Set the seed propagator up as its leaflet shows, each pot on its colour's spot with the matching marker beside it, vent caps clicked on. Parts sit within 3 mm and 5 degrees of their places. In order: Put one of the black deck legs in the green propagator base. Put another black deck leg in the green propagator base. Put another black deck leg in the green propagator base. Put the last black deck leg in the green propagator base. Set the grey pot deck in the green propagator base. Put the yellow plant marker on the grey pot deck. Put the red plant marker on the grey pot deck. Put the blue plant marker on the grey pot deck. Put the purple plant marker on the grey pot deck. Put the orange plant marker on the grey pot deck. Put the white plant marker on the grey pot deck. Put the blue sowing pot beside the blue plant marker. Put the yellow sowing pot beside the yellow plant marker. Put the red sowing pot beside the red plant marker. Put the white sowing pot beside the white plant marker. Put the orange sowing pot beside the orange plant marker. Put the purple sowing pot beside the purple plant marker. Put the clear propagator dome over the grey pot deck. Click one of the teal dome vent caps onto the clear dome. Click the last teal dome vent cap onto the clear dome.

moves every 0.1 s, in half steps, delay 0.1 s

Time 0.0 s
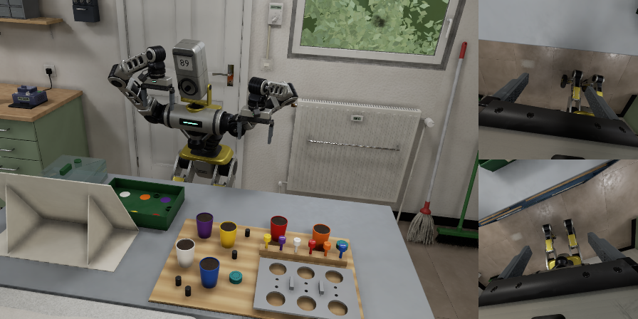C526 R423629623500600500404500528110e373608663 L522646588500600500404500528110e557615647

hold
R500496500 L500496500
R500484500e500484500 L500484500e500484500
R500470500e498468501 L500470500e500468500
R500458500e500458500 L500458500e500458500
R500450500e504456501 L500450500e496454499
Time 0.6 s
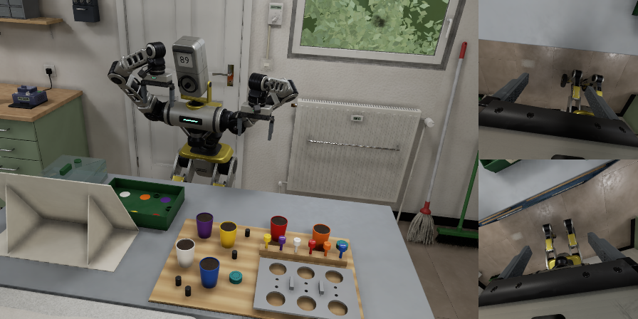C526 R423624623500600500404500528110e374604663 L522642588500600500404500528110e557611647

R500450500e504456501 L500450500e496456499
R500456500e502460499 L500456500e500458500
R500460500e499460498 L500462500e500460500
R500460500e500458500 L500460500e500460500
R500460500e500460500 L500460500e500460500
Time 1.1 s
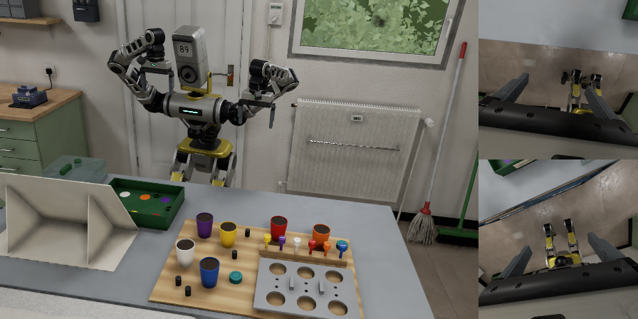C526 R423611623500600500404500528110e374593663 L522629588500600500404500528110e557600647

R500460500e500460500 L500460500e500460500
R500462500e500460500 L500462500e500460500
R500462500e500460500 L500460500e500460500
R500466500e496462499 L500466500e502462499
R500478500e493470498 L500480500e506472500
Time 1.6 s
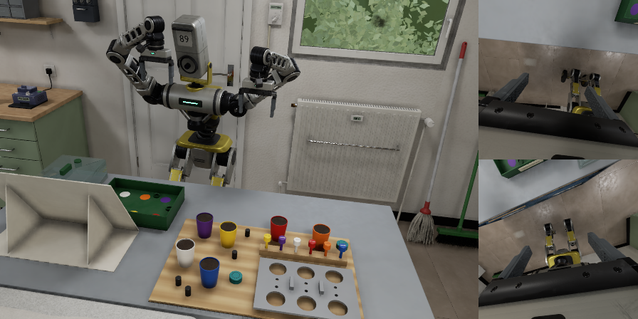C526 R423601623500600500404500528110e374582663 L522618588500600500404500528110e557589647

L500494500
hold
hold
hold
hold
B500500499
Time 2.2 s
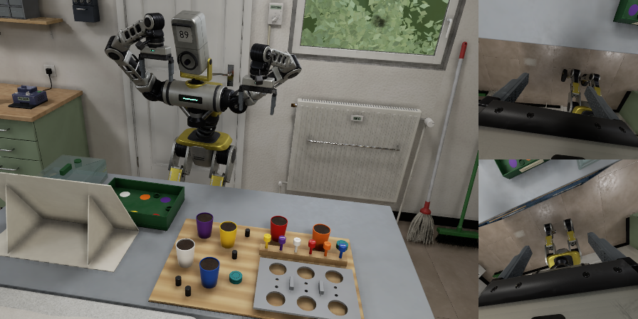C526 R423599623500600500404500528110e373578663 L522616588500600500404500528110e557585647

B501500495
B504500489
B506500481
B508500474
B509500468
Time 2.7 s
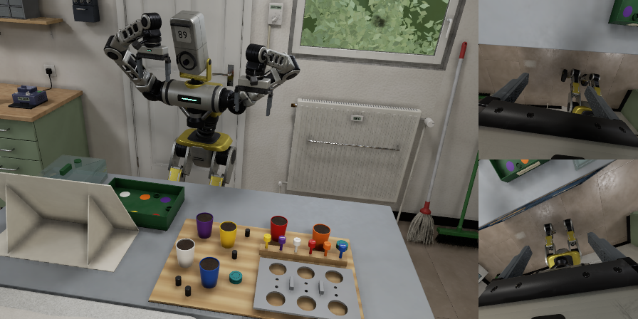C526 R419599622500600500405500532110e372578664 L517616584500600500405500532110e555585642

R498500501 B511499462
L497500499 B513499455
B515499449
B517500444
B518499440
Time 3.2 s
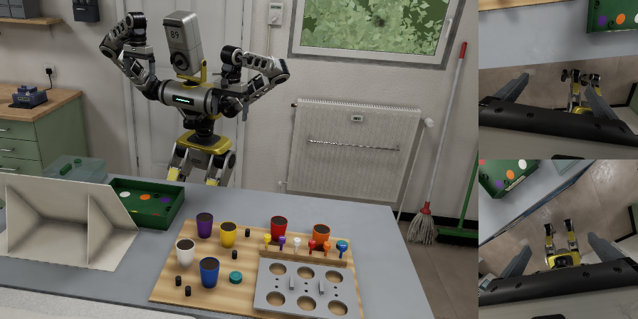C526 R404599624500600500412500547110e365578672 L494616569500600500412500547110e542585622

B519499435
B520499431
B521499427
R500500500 B522498423
L498500501 B523498421
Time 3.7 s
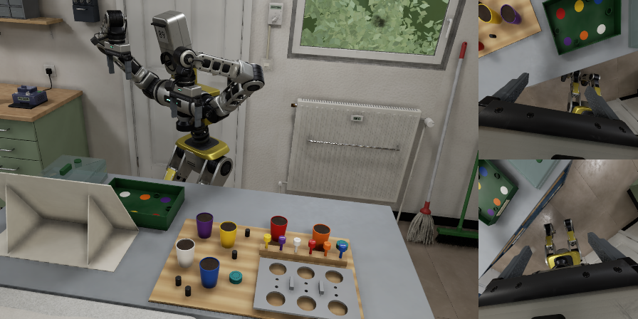C526 R382599630500600500427500568110e357578686 L455616554500600500427500568110e516585593

B524498419
B525498417
B525498416
B525498416
B524498416
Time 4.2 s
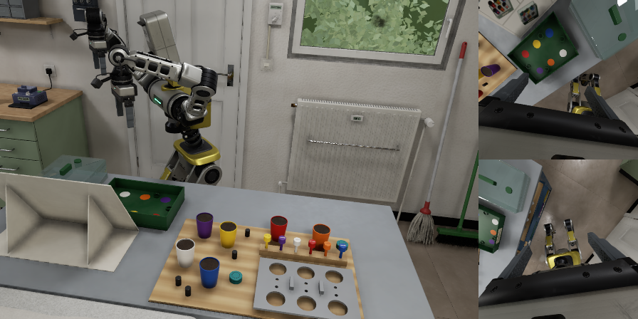C526 R358599645500600500452500588110e351578706 L403617550501600500452500587110e474585569

B524498417
B524498418
B524499420
B523499423
B521498426
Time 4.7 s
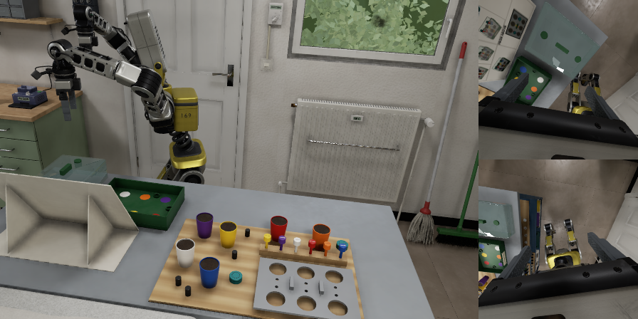C526 R340599667500600500481500598110e353578727 L354616562501600500481500598110e427585558

B520498429
B520499433
B519499437
L499500498 B517499442
B515499448
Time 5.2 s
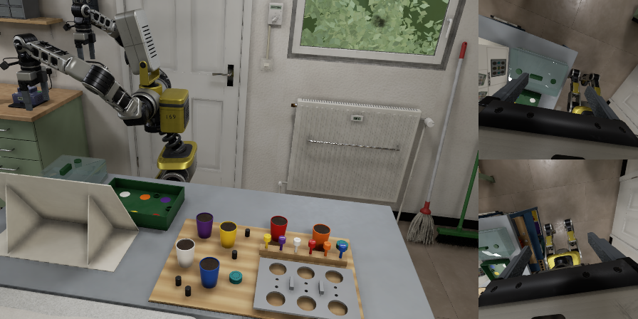C526 R331599688500600500507500600110e359578743 L318617583501600500507500600110e386585561

B513500453
L501500497 B512500459
B510500465
L502500499 B509500472
B506500479
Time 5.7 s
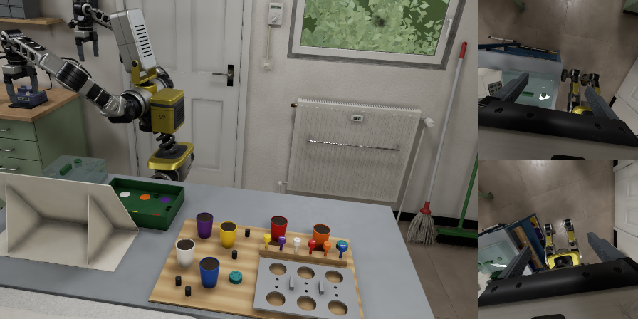C526 R328599702500600500523500597110e365578753 L299616601500600500522500597110e361585568

R499500498 B504500486
L501500497 B502500492
hold
hold
hold
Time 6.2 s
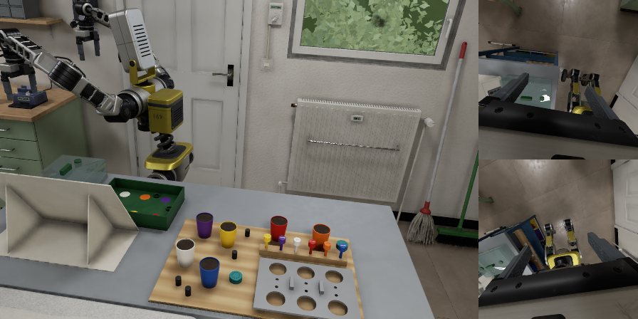C526 R328599705500600500526500597110e367578755 L295616605500600500526500597110e354585571

hold
hold
B496500500
B486500501
B471500502
B458500503
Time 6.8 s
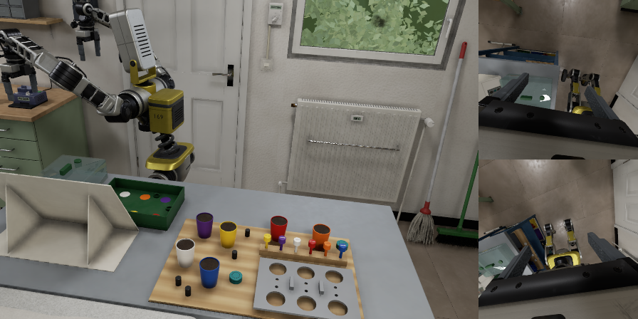C526 R329599705501600500526500597110e369578754 L297617604501600500526500597110e357585570

B448500503
B443500504
B442500504
B447500503
B456500502
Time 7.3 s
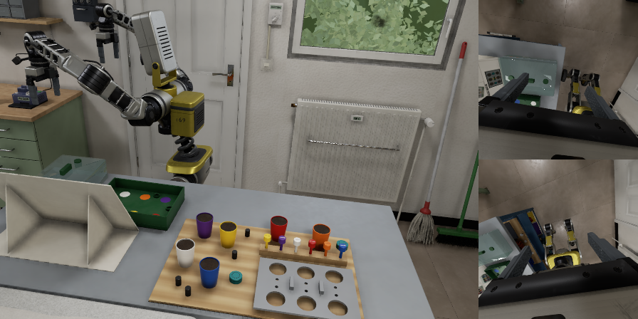C526 R356599696500600500525500597110e395578747 L325616596500600500525500597110e385585562

B469500502
B483500502
hold
hold
B500500500
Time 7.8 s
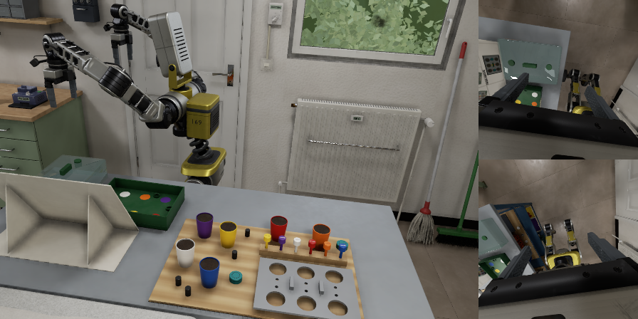C526 R371599692500600500524500597110e409578743 L341616591500600500524500597110e400585558

B497500500
B496500500
B495500500
B494500500
B493500500
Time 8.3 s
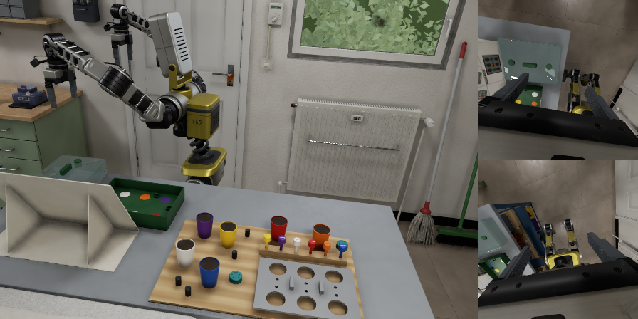C526 R371599692500600500524500597110e410578742 L341616591500600500524500597110e401585558

B493500501
B492500501
B492500500
B491500500
B491500501
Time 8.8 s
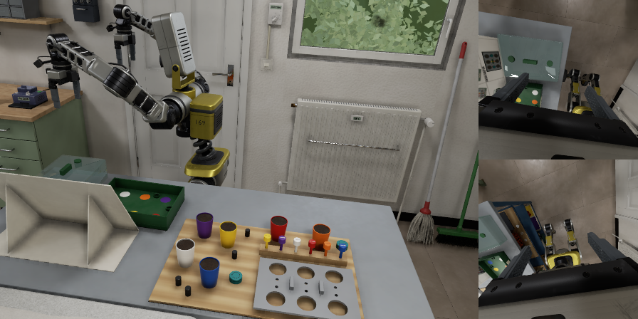C526 R375599691500600500524500597110e414578741 L345616590500600500524500597110e405585557

B490500501
B490500501
B490500500
B489500500
B489500501
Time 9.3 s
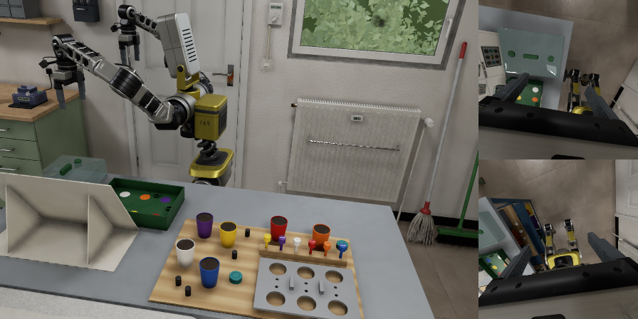C526 R380599689500600500524500597110e419578740 L351616588500600500524500597110e410585556

B489500501
B490500501
B490500501
B490500501
B489500500
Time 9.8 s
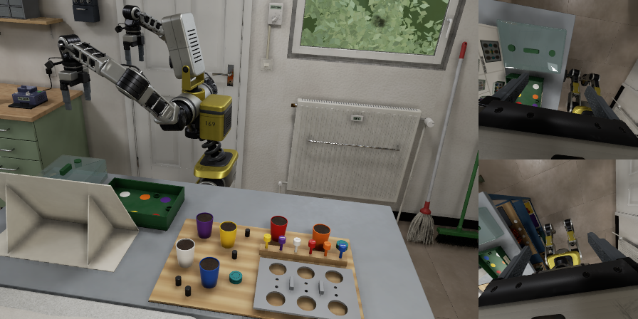C526 R386599688500600500523500597110e424578739 L356616587500600500523500597110e416585554

B490500500
B491500501
B492500501
B492500500
B492500500
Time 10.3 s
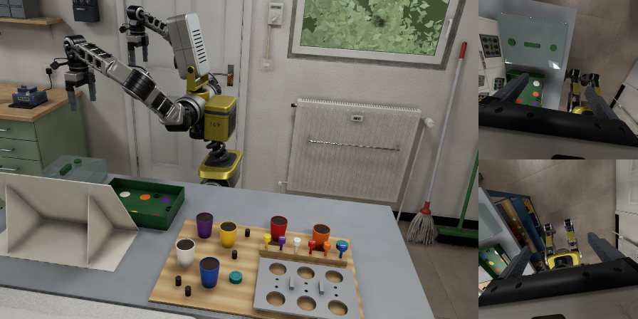C526 R391599686500600500523500597110e429578737 L362616585500600500523500597110e422585553

B493499501
B494500501
B495500500
B496500500
B497500500
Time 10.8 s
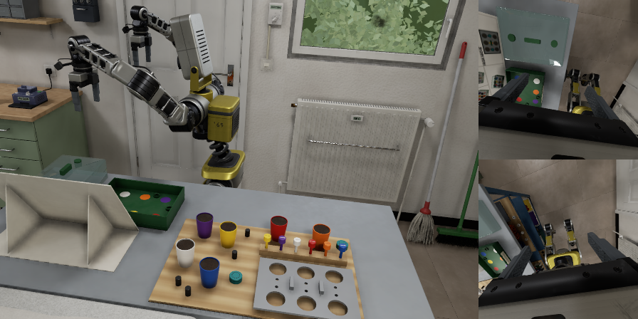C526 R394599685500600500523500597110e432578736 L365616584500600500523500597110e425585552

B497500500
hold
hold
hold
hold
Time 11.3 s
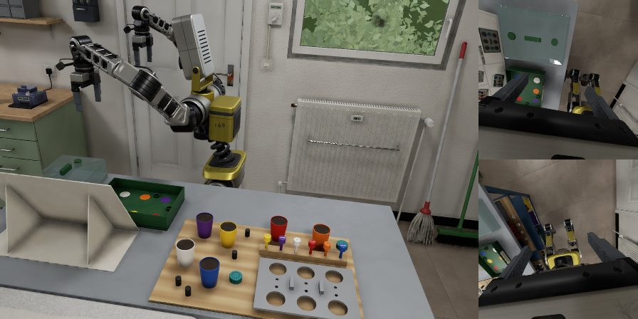C526 R396599685500600500523500597110e434578736 L367616584500600500523500597110e427585552

hold
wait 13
L501500497500498500500
L502502493499496503500
L502504489496494506500
L501504485494490508500
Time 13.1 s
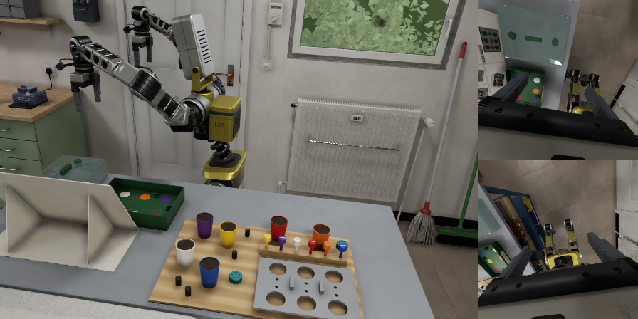C526 R396599685500600500523500597110e434578736 L367617583500600499521501598110e427585551

L501504478494486508500
L503504472493482511500
L506506468492478513500
L507508466490478514500e533504485
L507508466488478515500e537498492
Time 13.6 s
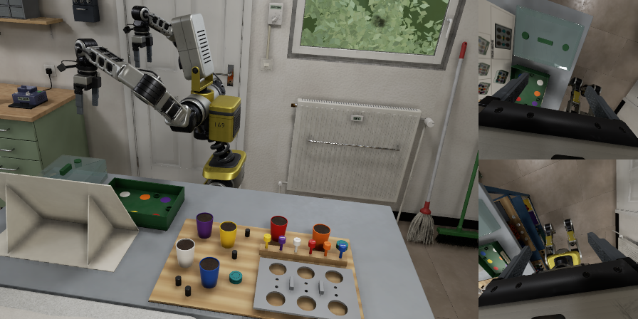C526 R396599685500600500523500597110e434578736 L367618577491599493507508599110e432588547

L509508465488478515500
L509508465490476514500
L507508464490476514500
L507506464491478516500
L509504463491478516500
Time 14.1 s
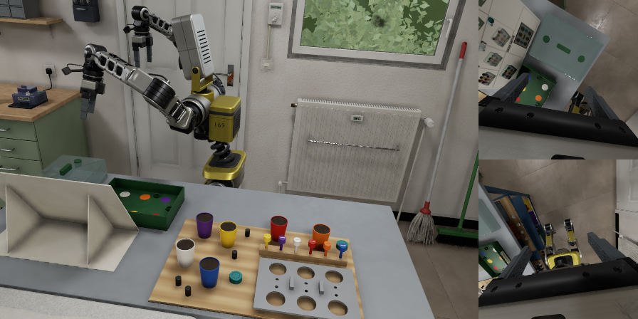C526 R396599685500600500523500597110e434578736 L369620567480596479483517597110e440589544

L509504463490478514500e527506491
L509506463490476514500
L509506465490476514500
L509508465490478514500
L507506464488478515500
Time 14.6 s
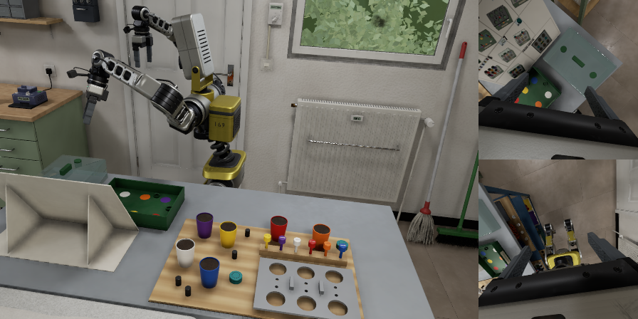C526 R396599685500600500523500597110e434578736 L372622557472590466460522589110e447592541

L507506464488476515500
L509506465490476514500
L511504465490478514500
L510504463490478514500
L509506465490478514500
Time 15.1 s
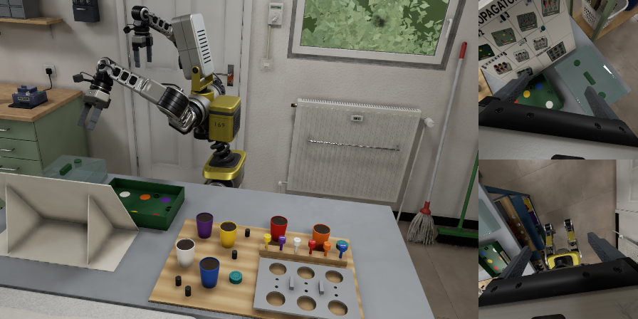C526 R396599685500600500523500597110e434578736 L374623547470582451439523576110e452595539

L509508465490478514500
L509506463489476517500
L510506463489476517500
L513506464490476514500
L513504464490478514500
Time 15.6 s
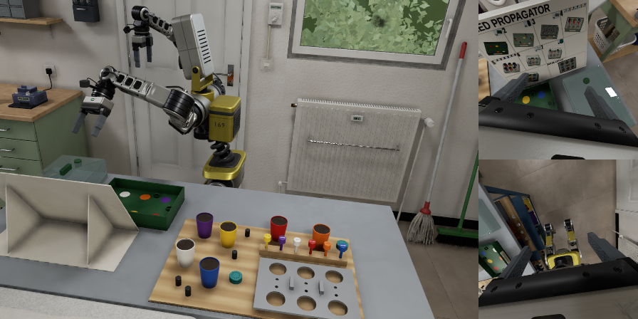C526 R396599685500600500523500597110e434578736 L377625537471572437421519558110e456596539

L513504464490478514500
L514504466490478514500
L514506466490476514500
L512506466490476514500
L512504466490478514500
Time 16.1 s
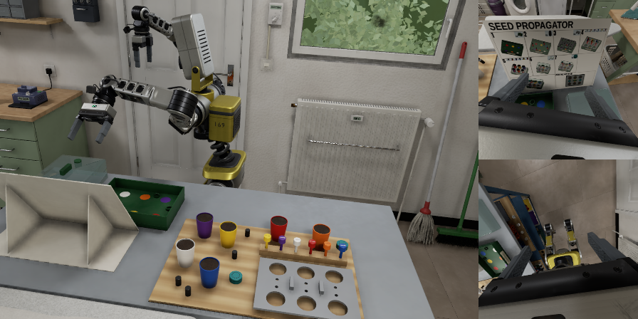C526 R396599685500600500523500597110e434578736 L380627528477562425408512538110e459595539

L512504468490480514500
L511504471490480514500
L509504476493484511500
L506504481494488508500
L504502488496492506500
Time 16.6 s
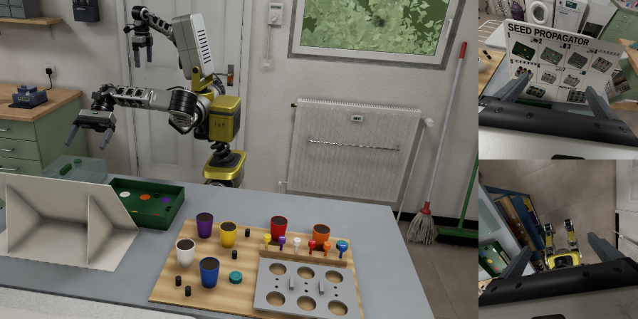C526 R396599685500600500523500597110e434578736 L383628519484553416402502520110e459595539

L504502492499494503500
hold
hold
hold
L500502500
L499506503504500499500
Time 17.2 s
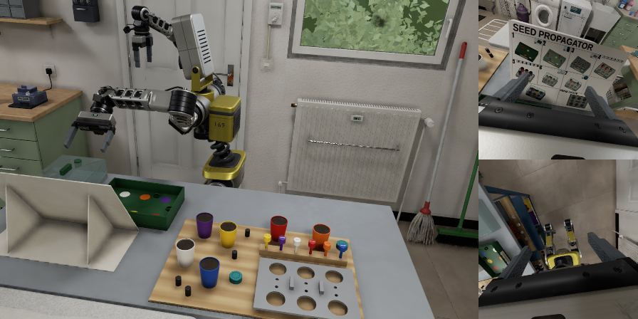C526 R396599685500600500523500597110e434578736 L384628517487551415401500515110e459595539

L499514504508500497500
L502520506512500498500
L504528507518500498500
L505534509522502497500
L506540511524502496500
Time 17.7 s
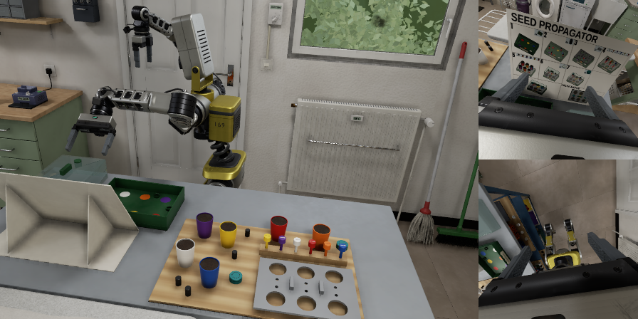C526 R396599685500600500523500597110e434578736 L384633519488559420401500515110e459597538

L506542513526500495500
L506542513528500495500
L507542514528500497500
L507540514527500497500
L505536513522500497500
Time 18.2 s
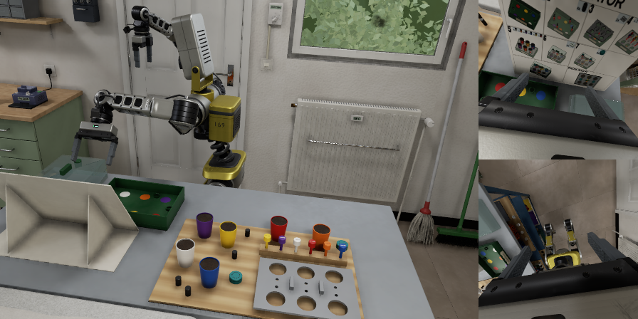C526 R396599685500600500523500597110e434578736 L386644522490577437401500516110e461602536

L503530509518500496500
L503524508514500497500
L502516506510500499500
L501508504506500498500
hold
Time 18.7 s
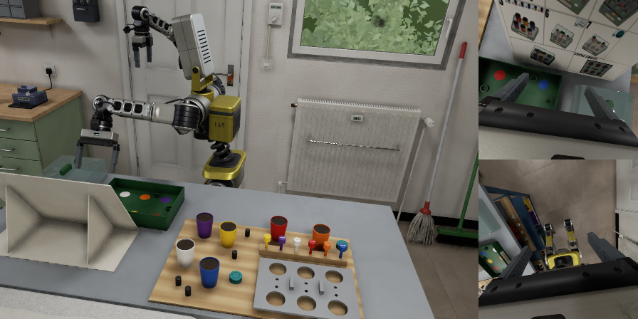C526 R396599685500600500523500597110e434578736 L387651525492586450401500516110e462605535

hold
L500500500
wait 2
L504500501503500501500
L511502502504500501500
L523502507508500499500
L534504512512500498500
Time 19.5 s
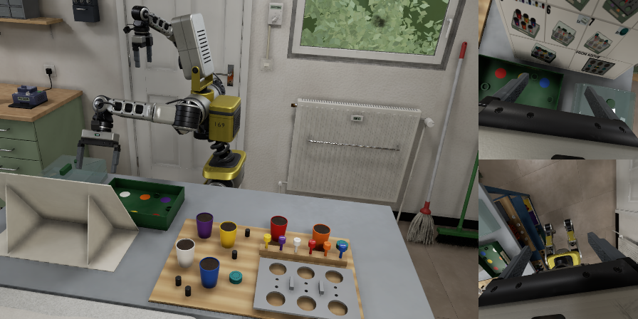C526 R396599685500600500523500597110e434578736 L388652525492587452401500516110e463605535

L546504516518500496500
L553504520522500497500
L560506522526498495500
L569506523528498495500
L572504524528500497500
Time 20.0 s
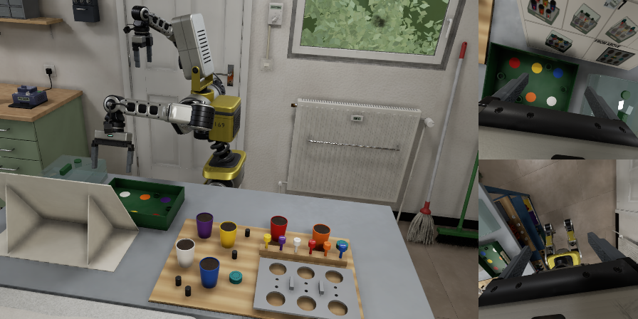C526 R396599685500600500523500597110e434578736 L401653530495595468401500515110e475605538

L572504524528500497500e561534519
L567504522526498495500e551546512
L560504520523498494500
L548504517520500495500
L537502515514500497500
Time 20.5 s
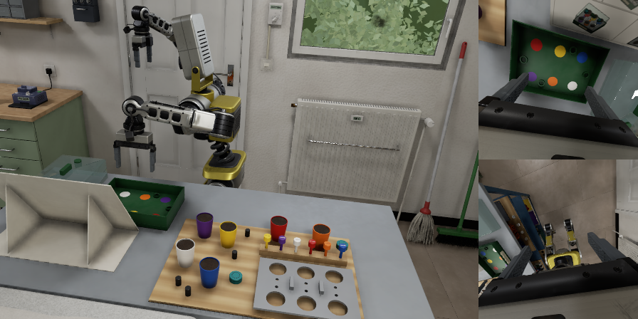C526 R396599685500600500523500597110e434578736 L419654536498600492401499515110e491614544

L525500511510500499500
L515500506506500498500
L507500502
hold
hold
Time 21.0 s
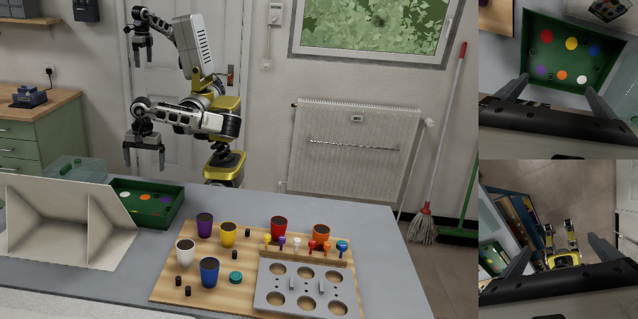C526 R396599685500600500523500597110e434578736 L426655538500600500401500515110e496615547

hold
B500500505
B500500518
B500500531
L501500497 B500500535
B500500525
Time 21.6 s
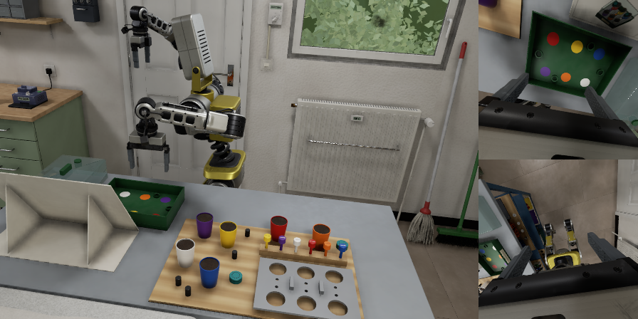C526 R394599681500600500518500598110e430578734 L431655536500600500400500510110e501615548

B498500509
L499500503 B489500500
B476500499
B463500500
B452500500
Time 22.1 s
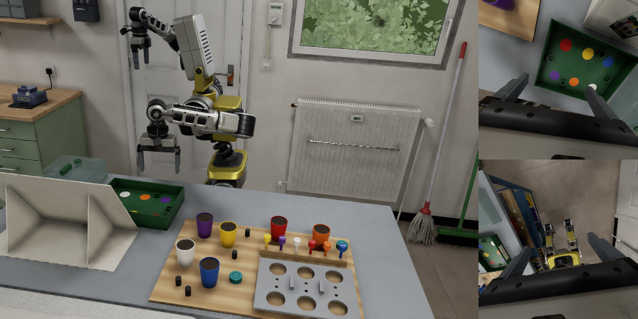C526 R397599677501600500514500599110e431578731 L441655533500600500400500505110e510615548

B444500500
B439500500
B438500501
B439500501
B443500500
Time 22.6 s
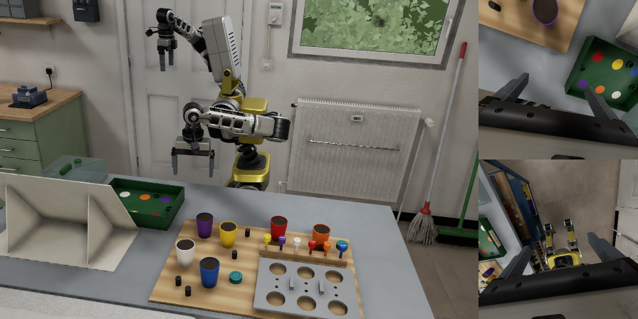C526 R428599673500600500514500599110e461578727 L472655529500600500400500505110e541615544

B450500500
B459500500
B471500501
B484500500
hold
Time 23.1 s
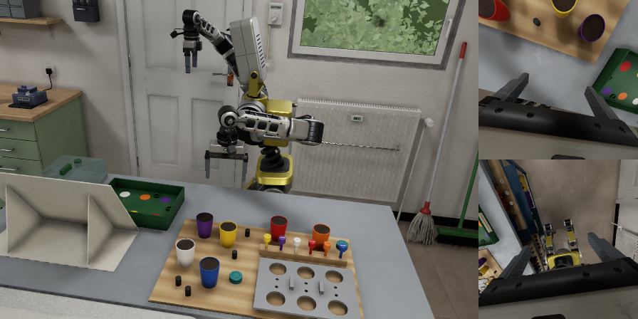C526 R453599669500600500514500599110e486578724 L497655526499600500400499505110e566615541

hold
hold
hold
hold
hold
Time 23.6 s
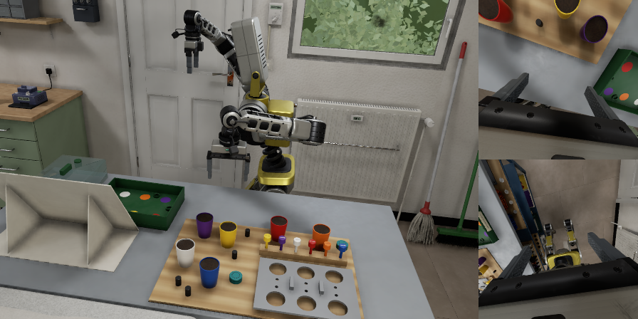C526 R454599669500600500514500599110e487578724 L498655526500600500400500505110e567615541

hold
L502502495500500500460
L507506489500502500460e503518497
L513508481500502500460e504530494
L520512472500502500464e508534497
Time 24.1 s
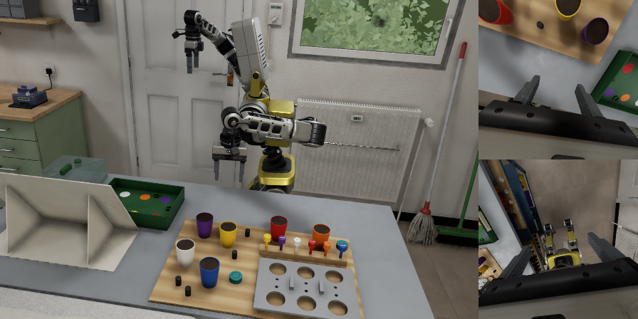C526 R454599669500600500514500599110e487578723 L499655524500600500400500506070e567617540

L527518461500504500500e508542497
L533522453500506500500e508554497
L538526445500506500500e506562498
L543530439499506498500e503562497
L541528442499506498500e500548500
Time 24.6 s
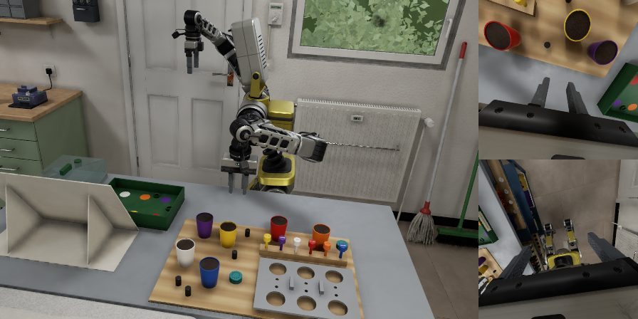C526 R454599669500600500514500599110e487578723 L507661512499600501401499510034e569630540

L535526448499506498500e497534499
L528520457
L523514467500502500500e497518499
L516508478498502501500
L508506487
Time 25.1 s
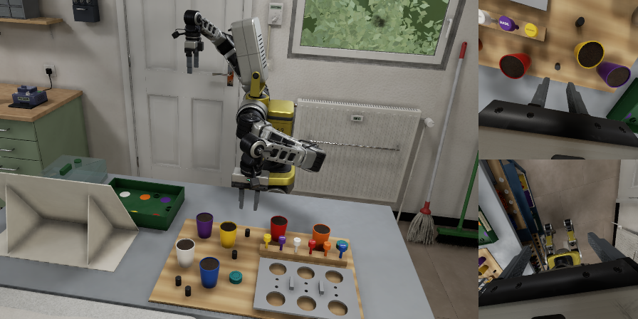C526 R454599669500600500514500599110e487578723 L515667500500600501401500514034e569639540

hold
hold
hold
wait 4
B505500500
B517500500
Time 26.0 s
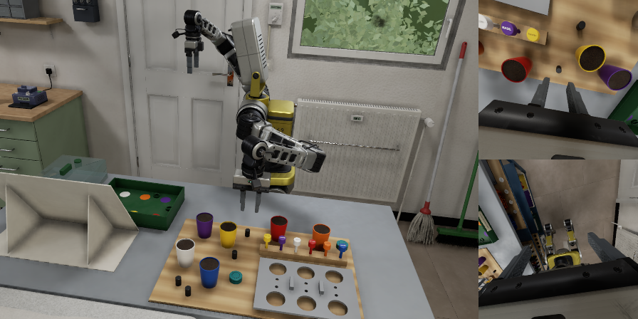C526 R454599669500600500514500599110e487578723 L516667499500600500401500515034e569640540

B532500500
B542500500
B542500500
B533500500
L502500499 B516500500
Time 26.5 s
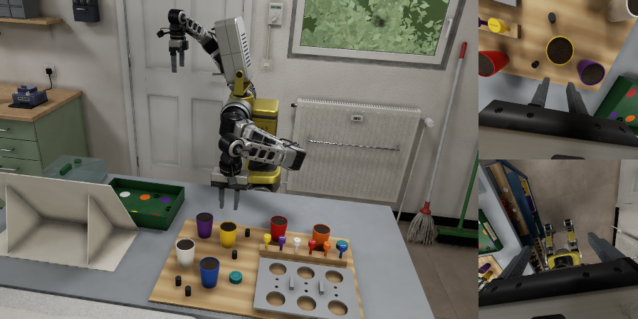C526 R435599672500600500514500599110e471578726 L497667501500600500401500515034e553640542

hold
hold
hold
hold
hold
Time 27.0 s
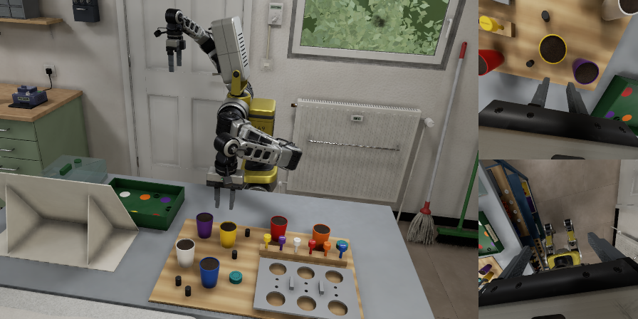C526 R434599672500600500514500599110e467578726 L496667501500600500401500515034e549640542

hold
hold
L496500501 B500500501
R499500498 L494500500 B500500503
L494500500500502500500 B500500505
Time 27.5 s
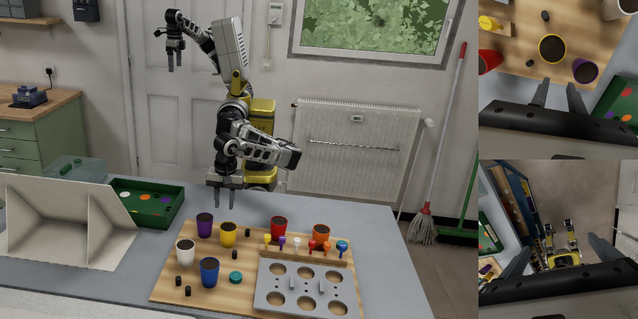C526 R434599672500600500514500599110e467578726 L496667501500600500401500515034e549640542

R499500496500498500500 L492500501 B500500507
R498500494 L488500502500502500500 B500500509
R498500494500498500500 L486500503500504500500 B500500511
R498500494 L484500501 B500500513
R501500496500498500500 L480500503500504500500 B500500514
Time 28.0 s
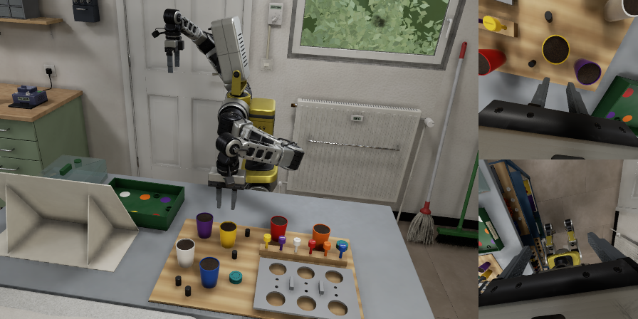C526 R433599668500600500509500600110e464578724 L498667501500600500401500514034e550639542

R501500496 L476500504500504500500 B500500515
R499500496500498500500 L472500503500506500500 B500500516
R499500496 L470500504500506500500 B500500518
R501500496500498500500 L468500505500506500500 B500500520
R501500496 L465500503500506500500 B500500521
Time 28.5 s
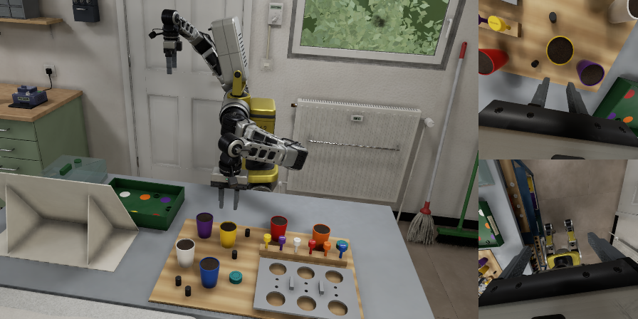C526 R431599661500600500501500600110e459578719 L499667501500600500401500512034e553638541

R499500496 L461500505500508500500 B500500521
L460500505500508500500 B500500522
R499500498 L458500506500508500500e475504477 B500500523
R499500498500498500500 L455500505500510500500 B500500523
R499500498 L453500505500510500500 B500500524
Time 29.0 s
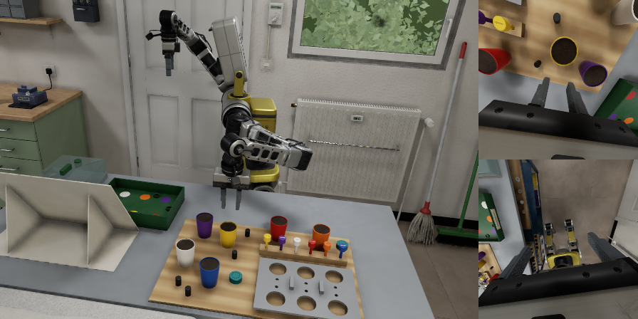C526 R431599653500600500492500600110e453578713 L501667501500600500401500511034e557638538

R499500498 L453500505500508500500 B500500524
L453500505501508502500 B500500524
L451500506501510502500 B500500524
L451500506500510500500 B500500524
L451500506500510500500 B500500524
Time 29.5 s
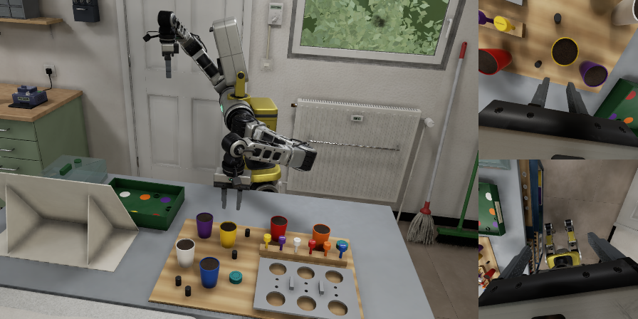C526 R430599645500600500482500598110e448578707 L501667501500600500401500511034e560636536

L451500506500510500500 B500500523
L451500506500510500500e468502475 B500500522
R501500502 L451500506500508500500 B500500521
L455500505500508500500 B500500521
R501500502500502500500 L457500504500508500500 B500500520
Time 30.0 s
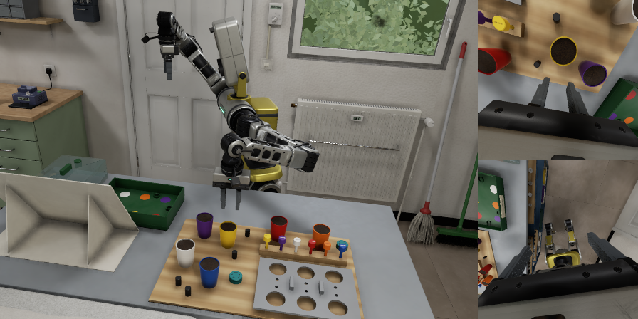C526 R431599638500600500474500597110e443578701 L501667501500600500401500511034e561635532

R501500502 L459500503501508502500 B500500519
R499500504 L459500503501508502500 B500500517
R499500504 L461500505500508500500 B500500515
R499500504500502500500 L464500506498508501500 B500500514
R499500503 L468500505498506501500 B500500513
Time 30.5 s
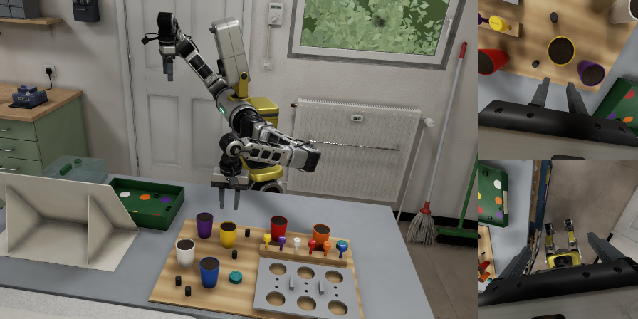C526 R432599633500600500469500595110e439578696 L499667501500600500401500512034e562634530

R499500503 L472500503500506500500 B500500511
R498500505 L473500503 B500500509
R498500507500502500500 L478500503500504500500 B500500508
L482500502500504500500 B500500506
R501500504500502500500 L485500501500504500500 B500500504
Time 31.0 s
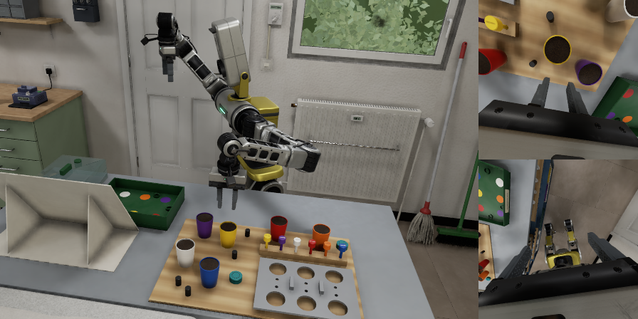C526 R432599631500600500467500594110e437579694 L498667501500600500401500513034e561634528

R499500504 L485500501
R498500505500502500500 L488500502500502500500
R499500504 L492500503500502500500
R499500504 L496500501
R501500502
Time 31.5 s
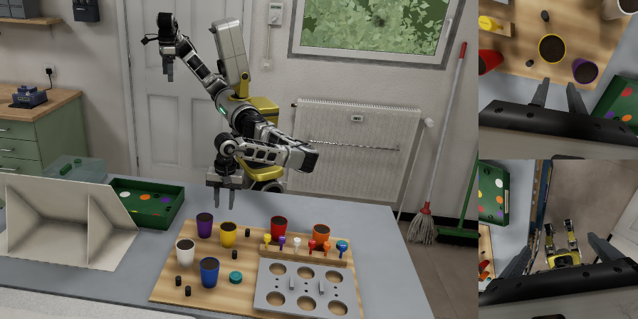C526 R432599632500600500467500595110e437579695 L495667501500600500401500515034e560633527

hold
hold
R500500500 L504500501
L510500499
L518500498
L527502497
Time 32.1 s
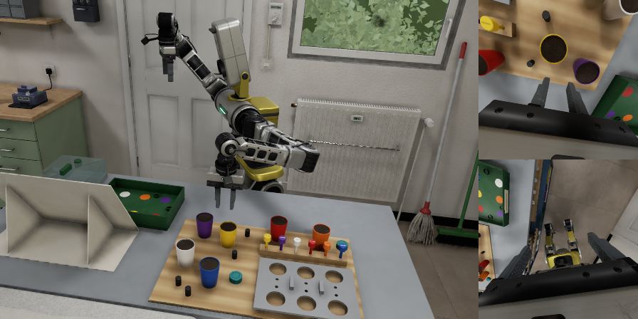C526 R432599632500600500467500595110e437579695 L497667501500600500401500515034e560633528

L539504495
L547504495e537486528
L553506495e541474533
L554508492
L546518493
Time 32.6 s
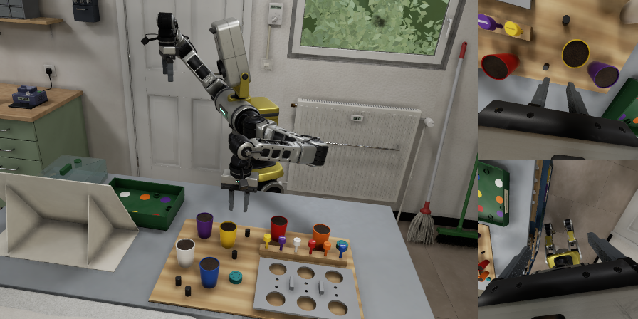C526 R432599632500600500467500595110e437579695 L509669500500600500401500515034e569631534

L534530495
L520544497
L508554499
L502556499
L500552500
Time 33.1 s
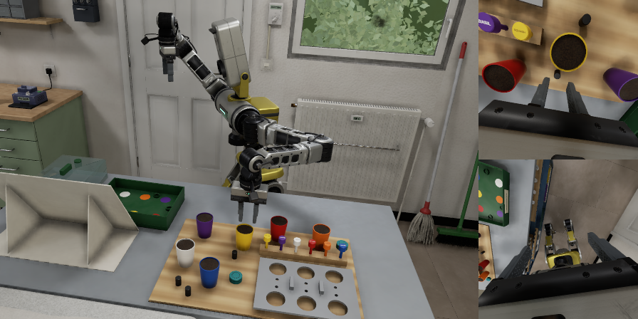C526 R432599632500600500467500595110e437579695 L515679499500600500401500515034e575630539

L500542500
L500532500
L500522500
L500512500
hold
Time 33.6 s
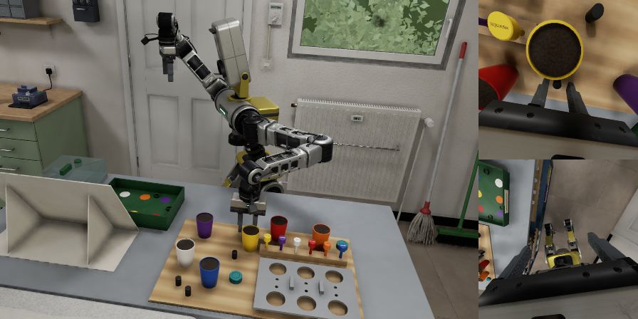C526 R432599632500600500467500595110e437579695 L515689499500600500401500515034e575630539

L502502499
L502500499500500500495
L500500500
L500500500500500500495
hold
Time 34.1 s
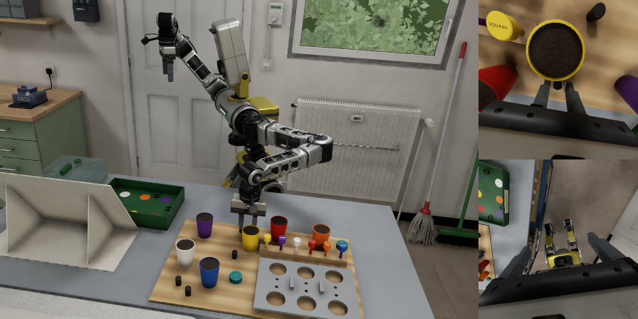C526 R432599632500600500467500595110e437579695 L515689499500600500401500515024e575630539

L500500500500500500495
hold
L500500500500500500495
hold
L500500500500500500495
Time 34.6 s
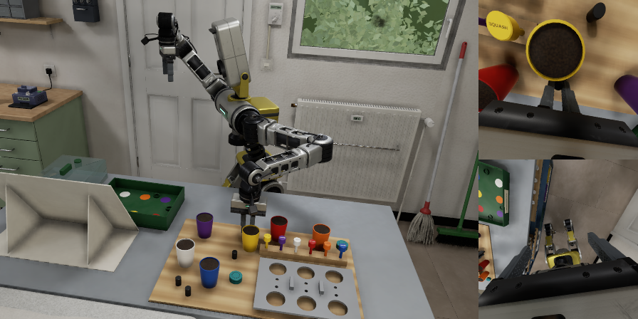C526 R432599632500600500467500595110e437579695 L515689499500600500401500515015e575629539

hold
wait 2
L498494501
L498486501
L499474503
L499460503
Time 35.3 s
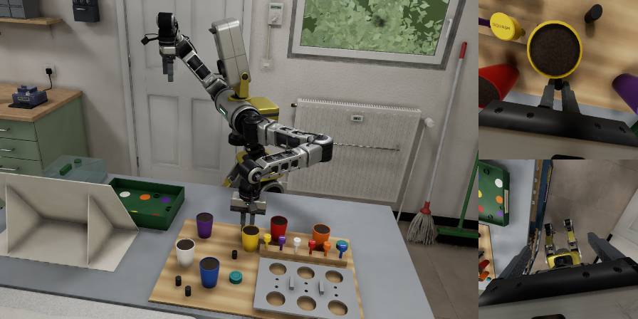C526 R432599632500600500467500595110e437579695 L515687499500600500401500515015e575629539

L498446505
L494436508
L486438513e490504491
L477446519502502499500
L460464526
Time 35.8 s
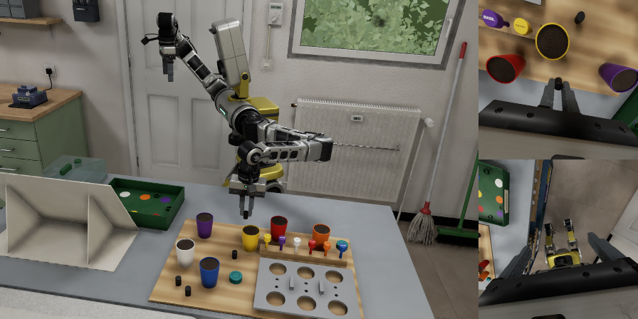C526 R432599632500600500467500595110e437579695 L513672501500600500401500515015e574629539

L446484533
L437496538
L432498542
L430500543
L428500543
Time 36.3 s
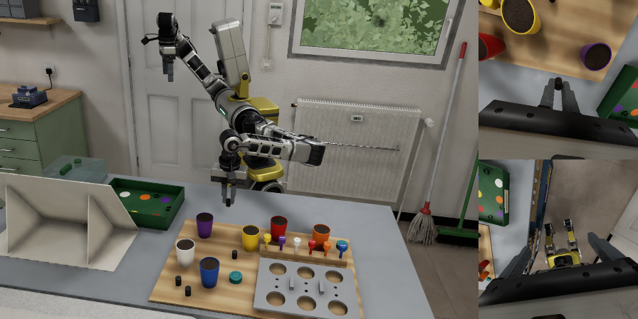C526 R432599632500600500467500595110e437579695 L497668511500600501401500516015e566629531

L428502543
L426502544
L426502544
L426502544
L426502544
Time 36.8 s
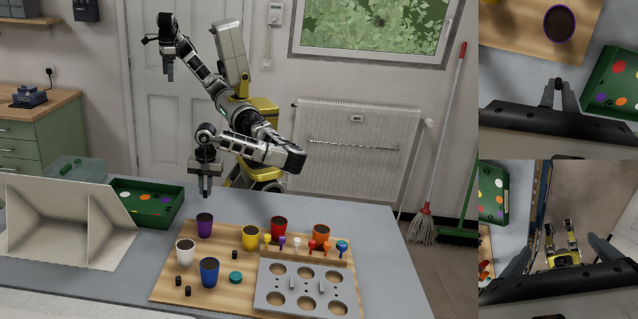C526 R432599632500600500467500595110e437579695 L477668523500600501401500516015e549632522

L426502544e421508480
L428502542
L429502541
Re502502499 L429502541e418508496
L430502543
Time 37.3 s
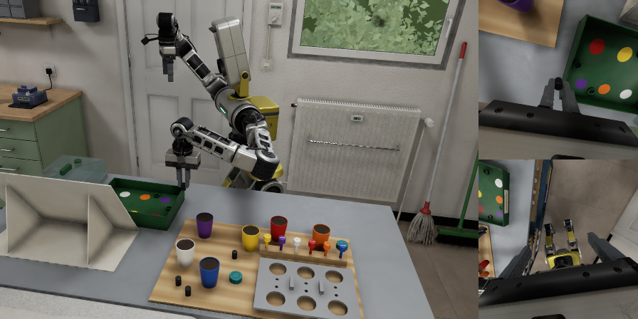C526 R432599632500600500467500595110e437578696 L457669535501600501401500516015e526636517

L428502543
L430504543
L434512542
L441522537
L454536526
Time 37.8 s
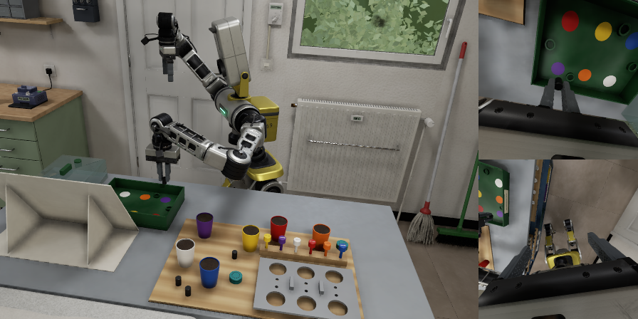C526 R432599632500600500467500595110e437578696 L439671547501600501401501516015e504637519

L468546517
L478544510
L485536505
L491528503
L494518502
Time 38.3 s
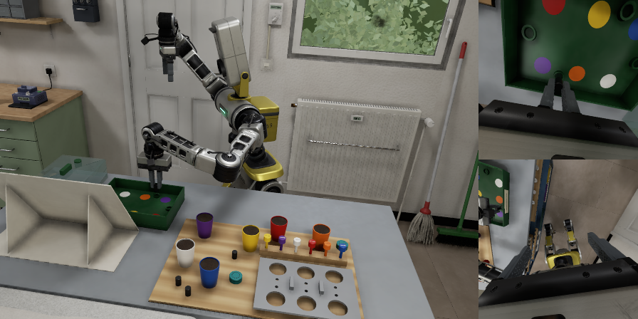C526 R432599632500600500467500595110e437578696 L431682550500600501401500516015e496642522

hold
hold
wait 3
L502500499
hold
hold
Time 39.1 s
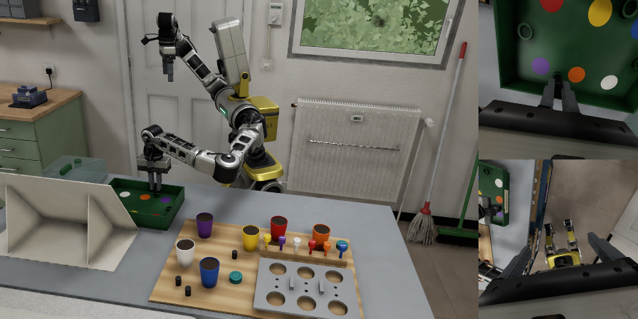C526 R432599632500600500467500595110e437578696 L431683550500600501401500516015e496643522

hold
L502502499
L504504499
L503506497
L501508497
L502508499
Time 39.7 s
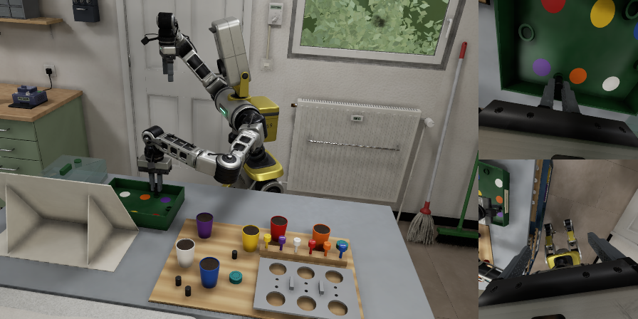C526 R432599632500600500467500595110e437578696 L432684550500600501401500516015e497643522

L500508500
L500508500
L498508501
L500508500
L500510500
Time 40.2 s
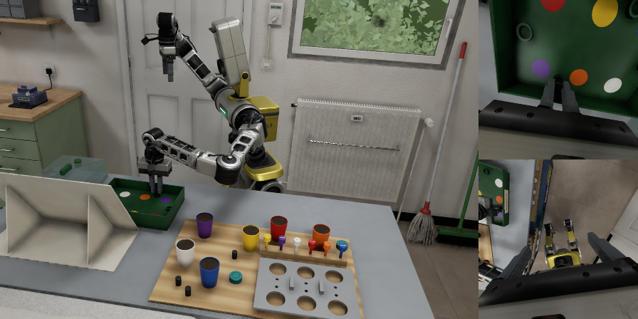C526 R432599632500600500467500595110e437578696 L432686550500600501401500516015e497644522

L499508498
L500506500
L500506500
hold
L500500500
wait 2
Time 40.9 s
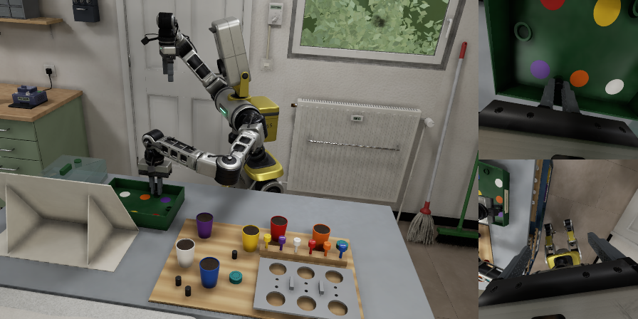C526 R432599632500600500467500595110e437578696 L432687550500600501401500516015e497644522

hold
hold
hold
L502500499500500500514
L502500499500500500513
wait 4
L500494500
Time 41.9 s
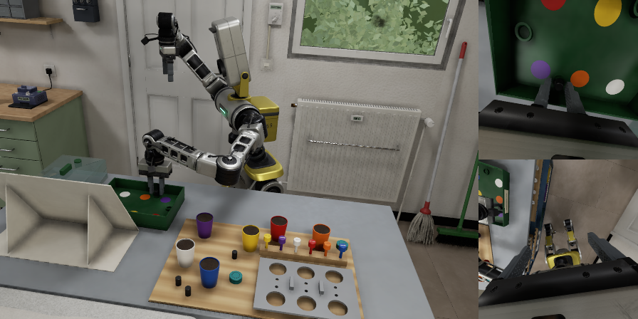C526 R432599632500600500467500595110e437578696 L432687550500600501401500516028e497644522

L500486500
L500472500
L500458500
L501444497
L506438494e501470497
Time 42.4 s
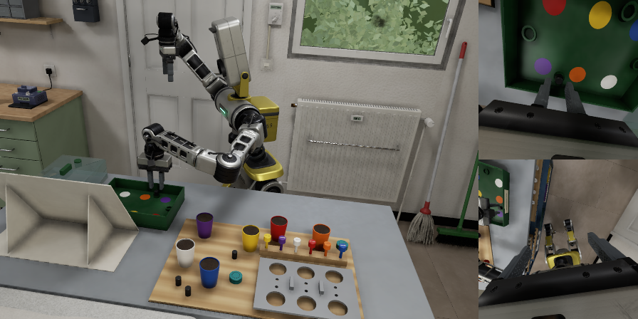C526 R432599632500600500467500595110e437578696 L432680550500600501401500516028e497642522

Re500500500 L519446481498502501500e518462492
L533458468496504501500
L548472454496506501500
L557482445496510501500
L562490441496510499500
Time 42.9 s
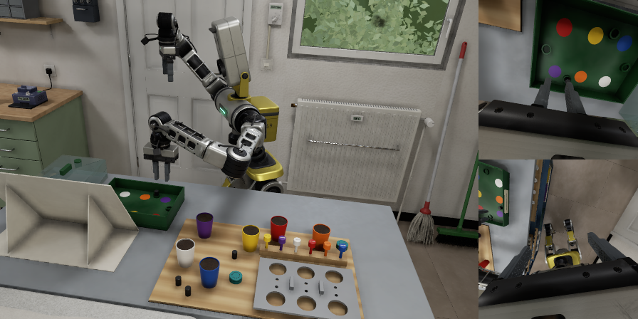C526 R432599632500600500467500595110e437578696 L440668542499600498402499519028e503636519

L563490443496508499500
L563488443496508501500
L564488440496510501500
L564490440494510500500
L562494441494508500500
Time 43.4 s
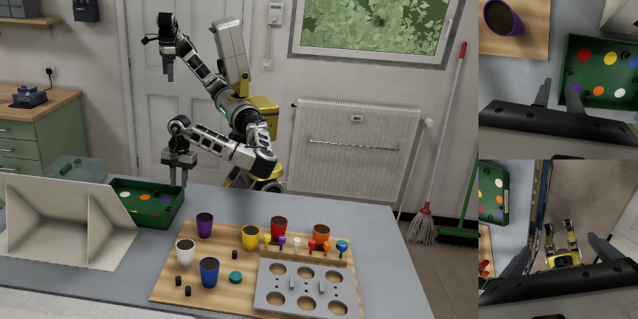C526 R432599632500600500467500595110e437578696 L458665525497600495404499528028e524634517

L560496440496510501500
L560496440496510501500
L559498438494510502500
L558500436494510502500
L558502434494510502500
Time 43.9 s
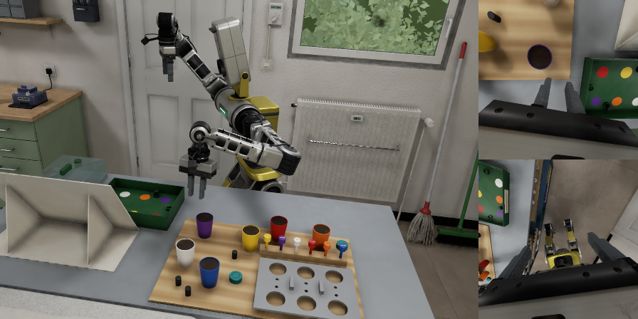C526 R432599632500600500467500595110e437578696 L474664509495599490407499537028e543632520

L558504434494510502500
L560504433496512501500
L560506433496512501500
L558506434494510502500e534500518
L554504435494510502500
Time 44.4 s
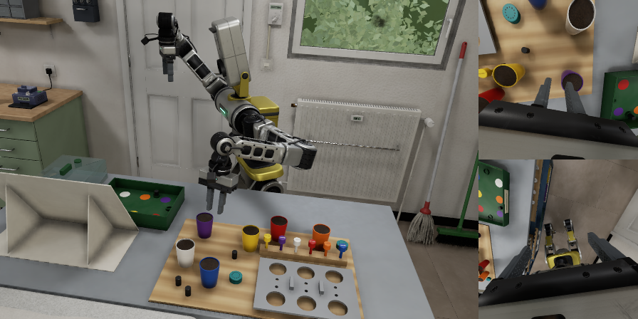C526 R432599632500600500467500595110e437578696 L490665490492599487412499547028e557630526

L553500438494510502500
L551500440494510502500
L542500450496508501500
L531502462498506501500
L519500476
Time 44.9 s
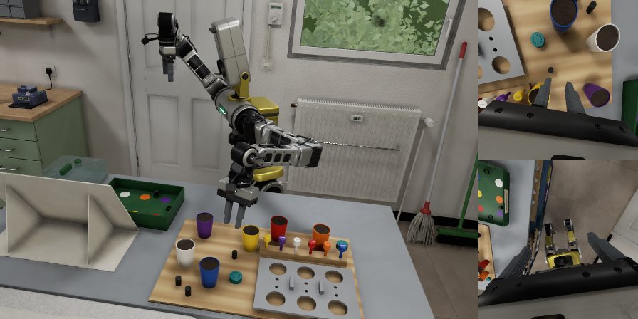C526 R432599632500600500467500595110e437578695 L503666475489598484416499554028e563630529

L513500487497502499500
hold
L502500499
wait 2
L499502498
L499506498502502499500
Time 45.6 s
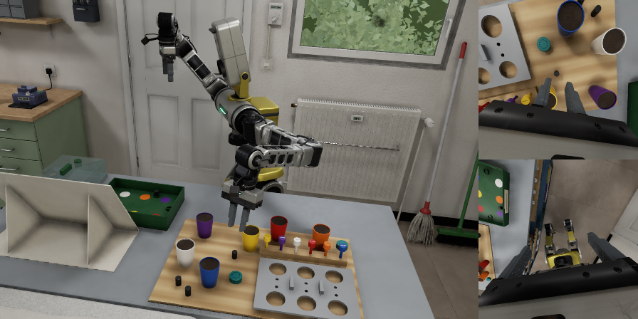C526 R432599632500600500467500595110e437578695 L505666472489598483417500555028e563629529

L499512498503504497500
L500518500505506496500
L500524500508508493500
L499530498510510492500
L499536498512512492500
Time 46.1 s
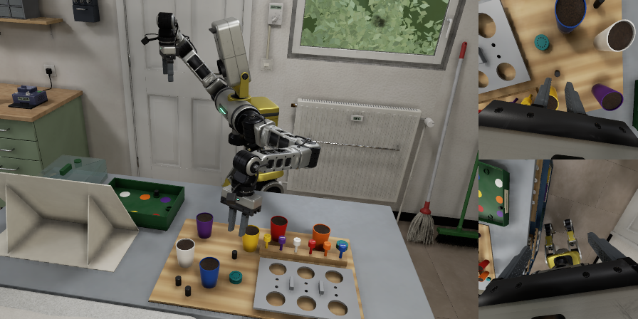C526 R432599632500600500467500595110e437578695 L505670472492599489420500560028e561630528

L499540498511512490500
L499542498511512490500
L499542498512512492500
L499542498507508496500
L501540497
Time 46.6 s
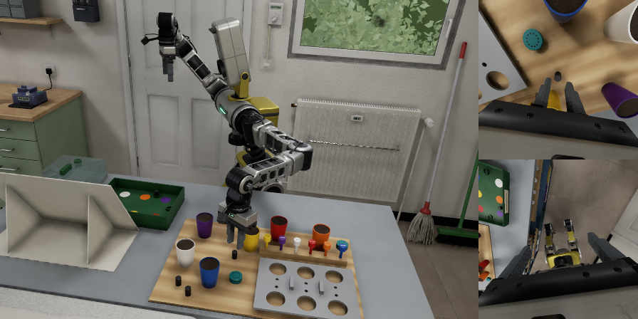C526 R432599632500600500467500595110e437578695 L505682471499600500427499568028e555631525

L499532498
L500526500
L500518500
L500510500
L500504500
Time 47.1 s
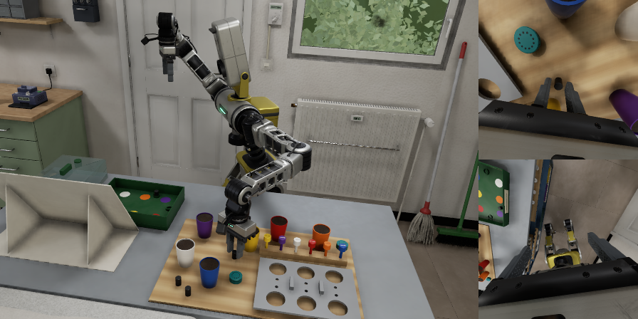C526 R432599632500600500467500595110e437578695 L505689471500600500427500569028e554631524

hold
hold
L500500500500500500495
hold
L500500500500500500495
hold
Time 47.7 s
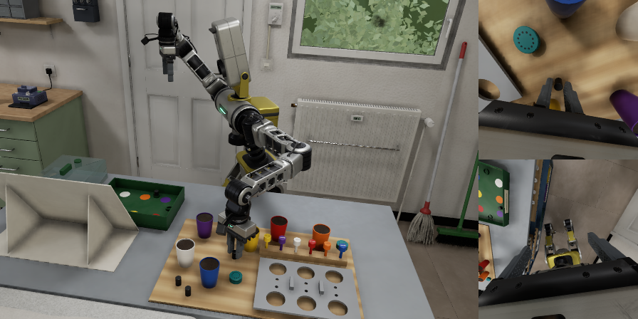C526 R432599632500600500467500595110e437578695 L505689471500600500427500569023e554631524

L500500500500500500495
hold
L500500500500500500495
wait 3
L500494500
L500486500
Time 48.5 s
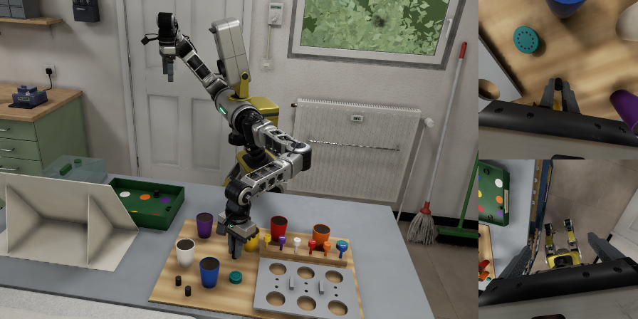C526 R432599632500600500467500595110e437578695 L505689471500600500427500569015e554631524

L500472500
L498458501
L498442501
L498430501
L495428504
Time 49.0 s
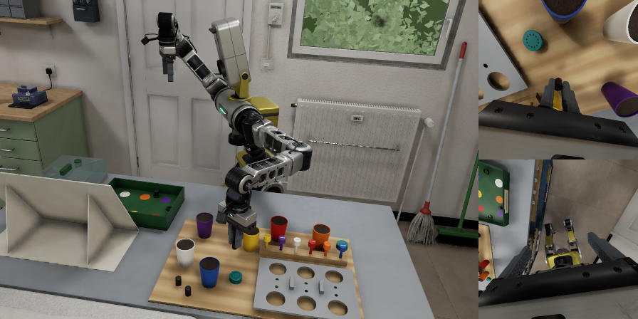C526 R432599632500600500467500595110e437578695 L505678471499600500427500569015e554631524

L487434511499502498500
L470454525499512498500
L456474538500524500500
L445488550500528500500
L438496559502530499500
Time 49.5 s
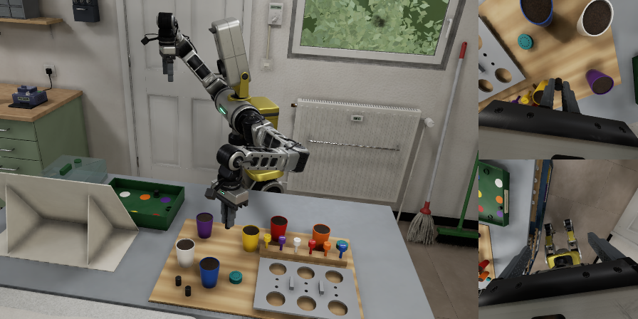C526 R432599632500600500467500595110e437578695 L498665478500600499436500577015e551631523

L437502564502530499500
L437502564500530500500
L435502562500530500500
L433502563502530499500
L435502562503530501500
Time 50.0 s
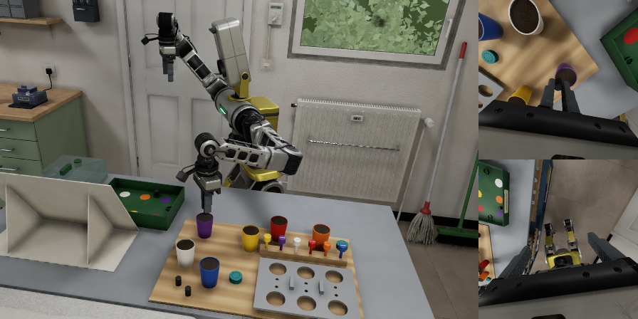C526 R432599632500600500467500595110e437578695 L480665495501600499460501592015e545632521

L438502561501528502500e461502490
L440502560500528500500
Re501498502 L438502561500530500500e451502491
L438502559500530500500
L436498560500530500500
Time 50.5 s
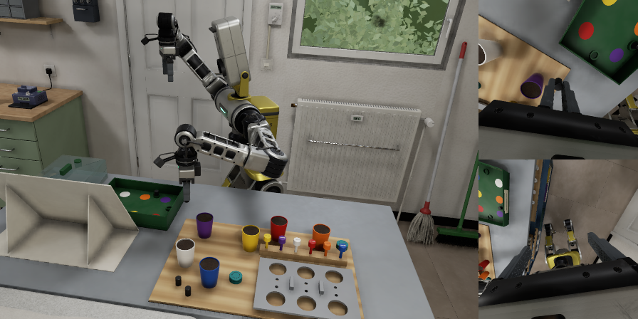C526 R432599632500600500467500595110e437578696 L463665512500600499487501599015e533634518

L437500562500530500500
L440502560500528500500
L450514551500526500500
L460528539501522502500
L476546523503512501500e487506500
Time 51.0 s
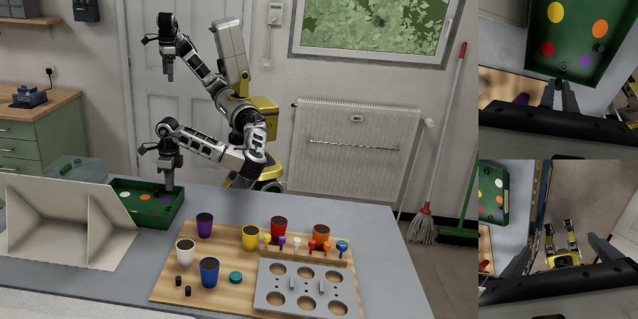C526 R432599632500600500467500595110e437578696 L448667527501600499514501599015e516636517

L491558510
L499556503500500500500
L503548501
L502534499
L499522498
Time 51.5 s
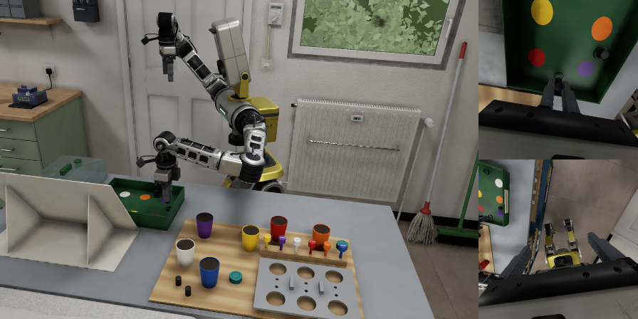C526 R432599632500600500467500595110e437578695 L446681529501600500517500599015e515639517

hold
L500502500
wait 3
L503502501
L505506502
L505508502
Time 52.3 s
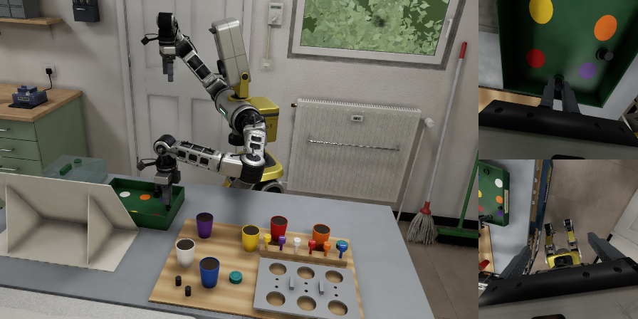C526 R432599632500600500467500595110e437578695 L446683529501600500517500599015e516639517

L503508501
L500506500
L500506500
L500508500
L500508500
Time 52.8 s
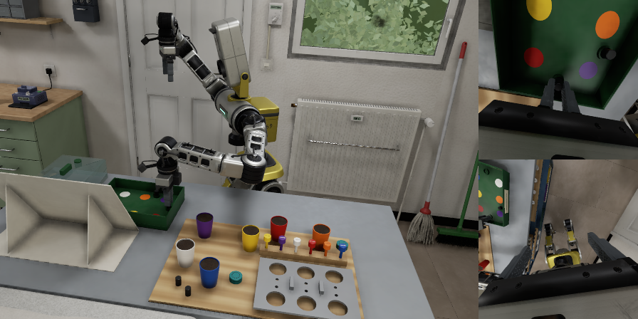C526 R432599632500600500467500595110e437578695 L446685530501600500517500599015e517640517

L500508500
L500508500
L498508501
L498506501
L500506500
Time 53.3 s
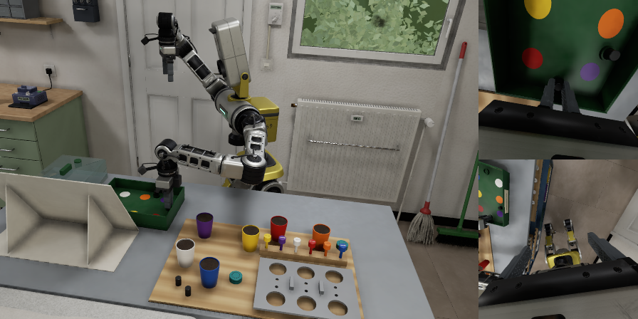C526 R432599632500600500467500595110e437578695 L446687530501600500517500599015e517640517

L500500500
hold
hold
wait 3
L498500501500500500515
L498500501500500500513
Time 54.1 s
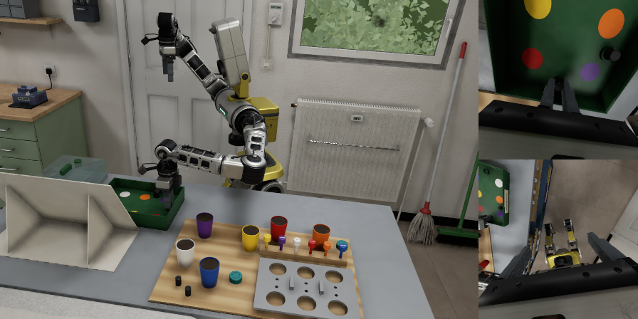C526 R432599632500600500467500595110e437578695 L446687530501600500517500599017e517640517

hold
hold
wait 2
L500494500
L502486499
L500474500
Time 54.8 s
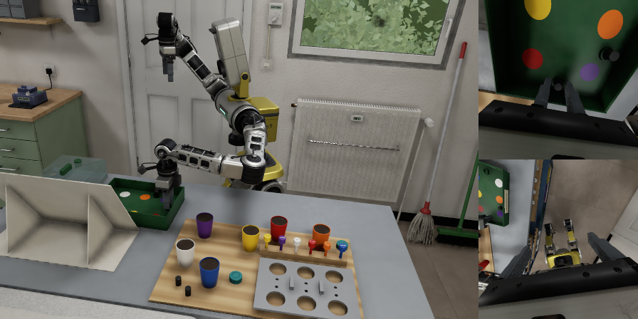C526 R432599632500600500467500595110e437578695 L446686530501600500517500599028e517640517

L500460500
L498446501
L499436498
L502438489501496502500
L507450478499488503500
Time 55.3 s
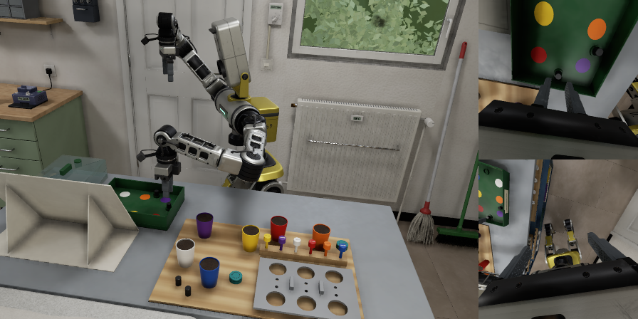C526 R432599632500600500467500595110e437578695 L446673529500600500516500599028e515638517

L514466466499480504500
L518480454499474504500
L520486447500472506500
L518488447498470507500
L518490447498470507500
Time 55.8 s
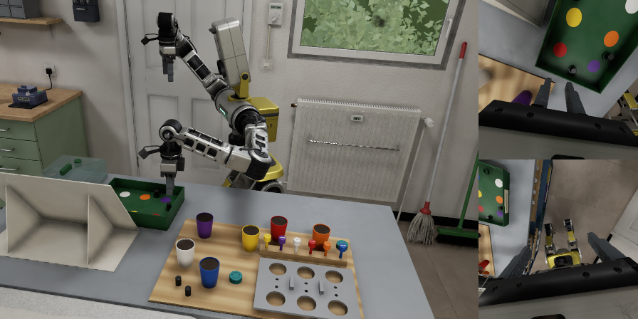C526 R432599632500600500467500595110e437578695 L450666518495600499495501600028e520635517

L520490447498472507500
L520490447498472507500
L519488449500472506500
L517488450500472506500
L516490448498472507500
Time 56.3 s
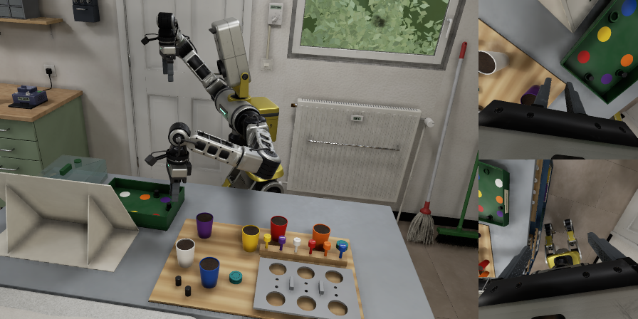C526 R432599632500600500467500595110e437578695 L455663504490599496468500595028e527635517

L517492444496472506500
L516496442496470506500
L515500440496470506500
L515504438493472504500
L513506434493472504500
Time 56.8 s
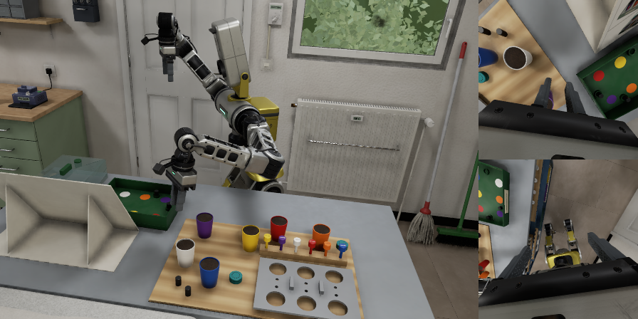C526 R432599632500600500467500595110e437578695 L460661488486599490443501582028e530634517

L512508435493472504500
L514506436493472504500
L514504436493472504500
L516506435494472506500
L514508436494472506500e491496499
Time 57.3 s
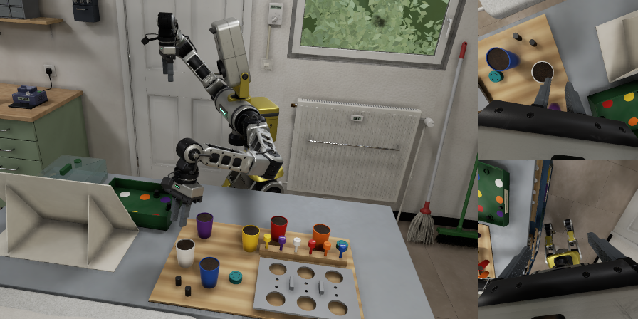C526 R432599632500600500467500595110e437578695 L463663470486597480424502565028e529635517

L514508436493472504500
L513508439493472504500
L514508440493474504500
L513504445493476504500
L512504456495480504500
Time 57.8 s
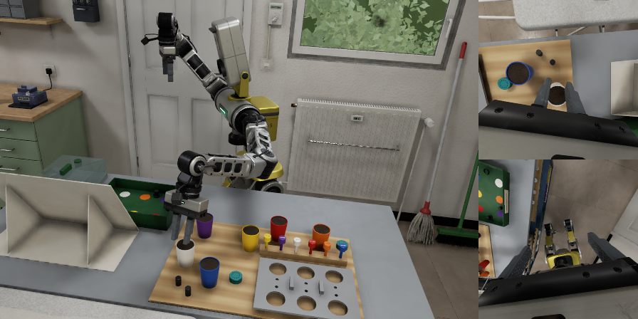C526 R432599632500600500467500595110e437578696 L467665453488595472410501543028e524634517

L510502467497484503500
L507502477496488501500
L501500485
L502500493498498501500
hold
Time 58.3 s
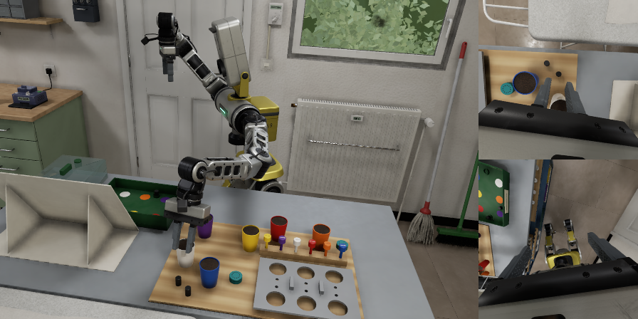C526 R432599632500600500467500595110e437578696 L469666446489594468405500533028e520634517

hold
L500500500
hold
L499504498
L499508496500498500500
L496514495500496500500
L496522493502496499500
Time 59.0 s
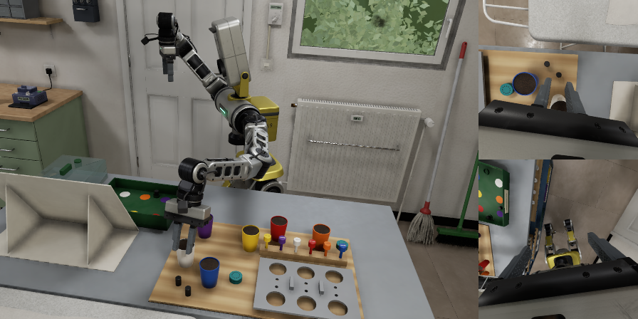C526 R432599632500600500467500595110e437578696 L469667446489594468405500532028e520634517

L494532489502494499500
L494542487500492500500
L494548487500492500500
L492550490502492499500e482506502
L493548492
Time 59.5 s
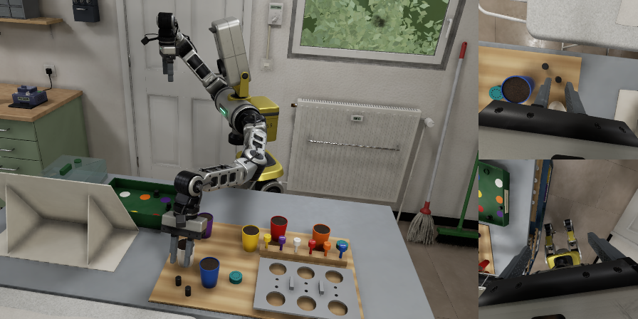C526 R432599632500600500467500595110e437578696 L468676443491594468403500526028e515637517

L496542493
L499538498
L500530500
L501520502
L501510502
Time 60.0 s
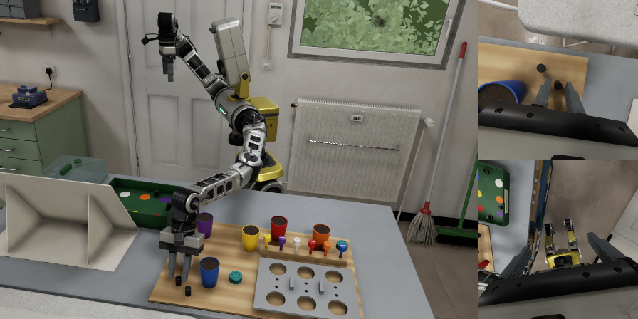C526 R432599632500600500467500595110e437578695 L467687442493595468403500524028e513639518

hold
L500502500
L500500500500500500495
L500500500
L500500500500500500495
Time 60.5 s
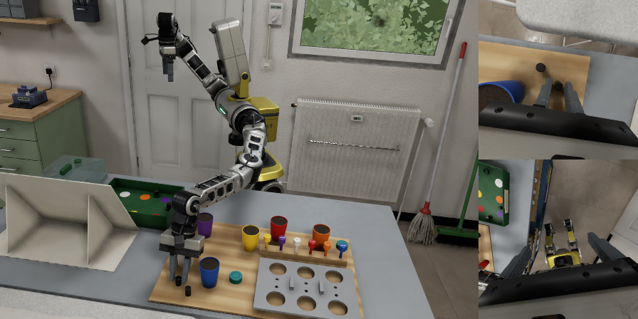C526 R432599632500600500467500595110e437578695 L467689442492595468403500524023e513640518

L500500500
L500500500500500500495
hold
L500500500500500500495
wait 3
L498494501
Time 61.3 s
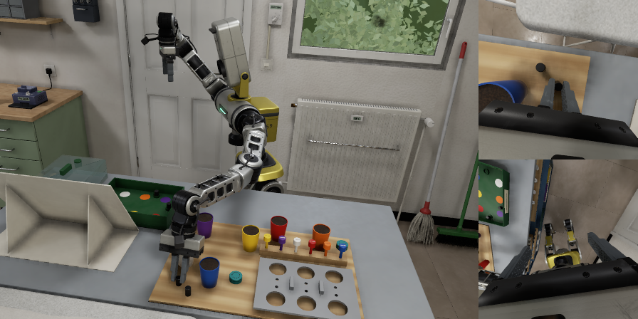C526 R432599632500600500467500595110e437578695 L467689442492595468403500524015e513640518

L498486501
L498472501
L500460500
L501444502
L502432506
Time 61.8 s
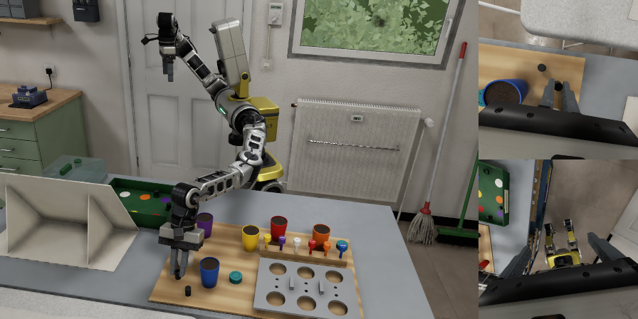C526 R432599632500600500467500595110e437578695 L467682442492595468403500524015e513638518

L501430510
L498434520
L492450539500510500500
L488468557500522500500
L487488574500528500500
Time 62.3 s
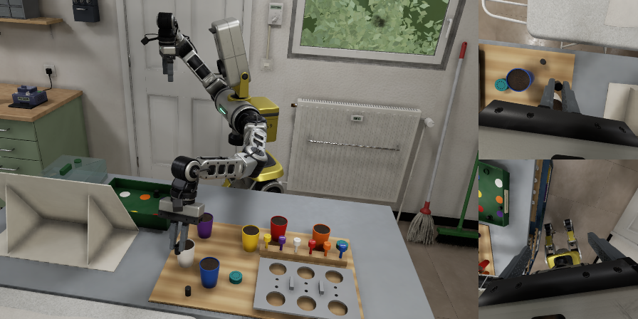C526 R432599632500600500467500595110e437578695 L466665449491594468404500529015e516633517

L486500583502528499500
L483502586502528499500
L481498587503528501500
L482498589503530501500
L484498590502530499500
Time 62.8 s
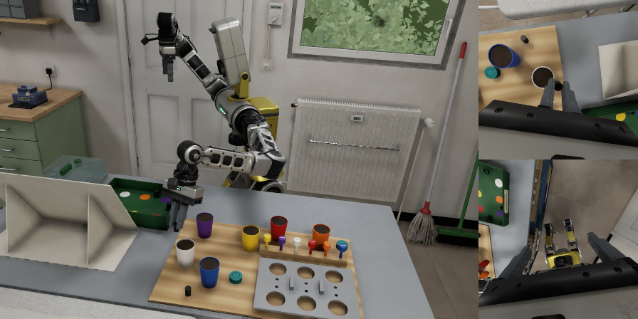C526 R432599632500600500467500595110e437578695 L461664471483594471415500553015e531635518

L484500590502528499500
L484500588502528499500
L483500586502530499500
L478500586502530499500
L468502581503528501500
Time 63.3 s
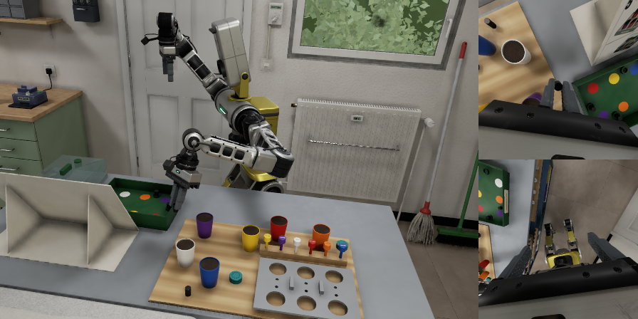C526 R432599632500600500467500595110e437578695 L457663495476594477433501574015e538634519

L456506570503528501500
Re500502500 L443508555502528499500e455502492
L431508547500528500500
L424506543500528500500
L422508544500528500500
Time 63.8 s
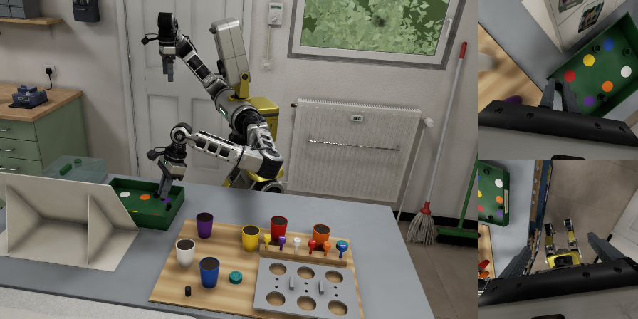C526 R432599632500600500467500595110e437579695 L443665511471595485454500589015e529635517

L422506544501528502500
L423504545501528502500
L424504543500528500500
L423508541498528501500
L424510543499528503500
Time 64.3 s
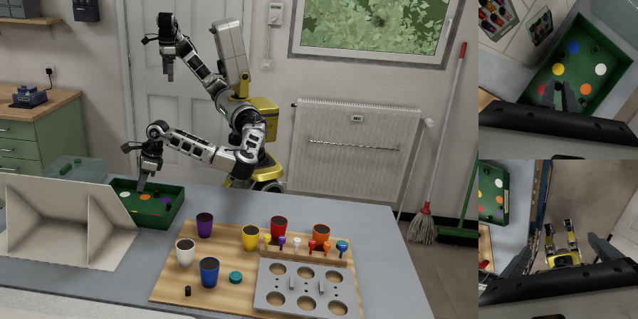C526 R432599632500600500467500595110e437579695 L421666523469595494479500598015e509637518

L423508545500528500500
L424506543500528500500e428496525
L425506540501528502500
L428508537501528502500
L431514534500526500500
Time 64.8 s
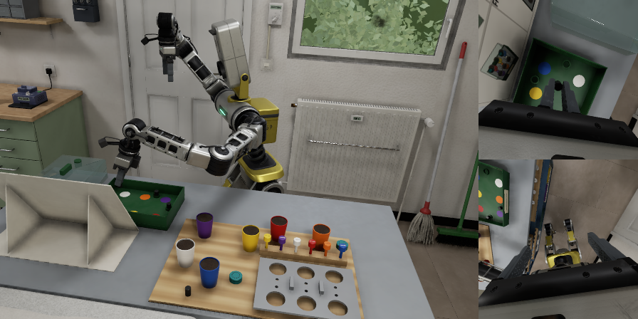C526 R432599632500600500467500595110e438579695 L401668535468595503506499600015e489637525

L449532524498516501500
L468546513499506503500
L482550504501502502500
L488544502
L496532499
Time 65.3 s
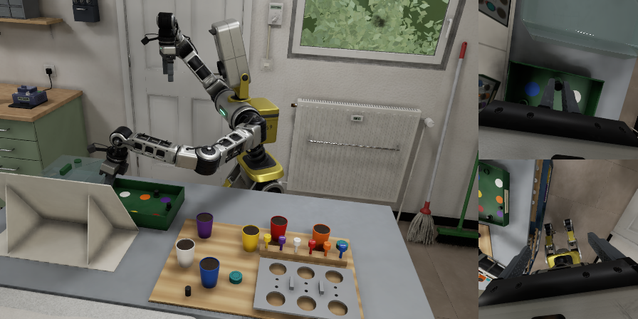C526 R432599632500600500467500595110e438579695 L390678539468594506517500599015e479640531

L500520500
hold
L500502500
hold
hold
Re512490504 L500500500
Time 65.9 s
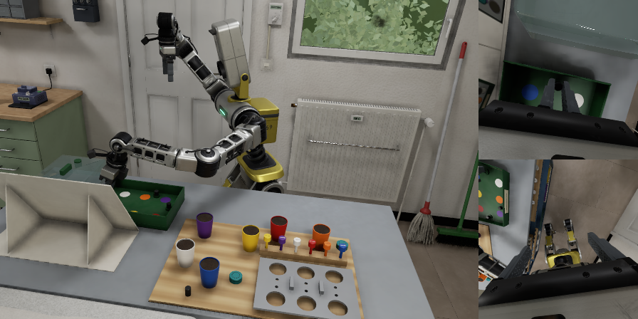C526 R432599632500600500467500595110e438579695 L390682539468594506517500599015e479643531

L502504499
L502506499
L502508499
L501510502
L501508502
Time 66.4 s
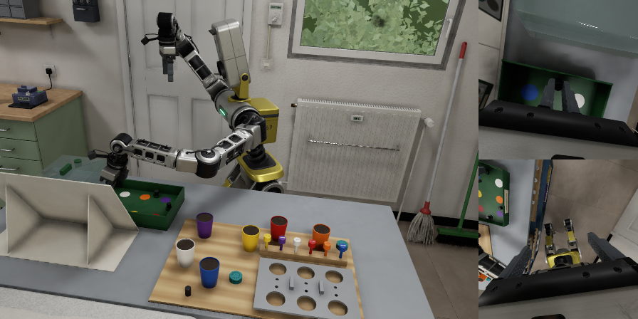C526 R432599632500600500467500595110e439578695 L390684539468594506517500599015e479643531

L501508502
L500508500
L500508500
L500508500
L500510500
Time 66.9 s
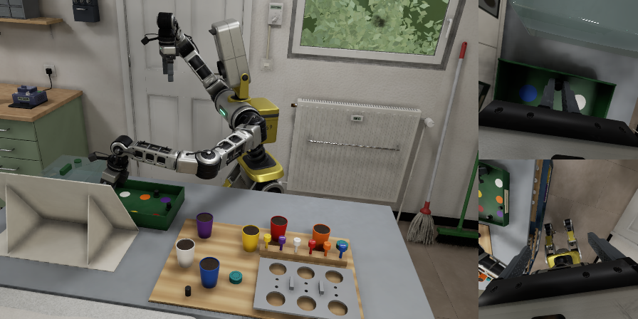C526 R432599632500600500467500595110e439578695 L390686539468594506517500599015e479644531

L500510500
L500508500
L500510500
L500500500
hold
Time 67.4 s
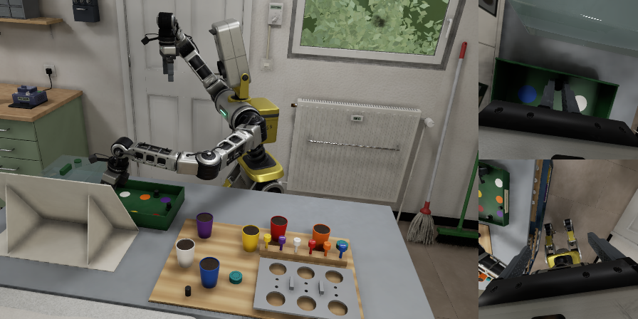C526 R432599632500600500467500595110e439578695 L390687539467594506517500599015e480645531

hold
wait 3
L498500501500500500514
L498500501500500500509
hold
hold
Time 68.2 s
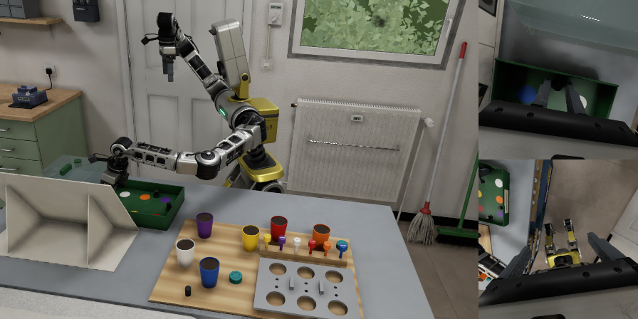C526 R432599632500600500467500595110e439578695 L390687540468594506517500599024e479645531

hold
hold
Re494488506 L502496499e502488499
L502488499
L504474499
L504462501
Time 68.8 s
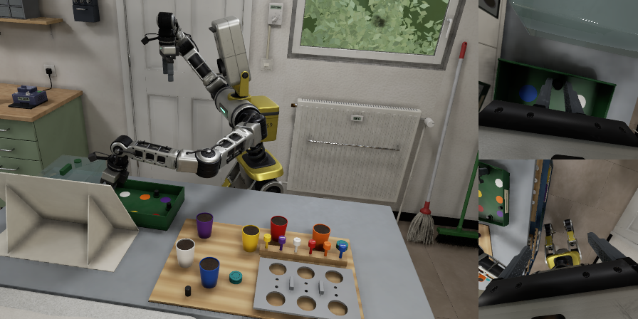C526 R432599632500600500467500595110e439576696 L390685539468594506517500599024e479643531

L506446498
L509440497500498500500
L520446489500492500500
L531458481500484500500
L542474473500476500500
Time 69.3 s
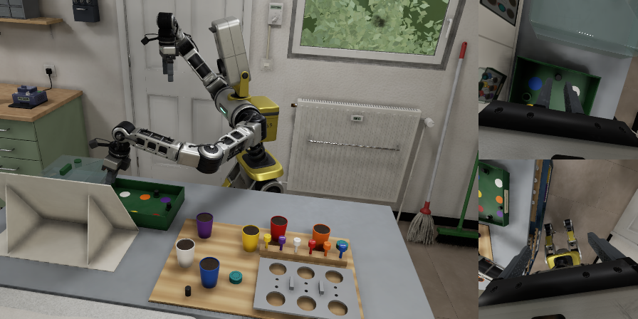C526 R432599632500600500467500595110e439576696 L394671538467594504513500599024e481638530

L548486467500472500500
L551492464500472500500
L551494464498472501500
L552494465498470501500
L554494467500470500500
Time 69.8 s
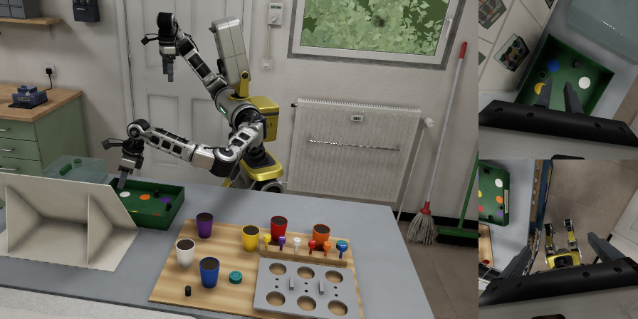C526 R432599632500600500467500595110e439576696 L407668529466594495486501599024e493637523

L554494465500470500500
L551494464500470500500
L550494466501472502500e549490488
L550494468501472502500
L550494468500470500500
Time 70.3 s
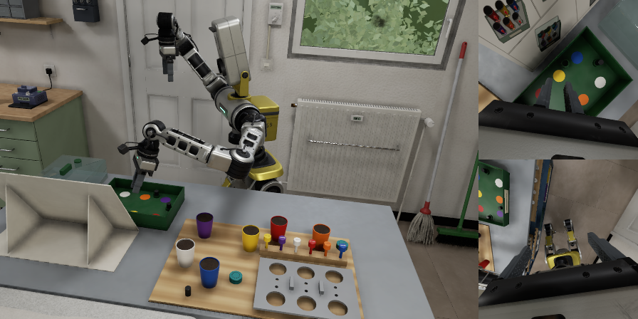C526 R432599632500600500467500595110e438576697 L421666519468594485459500591024e506636519

L550494466500470500500
L552494465500470500500
L554494465498470501500
L555494464498472501500
L554494465500472500500
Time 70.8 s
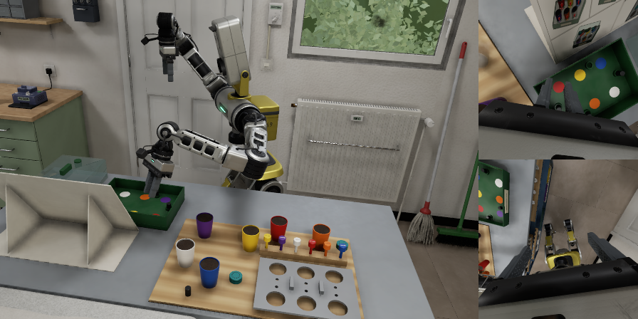C526 R432599632500600500467500595110e438576697 L435664510473593476435501576024e518635517

L552494465500470500500
L551494464500470500500
L549494458500470500500
L545496451498470501500
L538498438496472501500
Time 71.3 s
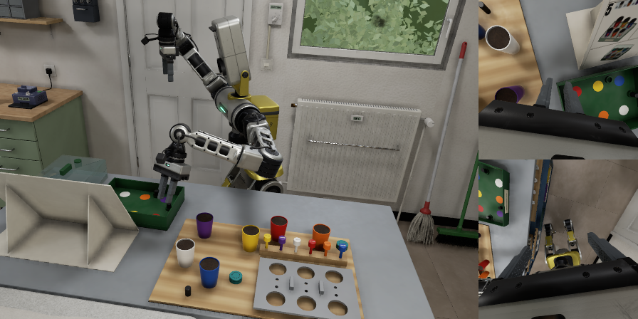C526 R432599632500600500467500595110e438576697 L449662499480593469417500555024e528634517

L533498430496472501500
L528502427498470501500
L528504427496470499500
L526504428496472499500
L526502428496472501500
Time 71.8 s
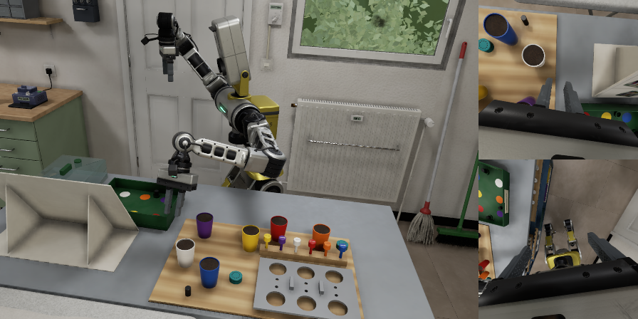C526 R432599632500600500467500595110e438576697 L458663480489592462405501530024e531633518

L528504427496470501500
L528504427496470501500
L528504427496470501500
L526504428494470500500
L527504430494472500500
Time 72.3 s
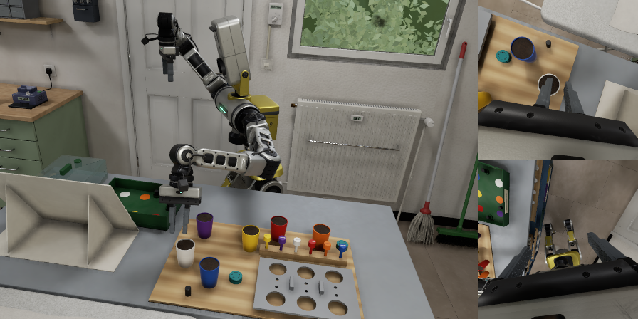C526 R432599632500600500467500595110e438576697 L466664460499591458400500502024e527634517

L527506430496472501500
Re502500499 L525510430496476501500e460492501
L520514434497480499500
L517516445497484499500
L511518458498490501500
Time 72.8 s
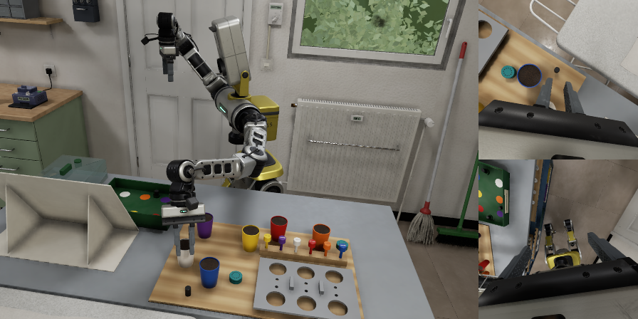C526 R432599632500600500467500595110e439576697 L472667442510590457402501479024e516633517

L507512472498494501500
L505506484
L502502493
hold
hold
L500500500500498500500
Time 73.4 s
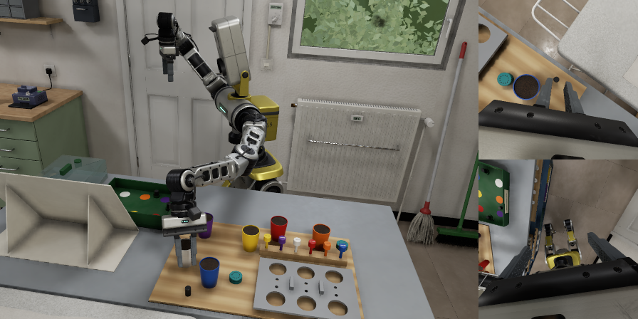C526 R432599632500600500467500595110e439576697 L474669436511589457403500476024e509633518

hold
hold
hold
L500504500
L499506498
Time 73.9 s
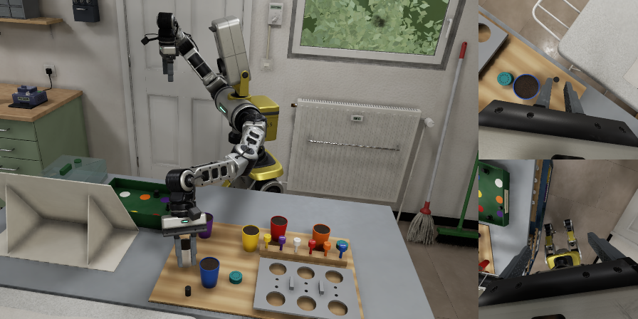C526 R432599632500600500467500595110e439576697 L474669436511589457403500475024e508633518

L501508497
L501510497
L501512496
L499512496
L497512499
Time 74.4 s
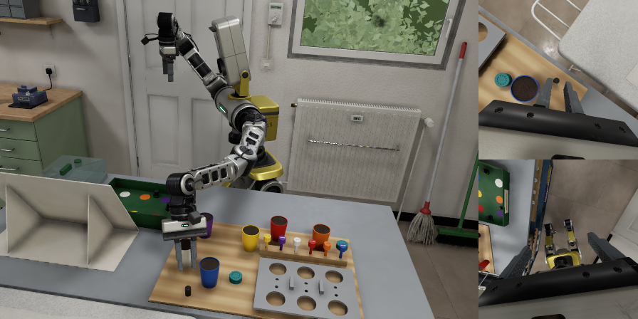C526 R432599632500600500467500595110e439576697 L474672435511589457403500475024e508633518

L499512498
L499510498
L499510498
L499512498
L501512497
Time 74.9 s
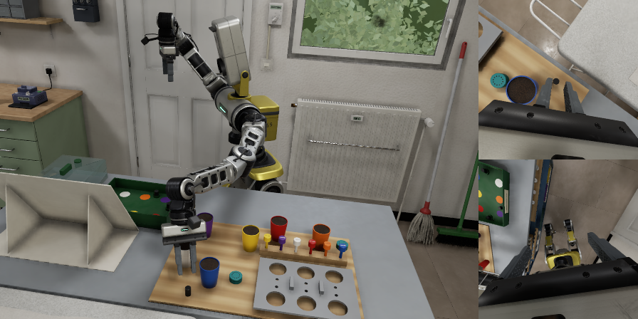C526 R432599632500600500467500595110e439576697 L474675435511589457403500475024e507634519

L501510497
L499510498
L499512498
L501512497
L501510497
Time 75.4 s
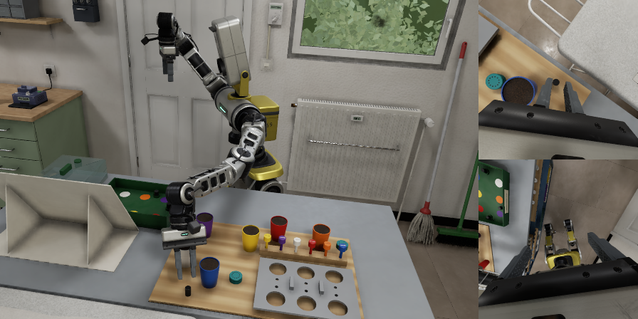C526 R432599632500600500467500595110e439576697 L474678434511590457403500475024e506635519

L502510499
L502512499
L501512497
L499510498
L500510500
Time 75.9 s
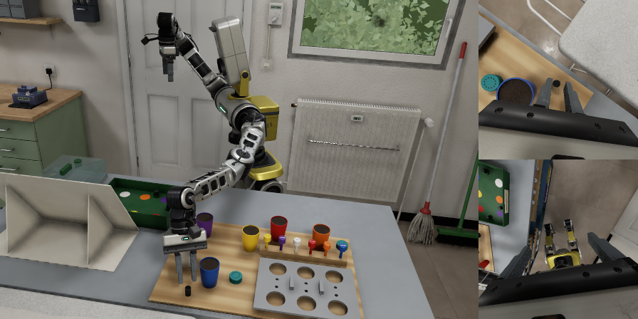C526 R432599632500600500467500595110e439576697 L474681434511590457403500475024e506637519

L502510499
L501512497
L499512498
L498512501
L500512500
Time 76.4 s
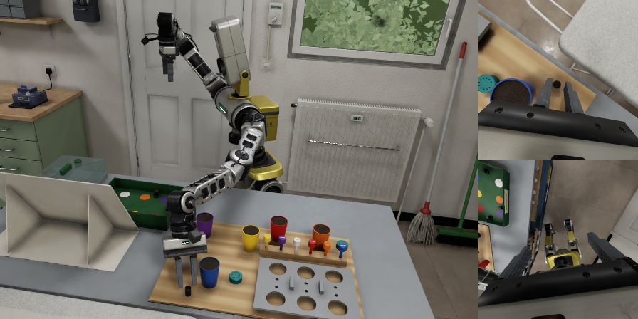C526 R432599632500600500467500595110e439576697 L474684433511589457403500475024e505638519

L500512500
L500512500
L500510500
L500510500
L500510500
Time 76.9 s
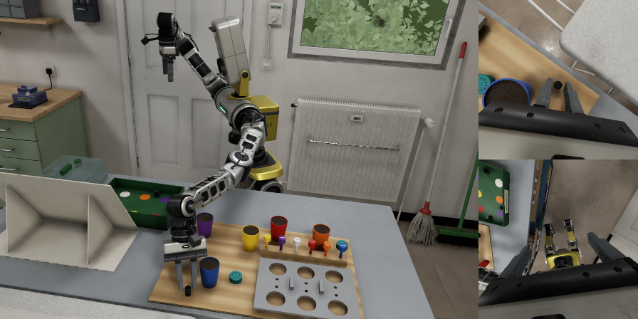C526 R432599632500600500467500595110e439576697 L474687433511589457403500475024e505639519

L501508502
L501506502
L502502499
hold
L500498500498502501500
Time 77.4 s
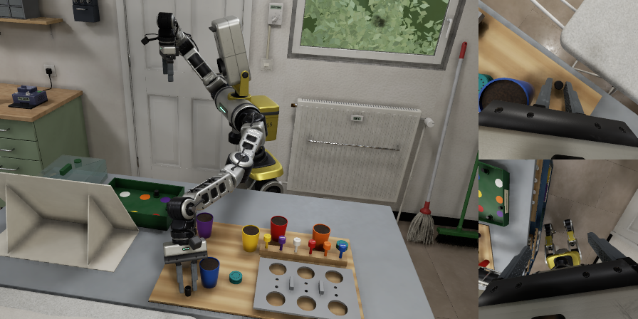C526 R432599632500600500467500595110e439576697 L475689434511590457403500475024e506640519

hold
L500500500500500500500
hold
hold
L502500499500500500495
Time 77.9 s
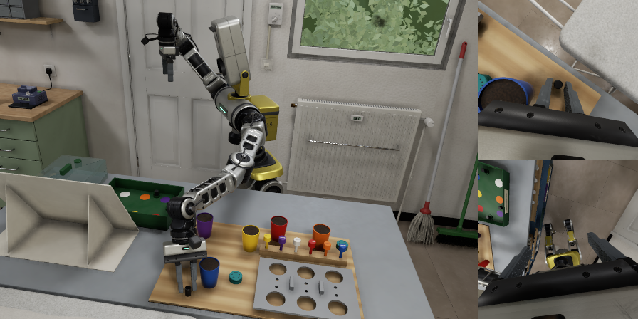C526 R432599632500600500467500595110e439576697 L474689434511589456403500475024e507640519

hold
hold
L500500500500500500495
hold
L500500500500500500495
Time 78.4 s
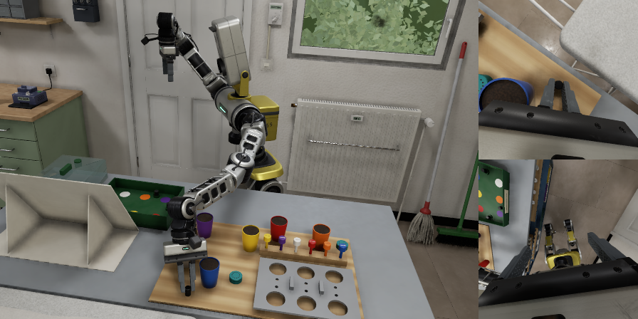C526 R432599632500600500467500595110e439576697 L474689434511589456403500475015e507640519

hold
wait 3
L500494500
L501486502
L499472504
L498458507
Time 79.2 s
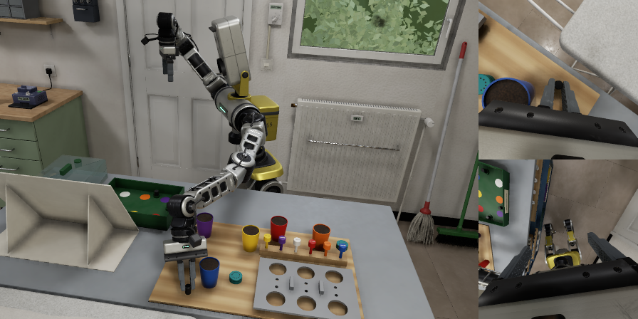C526 R432599632500600500467500595110e439576697 L475687434511589456403500475015e507640519

L498444507
L498434507
L498428511
L494430521
L486448539500504500500
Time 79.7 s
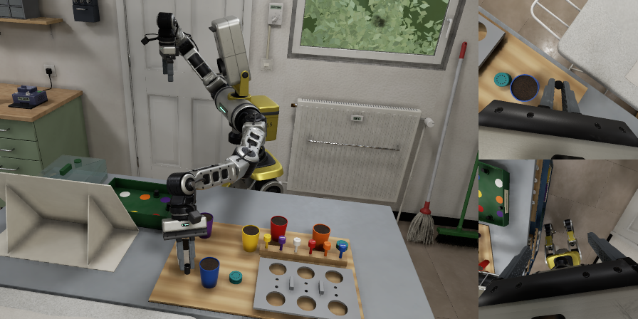C526 R432599632500600500467500595110e439576697 L474670437511589456403500475015e509635518

Re502500499 L477470556500506500500e545496495
L473488570502508499500
L470498580502510499500
L467502583502510499500
L465502584502508499500
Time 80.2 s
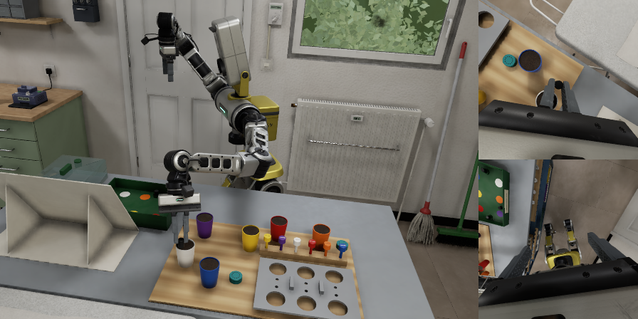C526 R432599632500600500467500595110e439576697 L467664454508589455402500483015e520634517

L465500584502508499500
L468498585502510499500
L467498583503510501500
L467500583503508501500
L467502583502508499500
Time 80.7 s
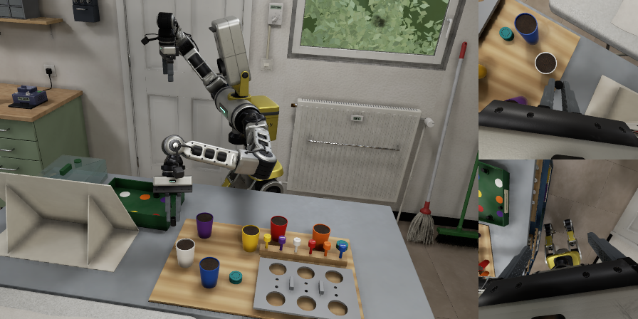C526 R432599632500600500467500595110e439576697 L458663476504589455400500491015e524635517

L466500581500510500500e487498498
L465502577500510500500
L459504571502510499500
L445508561502510499500
L433510550500510500500
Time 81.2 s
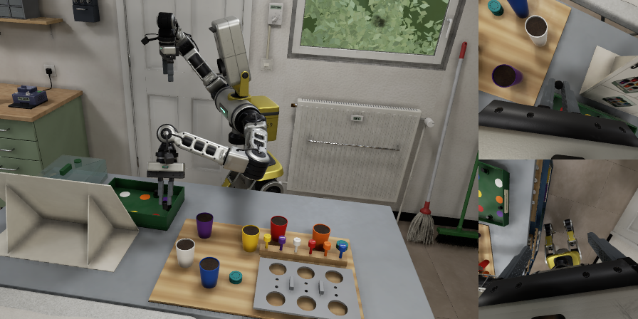C526 R432599632500600500467500595110e439576697 L448663497500589455400500500015e518635517

L428510543500510500500
L425510540500512500500e434500512
L422510539501512502500
L421512542501512502500
L421512542500512500500
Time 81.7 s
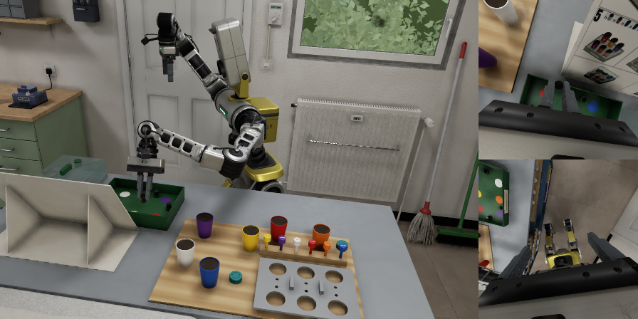C526 R432599632500600500467500595110e439577696 L428666509495589455400500510015e501637520

L422512539500510500500
L428512535500510500500
L435518533499510503500
L452534521499508503500
L472548505
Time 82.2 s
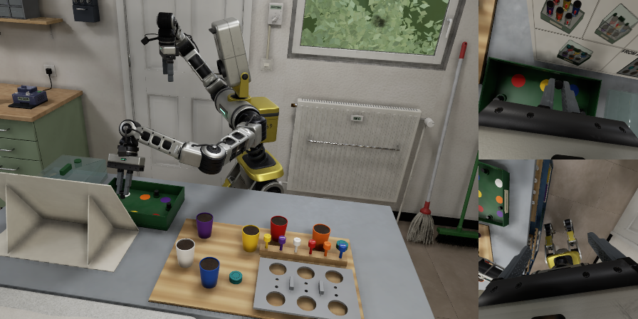C526 R432599632500600500467500595110e439577696 L409671519491589456402500519015e483638528

L486550496
L492544496
L497532499
L499520498
hold
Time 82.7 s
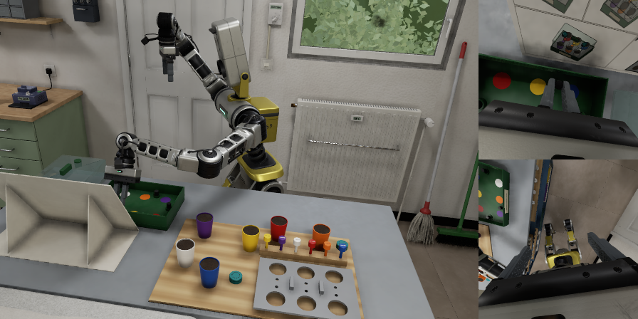C526 R432599632500600500467500595110e439577696 L406682519491589456402500520015e481643530

L500502500
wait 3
L500502500
L500506500
L500508500
L502508499e502496499
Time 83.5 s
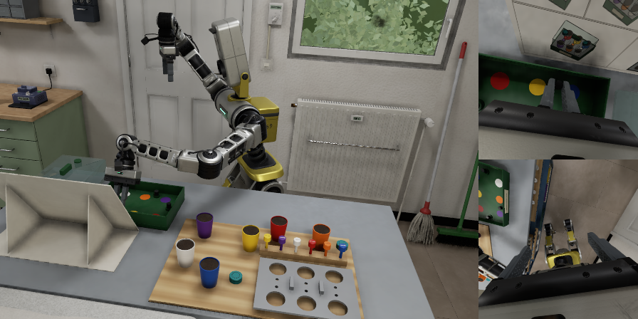C526 R432599632500600500467500595110e439577696 L405683519490589456402499520015e481644530

L502508499
L500510500
L498510501
L498506501
L501506502
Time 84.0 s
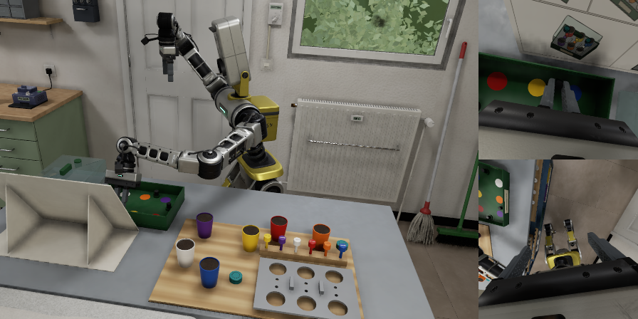C526 R432599632500600500467500595110e439576697 L405685519491589456402500520015e481644530

L501510502
L500510500
L500508500
L500506500
L500510500
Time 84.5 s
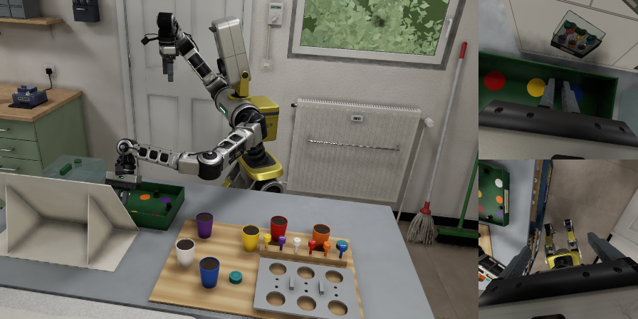C526 R432599632500600500467500595110e439576697 L406687519490589456402499520015e481645530

L500500500
hold
hold
hold
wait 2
L500502500500500500514
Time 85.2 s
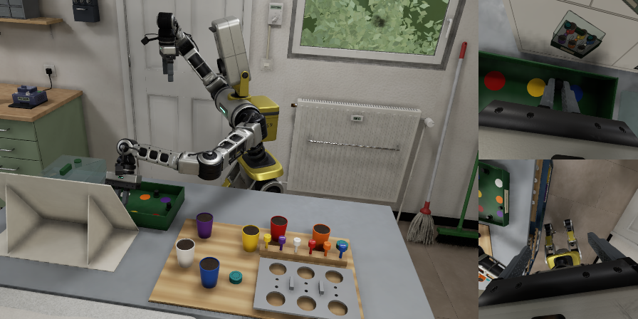C526 R432599632500600500467500595110e439576697 L406687519490589456402500520015e481645530

L500502500500500500513
hold
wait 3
L501492502
L501484502
L501470502
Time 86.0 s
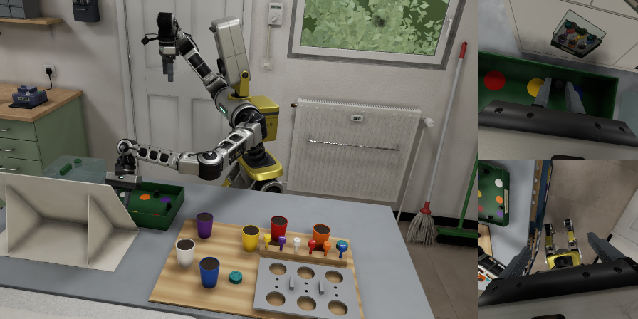C526 R432599632500600500467500595110e439576697 L406687519491589456402500520028e481644530

L501460504
L504448505
L510442503
L523444494502500499500
L542452488
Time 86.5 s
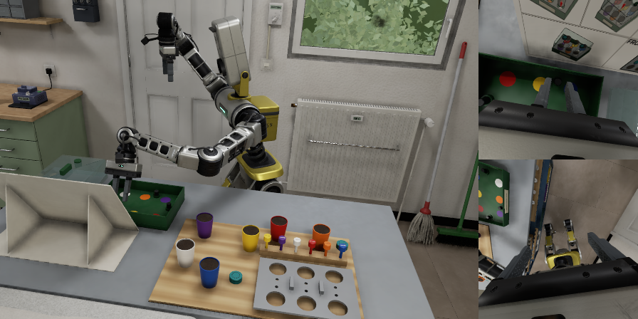C526 R432599632500600500467500595110e439576697 L407675520490589456402499520028e481640529

L561468479504498499500
L571480474504496499500
L576486470506496498500e567490469
Re500500500 L576486470
L578484467504498499500
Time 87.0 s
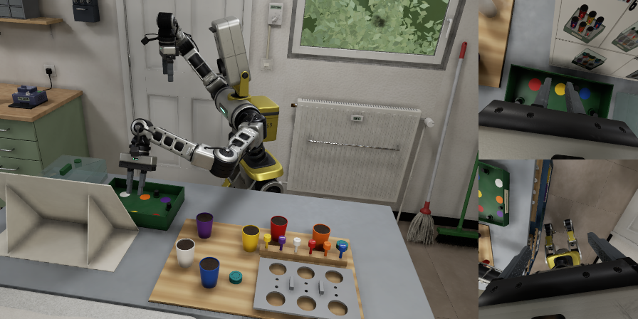C526 R432599632500600500467500595110e439576696 L423667514492591459402499519028e495637522

L578486467506496498500
L579490467505496496500
L579488467503498497540
L581490466504498499540
L579492465504498499540
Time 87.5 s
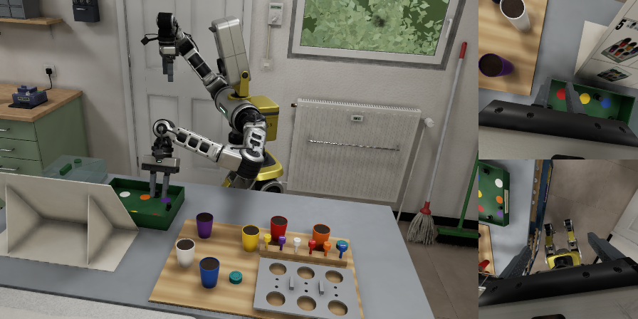C526 R432599632500600500467500595110e439576697 L444663505494592462401500516030e516635517

L578496461504498499540
L575498460504500499540
L574500458
L574502456
L574502456502498499500
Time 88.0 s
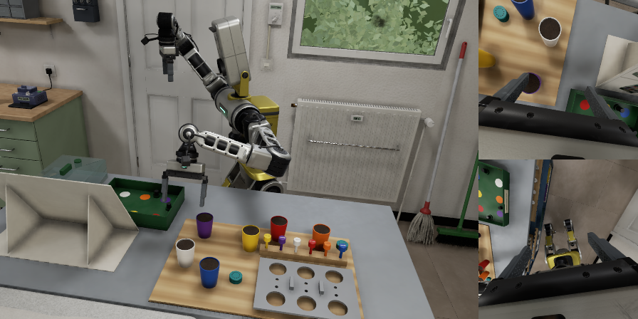C526 R432599632500600500467500595110e439576697 L466662494494593465401500516109e537633519

L574502458
L574504458502500499500
L574504458
L574502456502500499500
L576500455
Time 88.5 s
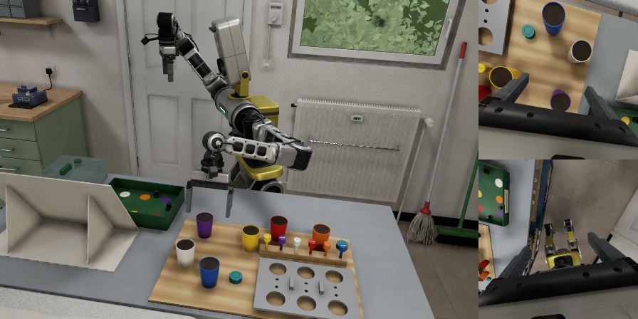C526 R432599632500600500467500595110e439576697 L486663483495594466401500515109e554629525

L576500455
L574500456502500499500e532500521
L572502457
L571502455502498499500
L573502454
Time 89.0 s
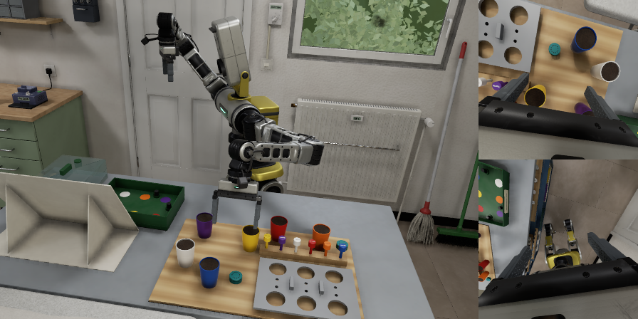C526 R432599632500600500467500595110e439576696 L506663470495594468401500516109e565628531

L573502454
L572500457502500499500
L574500456
L574500458
L577500459
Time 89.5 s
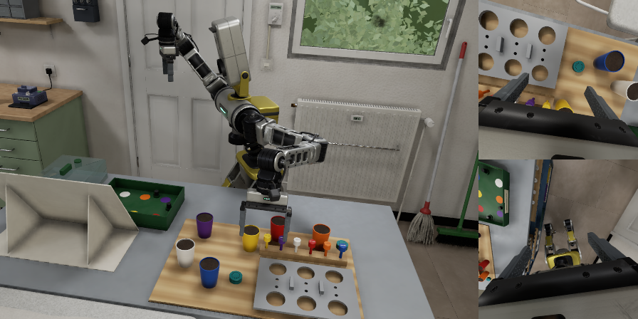C526 R432599632500600500467500595110e439576696 L526663458495595469401500515109e568627533

L574504458502500499500
L570512457
L560520460
L555526464
L545524470
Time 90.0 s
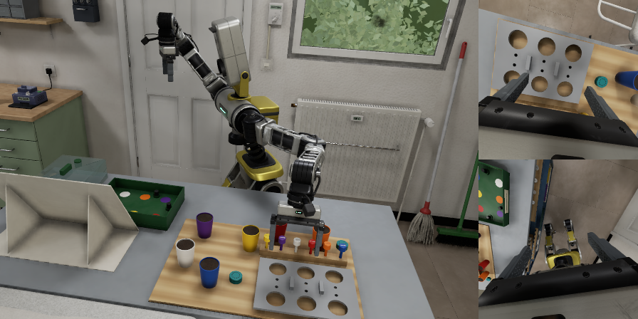C526 R432599632500600500467500595110e439576696 L546666447495595471401500515109e566628531

L534520476
L521514482
L513510489
hold
hold
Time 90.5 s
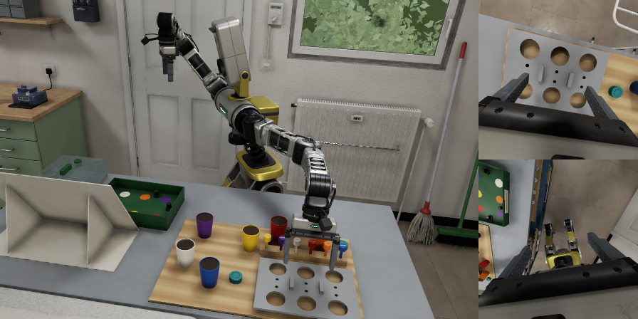C526 R432599632500600500467500595110e439576696 L554671441495595470401500515109e561629528

hold
L502504499
L502508499
L499516498
L499524498
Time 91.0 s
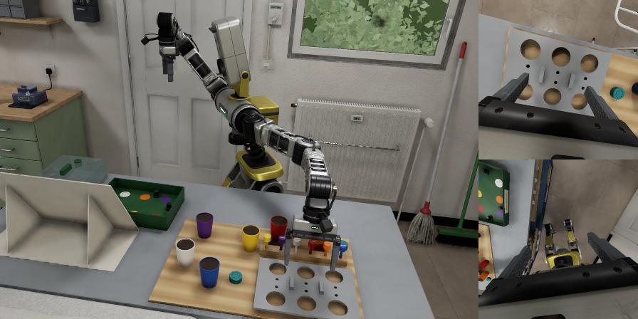C526 R432599632500600500467500595110e439576696 L554672441496595470401500515109e561629528

L501532496
L502536493
L500540494498500501500
L499540498
L500534500
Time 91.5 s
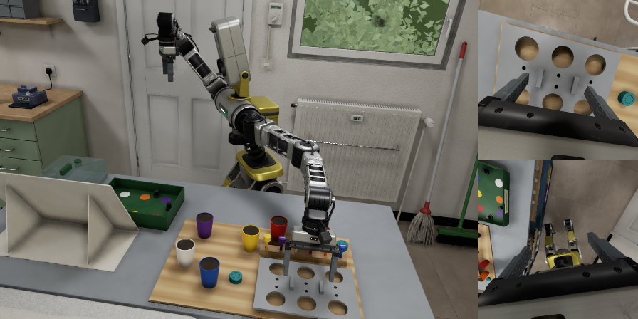C526 R432599632500600500467500595110e439576696 L554680439496595470401500515109e561631528

L500526500
L500516500
L501510502
hold
hold
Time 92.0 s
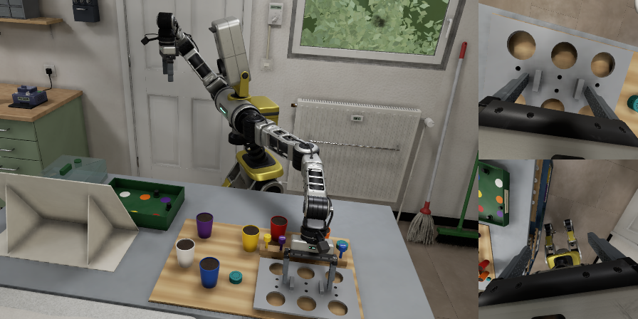C526 R432599632500600500467500595110e439576696 L554687439495595469401500515109e561632528

hold
L500500500500500500492
hold
hold
L500500500500500500492
hold
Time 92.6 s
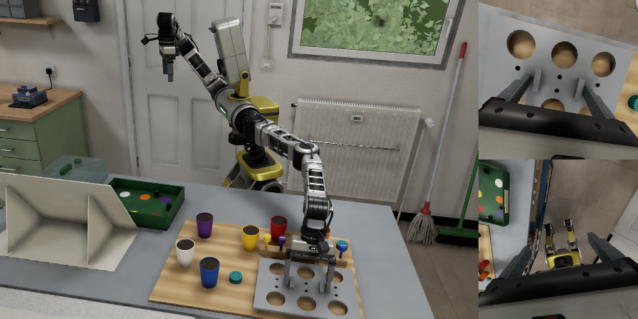C526 R432599632500600500467500595110e439576696 L554687439495595469401500515101e562632528

L500500500500500500492
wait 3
L500500500499500498492
hold
hold
L500496500
L500492500
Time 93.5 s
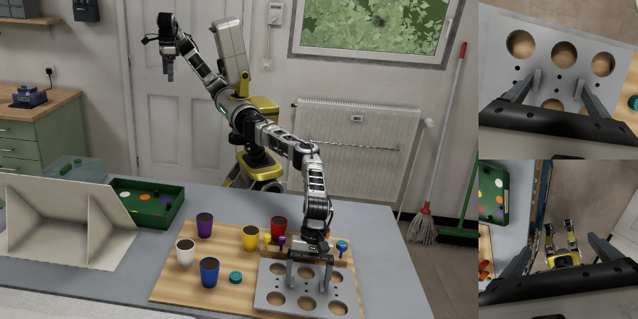C526 R432599632500600500467500595110e439576696 L554687439495595469401500515092e562632528

L500484500
L500476500
L501468502
L501460504
L499454504
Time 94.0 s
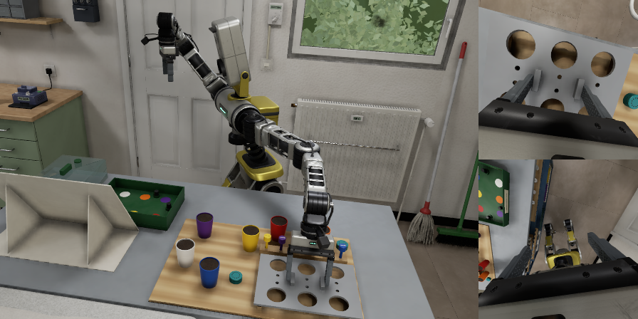C526 R432599632500600500467500595110e439576696 L554682439496595469401501515092e562631529

L499452503
L499454503
L499458503
L501466502
L501474502
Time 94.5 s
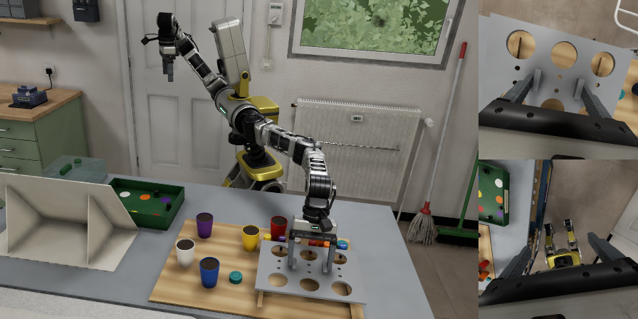C526 R432599632500600500467500595110e439576696 L554670440496595469401501515092e562629529

L500482500
L500488500
hold
hold
hold
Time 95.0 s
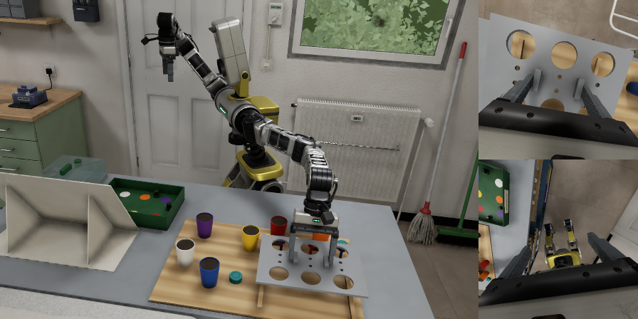C526 R432599632500600500467500595110e439576696 L554666440496595469401501515092e561628528

L497498503
L494496506
L487496513
L484498520
L476498527501500502500e524508515
L469498534
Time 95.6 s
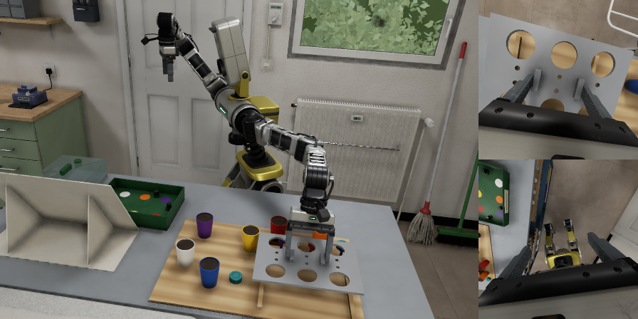C526 R432599632500600500467500595110e439576696 L552666443496595469401501515092e564627530

L461498541
L455500549
L452500552
L449498555
L448498558
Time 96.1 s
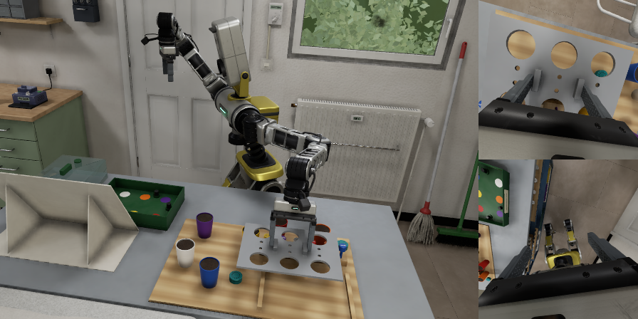C526 R432599632500600500467500595110e439576696 L541666455496595469401500515092e572628537

L449498560
L449498560503502501500
L448498558
L448498558500502500500
L448498558e503504501
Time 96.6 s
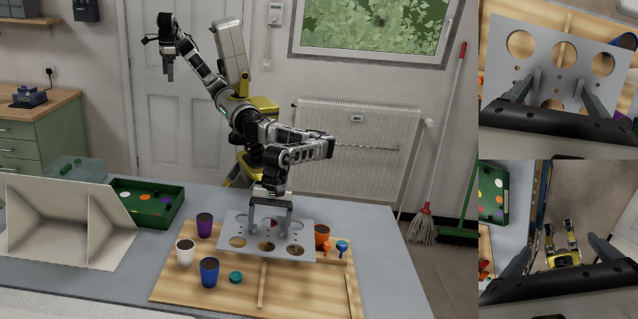C526 R432599632500600500467500595110e439576696 L527666471495595470401500515092e576627541

L447498556
L447498556
L450498557
L450496557501502502500
L448498558
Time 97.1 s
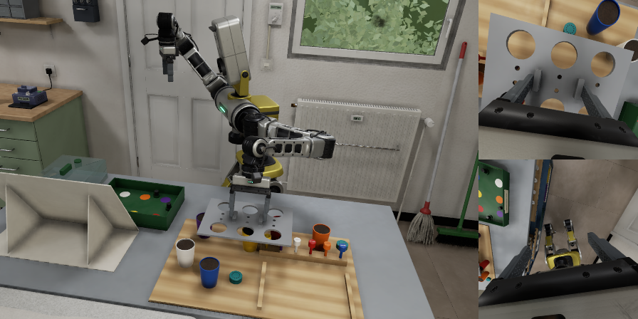C526 R432599632500600500467500595110e439575697 L513665486495595469401500516092e576627540

L448500558e481506481
L446500559
L445500557
L445500555
L444500553
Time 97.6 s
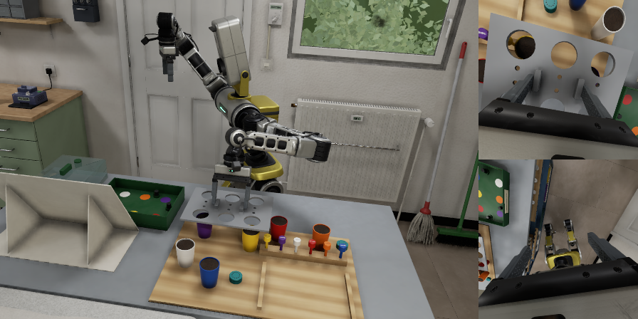C526 R432599632500600500467500595110e439575697 L498665502494595469401499516092e570628535

L440500546
L437500538500502500500
L433500531
L429500528
L428500525
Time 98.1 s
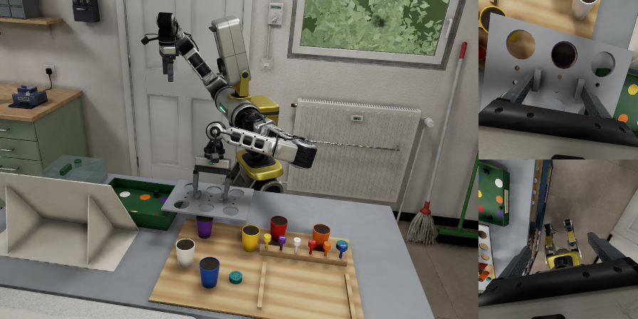C526 R432599632500600500467500595110e439575697 L482666514494595469401500517092e555629525

L427500523
L427500523
L426502525
L426500525
L428498525
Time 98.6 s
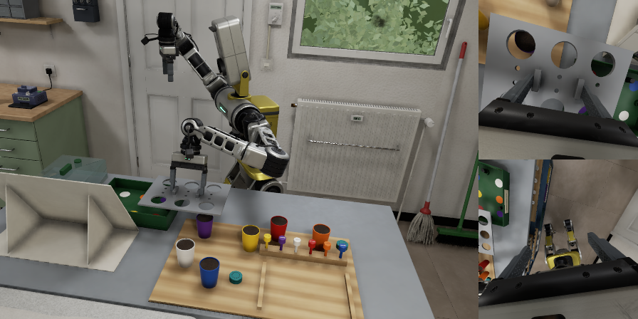C526 R432599632500600500467500595110e439575697 L462666521494595470401500517092e531634518

L426498525
L426500523e419502504
L426500523e425490509
L426498523501502502500e428480512
Re499496504 L426500525e432478517
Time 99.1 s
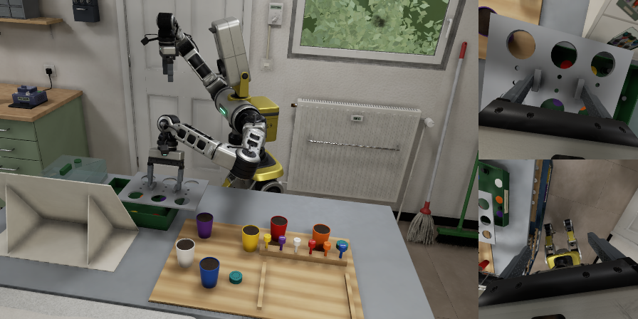C526 R432599632500600500467500595110e439576696 L442667527495595469401500517092e509635518

L426502525e433478521
L434506523e440480523
Re499502498 L444510517
L461520511
L475530508
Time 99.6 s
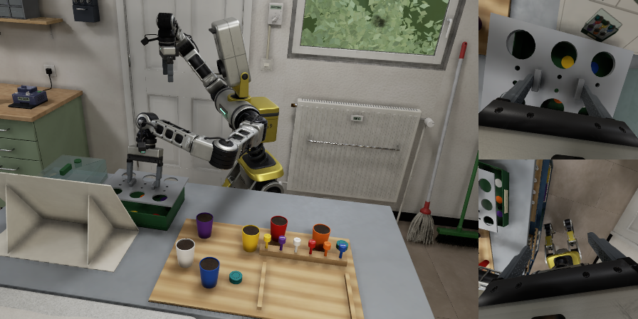C526 R432599632500600500467500594110e439576696 L423668533494595470402500518092e492630524

L487536505
L492528503
L494518502
L496510501
hold
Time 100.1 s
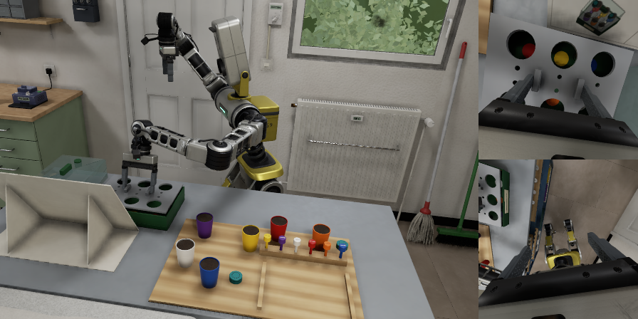C526 R432599632500600500467500595110e439576697 L419676534494595470402499518092e489633525

hold
L500498500
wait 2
L500500500500498500500
L502502499497498499500
L502504499
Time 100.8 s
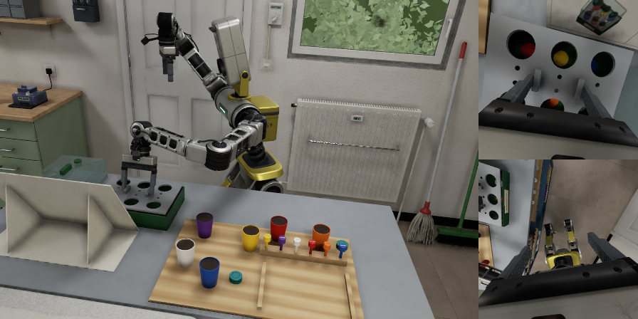C526 R432599632500600500467500595110e439576697 L419677534494595470401499517092e489633525

L500504500
L500504500
L500506500
L500506500
L500506500
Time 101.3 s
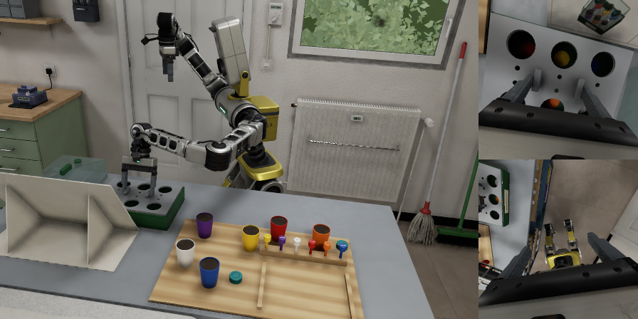C526 R432599632500600500467500595110e439576697 L419678534495595469401500517092e488634525

L500506500
L500506500
L500504500
L500506500
L500506500
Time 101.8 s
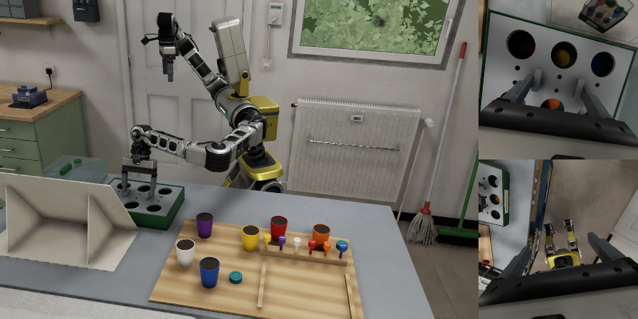C526 R432599632500600500467500595110e439576697 L418680534494595469401500517092e488634525

L500506500
L500504500
L500504500
L500504500
L500508500
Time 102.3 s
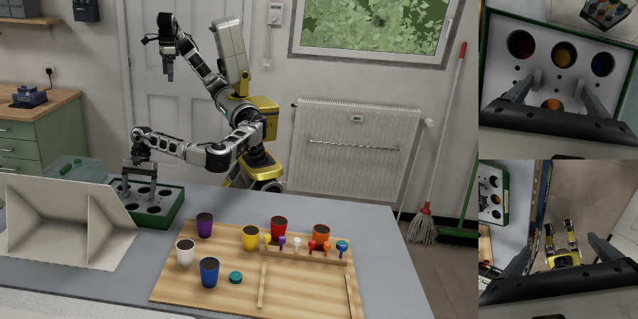C526 R432599632500600500467500595110e439576697 L419682534495595469401500517092e488635525

L500500500
hold
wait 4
L500500500500500500514
L499500498500500500511
hold
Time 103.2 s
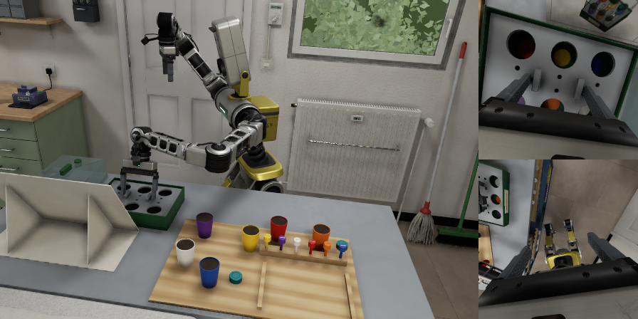C526 R432599632500600500467500595110e439576697 L419682534495595469401500517105e488635525

L500500500
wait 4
L500494500
L500486500
L500472500
L502460499500500500492
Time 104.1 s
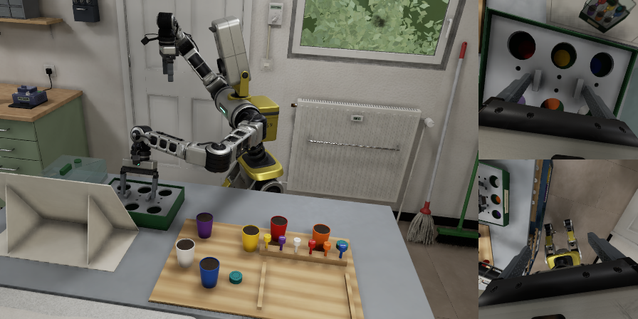C526 R432599632500600500467500595110e439576697 L418680534494595469401500517103e488635525

L507454496500502500500
L518452490501508497500
L536466481503516497492
L554480473505524496500
L564488470506528498492
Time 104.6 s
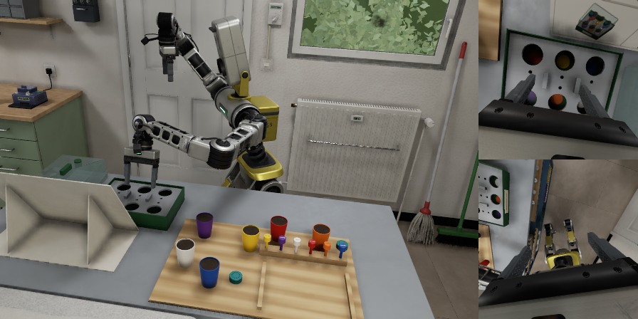C526 R432599632500600500467500595110e439576697 L423669532494595471403501523087e492631523

L565492467506530498500
L566492469505530496492
L566492469504528494500
L566492469505528496492
L567494469507528496500
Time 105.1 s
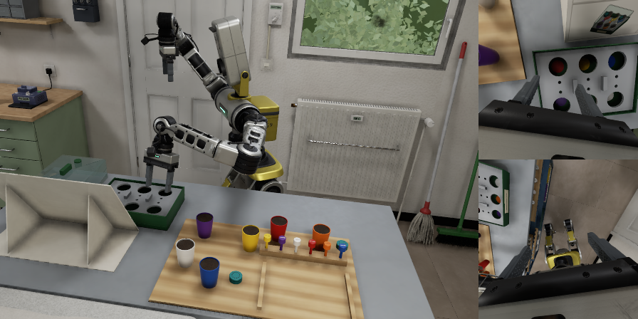C526 R432599632500600500467500595110e439576697 L440666523489597478413502549071e514631518

L567494467507528496492
L564492465505528496500
L567492467505530496492
L569494466504530494500
L569496468504528494492
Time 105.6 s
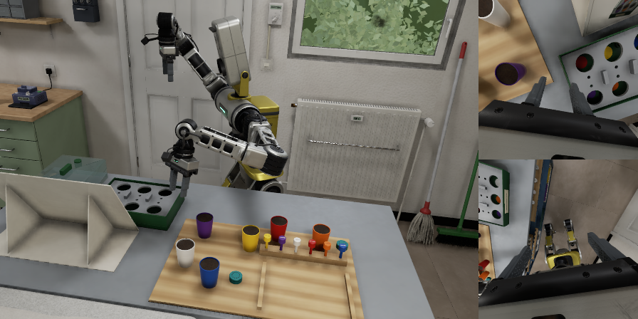C526 R432599632500600500467500595110e439576697 L459664514487598486429501571047e535632518

L569496468504528494500
L570498463502528495492
L572500458502530495500
L573502460502530493500e549508519
L573502460502528493500
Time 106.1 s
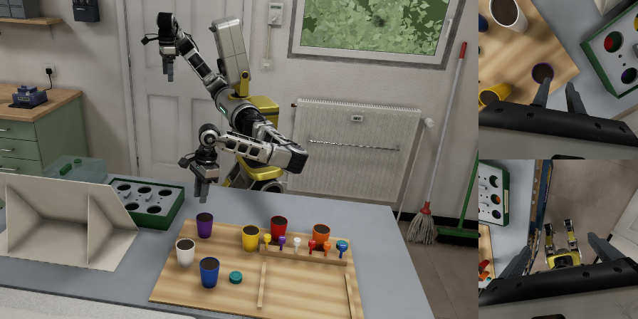C526 R432599632500600500467500595110e439576697 L478664505489599493451501587031e551632523

L573502460502528493500
L573502460500530494500
L572504463500530494500
Re498500501 L572504463502530493500e527506516
L574504462502530493500
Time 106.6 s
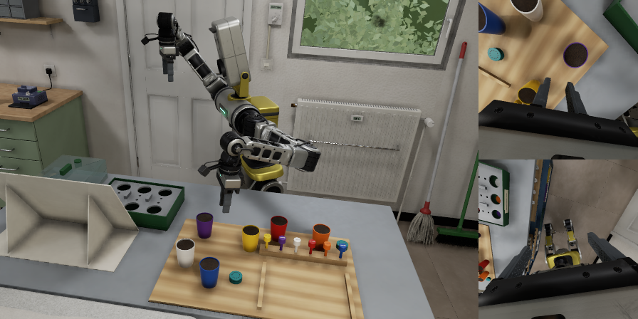C526 R432599632500600500467500595110e439576696 L498664494493600497477502597031e562633529

L575502460500528494500e525488519
L578502461500528494500e526474521
L574504464500530494500e524468519
L569508466500526494500e518472517
L561510469501522496500
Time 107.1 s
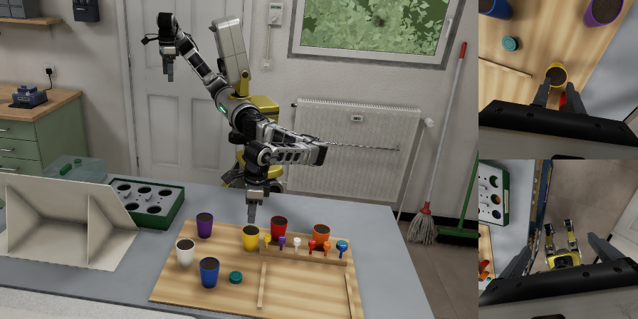C526 R432599632500600500467500595110e438576697 L518665483498600499505501600031e568629533

L545520478501514497500
L530528490
L518524496
L508514499
L502508499
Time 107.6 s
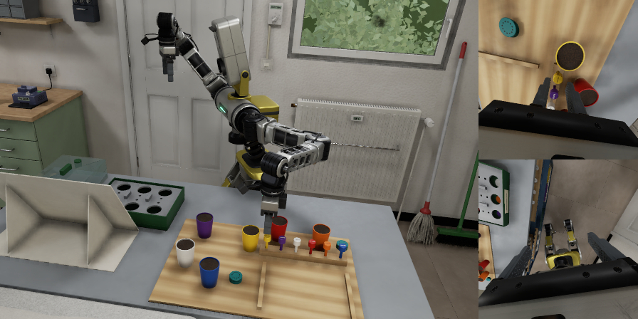C526 R432599632500600500467500595110e438576697 L529671478500600500515500599031e571627536

hold
hold
hold
L500504500
L500508500
L500518500497500499500
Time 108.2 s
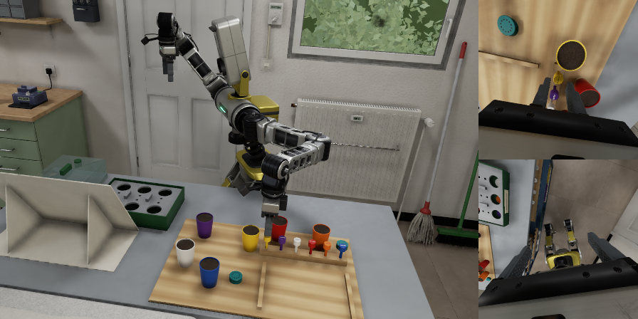C526 R432599632500600500467500595110e438576697 L530672478500600500515500599031e572627536

L500526500
L500528500
L500526500
L500518500
L500512500
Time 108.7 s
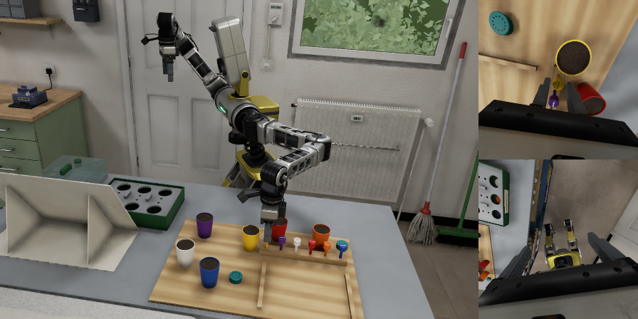C526 R432599632500600500467500595110e438576697 L530678478501600499515501599031e572628537

hold
hold
L500500500500500500496
hold
L500500500500500500496
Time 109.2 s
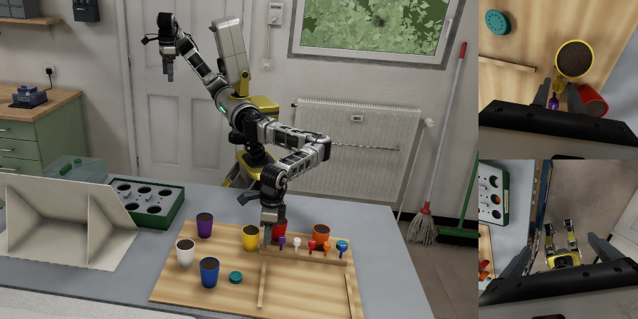C526 R432599632500600500467500595110e438576697 L530680478501600499515501599026e572628537

hold
L500500500500500500496
hold
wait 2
L500494500500500500496
L500486500
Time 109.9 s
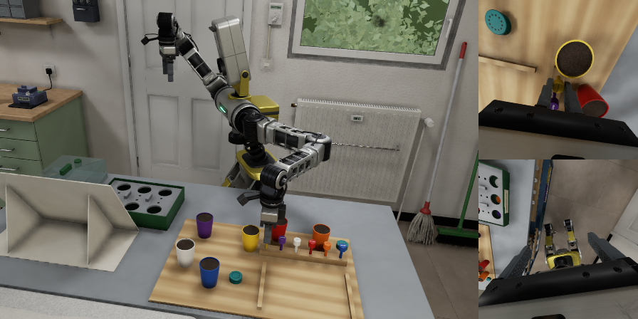C526 R432599632500600500467500595110e438576697 L530680478501600499515501599021e572628537

L498474501
L499464503
L499450503
L495440504
L487436506e489484493
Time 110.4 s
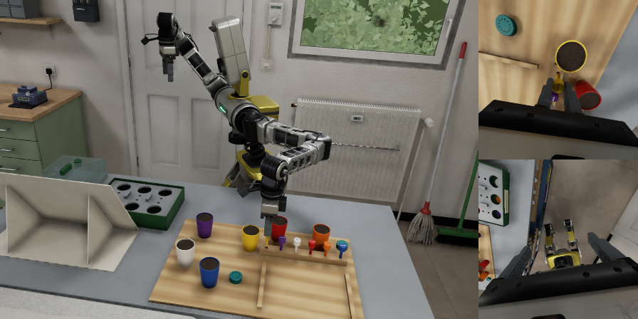C526 R432599632500600500467500595110e438576697 L530672479501600499515501599021e572627537

L478438510e487470494
L458458519e485464494
L438480530e483468493
L427494533
L423498535
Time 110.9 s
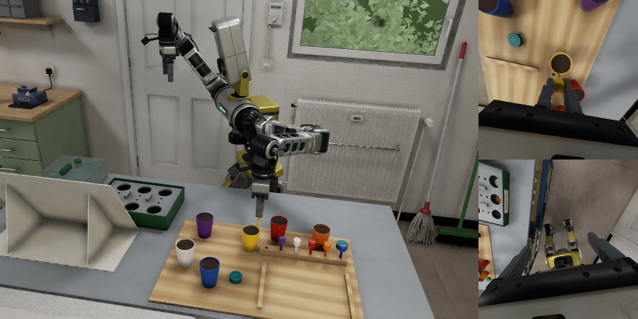C526 R432599632500600500467500595110e439576697 L520659483501600499515501599021e568619535

L422500537
L420502538
L419502536
L421502535
L420500538503502501500
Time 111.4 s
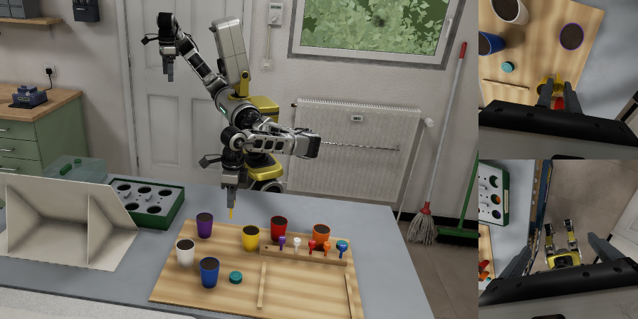C526 R432599632500600500467500595110e439576696 L499658493501600499515501599021e559622528

L420498538
L421500540
L421502540
L421502540e423534478
Re499496503 L420500538e425518483
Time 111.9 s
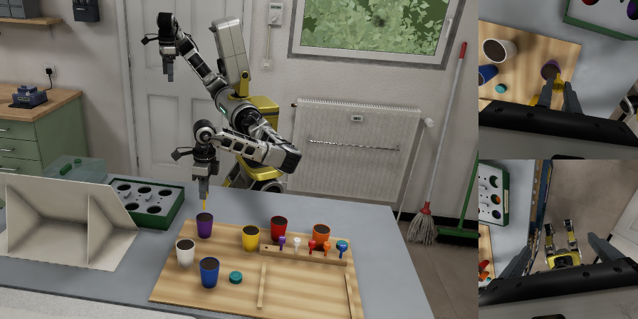C526 R432599632500600500467500595110e439576697 L477658504501600500516500599021e541632520

Re502498499 L419498536e427502489
L419496536
Re504500499 L420500538e425496498
Re501500497 L420504538e431486502
Re500502500 L420500538e432478506
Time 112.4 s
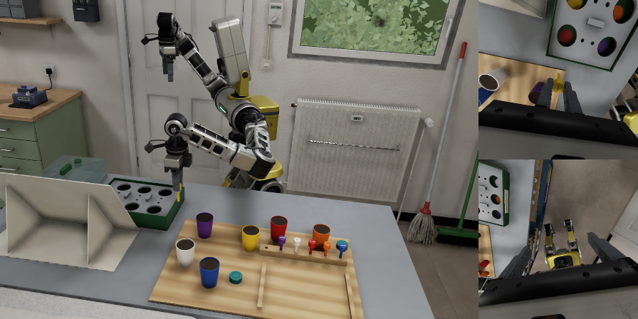C526 R432599632500600500467500595110e439575697 L455658514501600500516500599021e520634517

L421500540501502502500e434476510
L422500539e435476514
L422500537e434474518
L423500535
L426504531
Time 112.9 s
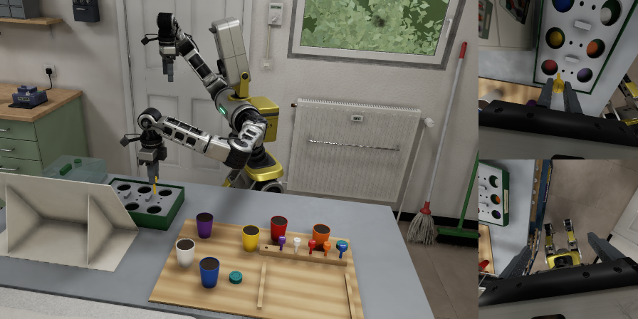C526 R432599632500600500467500595110e439576696 L434658524501600500517500599021e501627520

L443520524
L459534516
L473538509
L483536506
L491528505
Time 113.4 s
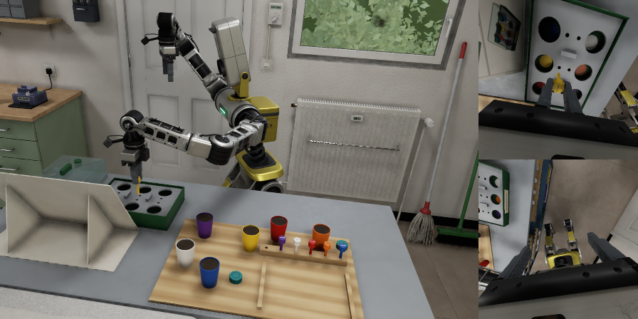C526 R432599632500600500467500595110e439576696 L419664530500600500517500599021e489628525

L494518502
hold
hold
L500500500
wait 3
L499500498
L499502498
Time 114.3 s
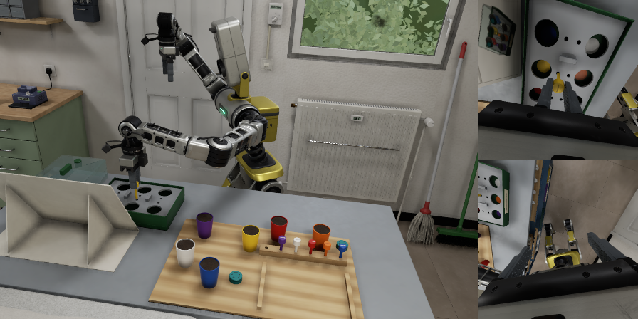C526 R432599632500600500467500595110e439576696 L418669531500600500517500599021e488630525

hold
L500504500
L500504500
L500504500
L500504500
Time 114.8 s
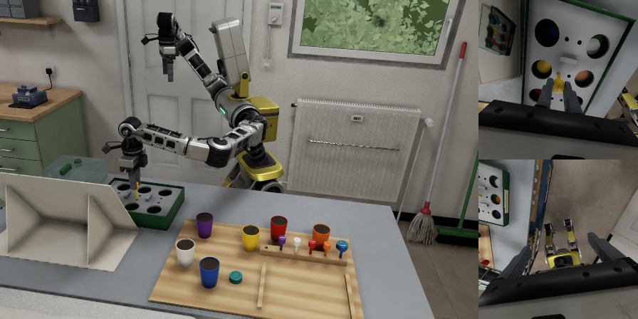C526 R432599632500600500467500595110e439576696 L418669531500600500517500599021e488630525

L500506500
L500506500
L500506500
L500510500
L498512501
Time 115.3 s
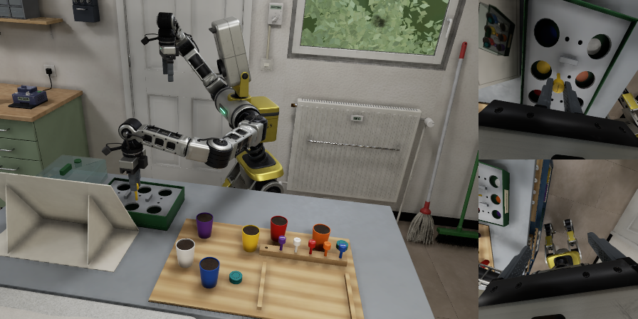C526 R432599632500600500467500595110e439576696 L418671531500600500517500599021e488631525

L498512501
L500512500
L500512500
L500512500
L500512500e504496499
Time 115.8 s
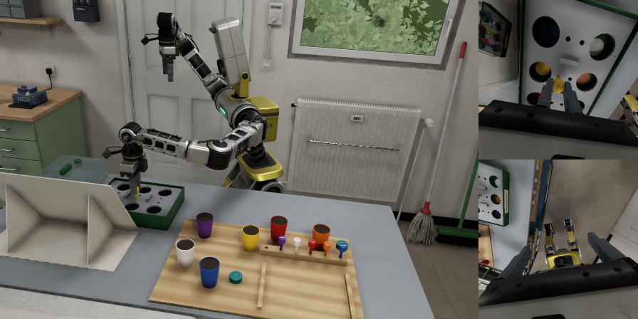C526 R432599632500600500467500595110e439576696 L418674531500600500517500599021e489632525

L502510499
L502510499
L500512500
L500512500
L500508500
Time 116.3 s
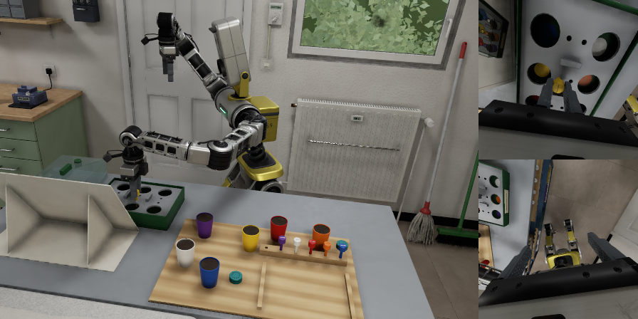C526 R432599632500600500467500595110e439576696 L418677531500600500517500599021e489633525

L500500500
hold
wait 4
L500500500500500500514
L500500500500500500510
hold
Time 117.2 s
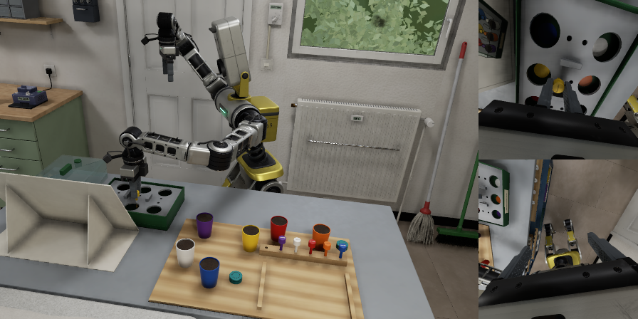C526 R432599632500600500467500595110e439576696 L418678531500600500517500599032e489633525

hold
hold
hold
hold
L500494500
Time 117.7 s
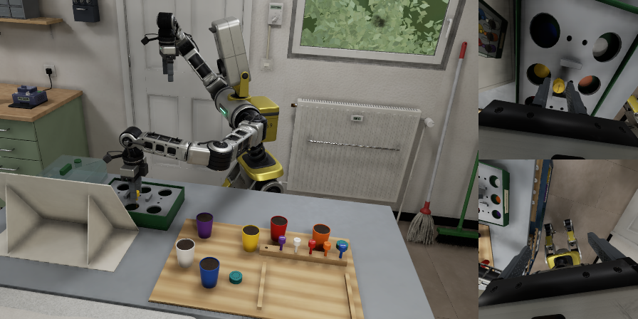C526 R432599632500600500467500595110e439576696 L418678531500600500517500599031e489633525

L500486500
L500470500
L500458500
L507450496
L518452492499496498500
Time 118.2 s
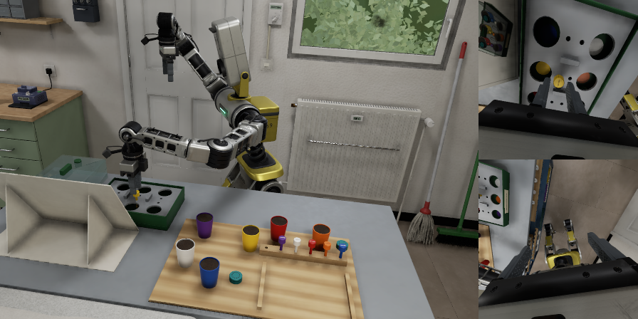C526 R432599632500600500467500595110e439576696 L418672531500600500517500599031e489631525

L541464484499486498500
L562480479500478500500
L577492472500474500500
L582500468502472499500
L584502467502472499500
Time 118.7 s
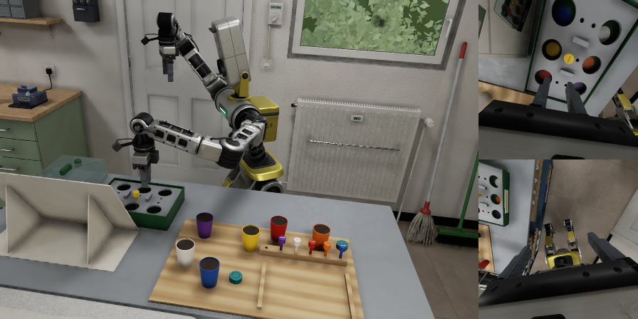C526 R432599632500600500467500595110e439576696 L431664526500600500503500600031e500629521

L585502469500474500500
L583500470500474500500
L582500468499474498500
L582502468501474497500
L582502468502474499500
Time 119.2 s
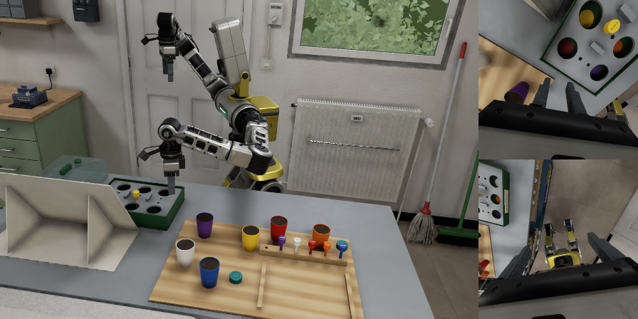C526 R432599632500600500467500595110e439576696 L453664517500600500477500597031e522631517

L582500468500474500500
L580500468500474500500
L580500468499474498500
L582500468499472498500
L584500467500474500500
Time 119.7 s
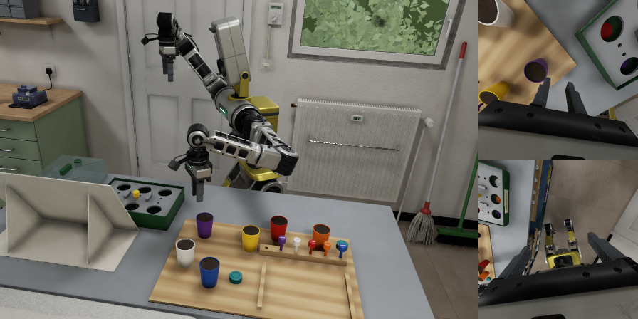C526 R432599632500600500467500595110e439576696 L476664508500600500454500589031e543632520

Re500500500 L584500467502474499500e562512526
L580500468502474499500
L578502467500474500500
Re500500500 L580502468499474498500e553488533
L581502470499472498500e553472537
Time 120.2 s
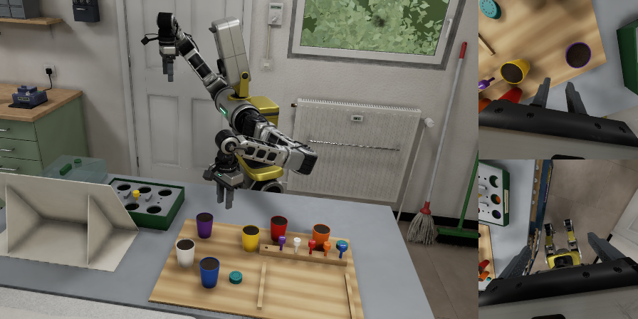C526 R432599632500600500467500595110e439576696 L498665499500600501433499574031e560635527

L583500470500472500500e551462539
L582498468500474500500e546454541
L582498468500474500500e536456538
L580498468499474498500
L581498466498474501500
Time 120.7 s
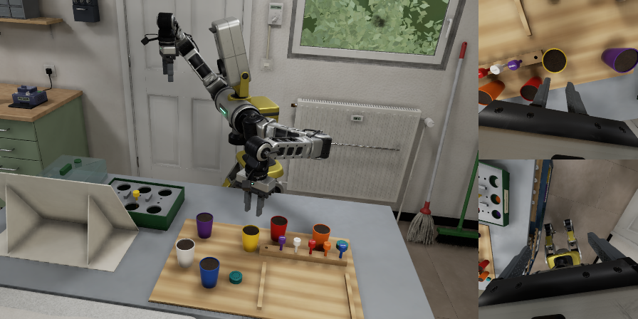C526 R432599632500600500467500595110e439576696 L521665491500600501416499555031e573625538

L582500468500474500500
L582500468500474500500
L580500468499474498500
L580500468499474498500
L578502469499474498500
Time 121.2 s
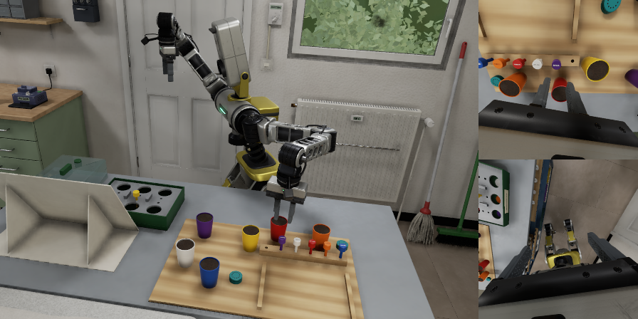C526 R432599632500600500467500595110e439576696 L543664482500600501405499533031e578623543

L571508472500478500500
L559514474500482500500
L542524479
L525532487
L514526493
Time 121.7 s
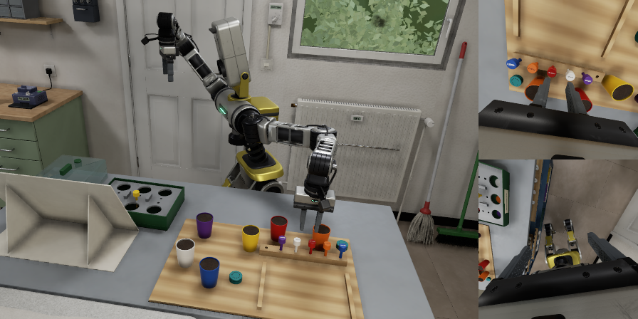C526 R432599632500600500467500595110e439576696 L560667475499600501401499515031e578623543

L509516497
L504508499
hold
hold
L500500500
hold
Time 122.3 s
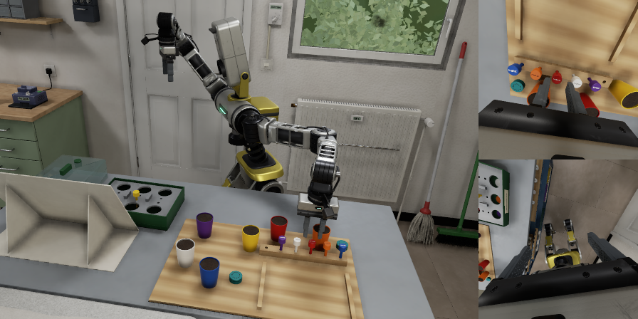C526 R432599632500600500467500595110e439576696 L562672474500600501401500515031e578624543

L500502500
L502508499
L503514501
L504522501497498499500
L504528499
L504528499
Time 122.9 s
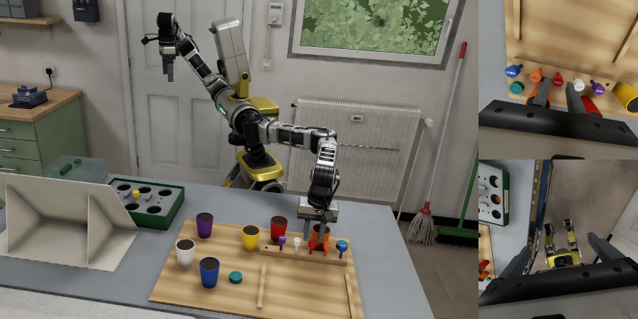C526 R432599632500600500467500595110e439576696 L563676474501600500401500515031e579625544

L502524499
L500516500
L498508501
hold
hold
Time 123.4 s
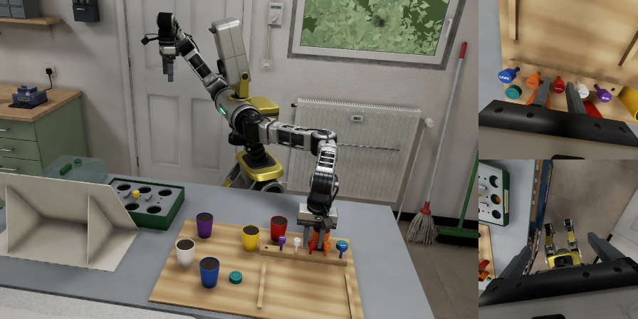C526 R432599632500600500467500595110e439576696 L563680474500600500401500515031e579627544

L500500500500500500496
hold
L500500500500500500496
hold
L500500500500500500496
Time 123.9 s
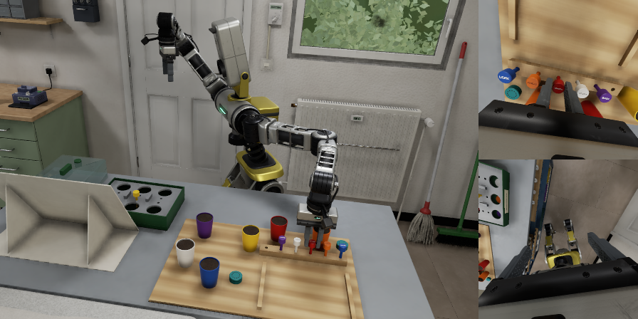C526 R432599632500600500467500595110e439576696 L563680474500600500401500514024e579627544

hold
L500500500500500500496
hold
L500500500500500500496
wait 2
L500496500
L500488500
L500476500
L501466502
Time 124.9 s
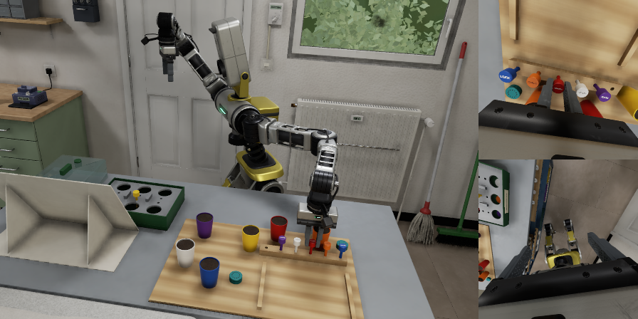C526 R432599632500600500467500595110e439576696 L563679474500600500401500515021e579627544

L499452503
L497440503
L491432505
L482434508
L463452515e496474501
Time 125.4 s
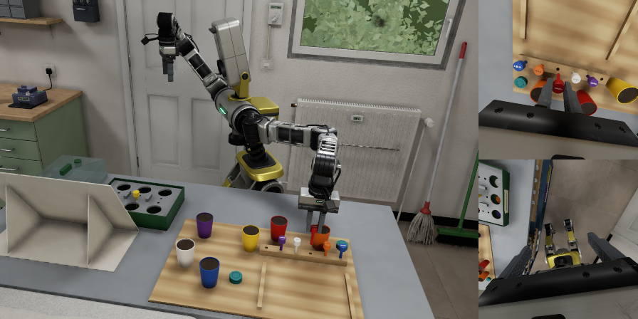C526 R432599632500600500467500595110e439576696 L562665474500600500401500515021e578622544

L445474523
L432492530
L424502532
L422502533
L422500533501502502500
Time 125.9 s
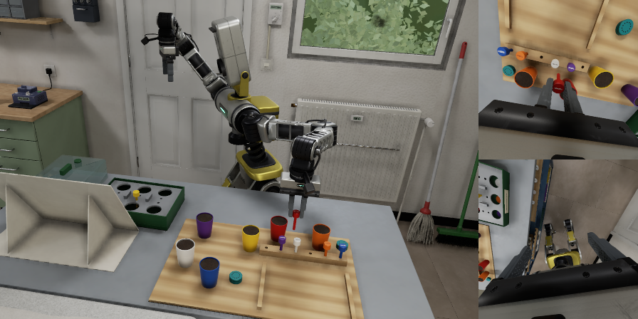C526 R432599632500600500467500595110e439576697 L547658481501600500401501514021e578618545

L421498533
L421500533
L421500533
L421500533
L421500533
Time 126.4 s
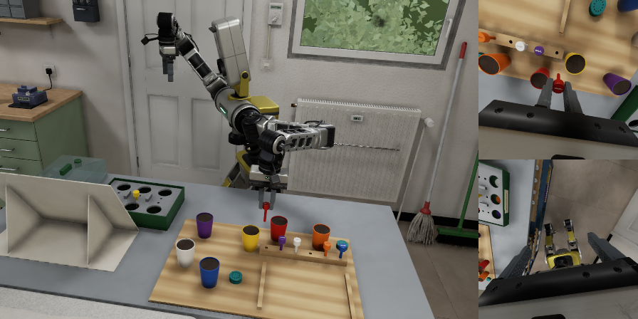C526 R432599632500600500467500595110e439576697 L526658490501600500401501515021e575619541

L419500534
L419502534
L421502533
L422500533
L422498533
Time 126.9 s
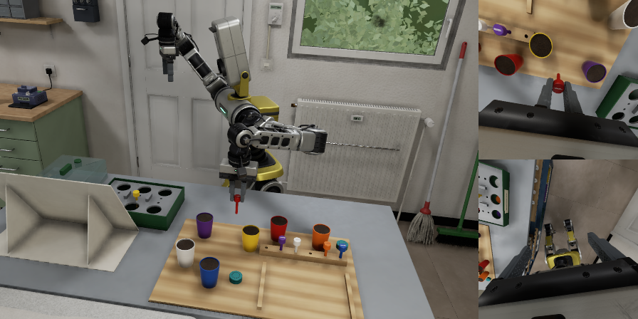C526 R432599632500600500467500595110e439576697 L504658499501600500401501515021e565620532

L422498533
L421498535500502500500
L420500538
L421500535
L434500529501500502500
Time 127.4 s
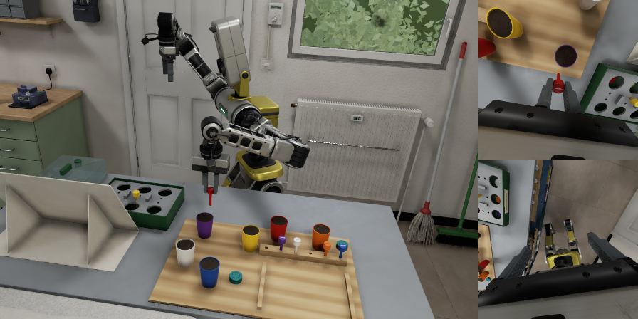C526 R432599632500600500467500595110e439576697 L482658509501600500401501516021e548628522

Re502500499 L445500525e442522486
L451500523
Re502500499 L441496524e442500490
L429500526
Re499500498 L422498531500502500500e425492496
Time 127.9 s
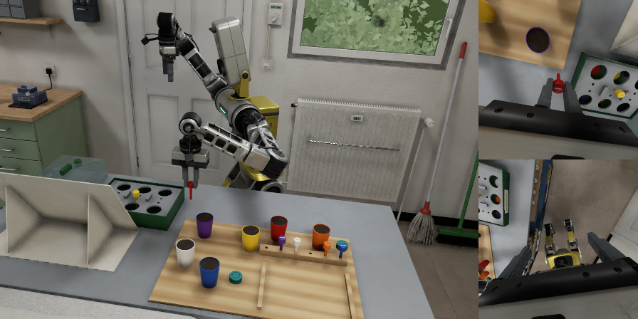C526 R432599632500600500467500595110e439576696 L466658516500600500401500516021e531634518

L421502533
Re500500500 L424502530e432484504
L429508528e443478507
L443518524
L460536518
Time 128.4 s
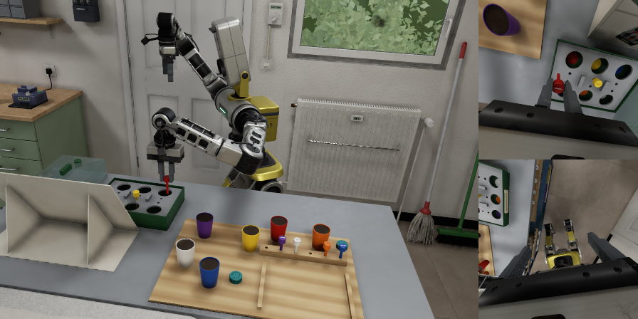C526 R432599632500600500467500595110e439576697 L445658525501600500401501517021e511631518

L474544511
L483538506
L491528503
L494518502
L498510501
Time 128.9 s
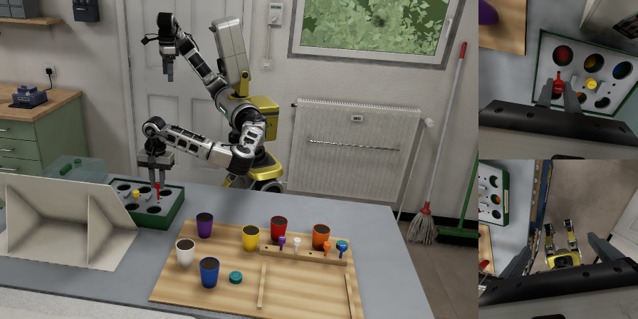C526 R432599632500600500467500595110e439575697 L438668528500600500401500517021e506633519

hold
hold
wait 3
L502500499
hold
L502502499
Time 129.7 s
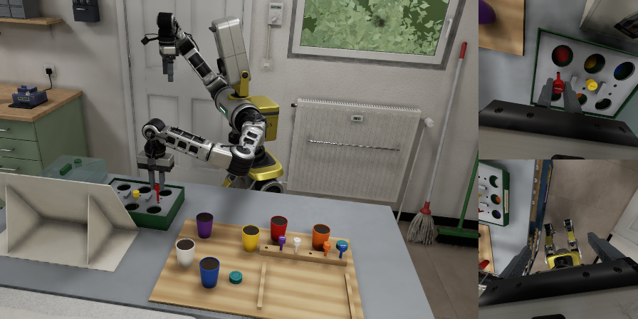C526 R432599632500600500467500595110e439575697 L438669528500600500401500517021e506634519

L500504500
L500506500
L500506500
L500506500
L500506500
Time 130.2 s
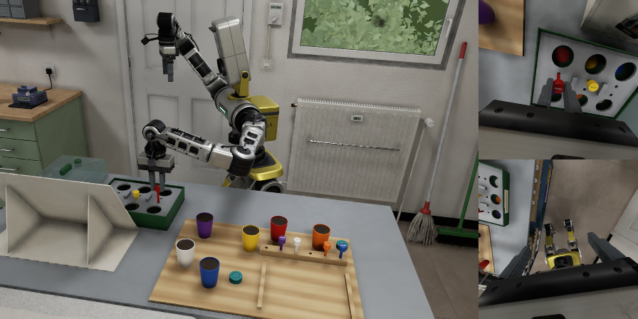C526 R432599632500600500467500595110e439575697 L438670528500600500401500517021e507634519

L502506499
L502506499
L500508500
L500510500
L500512500
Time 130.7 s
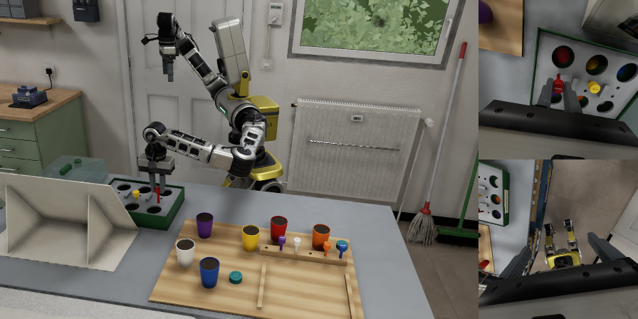C526 R432599632500600500467500595110e439575697 L438672527500600500401500517021e507635519

L500512500
L498512501e504498499
L499512503
L498510501
L500510500
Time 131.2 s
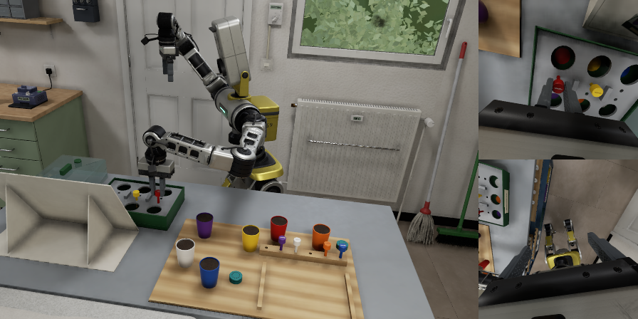C526 R432599632500600500467500595110e439575697 L438675528500600500401500517021e508635518

L499510498
L499512498
L502512499
L502510499
L500506500
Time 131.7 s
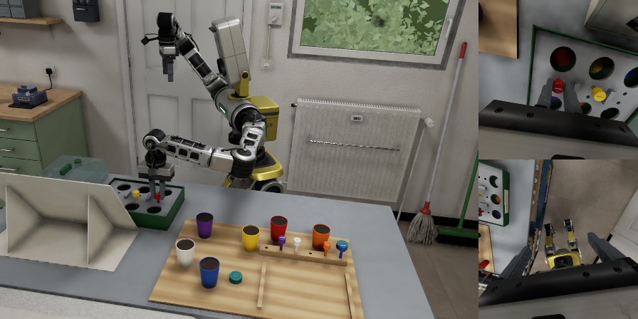C526 R432599632500600500467500595110e439575697 L438678527500600500401500517021e508636518

L500500500
hold
hold
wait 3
L500500500500500500515
L500500500500500500510
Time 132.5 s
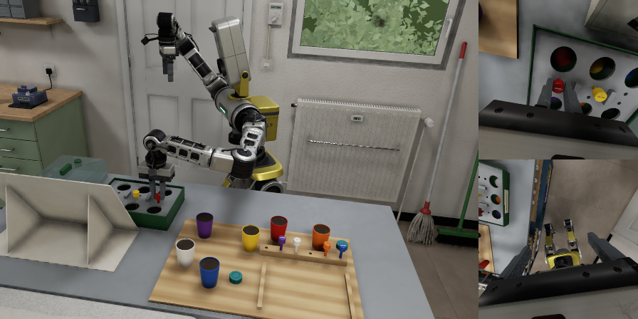C526 R432599632500600500467500595110e439575697 L438678527500600500401500517021e508636518

hold
hold
hold
hold
L500494500
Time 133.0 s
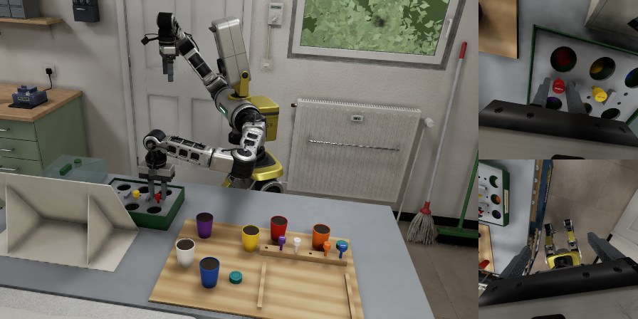C526 R432599632500600500467500595110e439575697 L438678527500600500401500517031e508636518

L498486501
L498474501
L500462500
L508454497
L515454495
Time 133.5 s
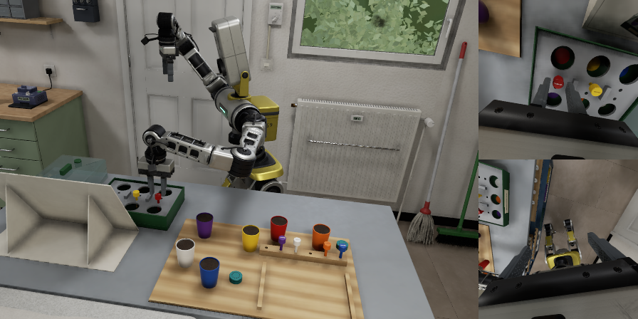C526 R432599632500600500467500595110e439575697 L438673527500600500401500517031e507634519

L535466486
L555480477
L573492471
L579498471
L579500471
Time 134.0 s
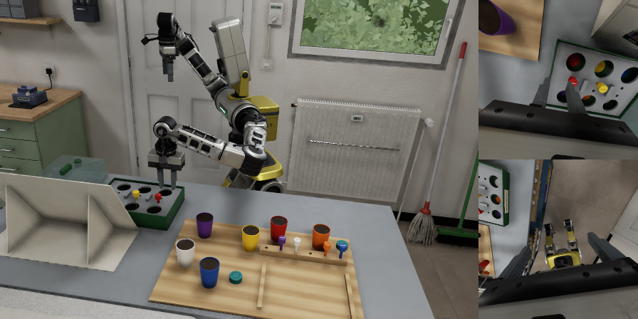C526 R432599632500600500467500595110e439575697 L449665523500600500401500517031e518632517

L576500470
L577498472
L580498473
L579498471
L580500468
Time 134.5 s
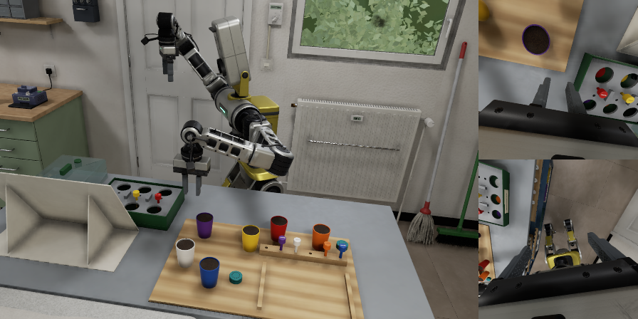C526 R432599632500600500467500595110e439575697 L471665515500600500401500517031e539632519

L580500468502498499500
L580498468
L580498468e561504530
L579500471
L579502471
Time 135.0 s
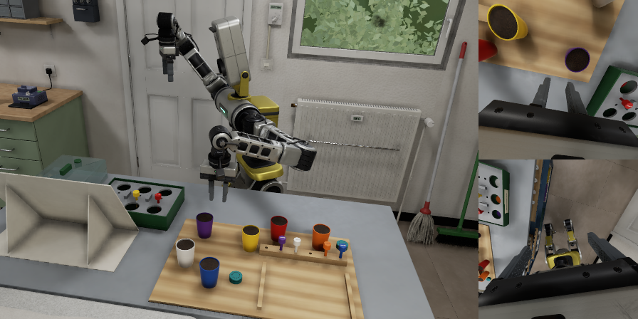C526 R432599632500600500467500595110e439576697 L493664506500600501401499516031e559631527

L579502471e553478539
L578502469e550464542
L576500470e544460542
L576498470
L579498471
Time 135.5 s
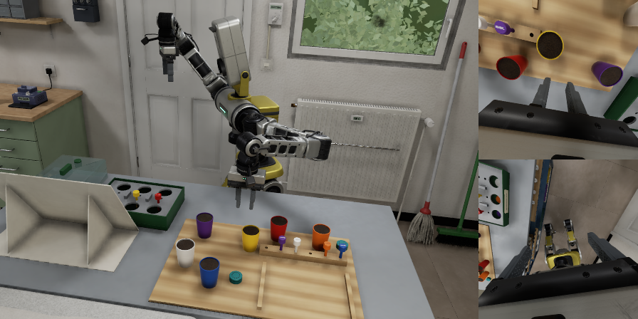C526 R432599632500600500467500595110e439575697 L514665498500600501401500516031e573626537

L581502470
L581502470
L580502468
L578502467
L576500468
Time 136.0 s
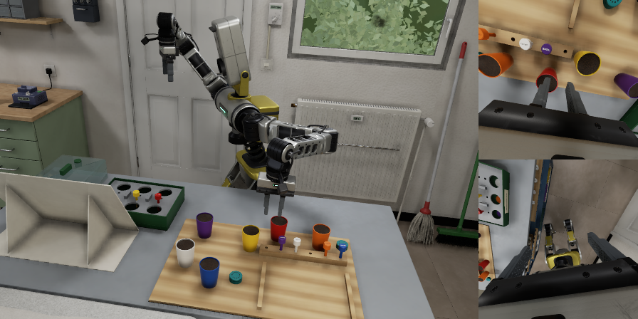C526 R432599632500600500467500595110e439575697 L536665490500600501401499516031e580624545

L576500468499498498500
L576502468
L576502470
L579500471
L581500472
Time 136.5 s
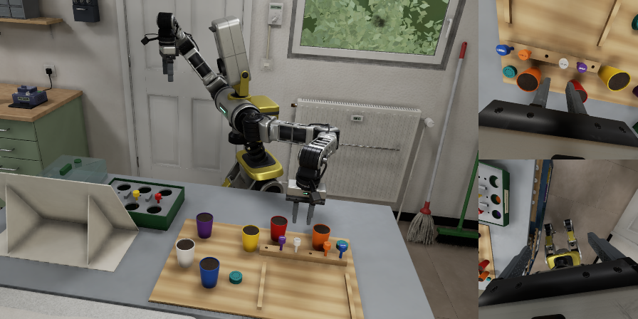C526 R432599632500600500467500595110e439575697 L557665481500600501401500515031e581623547

L581500470
L578500469
L567508473
L554518477
L538526481
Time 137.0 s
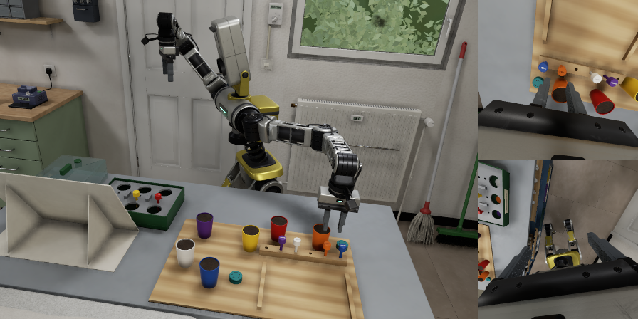C526 R432599632500600500467500595110e439575697 L578666474500600501401500515031e579623544

L527528487
L516522492
L511514496
hold
L502502499
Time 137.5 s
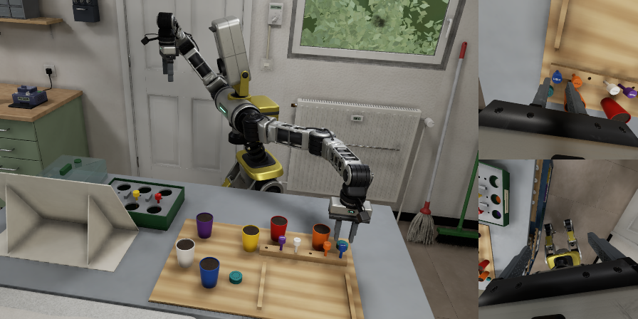C526 R432599632500600500467500595110e439575697 L585672470500600501401500515031e577625541

hold
hold
L500504500
L500508500
L502516499
L502524499498498501500
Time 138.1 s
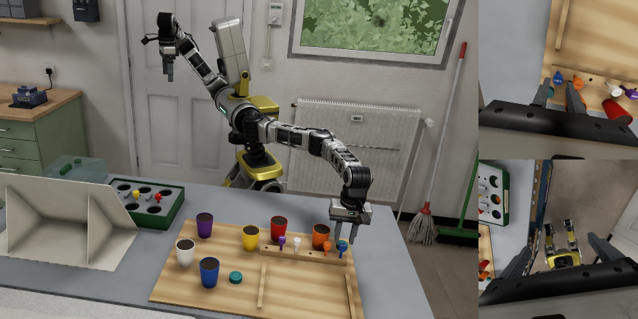C526 R432599632500600500467500595110e439575697 L585673470500600501401500515031e577626541

L502526499
L501524502
L499518503
L500510500
hold
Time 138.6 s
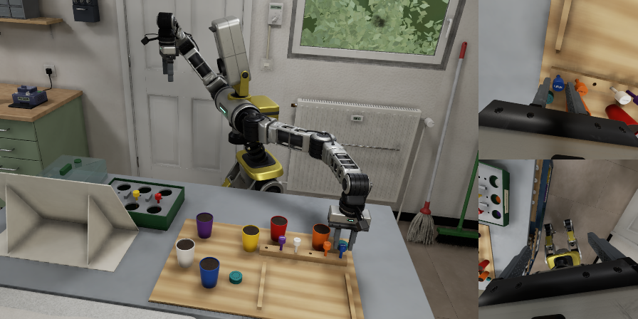C526 R432599632500600500467500595110e439575697 L585679470500600500401500514031e578629542

hold
L500500500
L500500500500500500496
hold
hold
L500500500500500500496
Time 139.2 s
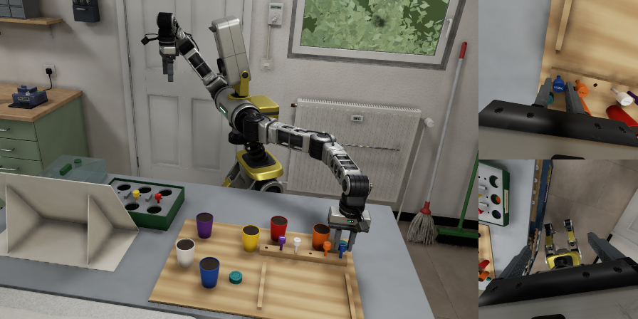C526 R432599632500600500467500595110e439575697 L586680470500600500401500514027e578629542

hold
L500500500500500500496
hold
L500500500500500500496
hold
L500500500500500500496
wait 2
L500496500
L500488500
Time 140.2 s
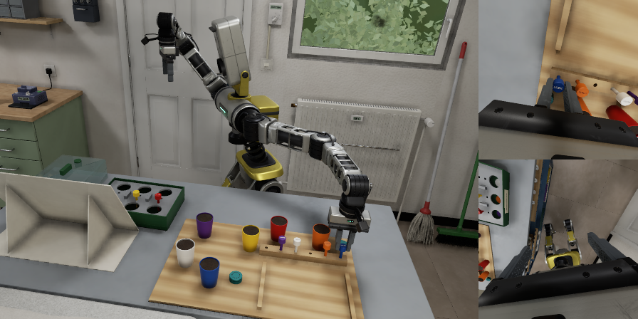C526 R432599632500600500467500595110e439575697 L586680470500600500401500514021e578629542

L500476500
L499466498
L499450498
L496438501
L489434506
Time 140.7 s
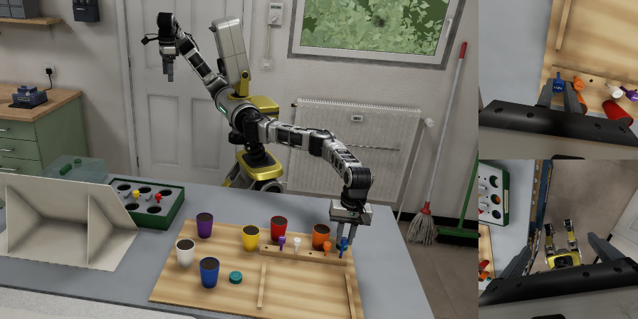C526 R432599632500600500467500595110e439575697 L585672470500600500401500514021e577625542

L480436509
L459456516
L436478524
L423494528e519492525
L420500532e514484523
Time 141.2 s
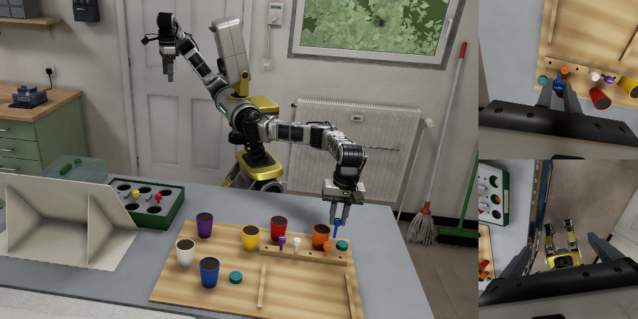C526 R432599632500600500467500595110e439575697 L576658474501600500401501514021e578620544

L417502530503502501500
L415502529
L414502527501500502500
L415502529
L417500528
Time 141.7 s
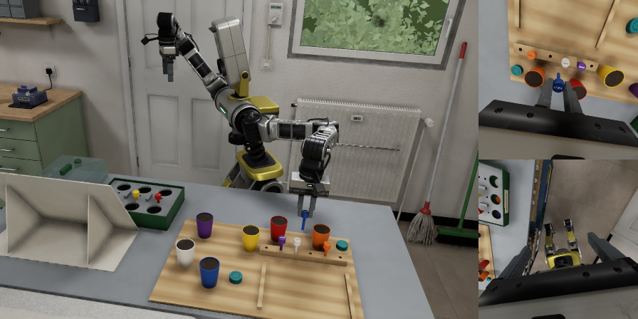C526 R432599632500600500467500595110e439576697 L554658482501600500401501515021e580618547

L416498527
L416498527
L416500527
L418500526
L416500527
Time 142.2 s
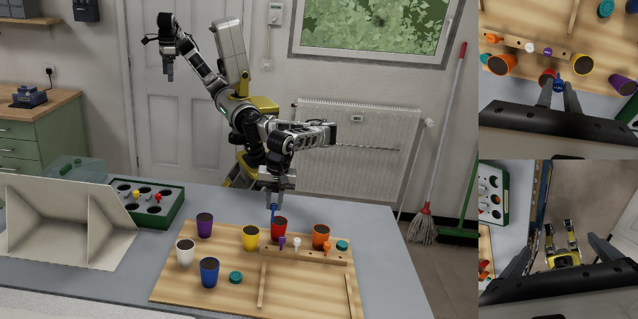C526 R432599632500600500467500595110e439576697 L531658489500600500401500515021e577618543

L417500528
L417500530
L419500530501502502500
L420500527
L420500525
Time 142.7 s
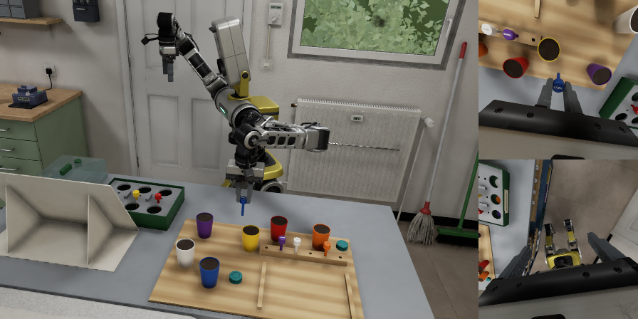C526 R432599632500600500467500595110e439576697 L508658497500600500401500516021e568619535

L418500526
L420502525
L420502525
L420502525
L420500525
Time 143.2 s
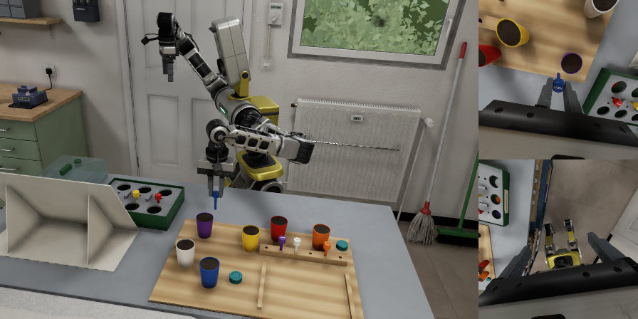C526 R432599632500600500467500595110e439576697 L487658504500600500401500516021e552626524

L424498524e415540474
Re499496503 L429496522e425520483
Re502498499 L430498524500502500500e430502488
L422500526
Re502502499 L417502530e420500495
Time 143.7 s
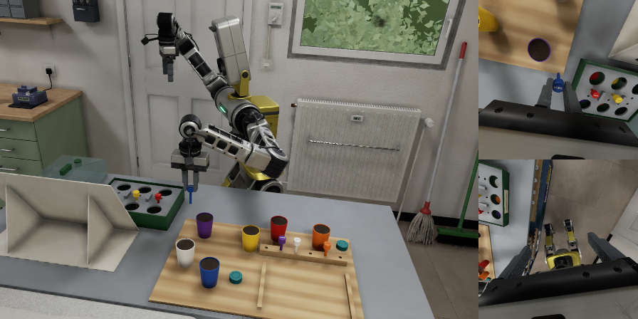C526 R432599632500600500467500595110e439575697 L466658511500600501401500516021e531634518

L417504530
Re499500498 L417502528e425488504
Re501500502 L417502528e431474509
L419500528e432470512
L419502528e432472517
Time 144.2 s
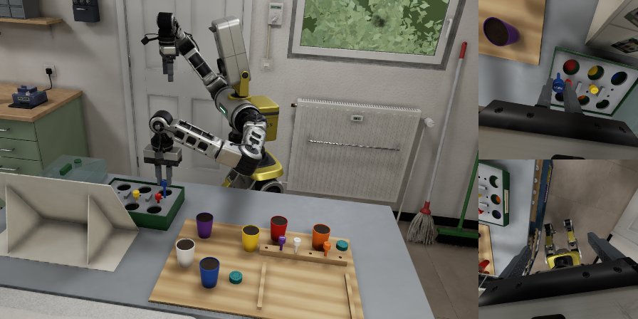C526 R432599632500600500467500595110e440575697 L443658519500600501401500517021e510631518

L416502527
L419498528
L419498530
L417498530
L417500530
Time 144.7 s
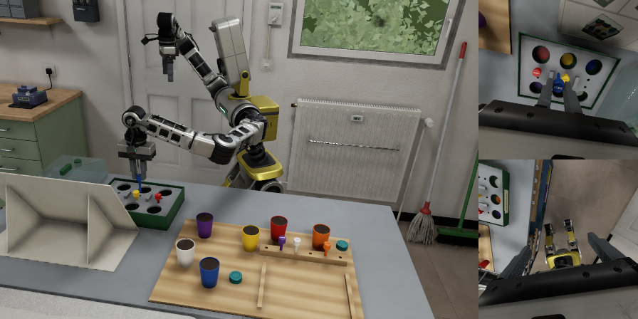C526 R432599632500600500467500595110e440575697 L421658527500600501401500517021e489626525

L421502529
L432512523
L446526516501502502500
L465538510
L479540505e487510511
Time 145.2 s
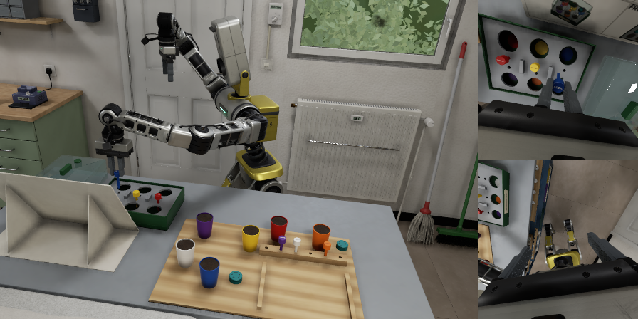C526 R432599632500600500467500595110e440575697 L402661534500600501401500517021e471625538

L489532504
L494520502
L496512501
hold
hold
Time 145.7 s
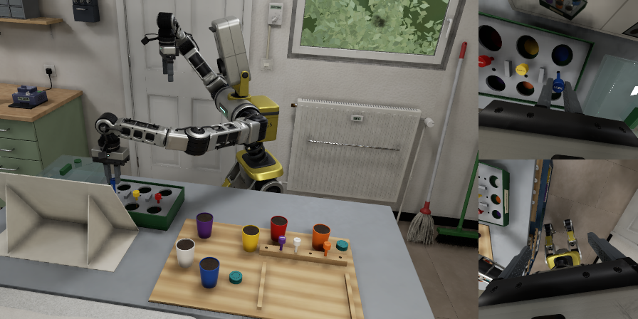C526 R432599632500600500467500595110e440575697 L398668535500600501402499517021e469627540

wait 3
L502500499
L503502497
hold
L501504497
L500504500
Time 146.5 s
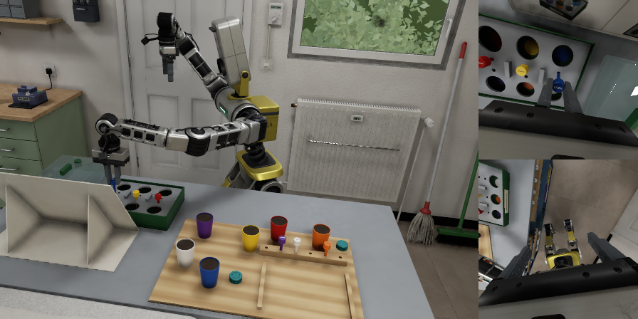C526 R432599632500600500467500595110e440575697 L399669534500600501402499517021e469628539

L500504500
L500506500
L500506500
L500506500
L500506500
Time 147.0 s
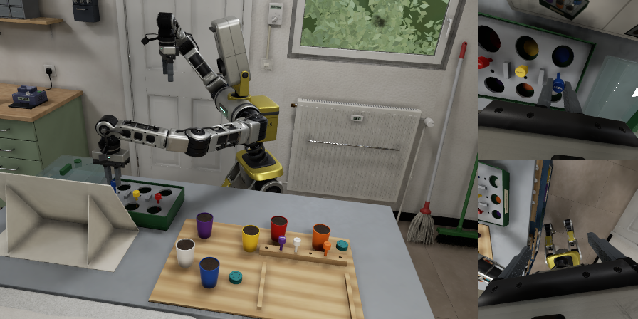C526 R432599632500600500467500595110e440575697 L399670534500600501402500517021e469628539

L500508500
L500510500
L500512500
L500512500
L500510500
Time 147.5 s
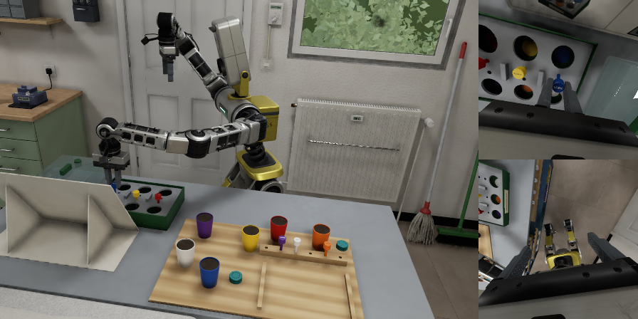C526 R432599632500600500467500595110e440575697 L399672534500600501402499517021e470630539

L500512500
L500512500
L500512500
L500512500
L502512499
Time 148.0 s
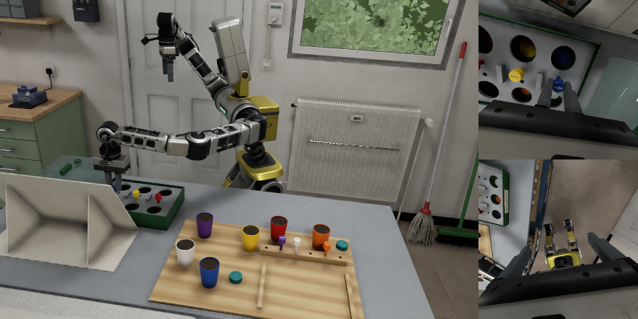C526 R432599632500600500467500595110e440575697 L399676534500600501402499517021e470631538

L502510499
L500510500
L500510500
L500500500
hold
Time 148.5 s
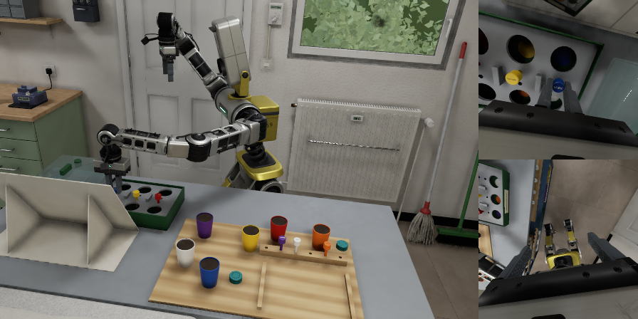C526 R432599632500600500467500595110e440575697 L399678534499600501402499517021e470632538

hold
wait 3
L500500500500500500514
L500500500500500500510
hold
hold
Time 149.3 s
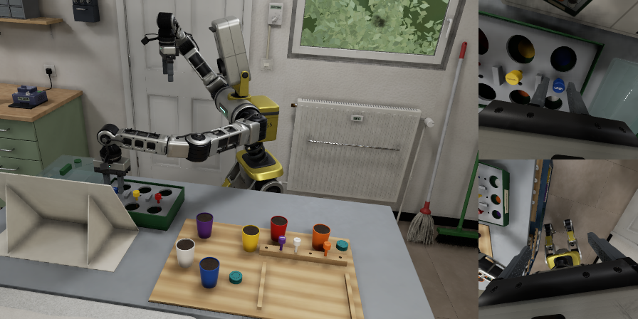C526 R432599632500600500467500595110e440575697 L399678534500600501402499517032e470632538

hold
hold
hold
L500494500
L501486502
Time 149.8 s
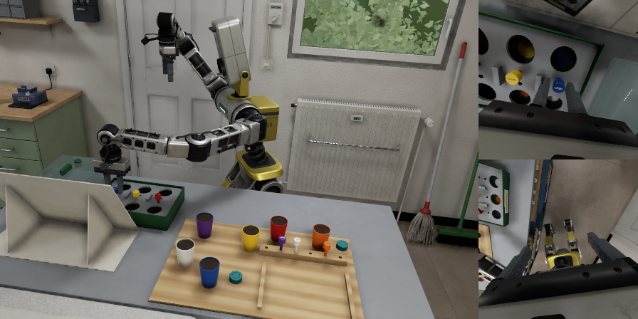C526 R432599632500600500467500595110e440575697 L399678534500600501402499517031e470632538

L501472504
L503460503
L510452499
L519452494
L540468482
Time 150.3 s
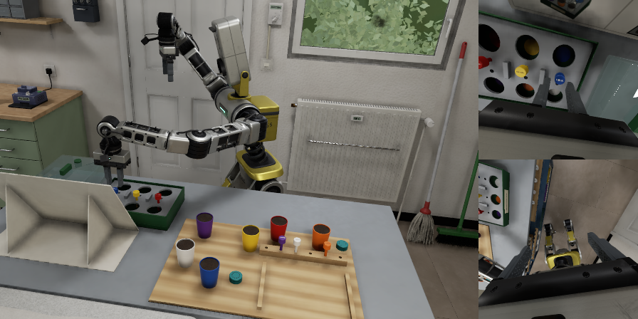C526 R432599632500600500467500595110e440575697 L400669534500600501402499517031e471629538

L562486472
L576498468
L578498467
L579500467499498498500e577502459
L579502467
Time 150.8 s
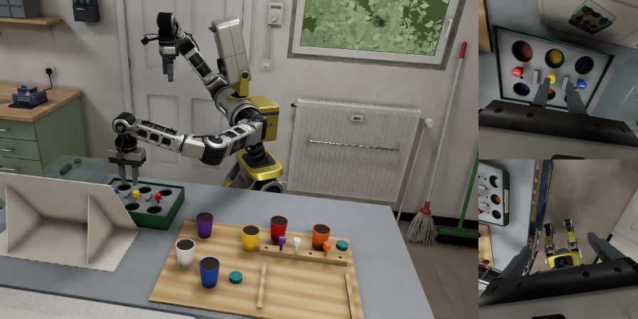C526 R432599632500600500467500595110e440575697 L416665527499600501402499517031e486630527

L579500467
L578500467
L578500469
L581498470
L583498470
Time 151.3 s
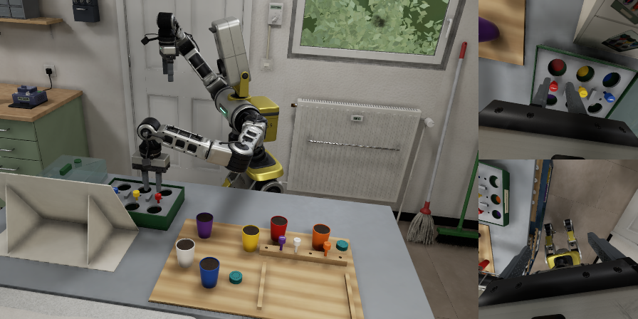C526 R432599632500600500467500595110e440576697 L438665518500600501401500517031e507631519

L582498468
L580498468
L579498467
L578498467
L578496467
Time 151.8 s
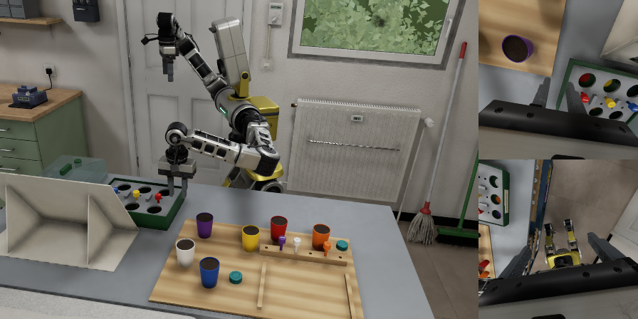C526 R432599632500600500467500595110e440576697 L460664510500600501401500517031e528632517

L580498468
L580502468499498498500
L580502468
L580502468
L582502468
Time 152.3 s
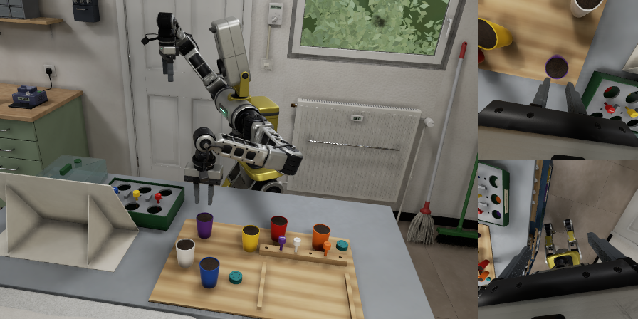C526 R432599632500600500467500595110e440576697 L481664501500600500401500516031e547632521

L582502468
L582502468
L580502468
L580502468e546484531
L581502470e545468533
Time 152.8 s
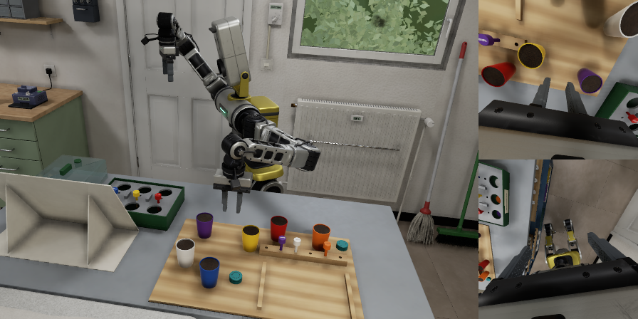C526 R432599632500600500467500595110e440576697 L504665492500600501401500516031e562632529

L580500468e541462535
L578496467e531464530
L577496465
L578498467498498501500
L571508472
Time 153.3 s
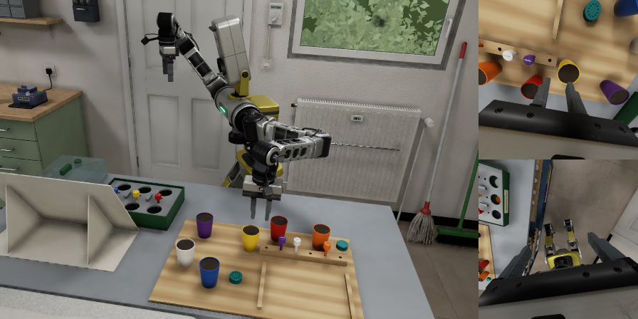C526 R432599632500600500467500595110e439575697 L525664483500600501401500516031e572624537

L557518476
L541528484
L528532488
L519524494
L511514496
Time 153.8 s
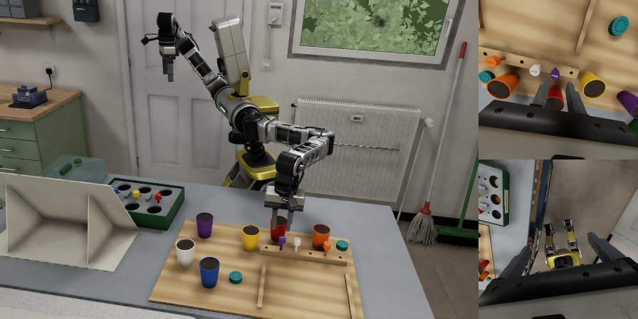C526 R432599632500600500467500595110e439575697 L540670478500600500401500515031e575624540

L504506499
hold
L500500500
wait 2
L499504498
L499510498
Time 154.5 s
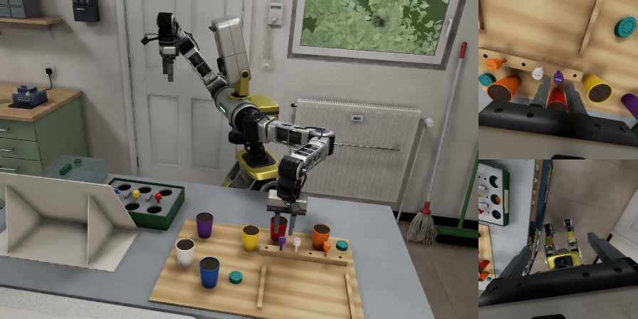C526 R432599632500600500467500595110e439575697 L541672477500600500401500515031e576624540

L499520498
L500526500502500499500
L500528500
L499526498
L499518498
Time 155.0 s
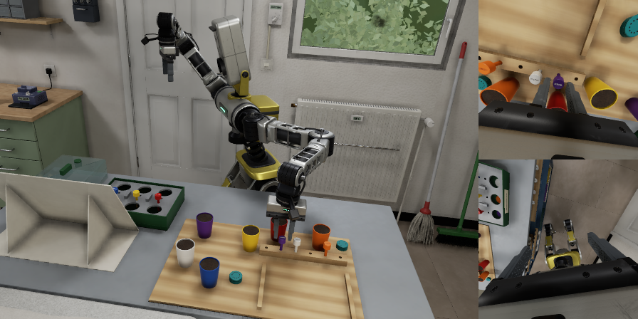C526 R432599632500600500467500595110e439575697 L541677477500600501401500515031e575625540

L500510500
L500504500
hold
L500500500500500500496
hold
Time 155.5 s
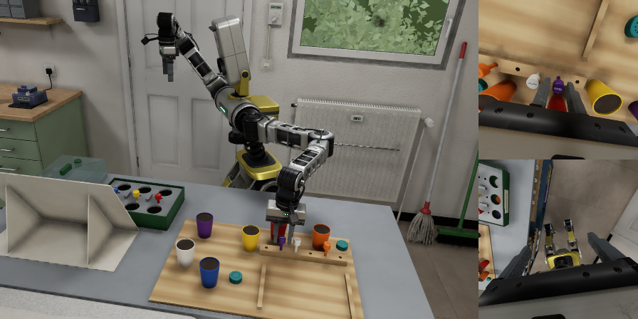C526 R432599632500600500467500595110e439575697 L541680477500600501401500515031e575626540

L500500500500500500496
hold
L500500500500500500496
hold
L500500500500500500496
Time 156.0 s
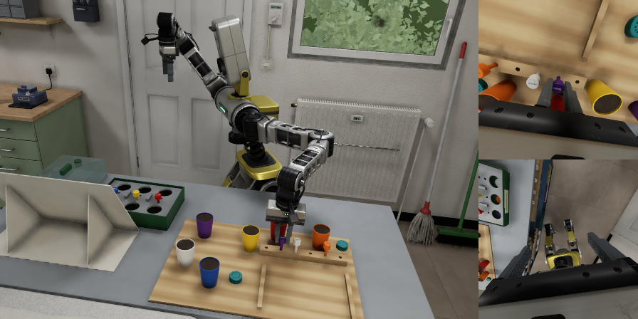C526 R432599632500600500467500595110e439575697 L541680477500600501401500515021e575626540

hold
L500500500500500500496
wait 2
L500496500
L500488500
L500476500
L498464501
L498452501
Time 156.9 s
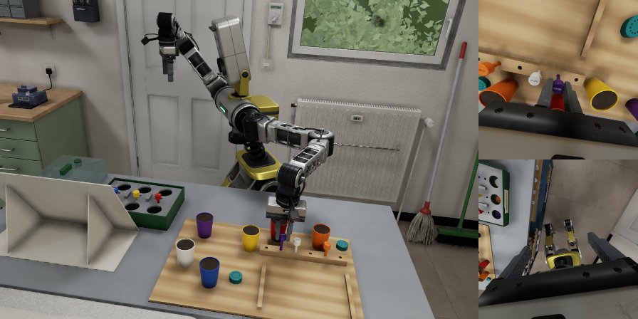C526 R432599632500600500467500595110e439575697 L541676477500600500401500515021e575625540

L497444503
L492436507
L483436512
L465454522e494474500
L445474531e492466503
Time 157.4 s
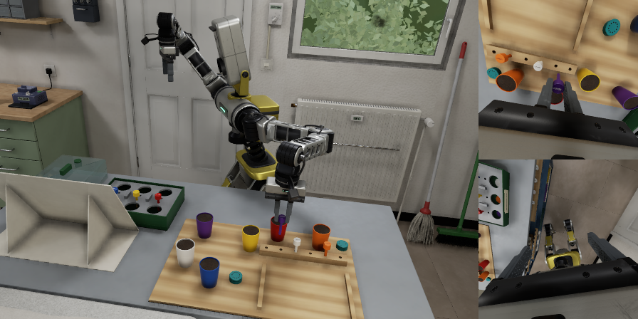C526 R432599632500600500467500595110e439575697 L538660479500600500401500515021e574622539

L434490537e492472501
L429496539
L427498540
L425498540500502500500
L424500543
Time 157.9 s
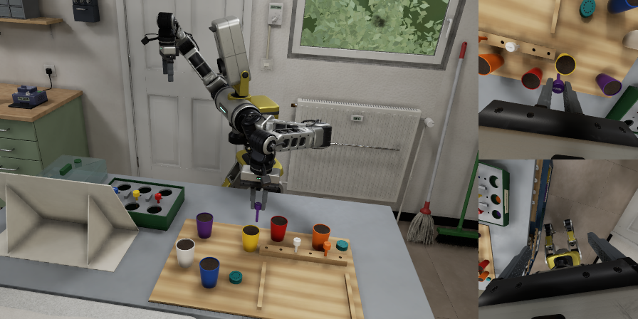C526 R432599632500600500467500595110e440575697 L519658489501600500401501515021e571617538

L424504545
L428502543
L428500542
L427500540
L427502540
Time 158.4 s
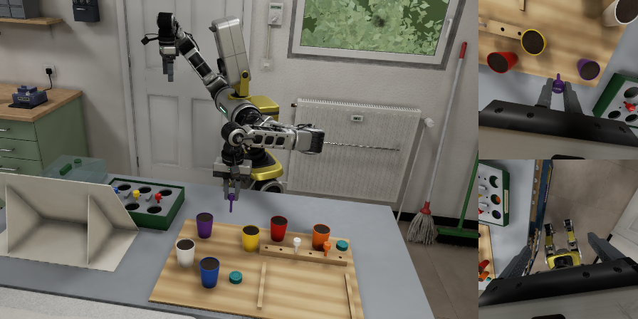C526 R432599632500600500467500595110e439575697 L499658501501600500401501516021e564619531

L428502542
L428500542501502502500
L426498542
L426498542
L428502542
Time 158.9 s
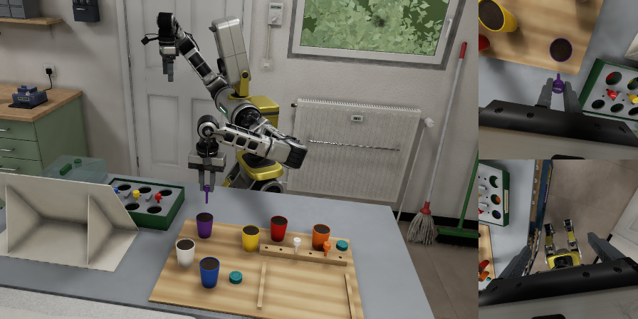C526 R432599632500600500467500595110e439575697 L479658512500600500401500516021e548627522

Re499500498 L429502539e422530482
Re499500498 L429500539e426506487
L426494542e425496490
Re501498502 L424498543e423494497
L426502542
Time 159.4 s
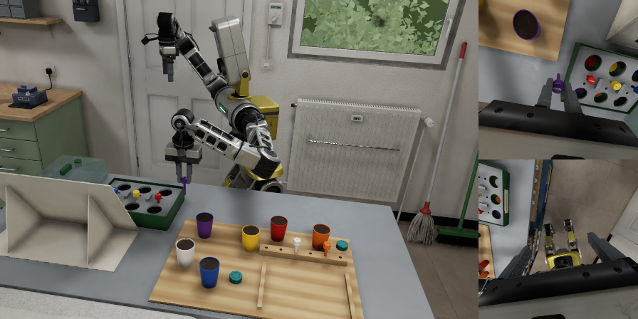C526 R432599632500600500467500595110e439575697 L459658524500600500401500516021e526634517

Re502500499 L427504540e432488504
L431508538e439478508
L446518529e456482507
Re499502498 L462532519
L476538510e486506503
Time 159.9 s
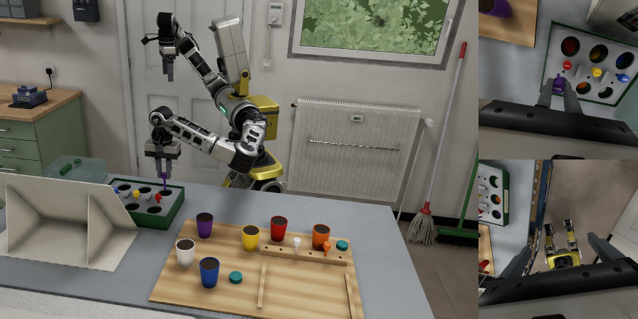C526 R432599632500600500467500595110e440574697 L442661533501600500401500516021e509630518

L485538505500502500500
L491526503
L495520504
L496510501
hold
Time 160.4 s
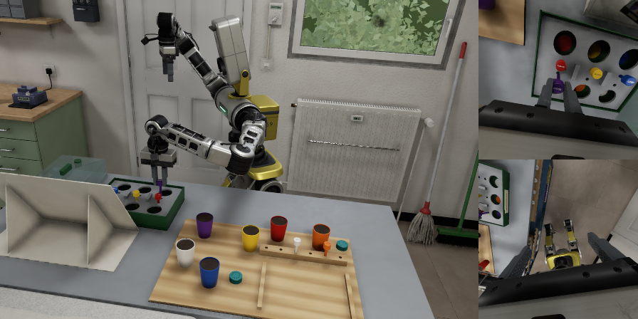C526 R432599632500600500467500595110e439574697 L439669535501600500401500517021e506632519

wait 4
L502500499
L503500497
L501502497
L500504500
L500506500
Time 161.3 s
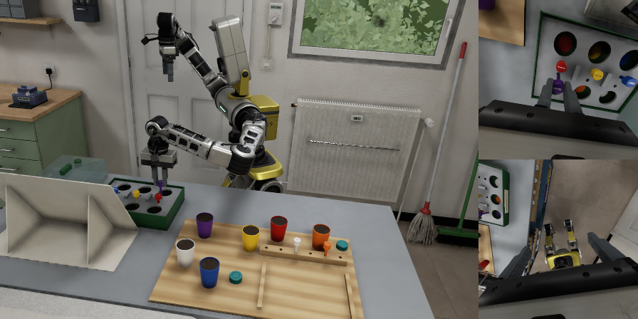C526 R432599632500600500467500595110e439574697 L439669534500600500401500517021e507633519

L500506500
L500506500
L500506500
L500506500
L500508500
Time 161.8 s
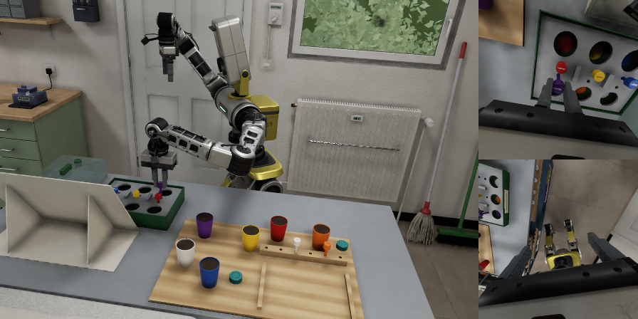C526 R432599632500600500467500595110e439574697 L439671534500600500401500517021e507633519

L500510500
L500510500
L500510500
L500512500
L502512499
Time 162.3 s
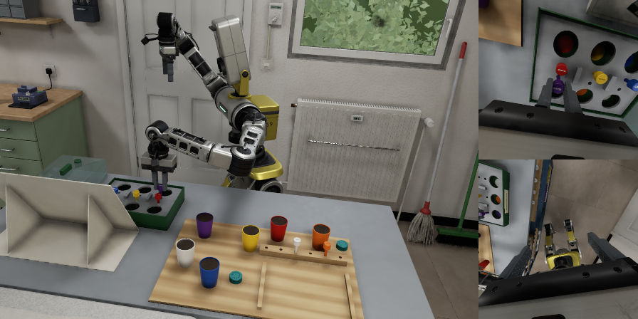C526 R432599632500600500467500595110e439574697 L439673534500600500401500517021e507634519

L502512499
L500512500
L500512500
L500510500
L500510500
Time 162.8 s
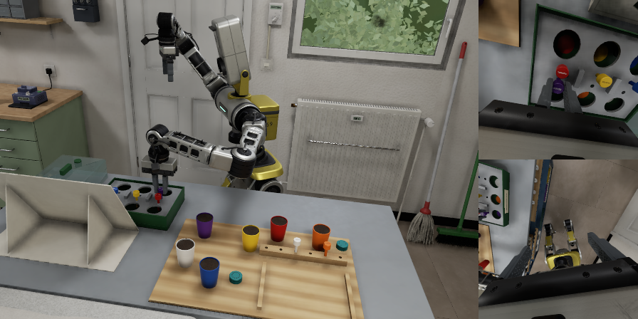C526 R432599632500600500467500595110e439574697 L439677534500600500402500517021e508635518

L500512500
L500510500
L500506500
L500500500
hold
hold
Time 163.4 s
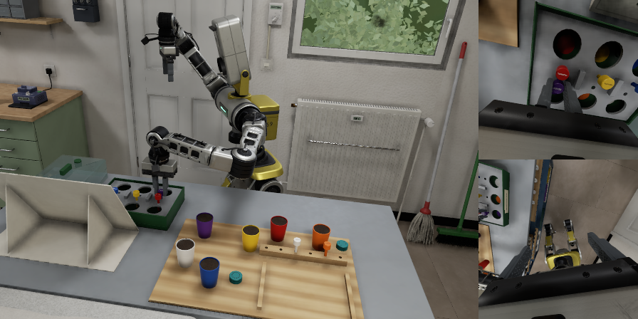C526 R432599632500600500467500595110e439574697 L439678534500600500401500517021e508636518

hold
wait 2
L500500500500500500514
L500500500500500500510
hold
hold
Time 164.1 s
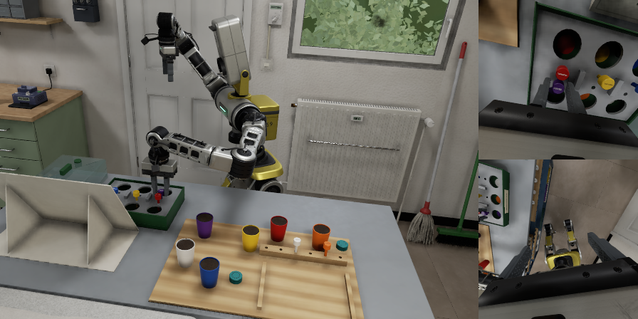C526 R432599632500600500467500595110e439574697 L439678534500600500401500517031e508636518

hold
hold
L500494500
L500486500
L500474500
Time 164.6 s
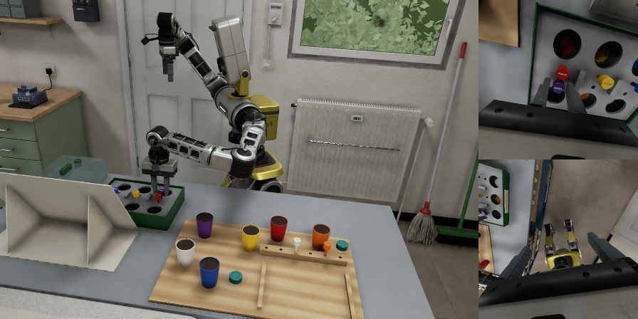C526 R432599632500600500467500595110e439574697 L439677534500600500401500517031e508636518

L501462497
L507454496
L517454494
L535466486
L555480475
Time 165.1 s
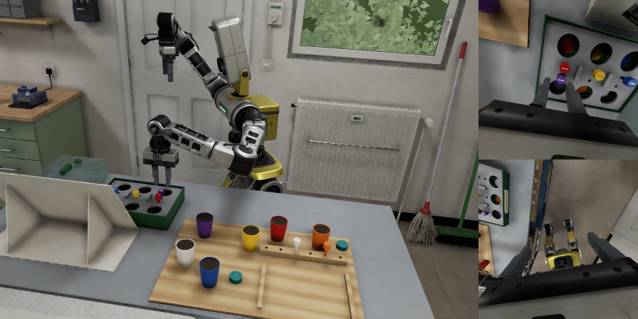C526 R432599632500600500467500595110e439574697 L442666533500600500402500517031e508633518

L569490466
L576496463
L577500465500498500500
L575500466
L575500466
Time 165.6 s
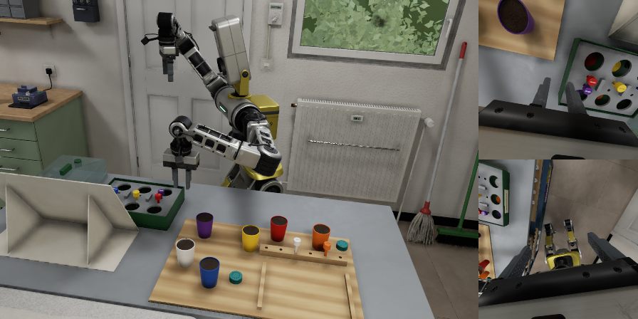C526 R432599632500600500467500595110e439574697 L461665524500600500401500516031e527632517

L578502467
L578502467
L577500465
L576500463
L576500462
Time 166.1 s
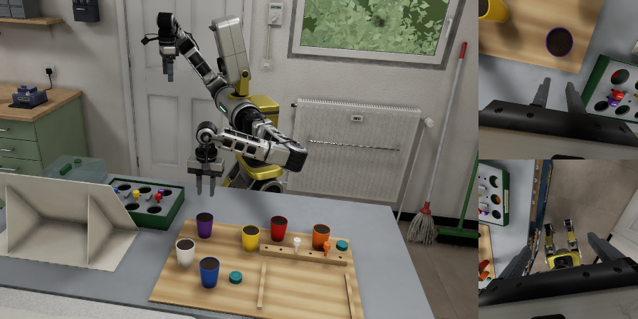C526 R432599632500600500467500595110e439574697 L482665514500600500401500516031e549630522

L576498462e559502531
L576498463
L577498465
L578500467e551474539
L576502468e548466541
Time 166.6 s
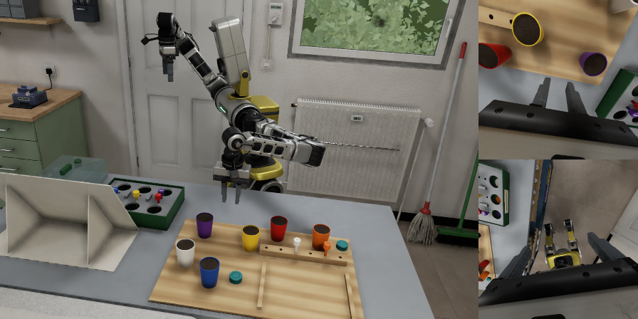C526 R432599632500600500467500595110e440575697 L503664504500600500401500516031e565630531

L576502468500498500500
L575502466
L576500463e529478535
L579498465
L579496465
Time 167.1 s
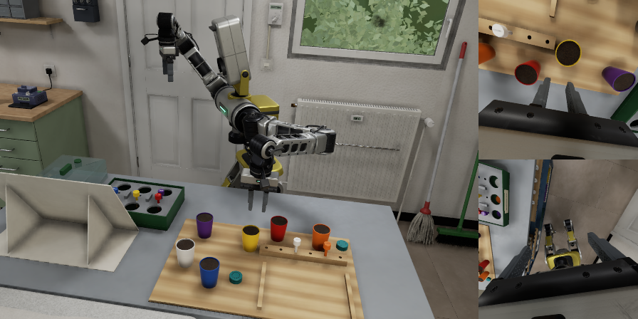C526 R432599632500600500467500595110e439574697 L524665495500600501401500515031e576623541

L579500465
L577502465
L577500465
L579500465
L579500465
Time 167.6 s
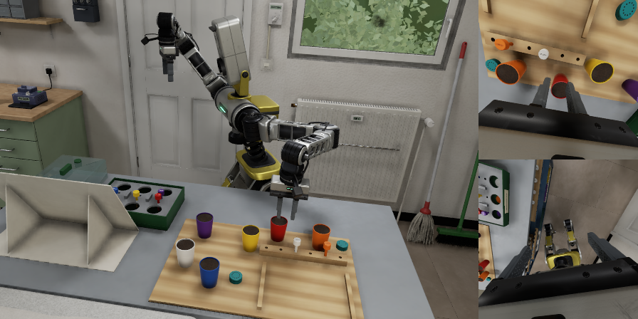C526 R432599632500600500467500595110e439575697 L545665485499600501401499516031e581621547

L579500465
L577500465
L573504467499498498500
L564510470
L550518474
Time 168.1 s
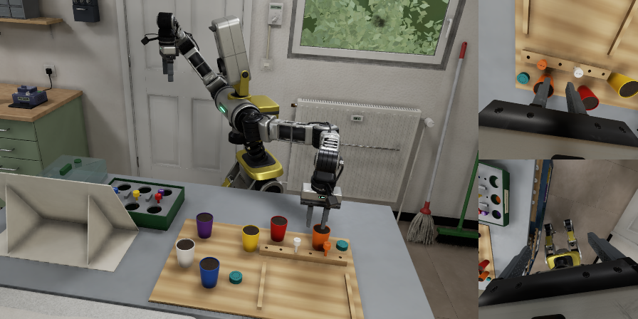C526 R432599632500600500467500595110e439575697 L566665476500600501401500515031e580621546

L538526481
L525532487
L514524493
L509514497500500500500
L506506498
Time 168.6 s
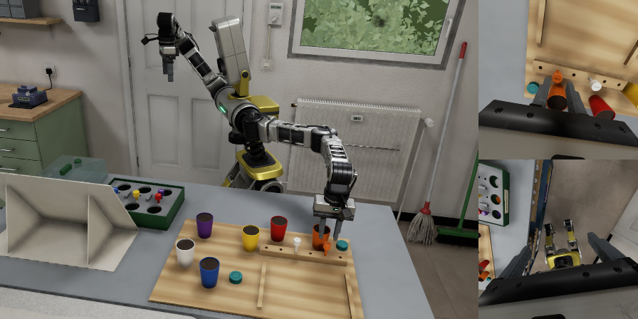C526 R432599632500600500467500595110e439575697 L574672472500600501401500515031e579624544

hold
hold
L498504501
L499510498
L499518498
L499524498
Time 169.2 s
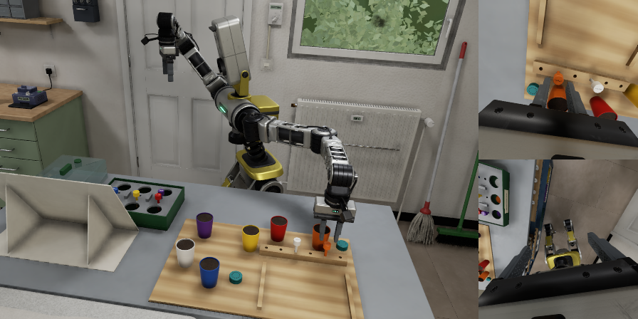C526 R432599632500600500467500595110e439575697 L574673472500600501401500515031e578624544

L499528498
L499526498
L500518500
L500510500
hold
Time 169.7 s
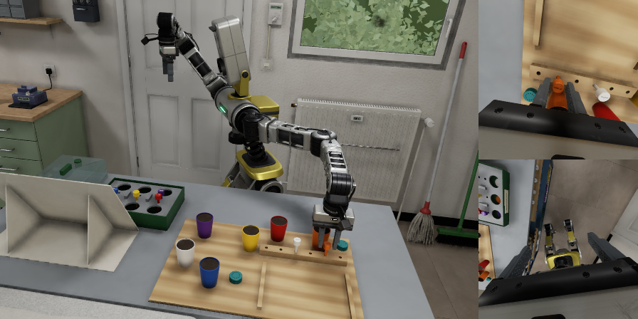C526 R432599632500600500467500595110e439575697 L574680472500600501401500515031e579627543

hold
L500500500500500500496
hold
L500500500500500500496
hold
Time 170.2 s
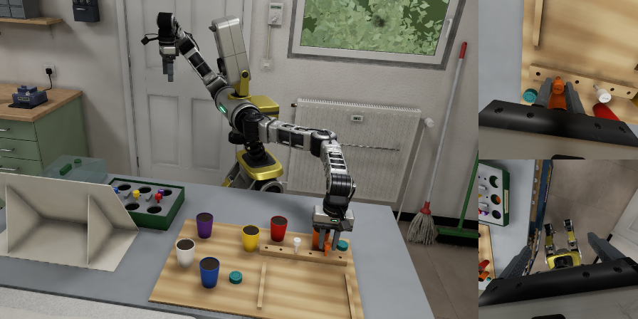C526 R432599632500600500467500595110e439575697 L574680472500600501401500515027e579627543

L500500500500500500496
hold
L500500500500500500496
hold
L500500500500500500496
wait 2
L502494499
L502488499
L500476500
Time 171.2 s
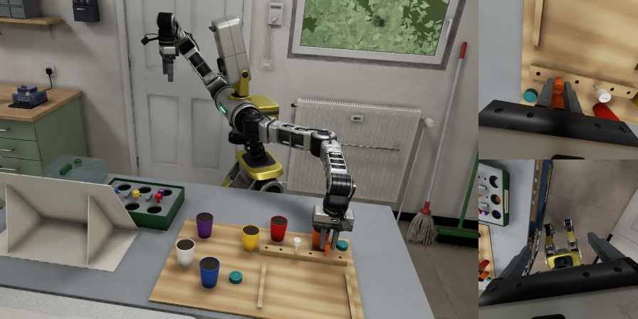C526 R432599632500600500467500595110e439575697 L574680472500600501401500515021e579627543

L498462501
L497450503
L497440503
L491434505
L480436509
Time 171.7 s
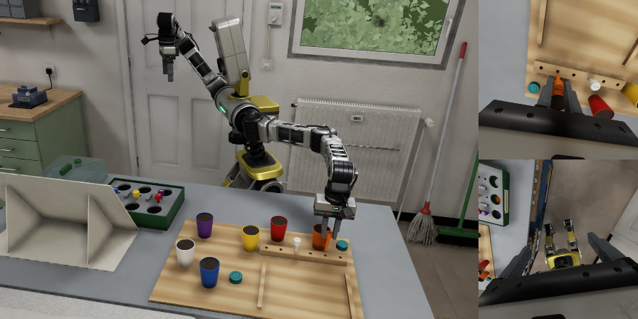C526 R432599632500600500467500595110e439575697 L574668472500600500401500515021e578623543

L460454518
L439476527
L429492533e512488517
L423500535e508480516
L421502535
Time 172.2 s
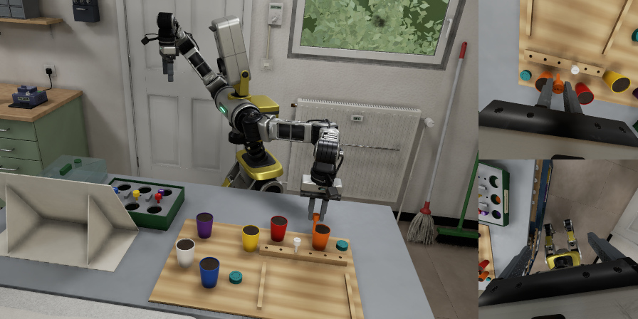C526 R432599632500600500467500594110e439574697 L561658477500600500401500515021e579618546

L421500535
L423498535500502500500
L422498533
L421500533
L419500534
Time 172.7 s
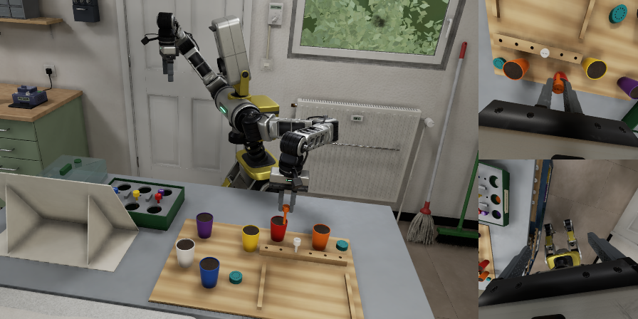C526 R432599632500600500467500595110e439575697 L540658487501600500401501516021e579616546

L417500535
L417500535
L416502533
L416502533
L419502534
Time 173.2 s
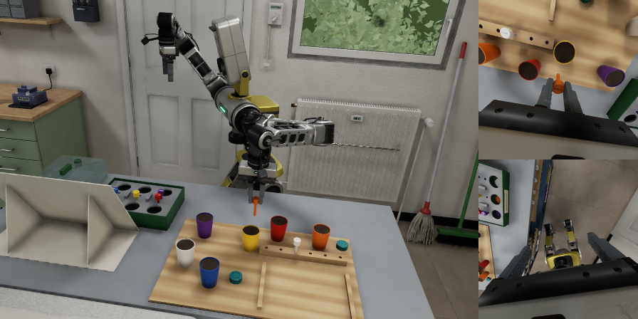C526 R432599632500600500467500595110e439575697 L518658496501600500401501516021e573616540

L423500535
L422498533501502502500
L422498531
L420500532
L419502534
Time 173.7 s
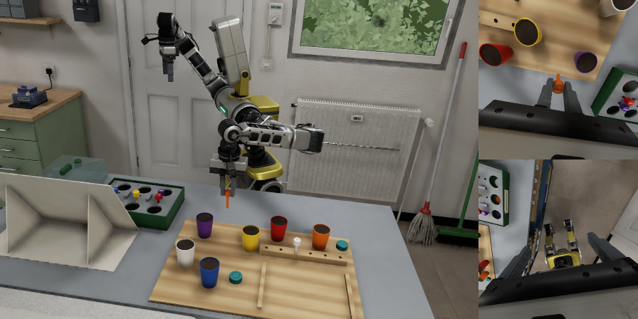C526 R432599632500600500467500595110e439575697 L496658506500600500401500516021e562619530

L419500534
L421500533
L424500532
Re498500501 L426502531e416536478
L424500532e421514485
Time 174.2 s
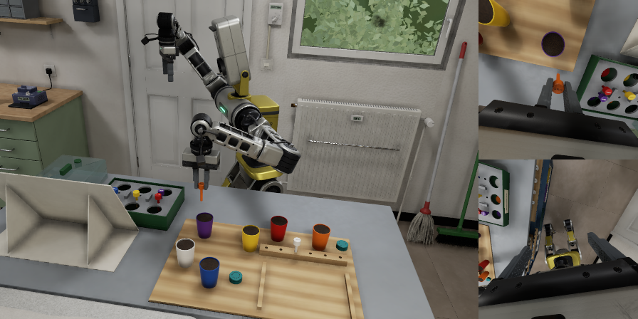C526 R432599632500600500467500595110e439575697 L474658515500600500401500516021e540632519

L421498533e420502489
Re500498500 L421502533e420498495
L421502533
L421500533e423496503
Re502504499 L421500533500502500500e427480508
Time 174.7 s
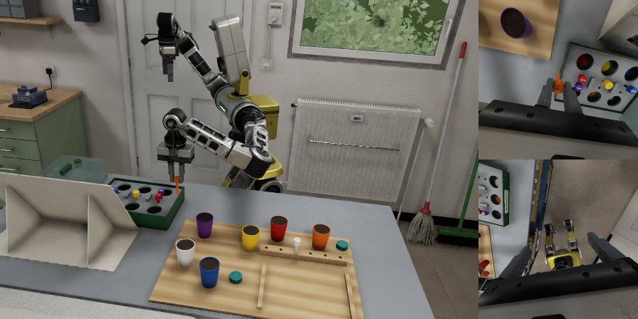C526 R432599632500600500467500595110e439574697 L453658524501600500401501516021e517634517

L421498533e431470513
L421498533e436464518
Re500502500 L422502533e439462521
L427504533e440472523
L440516529
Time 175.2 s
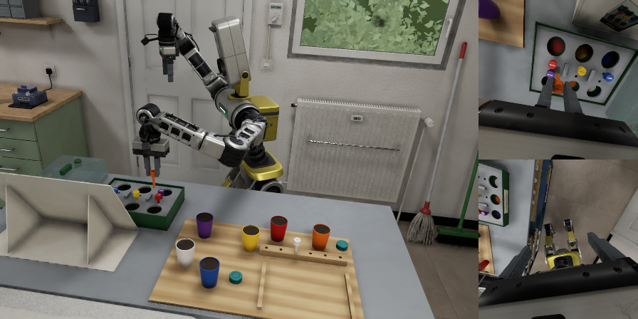C526 R432599632500600500467500595110e439575697 L431658533501600500401501517021e498626521

L455534517
L471542508
L483538506
L489530506
L492520503
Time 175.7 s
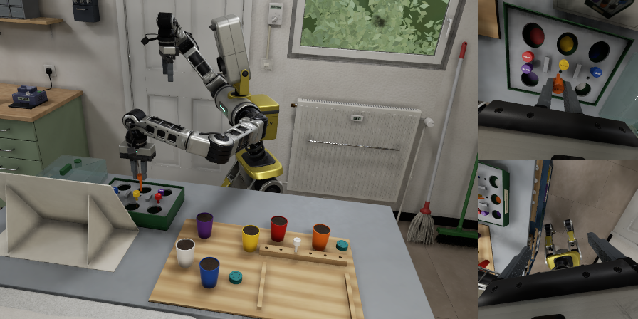C526 R432599632500600500467500595110e439574697 L420666538501600500401501517021e489627525

L496512499
hold
hold
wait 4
L499500498
L499502498
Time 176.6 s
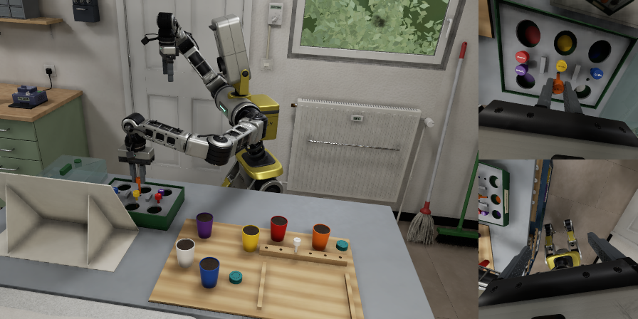C526 R432599632500600500467500595110e439574697 L419669538501600500401501517021e488628525

L499504498
L500506500
L500506500
L500506500
L500506500
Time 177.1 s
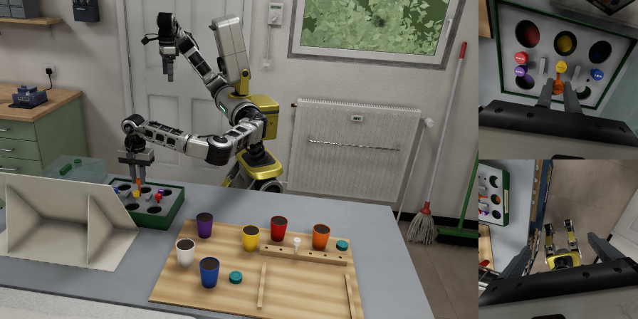C526 R432599632500600500467500595110e439574697 L419670538501600500401501517021e488629525

L500506500
L500508500
L502510499
L502510499
L500510500
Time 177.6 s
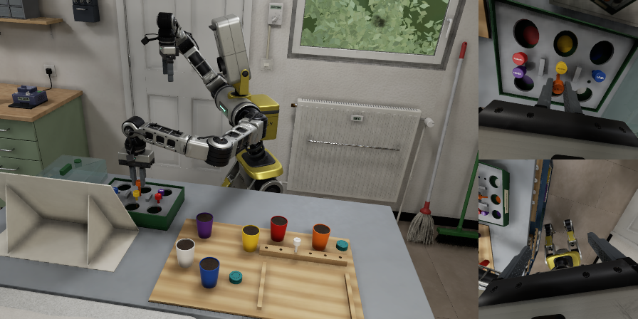C526 R432599632500600500467500595110e439574697 L419672538501600500401501517021e489629525

L500512500
L500512500
L500512500
L500512500
L500512500
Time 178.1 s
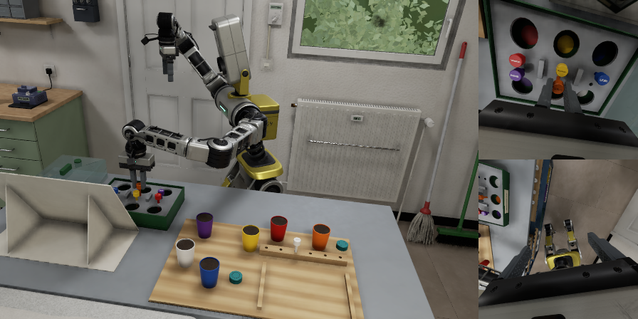C526 R432599632500600500467500595110e439574697 L419675538501600500401501517021e489631525

L498512501
L498512501
L500512500
Re502500499 L500510500e504496499
hold
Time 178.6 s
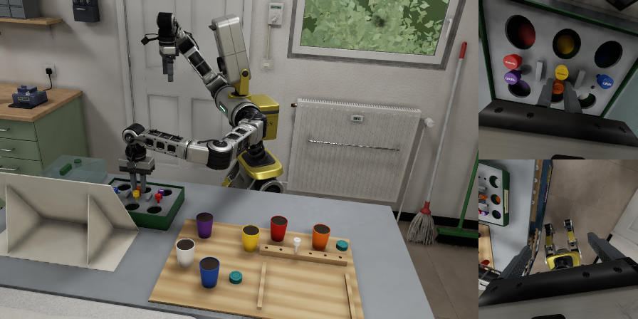C526 R432599632500600500467500595110e439574697 L419678538501600500401501517021e489632525

L500500500e500506500
hold
hold
hold
hold
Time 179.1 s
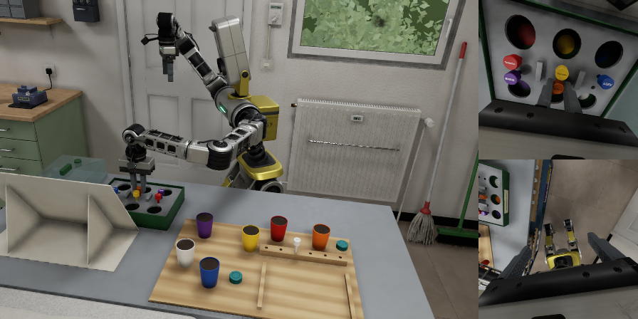C526 R432599632500600500467500595110e440575697 L419678538501600500401501517021e489632525

hold
L500500500500500500515
L500500500500500500510
hold
hold
hold
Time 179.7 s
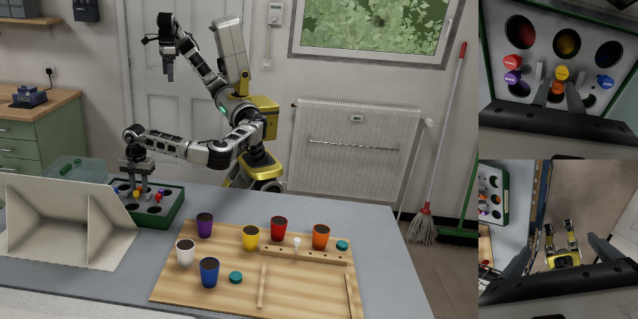C526 R432599632500600500467500595110e440574697 L419678538501600500401501517031e489632525

hold
L500494500
L500486500
L500470500
L504458499
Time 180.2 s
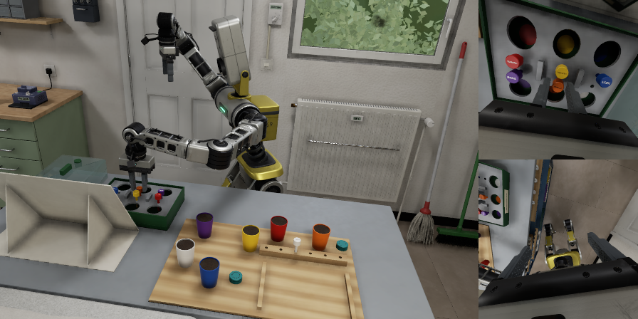C526 R432599632500600500467500595110e440574697 L419676538501600500401501517031e489632525

L509450495
L520450489
L542464479
L562482472
L574494464
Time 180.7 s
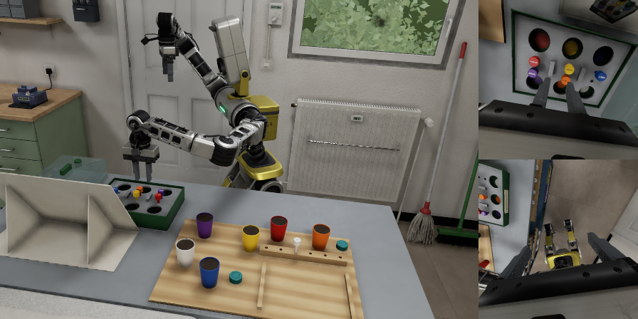C526 R432599632500600500467500595110e440574697 L426665534500600500401500517031e493628523

L578498463
L578500463
L580500462e582498487
L582500461
L582500461
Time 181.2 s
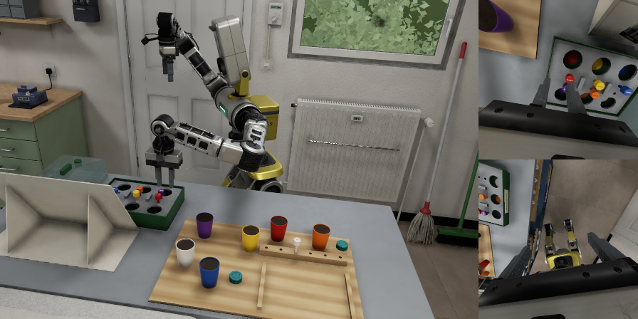C526 R432599632500600500467500594110e439574697 L447664524500600500401500517031e514629518

L581502464500498500500
L577502465
L577502465
L578500463
L578498463
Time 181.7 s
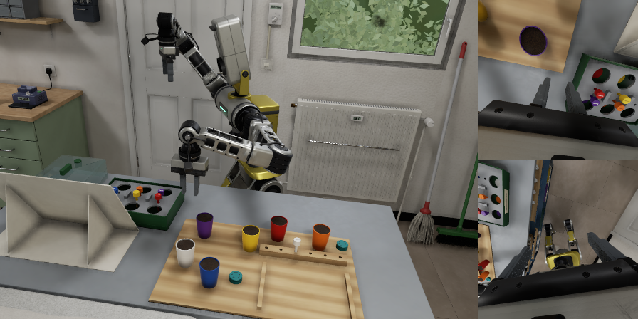C526 R432599632500600500467500595110e439574697 L469664514500600500401500516031e536630518

L578500463
L579502465
L578500463
L578500463
L578502463
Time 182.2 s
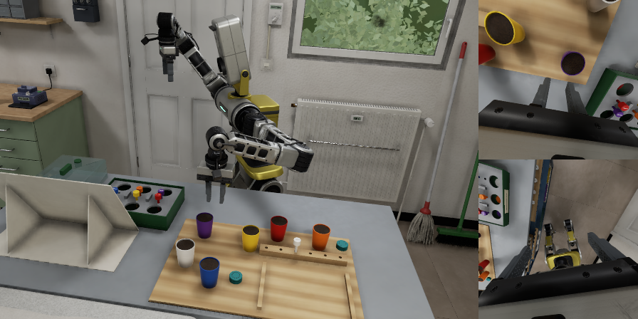C526 R432599632500600500467500595110e439574697 L491664504500600500401500516031e554631524

L579500465e551492531
L577498465e550476536
L577500465500498500500e546464537
L578500463e539464535
L579500460e532470531
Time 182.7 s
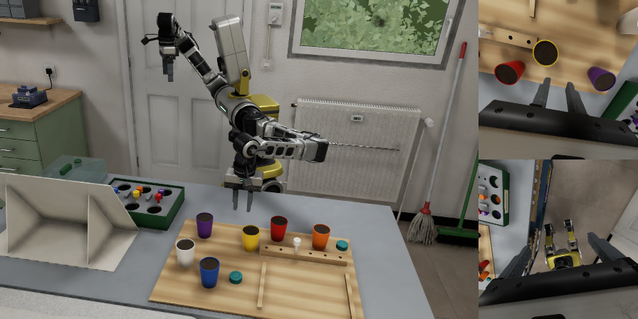C526 R432599632500600500467500595110e439574698 L512665494500600500401500516031e569627533

L579500458
L580502462
L581502464
L579502465
L574502464
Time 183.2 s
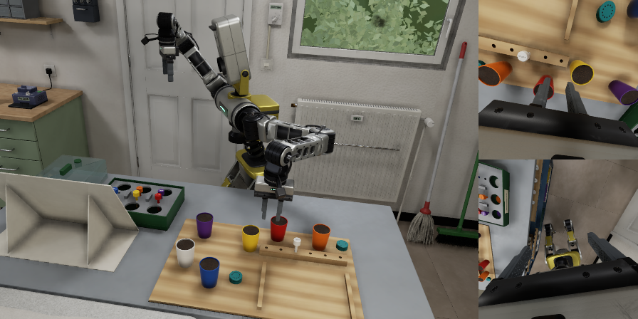C526 R432599632500600500467500595110e439574697 L534665484499600501401499516031e576623541

L567508467
L558518472
L544526481
L532530487
L520524491
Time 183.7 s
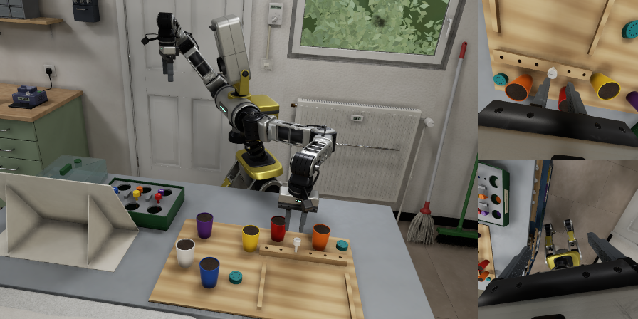C526 R432599632500600500467500595110e439574697 L549669476500600501401499516031e577623542

L511516496
hold
hold
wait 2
L502504499
L502508499
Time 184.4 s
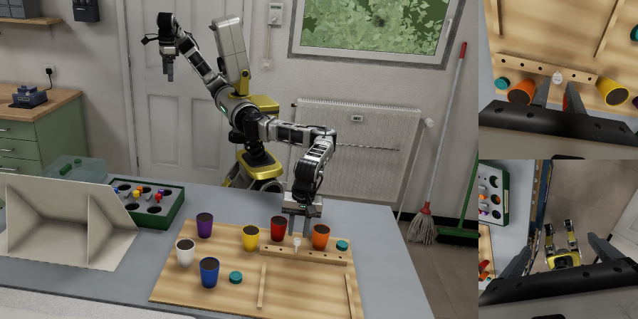C526 R432599632500600500467500595110e439574697 L551672475500600500401500516031e578624543

L503516497500498500500
L503524497
L501528497
L500526500
L500518500
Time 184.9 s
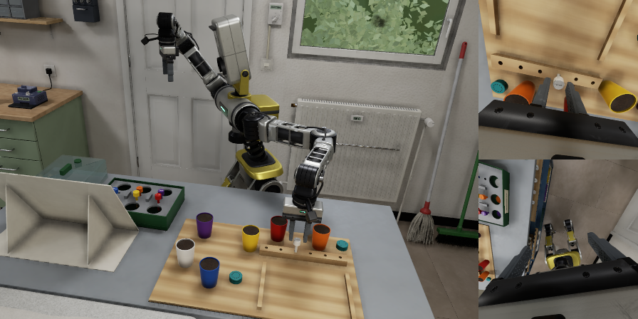C526 R432599632500600500467500595110e439574697 L552677475500600500401500515031e578625542

L500510500
hold
L500502500
L500500500500500500496
hold
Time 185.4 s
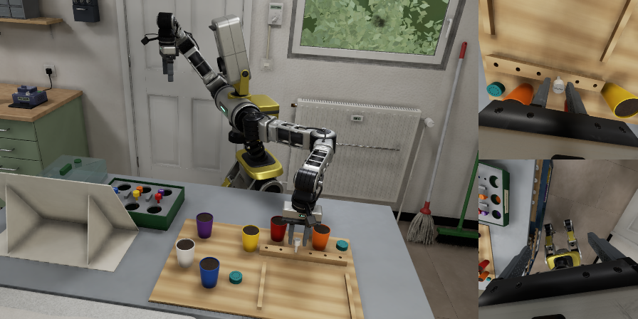C526 R432599632500600500467500595110e439574697 L552680475500600500401500515031e578625542

L500500500500500500496
hold
L500500500500500500496
hold
L500500500500500500496
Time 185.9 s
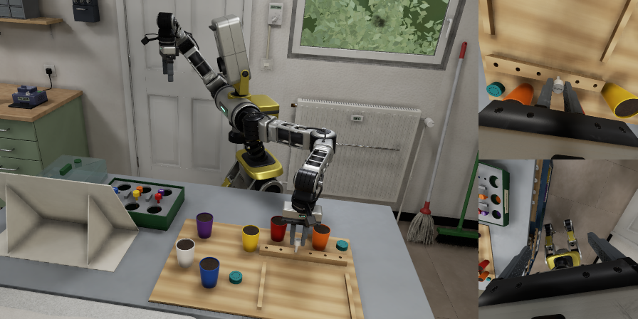C526 R432599632500600500467500595110e439574697 L552680475500600500401500515021e578625542

hold
L500500500500500500496
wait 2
Re504510494 L500494500e500510500
L500486500
L500474500
L500464500
L497452503
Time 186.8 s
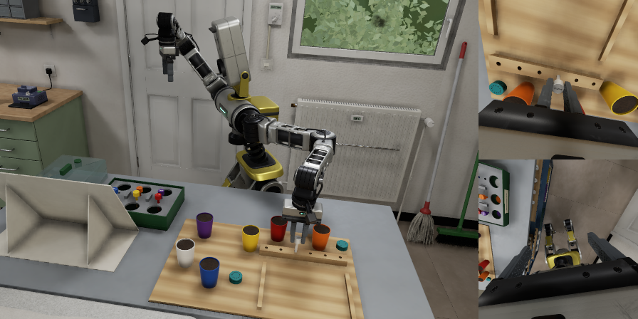C526 R432599632500600500467500595110e440575697 L552677475500600500401500515021e578626542

L495440504
L490434508
L482436510e493474498
L462456517e492470501
L441478524
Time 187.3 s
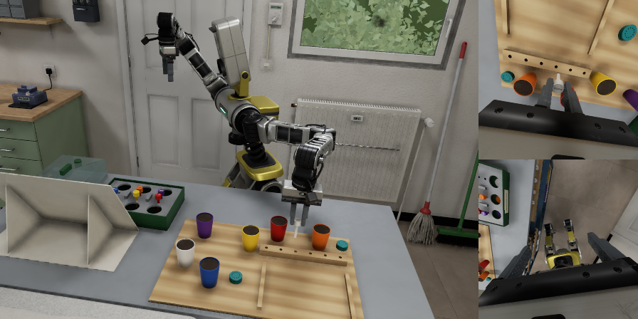C526 R432599632500600500467500595110e440575697 L550661476500600500401500515021e576621542

L428492531
L423498535e492478496
L421500533
L420498532
L421498533
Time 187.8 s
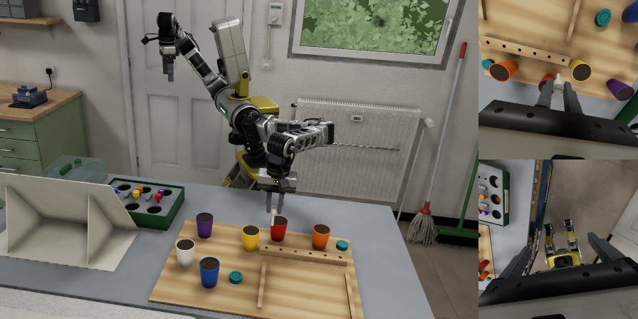C526 R432599632500600500467500595110e440575697 L531658485500600500401500515021e574616541

L421498535
L421500535
L422504533
L422504533
L421502533
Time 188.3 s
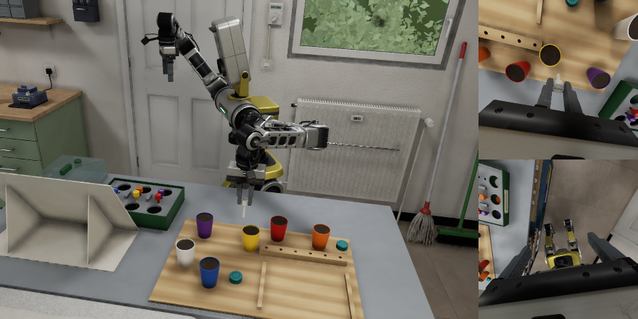C526 R432599632500600500467500595110e440575697 L509658494500600500401500515021e567617535

L421502533
L420502532
L420500532500502500500
L422500531
L428500531
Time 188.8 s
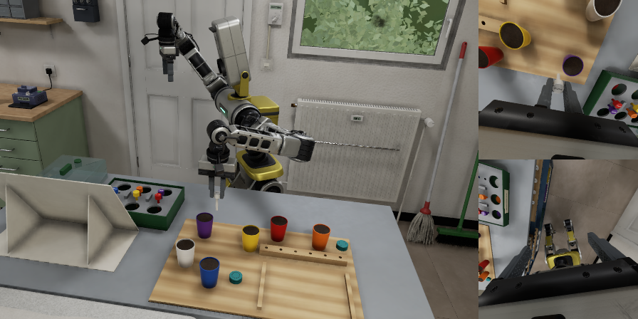C526 R432599632500600500467500595110e440575697 L488658503500600500401500515021e553624524

L434502529
Re502500499 L439500527e435534482
L445500523
Re502500499 L448496522e453500491
L447500524
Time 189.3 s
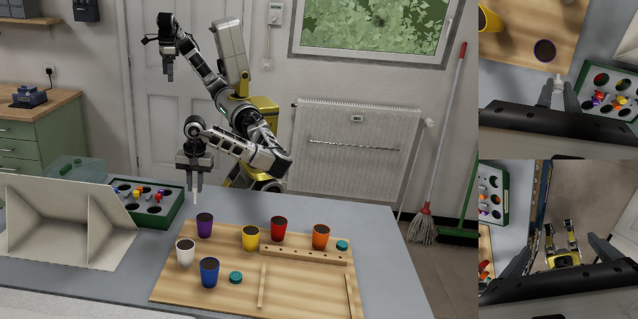C526 R432599632500600500467500595110e440575697 L470658511500600500401500515021e534635518

L438498528e443496494
L426502531
Re499500503 L422500533e427496502
Re500504500 L423502535e432488504
Re499504498 L422500533e436476509
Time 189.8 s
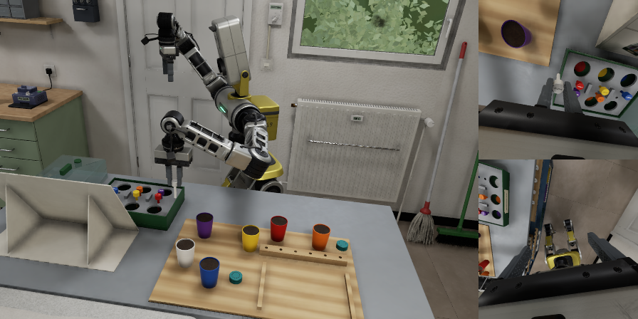C526 R432599632500600500467500595110e440574697 L452658518501600500401501515021e517634517

L421500533501502502500e437468513
L419500534e432468517
L417500535
L417500537
L419502536
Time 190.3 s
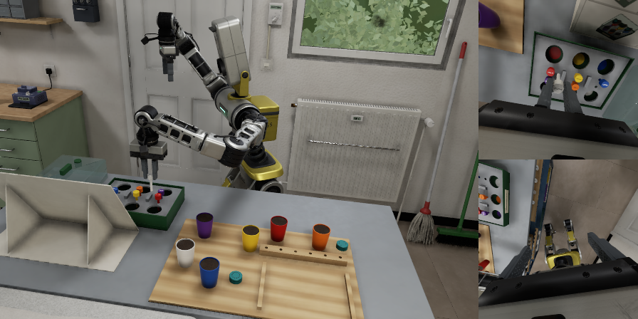C526 R432599632500600500467500595110e440575697 L430658528500600501401500516021e498627521

L421498533
L422500533
L424504532
L434512529
L450526519
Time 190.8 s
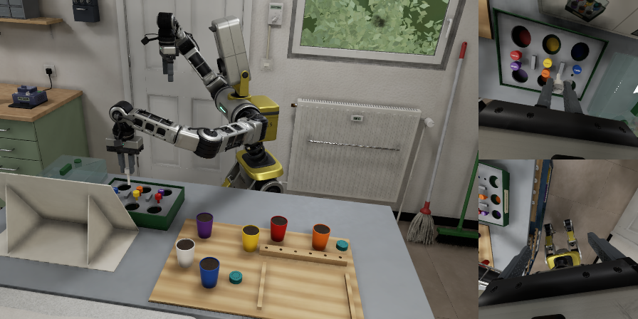C526 R432599632500600500467500595110e440575697 L409658537501600501401500516021e477625533

L464536512e476506523
L477538508
L487530506
L493522504
L496514501
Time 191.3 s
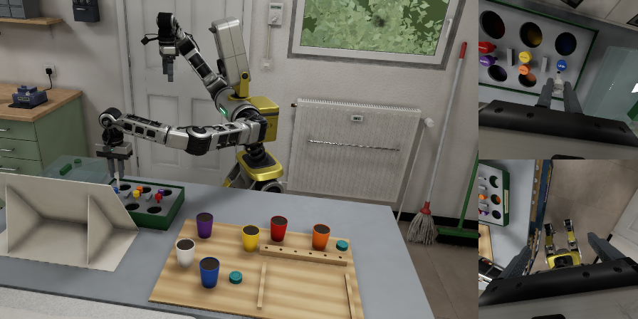C526 R432599632500600500467500595110e440575697 L400667541500600500401500516021e470627539

hold
L500500500
hold
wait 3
L504502499
L506502498
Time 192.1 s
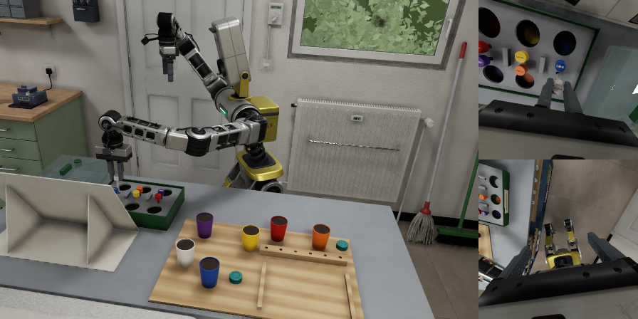C526 R432599632500600500467500595110e440575697 L399668541500600500401500516021e470628539

L503502497
L502504499
L500506500
L500506500
L500506500
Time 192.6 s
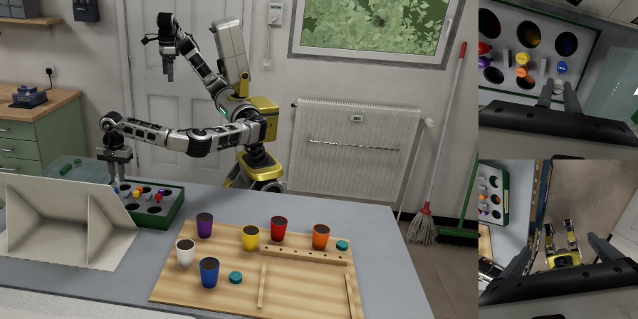C526 R432599632500600500467500595110e440575697 L400669541500600500401500516021e471628538

L500508500
L500508500
L500508500
L502508499
L502510499
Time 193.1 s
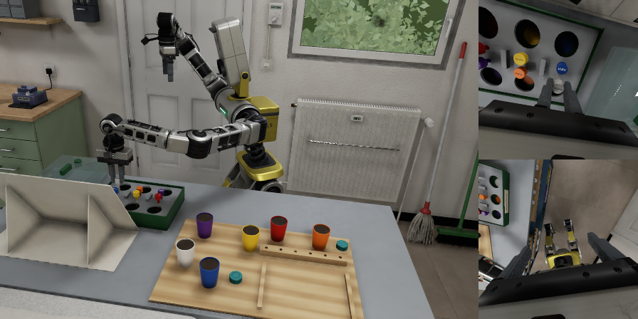C526 R432599632500600500467500595110e440575697 L400671541500600500401500516021e471629538

L502512499
L502512499
L500510500
L501510502
L501512502
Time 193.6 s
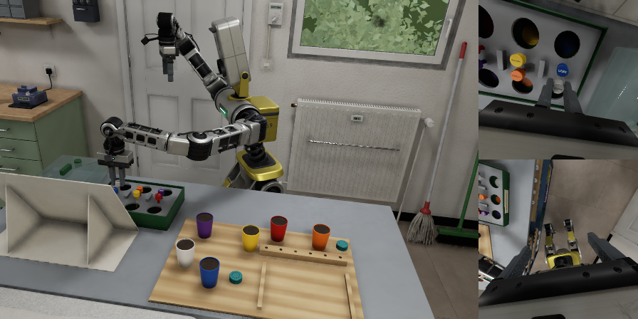C526 R432599632500600500467500595110e440575697 L400674541500600501401500516021e471631537

L500512500
L502512499
L502512499
L502512499
L502510499
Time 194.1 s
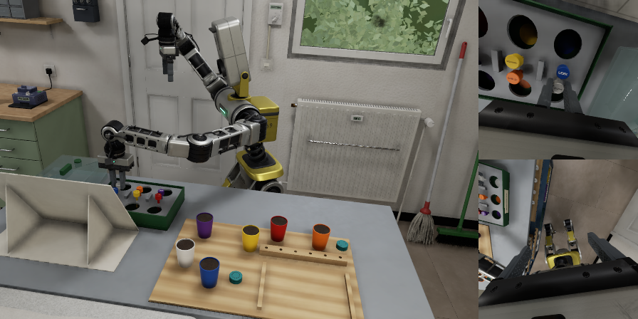C526 R432599632500600500467500595110e440575697 L400677541499600501401499516021e472632537

L502506499
L500500500
hold
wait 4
L502500499500500500514
L502500499500500500510
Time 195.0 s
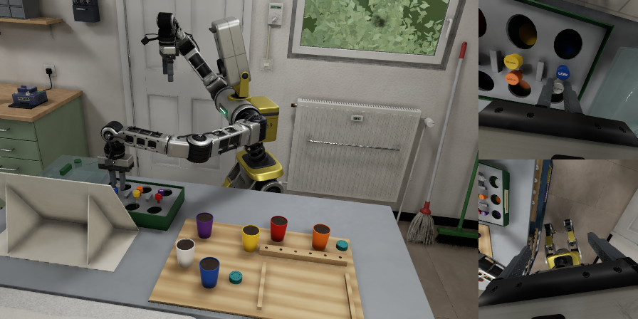C526 R432599632500600500467500595110e440575697 L400678541500600500401500516021e471633537

hold
hold
hold
hold
hold
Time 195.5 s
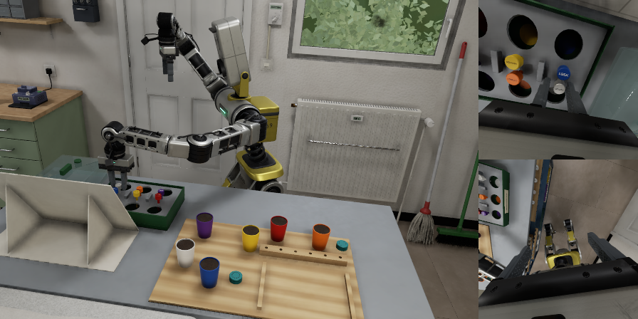C526 R432599632500600500467500595110e440575697 L400678541500600500401500516031e472633537

L498494501
L497486499
L498474501
L500464500
L505452496
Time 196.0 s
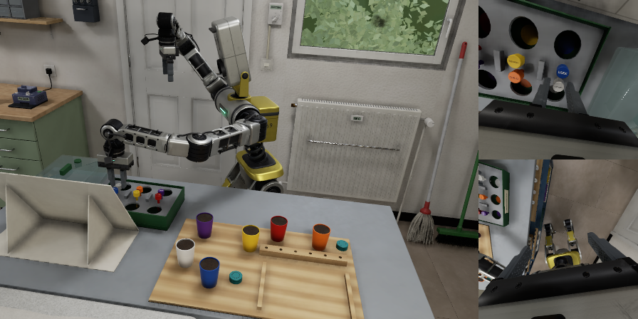C526 R432599632500600500467500595110e440575697 L400675541500600501401500516031e471631537

L513450489500500500537
L529460473498500501500
L547476457496502499500
L558488446494502500500
L562494445
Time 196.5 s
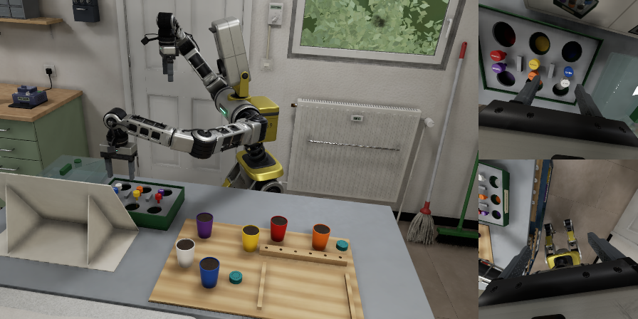C526 R432599632500600500467500595110e440575697 L406664535500600499401500517068e476627533

L564500446496502501500e569500460
L566502446494502500500
L566500446
L564496445496502499500
L565498442496502499500
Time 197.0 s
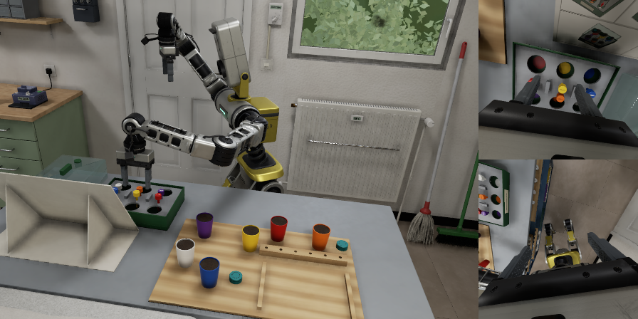C526 R432599632500600500467500595110e440576696 L423664520499600494402500518068e494628523

L565498444494500502500
L565498444494500502500
L565500444496502499500
L564500445496502499500
L560500441496502499500
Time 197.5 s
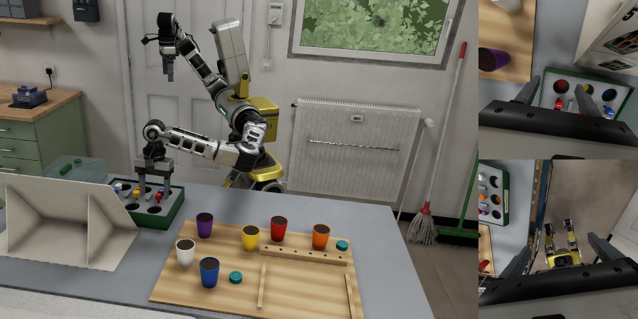C526 R432599632500600500467500595110e440576696 L441663505497599489402500520068e511630518

L557500438496502499500e547498497
L554500435496500499500
L551500432494500502500
L548502431494502502500
L548502431
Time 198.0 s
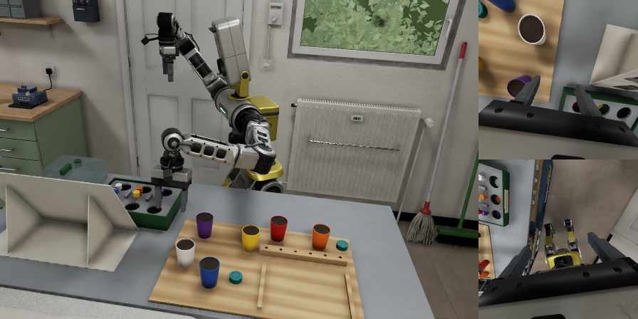C526 R432599632500600500467500595110e440575697 L457663488496599485402500521068e524631517

L548502431496500499500
L548502429494500500500
L549502428494502502500
L549500428496502501500
L550502430496502499500
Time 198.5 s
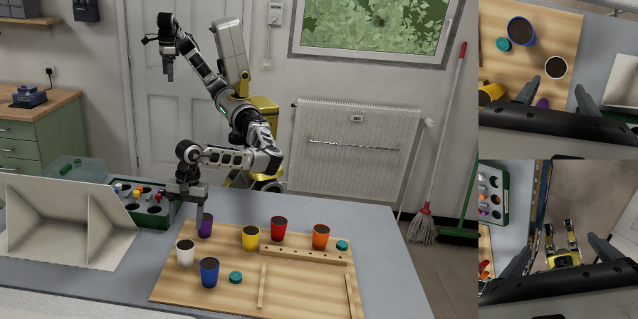C526 R432599632500600500467500595110e440575697 L470664468495598481403500522068e529631517

L548502431494502500500
L549504433494500502500
L544508438494500502500
L537512447
L526522464
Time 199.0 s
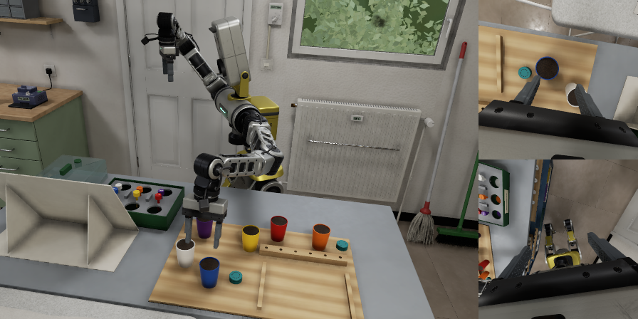C526 R432599632500600500467500595110e440575697 L483665450494597478403500523068e529631517

L514528480
L509526490
L507516496
hold
L500502500
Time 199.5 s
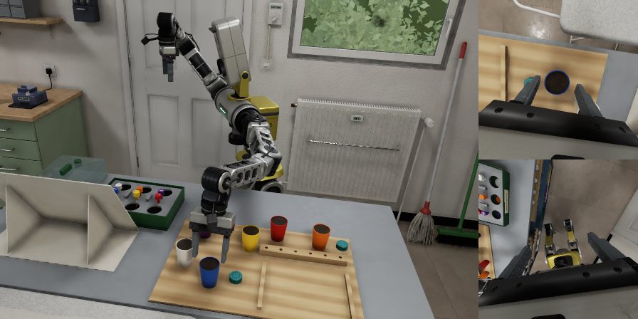C526 R432599632500600500467500595110e440575697 L488671444494597477403500524068e528632517

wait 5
L498500501
hold
hold
hold
L500504500
L500508500
L501518497
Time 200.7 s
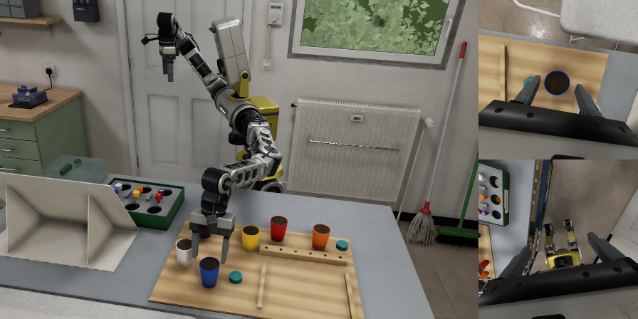C526 R432599632500600500467500595110e440575697 L487671444494597477403500523068e528632517

L501526497
L499530498
L498530501
L500522500
L502512499
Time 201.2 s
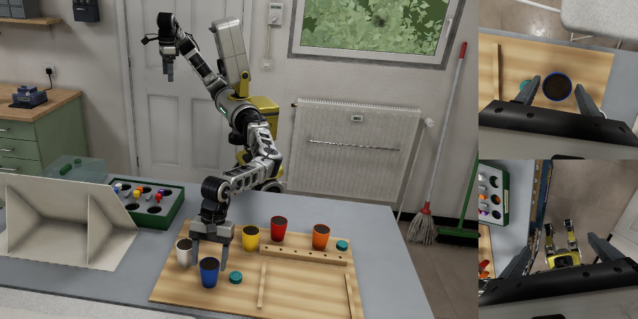C526 R432599632500600500467500595110e440575697 L487678444495597477403500524068e529634517

L499504498
L500502500
hold
hold
hold
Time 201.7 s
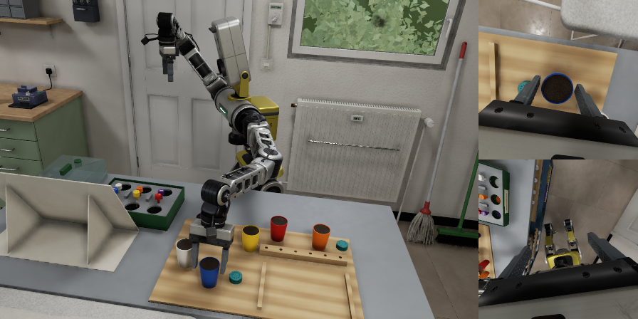C526 R432599632500600500467500595110e440575697 L487680444494597477403500524068e529634517

L500500500500500500496
hold
L500500500500500500496
hold
L502500499500500500496
hold
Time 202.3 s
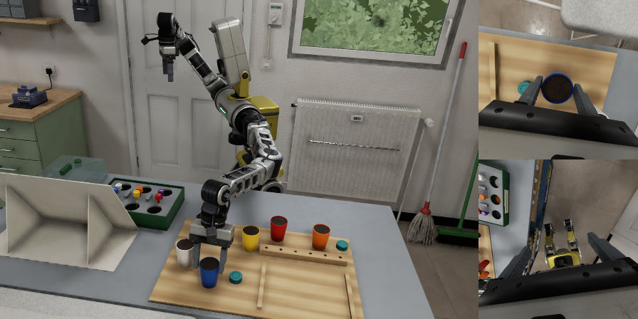C526 R432599632500600500467500595110e440575697 L487680444494597477403500524060e529634517

L500500500500500500496
hold
L498500501500500500496
hold
hold
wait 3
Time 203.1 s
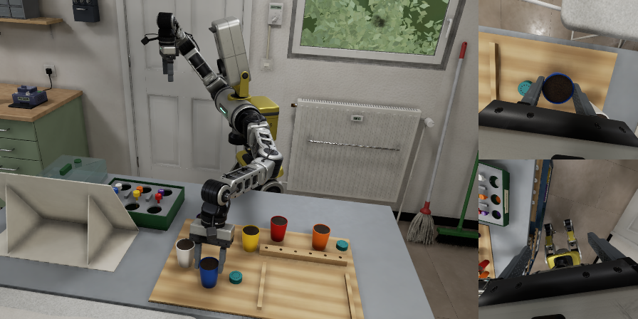C526 R432599632500600500467500595110e440575697 L487680444494597477403500523054e529634517

L500496500
L500488500
L500478500
L500468500
L501454502
L499444503
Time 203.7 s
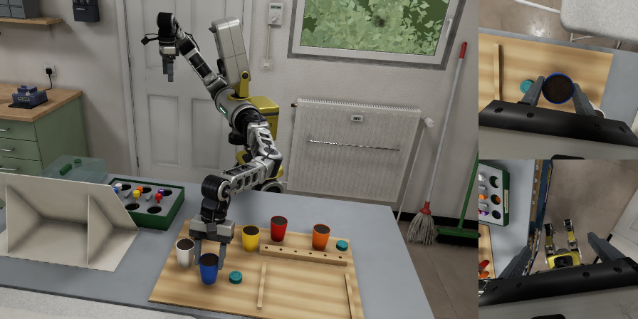C526 R432599632500600500467500595110e440575697 L487675444494597477403500523054e528633517

L498434505
L496432512
L484446529500502500500
L471466544500506500500
L459484554500508500500
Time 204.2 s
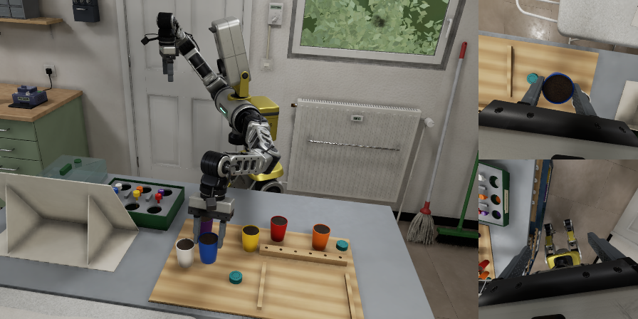C526 R432599632500600500467500595110e440575697 L486659447494597477403500524054e526630517

L456496564502510499500
L456500568502510499500
L457498567502510499500
L456498570503510501500
L454498571501508502500
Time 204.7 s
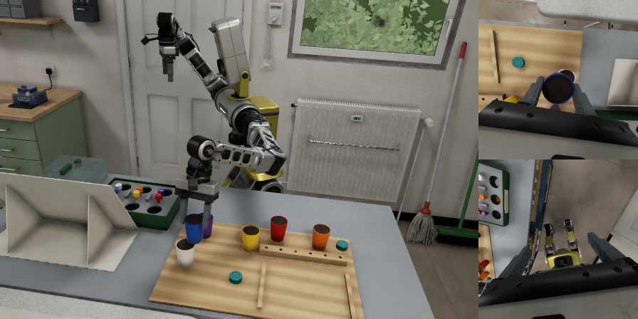C526 R432599632500600500467500595110e440575697 L474657464493597477405501532054e531631518

L452500571500508500500
L451500572502510499500
L452502571502510499500
L454502571500510500500e487494500
L456500570501510502500
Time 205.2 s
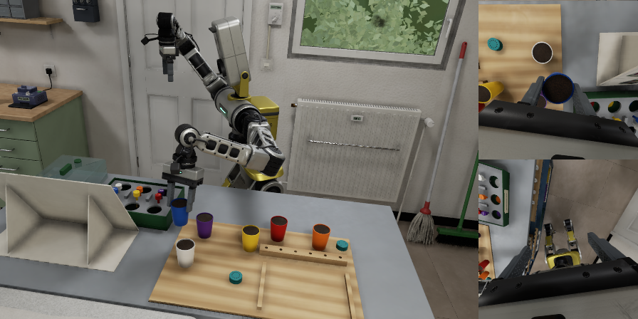C526 R432599632500600500467500595110e440575697 L462657484491597478409500540054e529632517

L456500568503510501500
L454502562502508499500
L447500554500508500500
L437500545500508500500
L428500535500508500500e436492505
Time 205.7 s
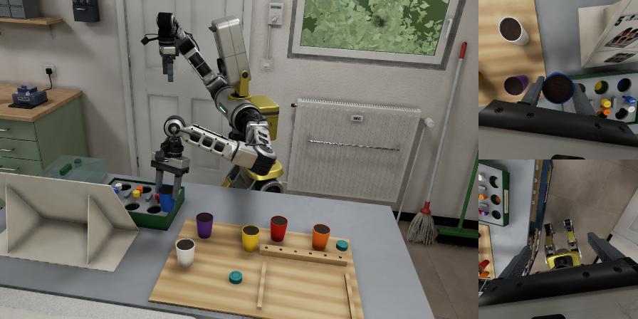C526 R432599632500600500467500595110e440575697 L449657501489597479412500548054e522631517

L424500532500508500500
L424496532500508500500
L424496532501508502500
L424496532499508503500
L424496530498508501500
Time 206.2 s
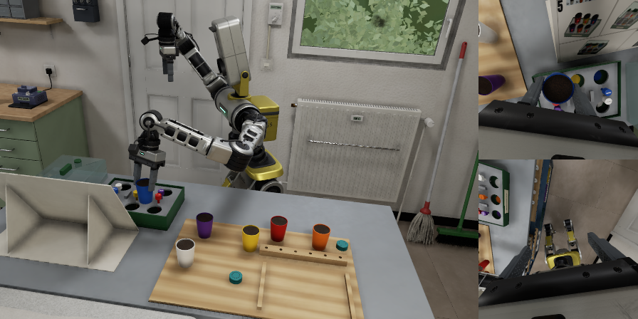C526 R432599632500600500467500595110e440575697 L428657510487597481416500554054e503630520

L423498528500508500500
L425498528500506500500
L426500530499506503500e436486535
L431504532499508503500
L438510528500508500500
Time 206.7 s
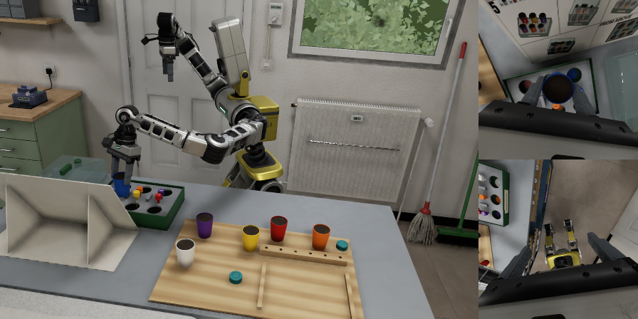C526 R432599632500600500467500595110e440575697 L408657519486597481420500560054e484627528

L453524518500504500500
L471536508
L484540503
L490534501
L494524500
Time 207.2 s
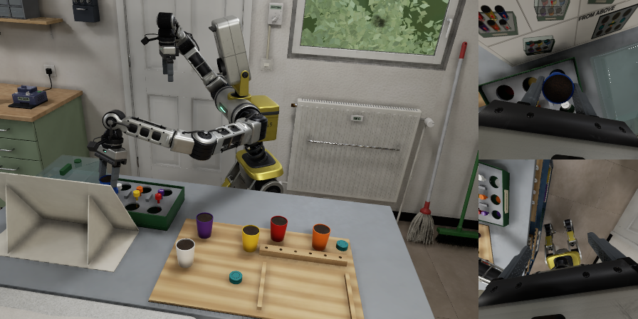C526 R432599632500600500467500595110e440575697 L397664523485597482422500563054e474629534

L498516501
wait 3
L500500500
hold
hold
L500500500
L500504500
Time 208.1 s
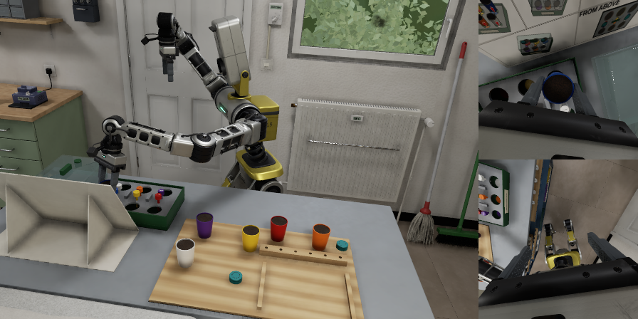C526 R432599632500600500467500595110e440575697 L396668523485597482422500563054e474631534

L500508500
L500508500
L502508499
L502508499
L500510500
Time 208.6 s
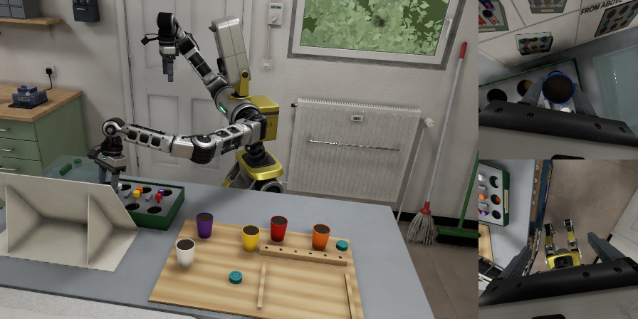C526 R432599632500600500467500595110e440575697 L396670523485597482422500563054e474632534

L500508500
L500508500
L500508500
L500510500
L500510500
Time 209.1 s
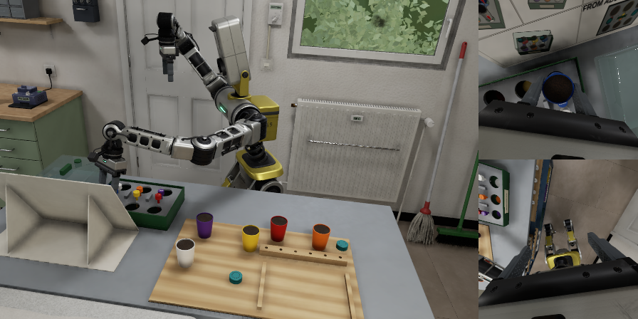C526 R432599632500600500467500595110e440575697 L396672523485597482422500563054e475633534

L500510500
L500510500
L500508500
L500508500
L500508500
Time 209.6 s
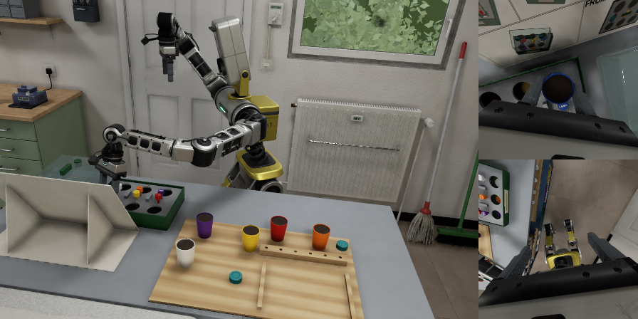C526 R432599632500600500467500595110e440575697 L396675523485597482422500563054e475634534

L500508500
L500508500
L500510500
L500510500
L500510500
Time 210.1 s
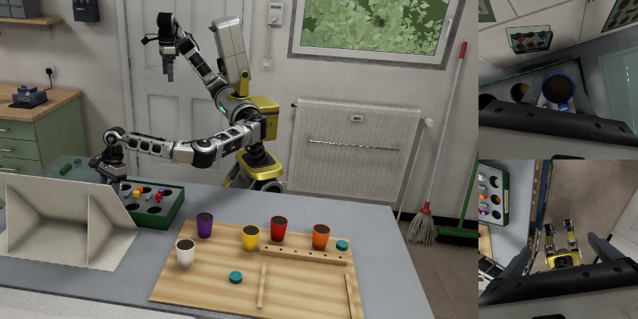C526 R432599632500600500467500595110e440575697 L396678523485597482422500562054e475636534

L500508500
L500500500
hold
hold
hold
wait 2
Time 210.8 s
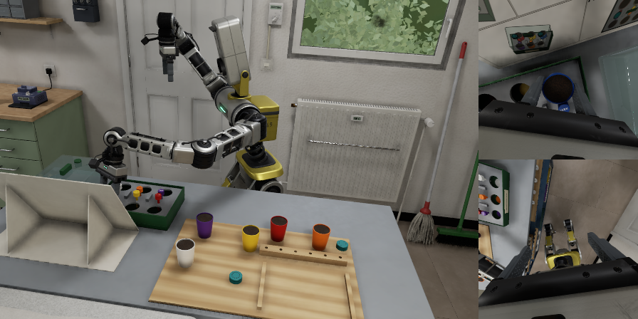C526 R432599632500600500467500595110e440575697 L396678523485597482422500562054e475636534

L500500500500500500514
L500500500500500500510
hold
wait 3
L500494500
L500486500
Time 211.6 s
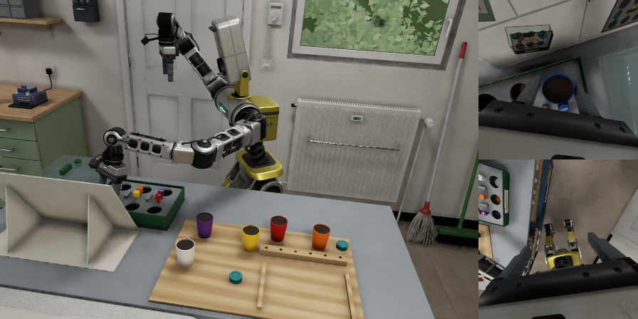C526 R432599632500600500467500595110e440575697 L396678523485597482422500562064e475636534

L500470500
L501458502500500500504
L510450499
L523450492500498500500
L546464486502494499500
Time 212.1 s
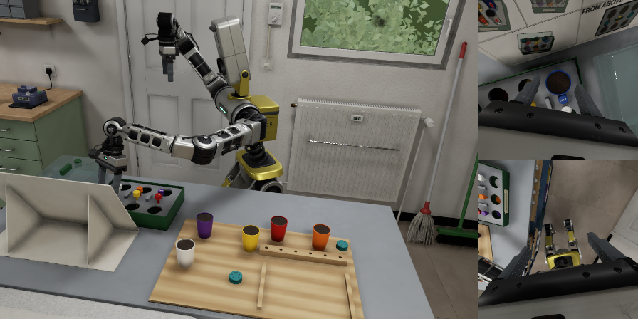C526 R432599632500600500467500595110e440575697 L397668523485597482422500562068e475632534

L569480485505492496500
L582494480505490496500
L583498478506488498500
L586500479506488498500e574502464
L586500479505490496500
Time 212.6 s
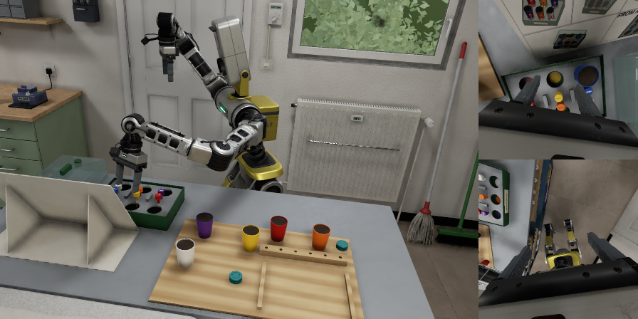C526 R432599632500600500467500595110e440575697 L417663518488598484417498555068e490633524

L586498479505490496500
L585496477505488496500
L584496480506488498500
L585498482506490498500
L586496479505490496500
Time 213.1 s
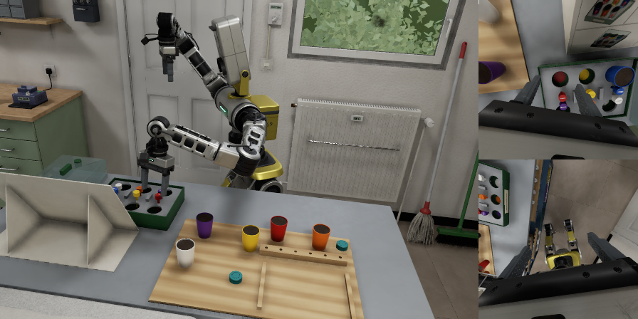C526 R432599632500600500467500595110e439574697 L440663512491599487411498546068e511633518

L587496477505490496500
L585500477505488496500
L585502477506488498500
L584504473506490498500
L585504471505490496500
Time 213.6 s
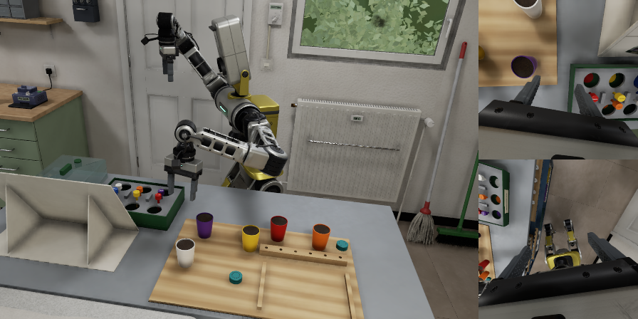C526 R432599632500600500467500595110e439574697 L464662506494599491407498537068e532632518

L583506470505490496500
L580506468506490498500e561498519
L581504466506490498500
L581502464503490497500
L581502464503490497500
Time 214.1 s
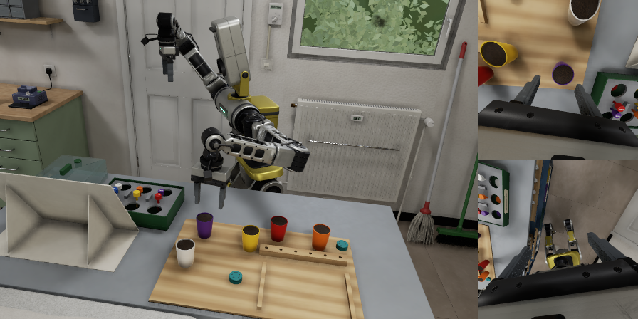C526 R432599632500600500467500595110e440575697 L486664497497600495404498528068e551630523

L583502465505488496500e546500522
L585502469506488498500
L581502470504490499500
L575506472503492497500
L562512472503492497500
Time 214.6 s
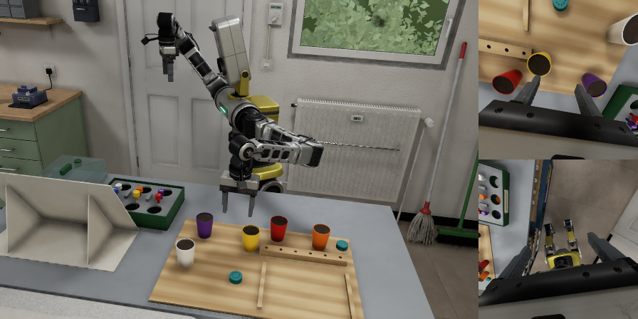C526 R432599632500600500467500595110e440574697 L508664488499600499402499518068e564629530

L545524476e518486515
L526530483
L512524492
L506516494
hold
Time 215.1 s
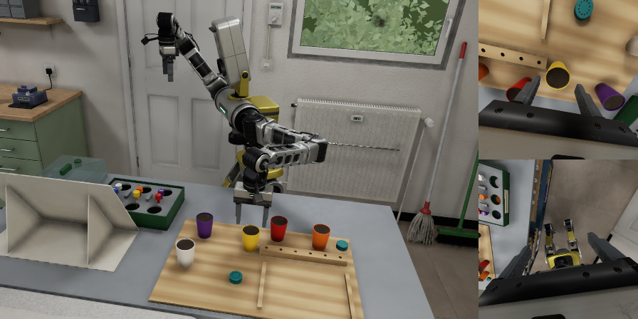C526 R432599632500600500467500595110e440575697 L517670484500600501401500515068e568627533

hold
hold
L500506500
L500512500
L500522500
L502530499
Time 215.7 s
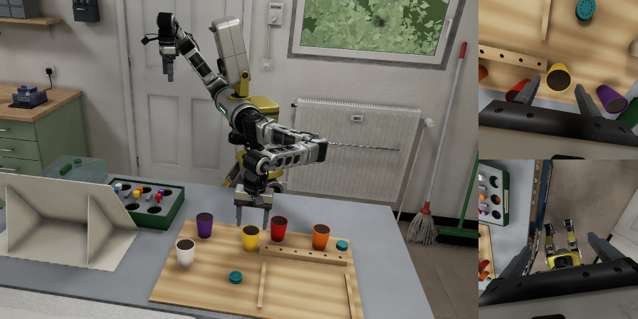C526 R432599632500600500467500595110e440575697 L517672483500600500401500515068e568627533

L501532497
L501532497
L500524500
L500514500
L500506500
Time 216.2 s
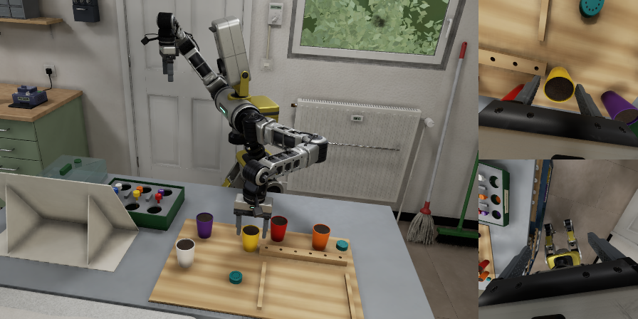C526 R432599632500600500467500595110e440575697 L518680483500600500401500516068e569627534

hold
L500500500502498499500
L500500500502498499496
L500500500500500500500
hold
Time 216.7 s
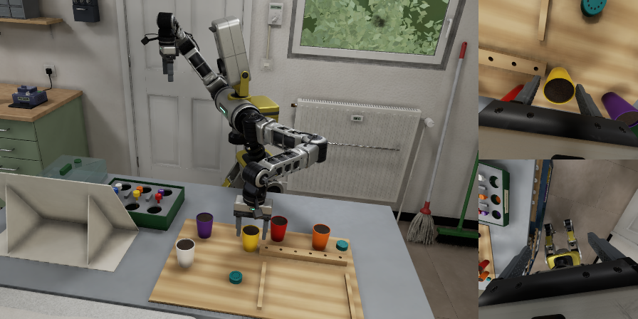C526 R432599632500600500467500595110e440575697 L518681483500600501401500515066e568627533

L500500500500500500496
hold
L500500500500500500496
hold
L500500500500500500496
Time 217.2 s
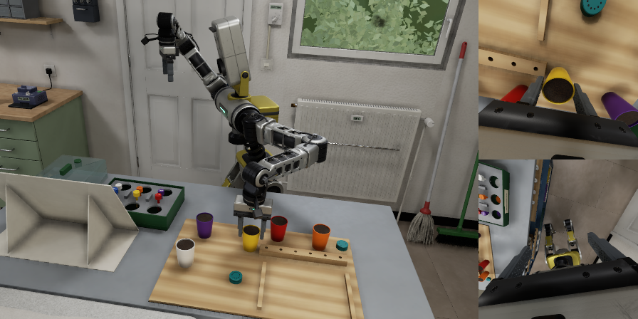C526 R432599632500600500467500595110e440575697 L518681483500600501401500515056e568627534

hold
L500500500500500500496
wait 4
L500496500
L502490499
L502478499
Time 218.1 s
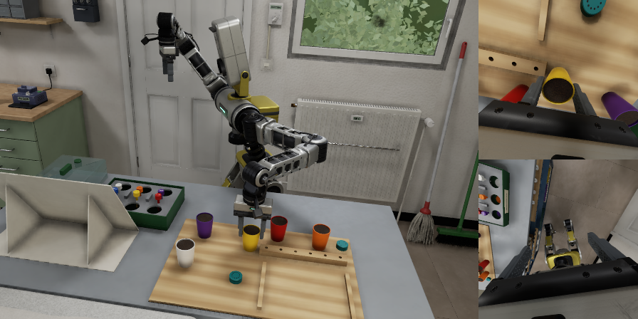C526 R432599632500600500467500595110e440575697 L518680483500600501401500515054e568627534

L500466500
L499454503
L497444503
L498436505
L492432509e492484496
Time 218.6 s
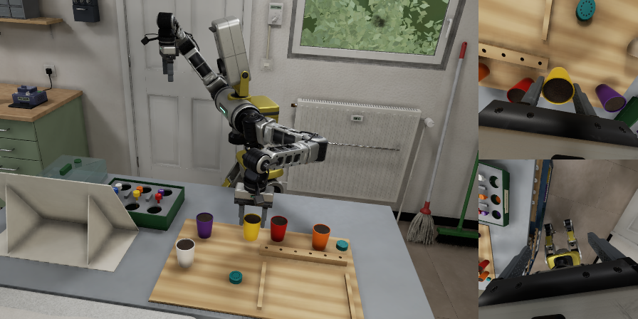C526 R432599632500600500467500595110e440575697 L517668483500600501401500515054e568627533

L475448513e487474494
L454468520e479472488
L434484524
L425494528
L423498528
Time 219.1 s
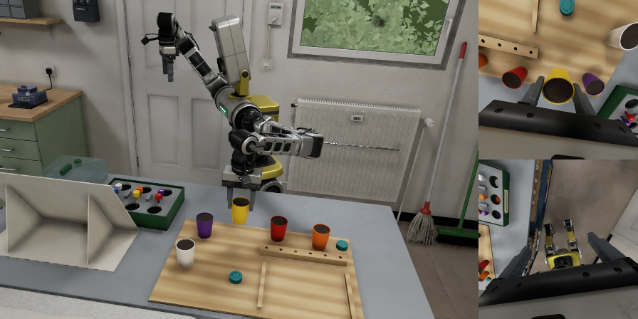C526 R432599632500600500467500595110e440574697 L506658488501600501401500515054e563622530

L423500528
L425500528
L425498528
L423498528
L421500529
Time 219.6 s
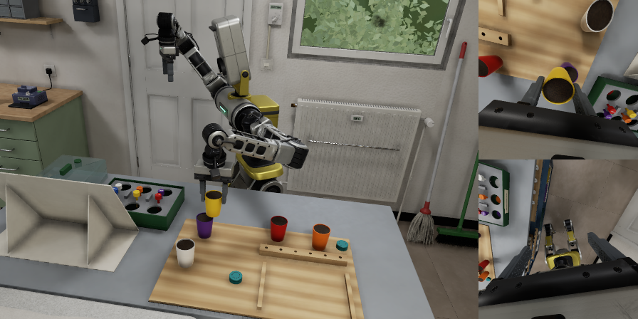C526 R432599632500600500467500595110e440574697 L485658496501600501401500515054e549627522

L423500528
Re500502500 L422498526e429520484
L422496526
Re500502500 L422496526e432500494
L425500528
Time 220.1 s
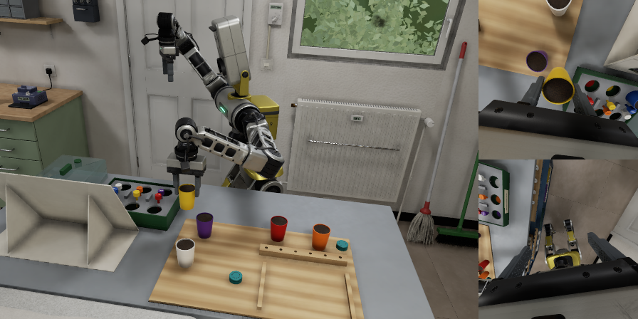C526 R432599632500600500467500595110e440574697 L464658504501600501401500515054e529634517

L425498528499500503500e436496499
Re500498500 L423502528e436490503
Re502500499 L423502528e437482507
L423500528e438480511
L422500526
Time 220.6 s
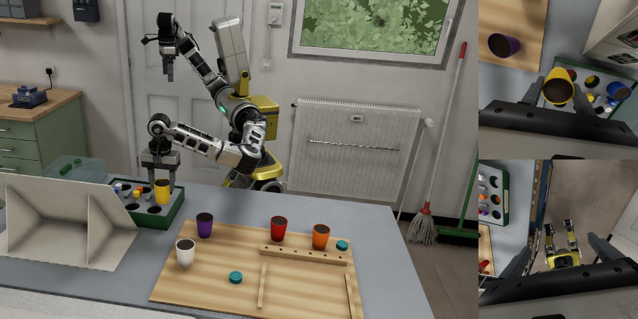C526 R432599632500600500467500595110e440574697 L443658511500600501401500515054e511631518

L423500528e432480519
L425502528e436474522
L429502526
L436510522
L454524514
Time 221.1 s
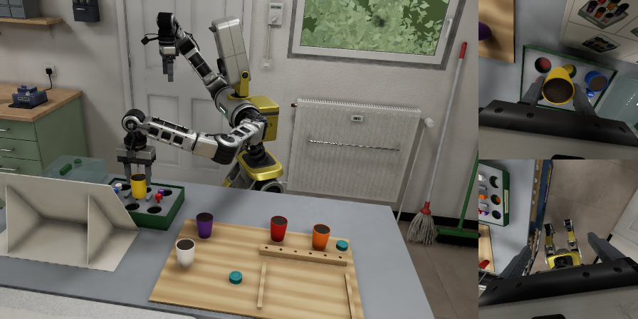C526 R432599632500600500467500595110e440575697 L423658519500600501401500515054e493626523

L475536506
L488538502
L492534501
L494522500
L496512501
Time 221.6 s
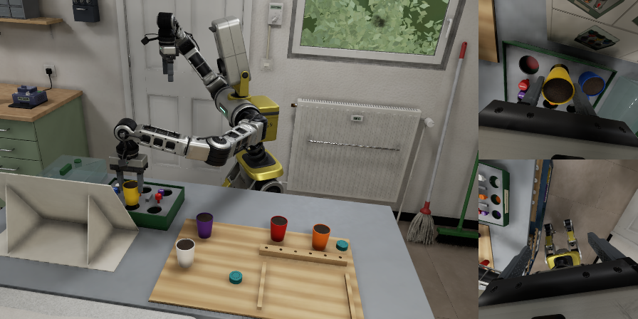C526 R432599632500600500467500595110e440575697 L417667520500600501401500515054e487629526

L498504501
L500502500
hold
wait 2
L500500500499500498500
L498504501498500494500
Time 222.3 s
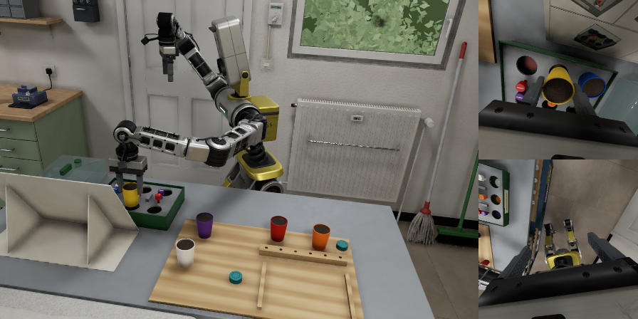C526 R432599632500600500467500595110e440575697 L417668520500600501401500515054e487630526

L498508501498502494500
L497508499
L498508501
L500508500
L500508500
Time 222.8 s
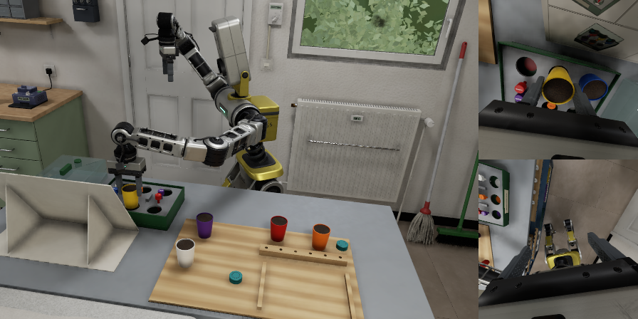C526 R432599632500600500467500595110e440575697 L416670520503600500401503516054e485630527

L500508500
L499508503
L500508500
L500510500
L500510500
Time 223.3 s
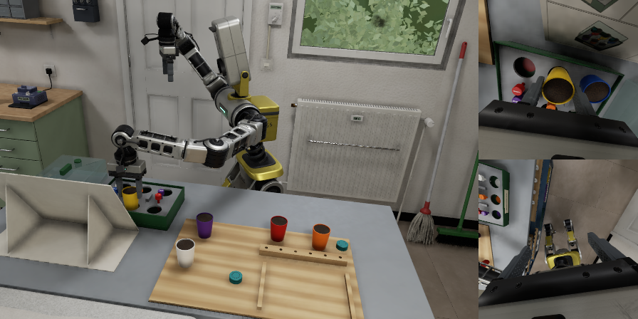C526 R432599632500600500467500595110e440575697 L416673520503600500401503516054e485631527

L500508500
L502508499e506496498
L502508499
L500508500
L500510500
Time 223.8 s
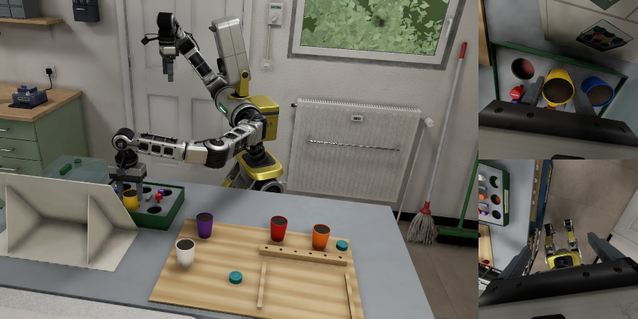C526 R432599632500600500467500595110e440574697 L416675520503600500401503516054e486632526

L500510500
L500508500
L500508500
L500508500
L500510500
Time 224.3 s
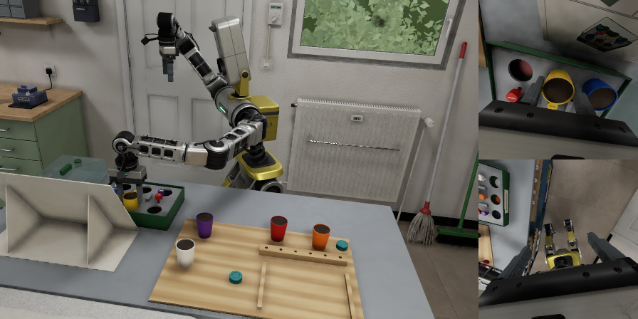C526 R432599632500600500467500595110e440575697 L416678520503600500401503516054e486633526

L500510500
L500500500
hold
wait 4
L500500500500500500514
L498500501500500500507
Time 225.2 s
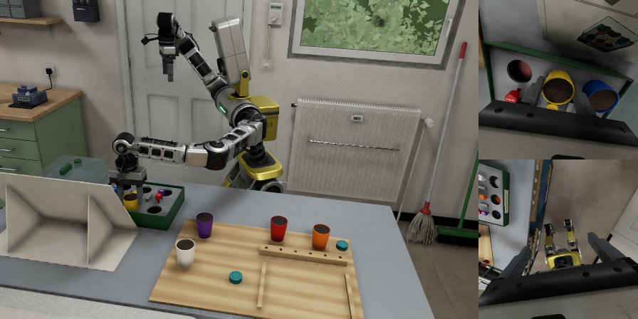C526 R432599632500600500467500595110e440575697 L416679520503600499401503516054e486633526

hold
L500500500
hold
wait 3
L500494500
L501486502
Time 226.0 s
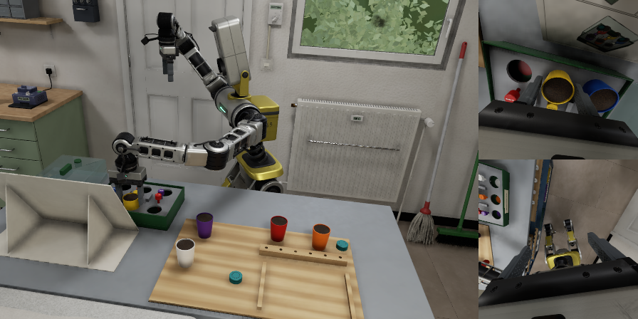C526 R432599632500600500467500595110e440575697 L416679520503600499401503516061e486633526

L501474502
L501462502
L504450501
L515448499500500500507
L533456497
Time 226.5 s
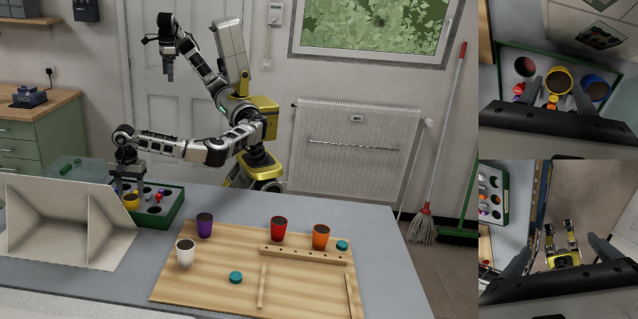C526 R432599632500600500467500595110e440575697 L417671520503600500401503516061e486630527

L551470495
L570486493
L580496494
L582498493
L582496491
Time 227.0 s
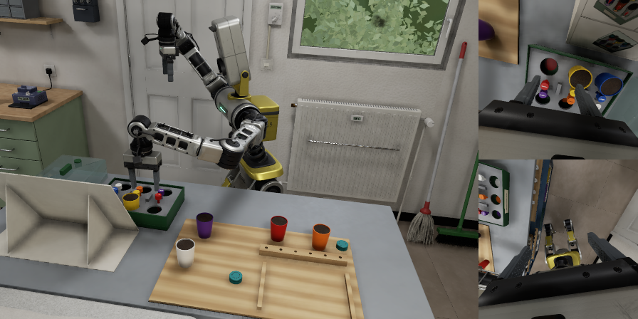C526 R432599632500600500467500595110e440575697 L432664519502600499401502516068e500629521

L579498490e578498486
L579500490500498500500
L580500492
L582500491
L584498492
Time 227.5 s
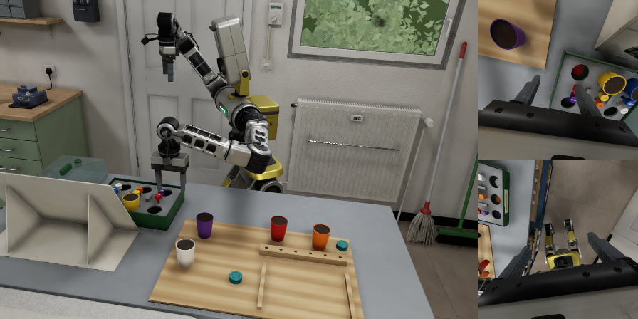C526 R432599632500600500467500595110e440574697 L454663517501600499401502515068e522630517

L586496492
L587496489502500499500
L587496489
L585498490
L583500489e573510528
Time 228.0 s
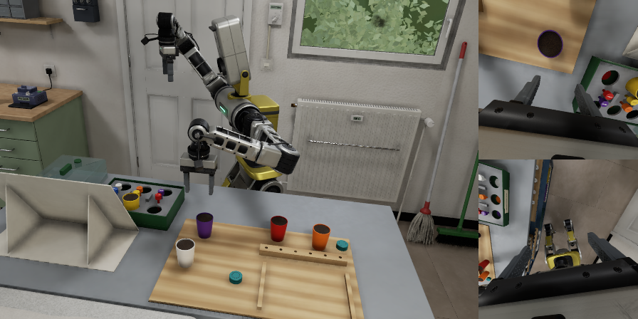C526 R432599632500600500467500595110e440574697 L477662514501600499401501515068e544631520

L580504486
L578506482
L581504479e569492542
L583504476501500502500e567480549
L581502477e564472552
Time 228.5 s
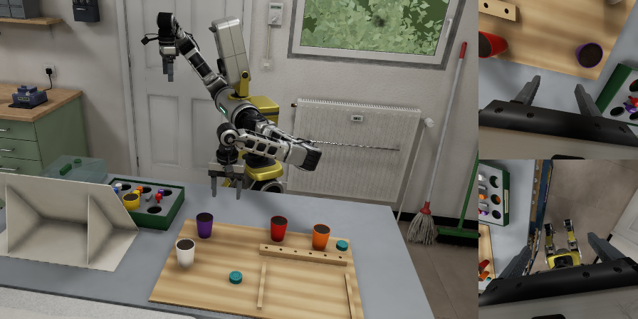C526 R432599632500600500467500594110e440575697 L499663510501600500401501515068e564632530

L581502479e557466555
L581502479e551460557
L580504479e541460553
L580504479
L580504479
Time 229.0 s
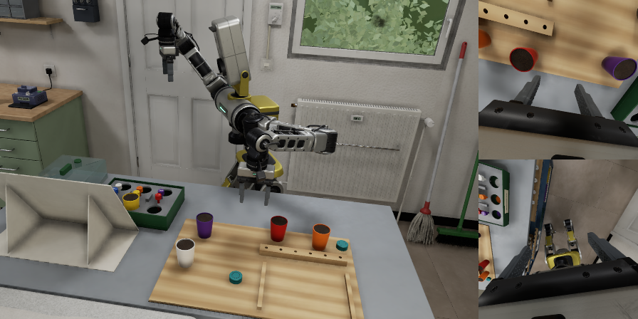C526 R432599632500600500467500595110e440574697 L522664504500600500401500515068e579623545

L571508480
L559512482
L539522485
L521528488
L510524492
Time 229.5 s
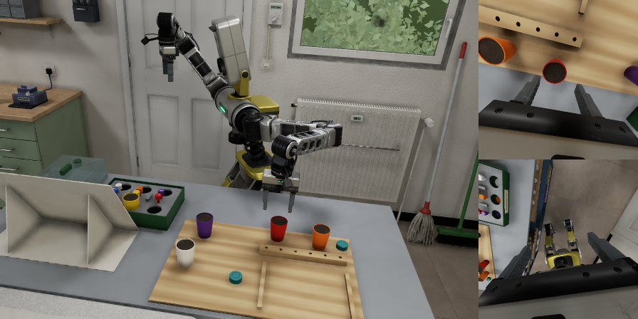C526 R432599632500600500467500595110e440574697 L539667499500600500401500515068e585622553

L505516496
hold
hold
hold
L501504497
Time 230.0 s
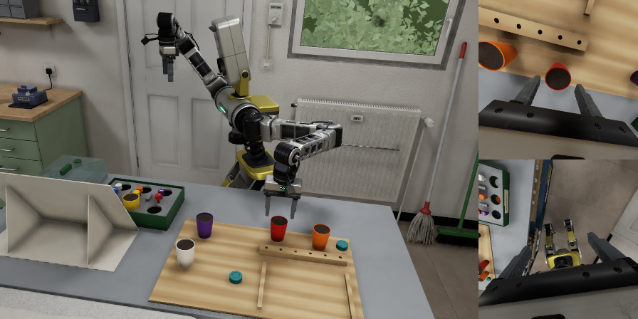C526 R432599632500600500467500595110e440574697 L540671497500600500401500515068e585623553

L501510497
L501518497502500499500
L501526497
L501530497
L500528500501500502500
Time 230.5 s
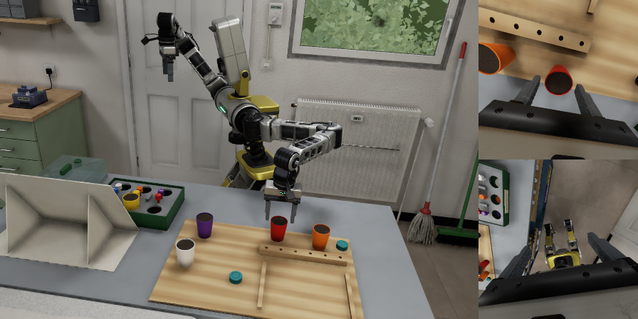C526 R432599632500600500467500595110e440574697 L541676497501600501401501515068e585623553

L500520500
L500512500
hold
hold
L500500500500500500496
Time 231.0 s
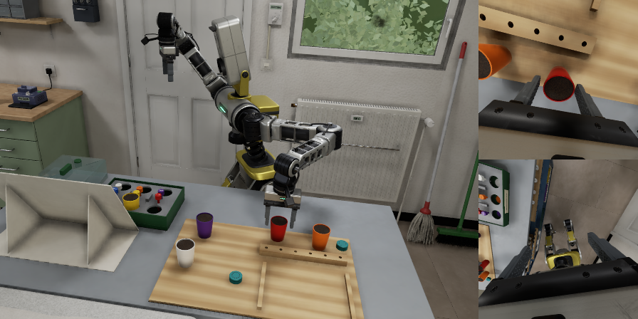C526 R432599632500600500467500595110e440574697 L541679497500600501401500515068e585624553

hold
L500500500500500500496
hold
L500500500500500500496
hold
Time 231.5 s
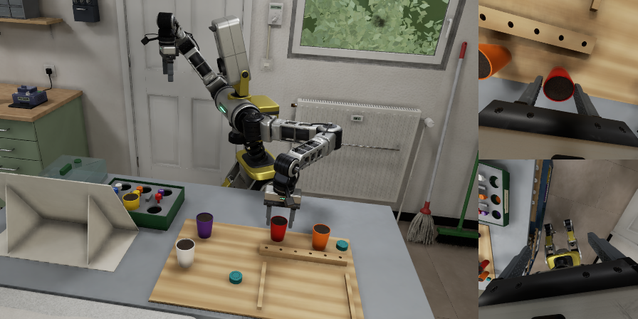C526 R432599632500600500467500595110e440574697 L541679497500600501401500515056e585624553

L500500500500500500496
hold
L500500500500500500496
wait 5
L500496500
L500490500
L498478501
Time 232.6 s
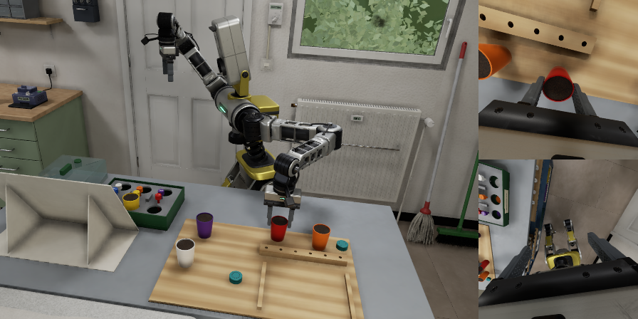C526 R432599632500600500467500595110e440574697 L541679497500600501401500515053e585624553

L498468501
L499456503e497496497
L499448503
L497436503
L491432505
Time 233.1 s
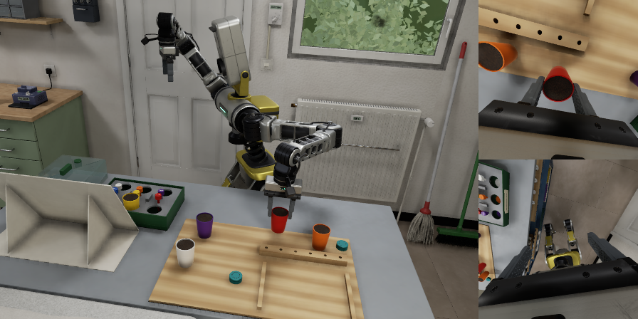C526 R432599632500600500467500595110e440575697 L540669497500600501401500515053e585623553

L473444509
L453464512e482468483
L435484514
L423498516
L420502513
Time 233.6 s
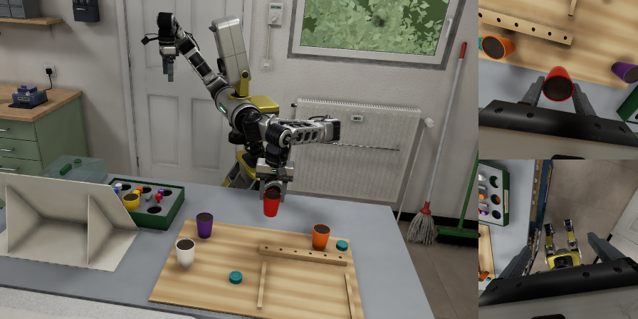C526 R432599632500600500467500595110e440574697 L531657500500600501401500515053e581616549

L421502510
L422500512500500500500
L420500514
L420500514
L422500514
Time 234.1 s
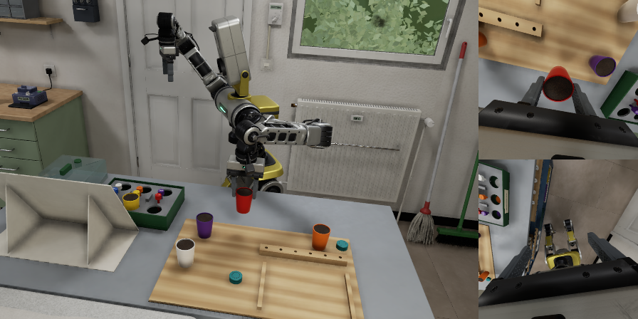C526 R432599632500600500467500595110e440575697 L509657503501600501401500515053e570617537

L422500514
L422498514
L422498514
L424496513
L436498511
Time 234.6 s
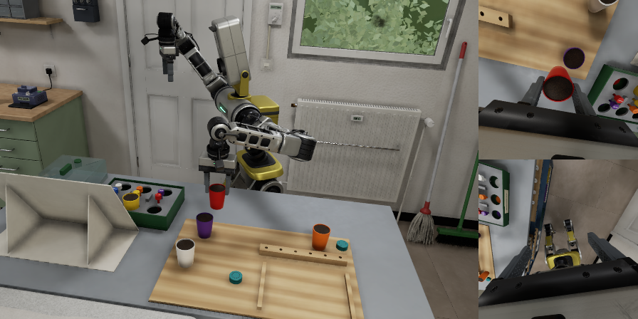C526 R432599632500600500467500595110e440574697 L488657507500600501401500515053e554624525

L452500508
L460500507
Re500500500 L458500508e454516488
Re500500500 L444498510e446504489
L425494511
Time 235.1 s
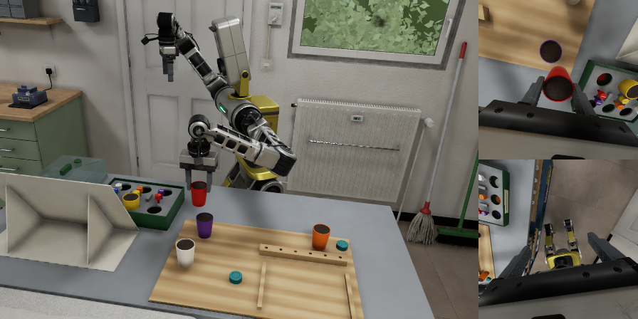C526 R432599632500600500467500595110e440575697 L474657510501600501401500515053e538633519

Re500500500 L418496513e421496491
L420500514
L420498514e427490502
L421502516
L425504515498502501500e436486509
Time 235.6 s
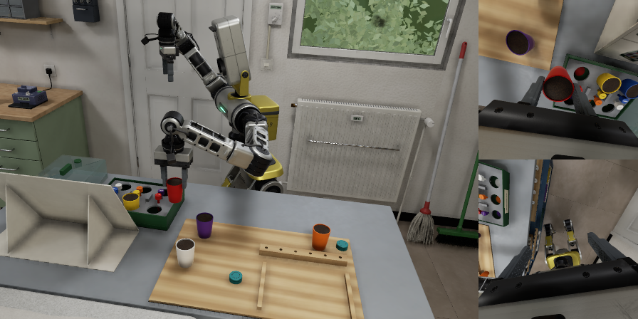C526 R432599632500600500467500594110e440574697 L453657513501600501401501515053e518632517

L434510512e448482509
L453520510
L472536505e484500503
L484540501
L490532501
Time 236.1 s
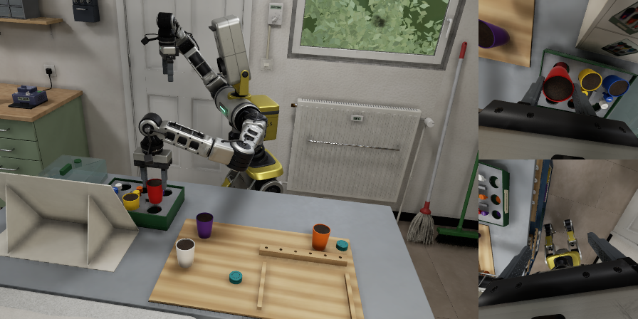C526 R432599632500600500467500595110e440574697 L438662516501600500401501516053e506629519

L494522502
L496514501
L498506501
hold
hold
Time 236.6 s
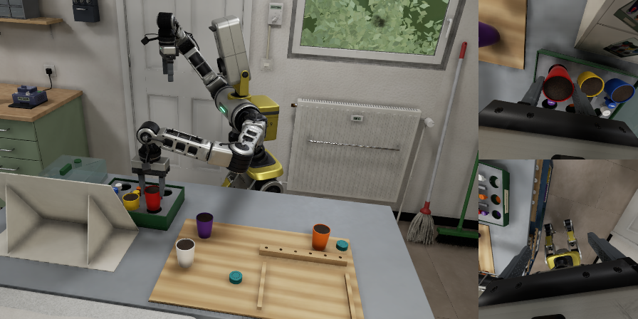C526 R432599632500600500467500595110e440574697 L436667517501600500401500516053e505631519

hold
L500500500
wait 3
L501502502
L503506501499500498500
L503508501
L501508502
L500510500
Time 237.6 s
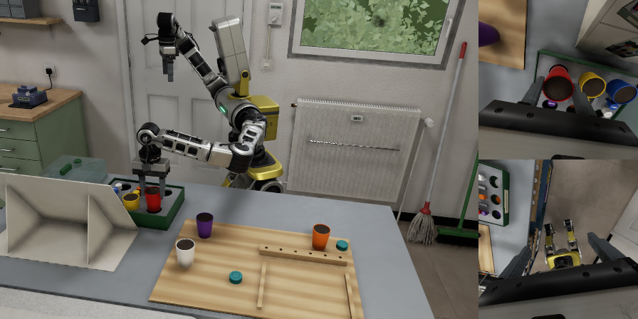C526 R432599632500600500467500595110e440574697 L436668517501600500401501516053e505631519

L500510500
L500510500
L498508501
L500508500
L500510500
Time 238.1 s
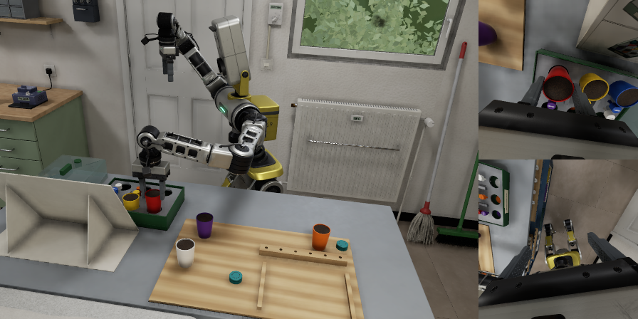C526 R432599632500600500467500595110e440574697 L436671517501600500401501516053e506632519

L500510500
L500510500
L500510500
L500510500
L502508499
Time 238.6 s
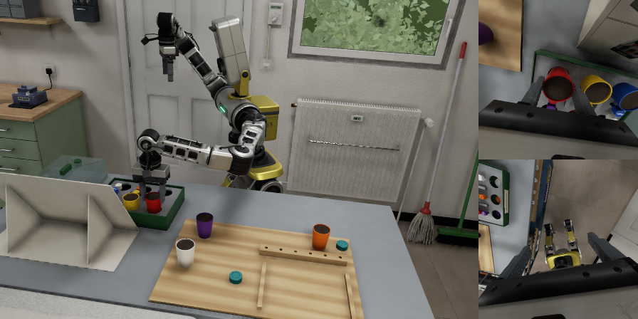C526 R432599632500600500467500595110e440574697 L436674517501600500401501516053e506633519

L502508499
L502510499
L500510500
L500510500
L500510500
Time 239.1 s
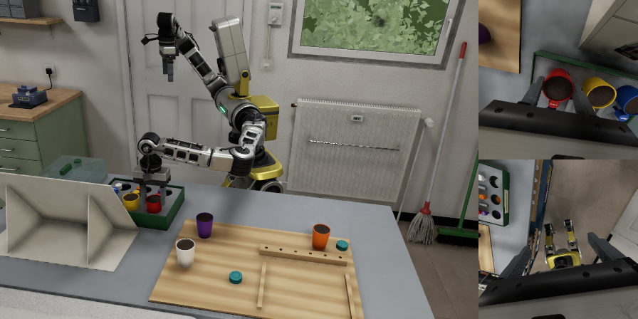C526 R432599632500600500467500595110e440574697 L436677517501600500401501515053e507634519

L500508500
L500500500
hold
hold
hold
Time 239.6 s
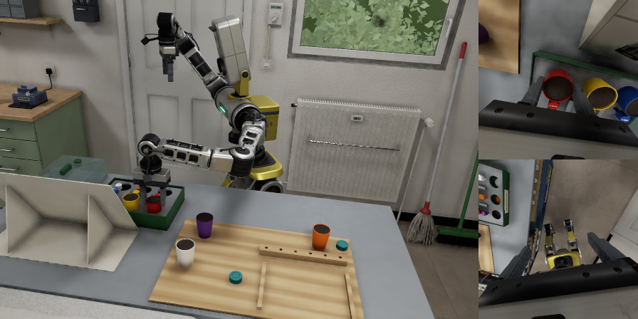C526 R432599632500600500467500595110e440574697 L436678517501600500401501516053e507634519

hold
hold
L500500500500500500514
L500500500500500500508
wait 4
L500494500
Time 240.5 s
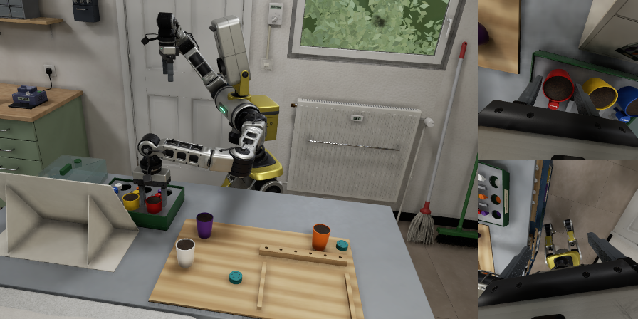C526 R432599632500600500467500595110e440574697 L436678517501600500401501516061e507634519

L500486500
L500474500
L500464500
L505454496
L511450488500500500507
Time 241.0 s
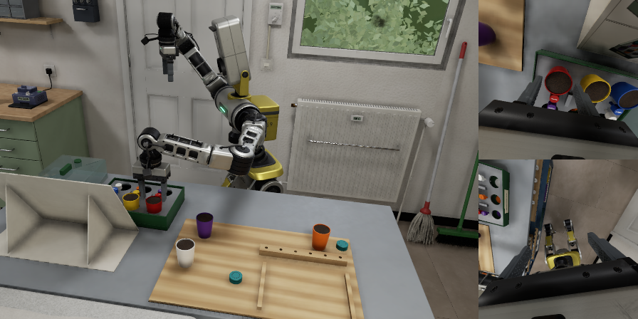C526 R432599632500600500467500595110e440574697 L436671517501600500401501516061e506633519

L524460473
L541474459
L552488448
L555494443
L558496440
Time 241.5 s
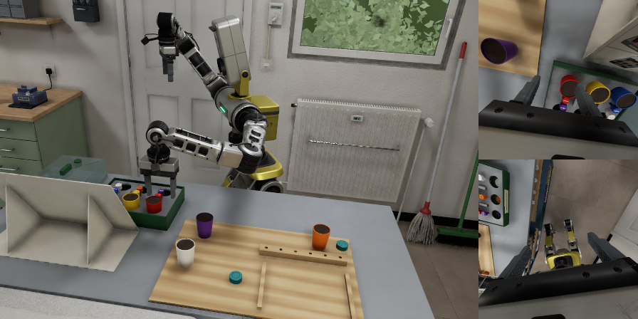C526 R432599632500600500467500595110e440574697 L446663507501600500401501516068e512631518

L558496440500498500500
L551498438
L543500433
L534504427
L529506423
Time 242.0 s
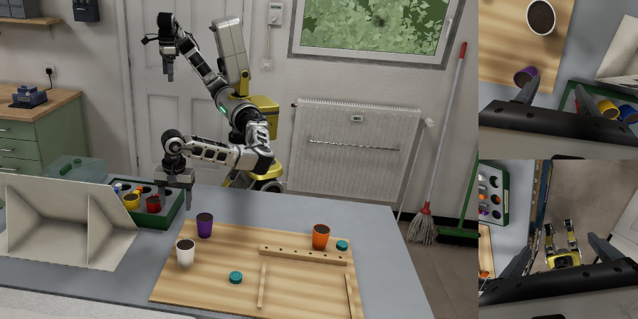C526 R432599632500600500467500595110e440574697 L460663489501600501401501515068e521631517

L523506420
L522506421e475488502
Re500500500 L522510429498500501500
L520516442
L517524463
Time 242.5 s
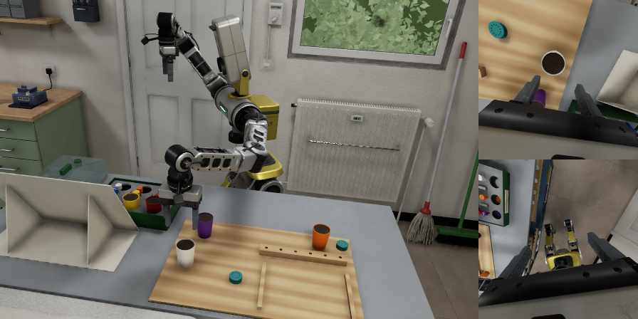C526 R432599632500600500467500595110e440574697 L467665469500600501401500515068e516629517

L510528480
L507524489
L504516494
hold
hold
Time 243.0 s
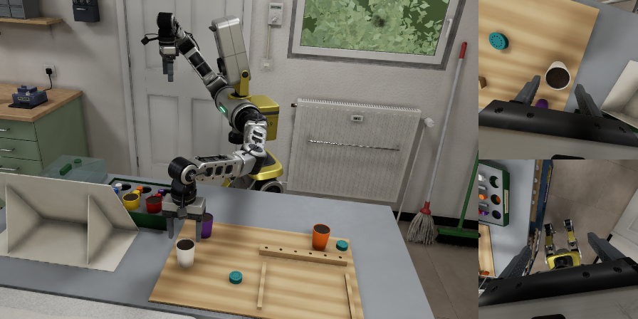C526 R432599632500600500467500595110e440574697 L469671465501600500401501515068e515631517

hold
L501504497
L501508497
L501518497501500502500
L501526496
L501528496e504502499
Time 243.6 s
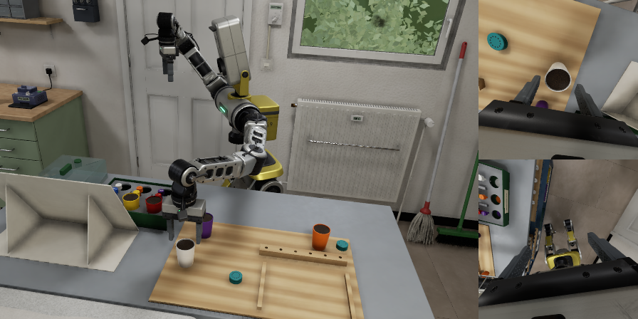C526 R432599632500600500467500595110e440574697 L469673464500600500401500515068e516632517

L499528498
L500522500
L500514500
L500506500
hold
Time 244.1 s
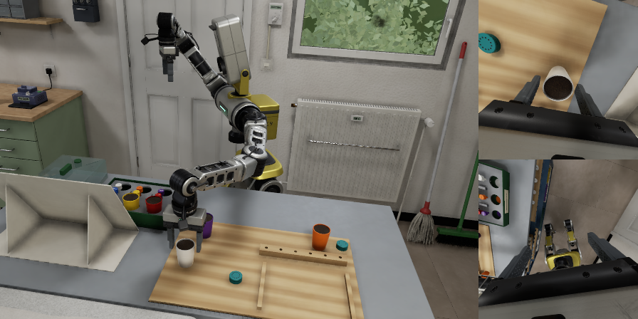C526 R432599632500600500467500595110e439574698 L469679464500600500401500515068e517633517

hold
L500500500502500499496
hold
L498500501500502500496
hold
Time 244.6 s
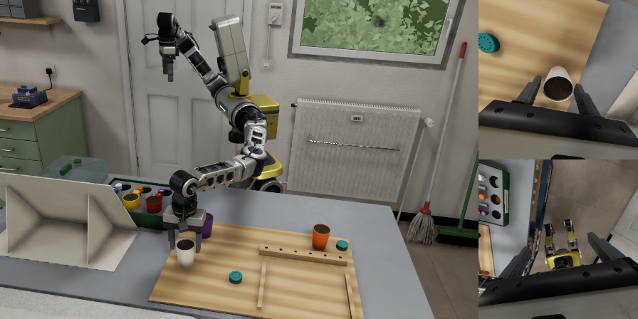C526 R432599632500600500467500595110e439574698 L469679464500600501401500515060e516633517

L500500500500500500496
hold
L500500500500500500496
hold
L500500500500500500496
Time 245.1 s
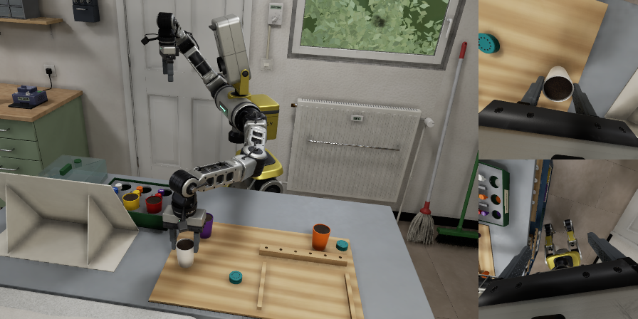C526 R432599632500600500467500595110e439574698 L469679464500600501401500515054e516633517

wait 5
L500494500
L500488500
L499478498
L499468498
L501456502
L499446504
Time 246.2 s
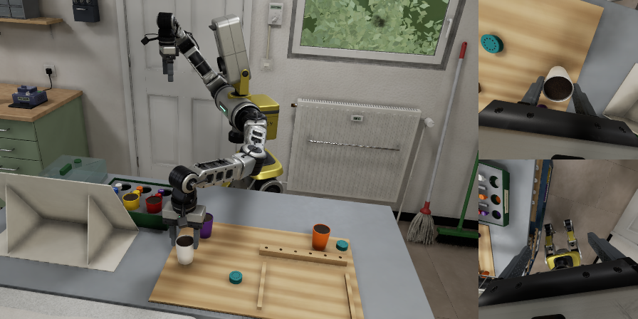C526 R432599632500600500467500595110e439574698 L469675463500600501401500515054e515632517

L496434508
L495430510
L493440522
L486454534
L475472551
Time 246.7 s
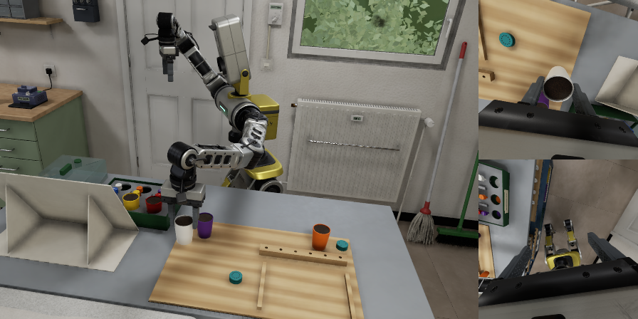C526 R432599632500600500467500595110e439574698 L468658466500600501401500515054e513626518

L468488566e521504499
L464498574
L464500576
L464502576
L466504573500500500500
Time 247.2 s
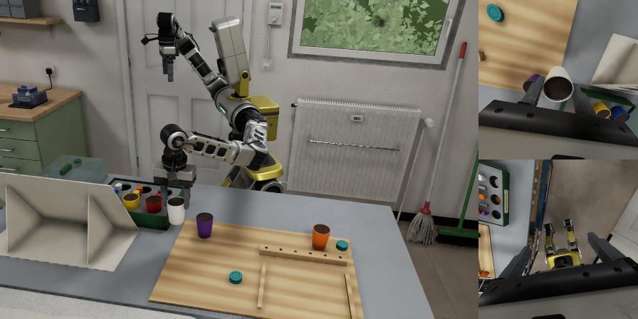C526 R432599632500600500467500595110e440575697 L460654483500600500401500515054e517627517

L463500572
L461496570
L456494568
L450496564e468492505
L447498560
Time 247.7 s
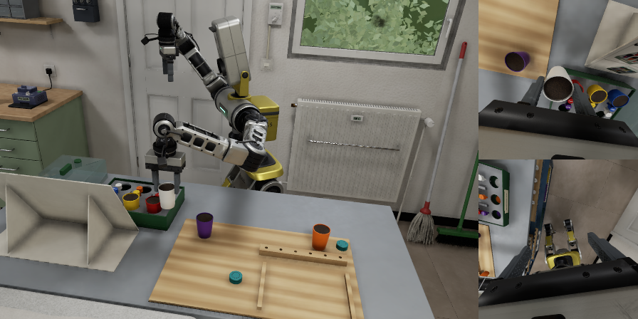C526 R432599632500600500467500595110e440575697 L449654503500600500401500515054e513629518

L446496559e456484509
L444498559e455480511
L442498560e454476514
L440500560
L442500558
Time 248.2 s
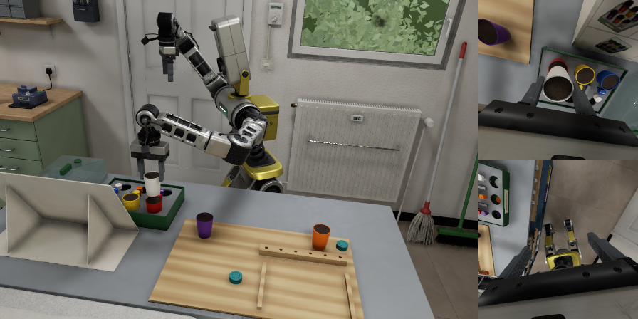C526 R432599632500600500467500595110e440574697 L434654519500600500401500515054e502624520

L442502558
L442502558e448490526
L444500559
L446498559
L444500559
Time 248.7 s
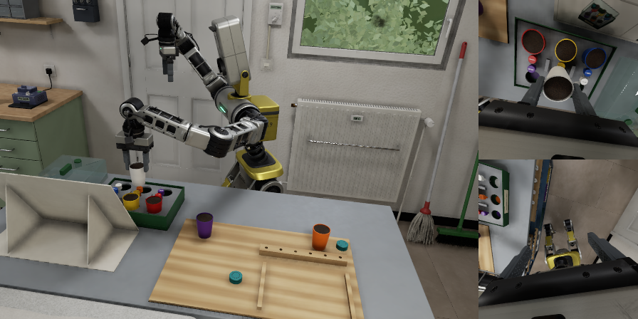C526 R432599632500600500467500595110e440574697 L418654535500600500401500515054e486621527

L443502557
L448510552
L455520541
L470534523
L482546510
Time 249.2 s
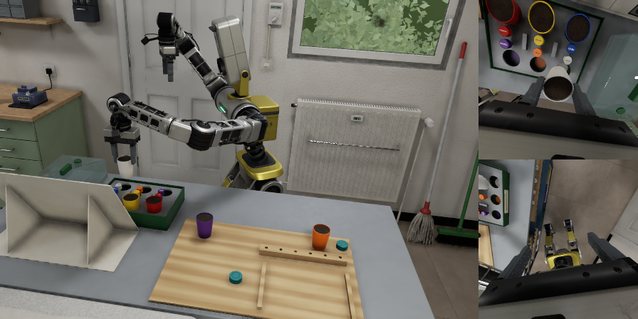C526 R432599632500600500467500595110e440574697 L404656550500600500401500515054e472621537

L491546503e499516498
L494536502
L496522499
L497514499
hold
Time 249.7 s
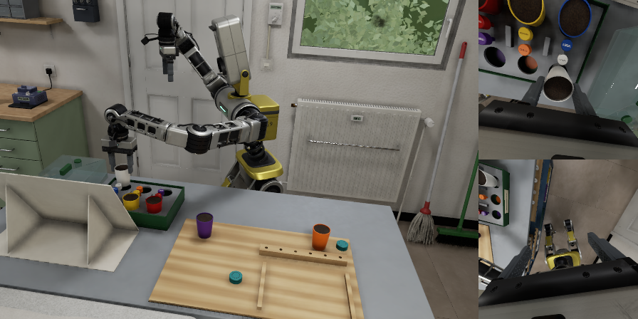C526 R432599632500600500467500595110e440574697 L401666551500600500401500515054e471625538

hold
hold
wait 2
L502500499
L502504499
L502506499
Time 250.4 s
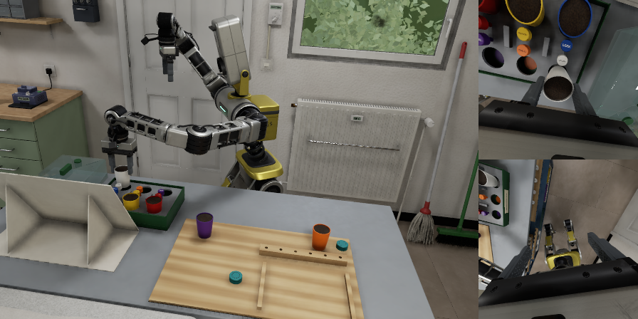C526 R432599632500600500467500595110e440574697 L401667551500600500401500515054e471626538

L500508500
L500508500
L501508502
L502510499
L502510499
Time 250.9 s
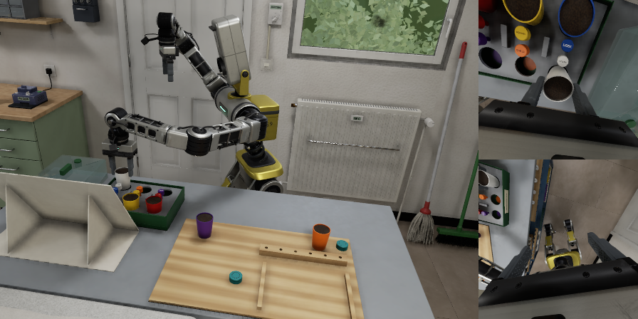C526 R432599632500600500467500595110e440574697 L401670551500600500401500515054e471627538

L502510499
L500508500
L500508500
L500508500
L500508500
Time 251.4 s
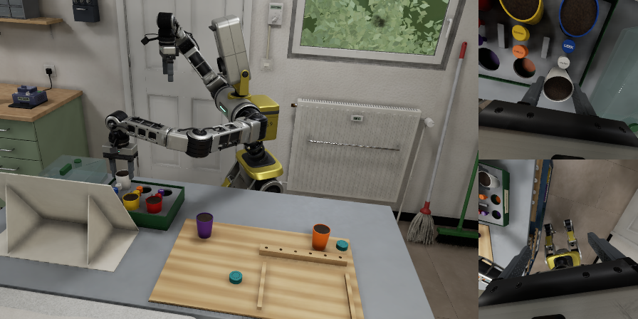C526 R432599632500600500467500595110e440574697 L402672551500600500401500515054e471628537

L501508502
L501510502
L500510500
L500510500
L501510502
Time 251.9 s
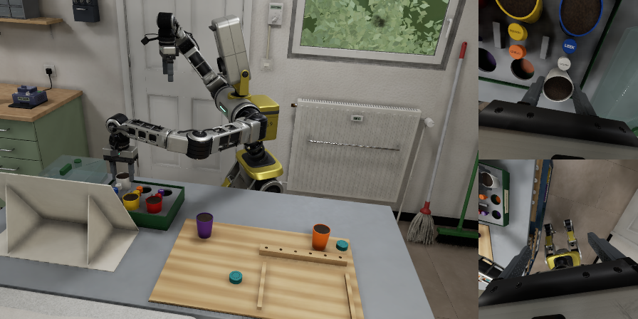C526 R432599632500600500467500595110e440574697 L402675551500600500401500515054e472629537

L501510502
L498510501
L497508499
L499508498
L500508500
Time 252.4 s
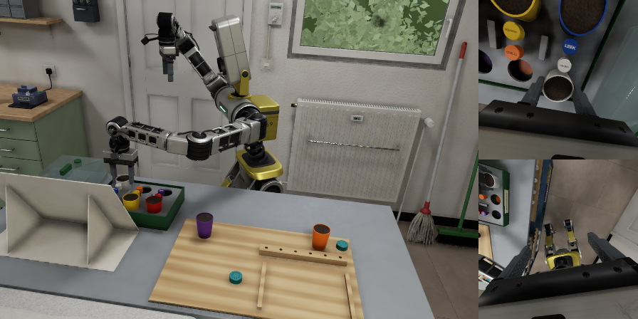C526 R432599632500600500467500595110e440574697 L401677551500600500401500515054e472631537

L500500500
hold
hold
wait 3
L500500500500500500514
L500500500500500500509
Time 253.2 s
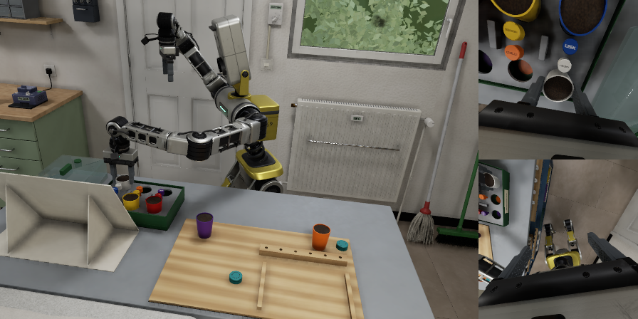C526 R432599632500600500467500595110e440574697 L401677551500600500401500515054e472631537

hold
hold
hold
hold
L500494500
L500486500
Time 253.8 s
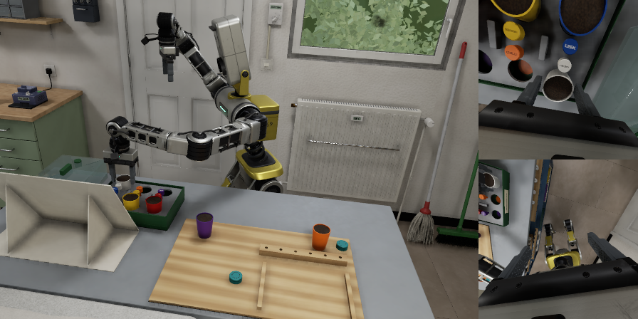C526 R432599632500600500467500595110e440574697 L401677551500600500401500515063e472631537

L500472500
L502460499500500500505
L510450499
L520450495
L542464488
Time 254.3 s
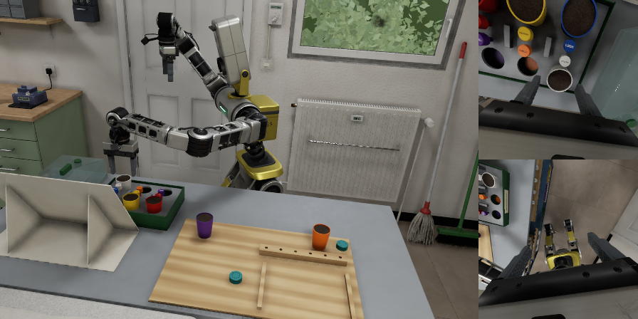C526 R432599632500600500467500595110e440574697 L403667551500600500401500515068e472627537

L565482480
L576490474
L580496475e572498457
L583500476
L585500477
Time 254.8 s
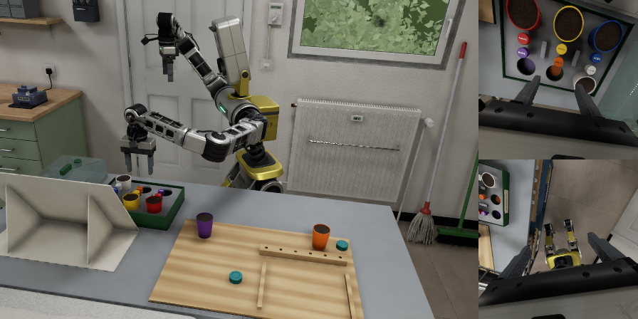C526 R432599632500600500467500595110e440574697 L421663545499600500401500515068e486626526

L585498477
L585498475
L585498475
L585498475
L583498476
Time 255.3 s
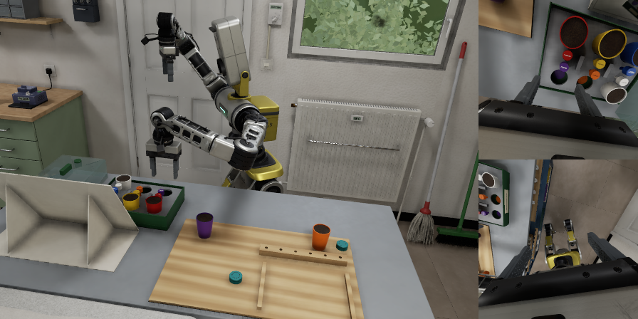C526 R432599632500600500467500595110e440575697 L444663539500600500401500515068e508628518

L583500476
L584502473
L583500472e591500507
L584500473
L583498478
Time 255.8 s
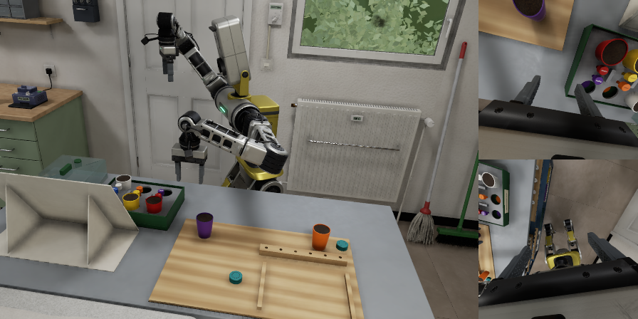C526 R432599632500600500467500594110e440574697 L467663531500600500401500515068e532630518

L583498478
L583498476
L584500473
L584500473
Re499500498 L583500472e578494549
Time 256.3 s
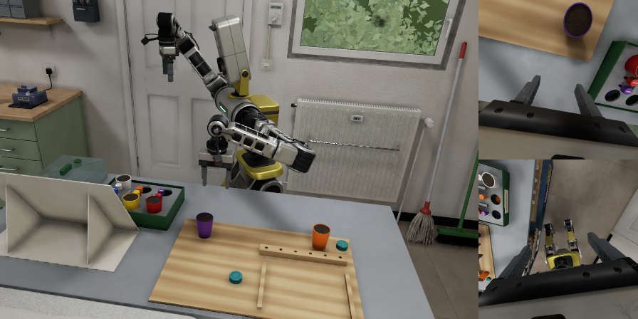C526 R432599632500600500467500595110e440574697 L490662525500600500401500515068e556632525

L583500470e576476556
L583498465e572462562
L581498464500498500500e565452567
L579500465e554446566
L577502465e542454562
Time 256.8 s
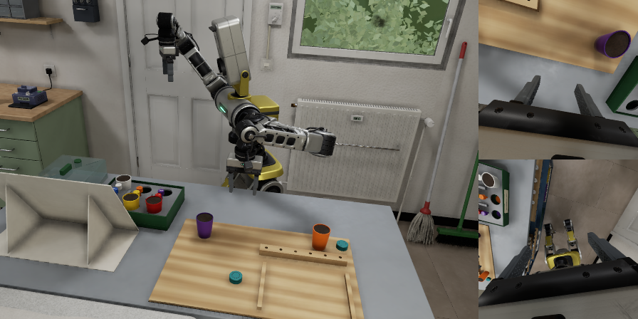C526 R432599632500600500467500595110e440575697 L513662516500600500401500515068e576625541

L579504465
L580502462
L580502462
L578502463
L579502465
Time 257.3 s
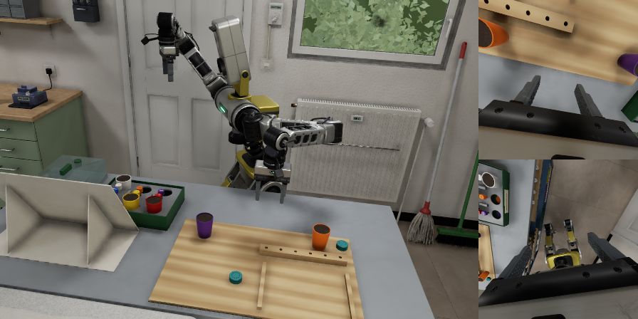C526 R432599632500600500467500595110e440574697 L534663506499600501401499515068e585620554

L579502465
L579504465
L581502464
L581500466
L578502467
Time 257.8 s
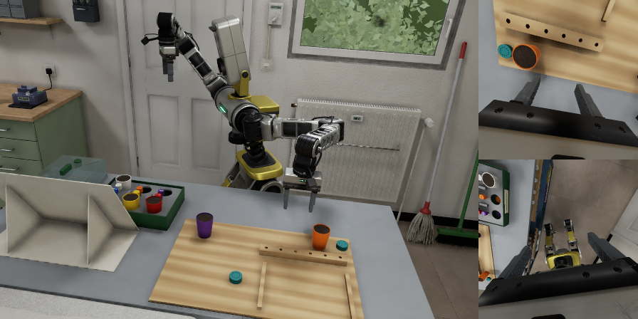C526 R432599632500600500467500595110e440574697 L556663496499600501401499515068e588620559

L570508470
L560512471
L543522477
L525530485
L511528490
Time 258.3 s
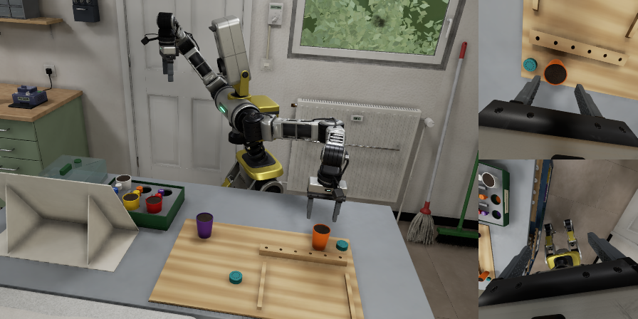C526 R432599632500600500467500595110e440574697 L572667489499600501401499515068e588621559

L504518494
hold
L500502500
hold
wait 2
L500504500
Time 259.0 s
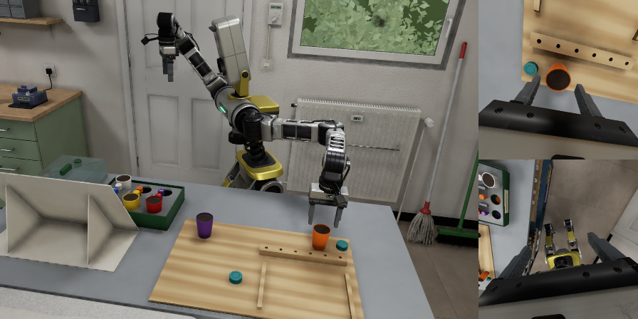C526 R432599632500600500467500595110e440574697 L573671488500600500401500515068e588623558

L501510502
L501520502
L501526502499502498500
L498530501
L498528501500500500500
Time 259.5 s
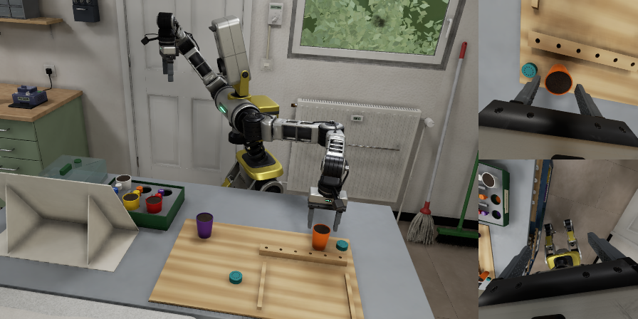C526 R432599632500600500467500595110e440574697 L573675488501600500401501515068e588624559

L498522501
L500514500
hold
hold
L500500500500500500496
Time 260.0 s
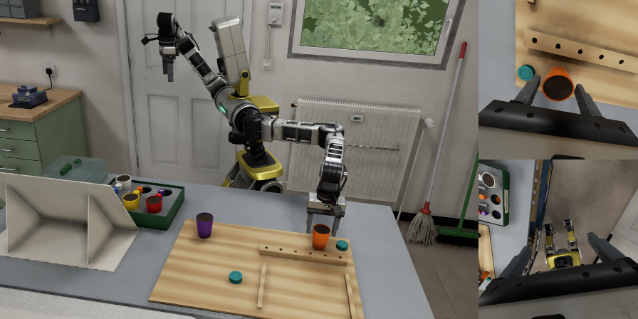C526 R432599632500600500467500595110e440574697 L573680488500600500401500515068e589626559

hold
hold
L500500500500500500496
hold
L500500500500500500496
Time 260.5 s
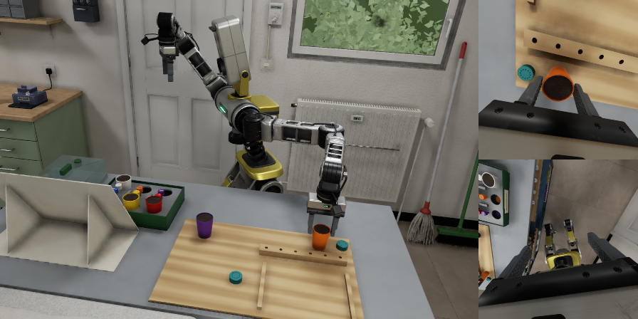C526 R432599632500600500467500595110e440574697 L573680488500600500401500515060e589626559

hold
L500500500500500500496
hold
L500500500500500500496
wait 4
L500494500
L500488500
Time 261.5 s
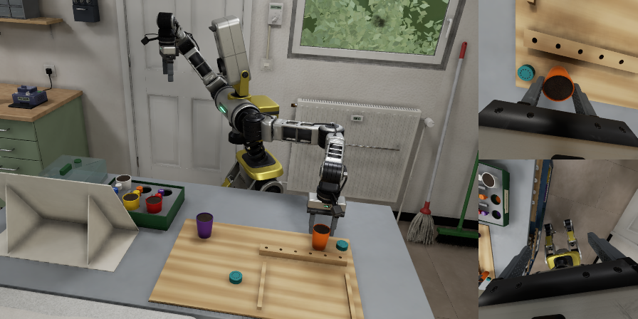C526 R432599632500600500467500595110e440574697 L573680488500600500401500515054e589626559

L501478502
L501470502e499496498
L500458500
L498448501
L499436504
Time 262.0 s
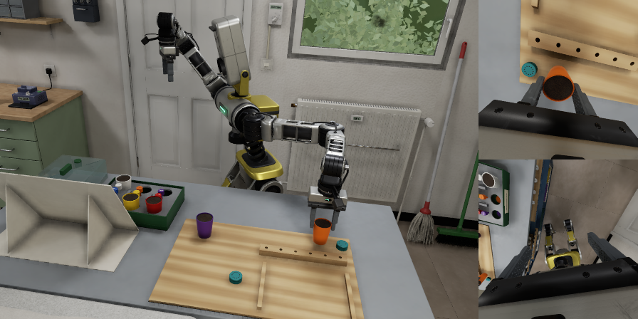C526 R432599632500600500467500595110e440574697 L573673488500600500401500515054e588624559

L498430507
L489438510
L471452514
L448472520
L431488526
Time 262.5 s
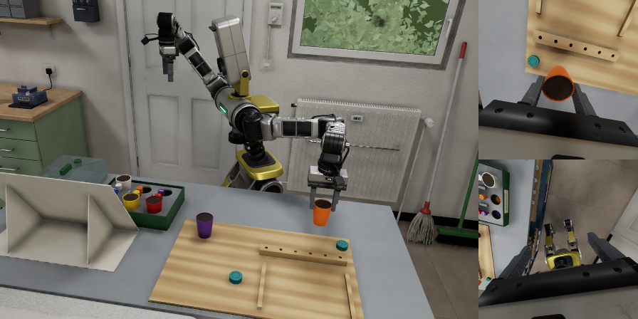C526 R432599632500600500467500595110e440574697 L570657491500600500401500515054e587618559

L423498528
L421500529
L423500528
L425498528
L425498528
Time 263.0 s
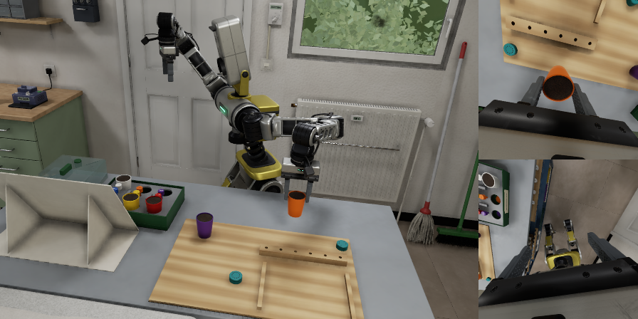C526 R432599632500600500467500595110e440574697 L550655498501600500401501515054e587617558

L426500530
L424500530
L424498530e480502467
L424498530e476494466
L425498528e474474473
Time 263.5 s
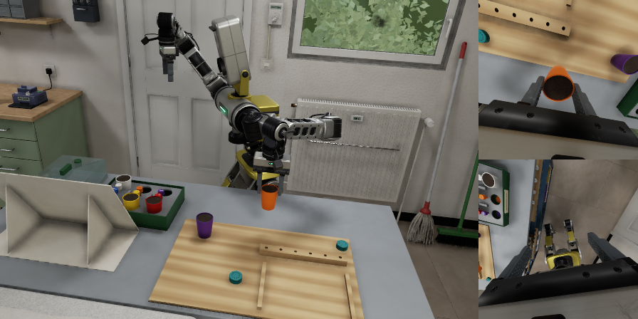C526 R432599632500600500467500594110e440574697 L529655506501600500401501515054e583616552

L425500528
L424502530
L424504530
L426504530
L426500530
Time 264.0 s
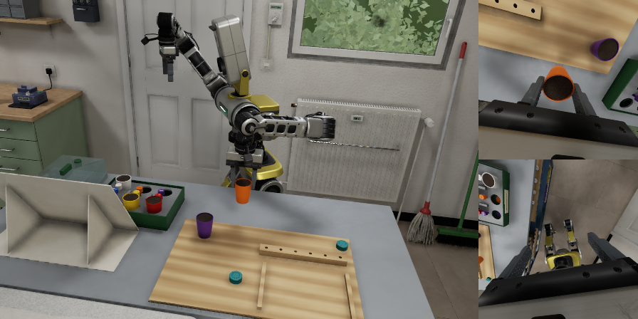C526 R432599632500600500467500595110e439574697 L508655514501600500401501515054e574612542

L425498528
L425498528
L427500529e428544444
L427498529
L431496528
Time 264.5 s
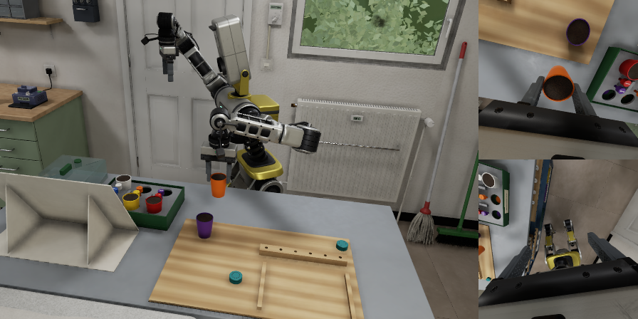C526 R432599632500600500467500595110e439574697 L488655522501600500401501515054e557619527

L451498519
L472500510
L481498506
L482500508e472516493
Re500498500 L481502506e482500496
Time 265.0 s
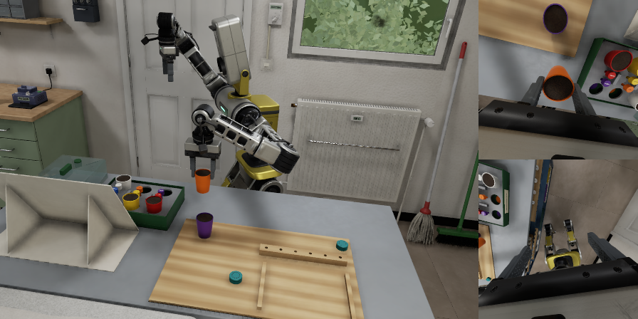C526 R432599632500600500467500595110e439574697 L476655527500600500401500515054e541631519

L481500506
Re500502500 L479496507e482492496
L482498508
L476498510
L453500516
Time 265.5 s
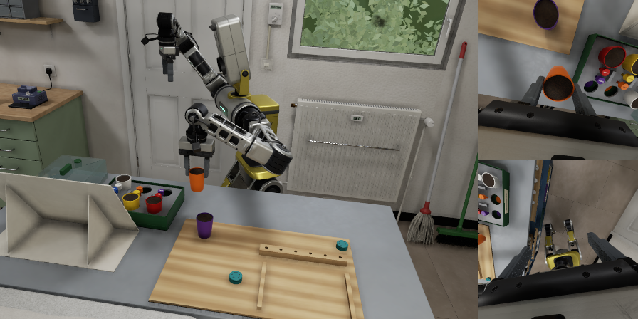C526 R432599632500600500467500595110e439574697 L471654529500600500401500515054e535630518

Re500502500 L430500524e426500494
L423500528
L423498528
L426498530e429486507
L426498531e436476509
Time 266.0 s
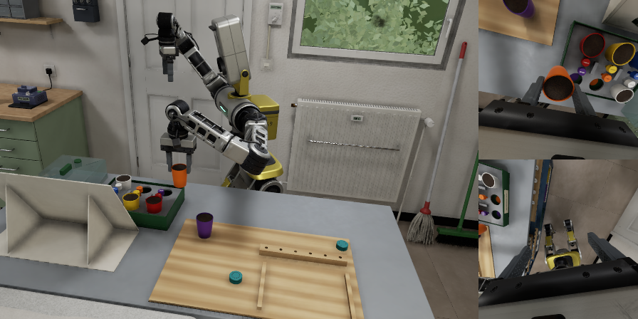C526 R432599632500600500467500595110e439574697 L454655535501600500401501515054e516631517

L428496531501500502500e437472513
L428498531e439464519
L426500531e440462523
L427502529e441468524
L436510524
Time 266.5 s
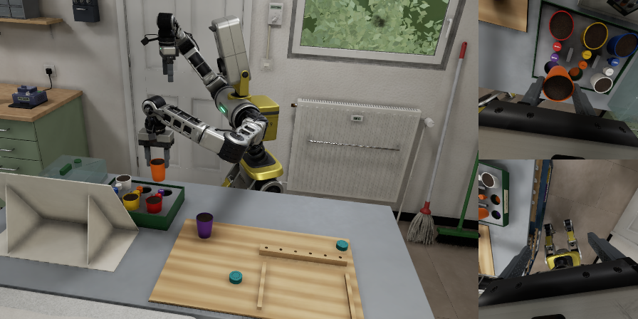C526 R432599632500600500467500595110e439575697 L434654544501600500401501515054e498623522

L451524517
L467540509
L480546505
L490540501
L494532502
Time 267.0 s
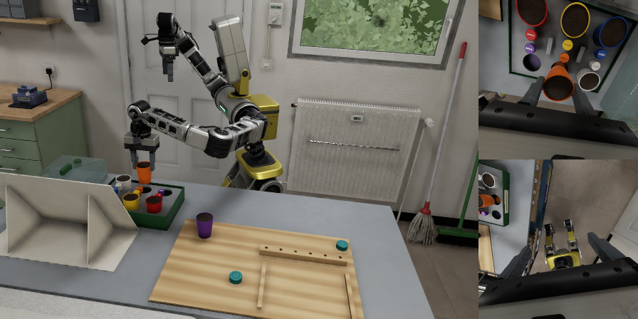C526 R432599632500600500467500595110e439574698 L422662548500600500401500515054e488623526

L498522501
L498514501
hold
hold
hold
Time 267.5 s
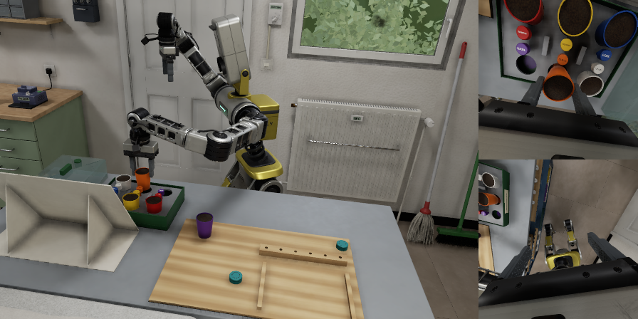C526 R432599632500600500467500595110e439574698 L421667548500600501401500515054e488625526

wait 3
L503502501498500501500
L505506502
L503508501
L500508500
L500510500
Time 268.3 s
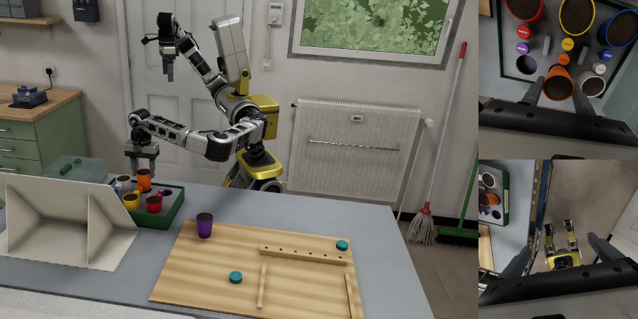C526 R432599632500600500467500595110e439574698 L421669548500600500401500515054e489626525

L500510500
L500508500
L500508500
L500510500
L500510500
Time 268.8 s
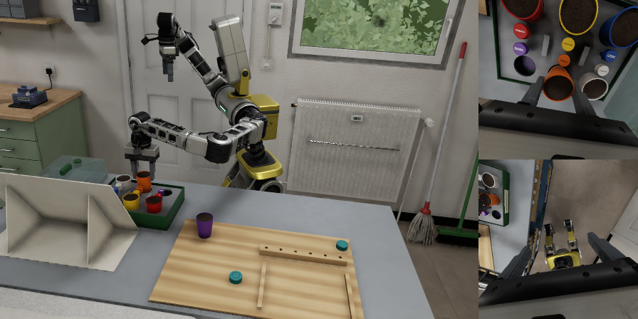C526 R432599632500600500467500595110e439574698 L421671548500600500401500515054e489627525

L500510500
L500510500
L500510500
L500510500
L502508499
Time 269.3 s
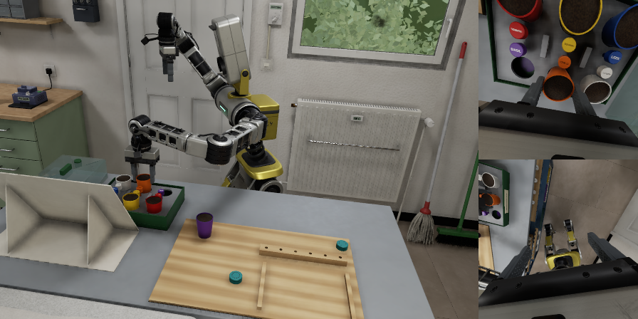C526 R432599632500600500467500595110e439574698 L421674548500600500401500515054e489628525

L502508499e500494500
L500508500
L499508503
L501510502
L500510500
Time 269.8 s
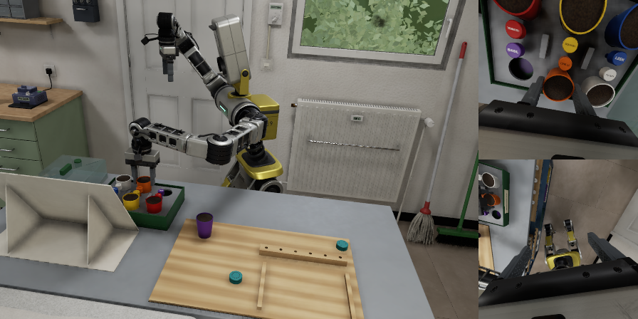C526 R432599632500600500467500595110e439574698 L421677548500600500401500515054e489628525

L500510500
L500508500
L500500500
hold
hold
hold
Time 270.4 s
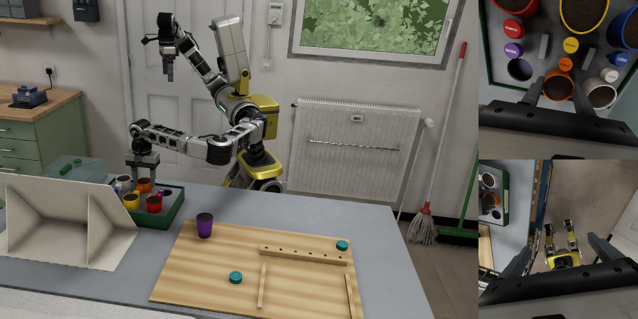C526 R432599632500600500467500595110e439574698 L421678548500600500401500515054e489628525

hold
hold
L500500500500500500514
L500500500499500498507
L500500500499500498496
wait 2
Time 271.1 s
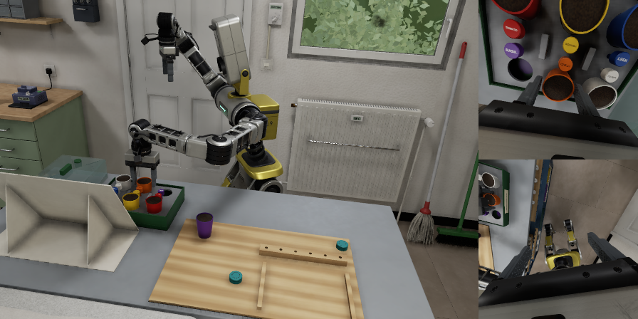C526 R432599632500600500467500595110e439574698 L421678548501600499401501515063e489628525

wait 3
Re504512494 L500494500e500508500
L500484500500500500503
L500472500
L501458497
L506452494
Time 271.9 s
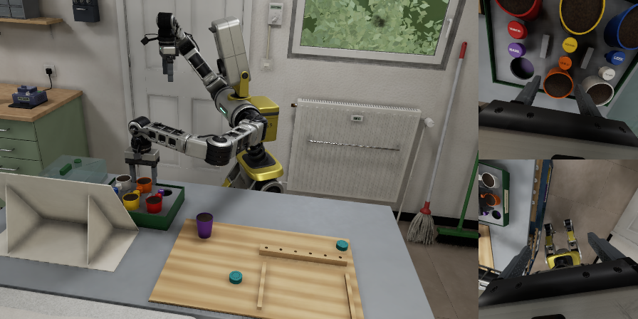C526 R432599632500600500467500595110e440575697 L421674548501600499401501515066e489628525

L517450488
L539462478
L559476467500500500505
L572488458
L578492456
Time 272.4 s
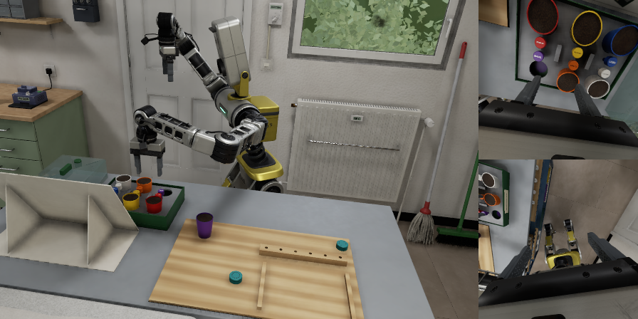C526 R432599632500600500467500595110e440575697 L429664543500600499401500515068e496625522

L577494455500500500497
L573496454
L573498454
L571498455
L567500450
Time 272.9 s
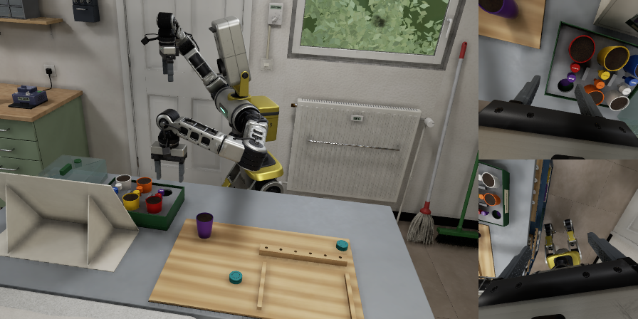C526 R432599632500600500467500595110e440575697 L450662531500600499401500515068e518628517

L562502441
L556504436
L553504433
L553506431
L553508433
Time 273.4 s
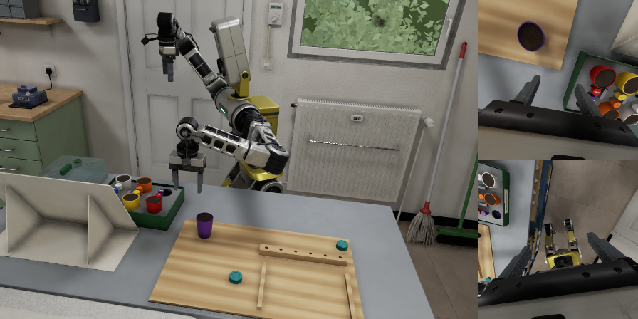C526 R432599632500600500467500595110e440575697 L466662515500600500401500515068e535631518

L551510438
L543514447
L532522464
L520530478
L511526488
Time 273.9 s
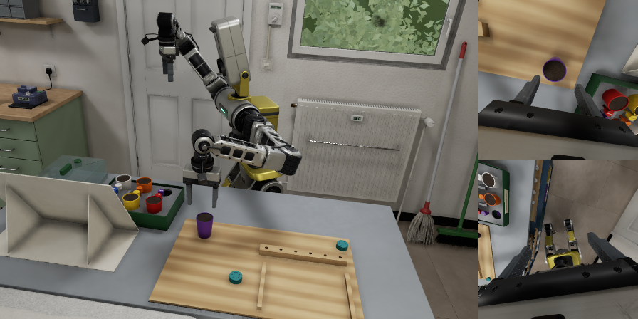C526 R432599632500600500467500595110e440575697 L479666500500600500401500515068e545632521

L506518492
hold
L500502500
hold
hold
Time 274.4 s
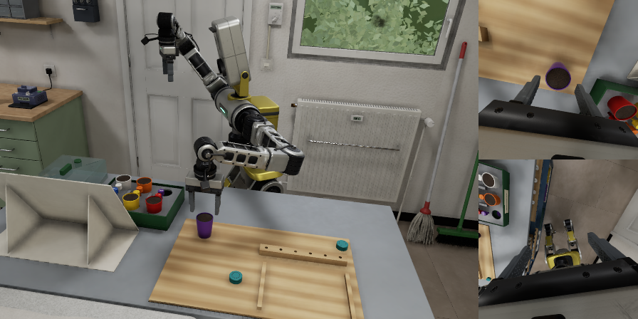C526 R432599632500600500467500595110e440575697 L480670498500600499401500515068e547633521

hold
L500506500502500499500
L500512500
L500520500502500499500
L500526500
L500530500
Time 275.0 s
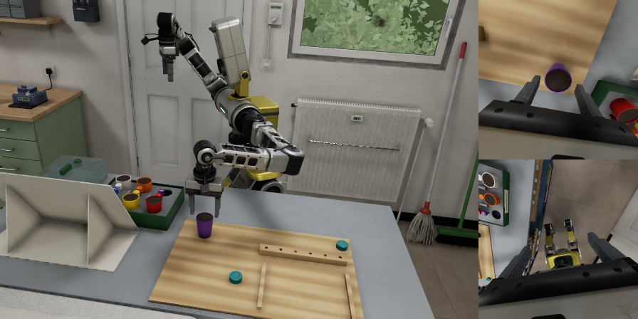C526 R432599632500600500467500595110e440575697 L480674498500600501401500515068e547633521

L500528500
L500522500
L500514500
L500508500
hold
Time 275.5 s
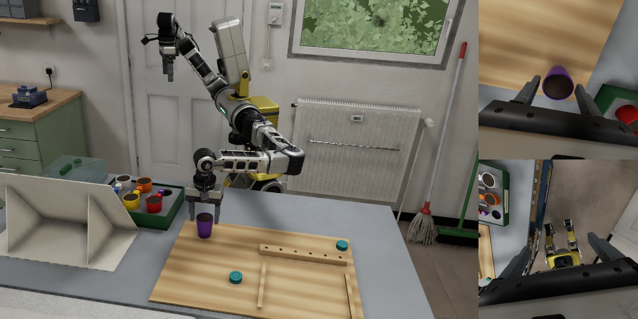C526 R432599632500600500467500595110e440575697 L480679498501600501401500515068e548633522

hold
L500500500502500499496
hold
L500500500500500500496
hold
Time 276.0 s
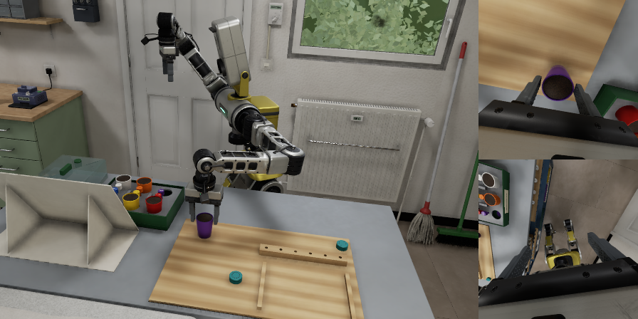C526 R432599632500600500467500595110e440575697 L480680498501600501401501515060e547633521

L500498500500500500496
hold
L499500498500500500496
hold
L500500500500500500496
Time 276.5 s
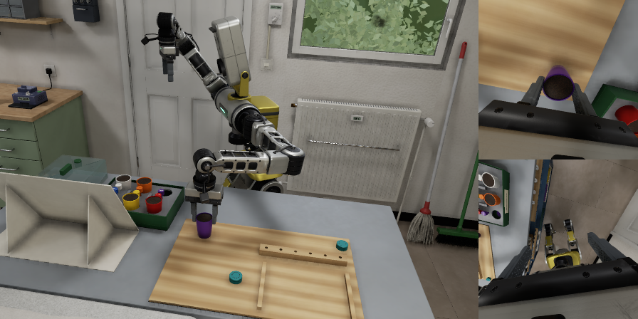C526 R432599632500600500467500595110e440575697 L480679498501600501401500515054e547633521

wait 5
L500496500
L500490500
L500478500
L500466500
L500452500
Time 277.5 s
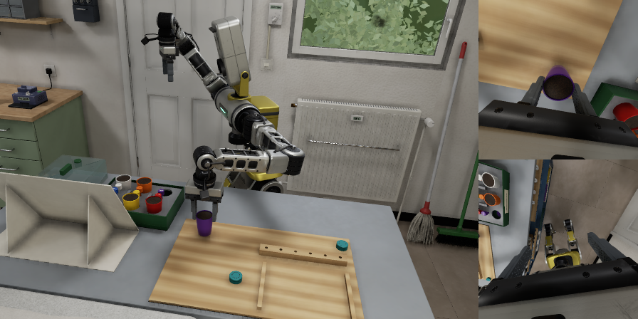C526 R432599632500600500467500595110e440575697 L480676498501600501401501515053e547633521

L499442503
L498430505
L496428508
L493448511
L488472515
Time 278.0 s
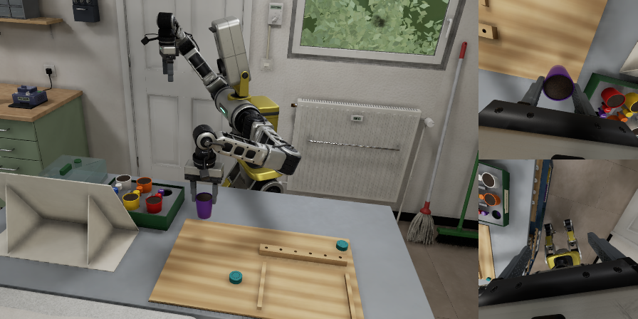C526 R432599632500600500467500595110e440575697 L480659499500600501401500515053e543632520

L487484517
L485486518
L479486526
Re500500500 L464492544e480488496
L453496560
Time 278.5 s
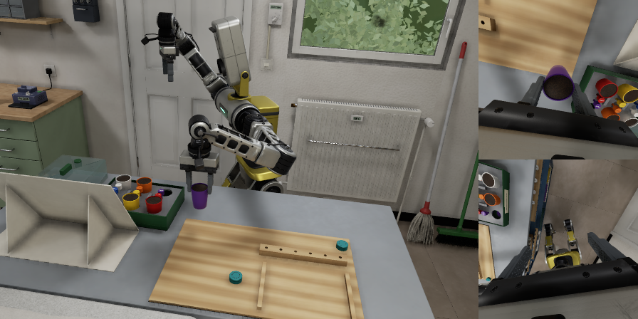C526 R432599632500600500467500595110e440575697 L475655505501600501401501515053e539631519

L444498570
L445500567500500500500
L445502563
L445500563
L448496564
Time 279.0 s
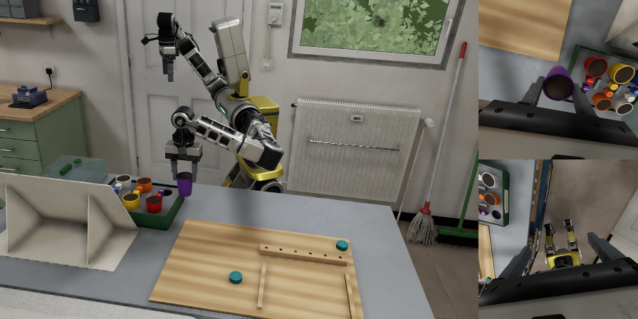C526 R432599632500600500467500595110e440575697 L461655523501600501401501515053e528627518

L450496565499500503500e450480502
L452498565
L451502561
L453510554
L462522543
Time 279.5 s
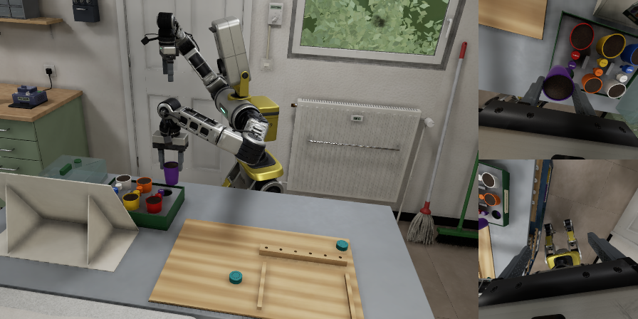C526 R432599632500600500467500595110e440575697 L447655540500600500401500515053e514623518

L474540524
L484548510
L490542501
L494530500
L496520501
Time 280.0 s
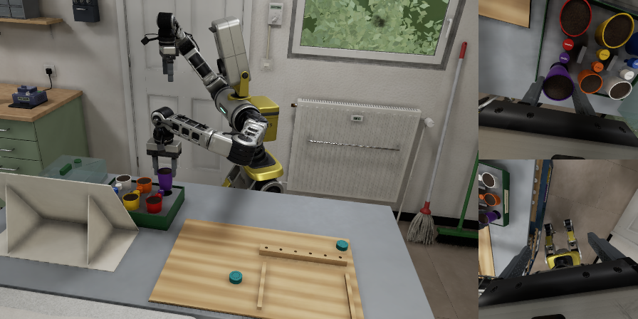C526 R432599632500600500467500595110e440575697 L441665545500600500401500515053e507624519

L498512501
hold
L500500500
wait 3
L500500500
L499502503
L499506503
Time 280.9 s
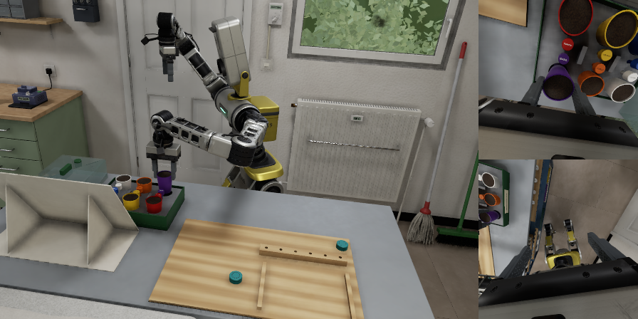C526 R432599632500600500467500595110e440575697 L441668545500600500401500515053e507626519

L501508502
L500508500
L500510500
L500510500
L500510500e500498500
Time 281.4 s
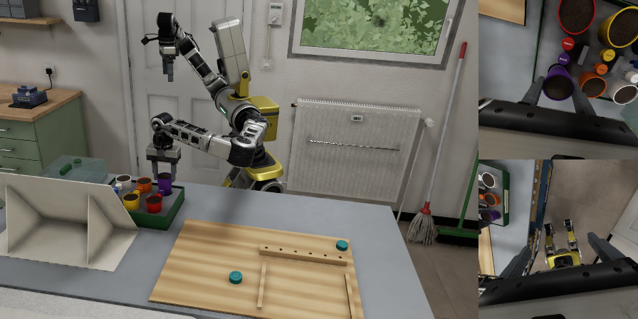C526 R432599632500600500467500595110e440575697 L441670545500600500401500515053e507626519

L500510500
L500508500
L500508500
L500508500
L500510500
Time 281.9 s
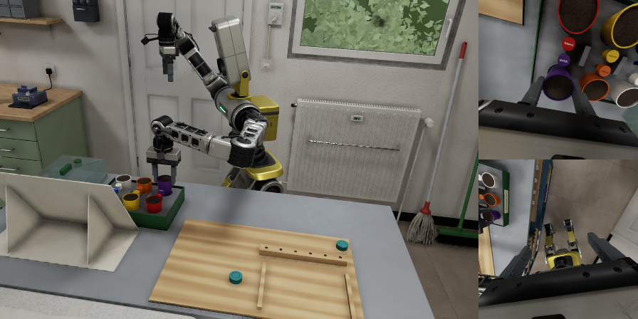C526 R432599632500600500467500595110e440575697 L441673545500600500401500515053e507627519

L500510500
L500508500
L500508500
L502508499
L502510499
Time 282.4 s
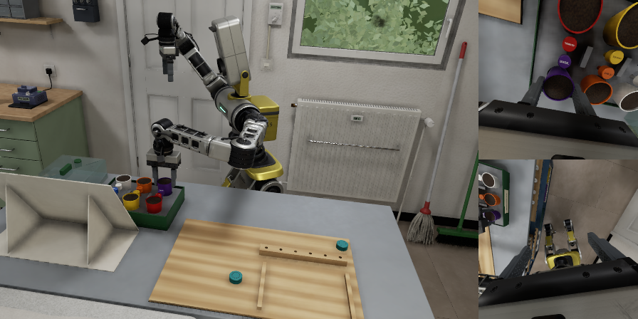C526 R432599632500600500467500595110e440575697 L441675545500600500401500515053e508627519

L500510500
L500510500
L500508500
L498508501
L498508501
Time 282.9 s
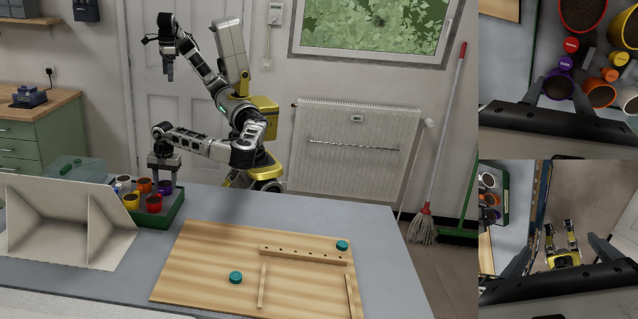C526 R432599632500600500467500595110e440575697 L441677545500600500401500515053e508628519

L500500500
hold
hold
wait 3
L500500500500500500514
L500500500498500501508
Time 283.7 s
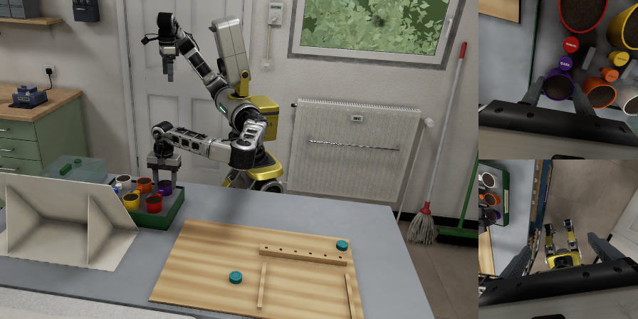C526 R432599632500600500467500595110e440575697 L441677545500600500401500515053e508628519

hold
hold
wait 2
R500498500 L500498500
R500486500e500486500 L500488500e498486501
R500470500e500470500 L500470500e498470501
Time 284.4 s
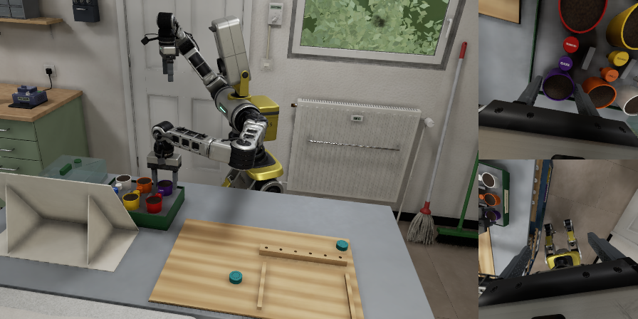C526 R432599632500600500467500595110e440575697 L441677545499600500401499515061e508628519

R500458500e500460500 L500456500e498458501
R500450500e503456497 L500448500e498456501
R500450500e503456497 L500452500e498456501
R500456500e500458500 L500458500e498458501
R500460500e498458501 L500460500e498458501
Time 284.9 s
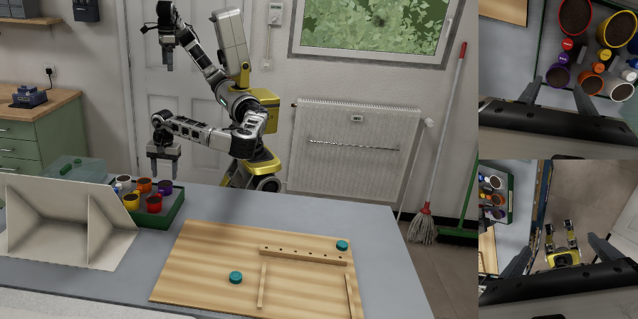C526 R432587632500600500467500595110e440564696 L441666545499600500401499515061e508618519

R500460500e498458501 L500458500e498458501
R500464500e499460503 L500464500e500460500
R500478500e498468505 L500478500e500468500
hold
hold
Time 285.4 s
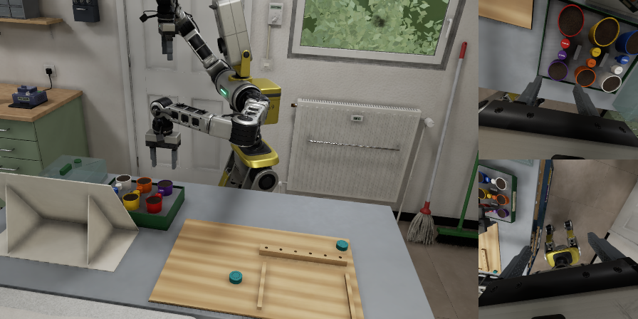C526 R432578632500600500467500595110e440554697 L441656545499600500401499515061e508607519

hold
hold
hold
B500500497
B500500487
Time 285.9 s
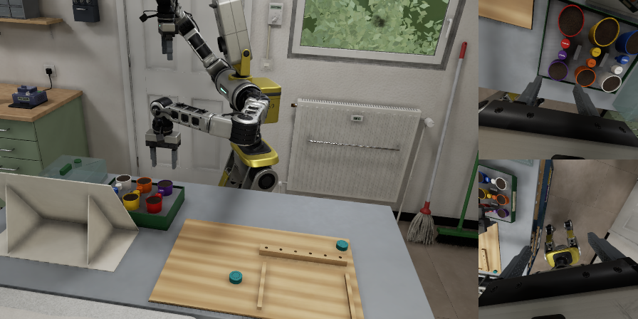C526 R432578632500600500467500595110e440554697 L441656545499600500401499515061e508607519

B500500472
R499500503 L499500503 B500500458
B500500446
L499500503 B500500436
R501500502 B500500430
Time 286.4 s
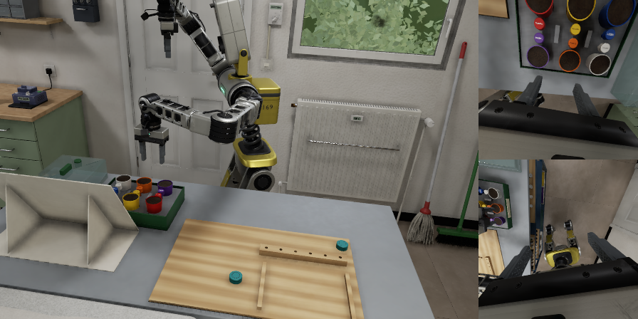C526 R431578644500600500481500598110e446554706 L427656557499600500404499529061e492607520

B500500429
B500500431
L500500500 B500500437
B500500446
B500500458
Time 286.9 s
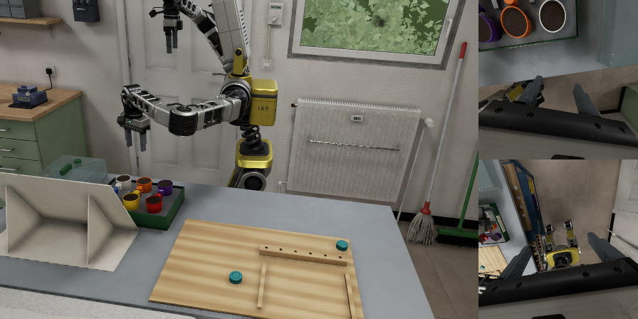C526 R432578667500600500507500600110e463554722 L406656583499600500415500552061e460607531

B500500472
R499498498 L501500497 B500500487
R499498496 L501500496 B507500497
B522500501
B537500500
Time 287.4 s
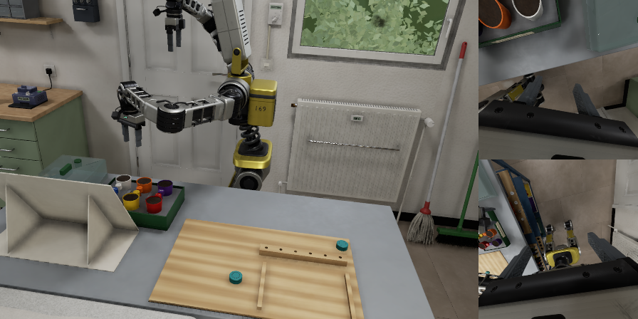C526 R433577672500600500514500599110e469553726 L401656591499600500419499558061e449607537

B544500500
B540500500
B528500500
L506496500500500500500 B512500500
L504496501
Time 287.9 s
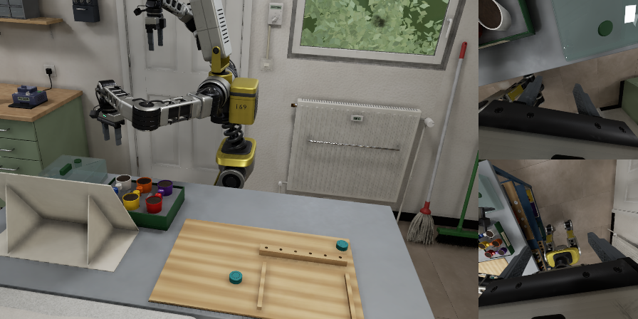C526 R412578675501600500514500599110e450554729 L381657593500600500419500558061e430607539

hold
hold
R498502501
hold
hold
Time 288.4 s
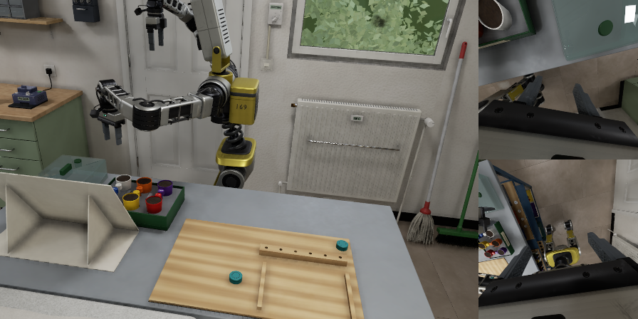C526 R413578675500600500514500599110e450553729 L382656593500600500419500558061e429607539

hold
hold
L497500497500498500496
L493500492500496500500
L487500486500494500496
L480502479500490500500
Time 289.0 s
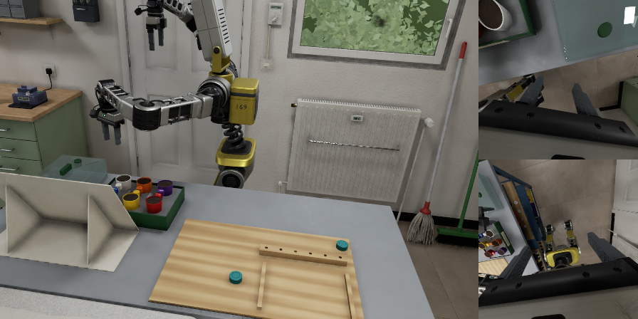C526 R413578675500600500514500599110e450554729 L381656593499600500418500557057e429607539

L471502470500486500496
L462502462500484500500
L455504456500482500496
L453504455500480500500
L450502454500478500497
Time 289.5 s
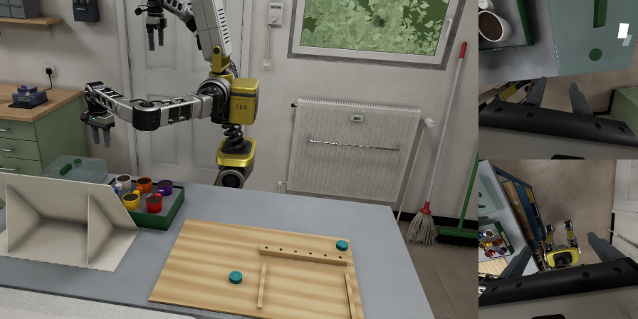C526 R413578675500600500514500599110e450554729 L372657584500600500411500546045e429608540

L450502452500478500500
L451504449501478502500
L452504451501480502500
L452502451500478500500
L452502453498478501500
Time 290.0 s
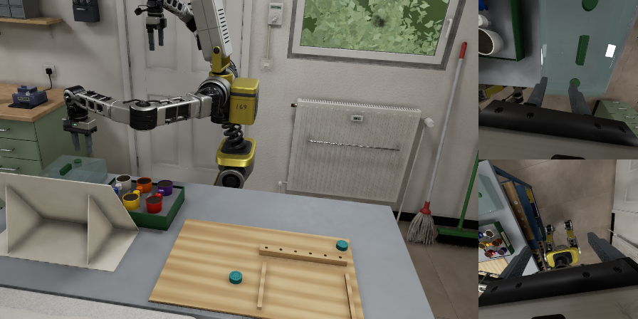C526 R413578675500600500514500599110e450553729 L359658571500600501404500527042e425608543

L458508457498484501500e480494522
L464516464498488501500
L472520474
L483522482
L490518489501500502500
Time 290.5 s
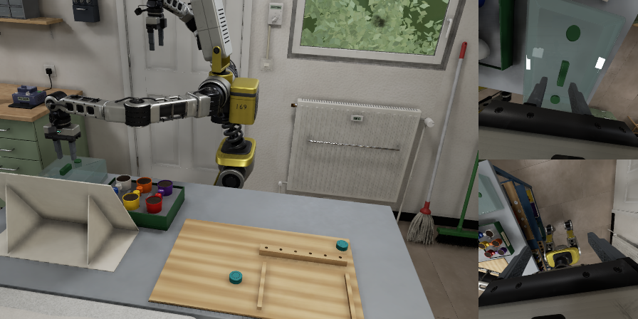C526 R413578675500600500514500599110e450553729 L348661560500600500401500513042e419608549

L494512494
hold
hold
hold
L500500500
hold
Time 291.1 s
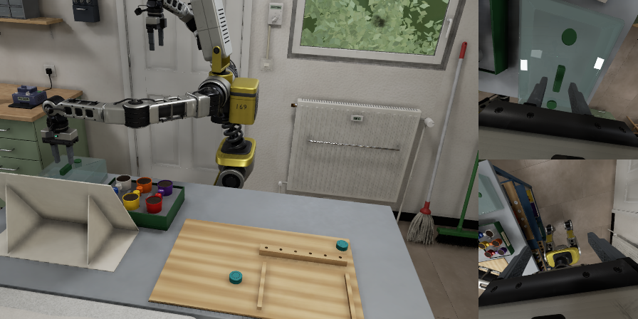C526 R413578675500600500514500599110e450553729 L347664559500600500401500513042e418610549

hold
L498504501500500500488
L498510501
L499520503
L497528503
L497532503
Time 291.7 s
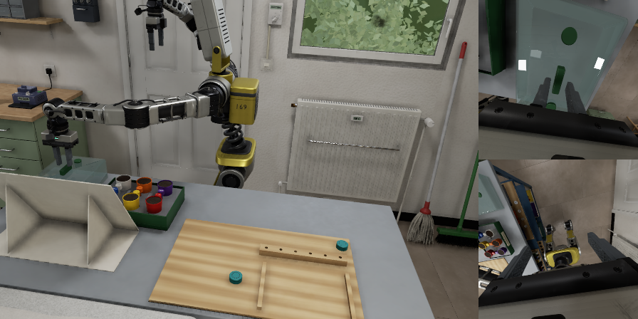C526 R413578675500600500514500599110e450553729 L346667559500600500401500513030e418610550

L498530501
L500522500
L502512499
hold
hold
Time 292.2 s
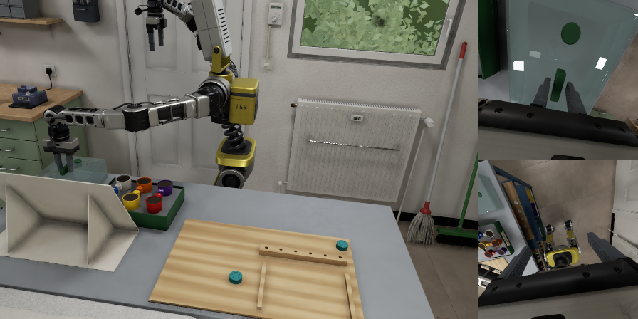C526 R413578675500600500514500599110e450553729 L346672559500600500401500513030e418613550

L500500500
L500500500500500500470
hold
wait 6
L500496500
L500492500
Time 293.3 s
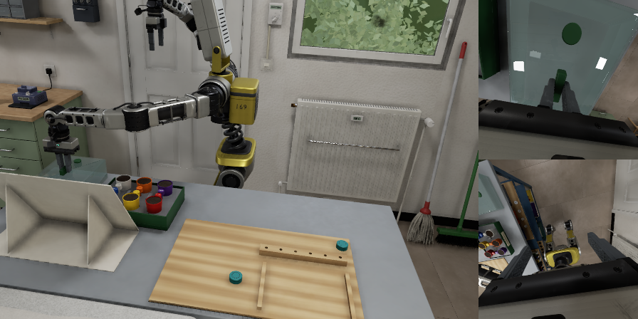C526 R413578675500600500514500599110e450553729 L346673559500600500401500513016e418613550

L500484500
L503478501
L503470501
L500460500
L500452500
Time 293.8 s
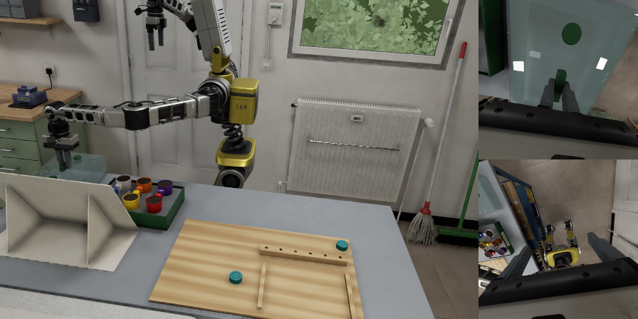C526 R413578675500600500514500599110e450553729 L346667559500600500401500513016e418612550

L504448499
L508446497
L513448495500502500500e509474490
L523450492500508500500
L533452491500516500500
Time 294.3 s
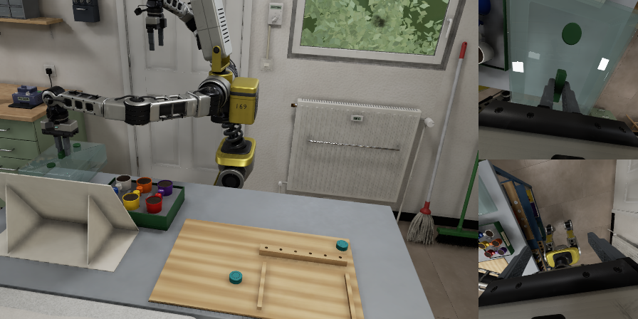C526 R413578675500600500514500599110e450553729 L349654558500600500401500514016e419607549

L539460491500520500500
L542468488500520500500
L542476488501520497500
L540480488501522497500
L539486489500524500500
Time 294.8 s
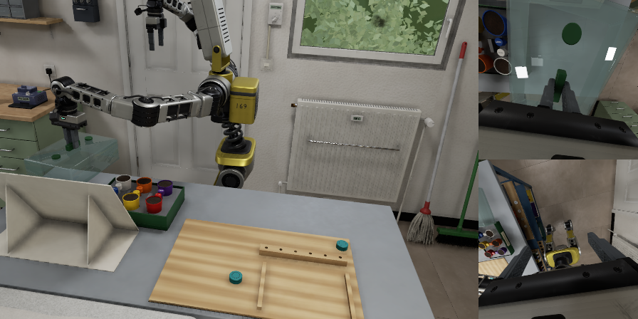C526 R413578675500600500514500599110e449553730 L359645555500600501406500533016e428604541

L538492487500524500500
L536496488500524500500
L534498488500524500500
L536498488500524500500
L536498488500524500500
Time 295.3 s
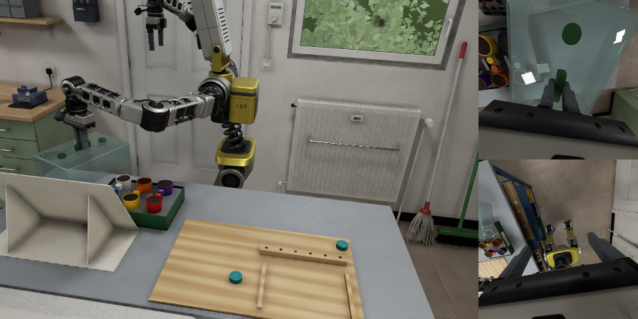C526 R413578675500600500514500599110e449553730 L369644552500600500416500554016e437605534

L536498488500524500500
L535498486499524498500
L536498488499524498500
L537498490502524499500
L537496490502526499500
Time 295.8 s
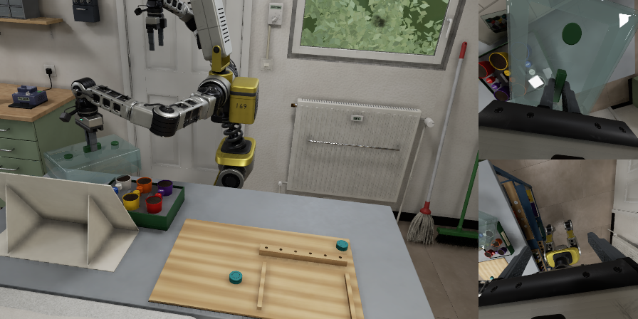C526 R413578675500600500514500599110e449553730 L379644548500600500431500572016e445607530

L536496488500524500500
L536498488500524500500
L537498490500524500500
L537498490499524498500
L536498488499524498500
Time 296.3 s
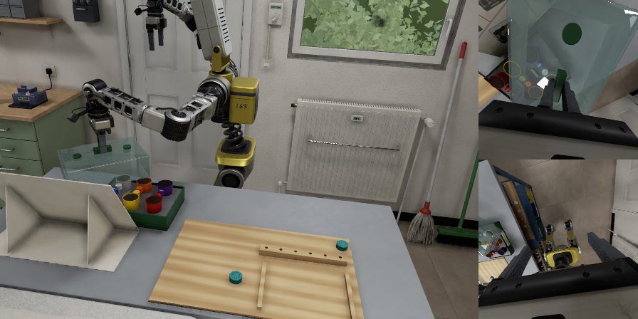C526 R413578675500600500514500599110e449553730 L389644545500600501450500587016e455609526

L536498488500524500500
L536498488500524500500e533514493
L536498488500524500500
L534498488500524500500
L535498490500524500500
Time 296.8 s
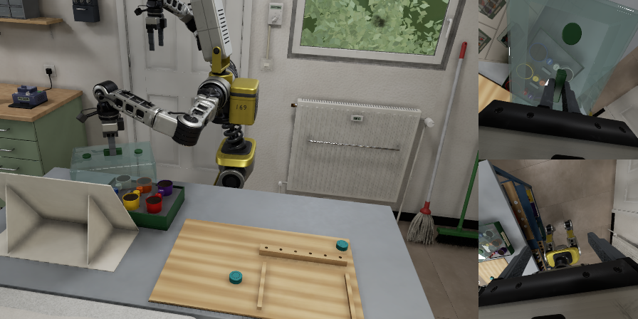C526 R413578675500600500514500599110e450554729 L399644542500600500472500596016e464611524

L537498490500524500500
Re500498500 L538498487500524500500e533516497
L538498487499524498500
L534498488500524500500
L535498490500524500500
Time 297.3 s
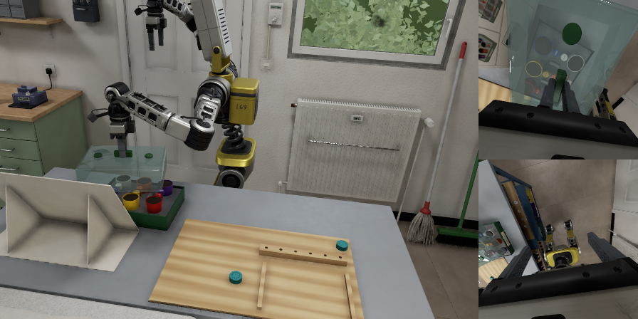C526 R413578675500600500514500599110e450553729 L409644538500600500495500600016e473614523

L535500490500524500500e536500500
L532502489499520498500
L526506489499516498500e532494502
L520510491500512500500
L516516492500506500500
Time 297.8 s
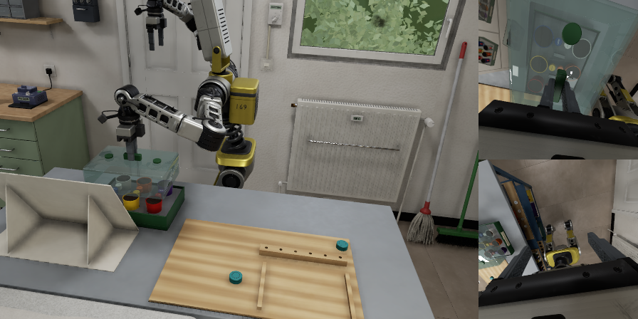C526 R413578675500600500514500599110e450553729 L417645535501600500514500599016e483615524

L513516494500504500500e524494502
L509512495
L506506498
hold
hold
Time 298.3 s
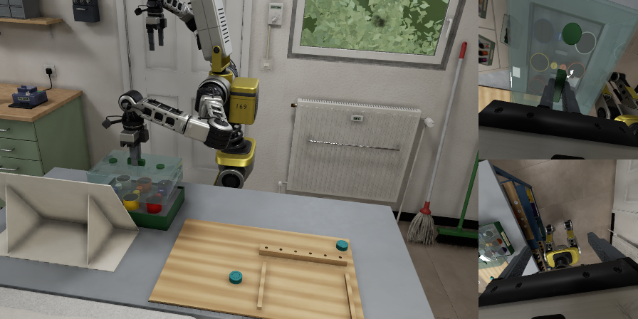C526 R413578675500600500514500599110e450553729 L420648534501600500517500599016e488614524

L498498501500502500500
hold
L500498500
hold
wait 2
Le504492499
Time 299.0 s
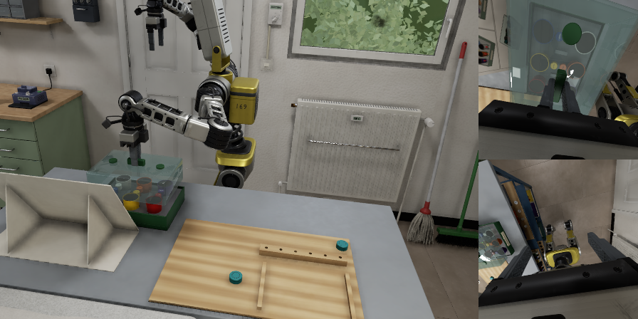C526 R413578675500600500514500599110e450553729 L419648534501600500518500598016e488614524

L498500501
L498502501500498500500
L498504501e504490499
L500508500
L500510500
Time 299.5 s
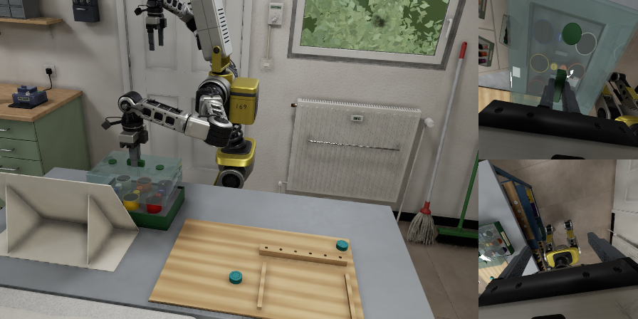C526 R413578675500600500514500599110e450553729 L419650534501600500517500599016e488612524

L500510500
L500508500
L501510502
L501510502
L498510501
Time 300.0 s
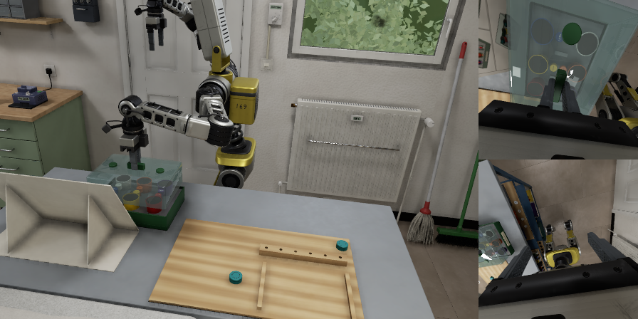C526 R413578675500600500514500599110e450553729 L419653534501600500517500599016e489611525

L500510500
L500510500
L500506500
L500504500
hold
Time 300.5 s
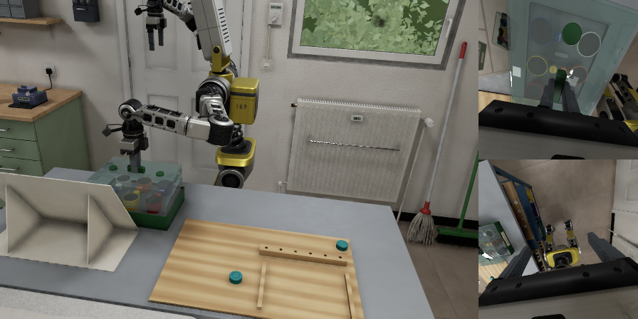C526 R413578675500600500514500599110e450553729 L419656534501600500517500599016e489611525

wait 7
L500500500
L500502500
L500504500
L499504503
L499504503
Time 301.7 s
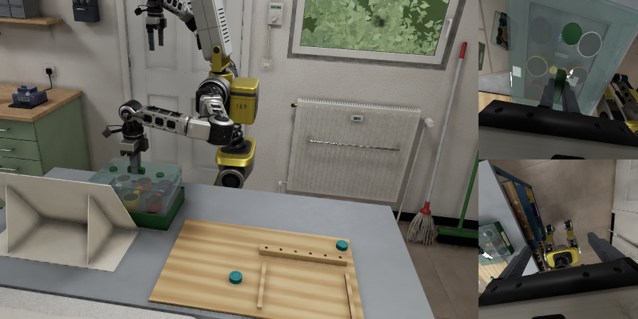C526 R413578675500600500514500599110e450553729 L419657534501600500517500599016e490611525

L501504502
L502504499
L502504499
L500504500
L500502500
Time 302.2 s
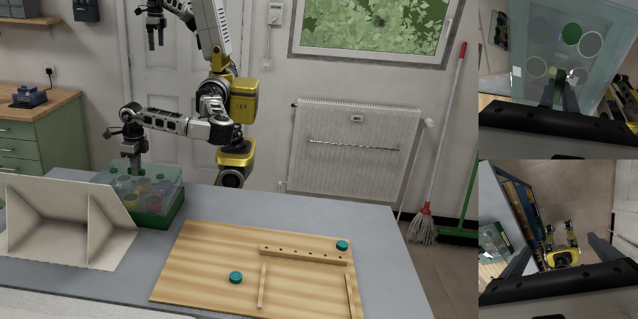C526 R413578675500600500514500599110e450553729 L419658534501600500517500599016e490611525

L500502500
L500502500
L500502500
L500502500
L500502500
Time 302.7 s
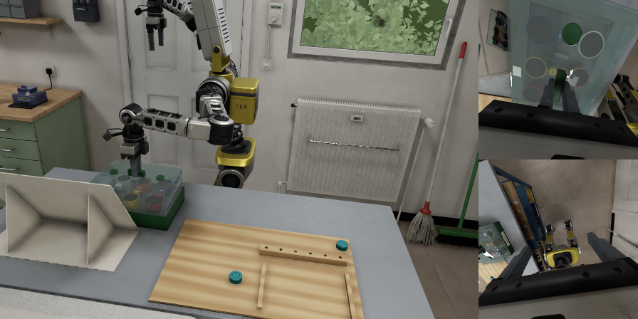C526 R413578675500600500514500599110e450553729 L419660534501600500517500599016e490611525

L500502500
hold
L500500500
L500502500
hold
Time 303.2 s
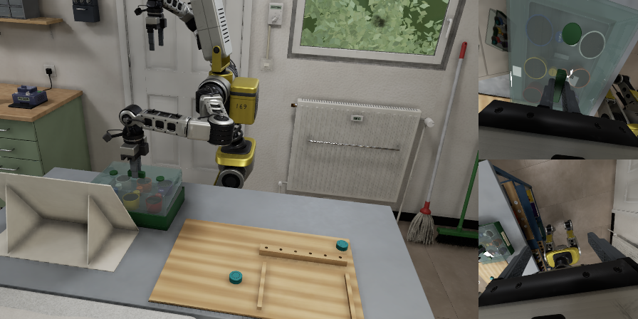C526 R413578675500600500514500599110e450553729 L419660534501600500517500599016e490611525

L502502499
hold
L500504500500500500500
L500506500
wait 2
L500504500
L500504500500500500532
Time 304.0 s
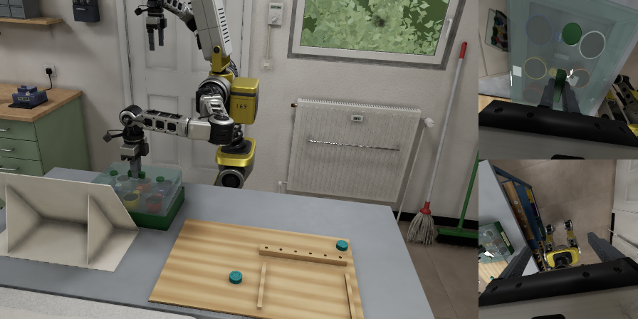C526 R414578675500600500514500599110e450553729 L419661534500600500517500599016e490611525

hold
L500502500
hold
L500498500
L500492500
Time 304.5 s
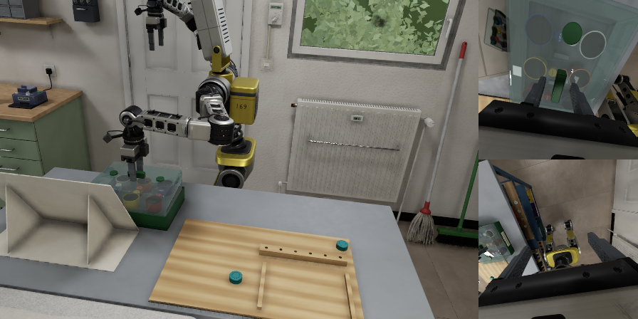C526 R413578675500600500514500599110e450553729 L419661534500600500517500599048e490611525

L500484500
L501476502
L499470503
L500466500
L499466498
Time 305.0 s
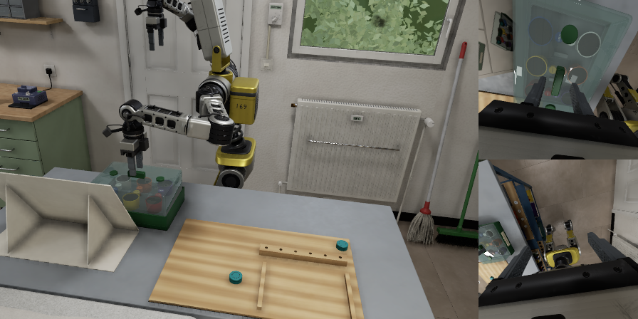C526 R413578675500600500514500599110e450553729 L419655535500600500517500599048e490611525

L500472500
L500482500
L500492500
L500498500
hold
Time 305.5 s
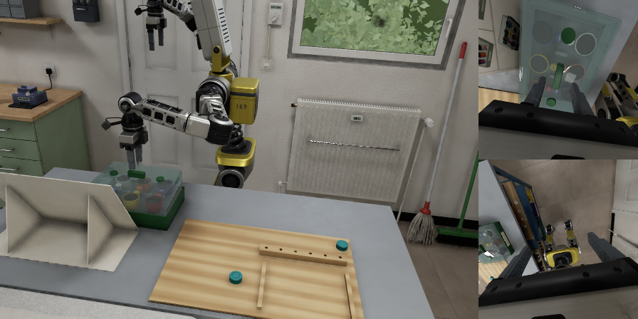C526 R413578675500600500514500599110e450553729 L419650534500600500517500599048e489610525

hold
B500500504
B500500514
B500500529
L501500497 B500500544
R501500497 L503500497 B500500556
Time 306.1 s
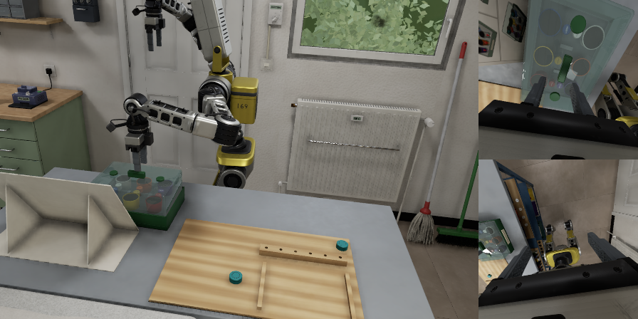C526 R412578670500600500508500600110e446553727 L426650530500600500511500599048e494610524

B500500565
R499500498 B500500569
B500500570
B500500568
B500500561
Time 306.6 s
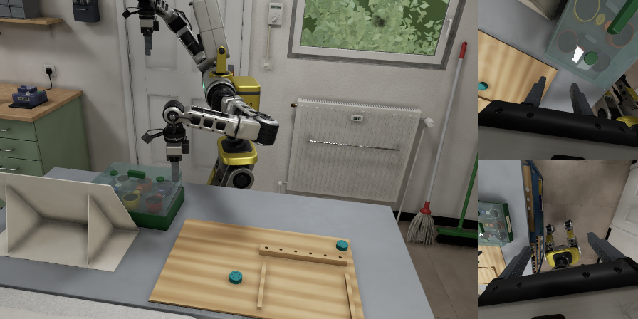C526 R410578648500600500483500599110e429553713 L459650516500600500486500599048e525610528

B500500551
B500500539
B500500524
R501500502 L498500501 B500500509
L496500501
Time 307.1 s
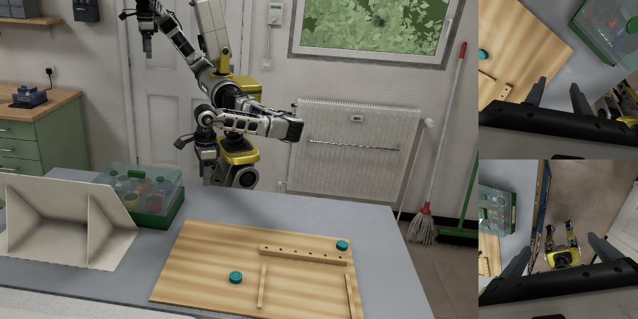C526 R412578635500600500468500595110e420553701 L479650512500600500471500596048e546610535

R499500503
hold
hold
L500500500500500500505
L501502497500498500500
L504504492500496500500
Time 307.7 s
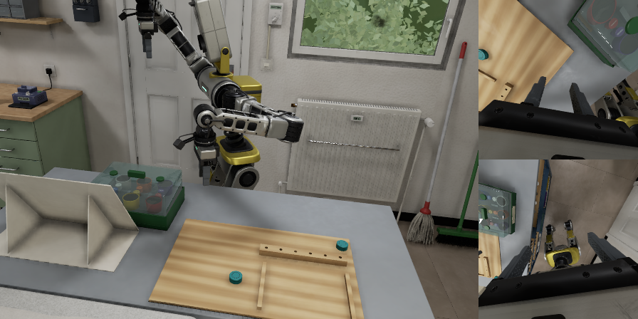C526 R411578636500600500468500595110e419553701 L479650512500600500471500596049e546610535

L507506485498492501500
L509510478498486501500
L513514470499482503500
L517516463499478503500
L521518455496474501503
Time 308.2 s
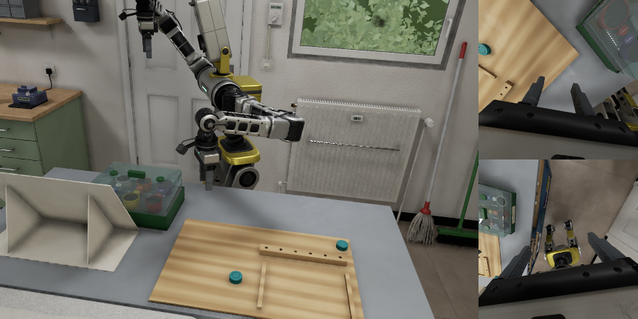C526 R411578636500600500468500595110e419553701 L481652508499600499462500593053e547610536

L522520452496472501500
L521520451497472503494
L521518451497472503500
L523520450497472503500e499506498
L521522451496472501500
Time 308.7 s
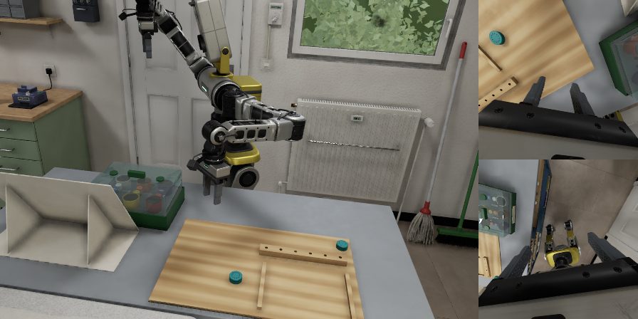C526 R411578636500600500468500595110e419553701 L487657495498600497440501580050e548609536

L519522451496472501500
L519522451497472503500
L519520451497472503500
L521520451496472501500
L521522451496472501500
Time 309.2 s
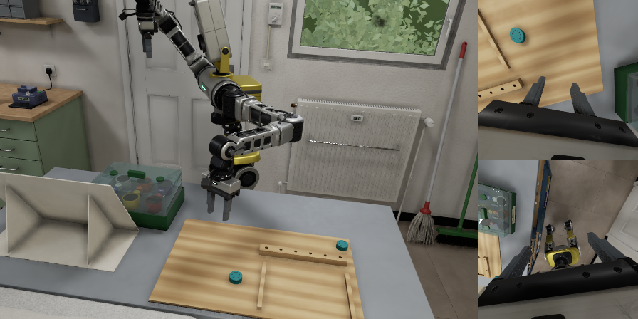C526 R411578636500600500468500595110e419553701 L492663481497600494421501561050e546610535

L521522451497472503500
L521522451497472503500
L523522450496472501500
L523522450494472502500
L523520450494472502500
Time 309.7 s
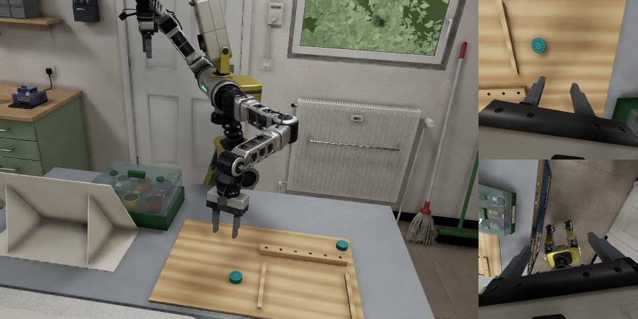C526 R411578636500600500468500595110e419553701 L498669468497599490407501538050e541610532

L522522452496472501500
L521526455499474503500
L517534456499484503500
L514538461
L511536471
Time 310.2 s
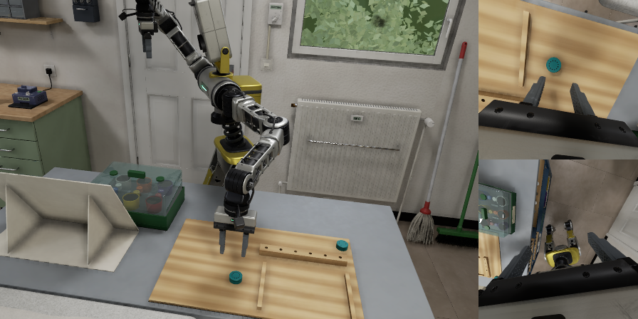C526 R411578636500600500468500595110e419553701 L504677455498599488401499515050e533611527

L509530478
L507522485
L506514492497500499500
hold
hold
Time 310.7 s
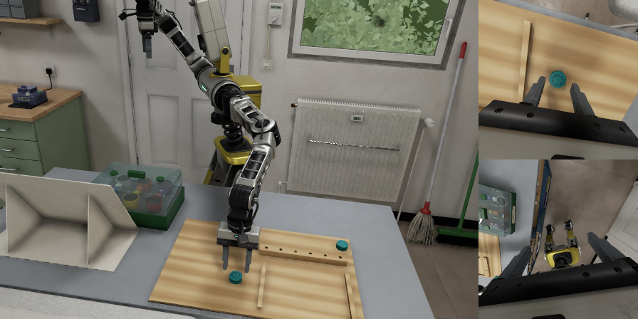C526 R411578636500600500468500595110e419553701 L506684449498599487401500515050e526612524

hold
hold
hold
L499504498
L499510498
L497516499502500499500
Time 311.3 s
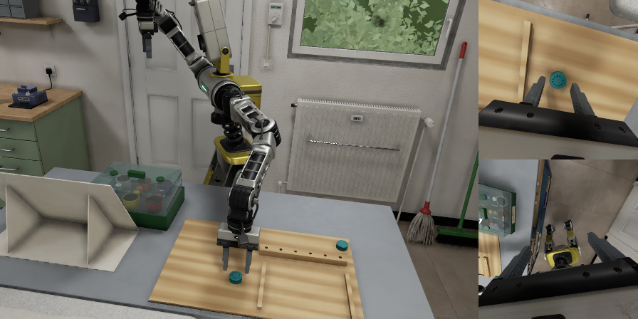C526 R411578636500600500468500595110e419553701 L506685449498599486401500515050e526612524

L500522500
L499526498
L499524498
L500518500
L500512500
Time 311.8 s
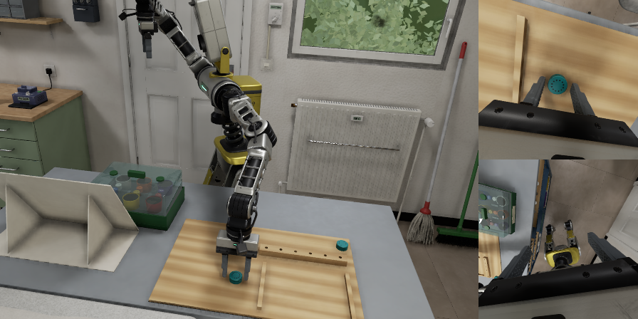C526 R411578636500600500468500595110e419553701 L506691449498599487401500515050e522613523

hold
hold
hold
L500500500500500500460
L500500500500500500460
L498500501500500500464
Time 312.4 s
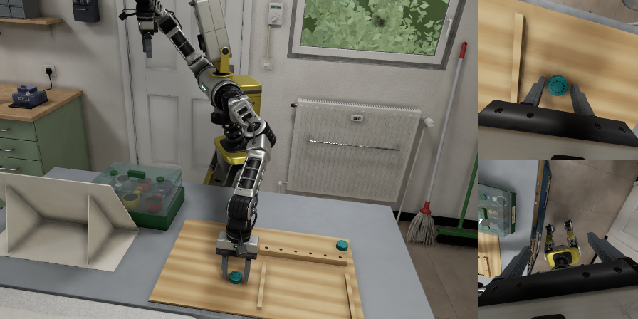C526 R411578636500600500468500595110e419553701 L506692449498599487401500515036e522614523

hold
hold
hold
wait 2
L501494502
L501488502
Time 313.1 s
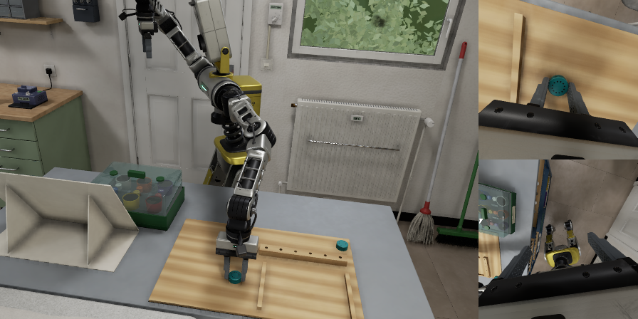C526 R411578636500600500468500595110e419553701 L506691449498599487401500515036e522614523

L503478501
L500468500
L495458504
L487454513
L473456526e534500514
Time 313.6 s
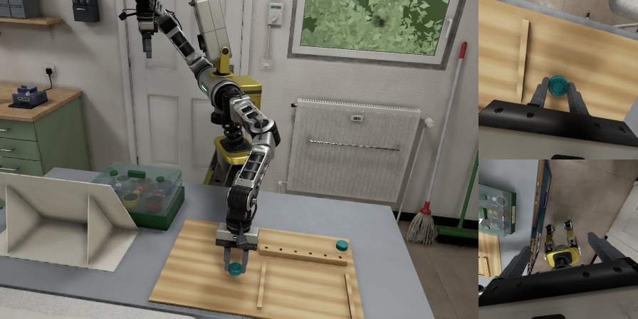C526 R411578636500600500468500595110e419553701 L505683450498599487401500515036e526612524

L458460538
L447462543
L441462545
L442464547
L443466549
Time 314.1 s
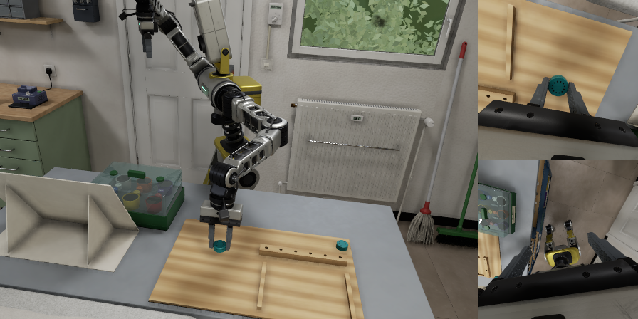C526 R411578636500600500468500595110e420554701 L492672460499599486401501515036e534612527

L443466551
L443464551
L443464551
L442464552
L443464551
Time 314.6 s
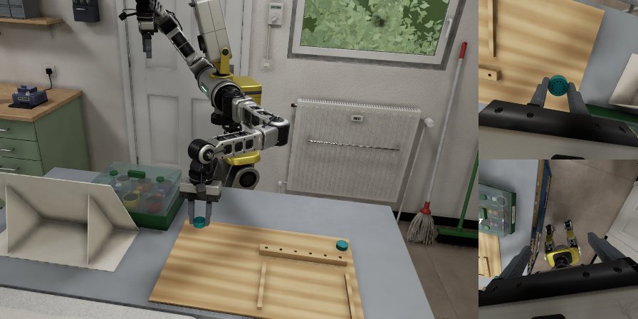C526 R411578636500600500468500595110e420554701 L477662474498599487401500515036e534611528

L445464550
L445466550
L443468549
L441472550
L440476548
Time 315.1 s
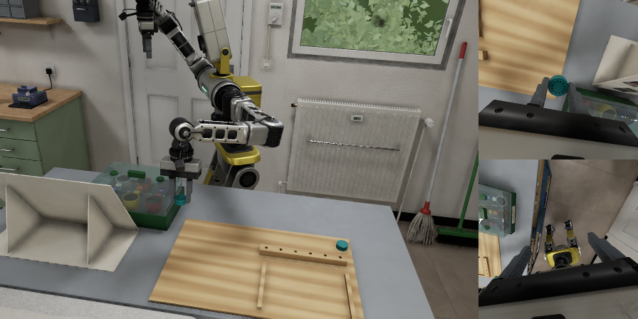C526 R411578636500600500468500595110e420554701 L462653488498599487401500515036e528611525

L438484548
L435492550
L433498550e452494489
L435502552
L435502552
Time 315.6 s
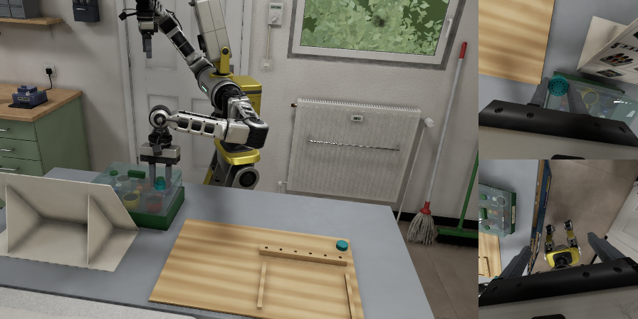C526 R411578636500600500468500595110e419553701 L444650502498599487401500515036e516610521

Re500504500 L435502552e443494494
L433500550
L433498550501500502500
L435500550
L436500547
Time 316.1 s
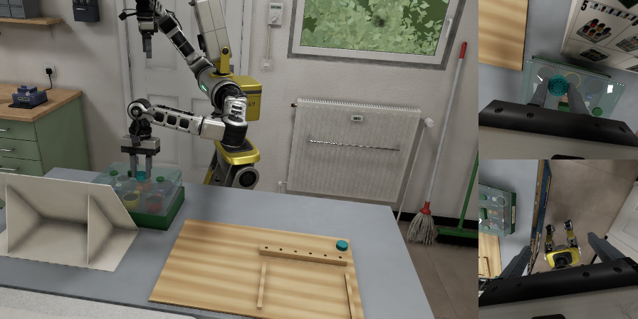C526 R411578636500600500468500595110e419553701 L426650516498599487401500515036e500609520

L435500550
L435500552e434490512
L435500552
L436500549
L445508542
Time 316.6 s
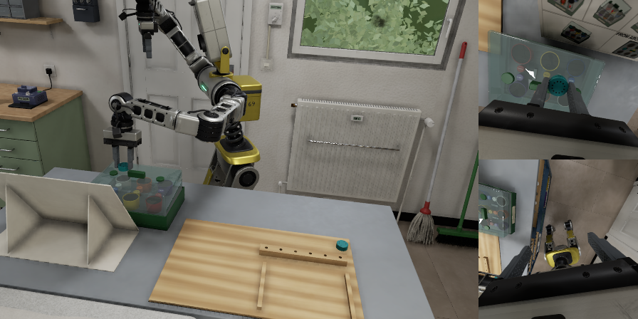C526 R411578636500600500468500595110e419553701 L409650530498599487401500515036e481607523

L454512533
L466518524
L476522517
L484518510
L492510507
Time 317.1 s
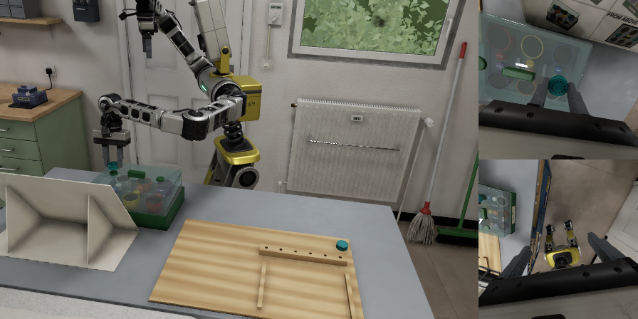C526 R411578636500600500468500595110e419553701 L398654537498599487401500515036e469609527

L497504503
hold
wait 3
L500502500
L502504499
L502506499
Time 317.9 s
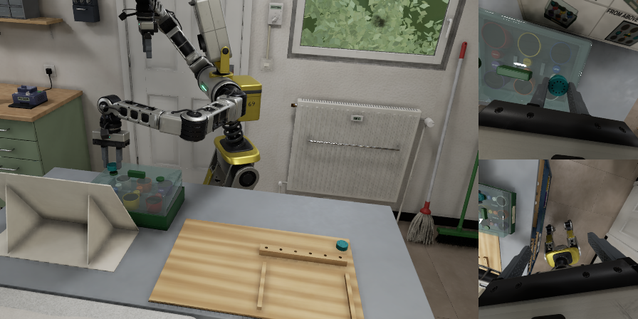C526 R411578636500600500468500595110e419553701 L398655538498599487401500515036e468609527

L499508498
L499510498
L500510500
L502508499
L502506499
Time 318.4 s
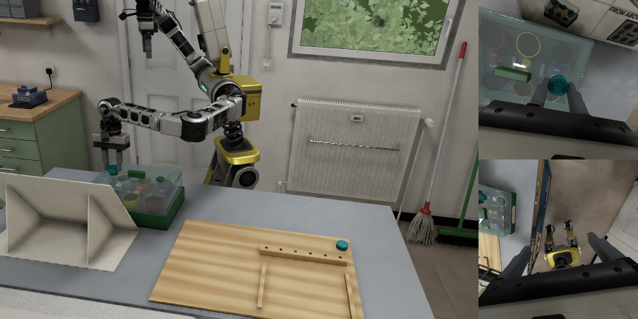C526 R411578636500600500468500595110e419553701 L398658537498599487401500515036e469610527

L500504500
L500504500
L500504500
L500504500
L500504500
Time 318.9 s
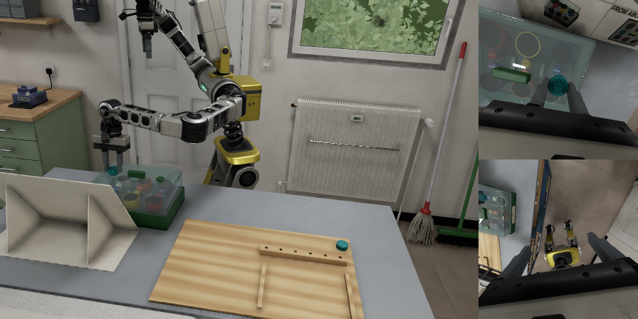C526 R411578636500600500468500595110e419553701 L398659537498599487401500515036e469611527

L500504500
L500506500
L500508500
L500500500
hold
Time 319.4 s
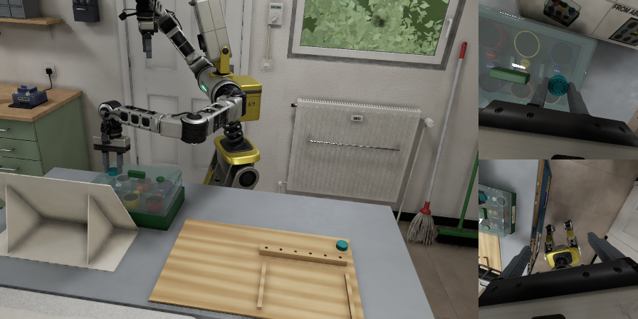C526 R411578636500600500468500595110e419553701 L398660537498599487401500515036e469611527

hold
hold
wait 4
L500502500
L500504500
L500504500
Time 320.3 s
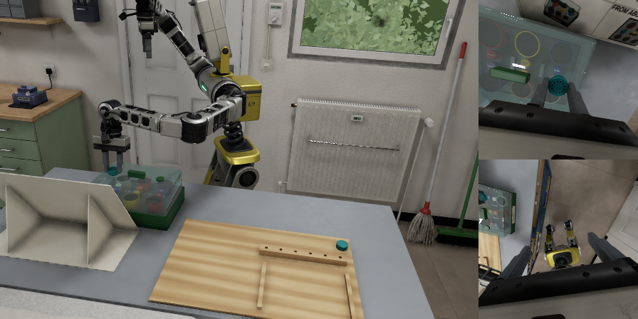C526 R411578636500600500468500595110e419553701 L398659538498599487401500515036e469611527

L499504498
hold
L500504500
hold
L500504500
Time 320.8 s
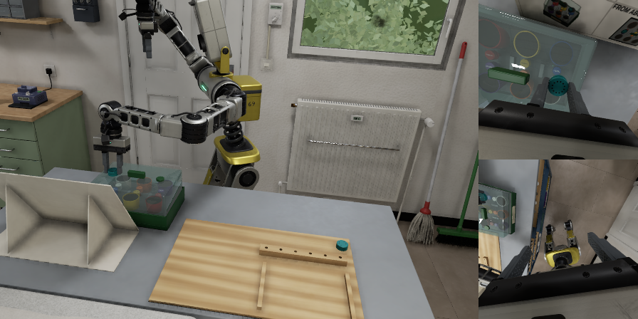C526 R411578636500600500468500595110e419553701 L398660537498599487401500515036e469611527

hold
L500506500
hold
L500508500
hold
L498510501
L500512500
hold
L500514500
hold
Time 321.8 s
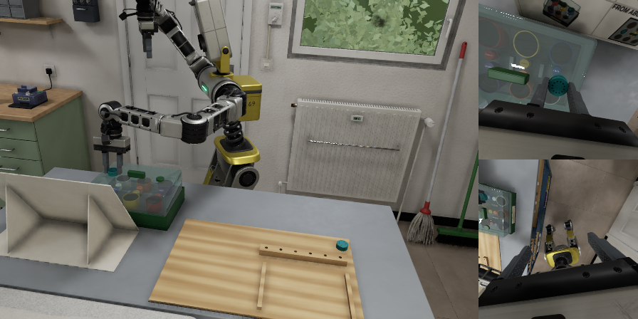C526 R412578636500600500468500595110e419553701 L398660538497599487401499515036e469612527

hold
L499508498
L500506500
L500502500
L500500500
L500498500
L500496500
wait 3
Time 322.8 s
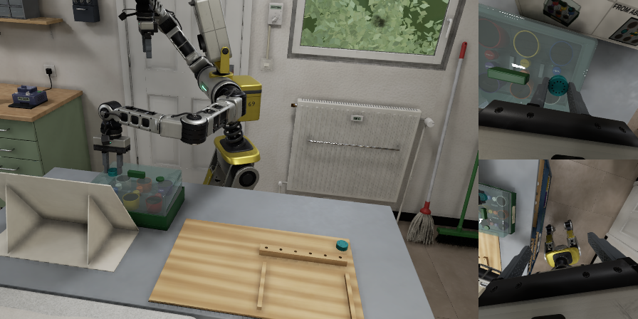C526 R411578636500600500468500595110e419553701 L398660538498599487401500515036e469612527

L500498500
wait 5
L500500500
L500502500
hold
L500500500500500500514
L500500500500500500512
hold
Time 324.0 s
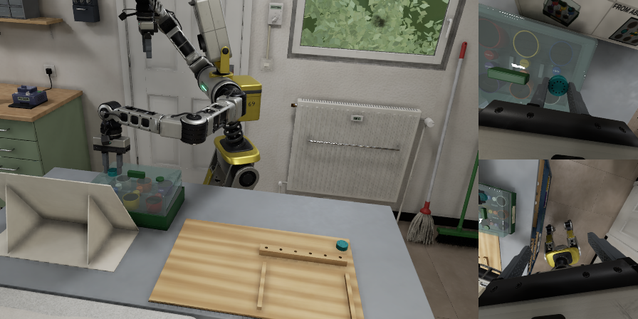C526 R411578636500600500468500595110e419553701 L398661537498599487401500515040e469612527

hold
hold
hold
L500494500
L500486500
L501474502500500500505
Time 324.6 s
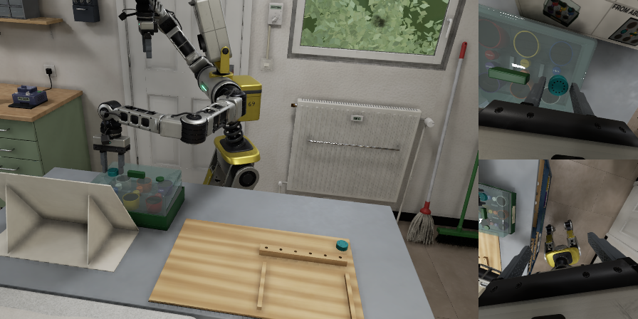C526 R411578636500600500468500595110e419553701 L398660537498599487401500515048e469611527

L503464501
L512458498
L529462492
L554476486502500499500
L576492481502498499500
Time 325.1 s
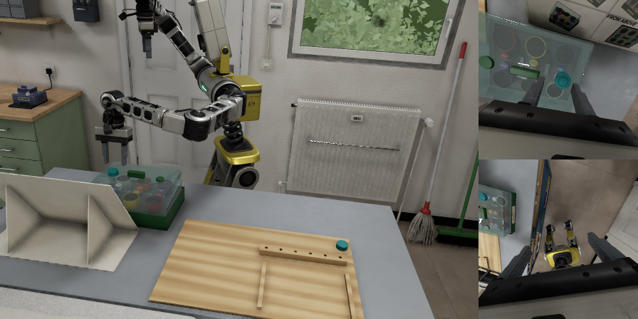C526 R411578636500600500468500595110e419553701 L402650537498599487401500515053e471608526

L587500477502498499500
L590502478502498499503
L590500478
L590500478502498499494
L590500478504498499500
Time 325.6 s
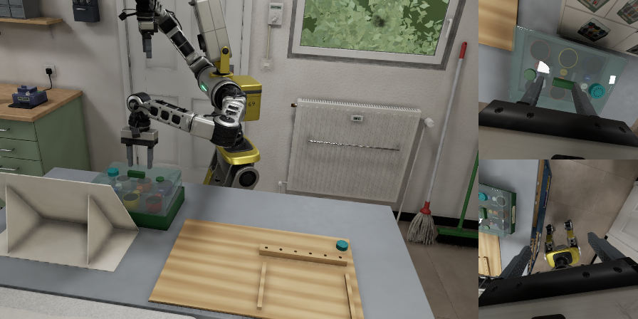C526 R411578636500600500468500595110e419553701 L426650530498599488401499513056e493610520

L592502477
L590504478501498497500
L587506481501498497500
L585504482502498499500
L587502481502498499500
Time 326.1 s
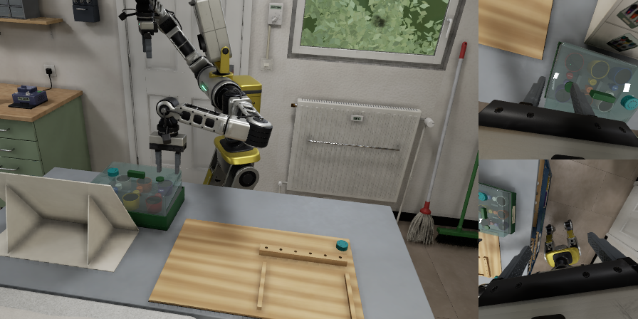C526 R411578636500600500468500595110e419553701 L450651525498600490401500512050e519610522

L588500480504498499500e586506534
L590500480
Re500502500 L590504478502498499500e579512547
L589506476
L587510477502498499500
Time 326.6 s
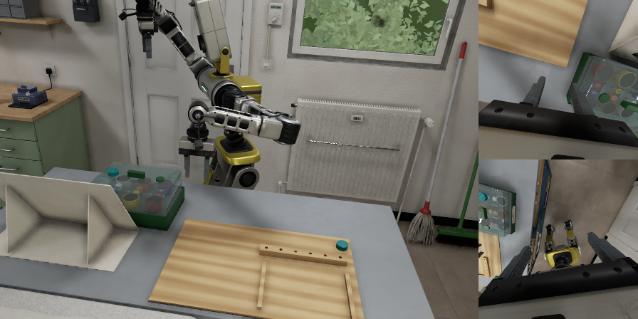C526 R411578636500600500468500595110e419553701 L474651519498600492401499510050e543611533

L585514477
L585518475501498497500e553510556
L585520477501496497500
L585522477502496499500
L586520479502498499500
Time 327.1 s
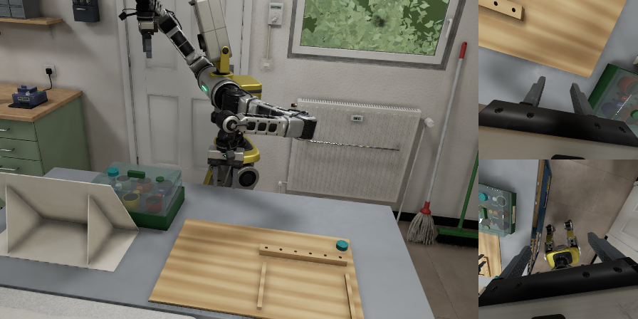C526 R411578636500600500468500595110e419553701 L498656513499600494400500508050e560613548

L588518479502498499500e533510552
L590520478
L590520478502498499500
L588518479
L588520479502498499500e513508532
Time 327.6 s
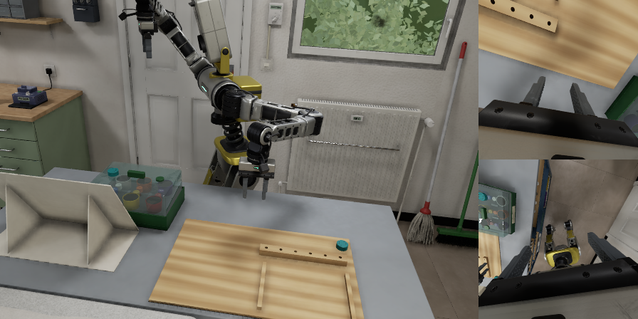C526 R411578636500600500468500595110e419553701 L522661507499600496400499506050e568615563

L588522479
L585522477501498497500
L583520478501498497500
L583520478502498499500
L586520479
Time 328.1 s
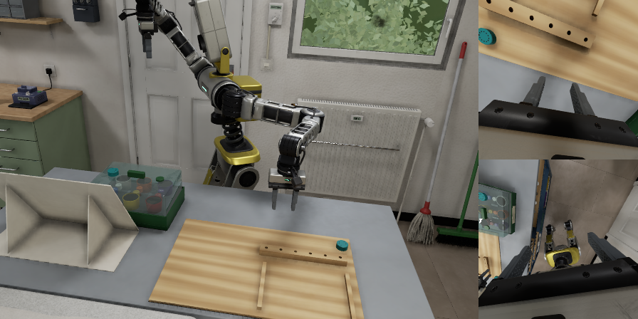C526 R411578636500600500468500595110e419553701 L546667501500600498400500505050e571616569

L586522479500498500500
L588520479502496499500e496510493
L585518477
L583518478501498497500
L584520480
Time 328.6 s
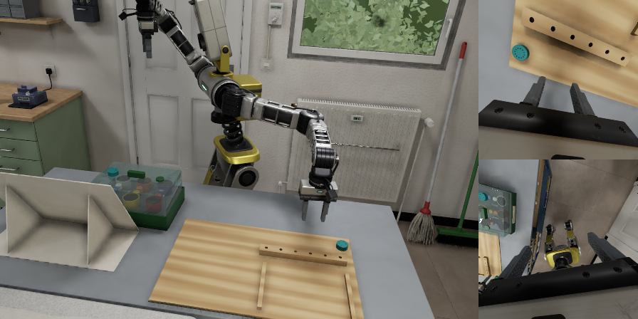C526 R411578636500600500468500595110e419552701 L569673495499600500400499503050e570617568

L580520479
L569526481502498499500
L555534481
L539536485499500498500
L528532488
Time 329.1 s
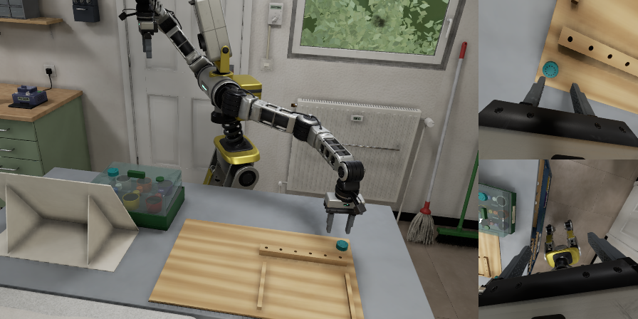C526 R411578636500600500468500595110e419552701 L588680490499600501400499501050e566619559

L518522492
L511514494
L506506498
hold
hold
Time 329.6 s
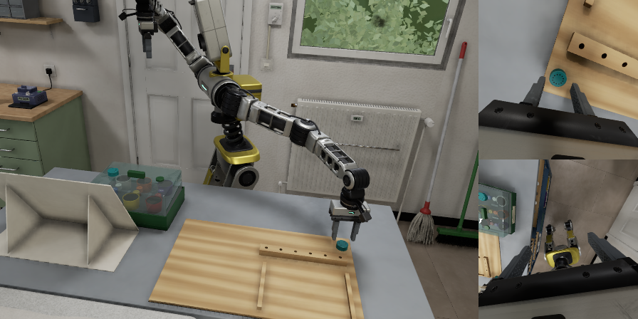C526 R411578636500600500468500595110e419552701 L592684489500600500400500502050e563622554

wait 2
L500504500
L500508500
L499514498
L499520498
L500524500
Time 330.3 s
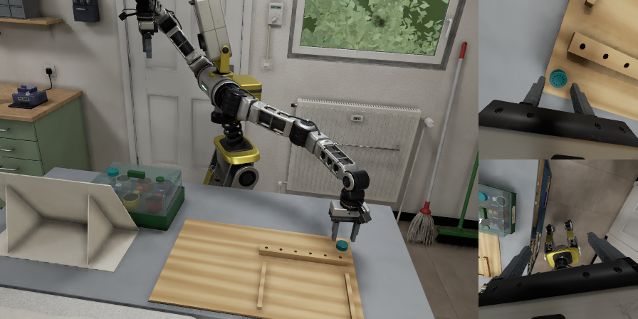C526 R411578636500600500468500595110e419552701 L592686488500600500400500502050e562622554

L500522500500498500500
L500516500
L500510500
L502506499
hold
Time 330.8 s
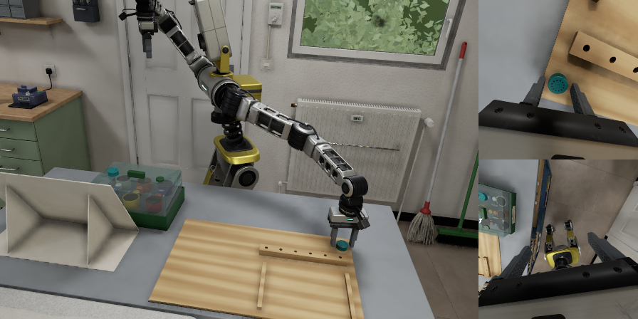C526 R411578636500600500468500595110e419552701 L592691488500600500400500501050e561625553

L500500500
hold
L500500500500500500460
L500500500500500500460
L498500501500500500464
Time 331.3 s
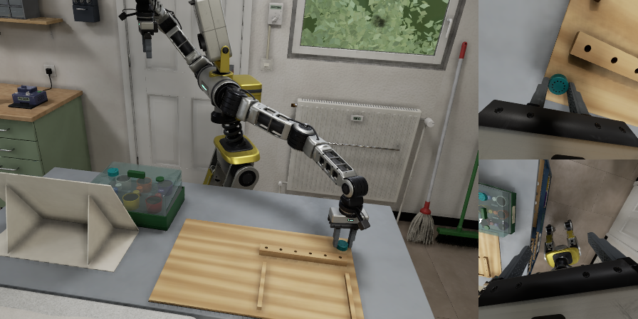C526 R411578636500600500468500595110e419552701 L592691488500600500400500501036e561625553

hold
hold
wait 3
Re504510494 L502496499
L500490500
L498478501
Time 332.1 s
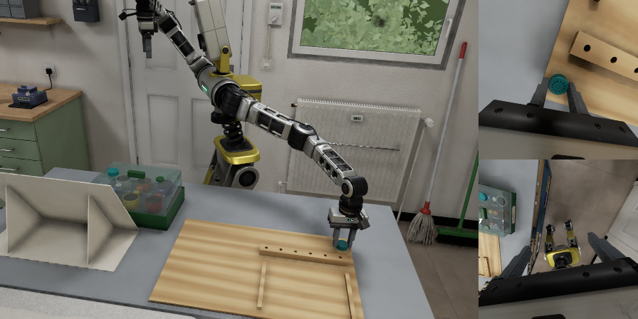C526 R411578636500600500468500595110e419553701 L592691488500600500400500501036e561626553

L496466501
L493456504
L486452507
L466456512500502500500
L446464516
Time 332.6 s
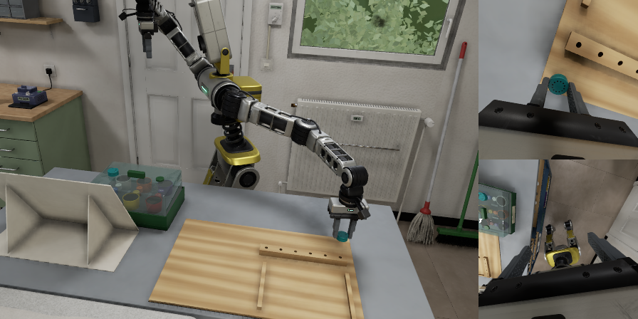C526 R411578636500600500468500595110e419554701 L590681489500600500400500501036e565621557

L431472519501502502500
L420476521501502502500
L417478522
L417480522501502502500
L416480520501504502500
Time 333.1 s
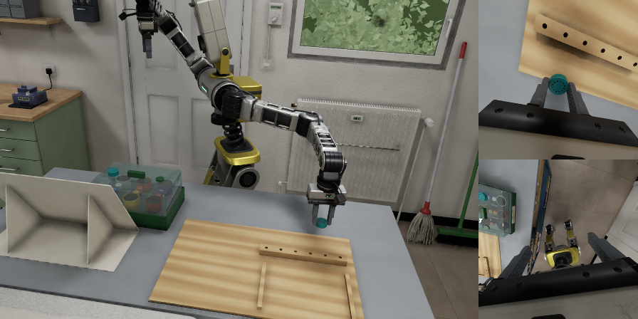C526 R411578636500600500468500595110e419554701 L571673494501600500400501503036e570619567

L415478518
L418478520
L419480521503502501500
L418480520
L417478518500504500500
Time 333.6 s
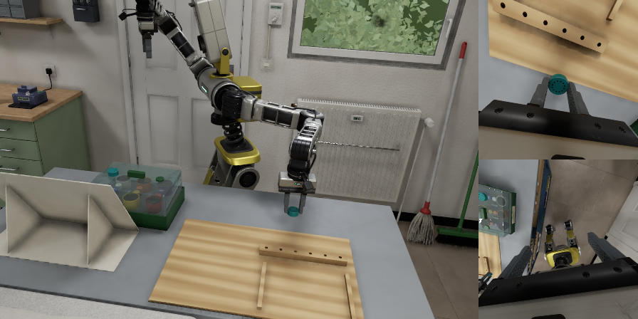C526 R411578636500600500468500595110e419554701 L549667500500600500400500505036e571617569

L416480520
L417482522501502502500
L419482521501502502500
L419480521e485502469
L420480521500502500500
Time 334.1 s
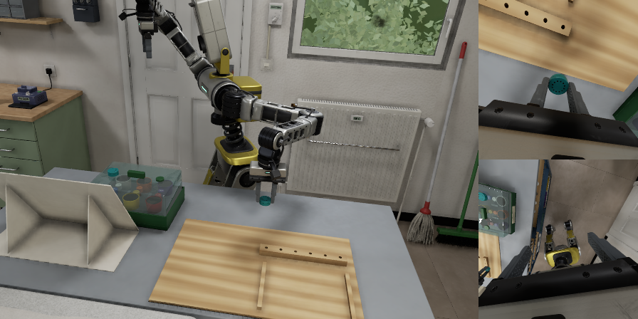C526 R411578636500600500468500595110e419554701 L526662506500600500400500507036e569615563

L422480518
L422478518501504502500e474482456
L419476517e471472453
L418476520500502500500
L417478524500502500500
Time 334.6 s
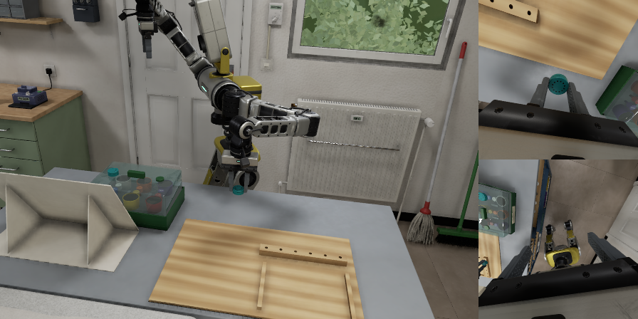C526 R411578636500600500468500595110e419553701 L504656511500600500400500510036e562612552

L417482524
L417484522501502502500
L419488521501504502500
L419492521
L417494522500502500500e432506449
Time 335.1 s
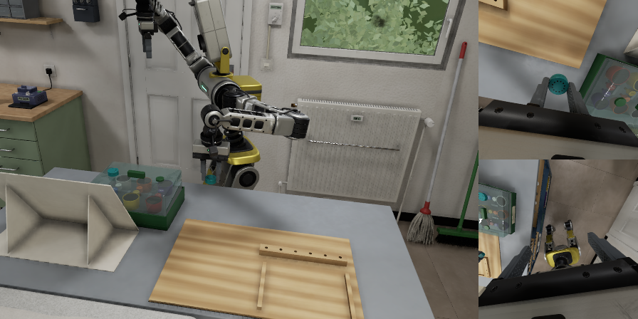C526 R411578636500600500468500595110e419553701 L482651517500600500401500512036e550609538

L417494524500502500500
L417496524500502500500
L420498525500502500500
L422498526
L425498528501502502500
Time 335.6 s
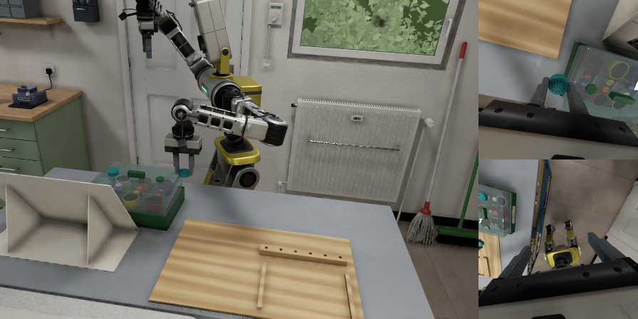C526 R411578636500600500468500595110e419554701 L459650524501600500401501514036e529610526

L432500525
L441506520
L458516512500502500500
L473522507
L485520505
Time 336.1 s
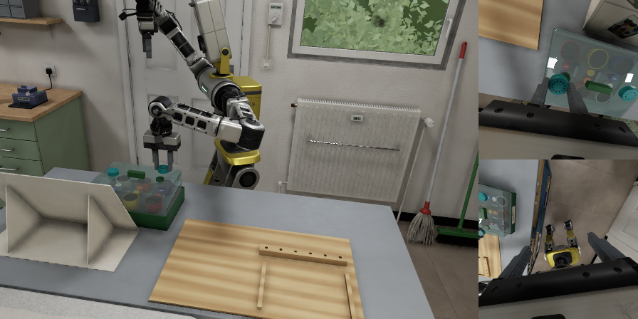C526 R411578636500600500468500595110e419554701 L442651530501600501401501515036e512612521

L491514503
hold
hold
hold
hold
hold
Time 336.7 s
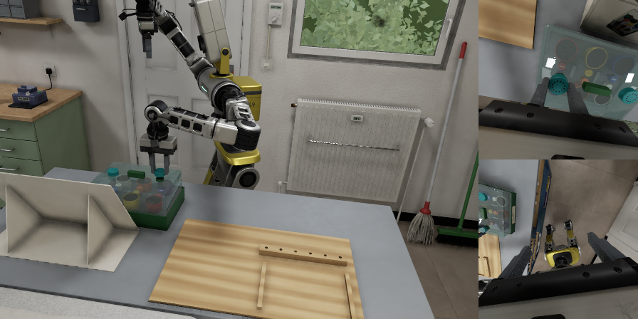C526 R411578636500600500468500595110e419554701 L440654530500600501401500515036e510612520

L498502501
L496504501
L496508501
L498512501
L500512500
L500510500
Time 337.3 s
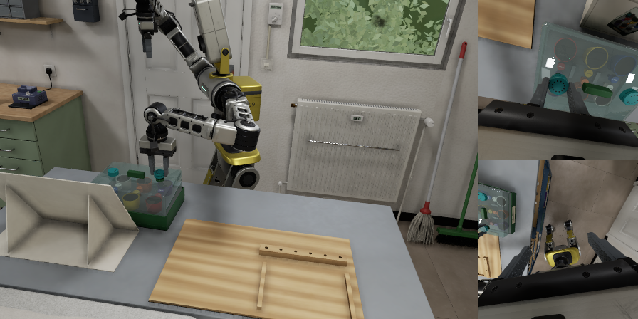C526 R411578636500600500468500595110e419554701 L439656531501600501401501515036e510613520

L500508500
L500508500
L502506499
L502506499
L500504500
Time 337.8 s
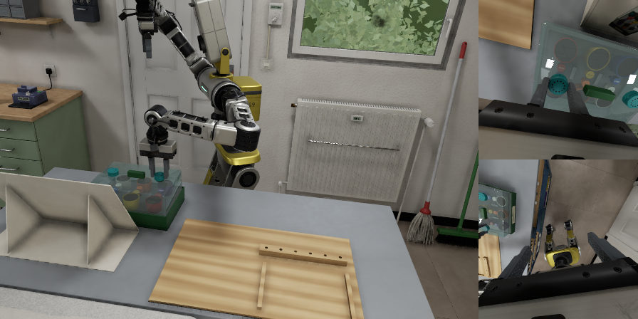C526 R411578636500600500468500595110e419554701 L440658531500600501401500515036e510613520

L500504500
L500504500
L500506500
L500506500
hold
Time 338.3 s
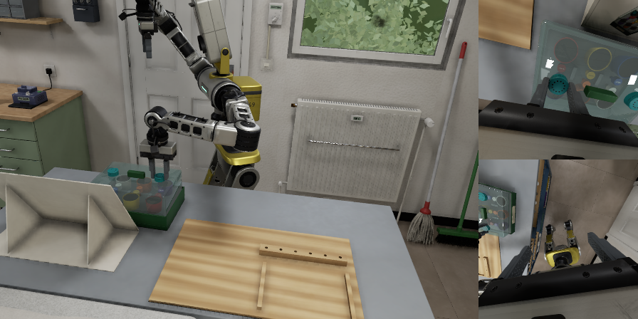C526 R411578636500600500468500595110e419554701 L440660531500600501401500515036e510613520

L500504500
hold
L500500500
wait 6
L499502498
L499504498
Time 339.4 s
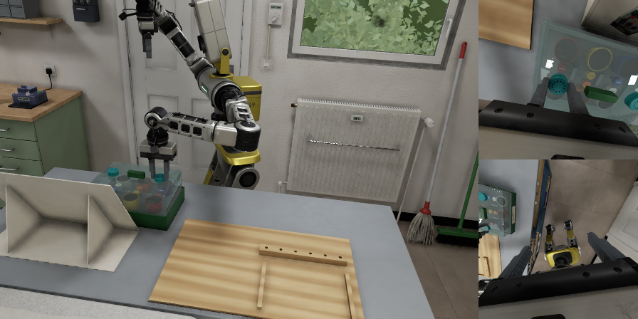C526 R411578636500600500468500595110e419554701 L440660531500600501401500515036e510613520

hold
L499506498
hold
L500508500
hold
L500510500
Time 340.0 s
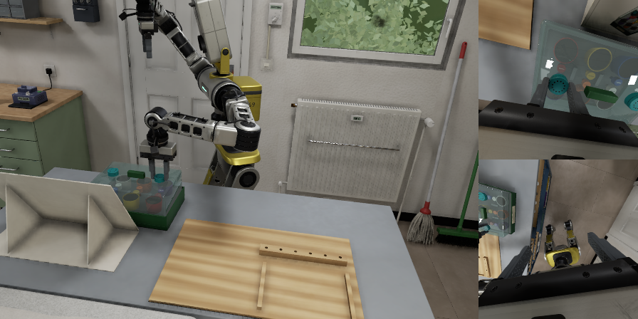C526 R412578636500600500468500595110e419554701 L439660531500600501401500515036e510613521

L500512500500500500500
hold
L499512498
L499514498
hold
L500516500
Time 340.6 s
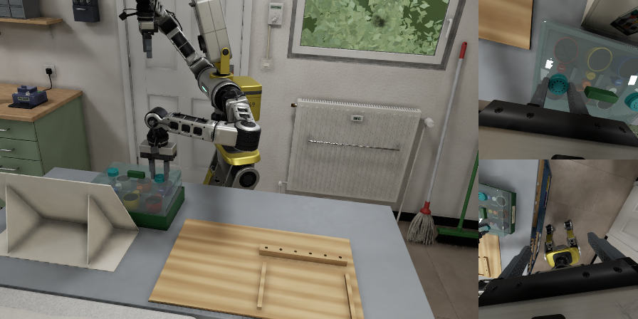C526 R412578636500600500468500595110e419554701 L439660531500600500401500515036e510613521

hold
L499518498
hold
L500520500
hold
L499502498
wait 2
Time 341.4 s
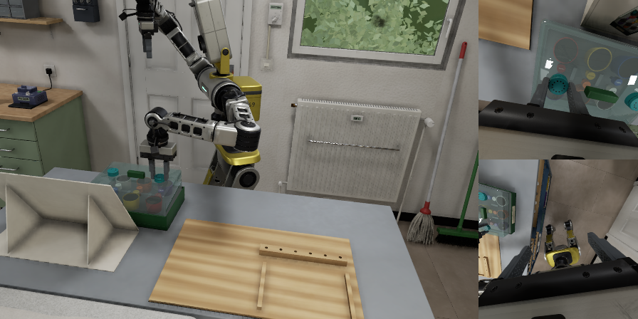C526 R411578636500600500468500595110e419554701 L439660531500600500401500515036e510613520

hold
hold
hold
L502500499
hold
L500498500
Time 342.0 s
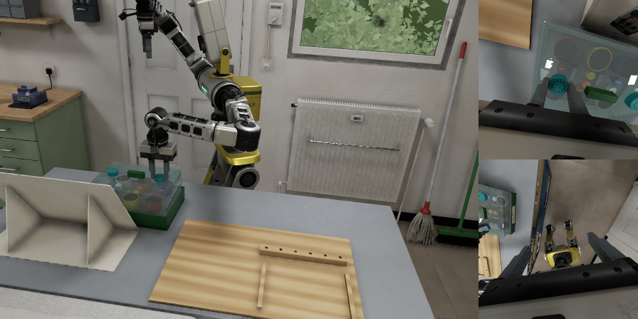C526 R411578636500600500468500595110e419554701 L439660531500600500401500515036e510613521

L500496500
hold
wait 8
L500502500
hold
L500502500
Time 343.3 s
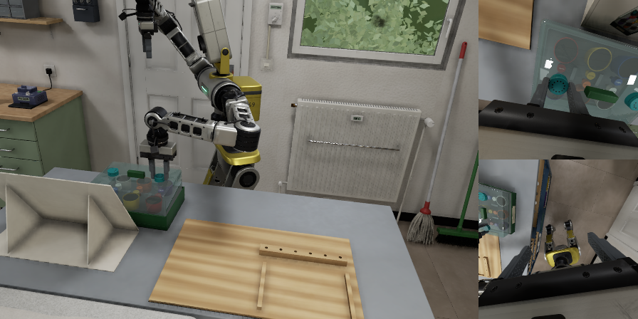C526 R411578636500600500468500595110e419554701 L439660531500600500401500515036e510613520

L500502500500500500515
hold
hold
hold
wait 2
L500494500
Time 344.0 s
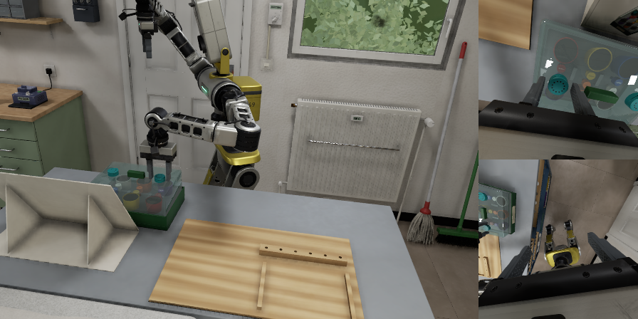C526 R411578636500600500468500595110e419554701 L439660531500600500401500515051e510613521

L502488499
L502478499
L503468501
L499458504
L497452510500500500540
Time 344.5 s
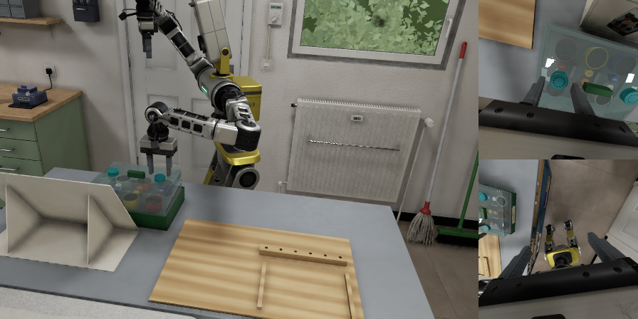C526 R411578636500600500468500595110e419554701 L440655531500600500401500515051e510613520

L493452522500502500540
L491458537500506500540
L489466548500508500519
L488472557499508498500
L486474560499508498500
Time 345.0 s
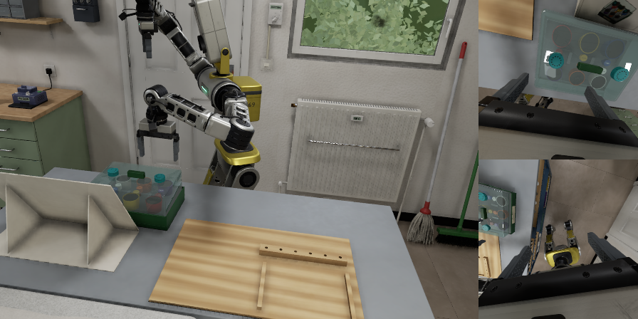C526 R411578636500600500468500595110e419554701 L438643540500600500402500519110e504611520

L488476559500508500500
L488476557502508499500
L489476554502506499500e459488503
L492480545500506500500e470480504
L495484534
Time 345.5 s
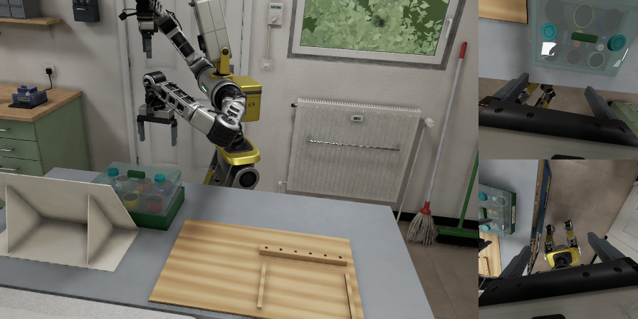C526 R411578636500600500468500595110e419553701 L435636555500600500403500526110e492610520

L496490520502504499500e486488503
L496494512
L498498507
hold
hold
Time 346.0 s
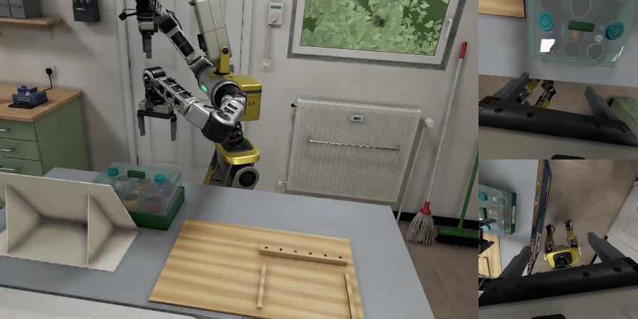C526 R411578636500600500468500595110e419553701 L434635560501600501404501528110e488606521

hold
hold
hold
hold
hold
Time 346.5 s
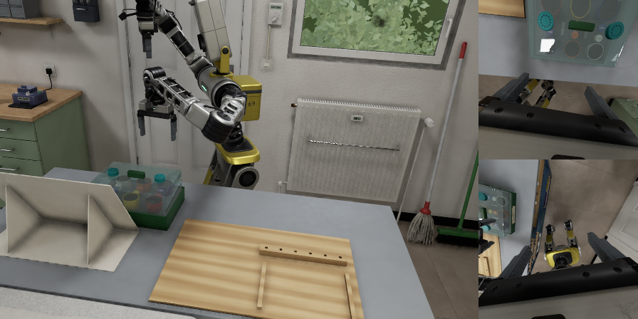C526 R411578636500600500468500595110e419553701 L434635560501600501404500528110e488606521

hold
hold
hold
hold
hold
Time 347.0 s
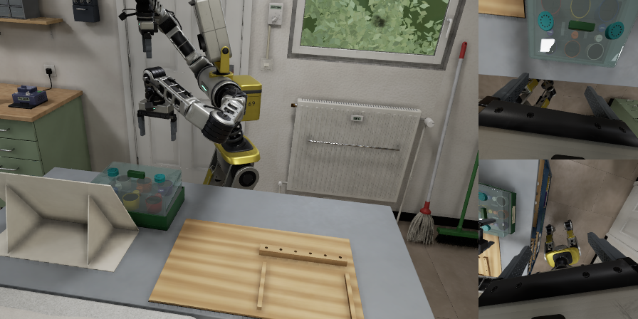C526 R411578636500600500468500595110e419553701 L434635560501600501404500528110e488607521

done
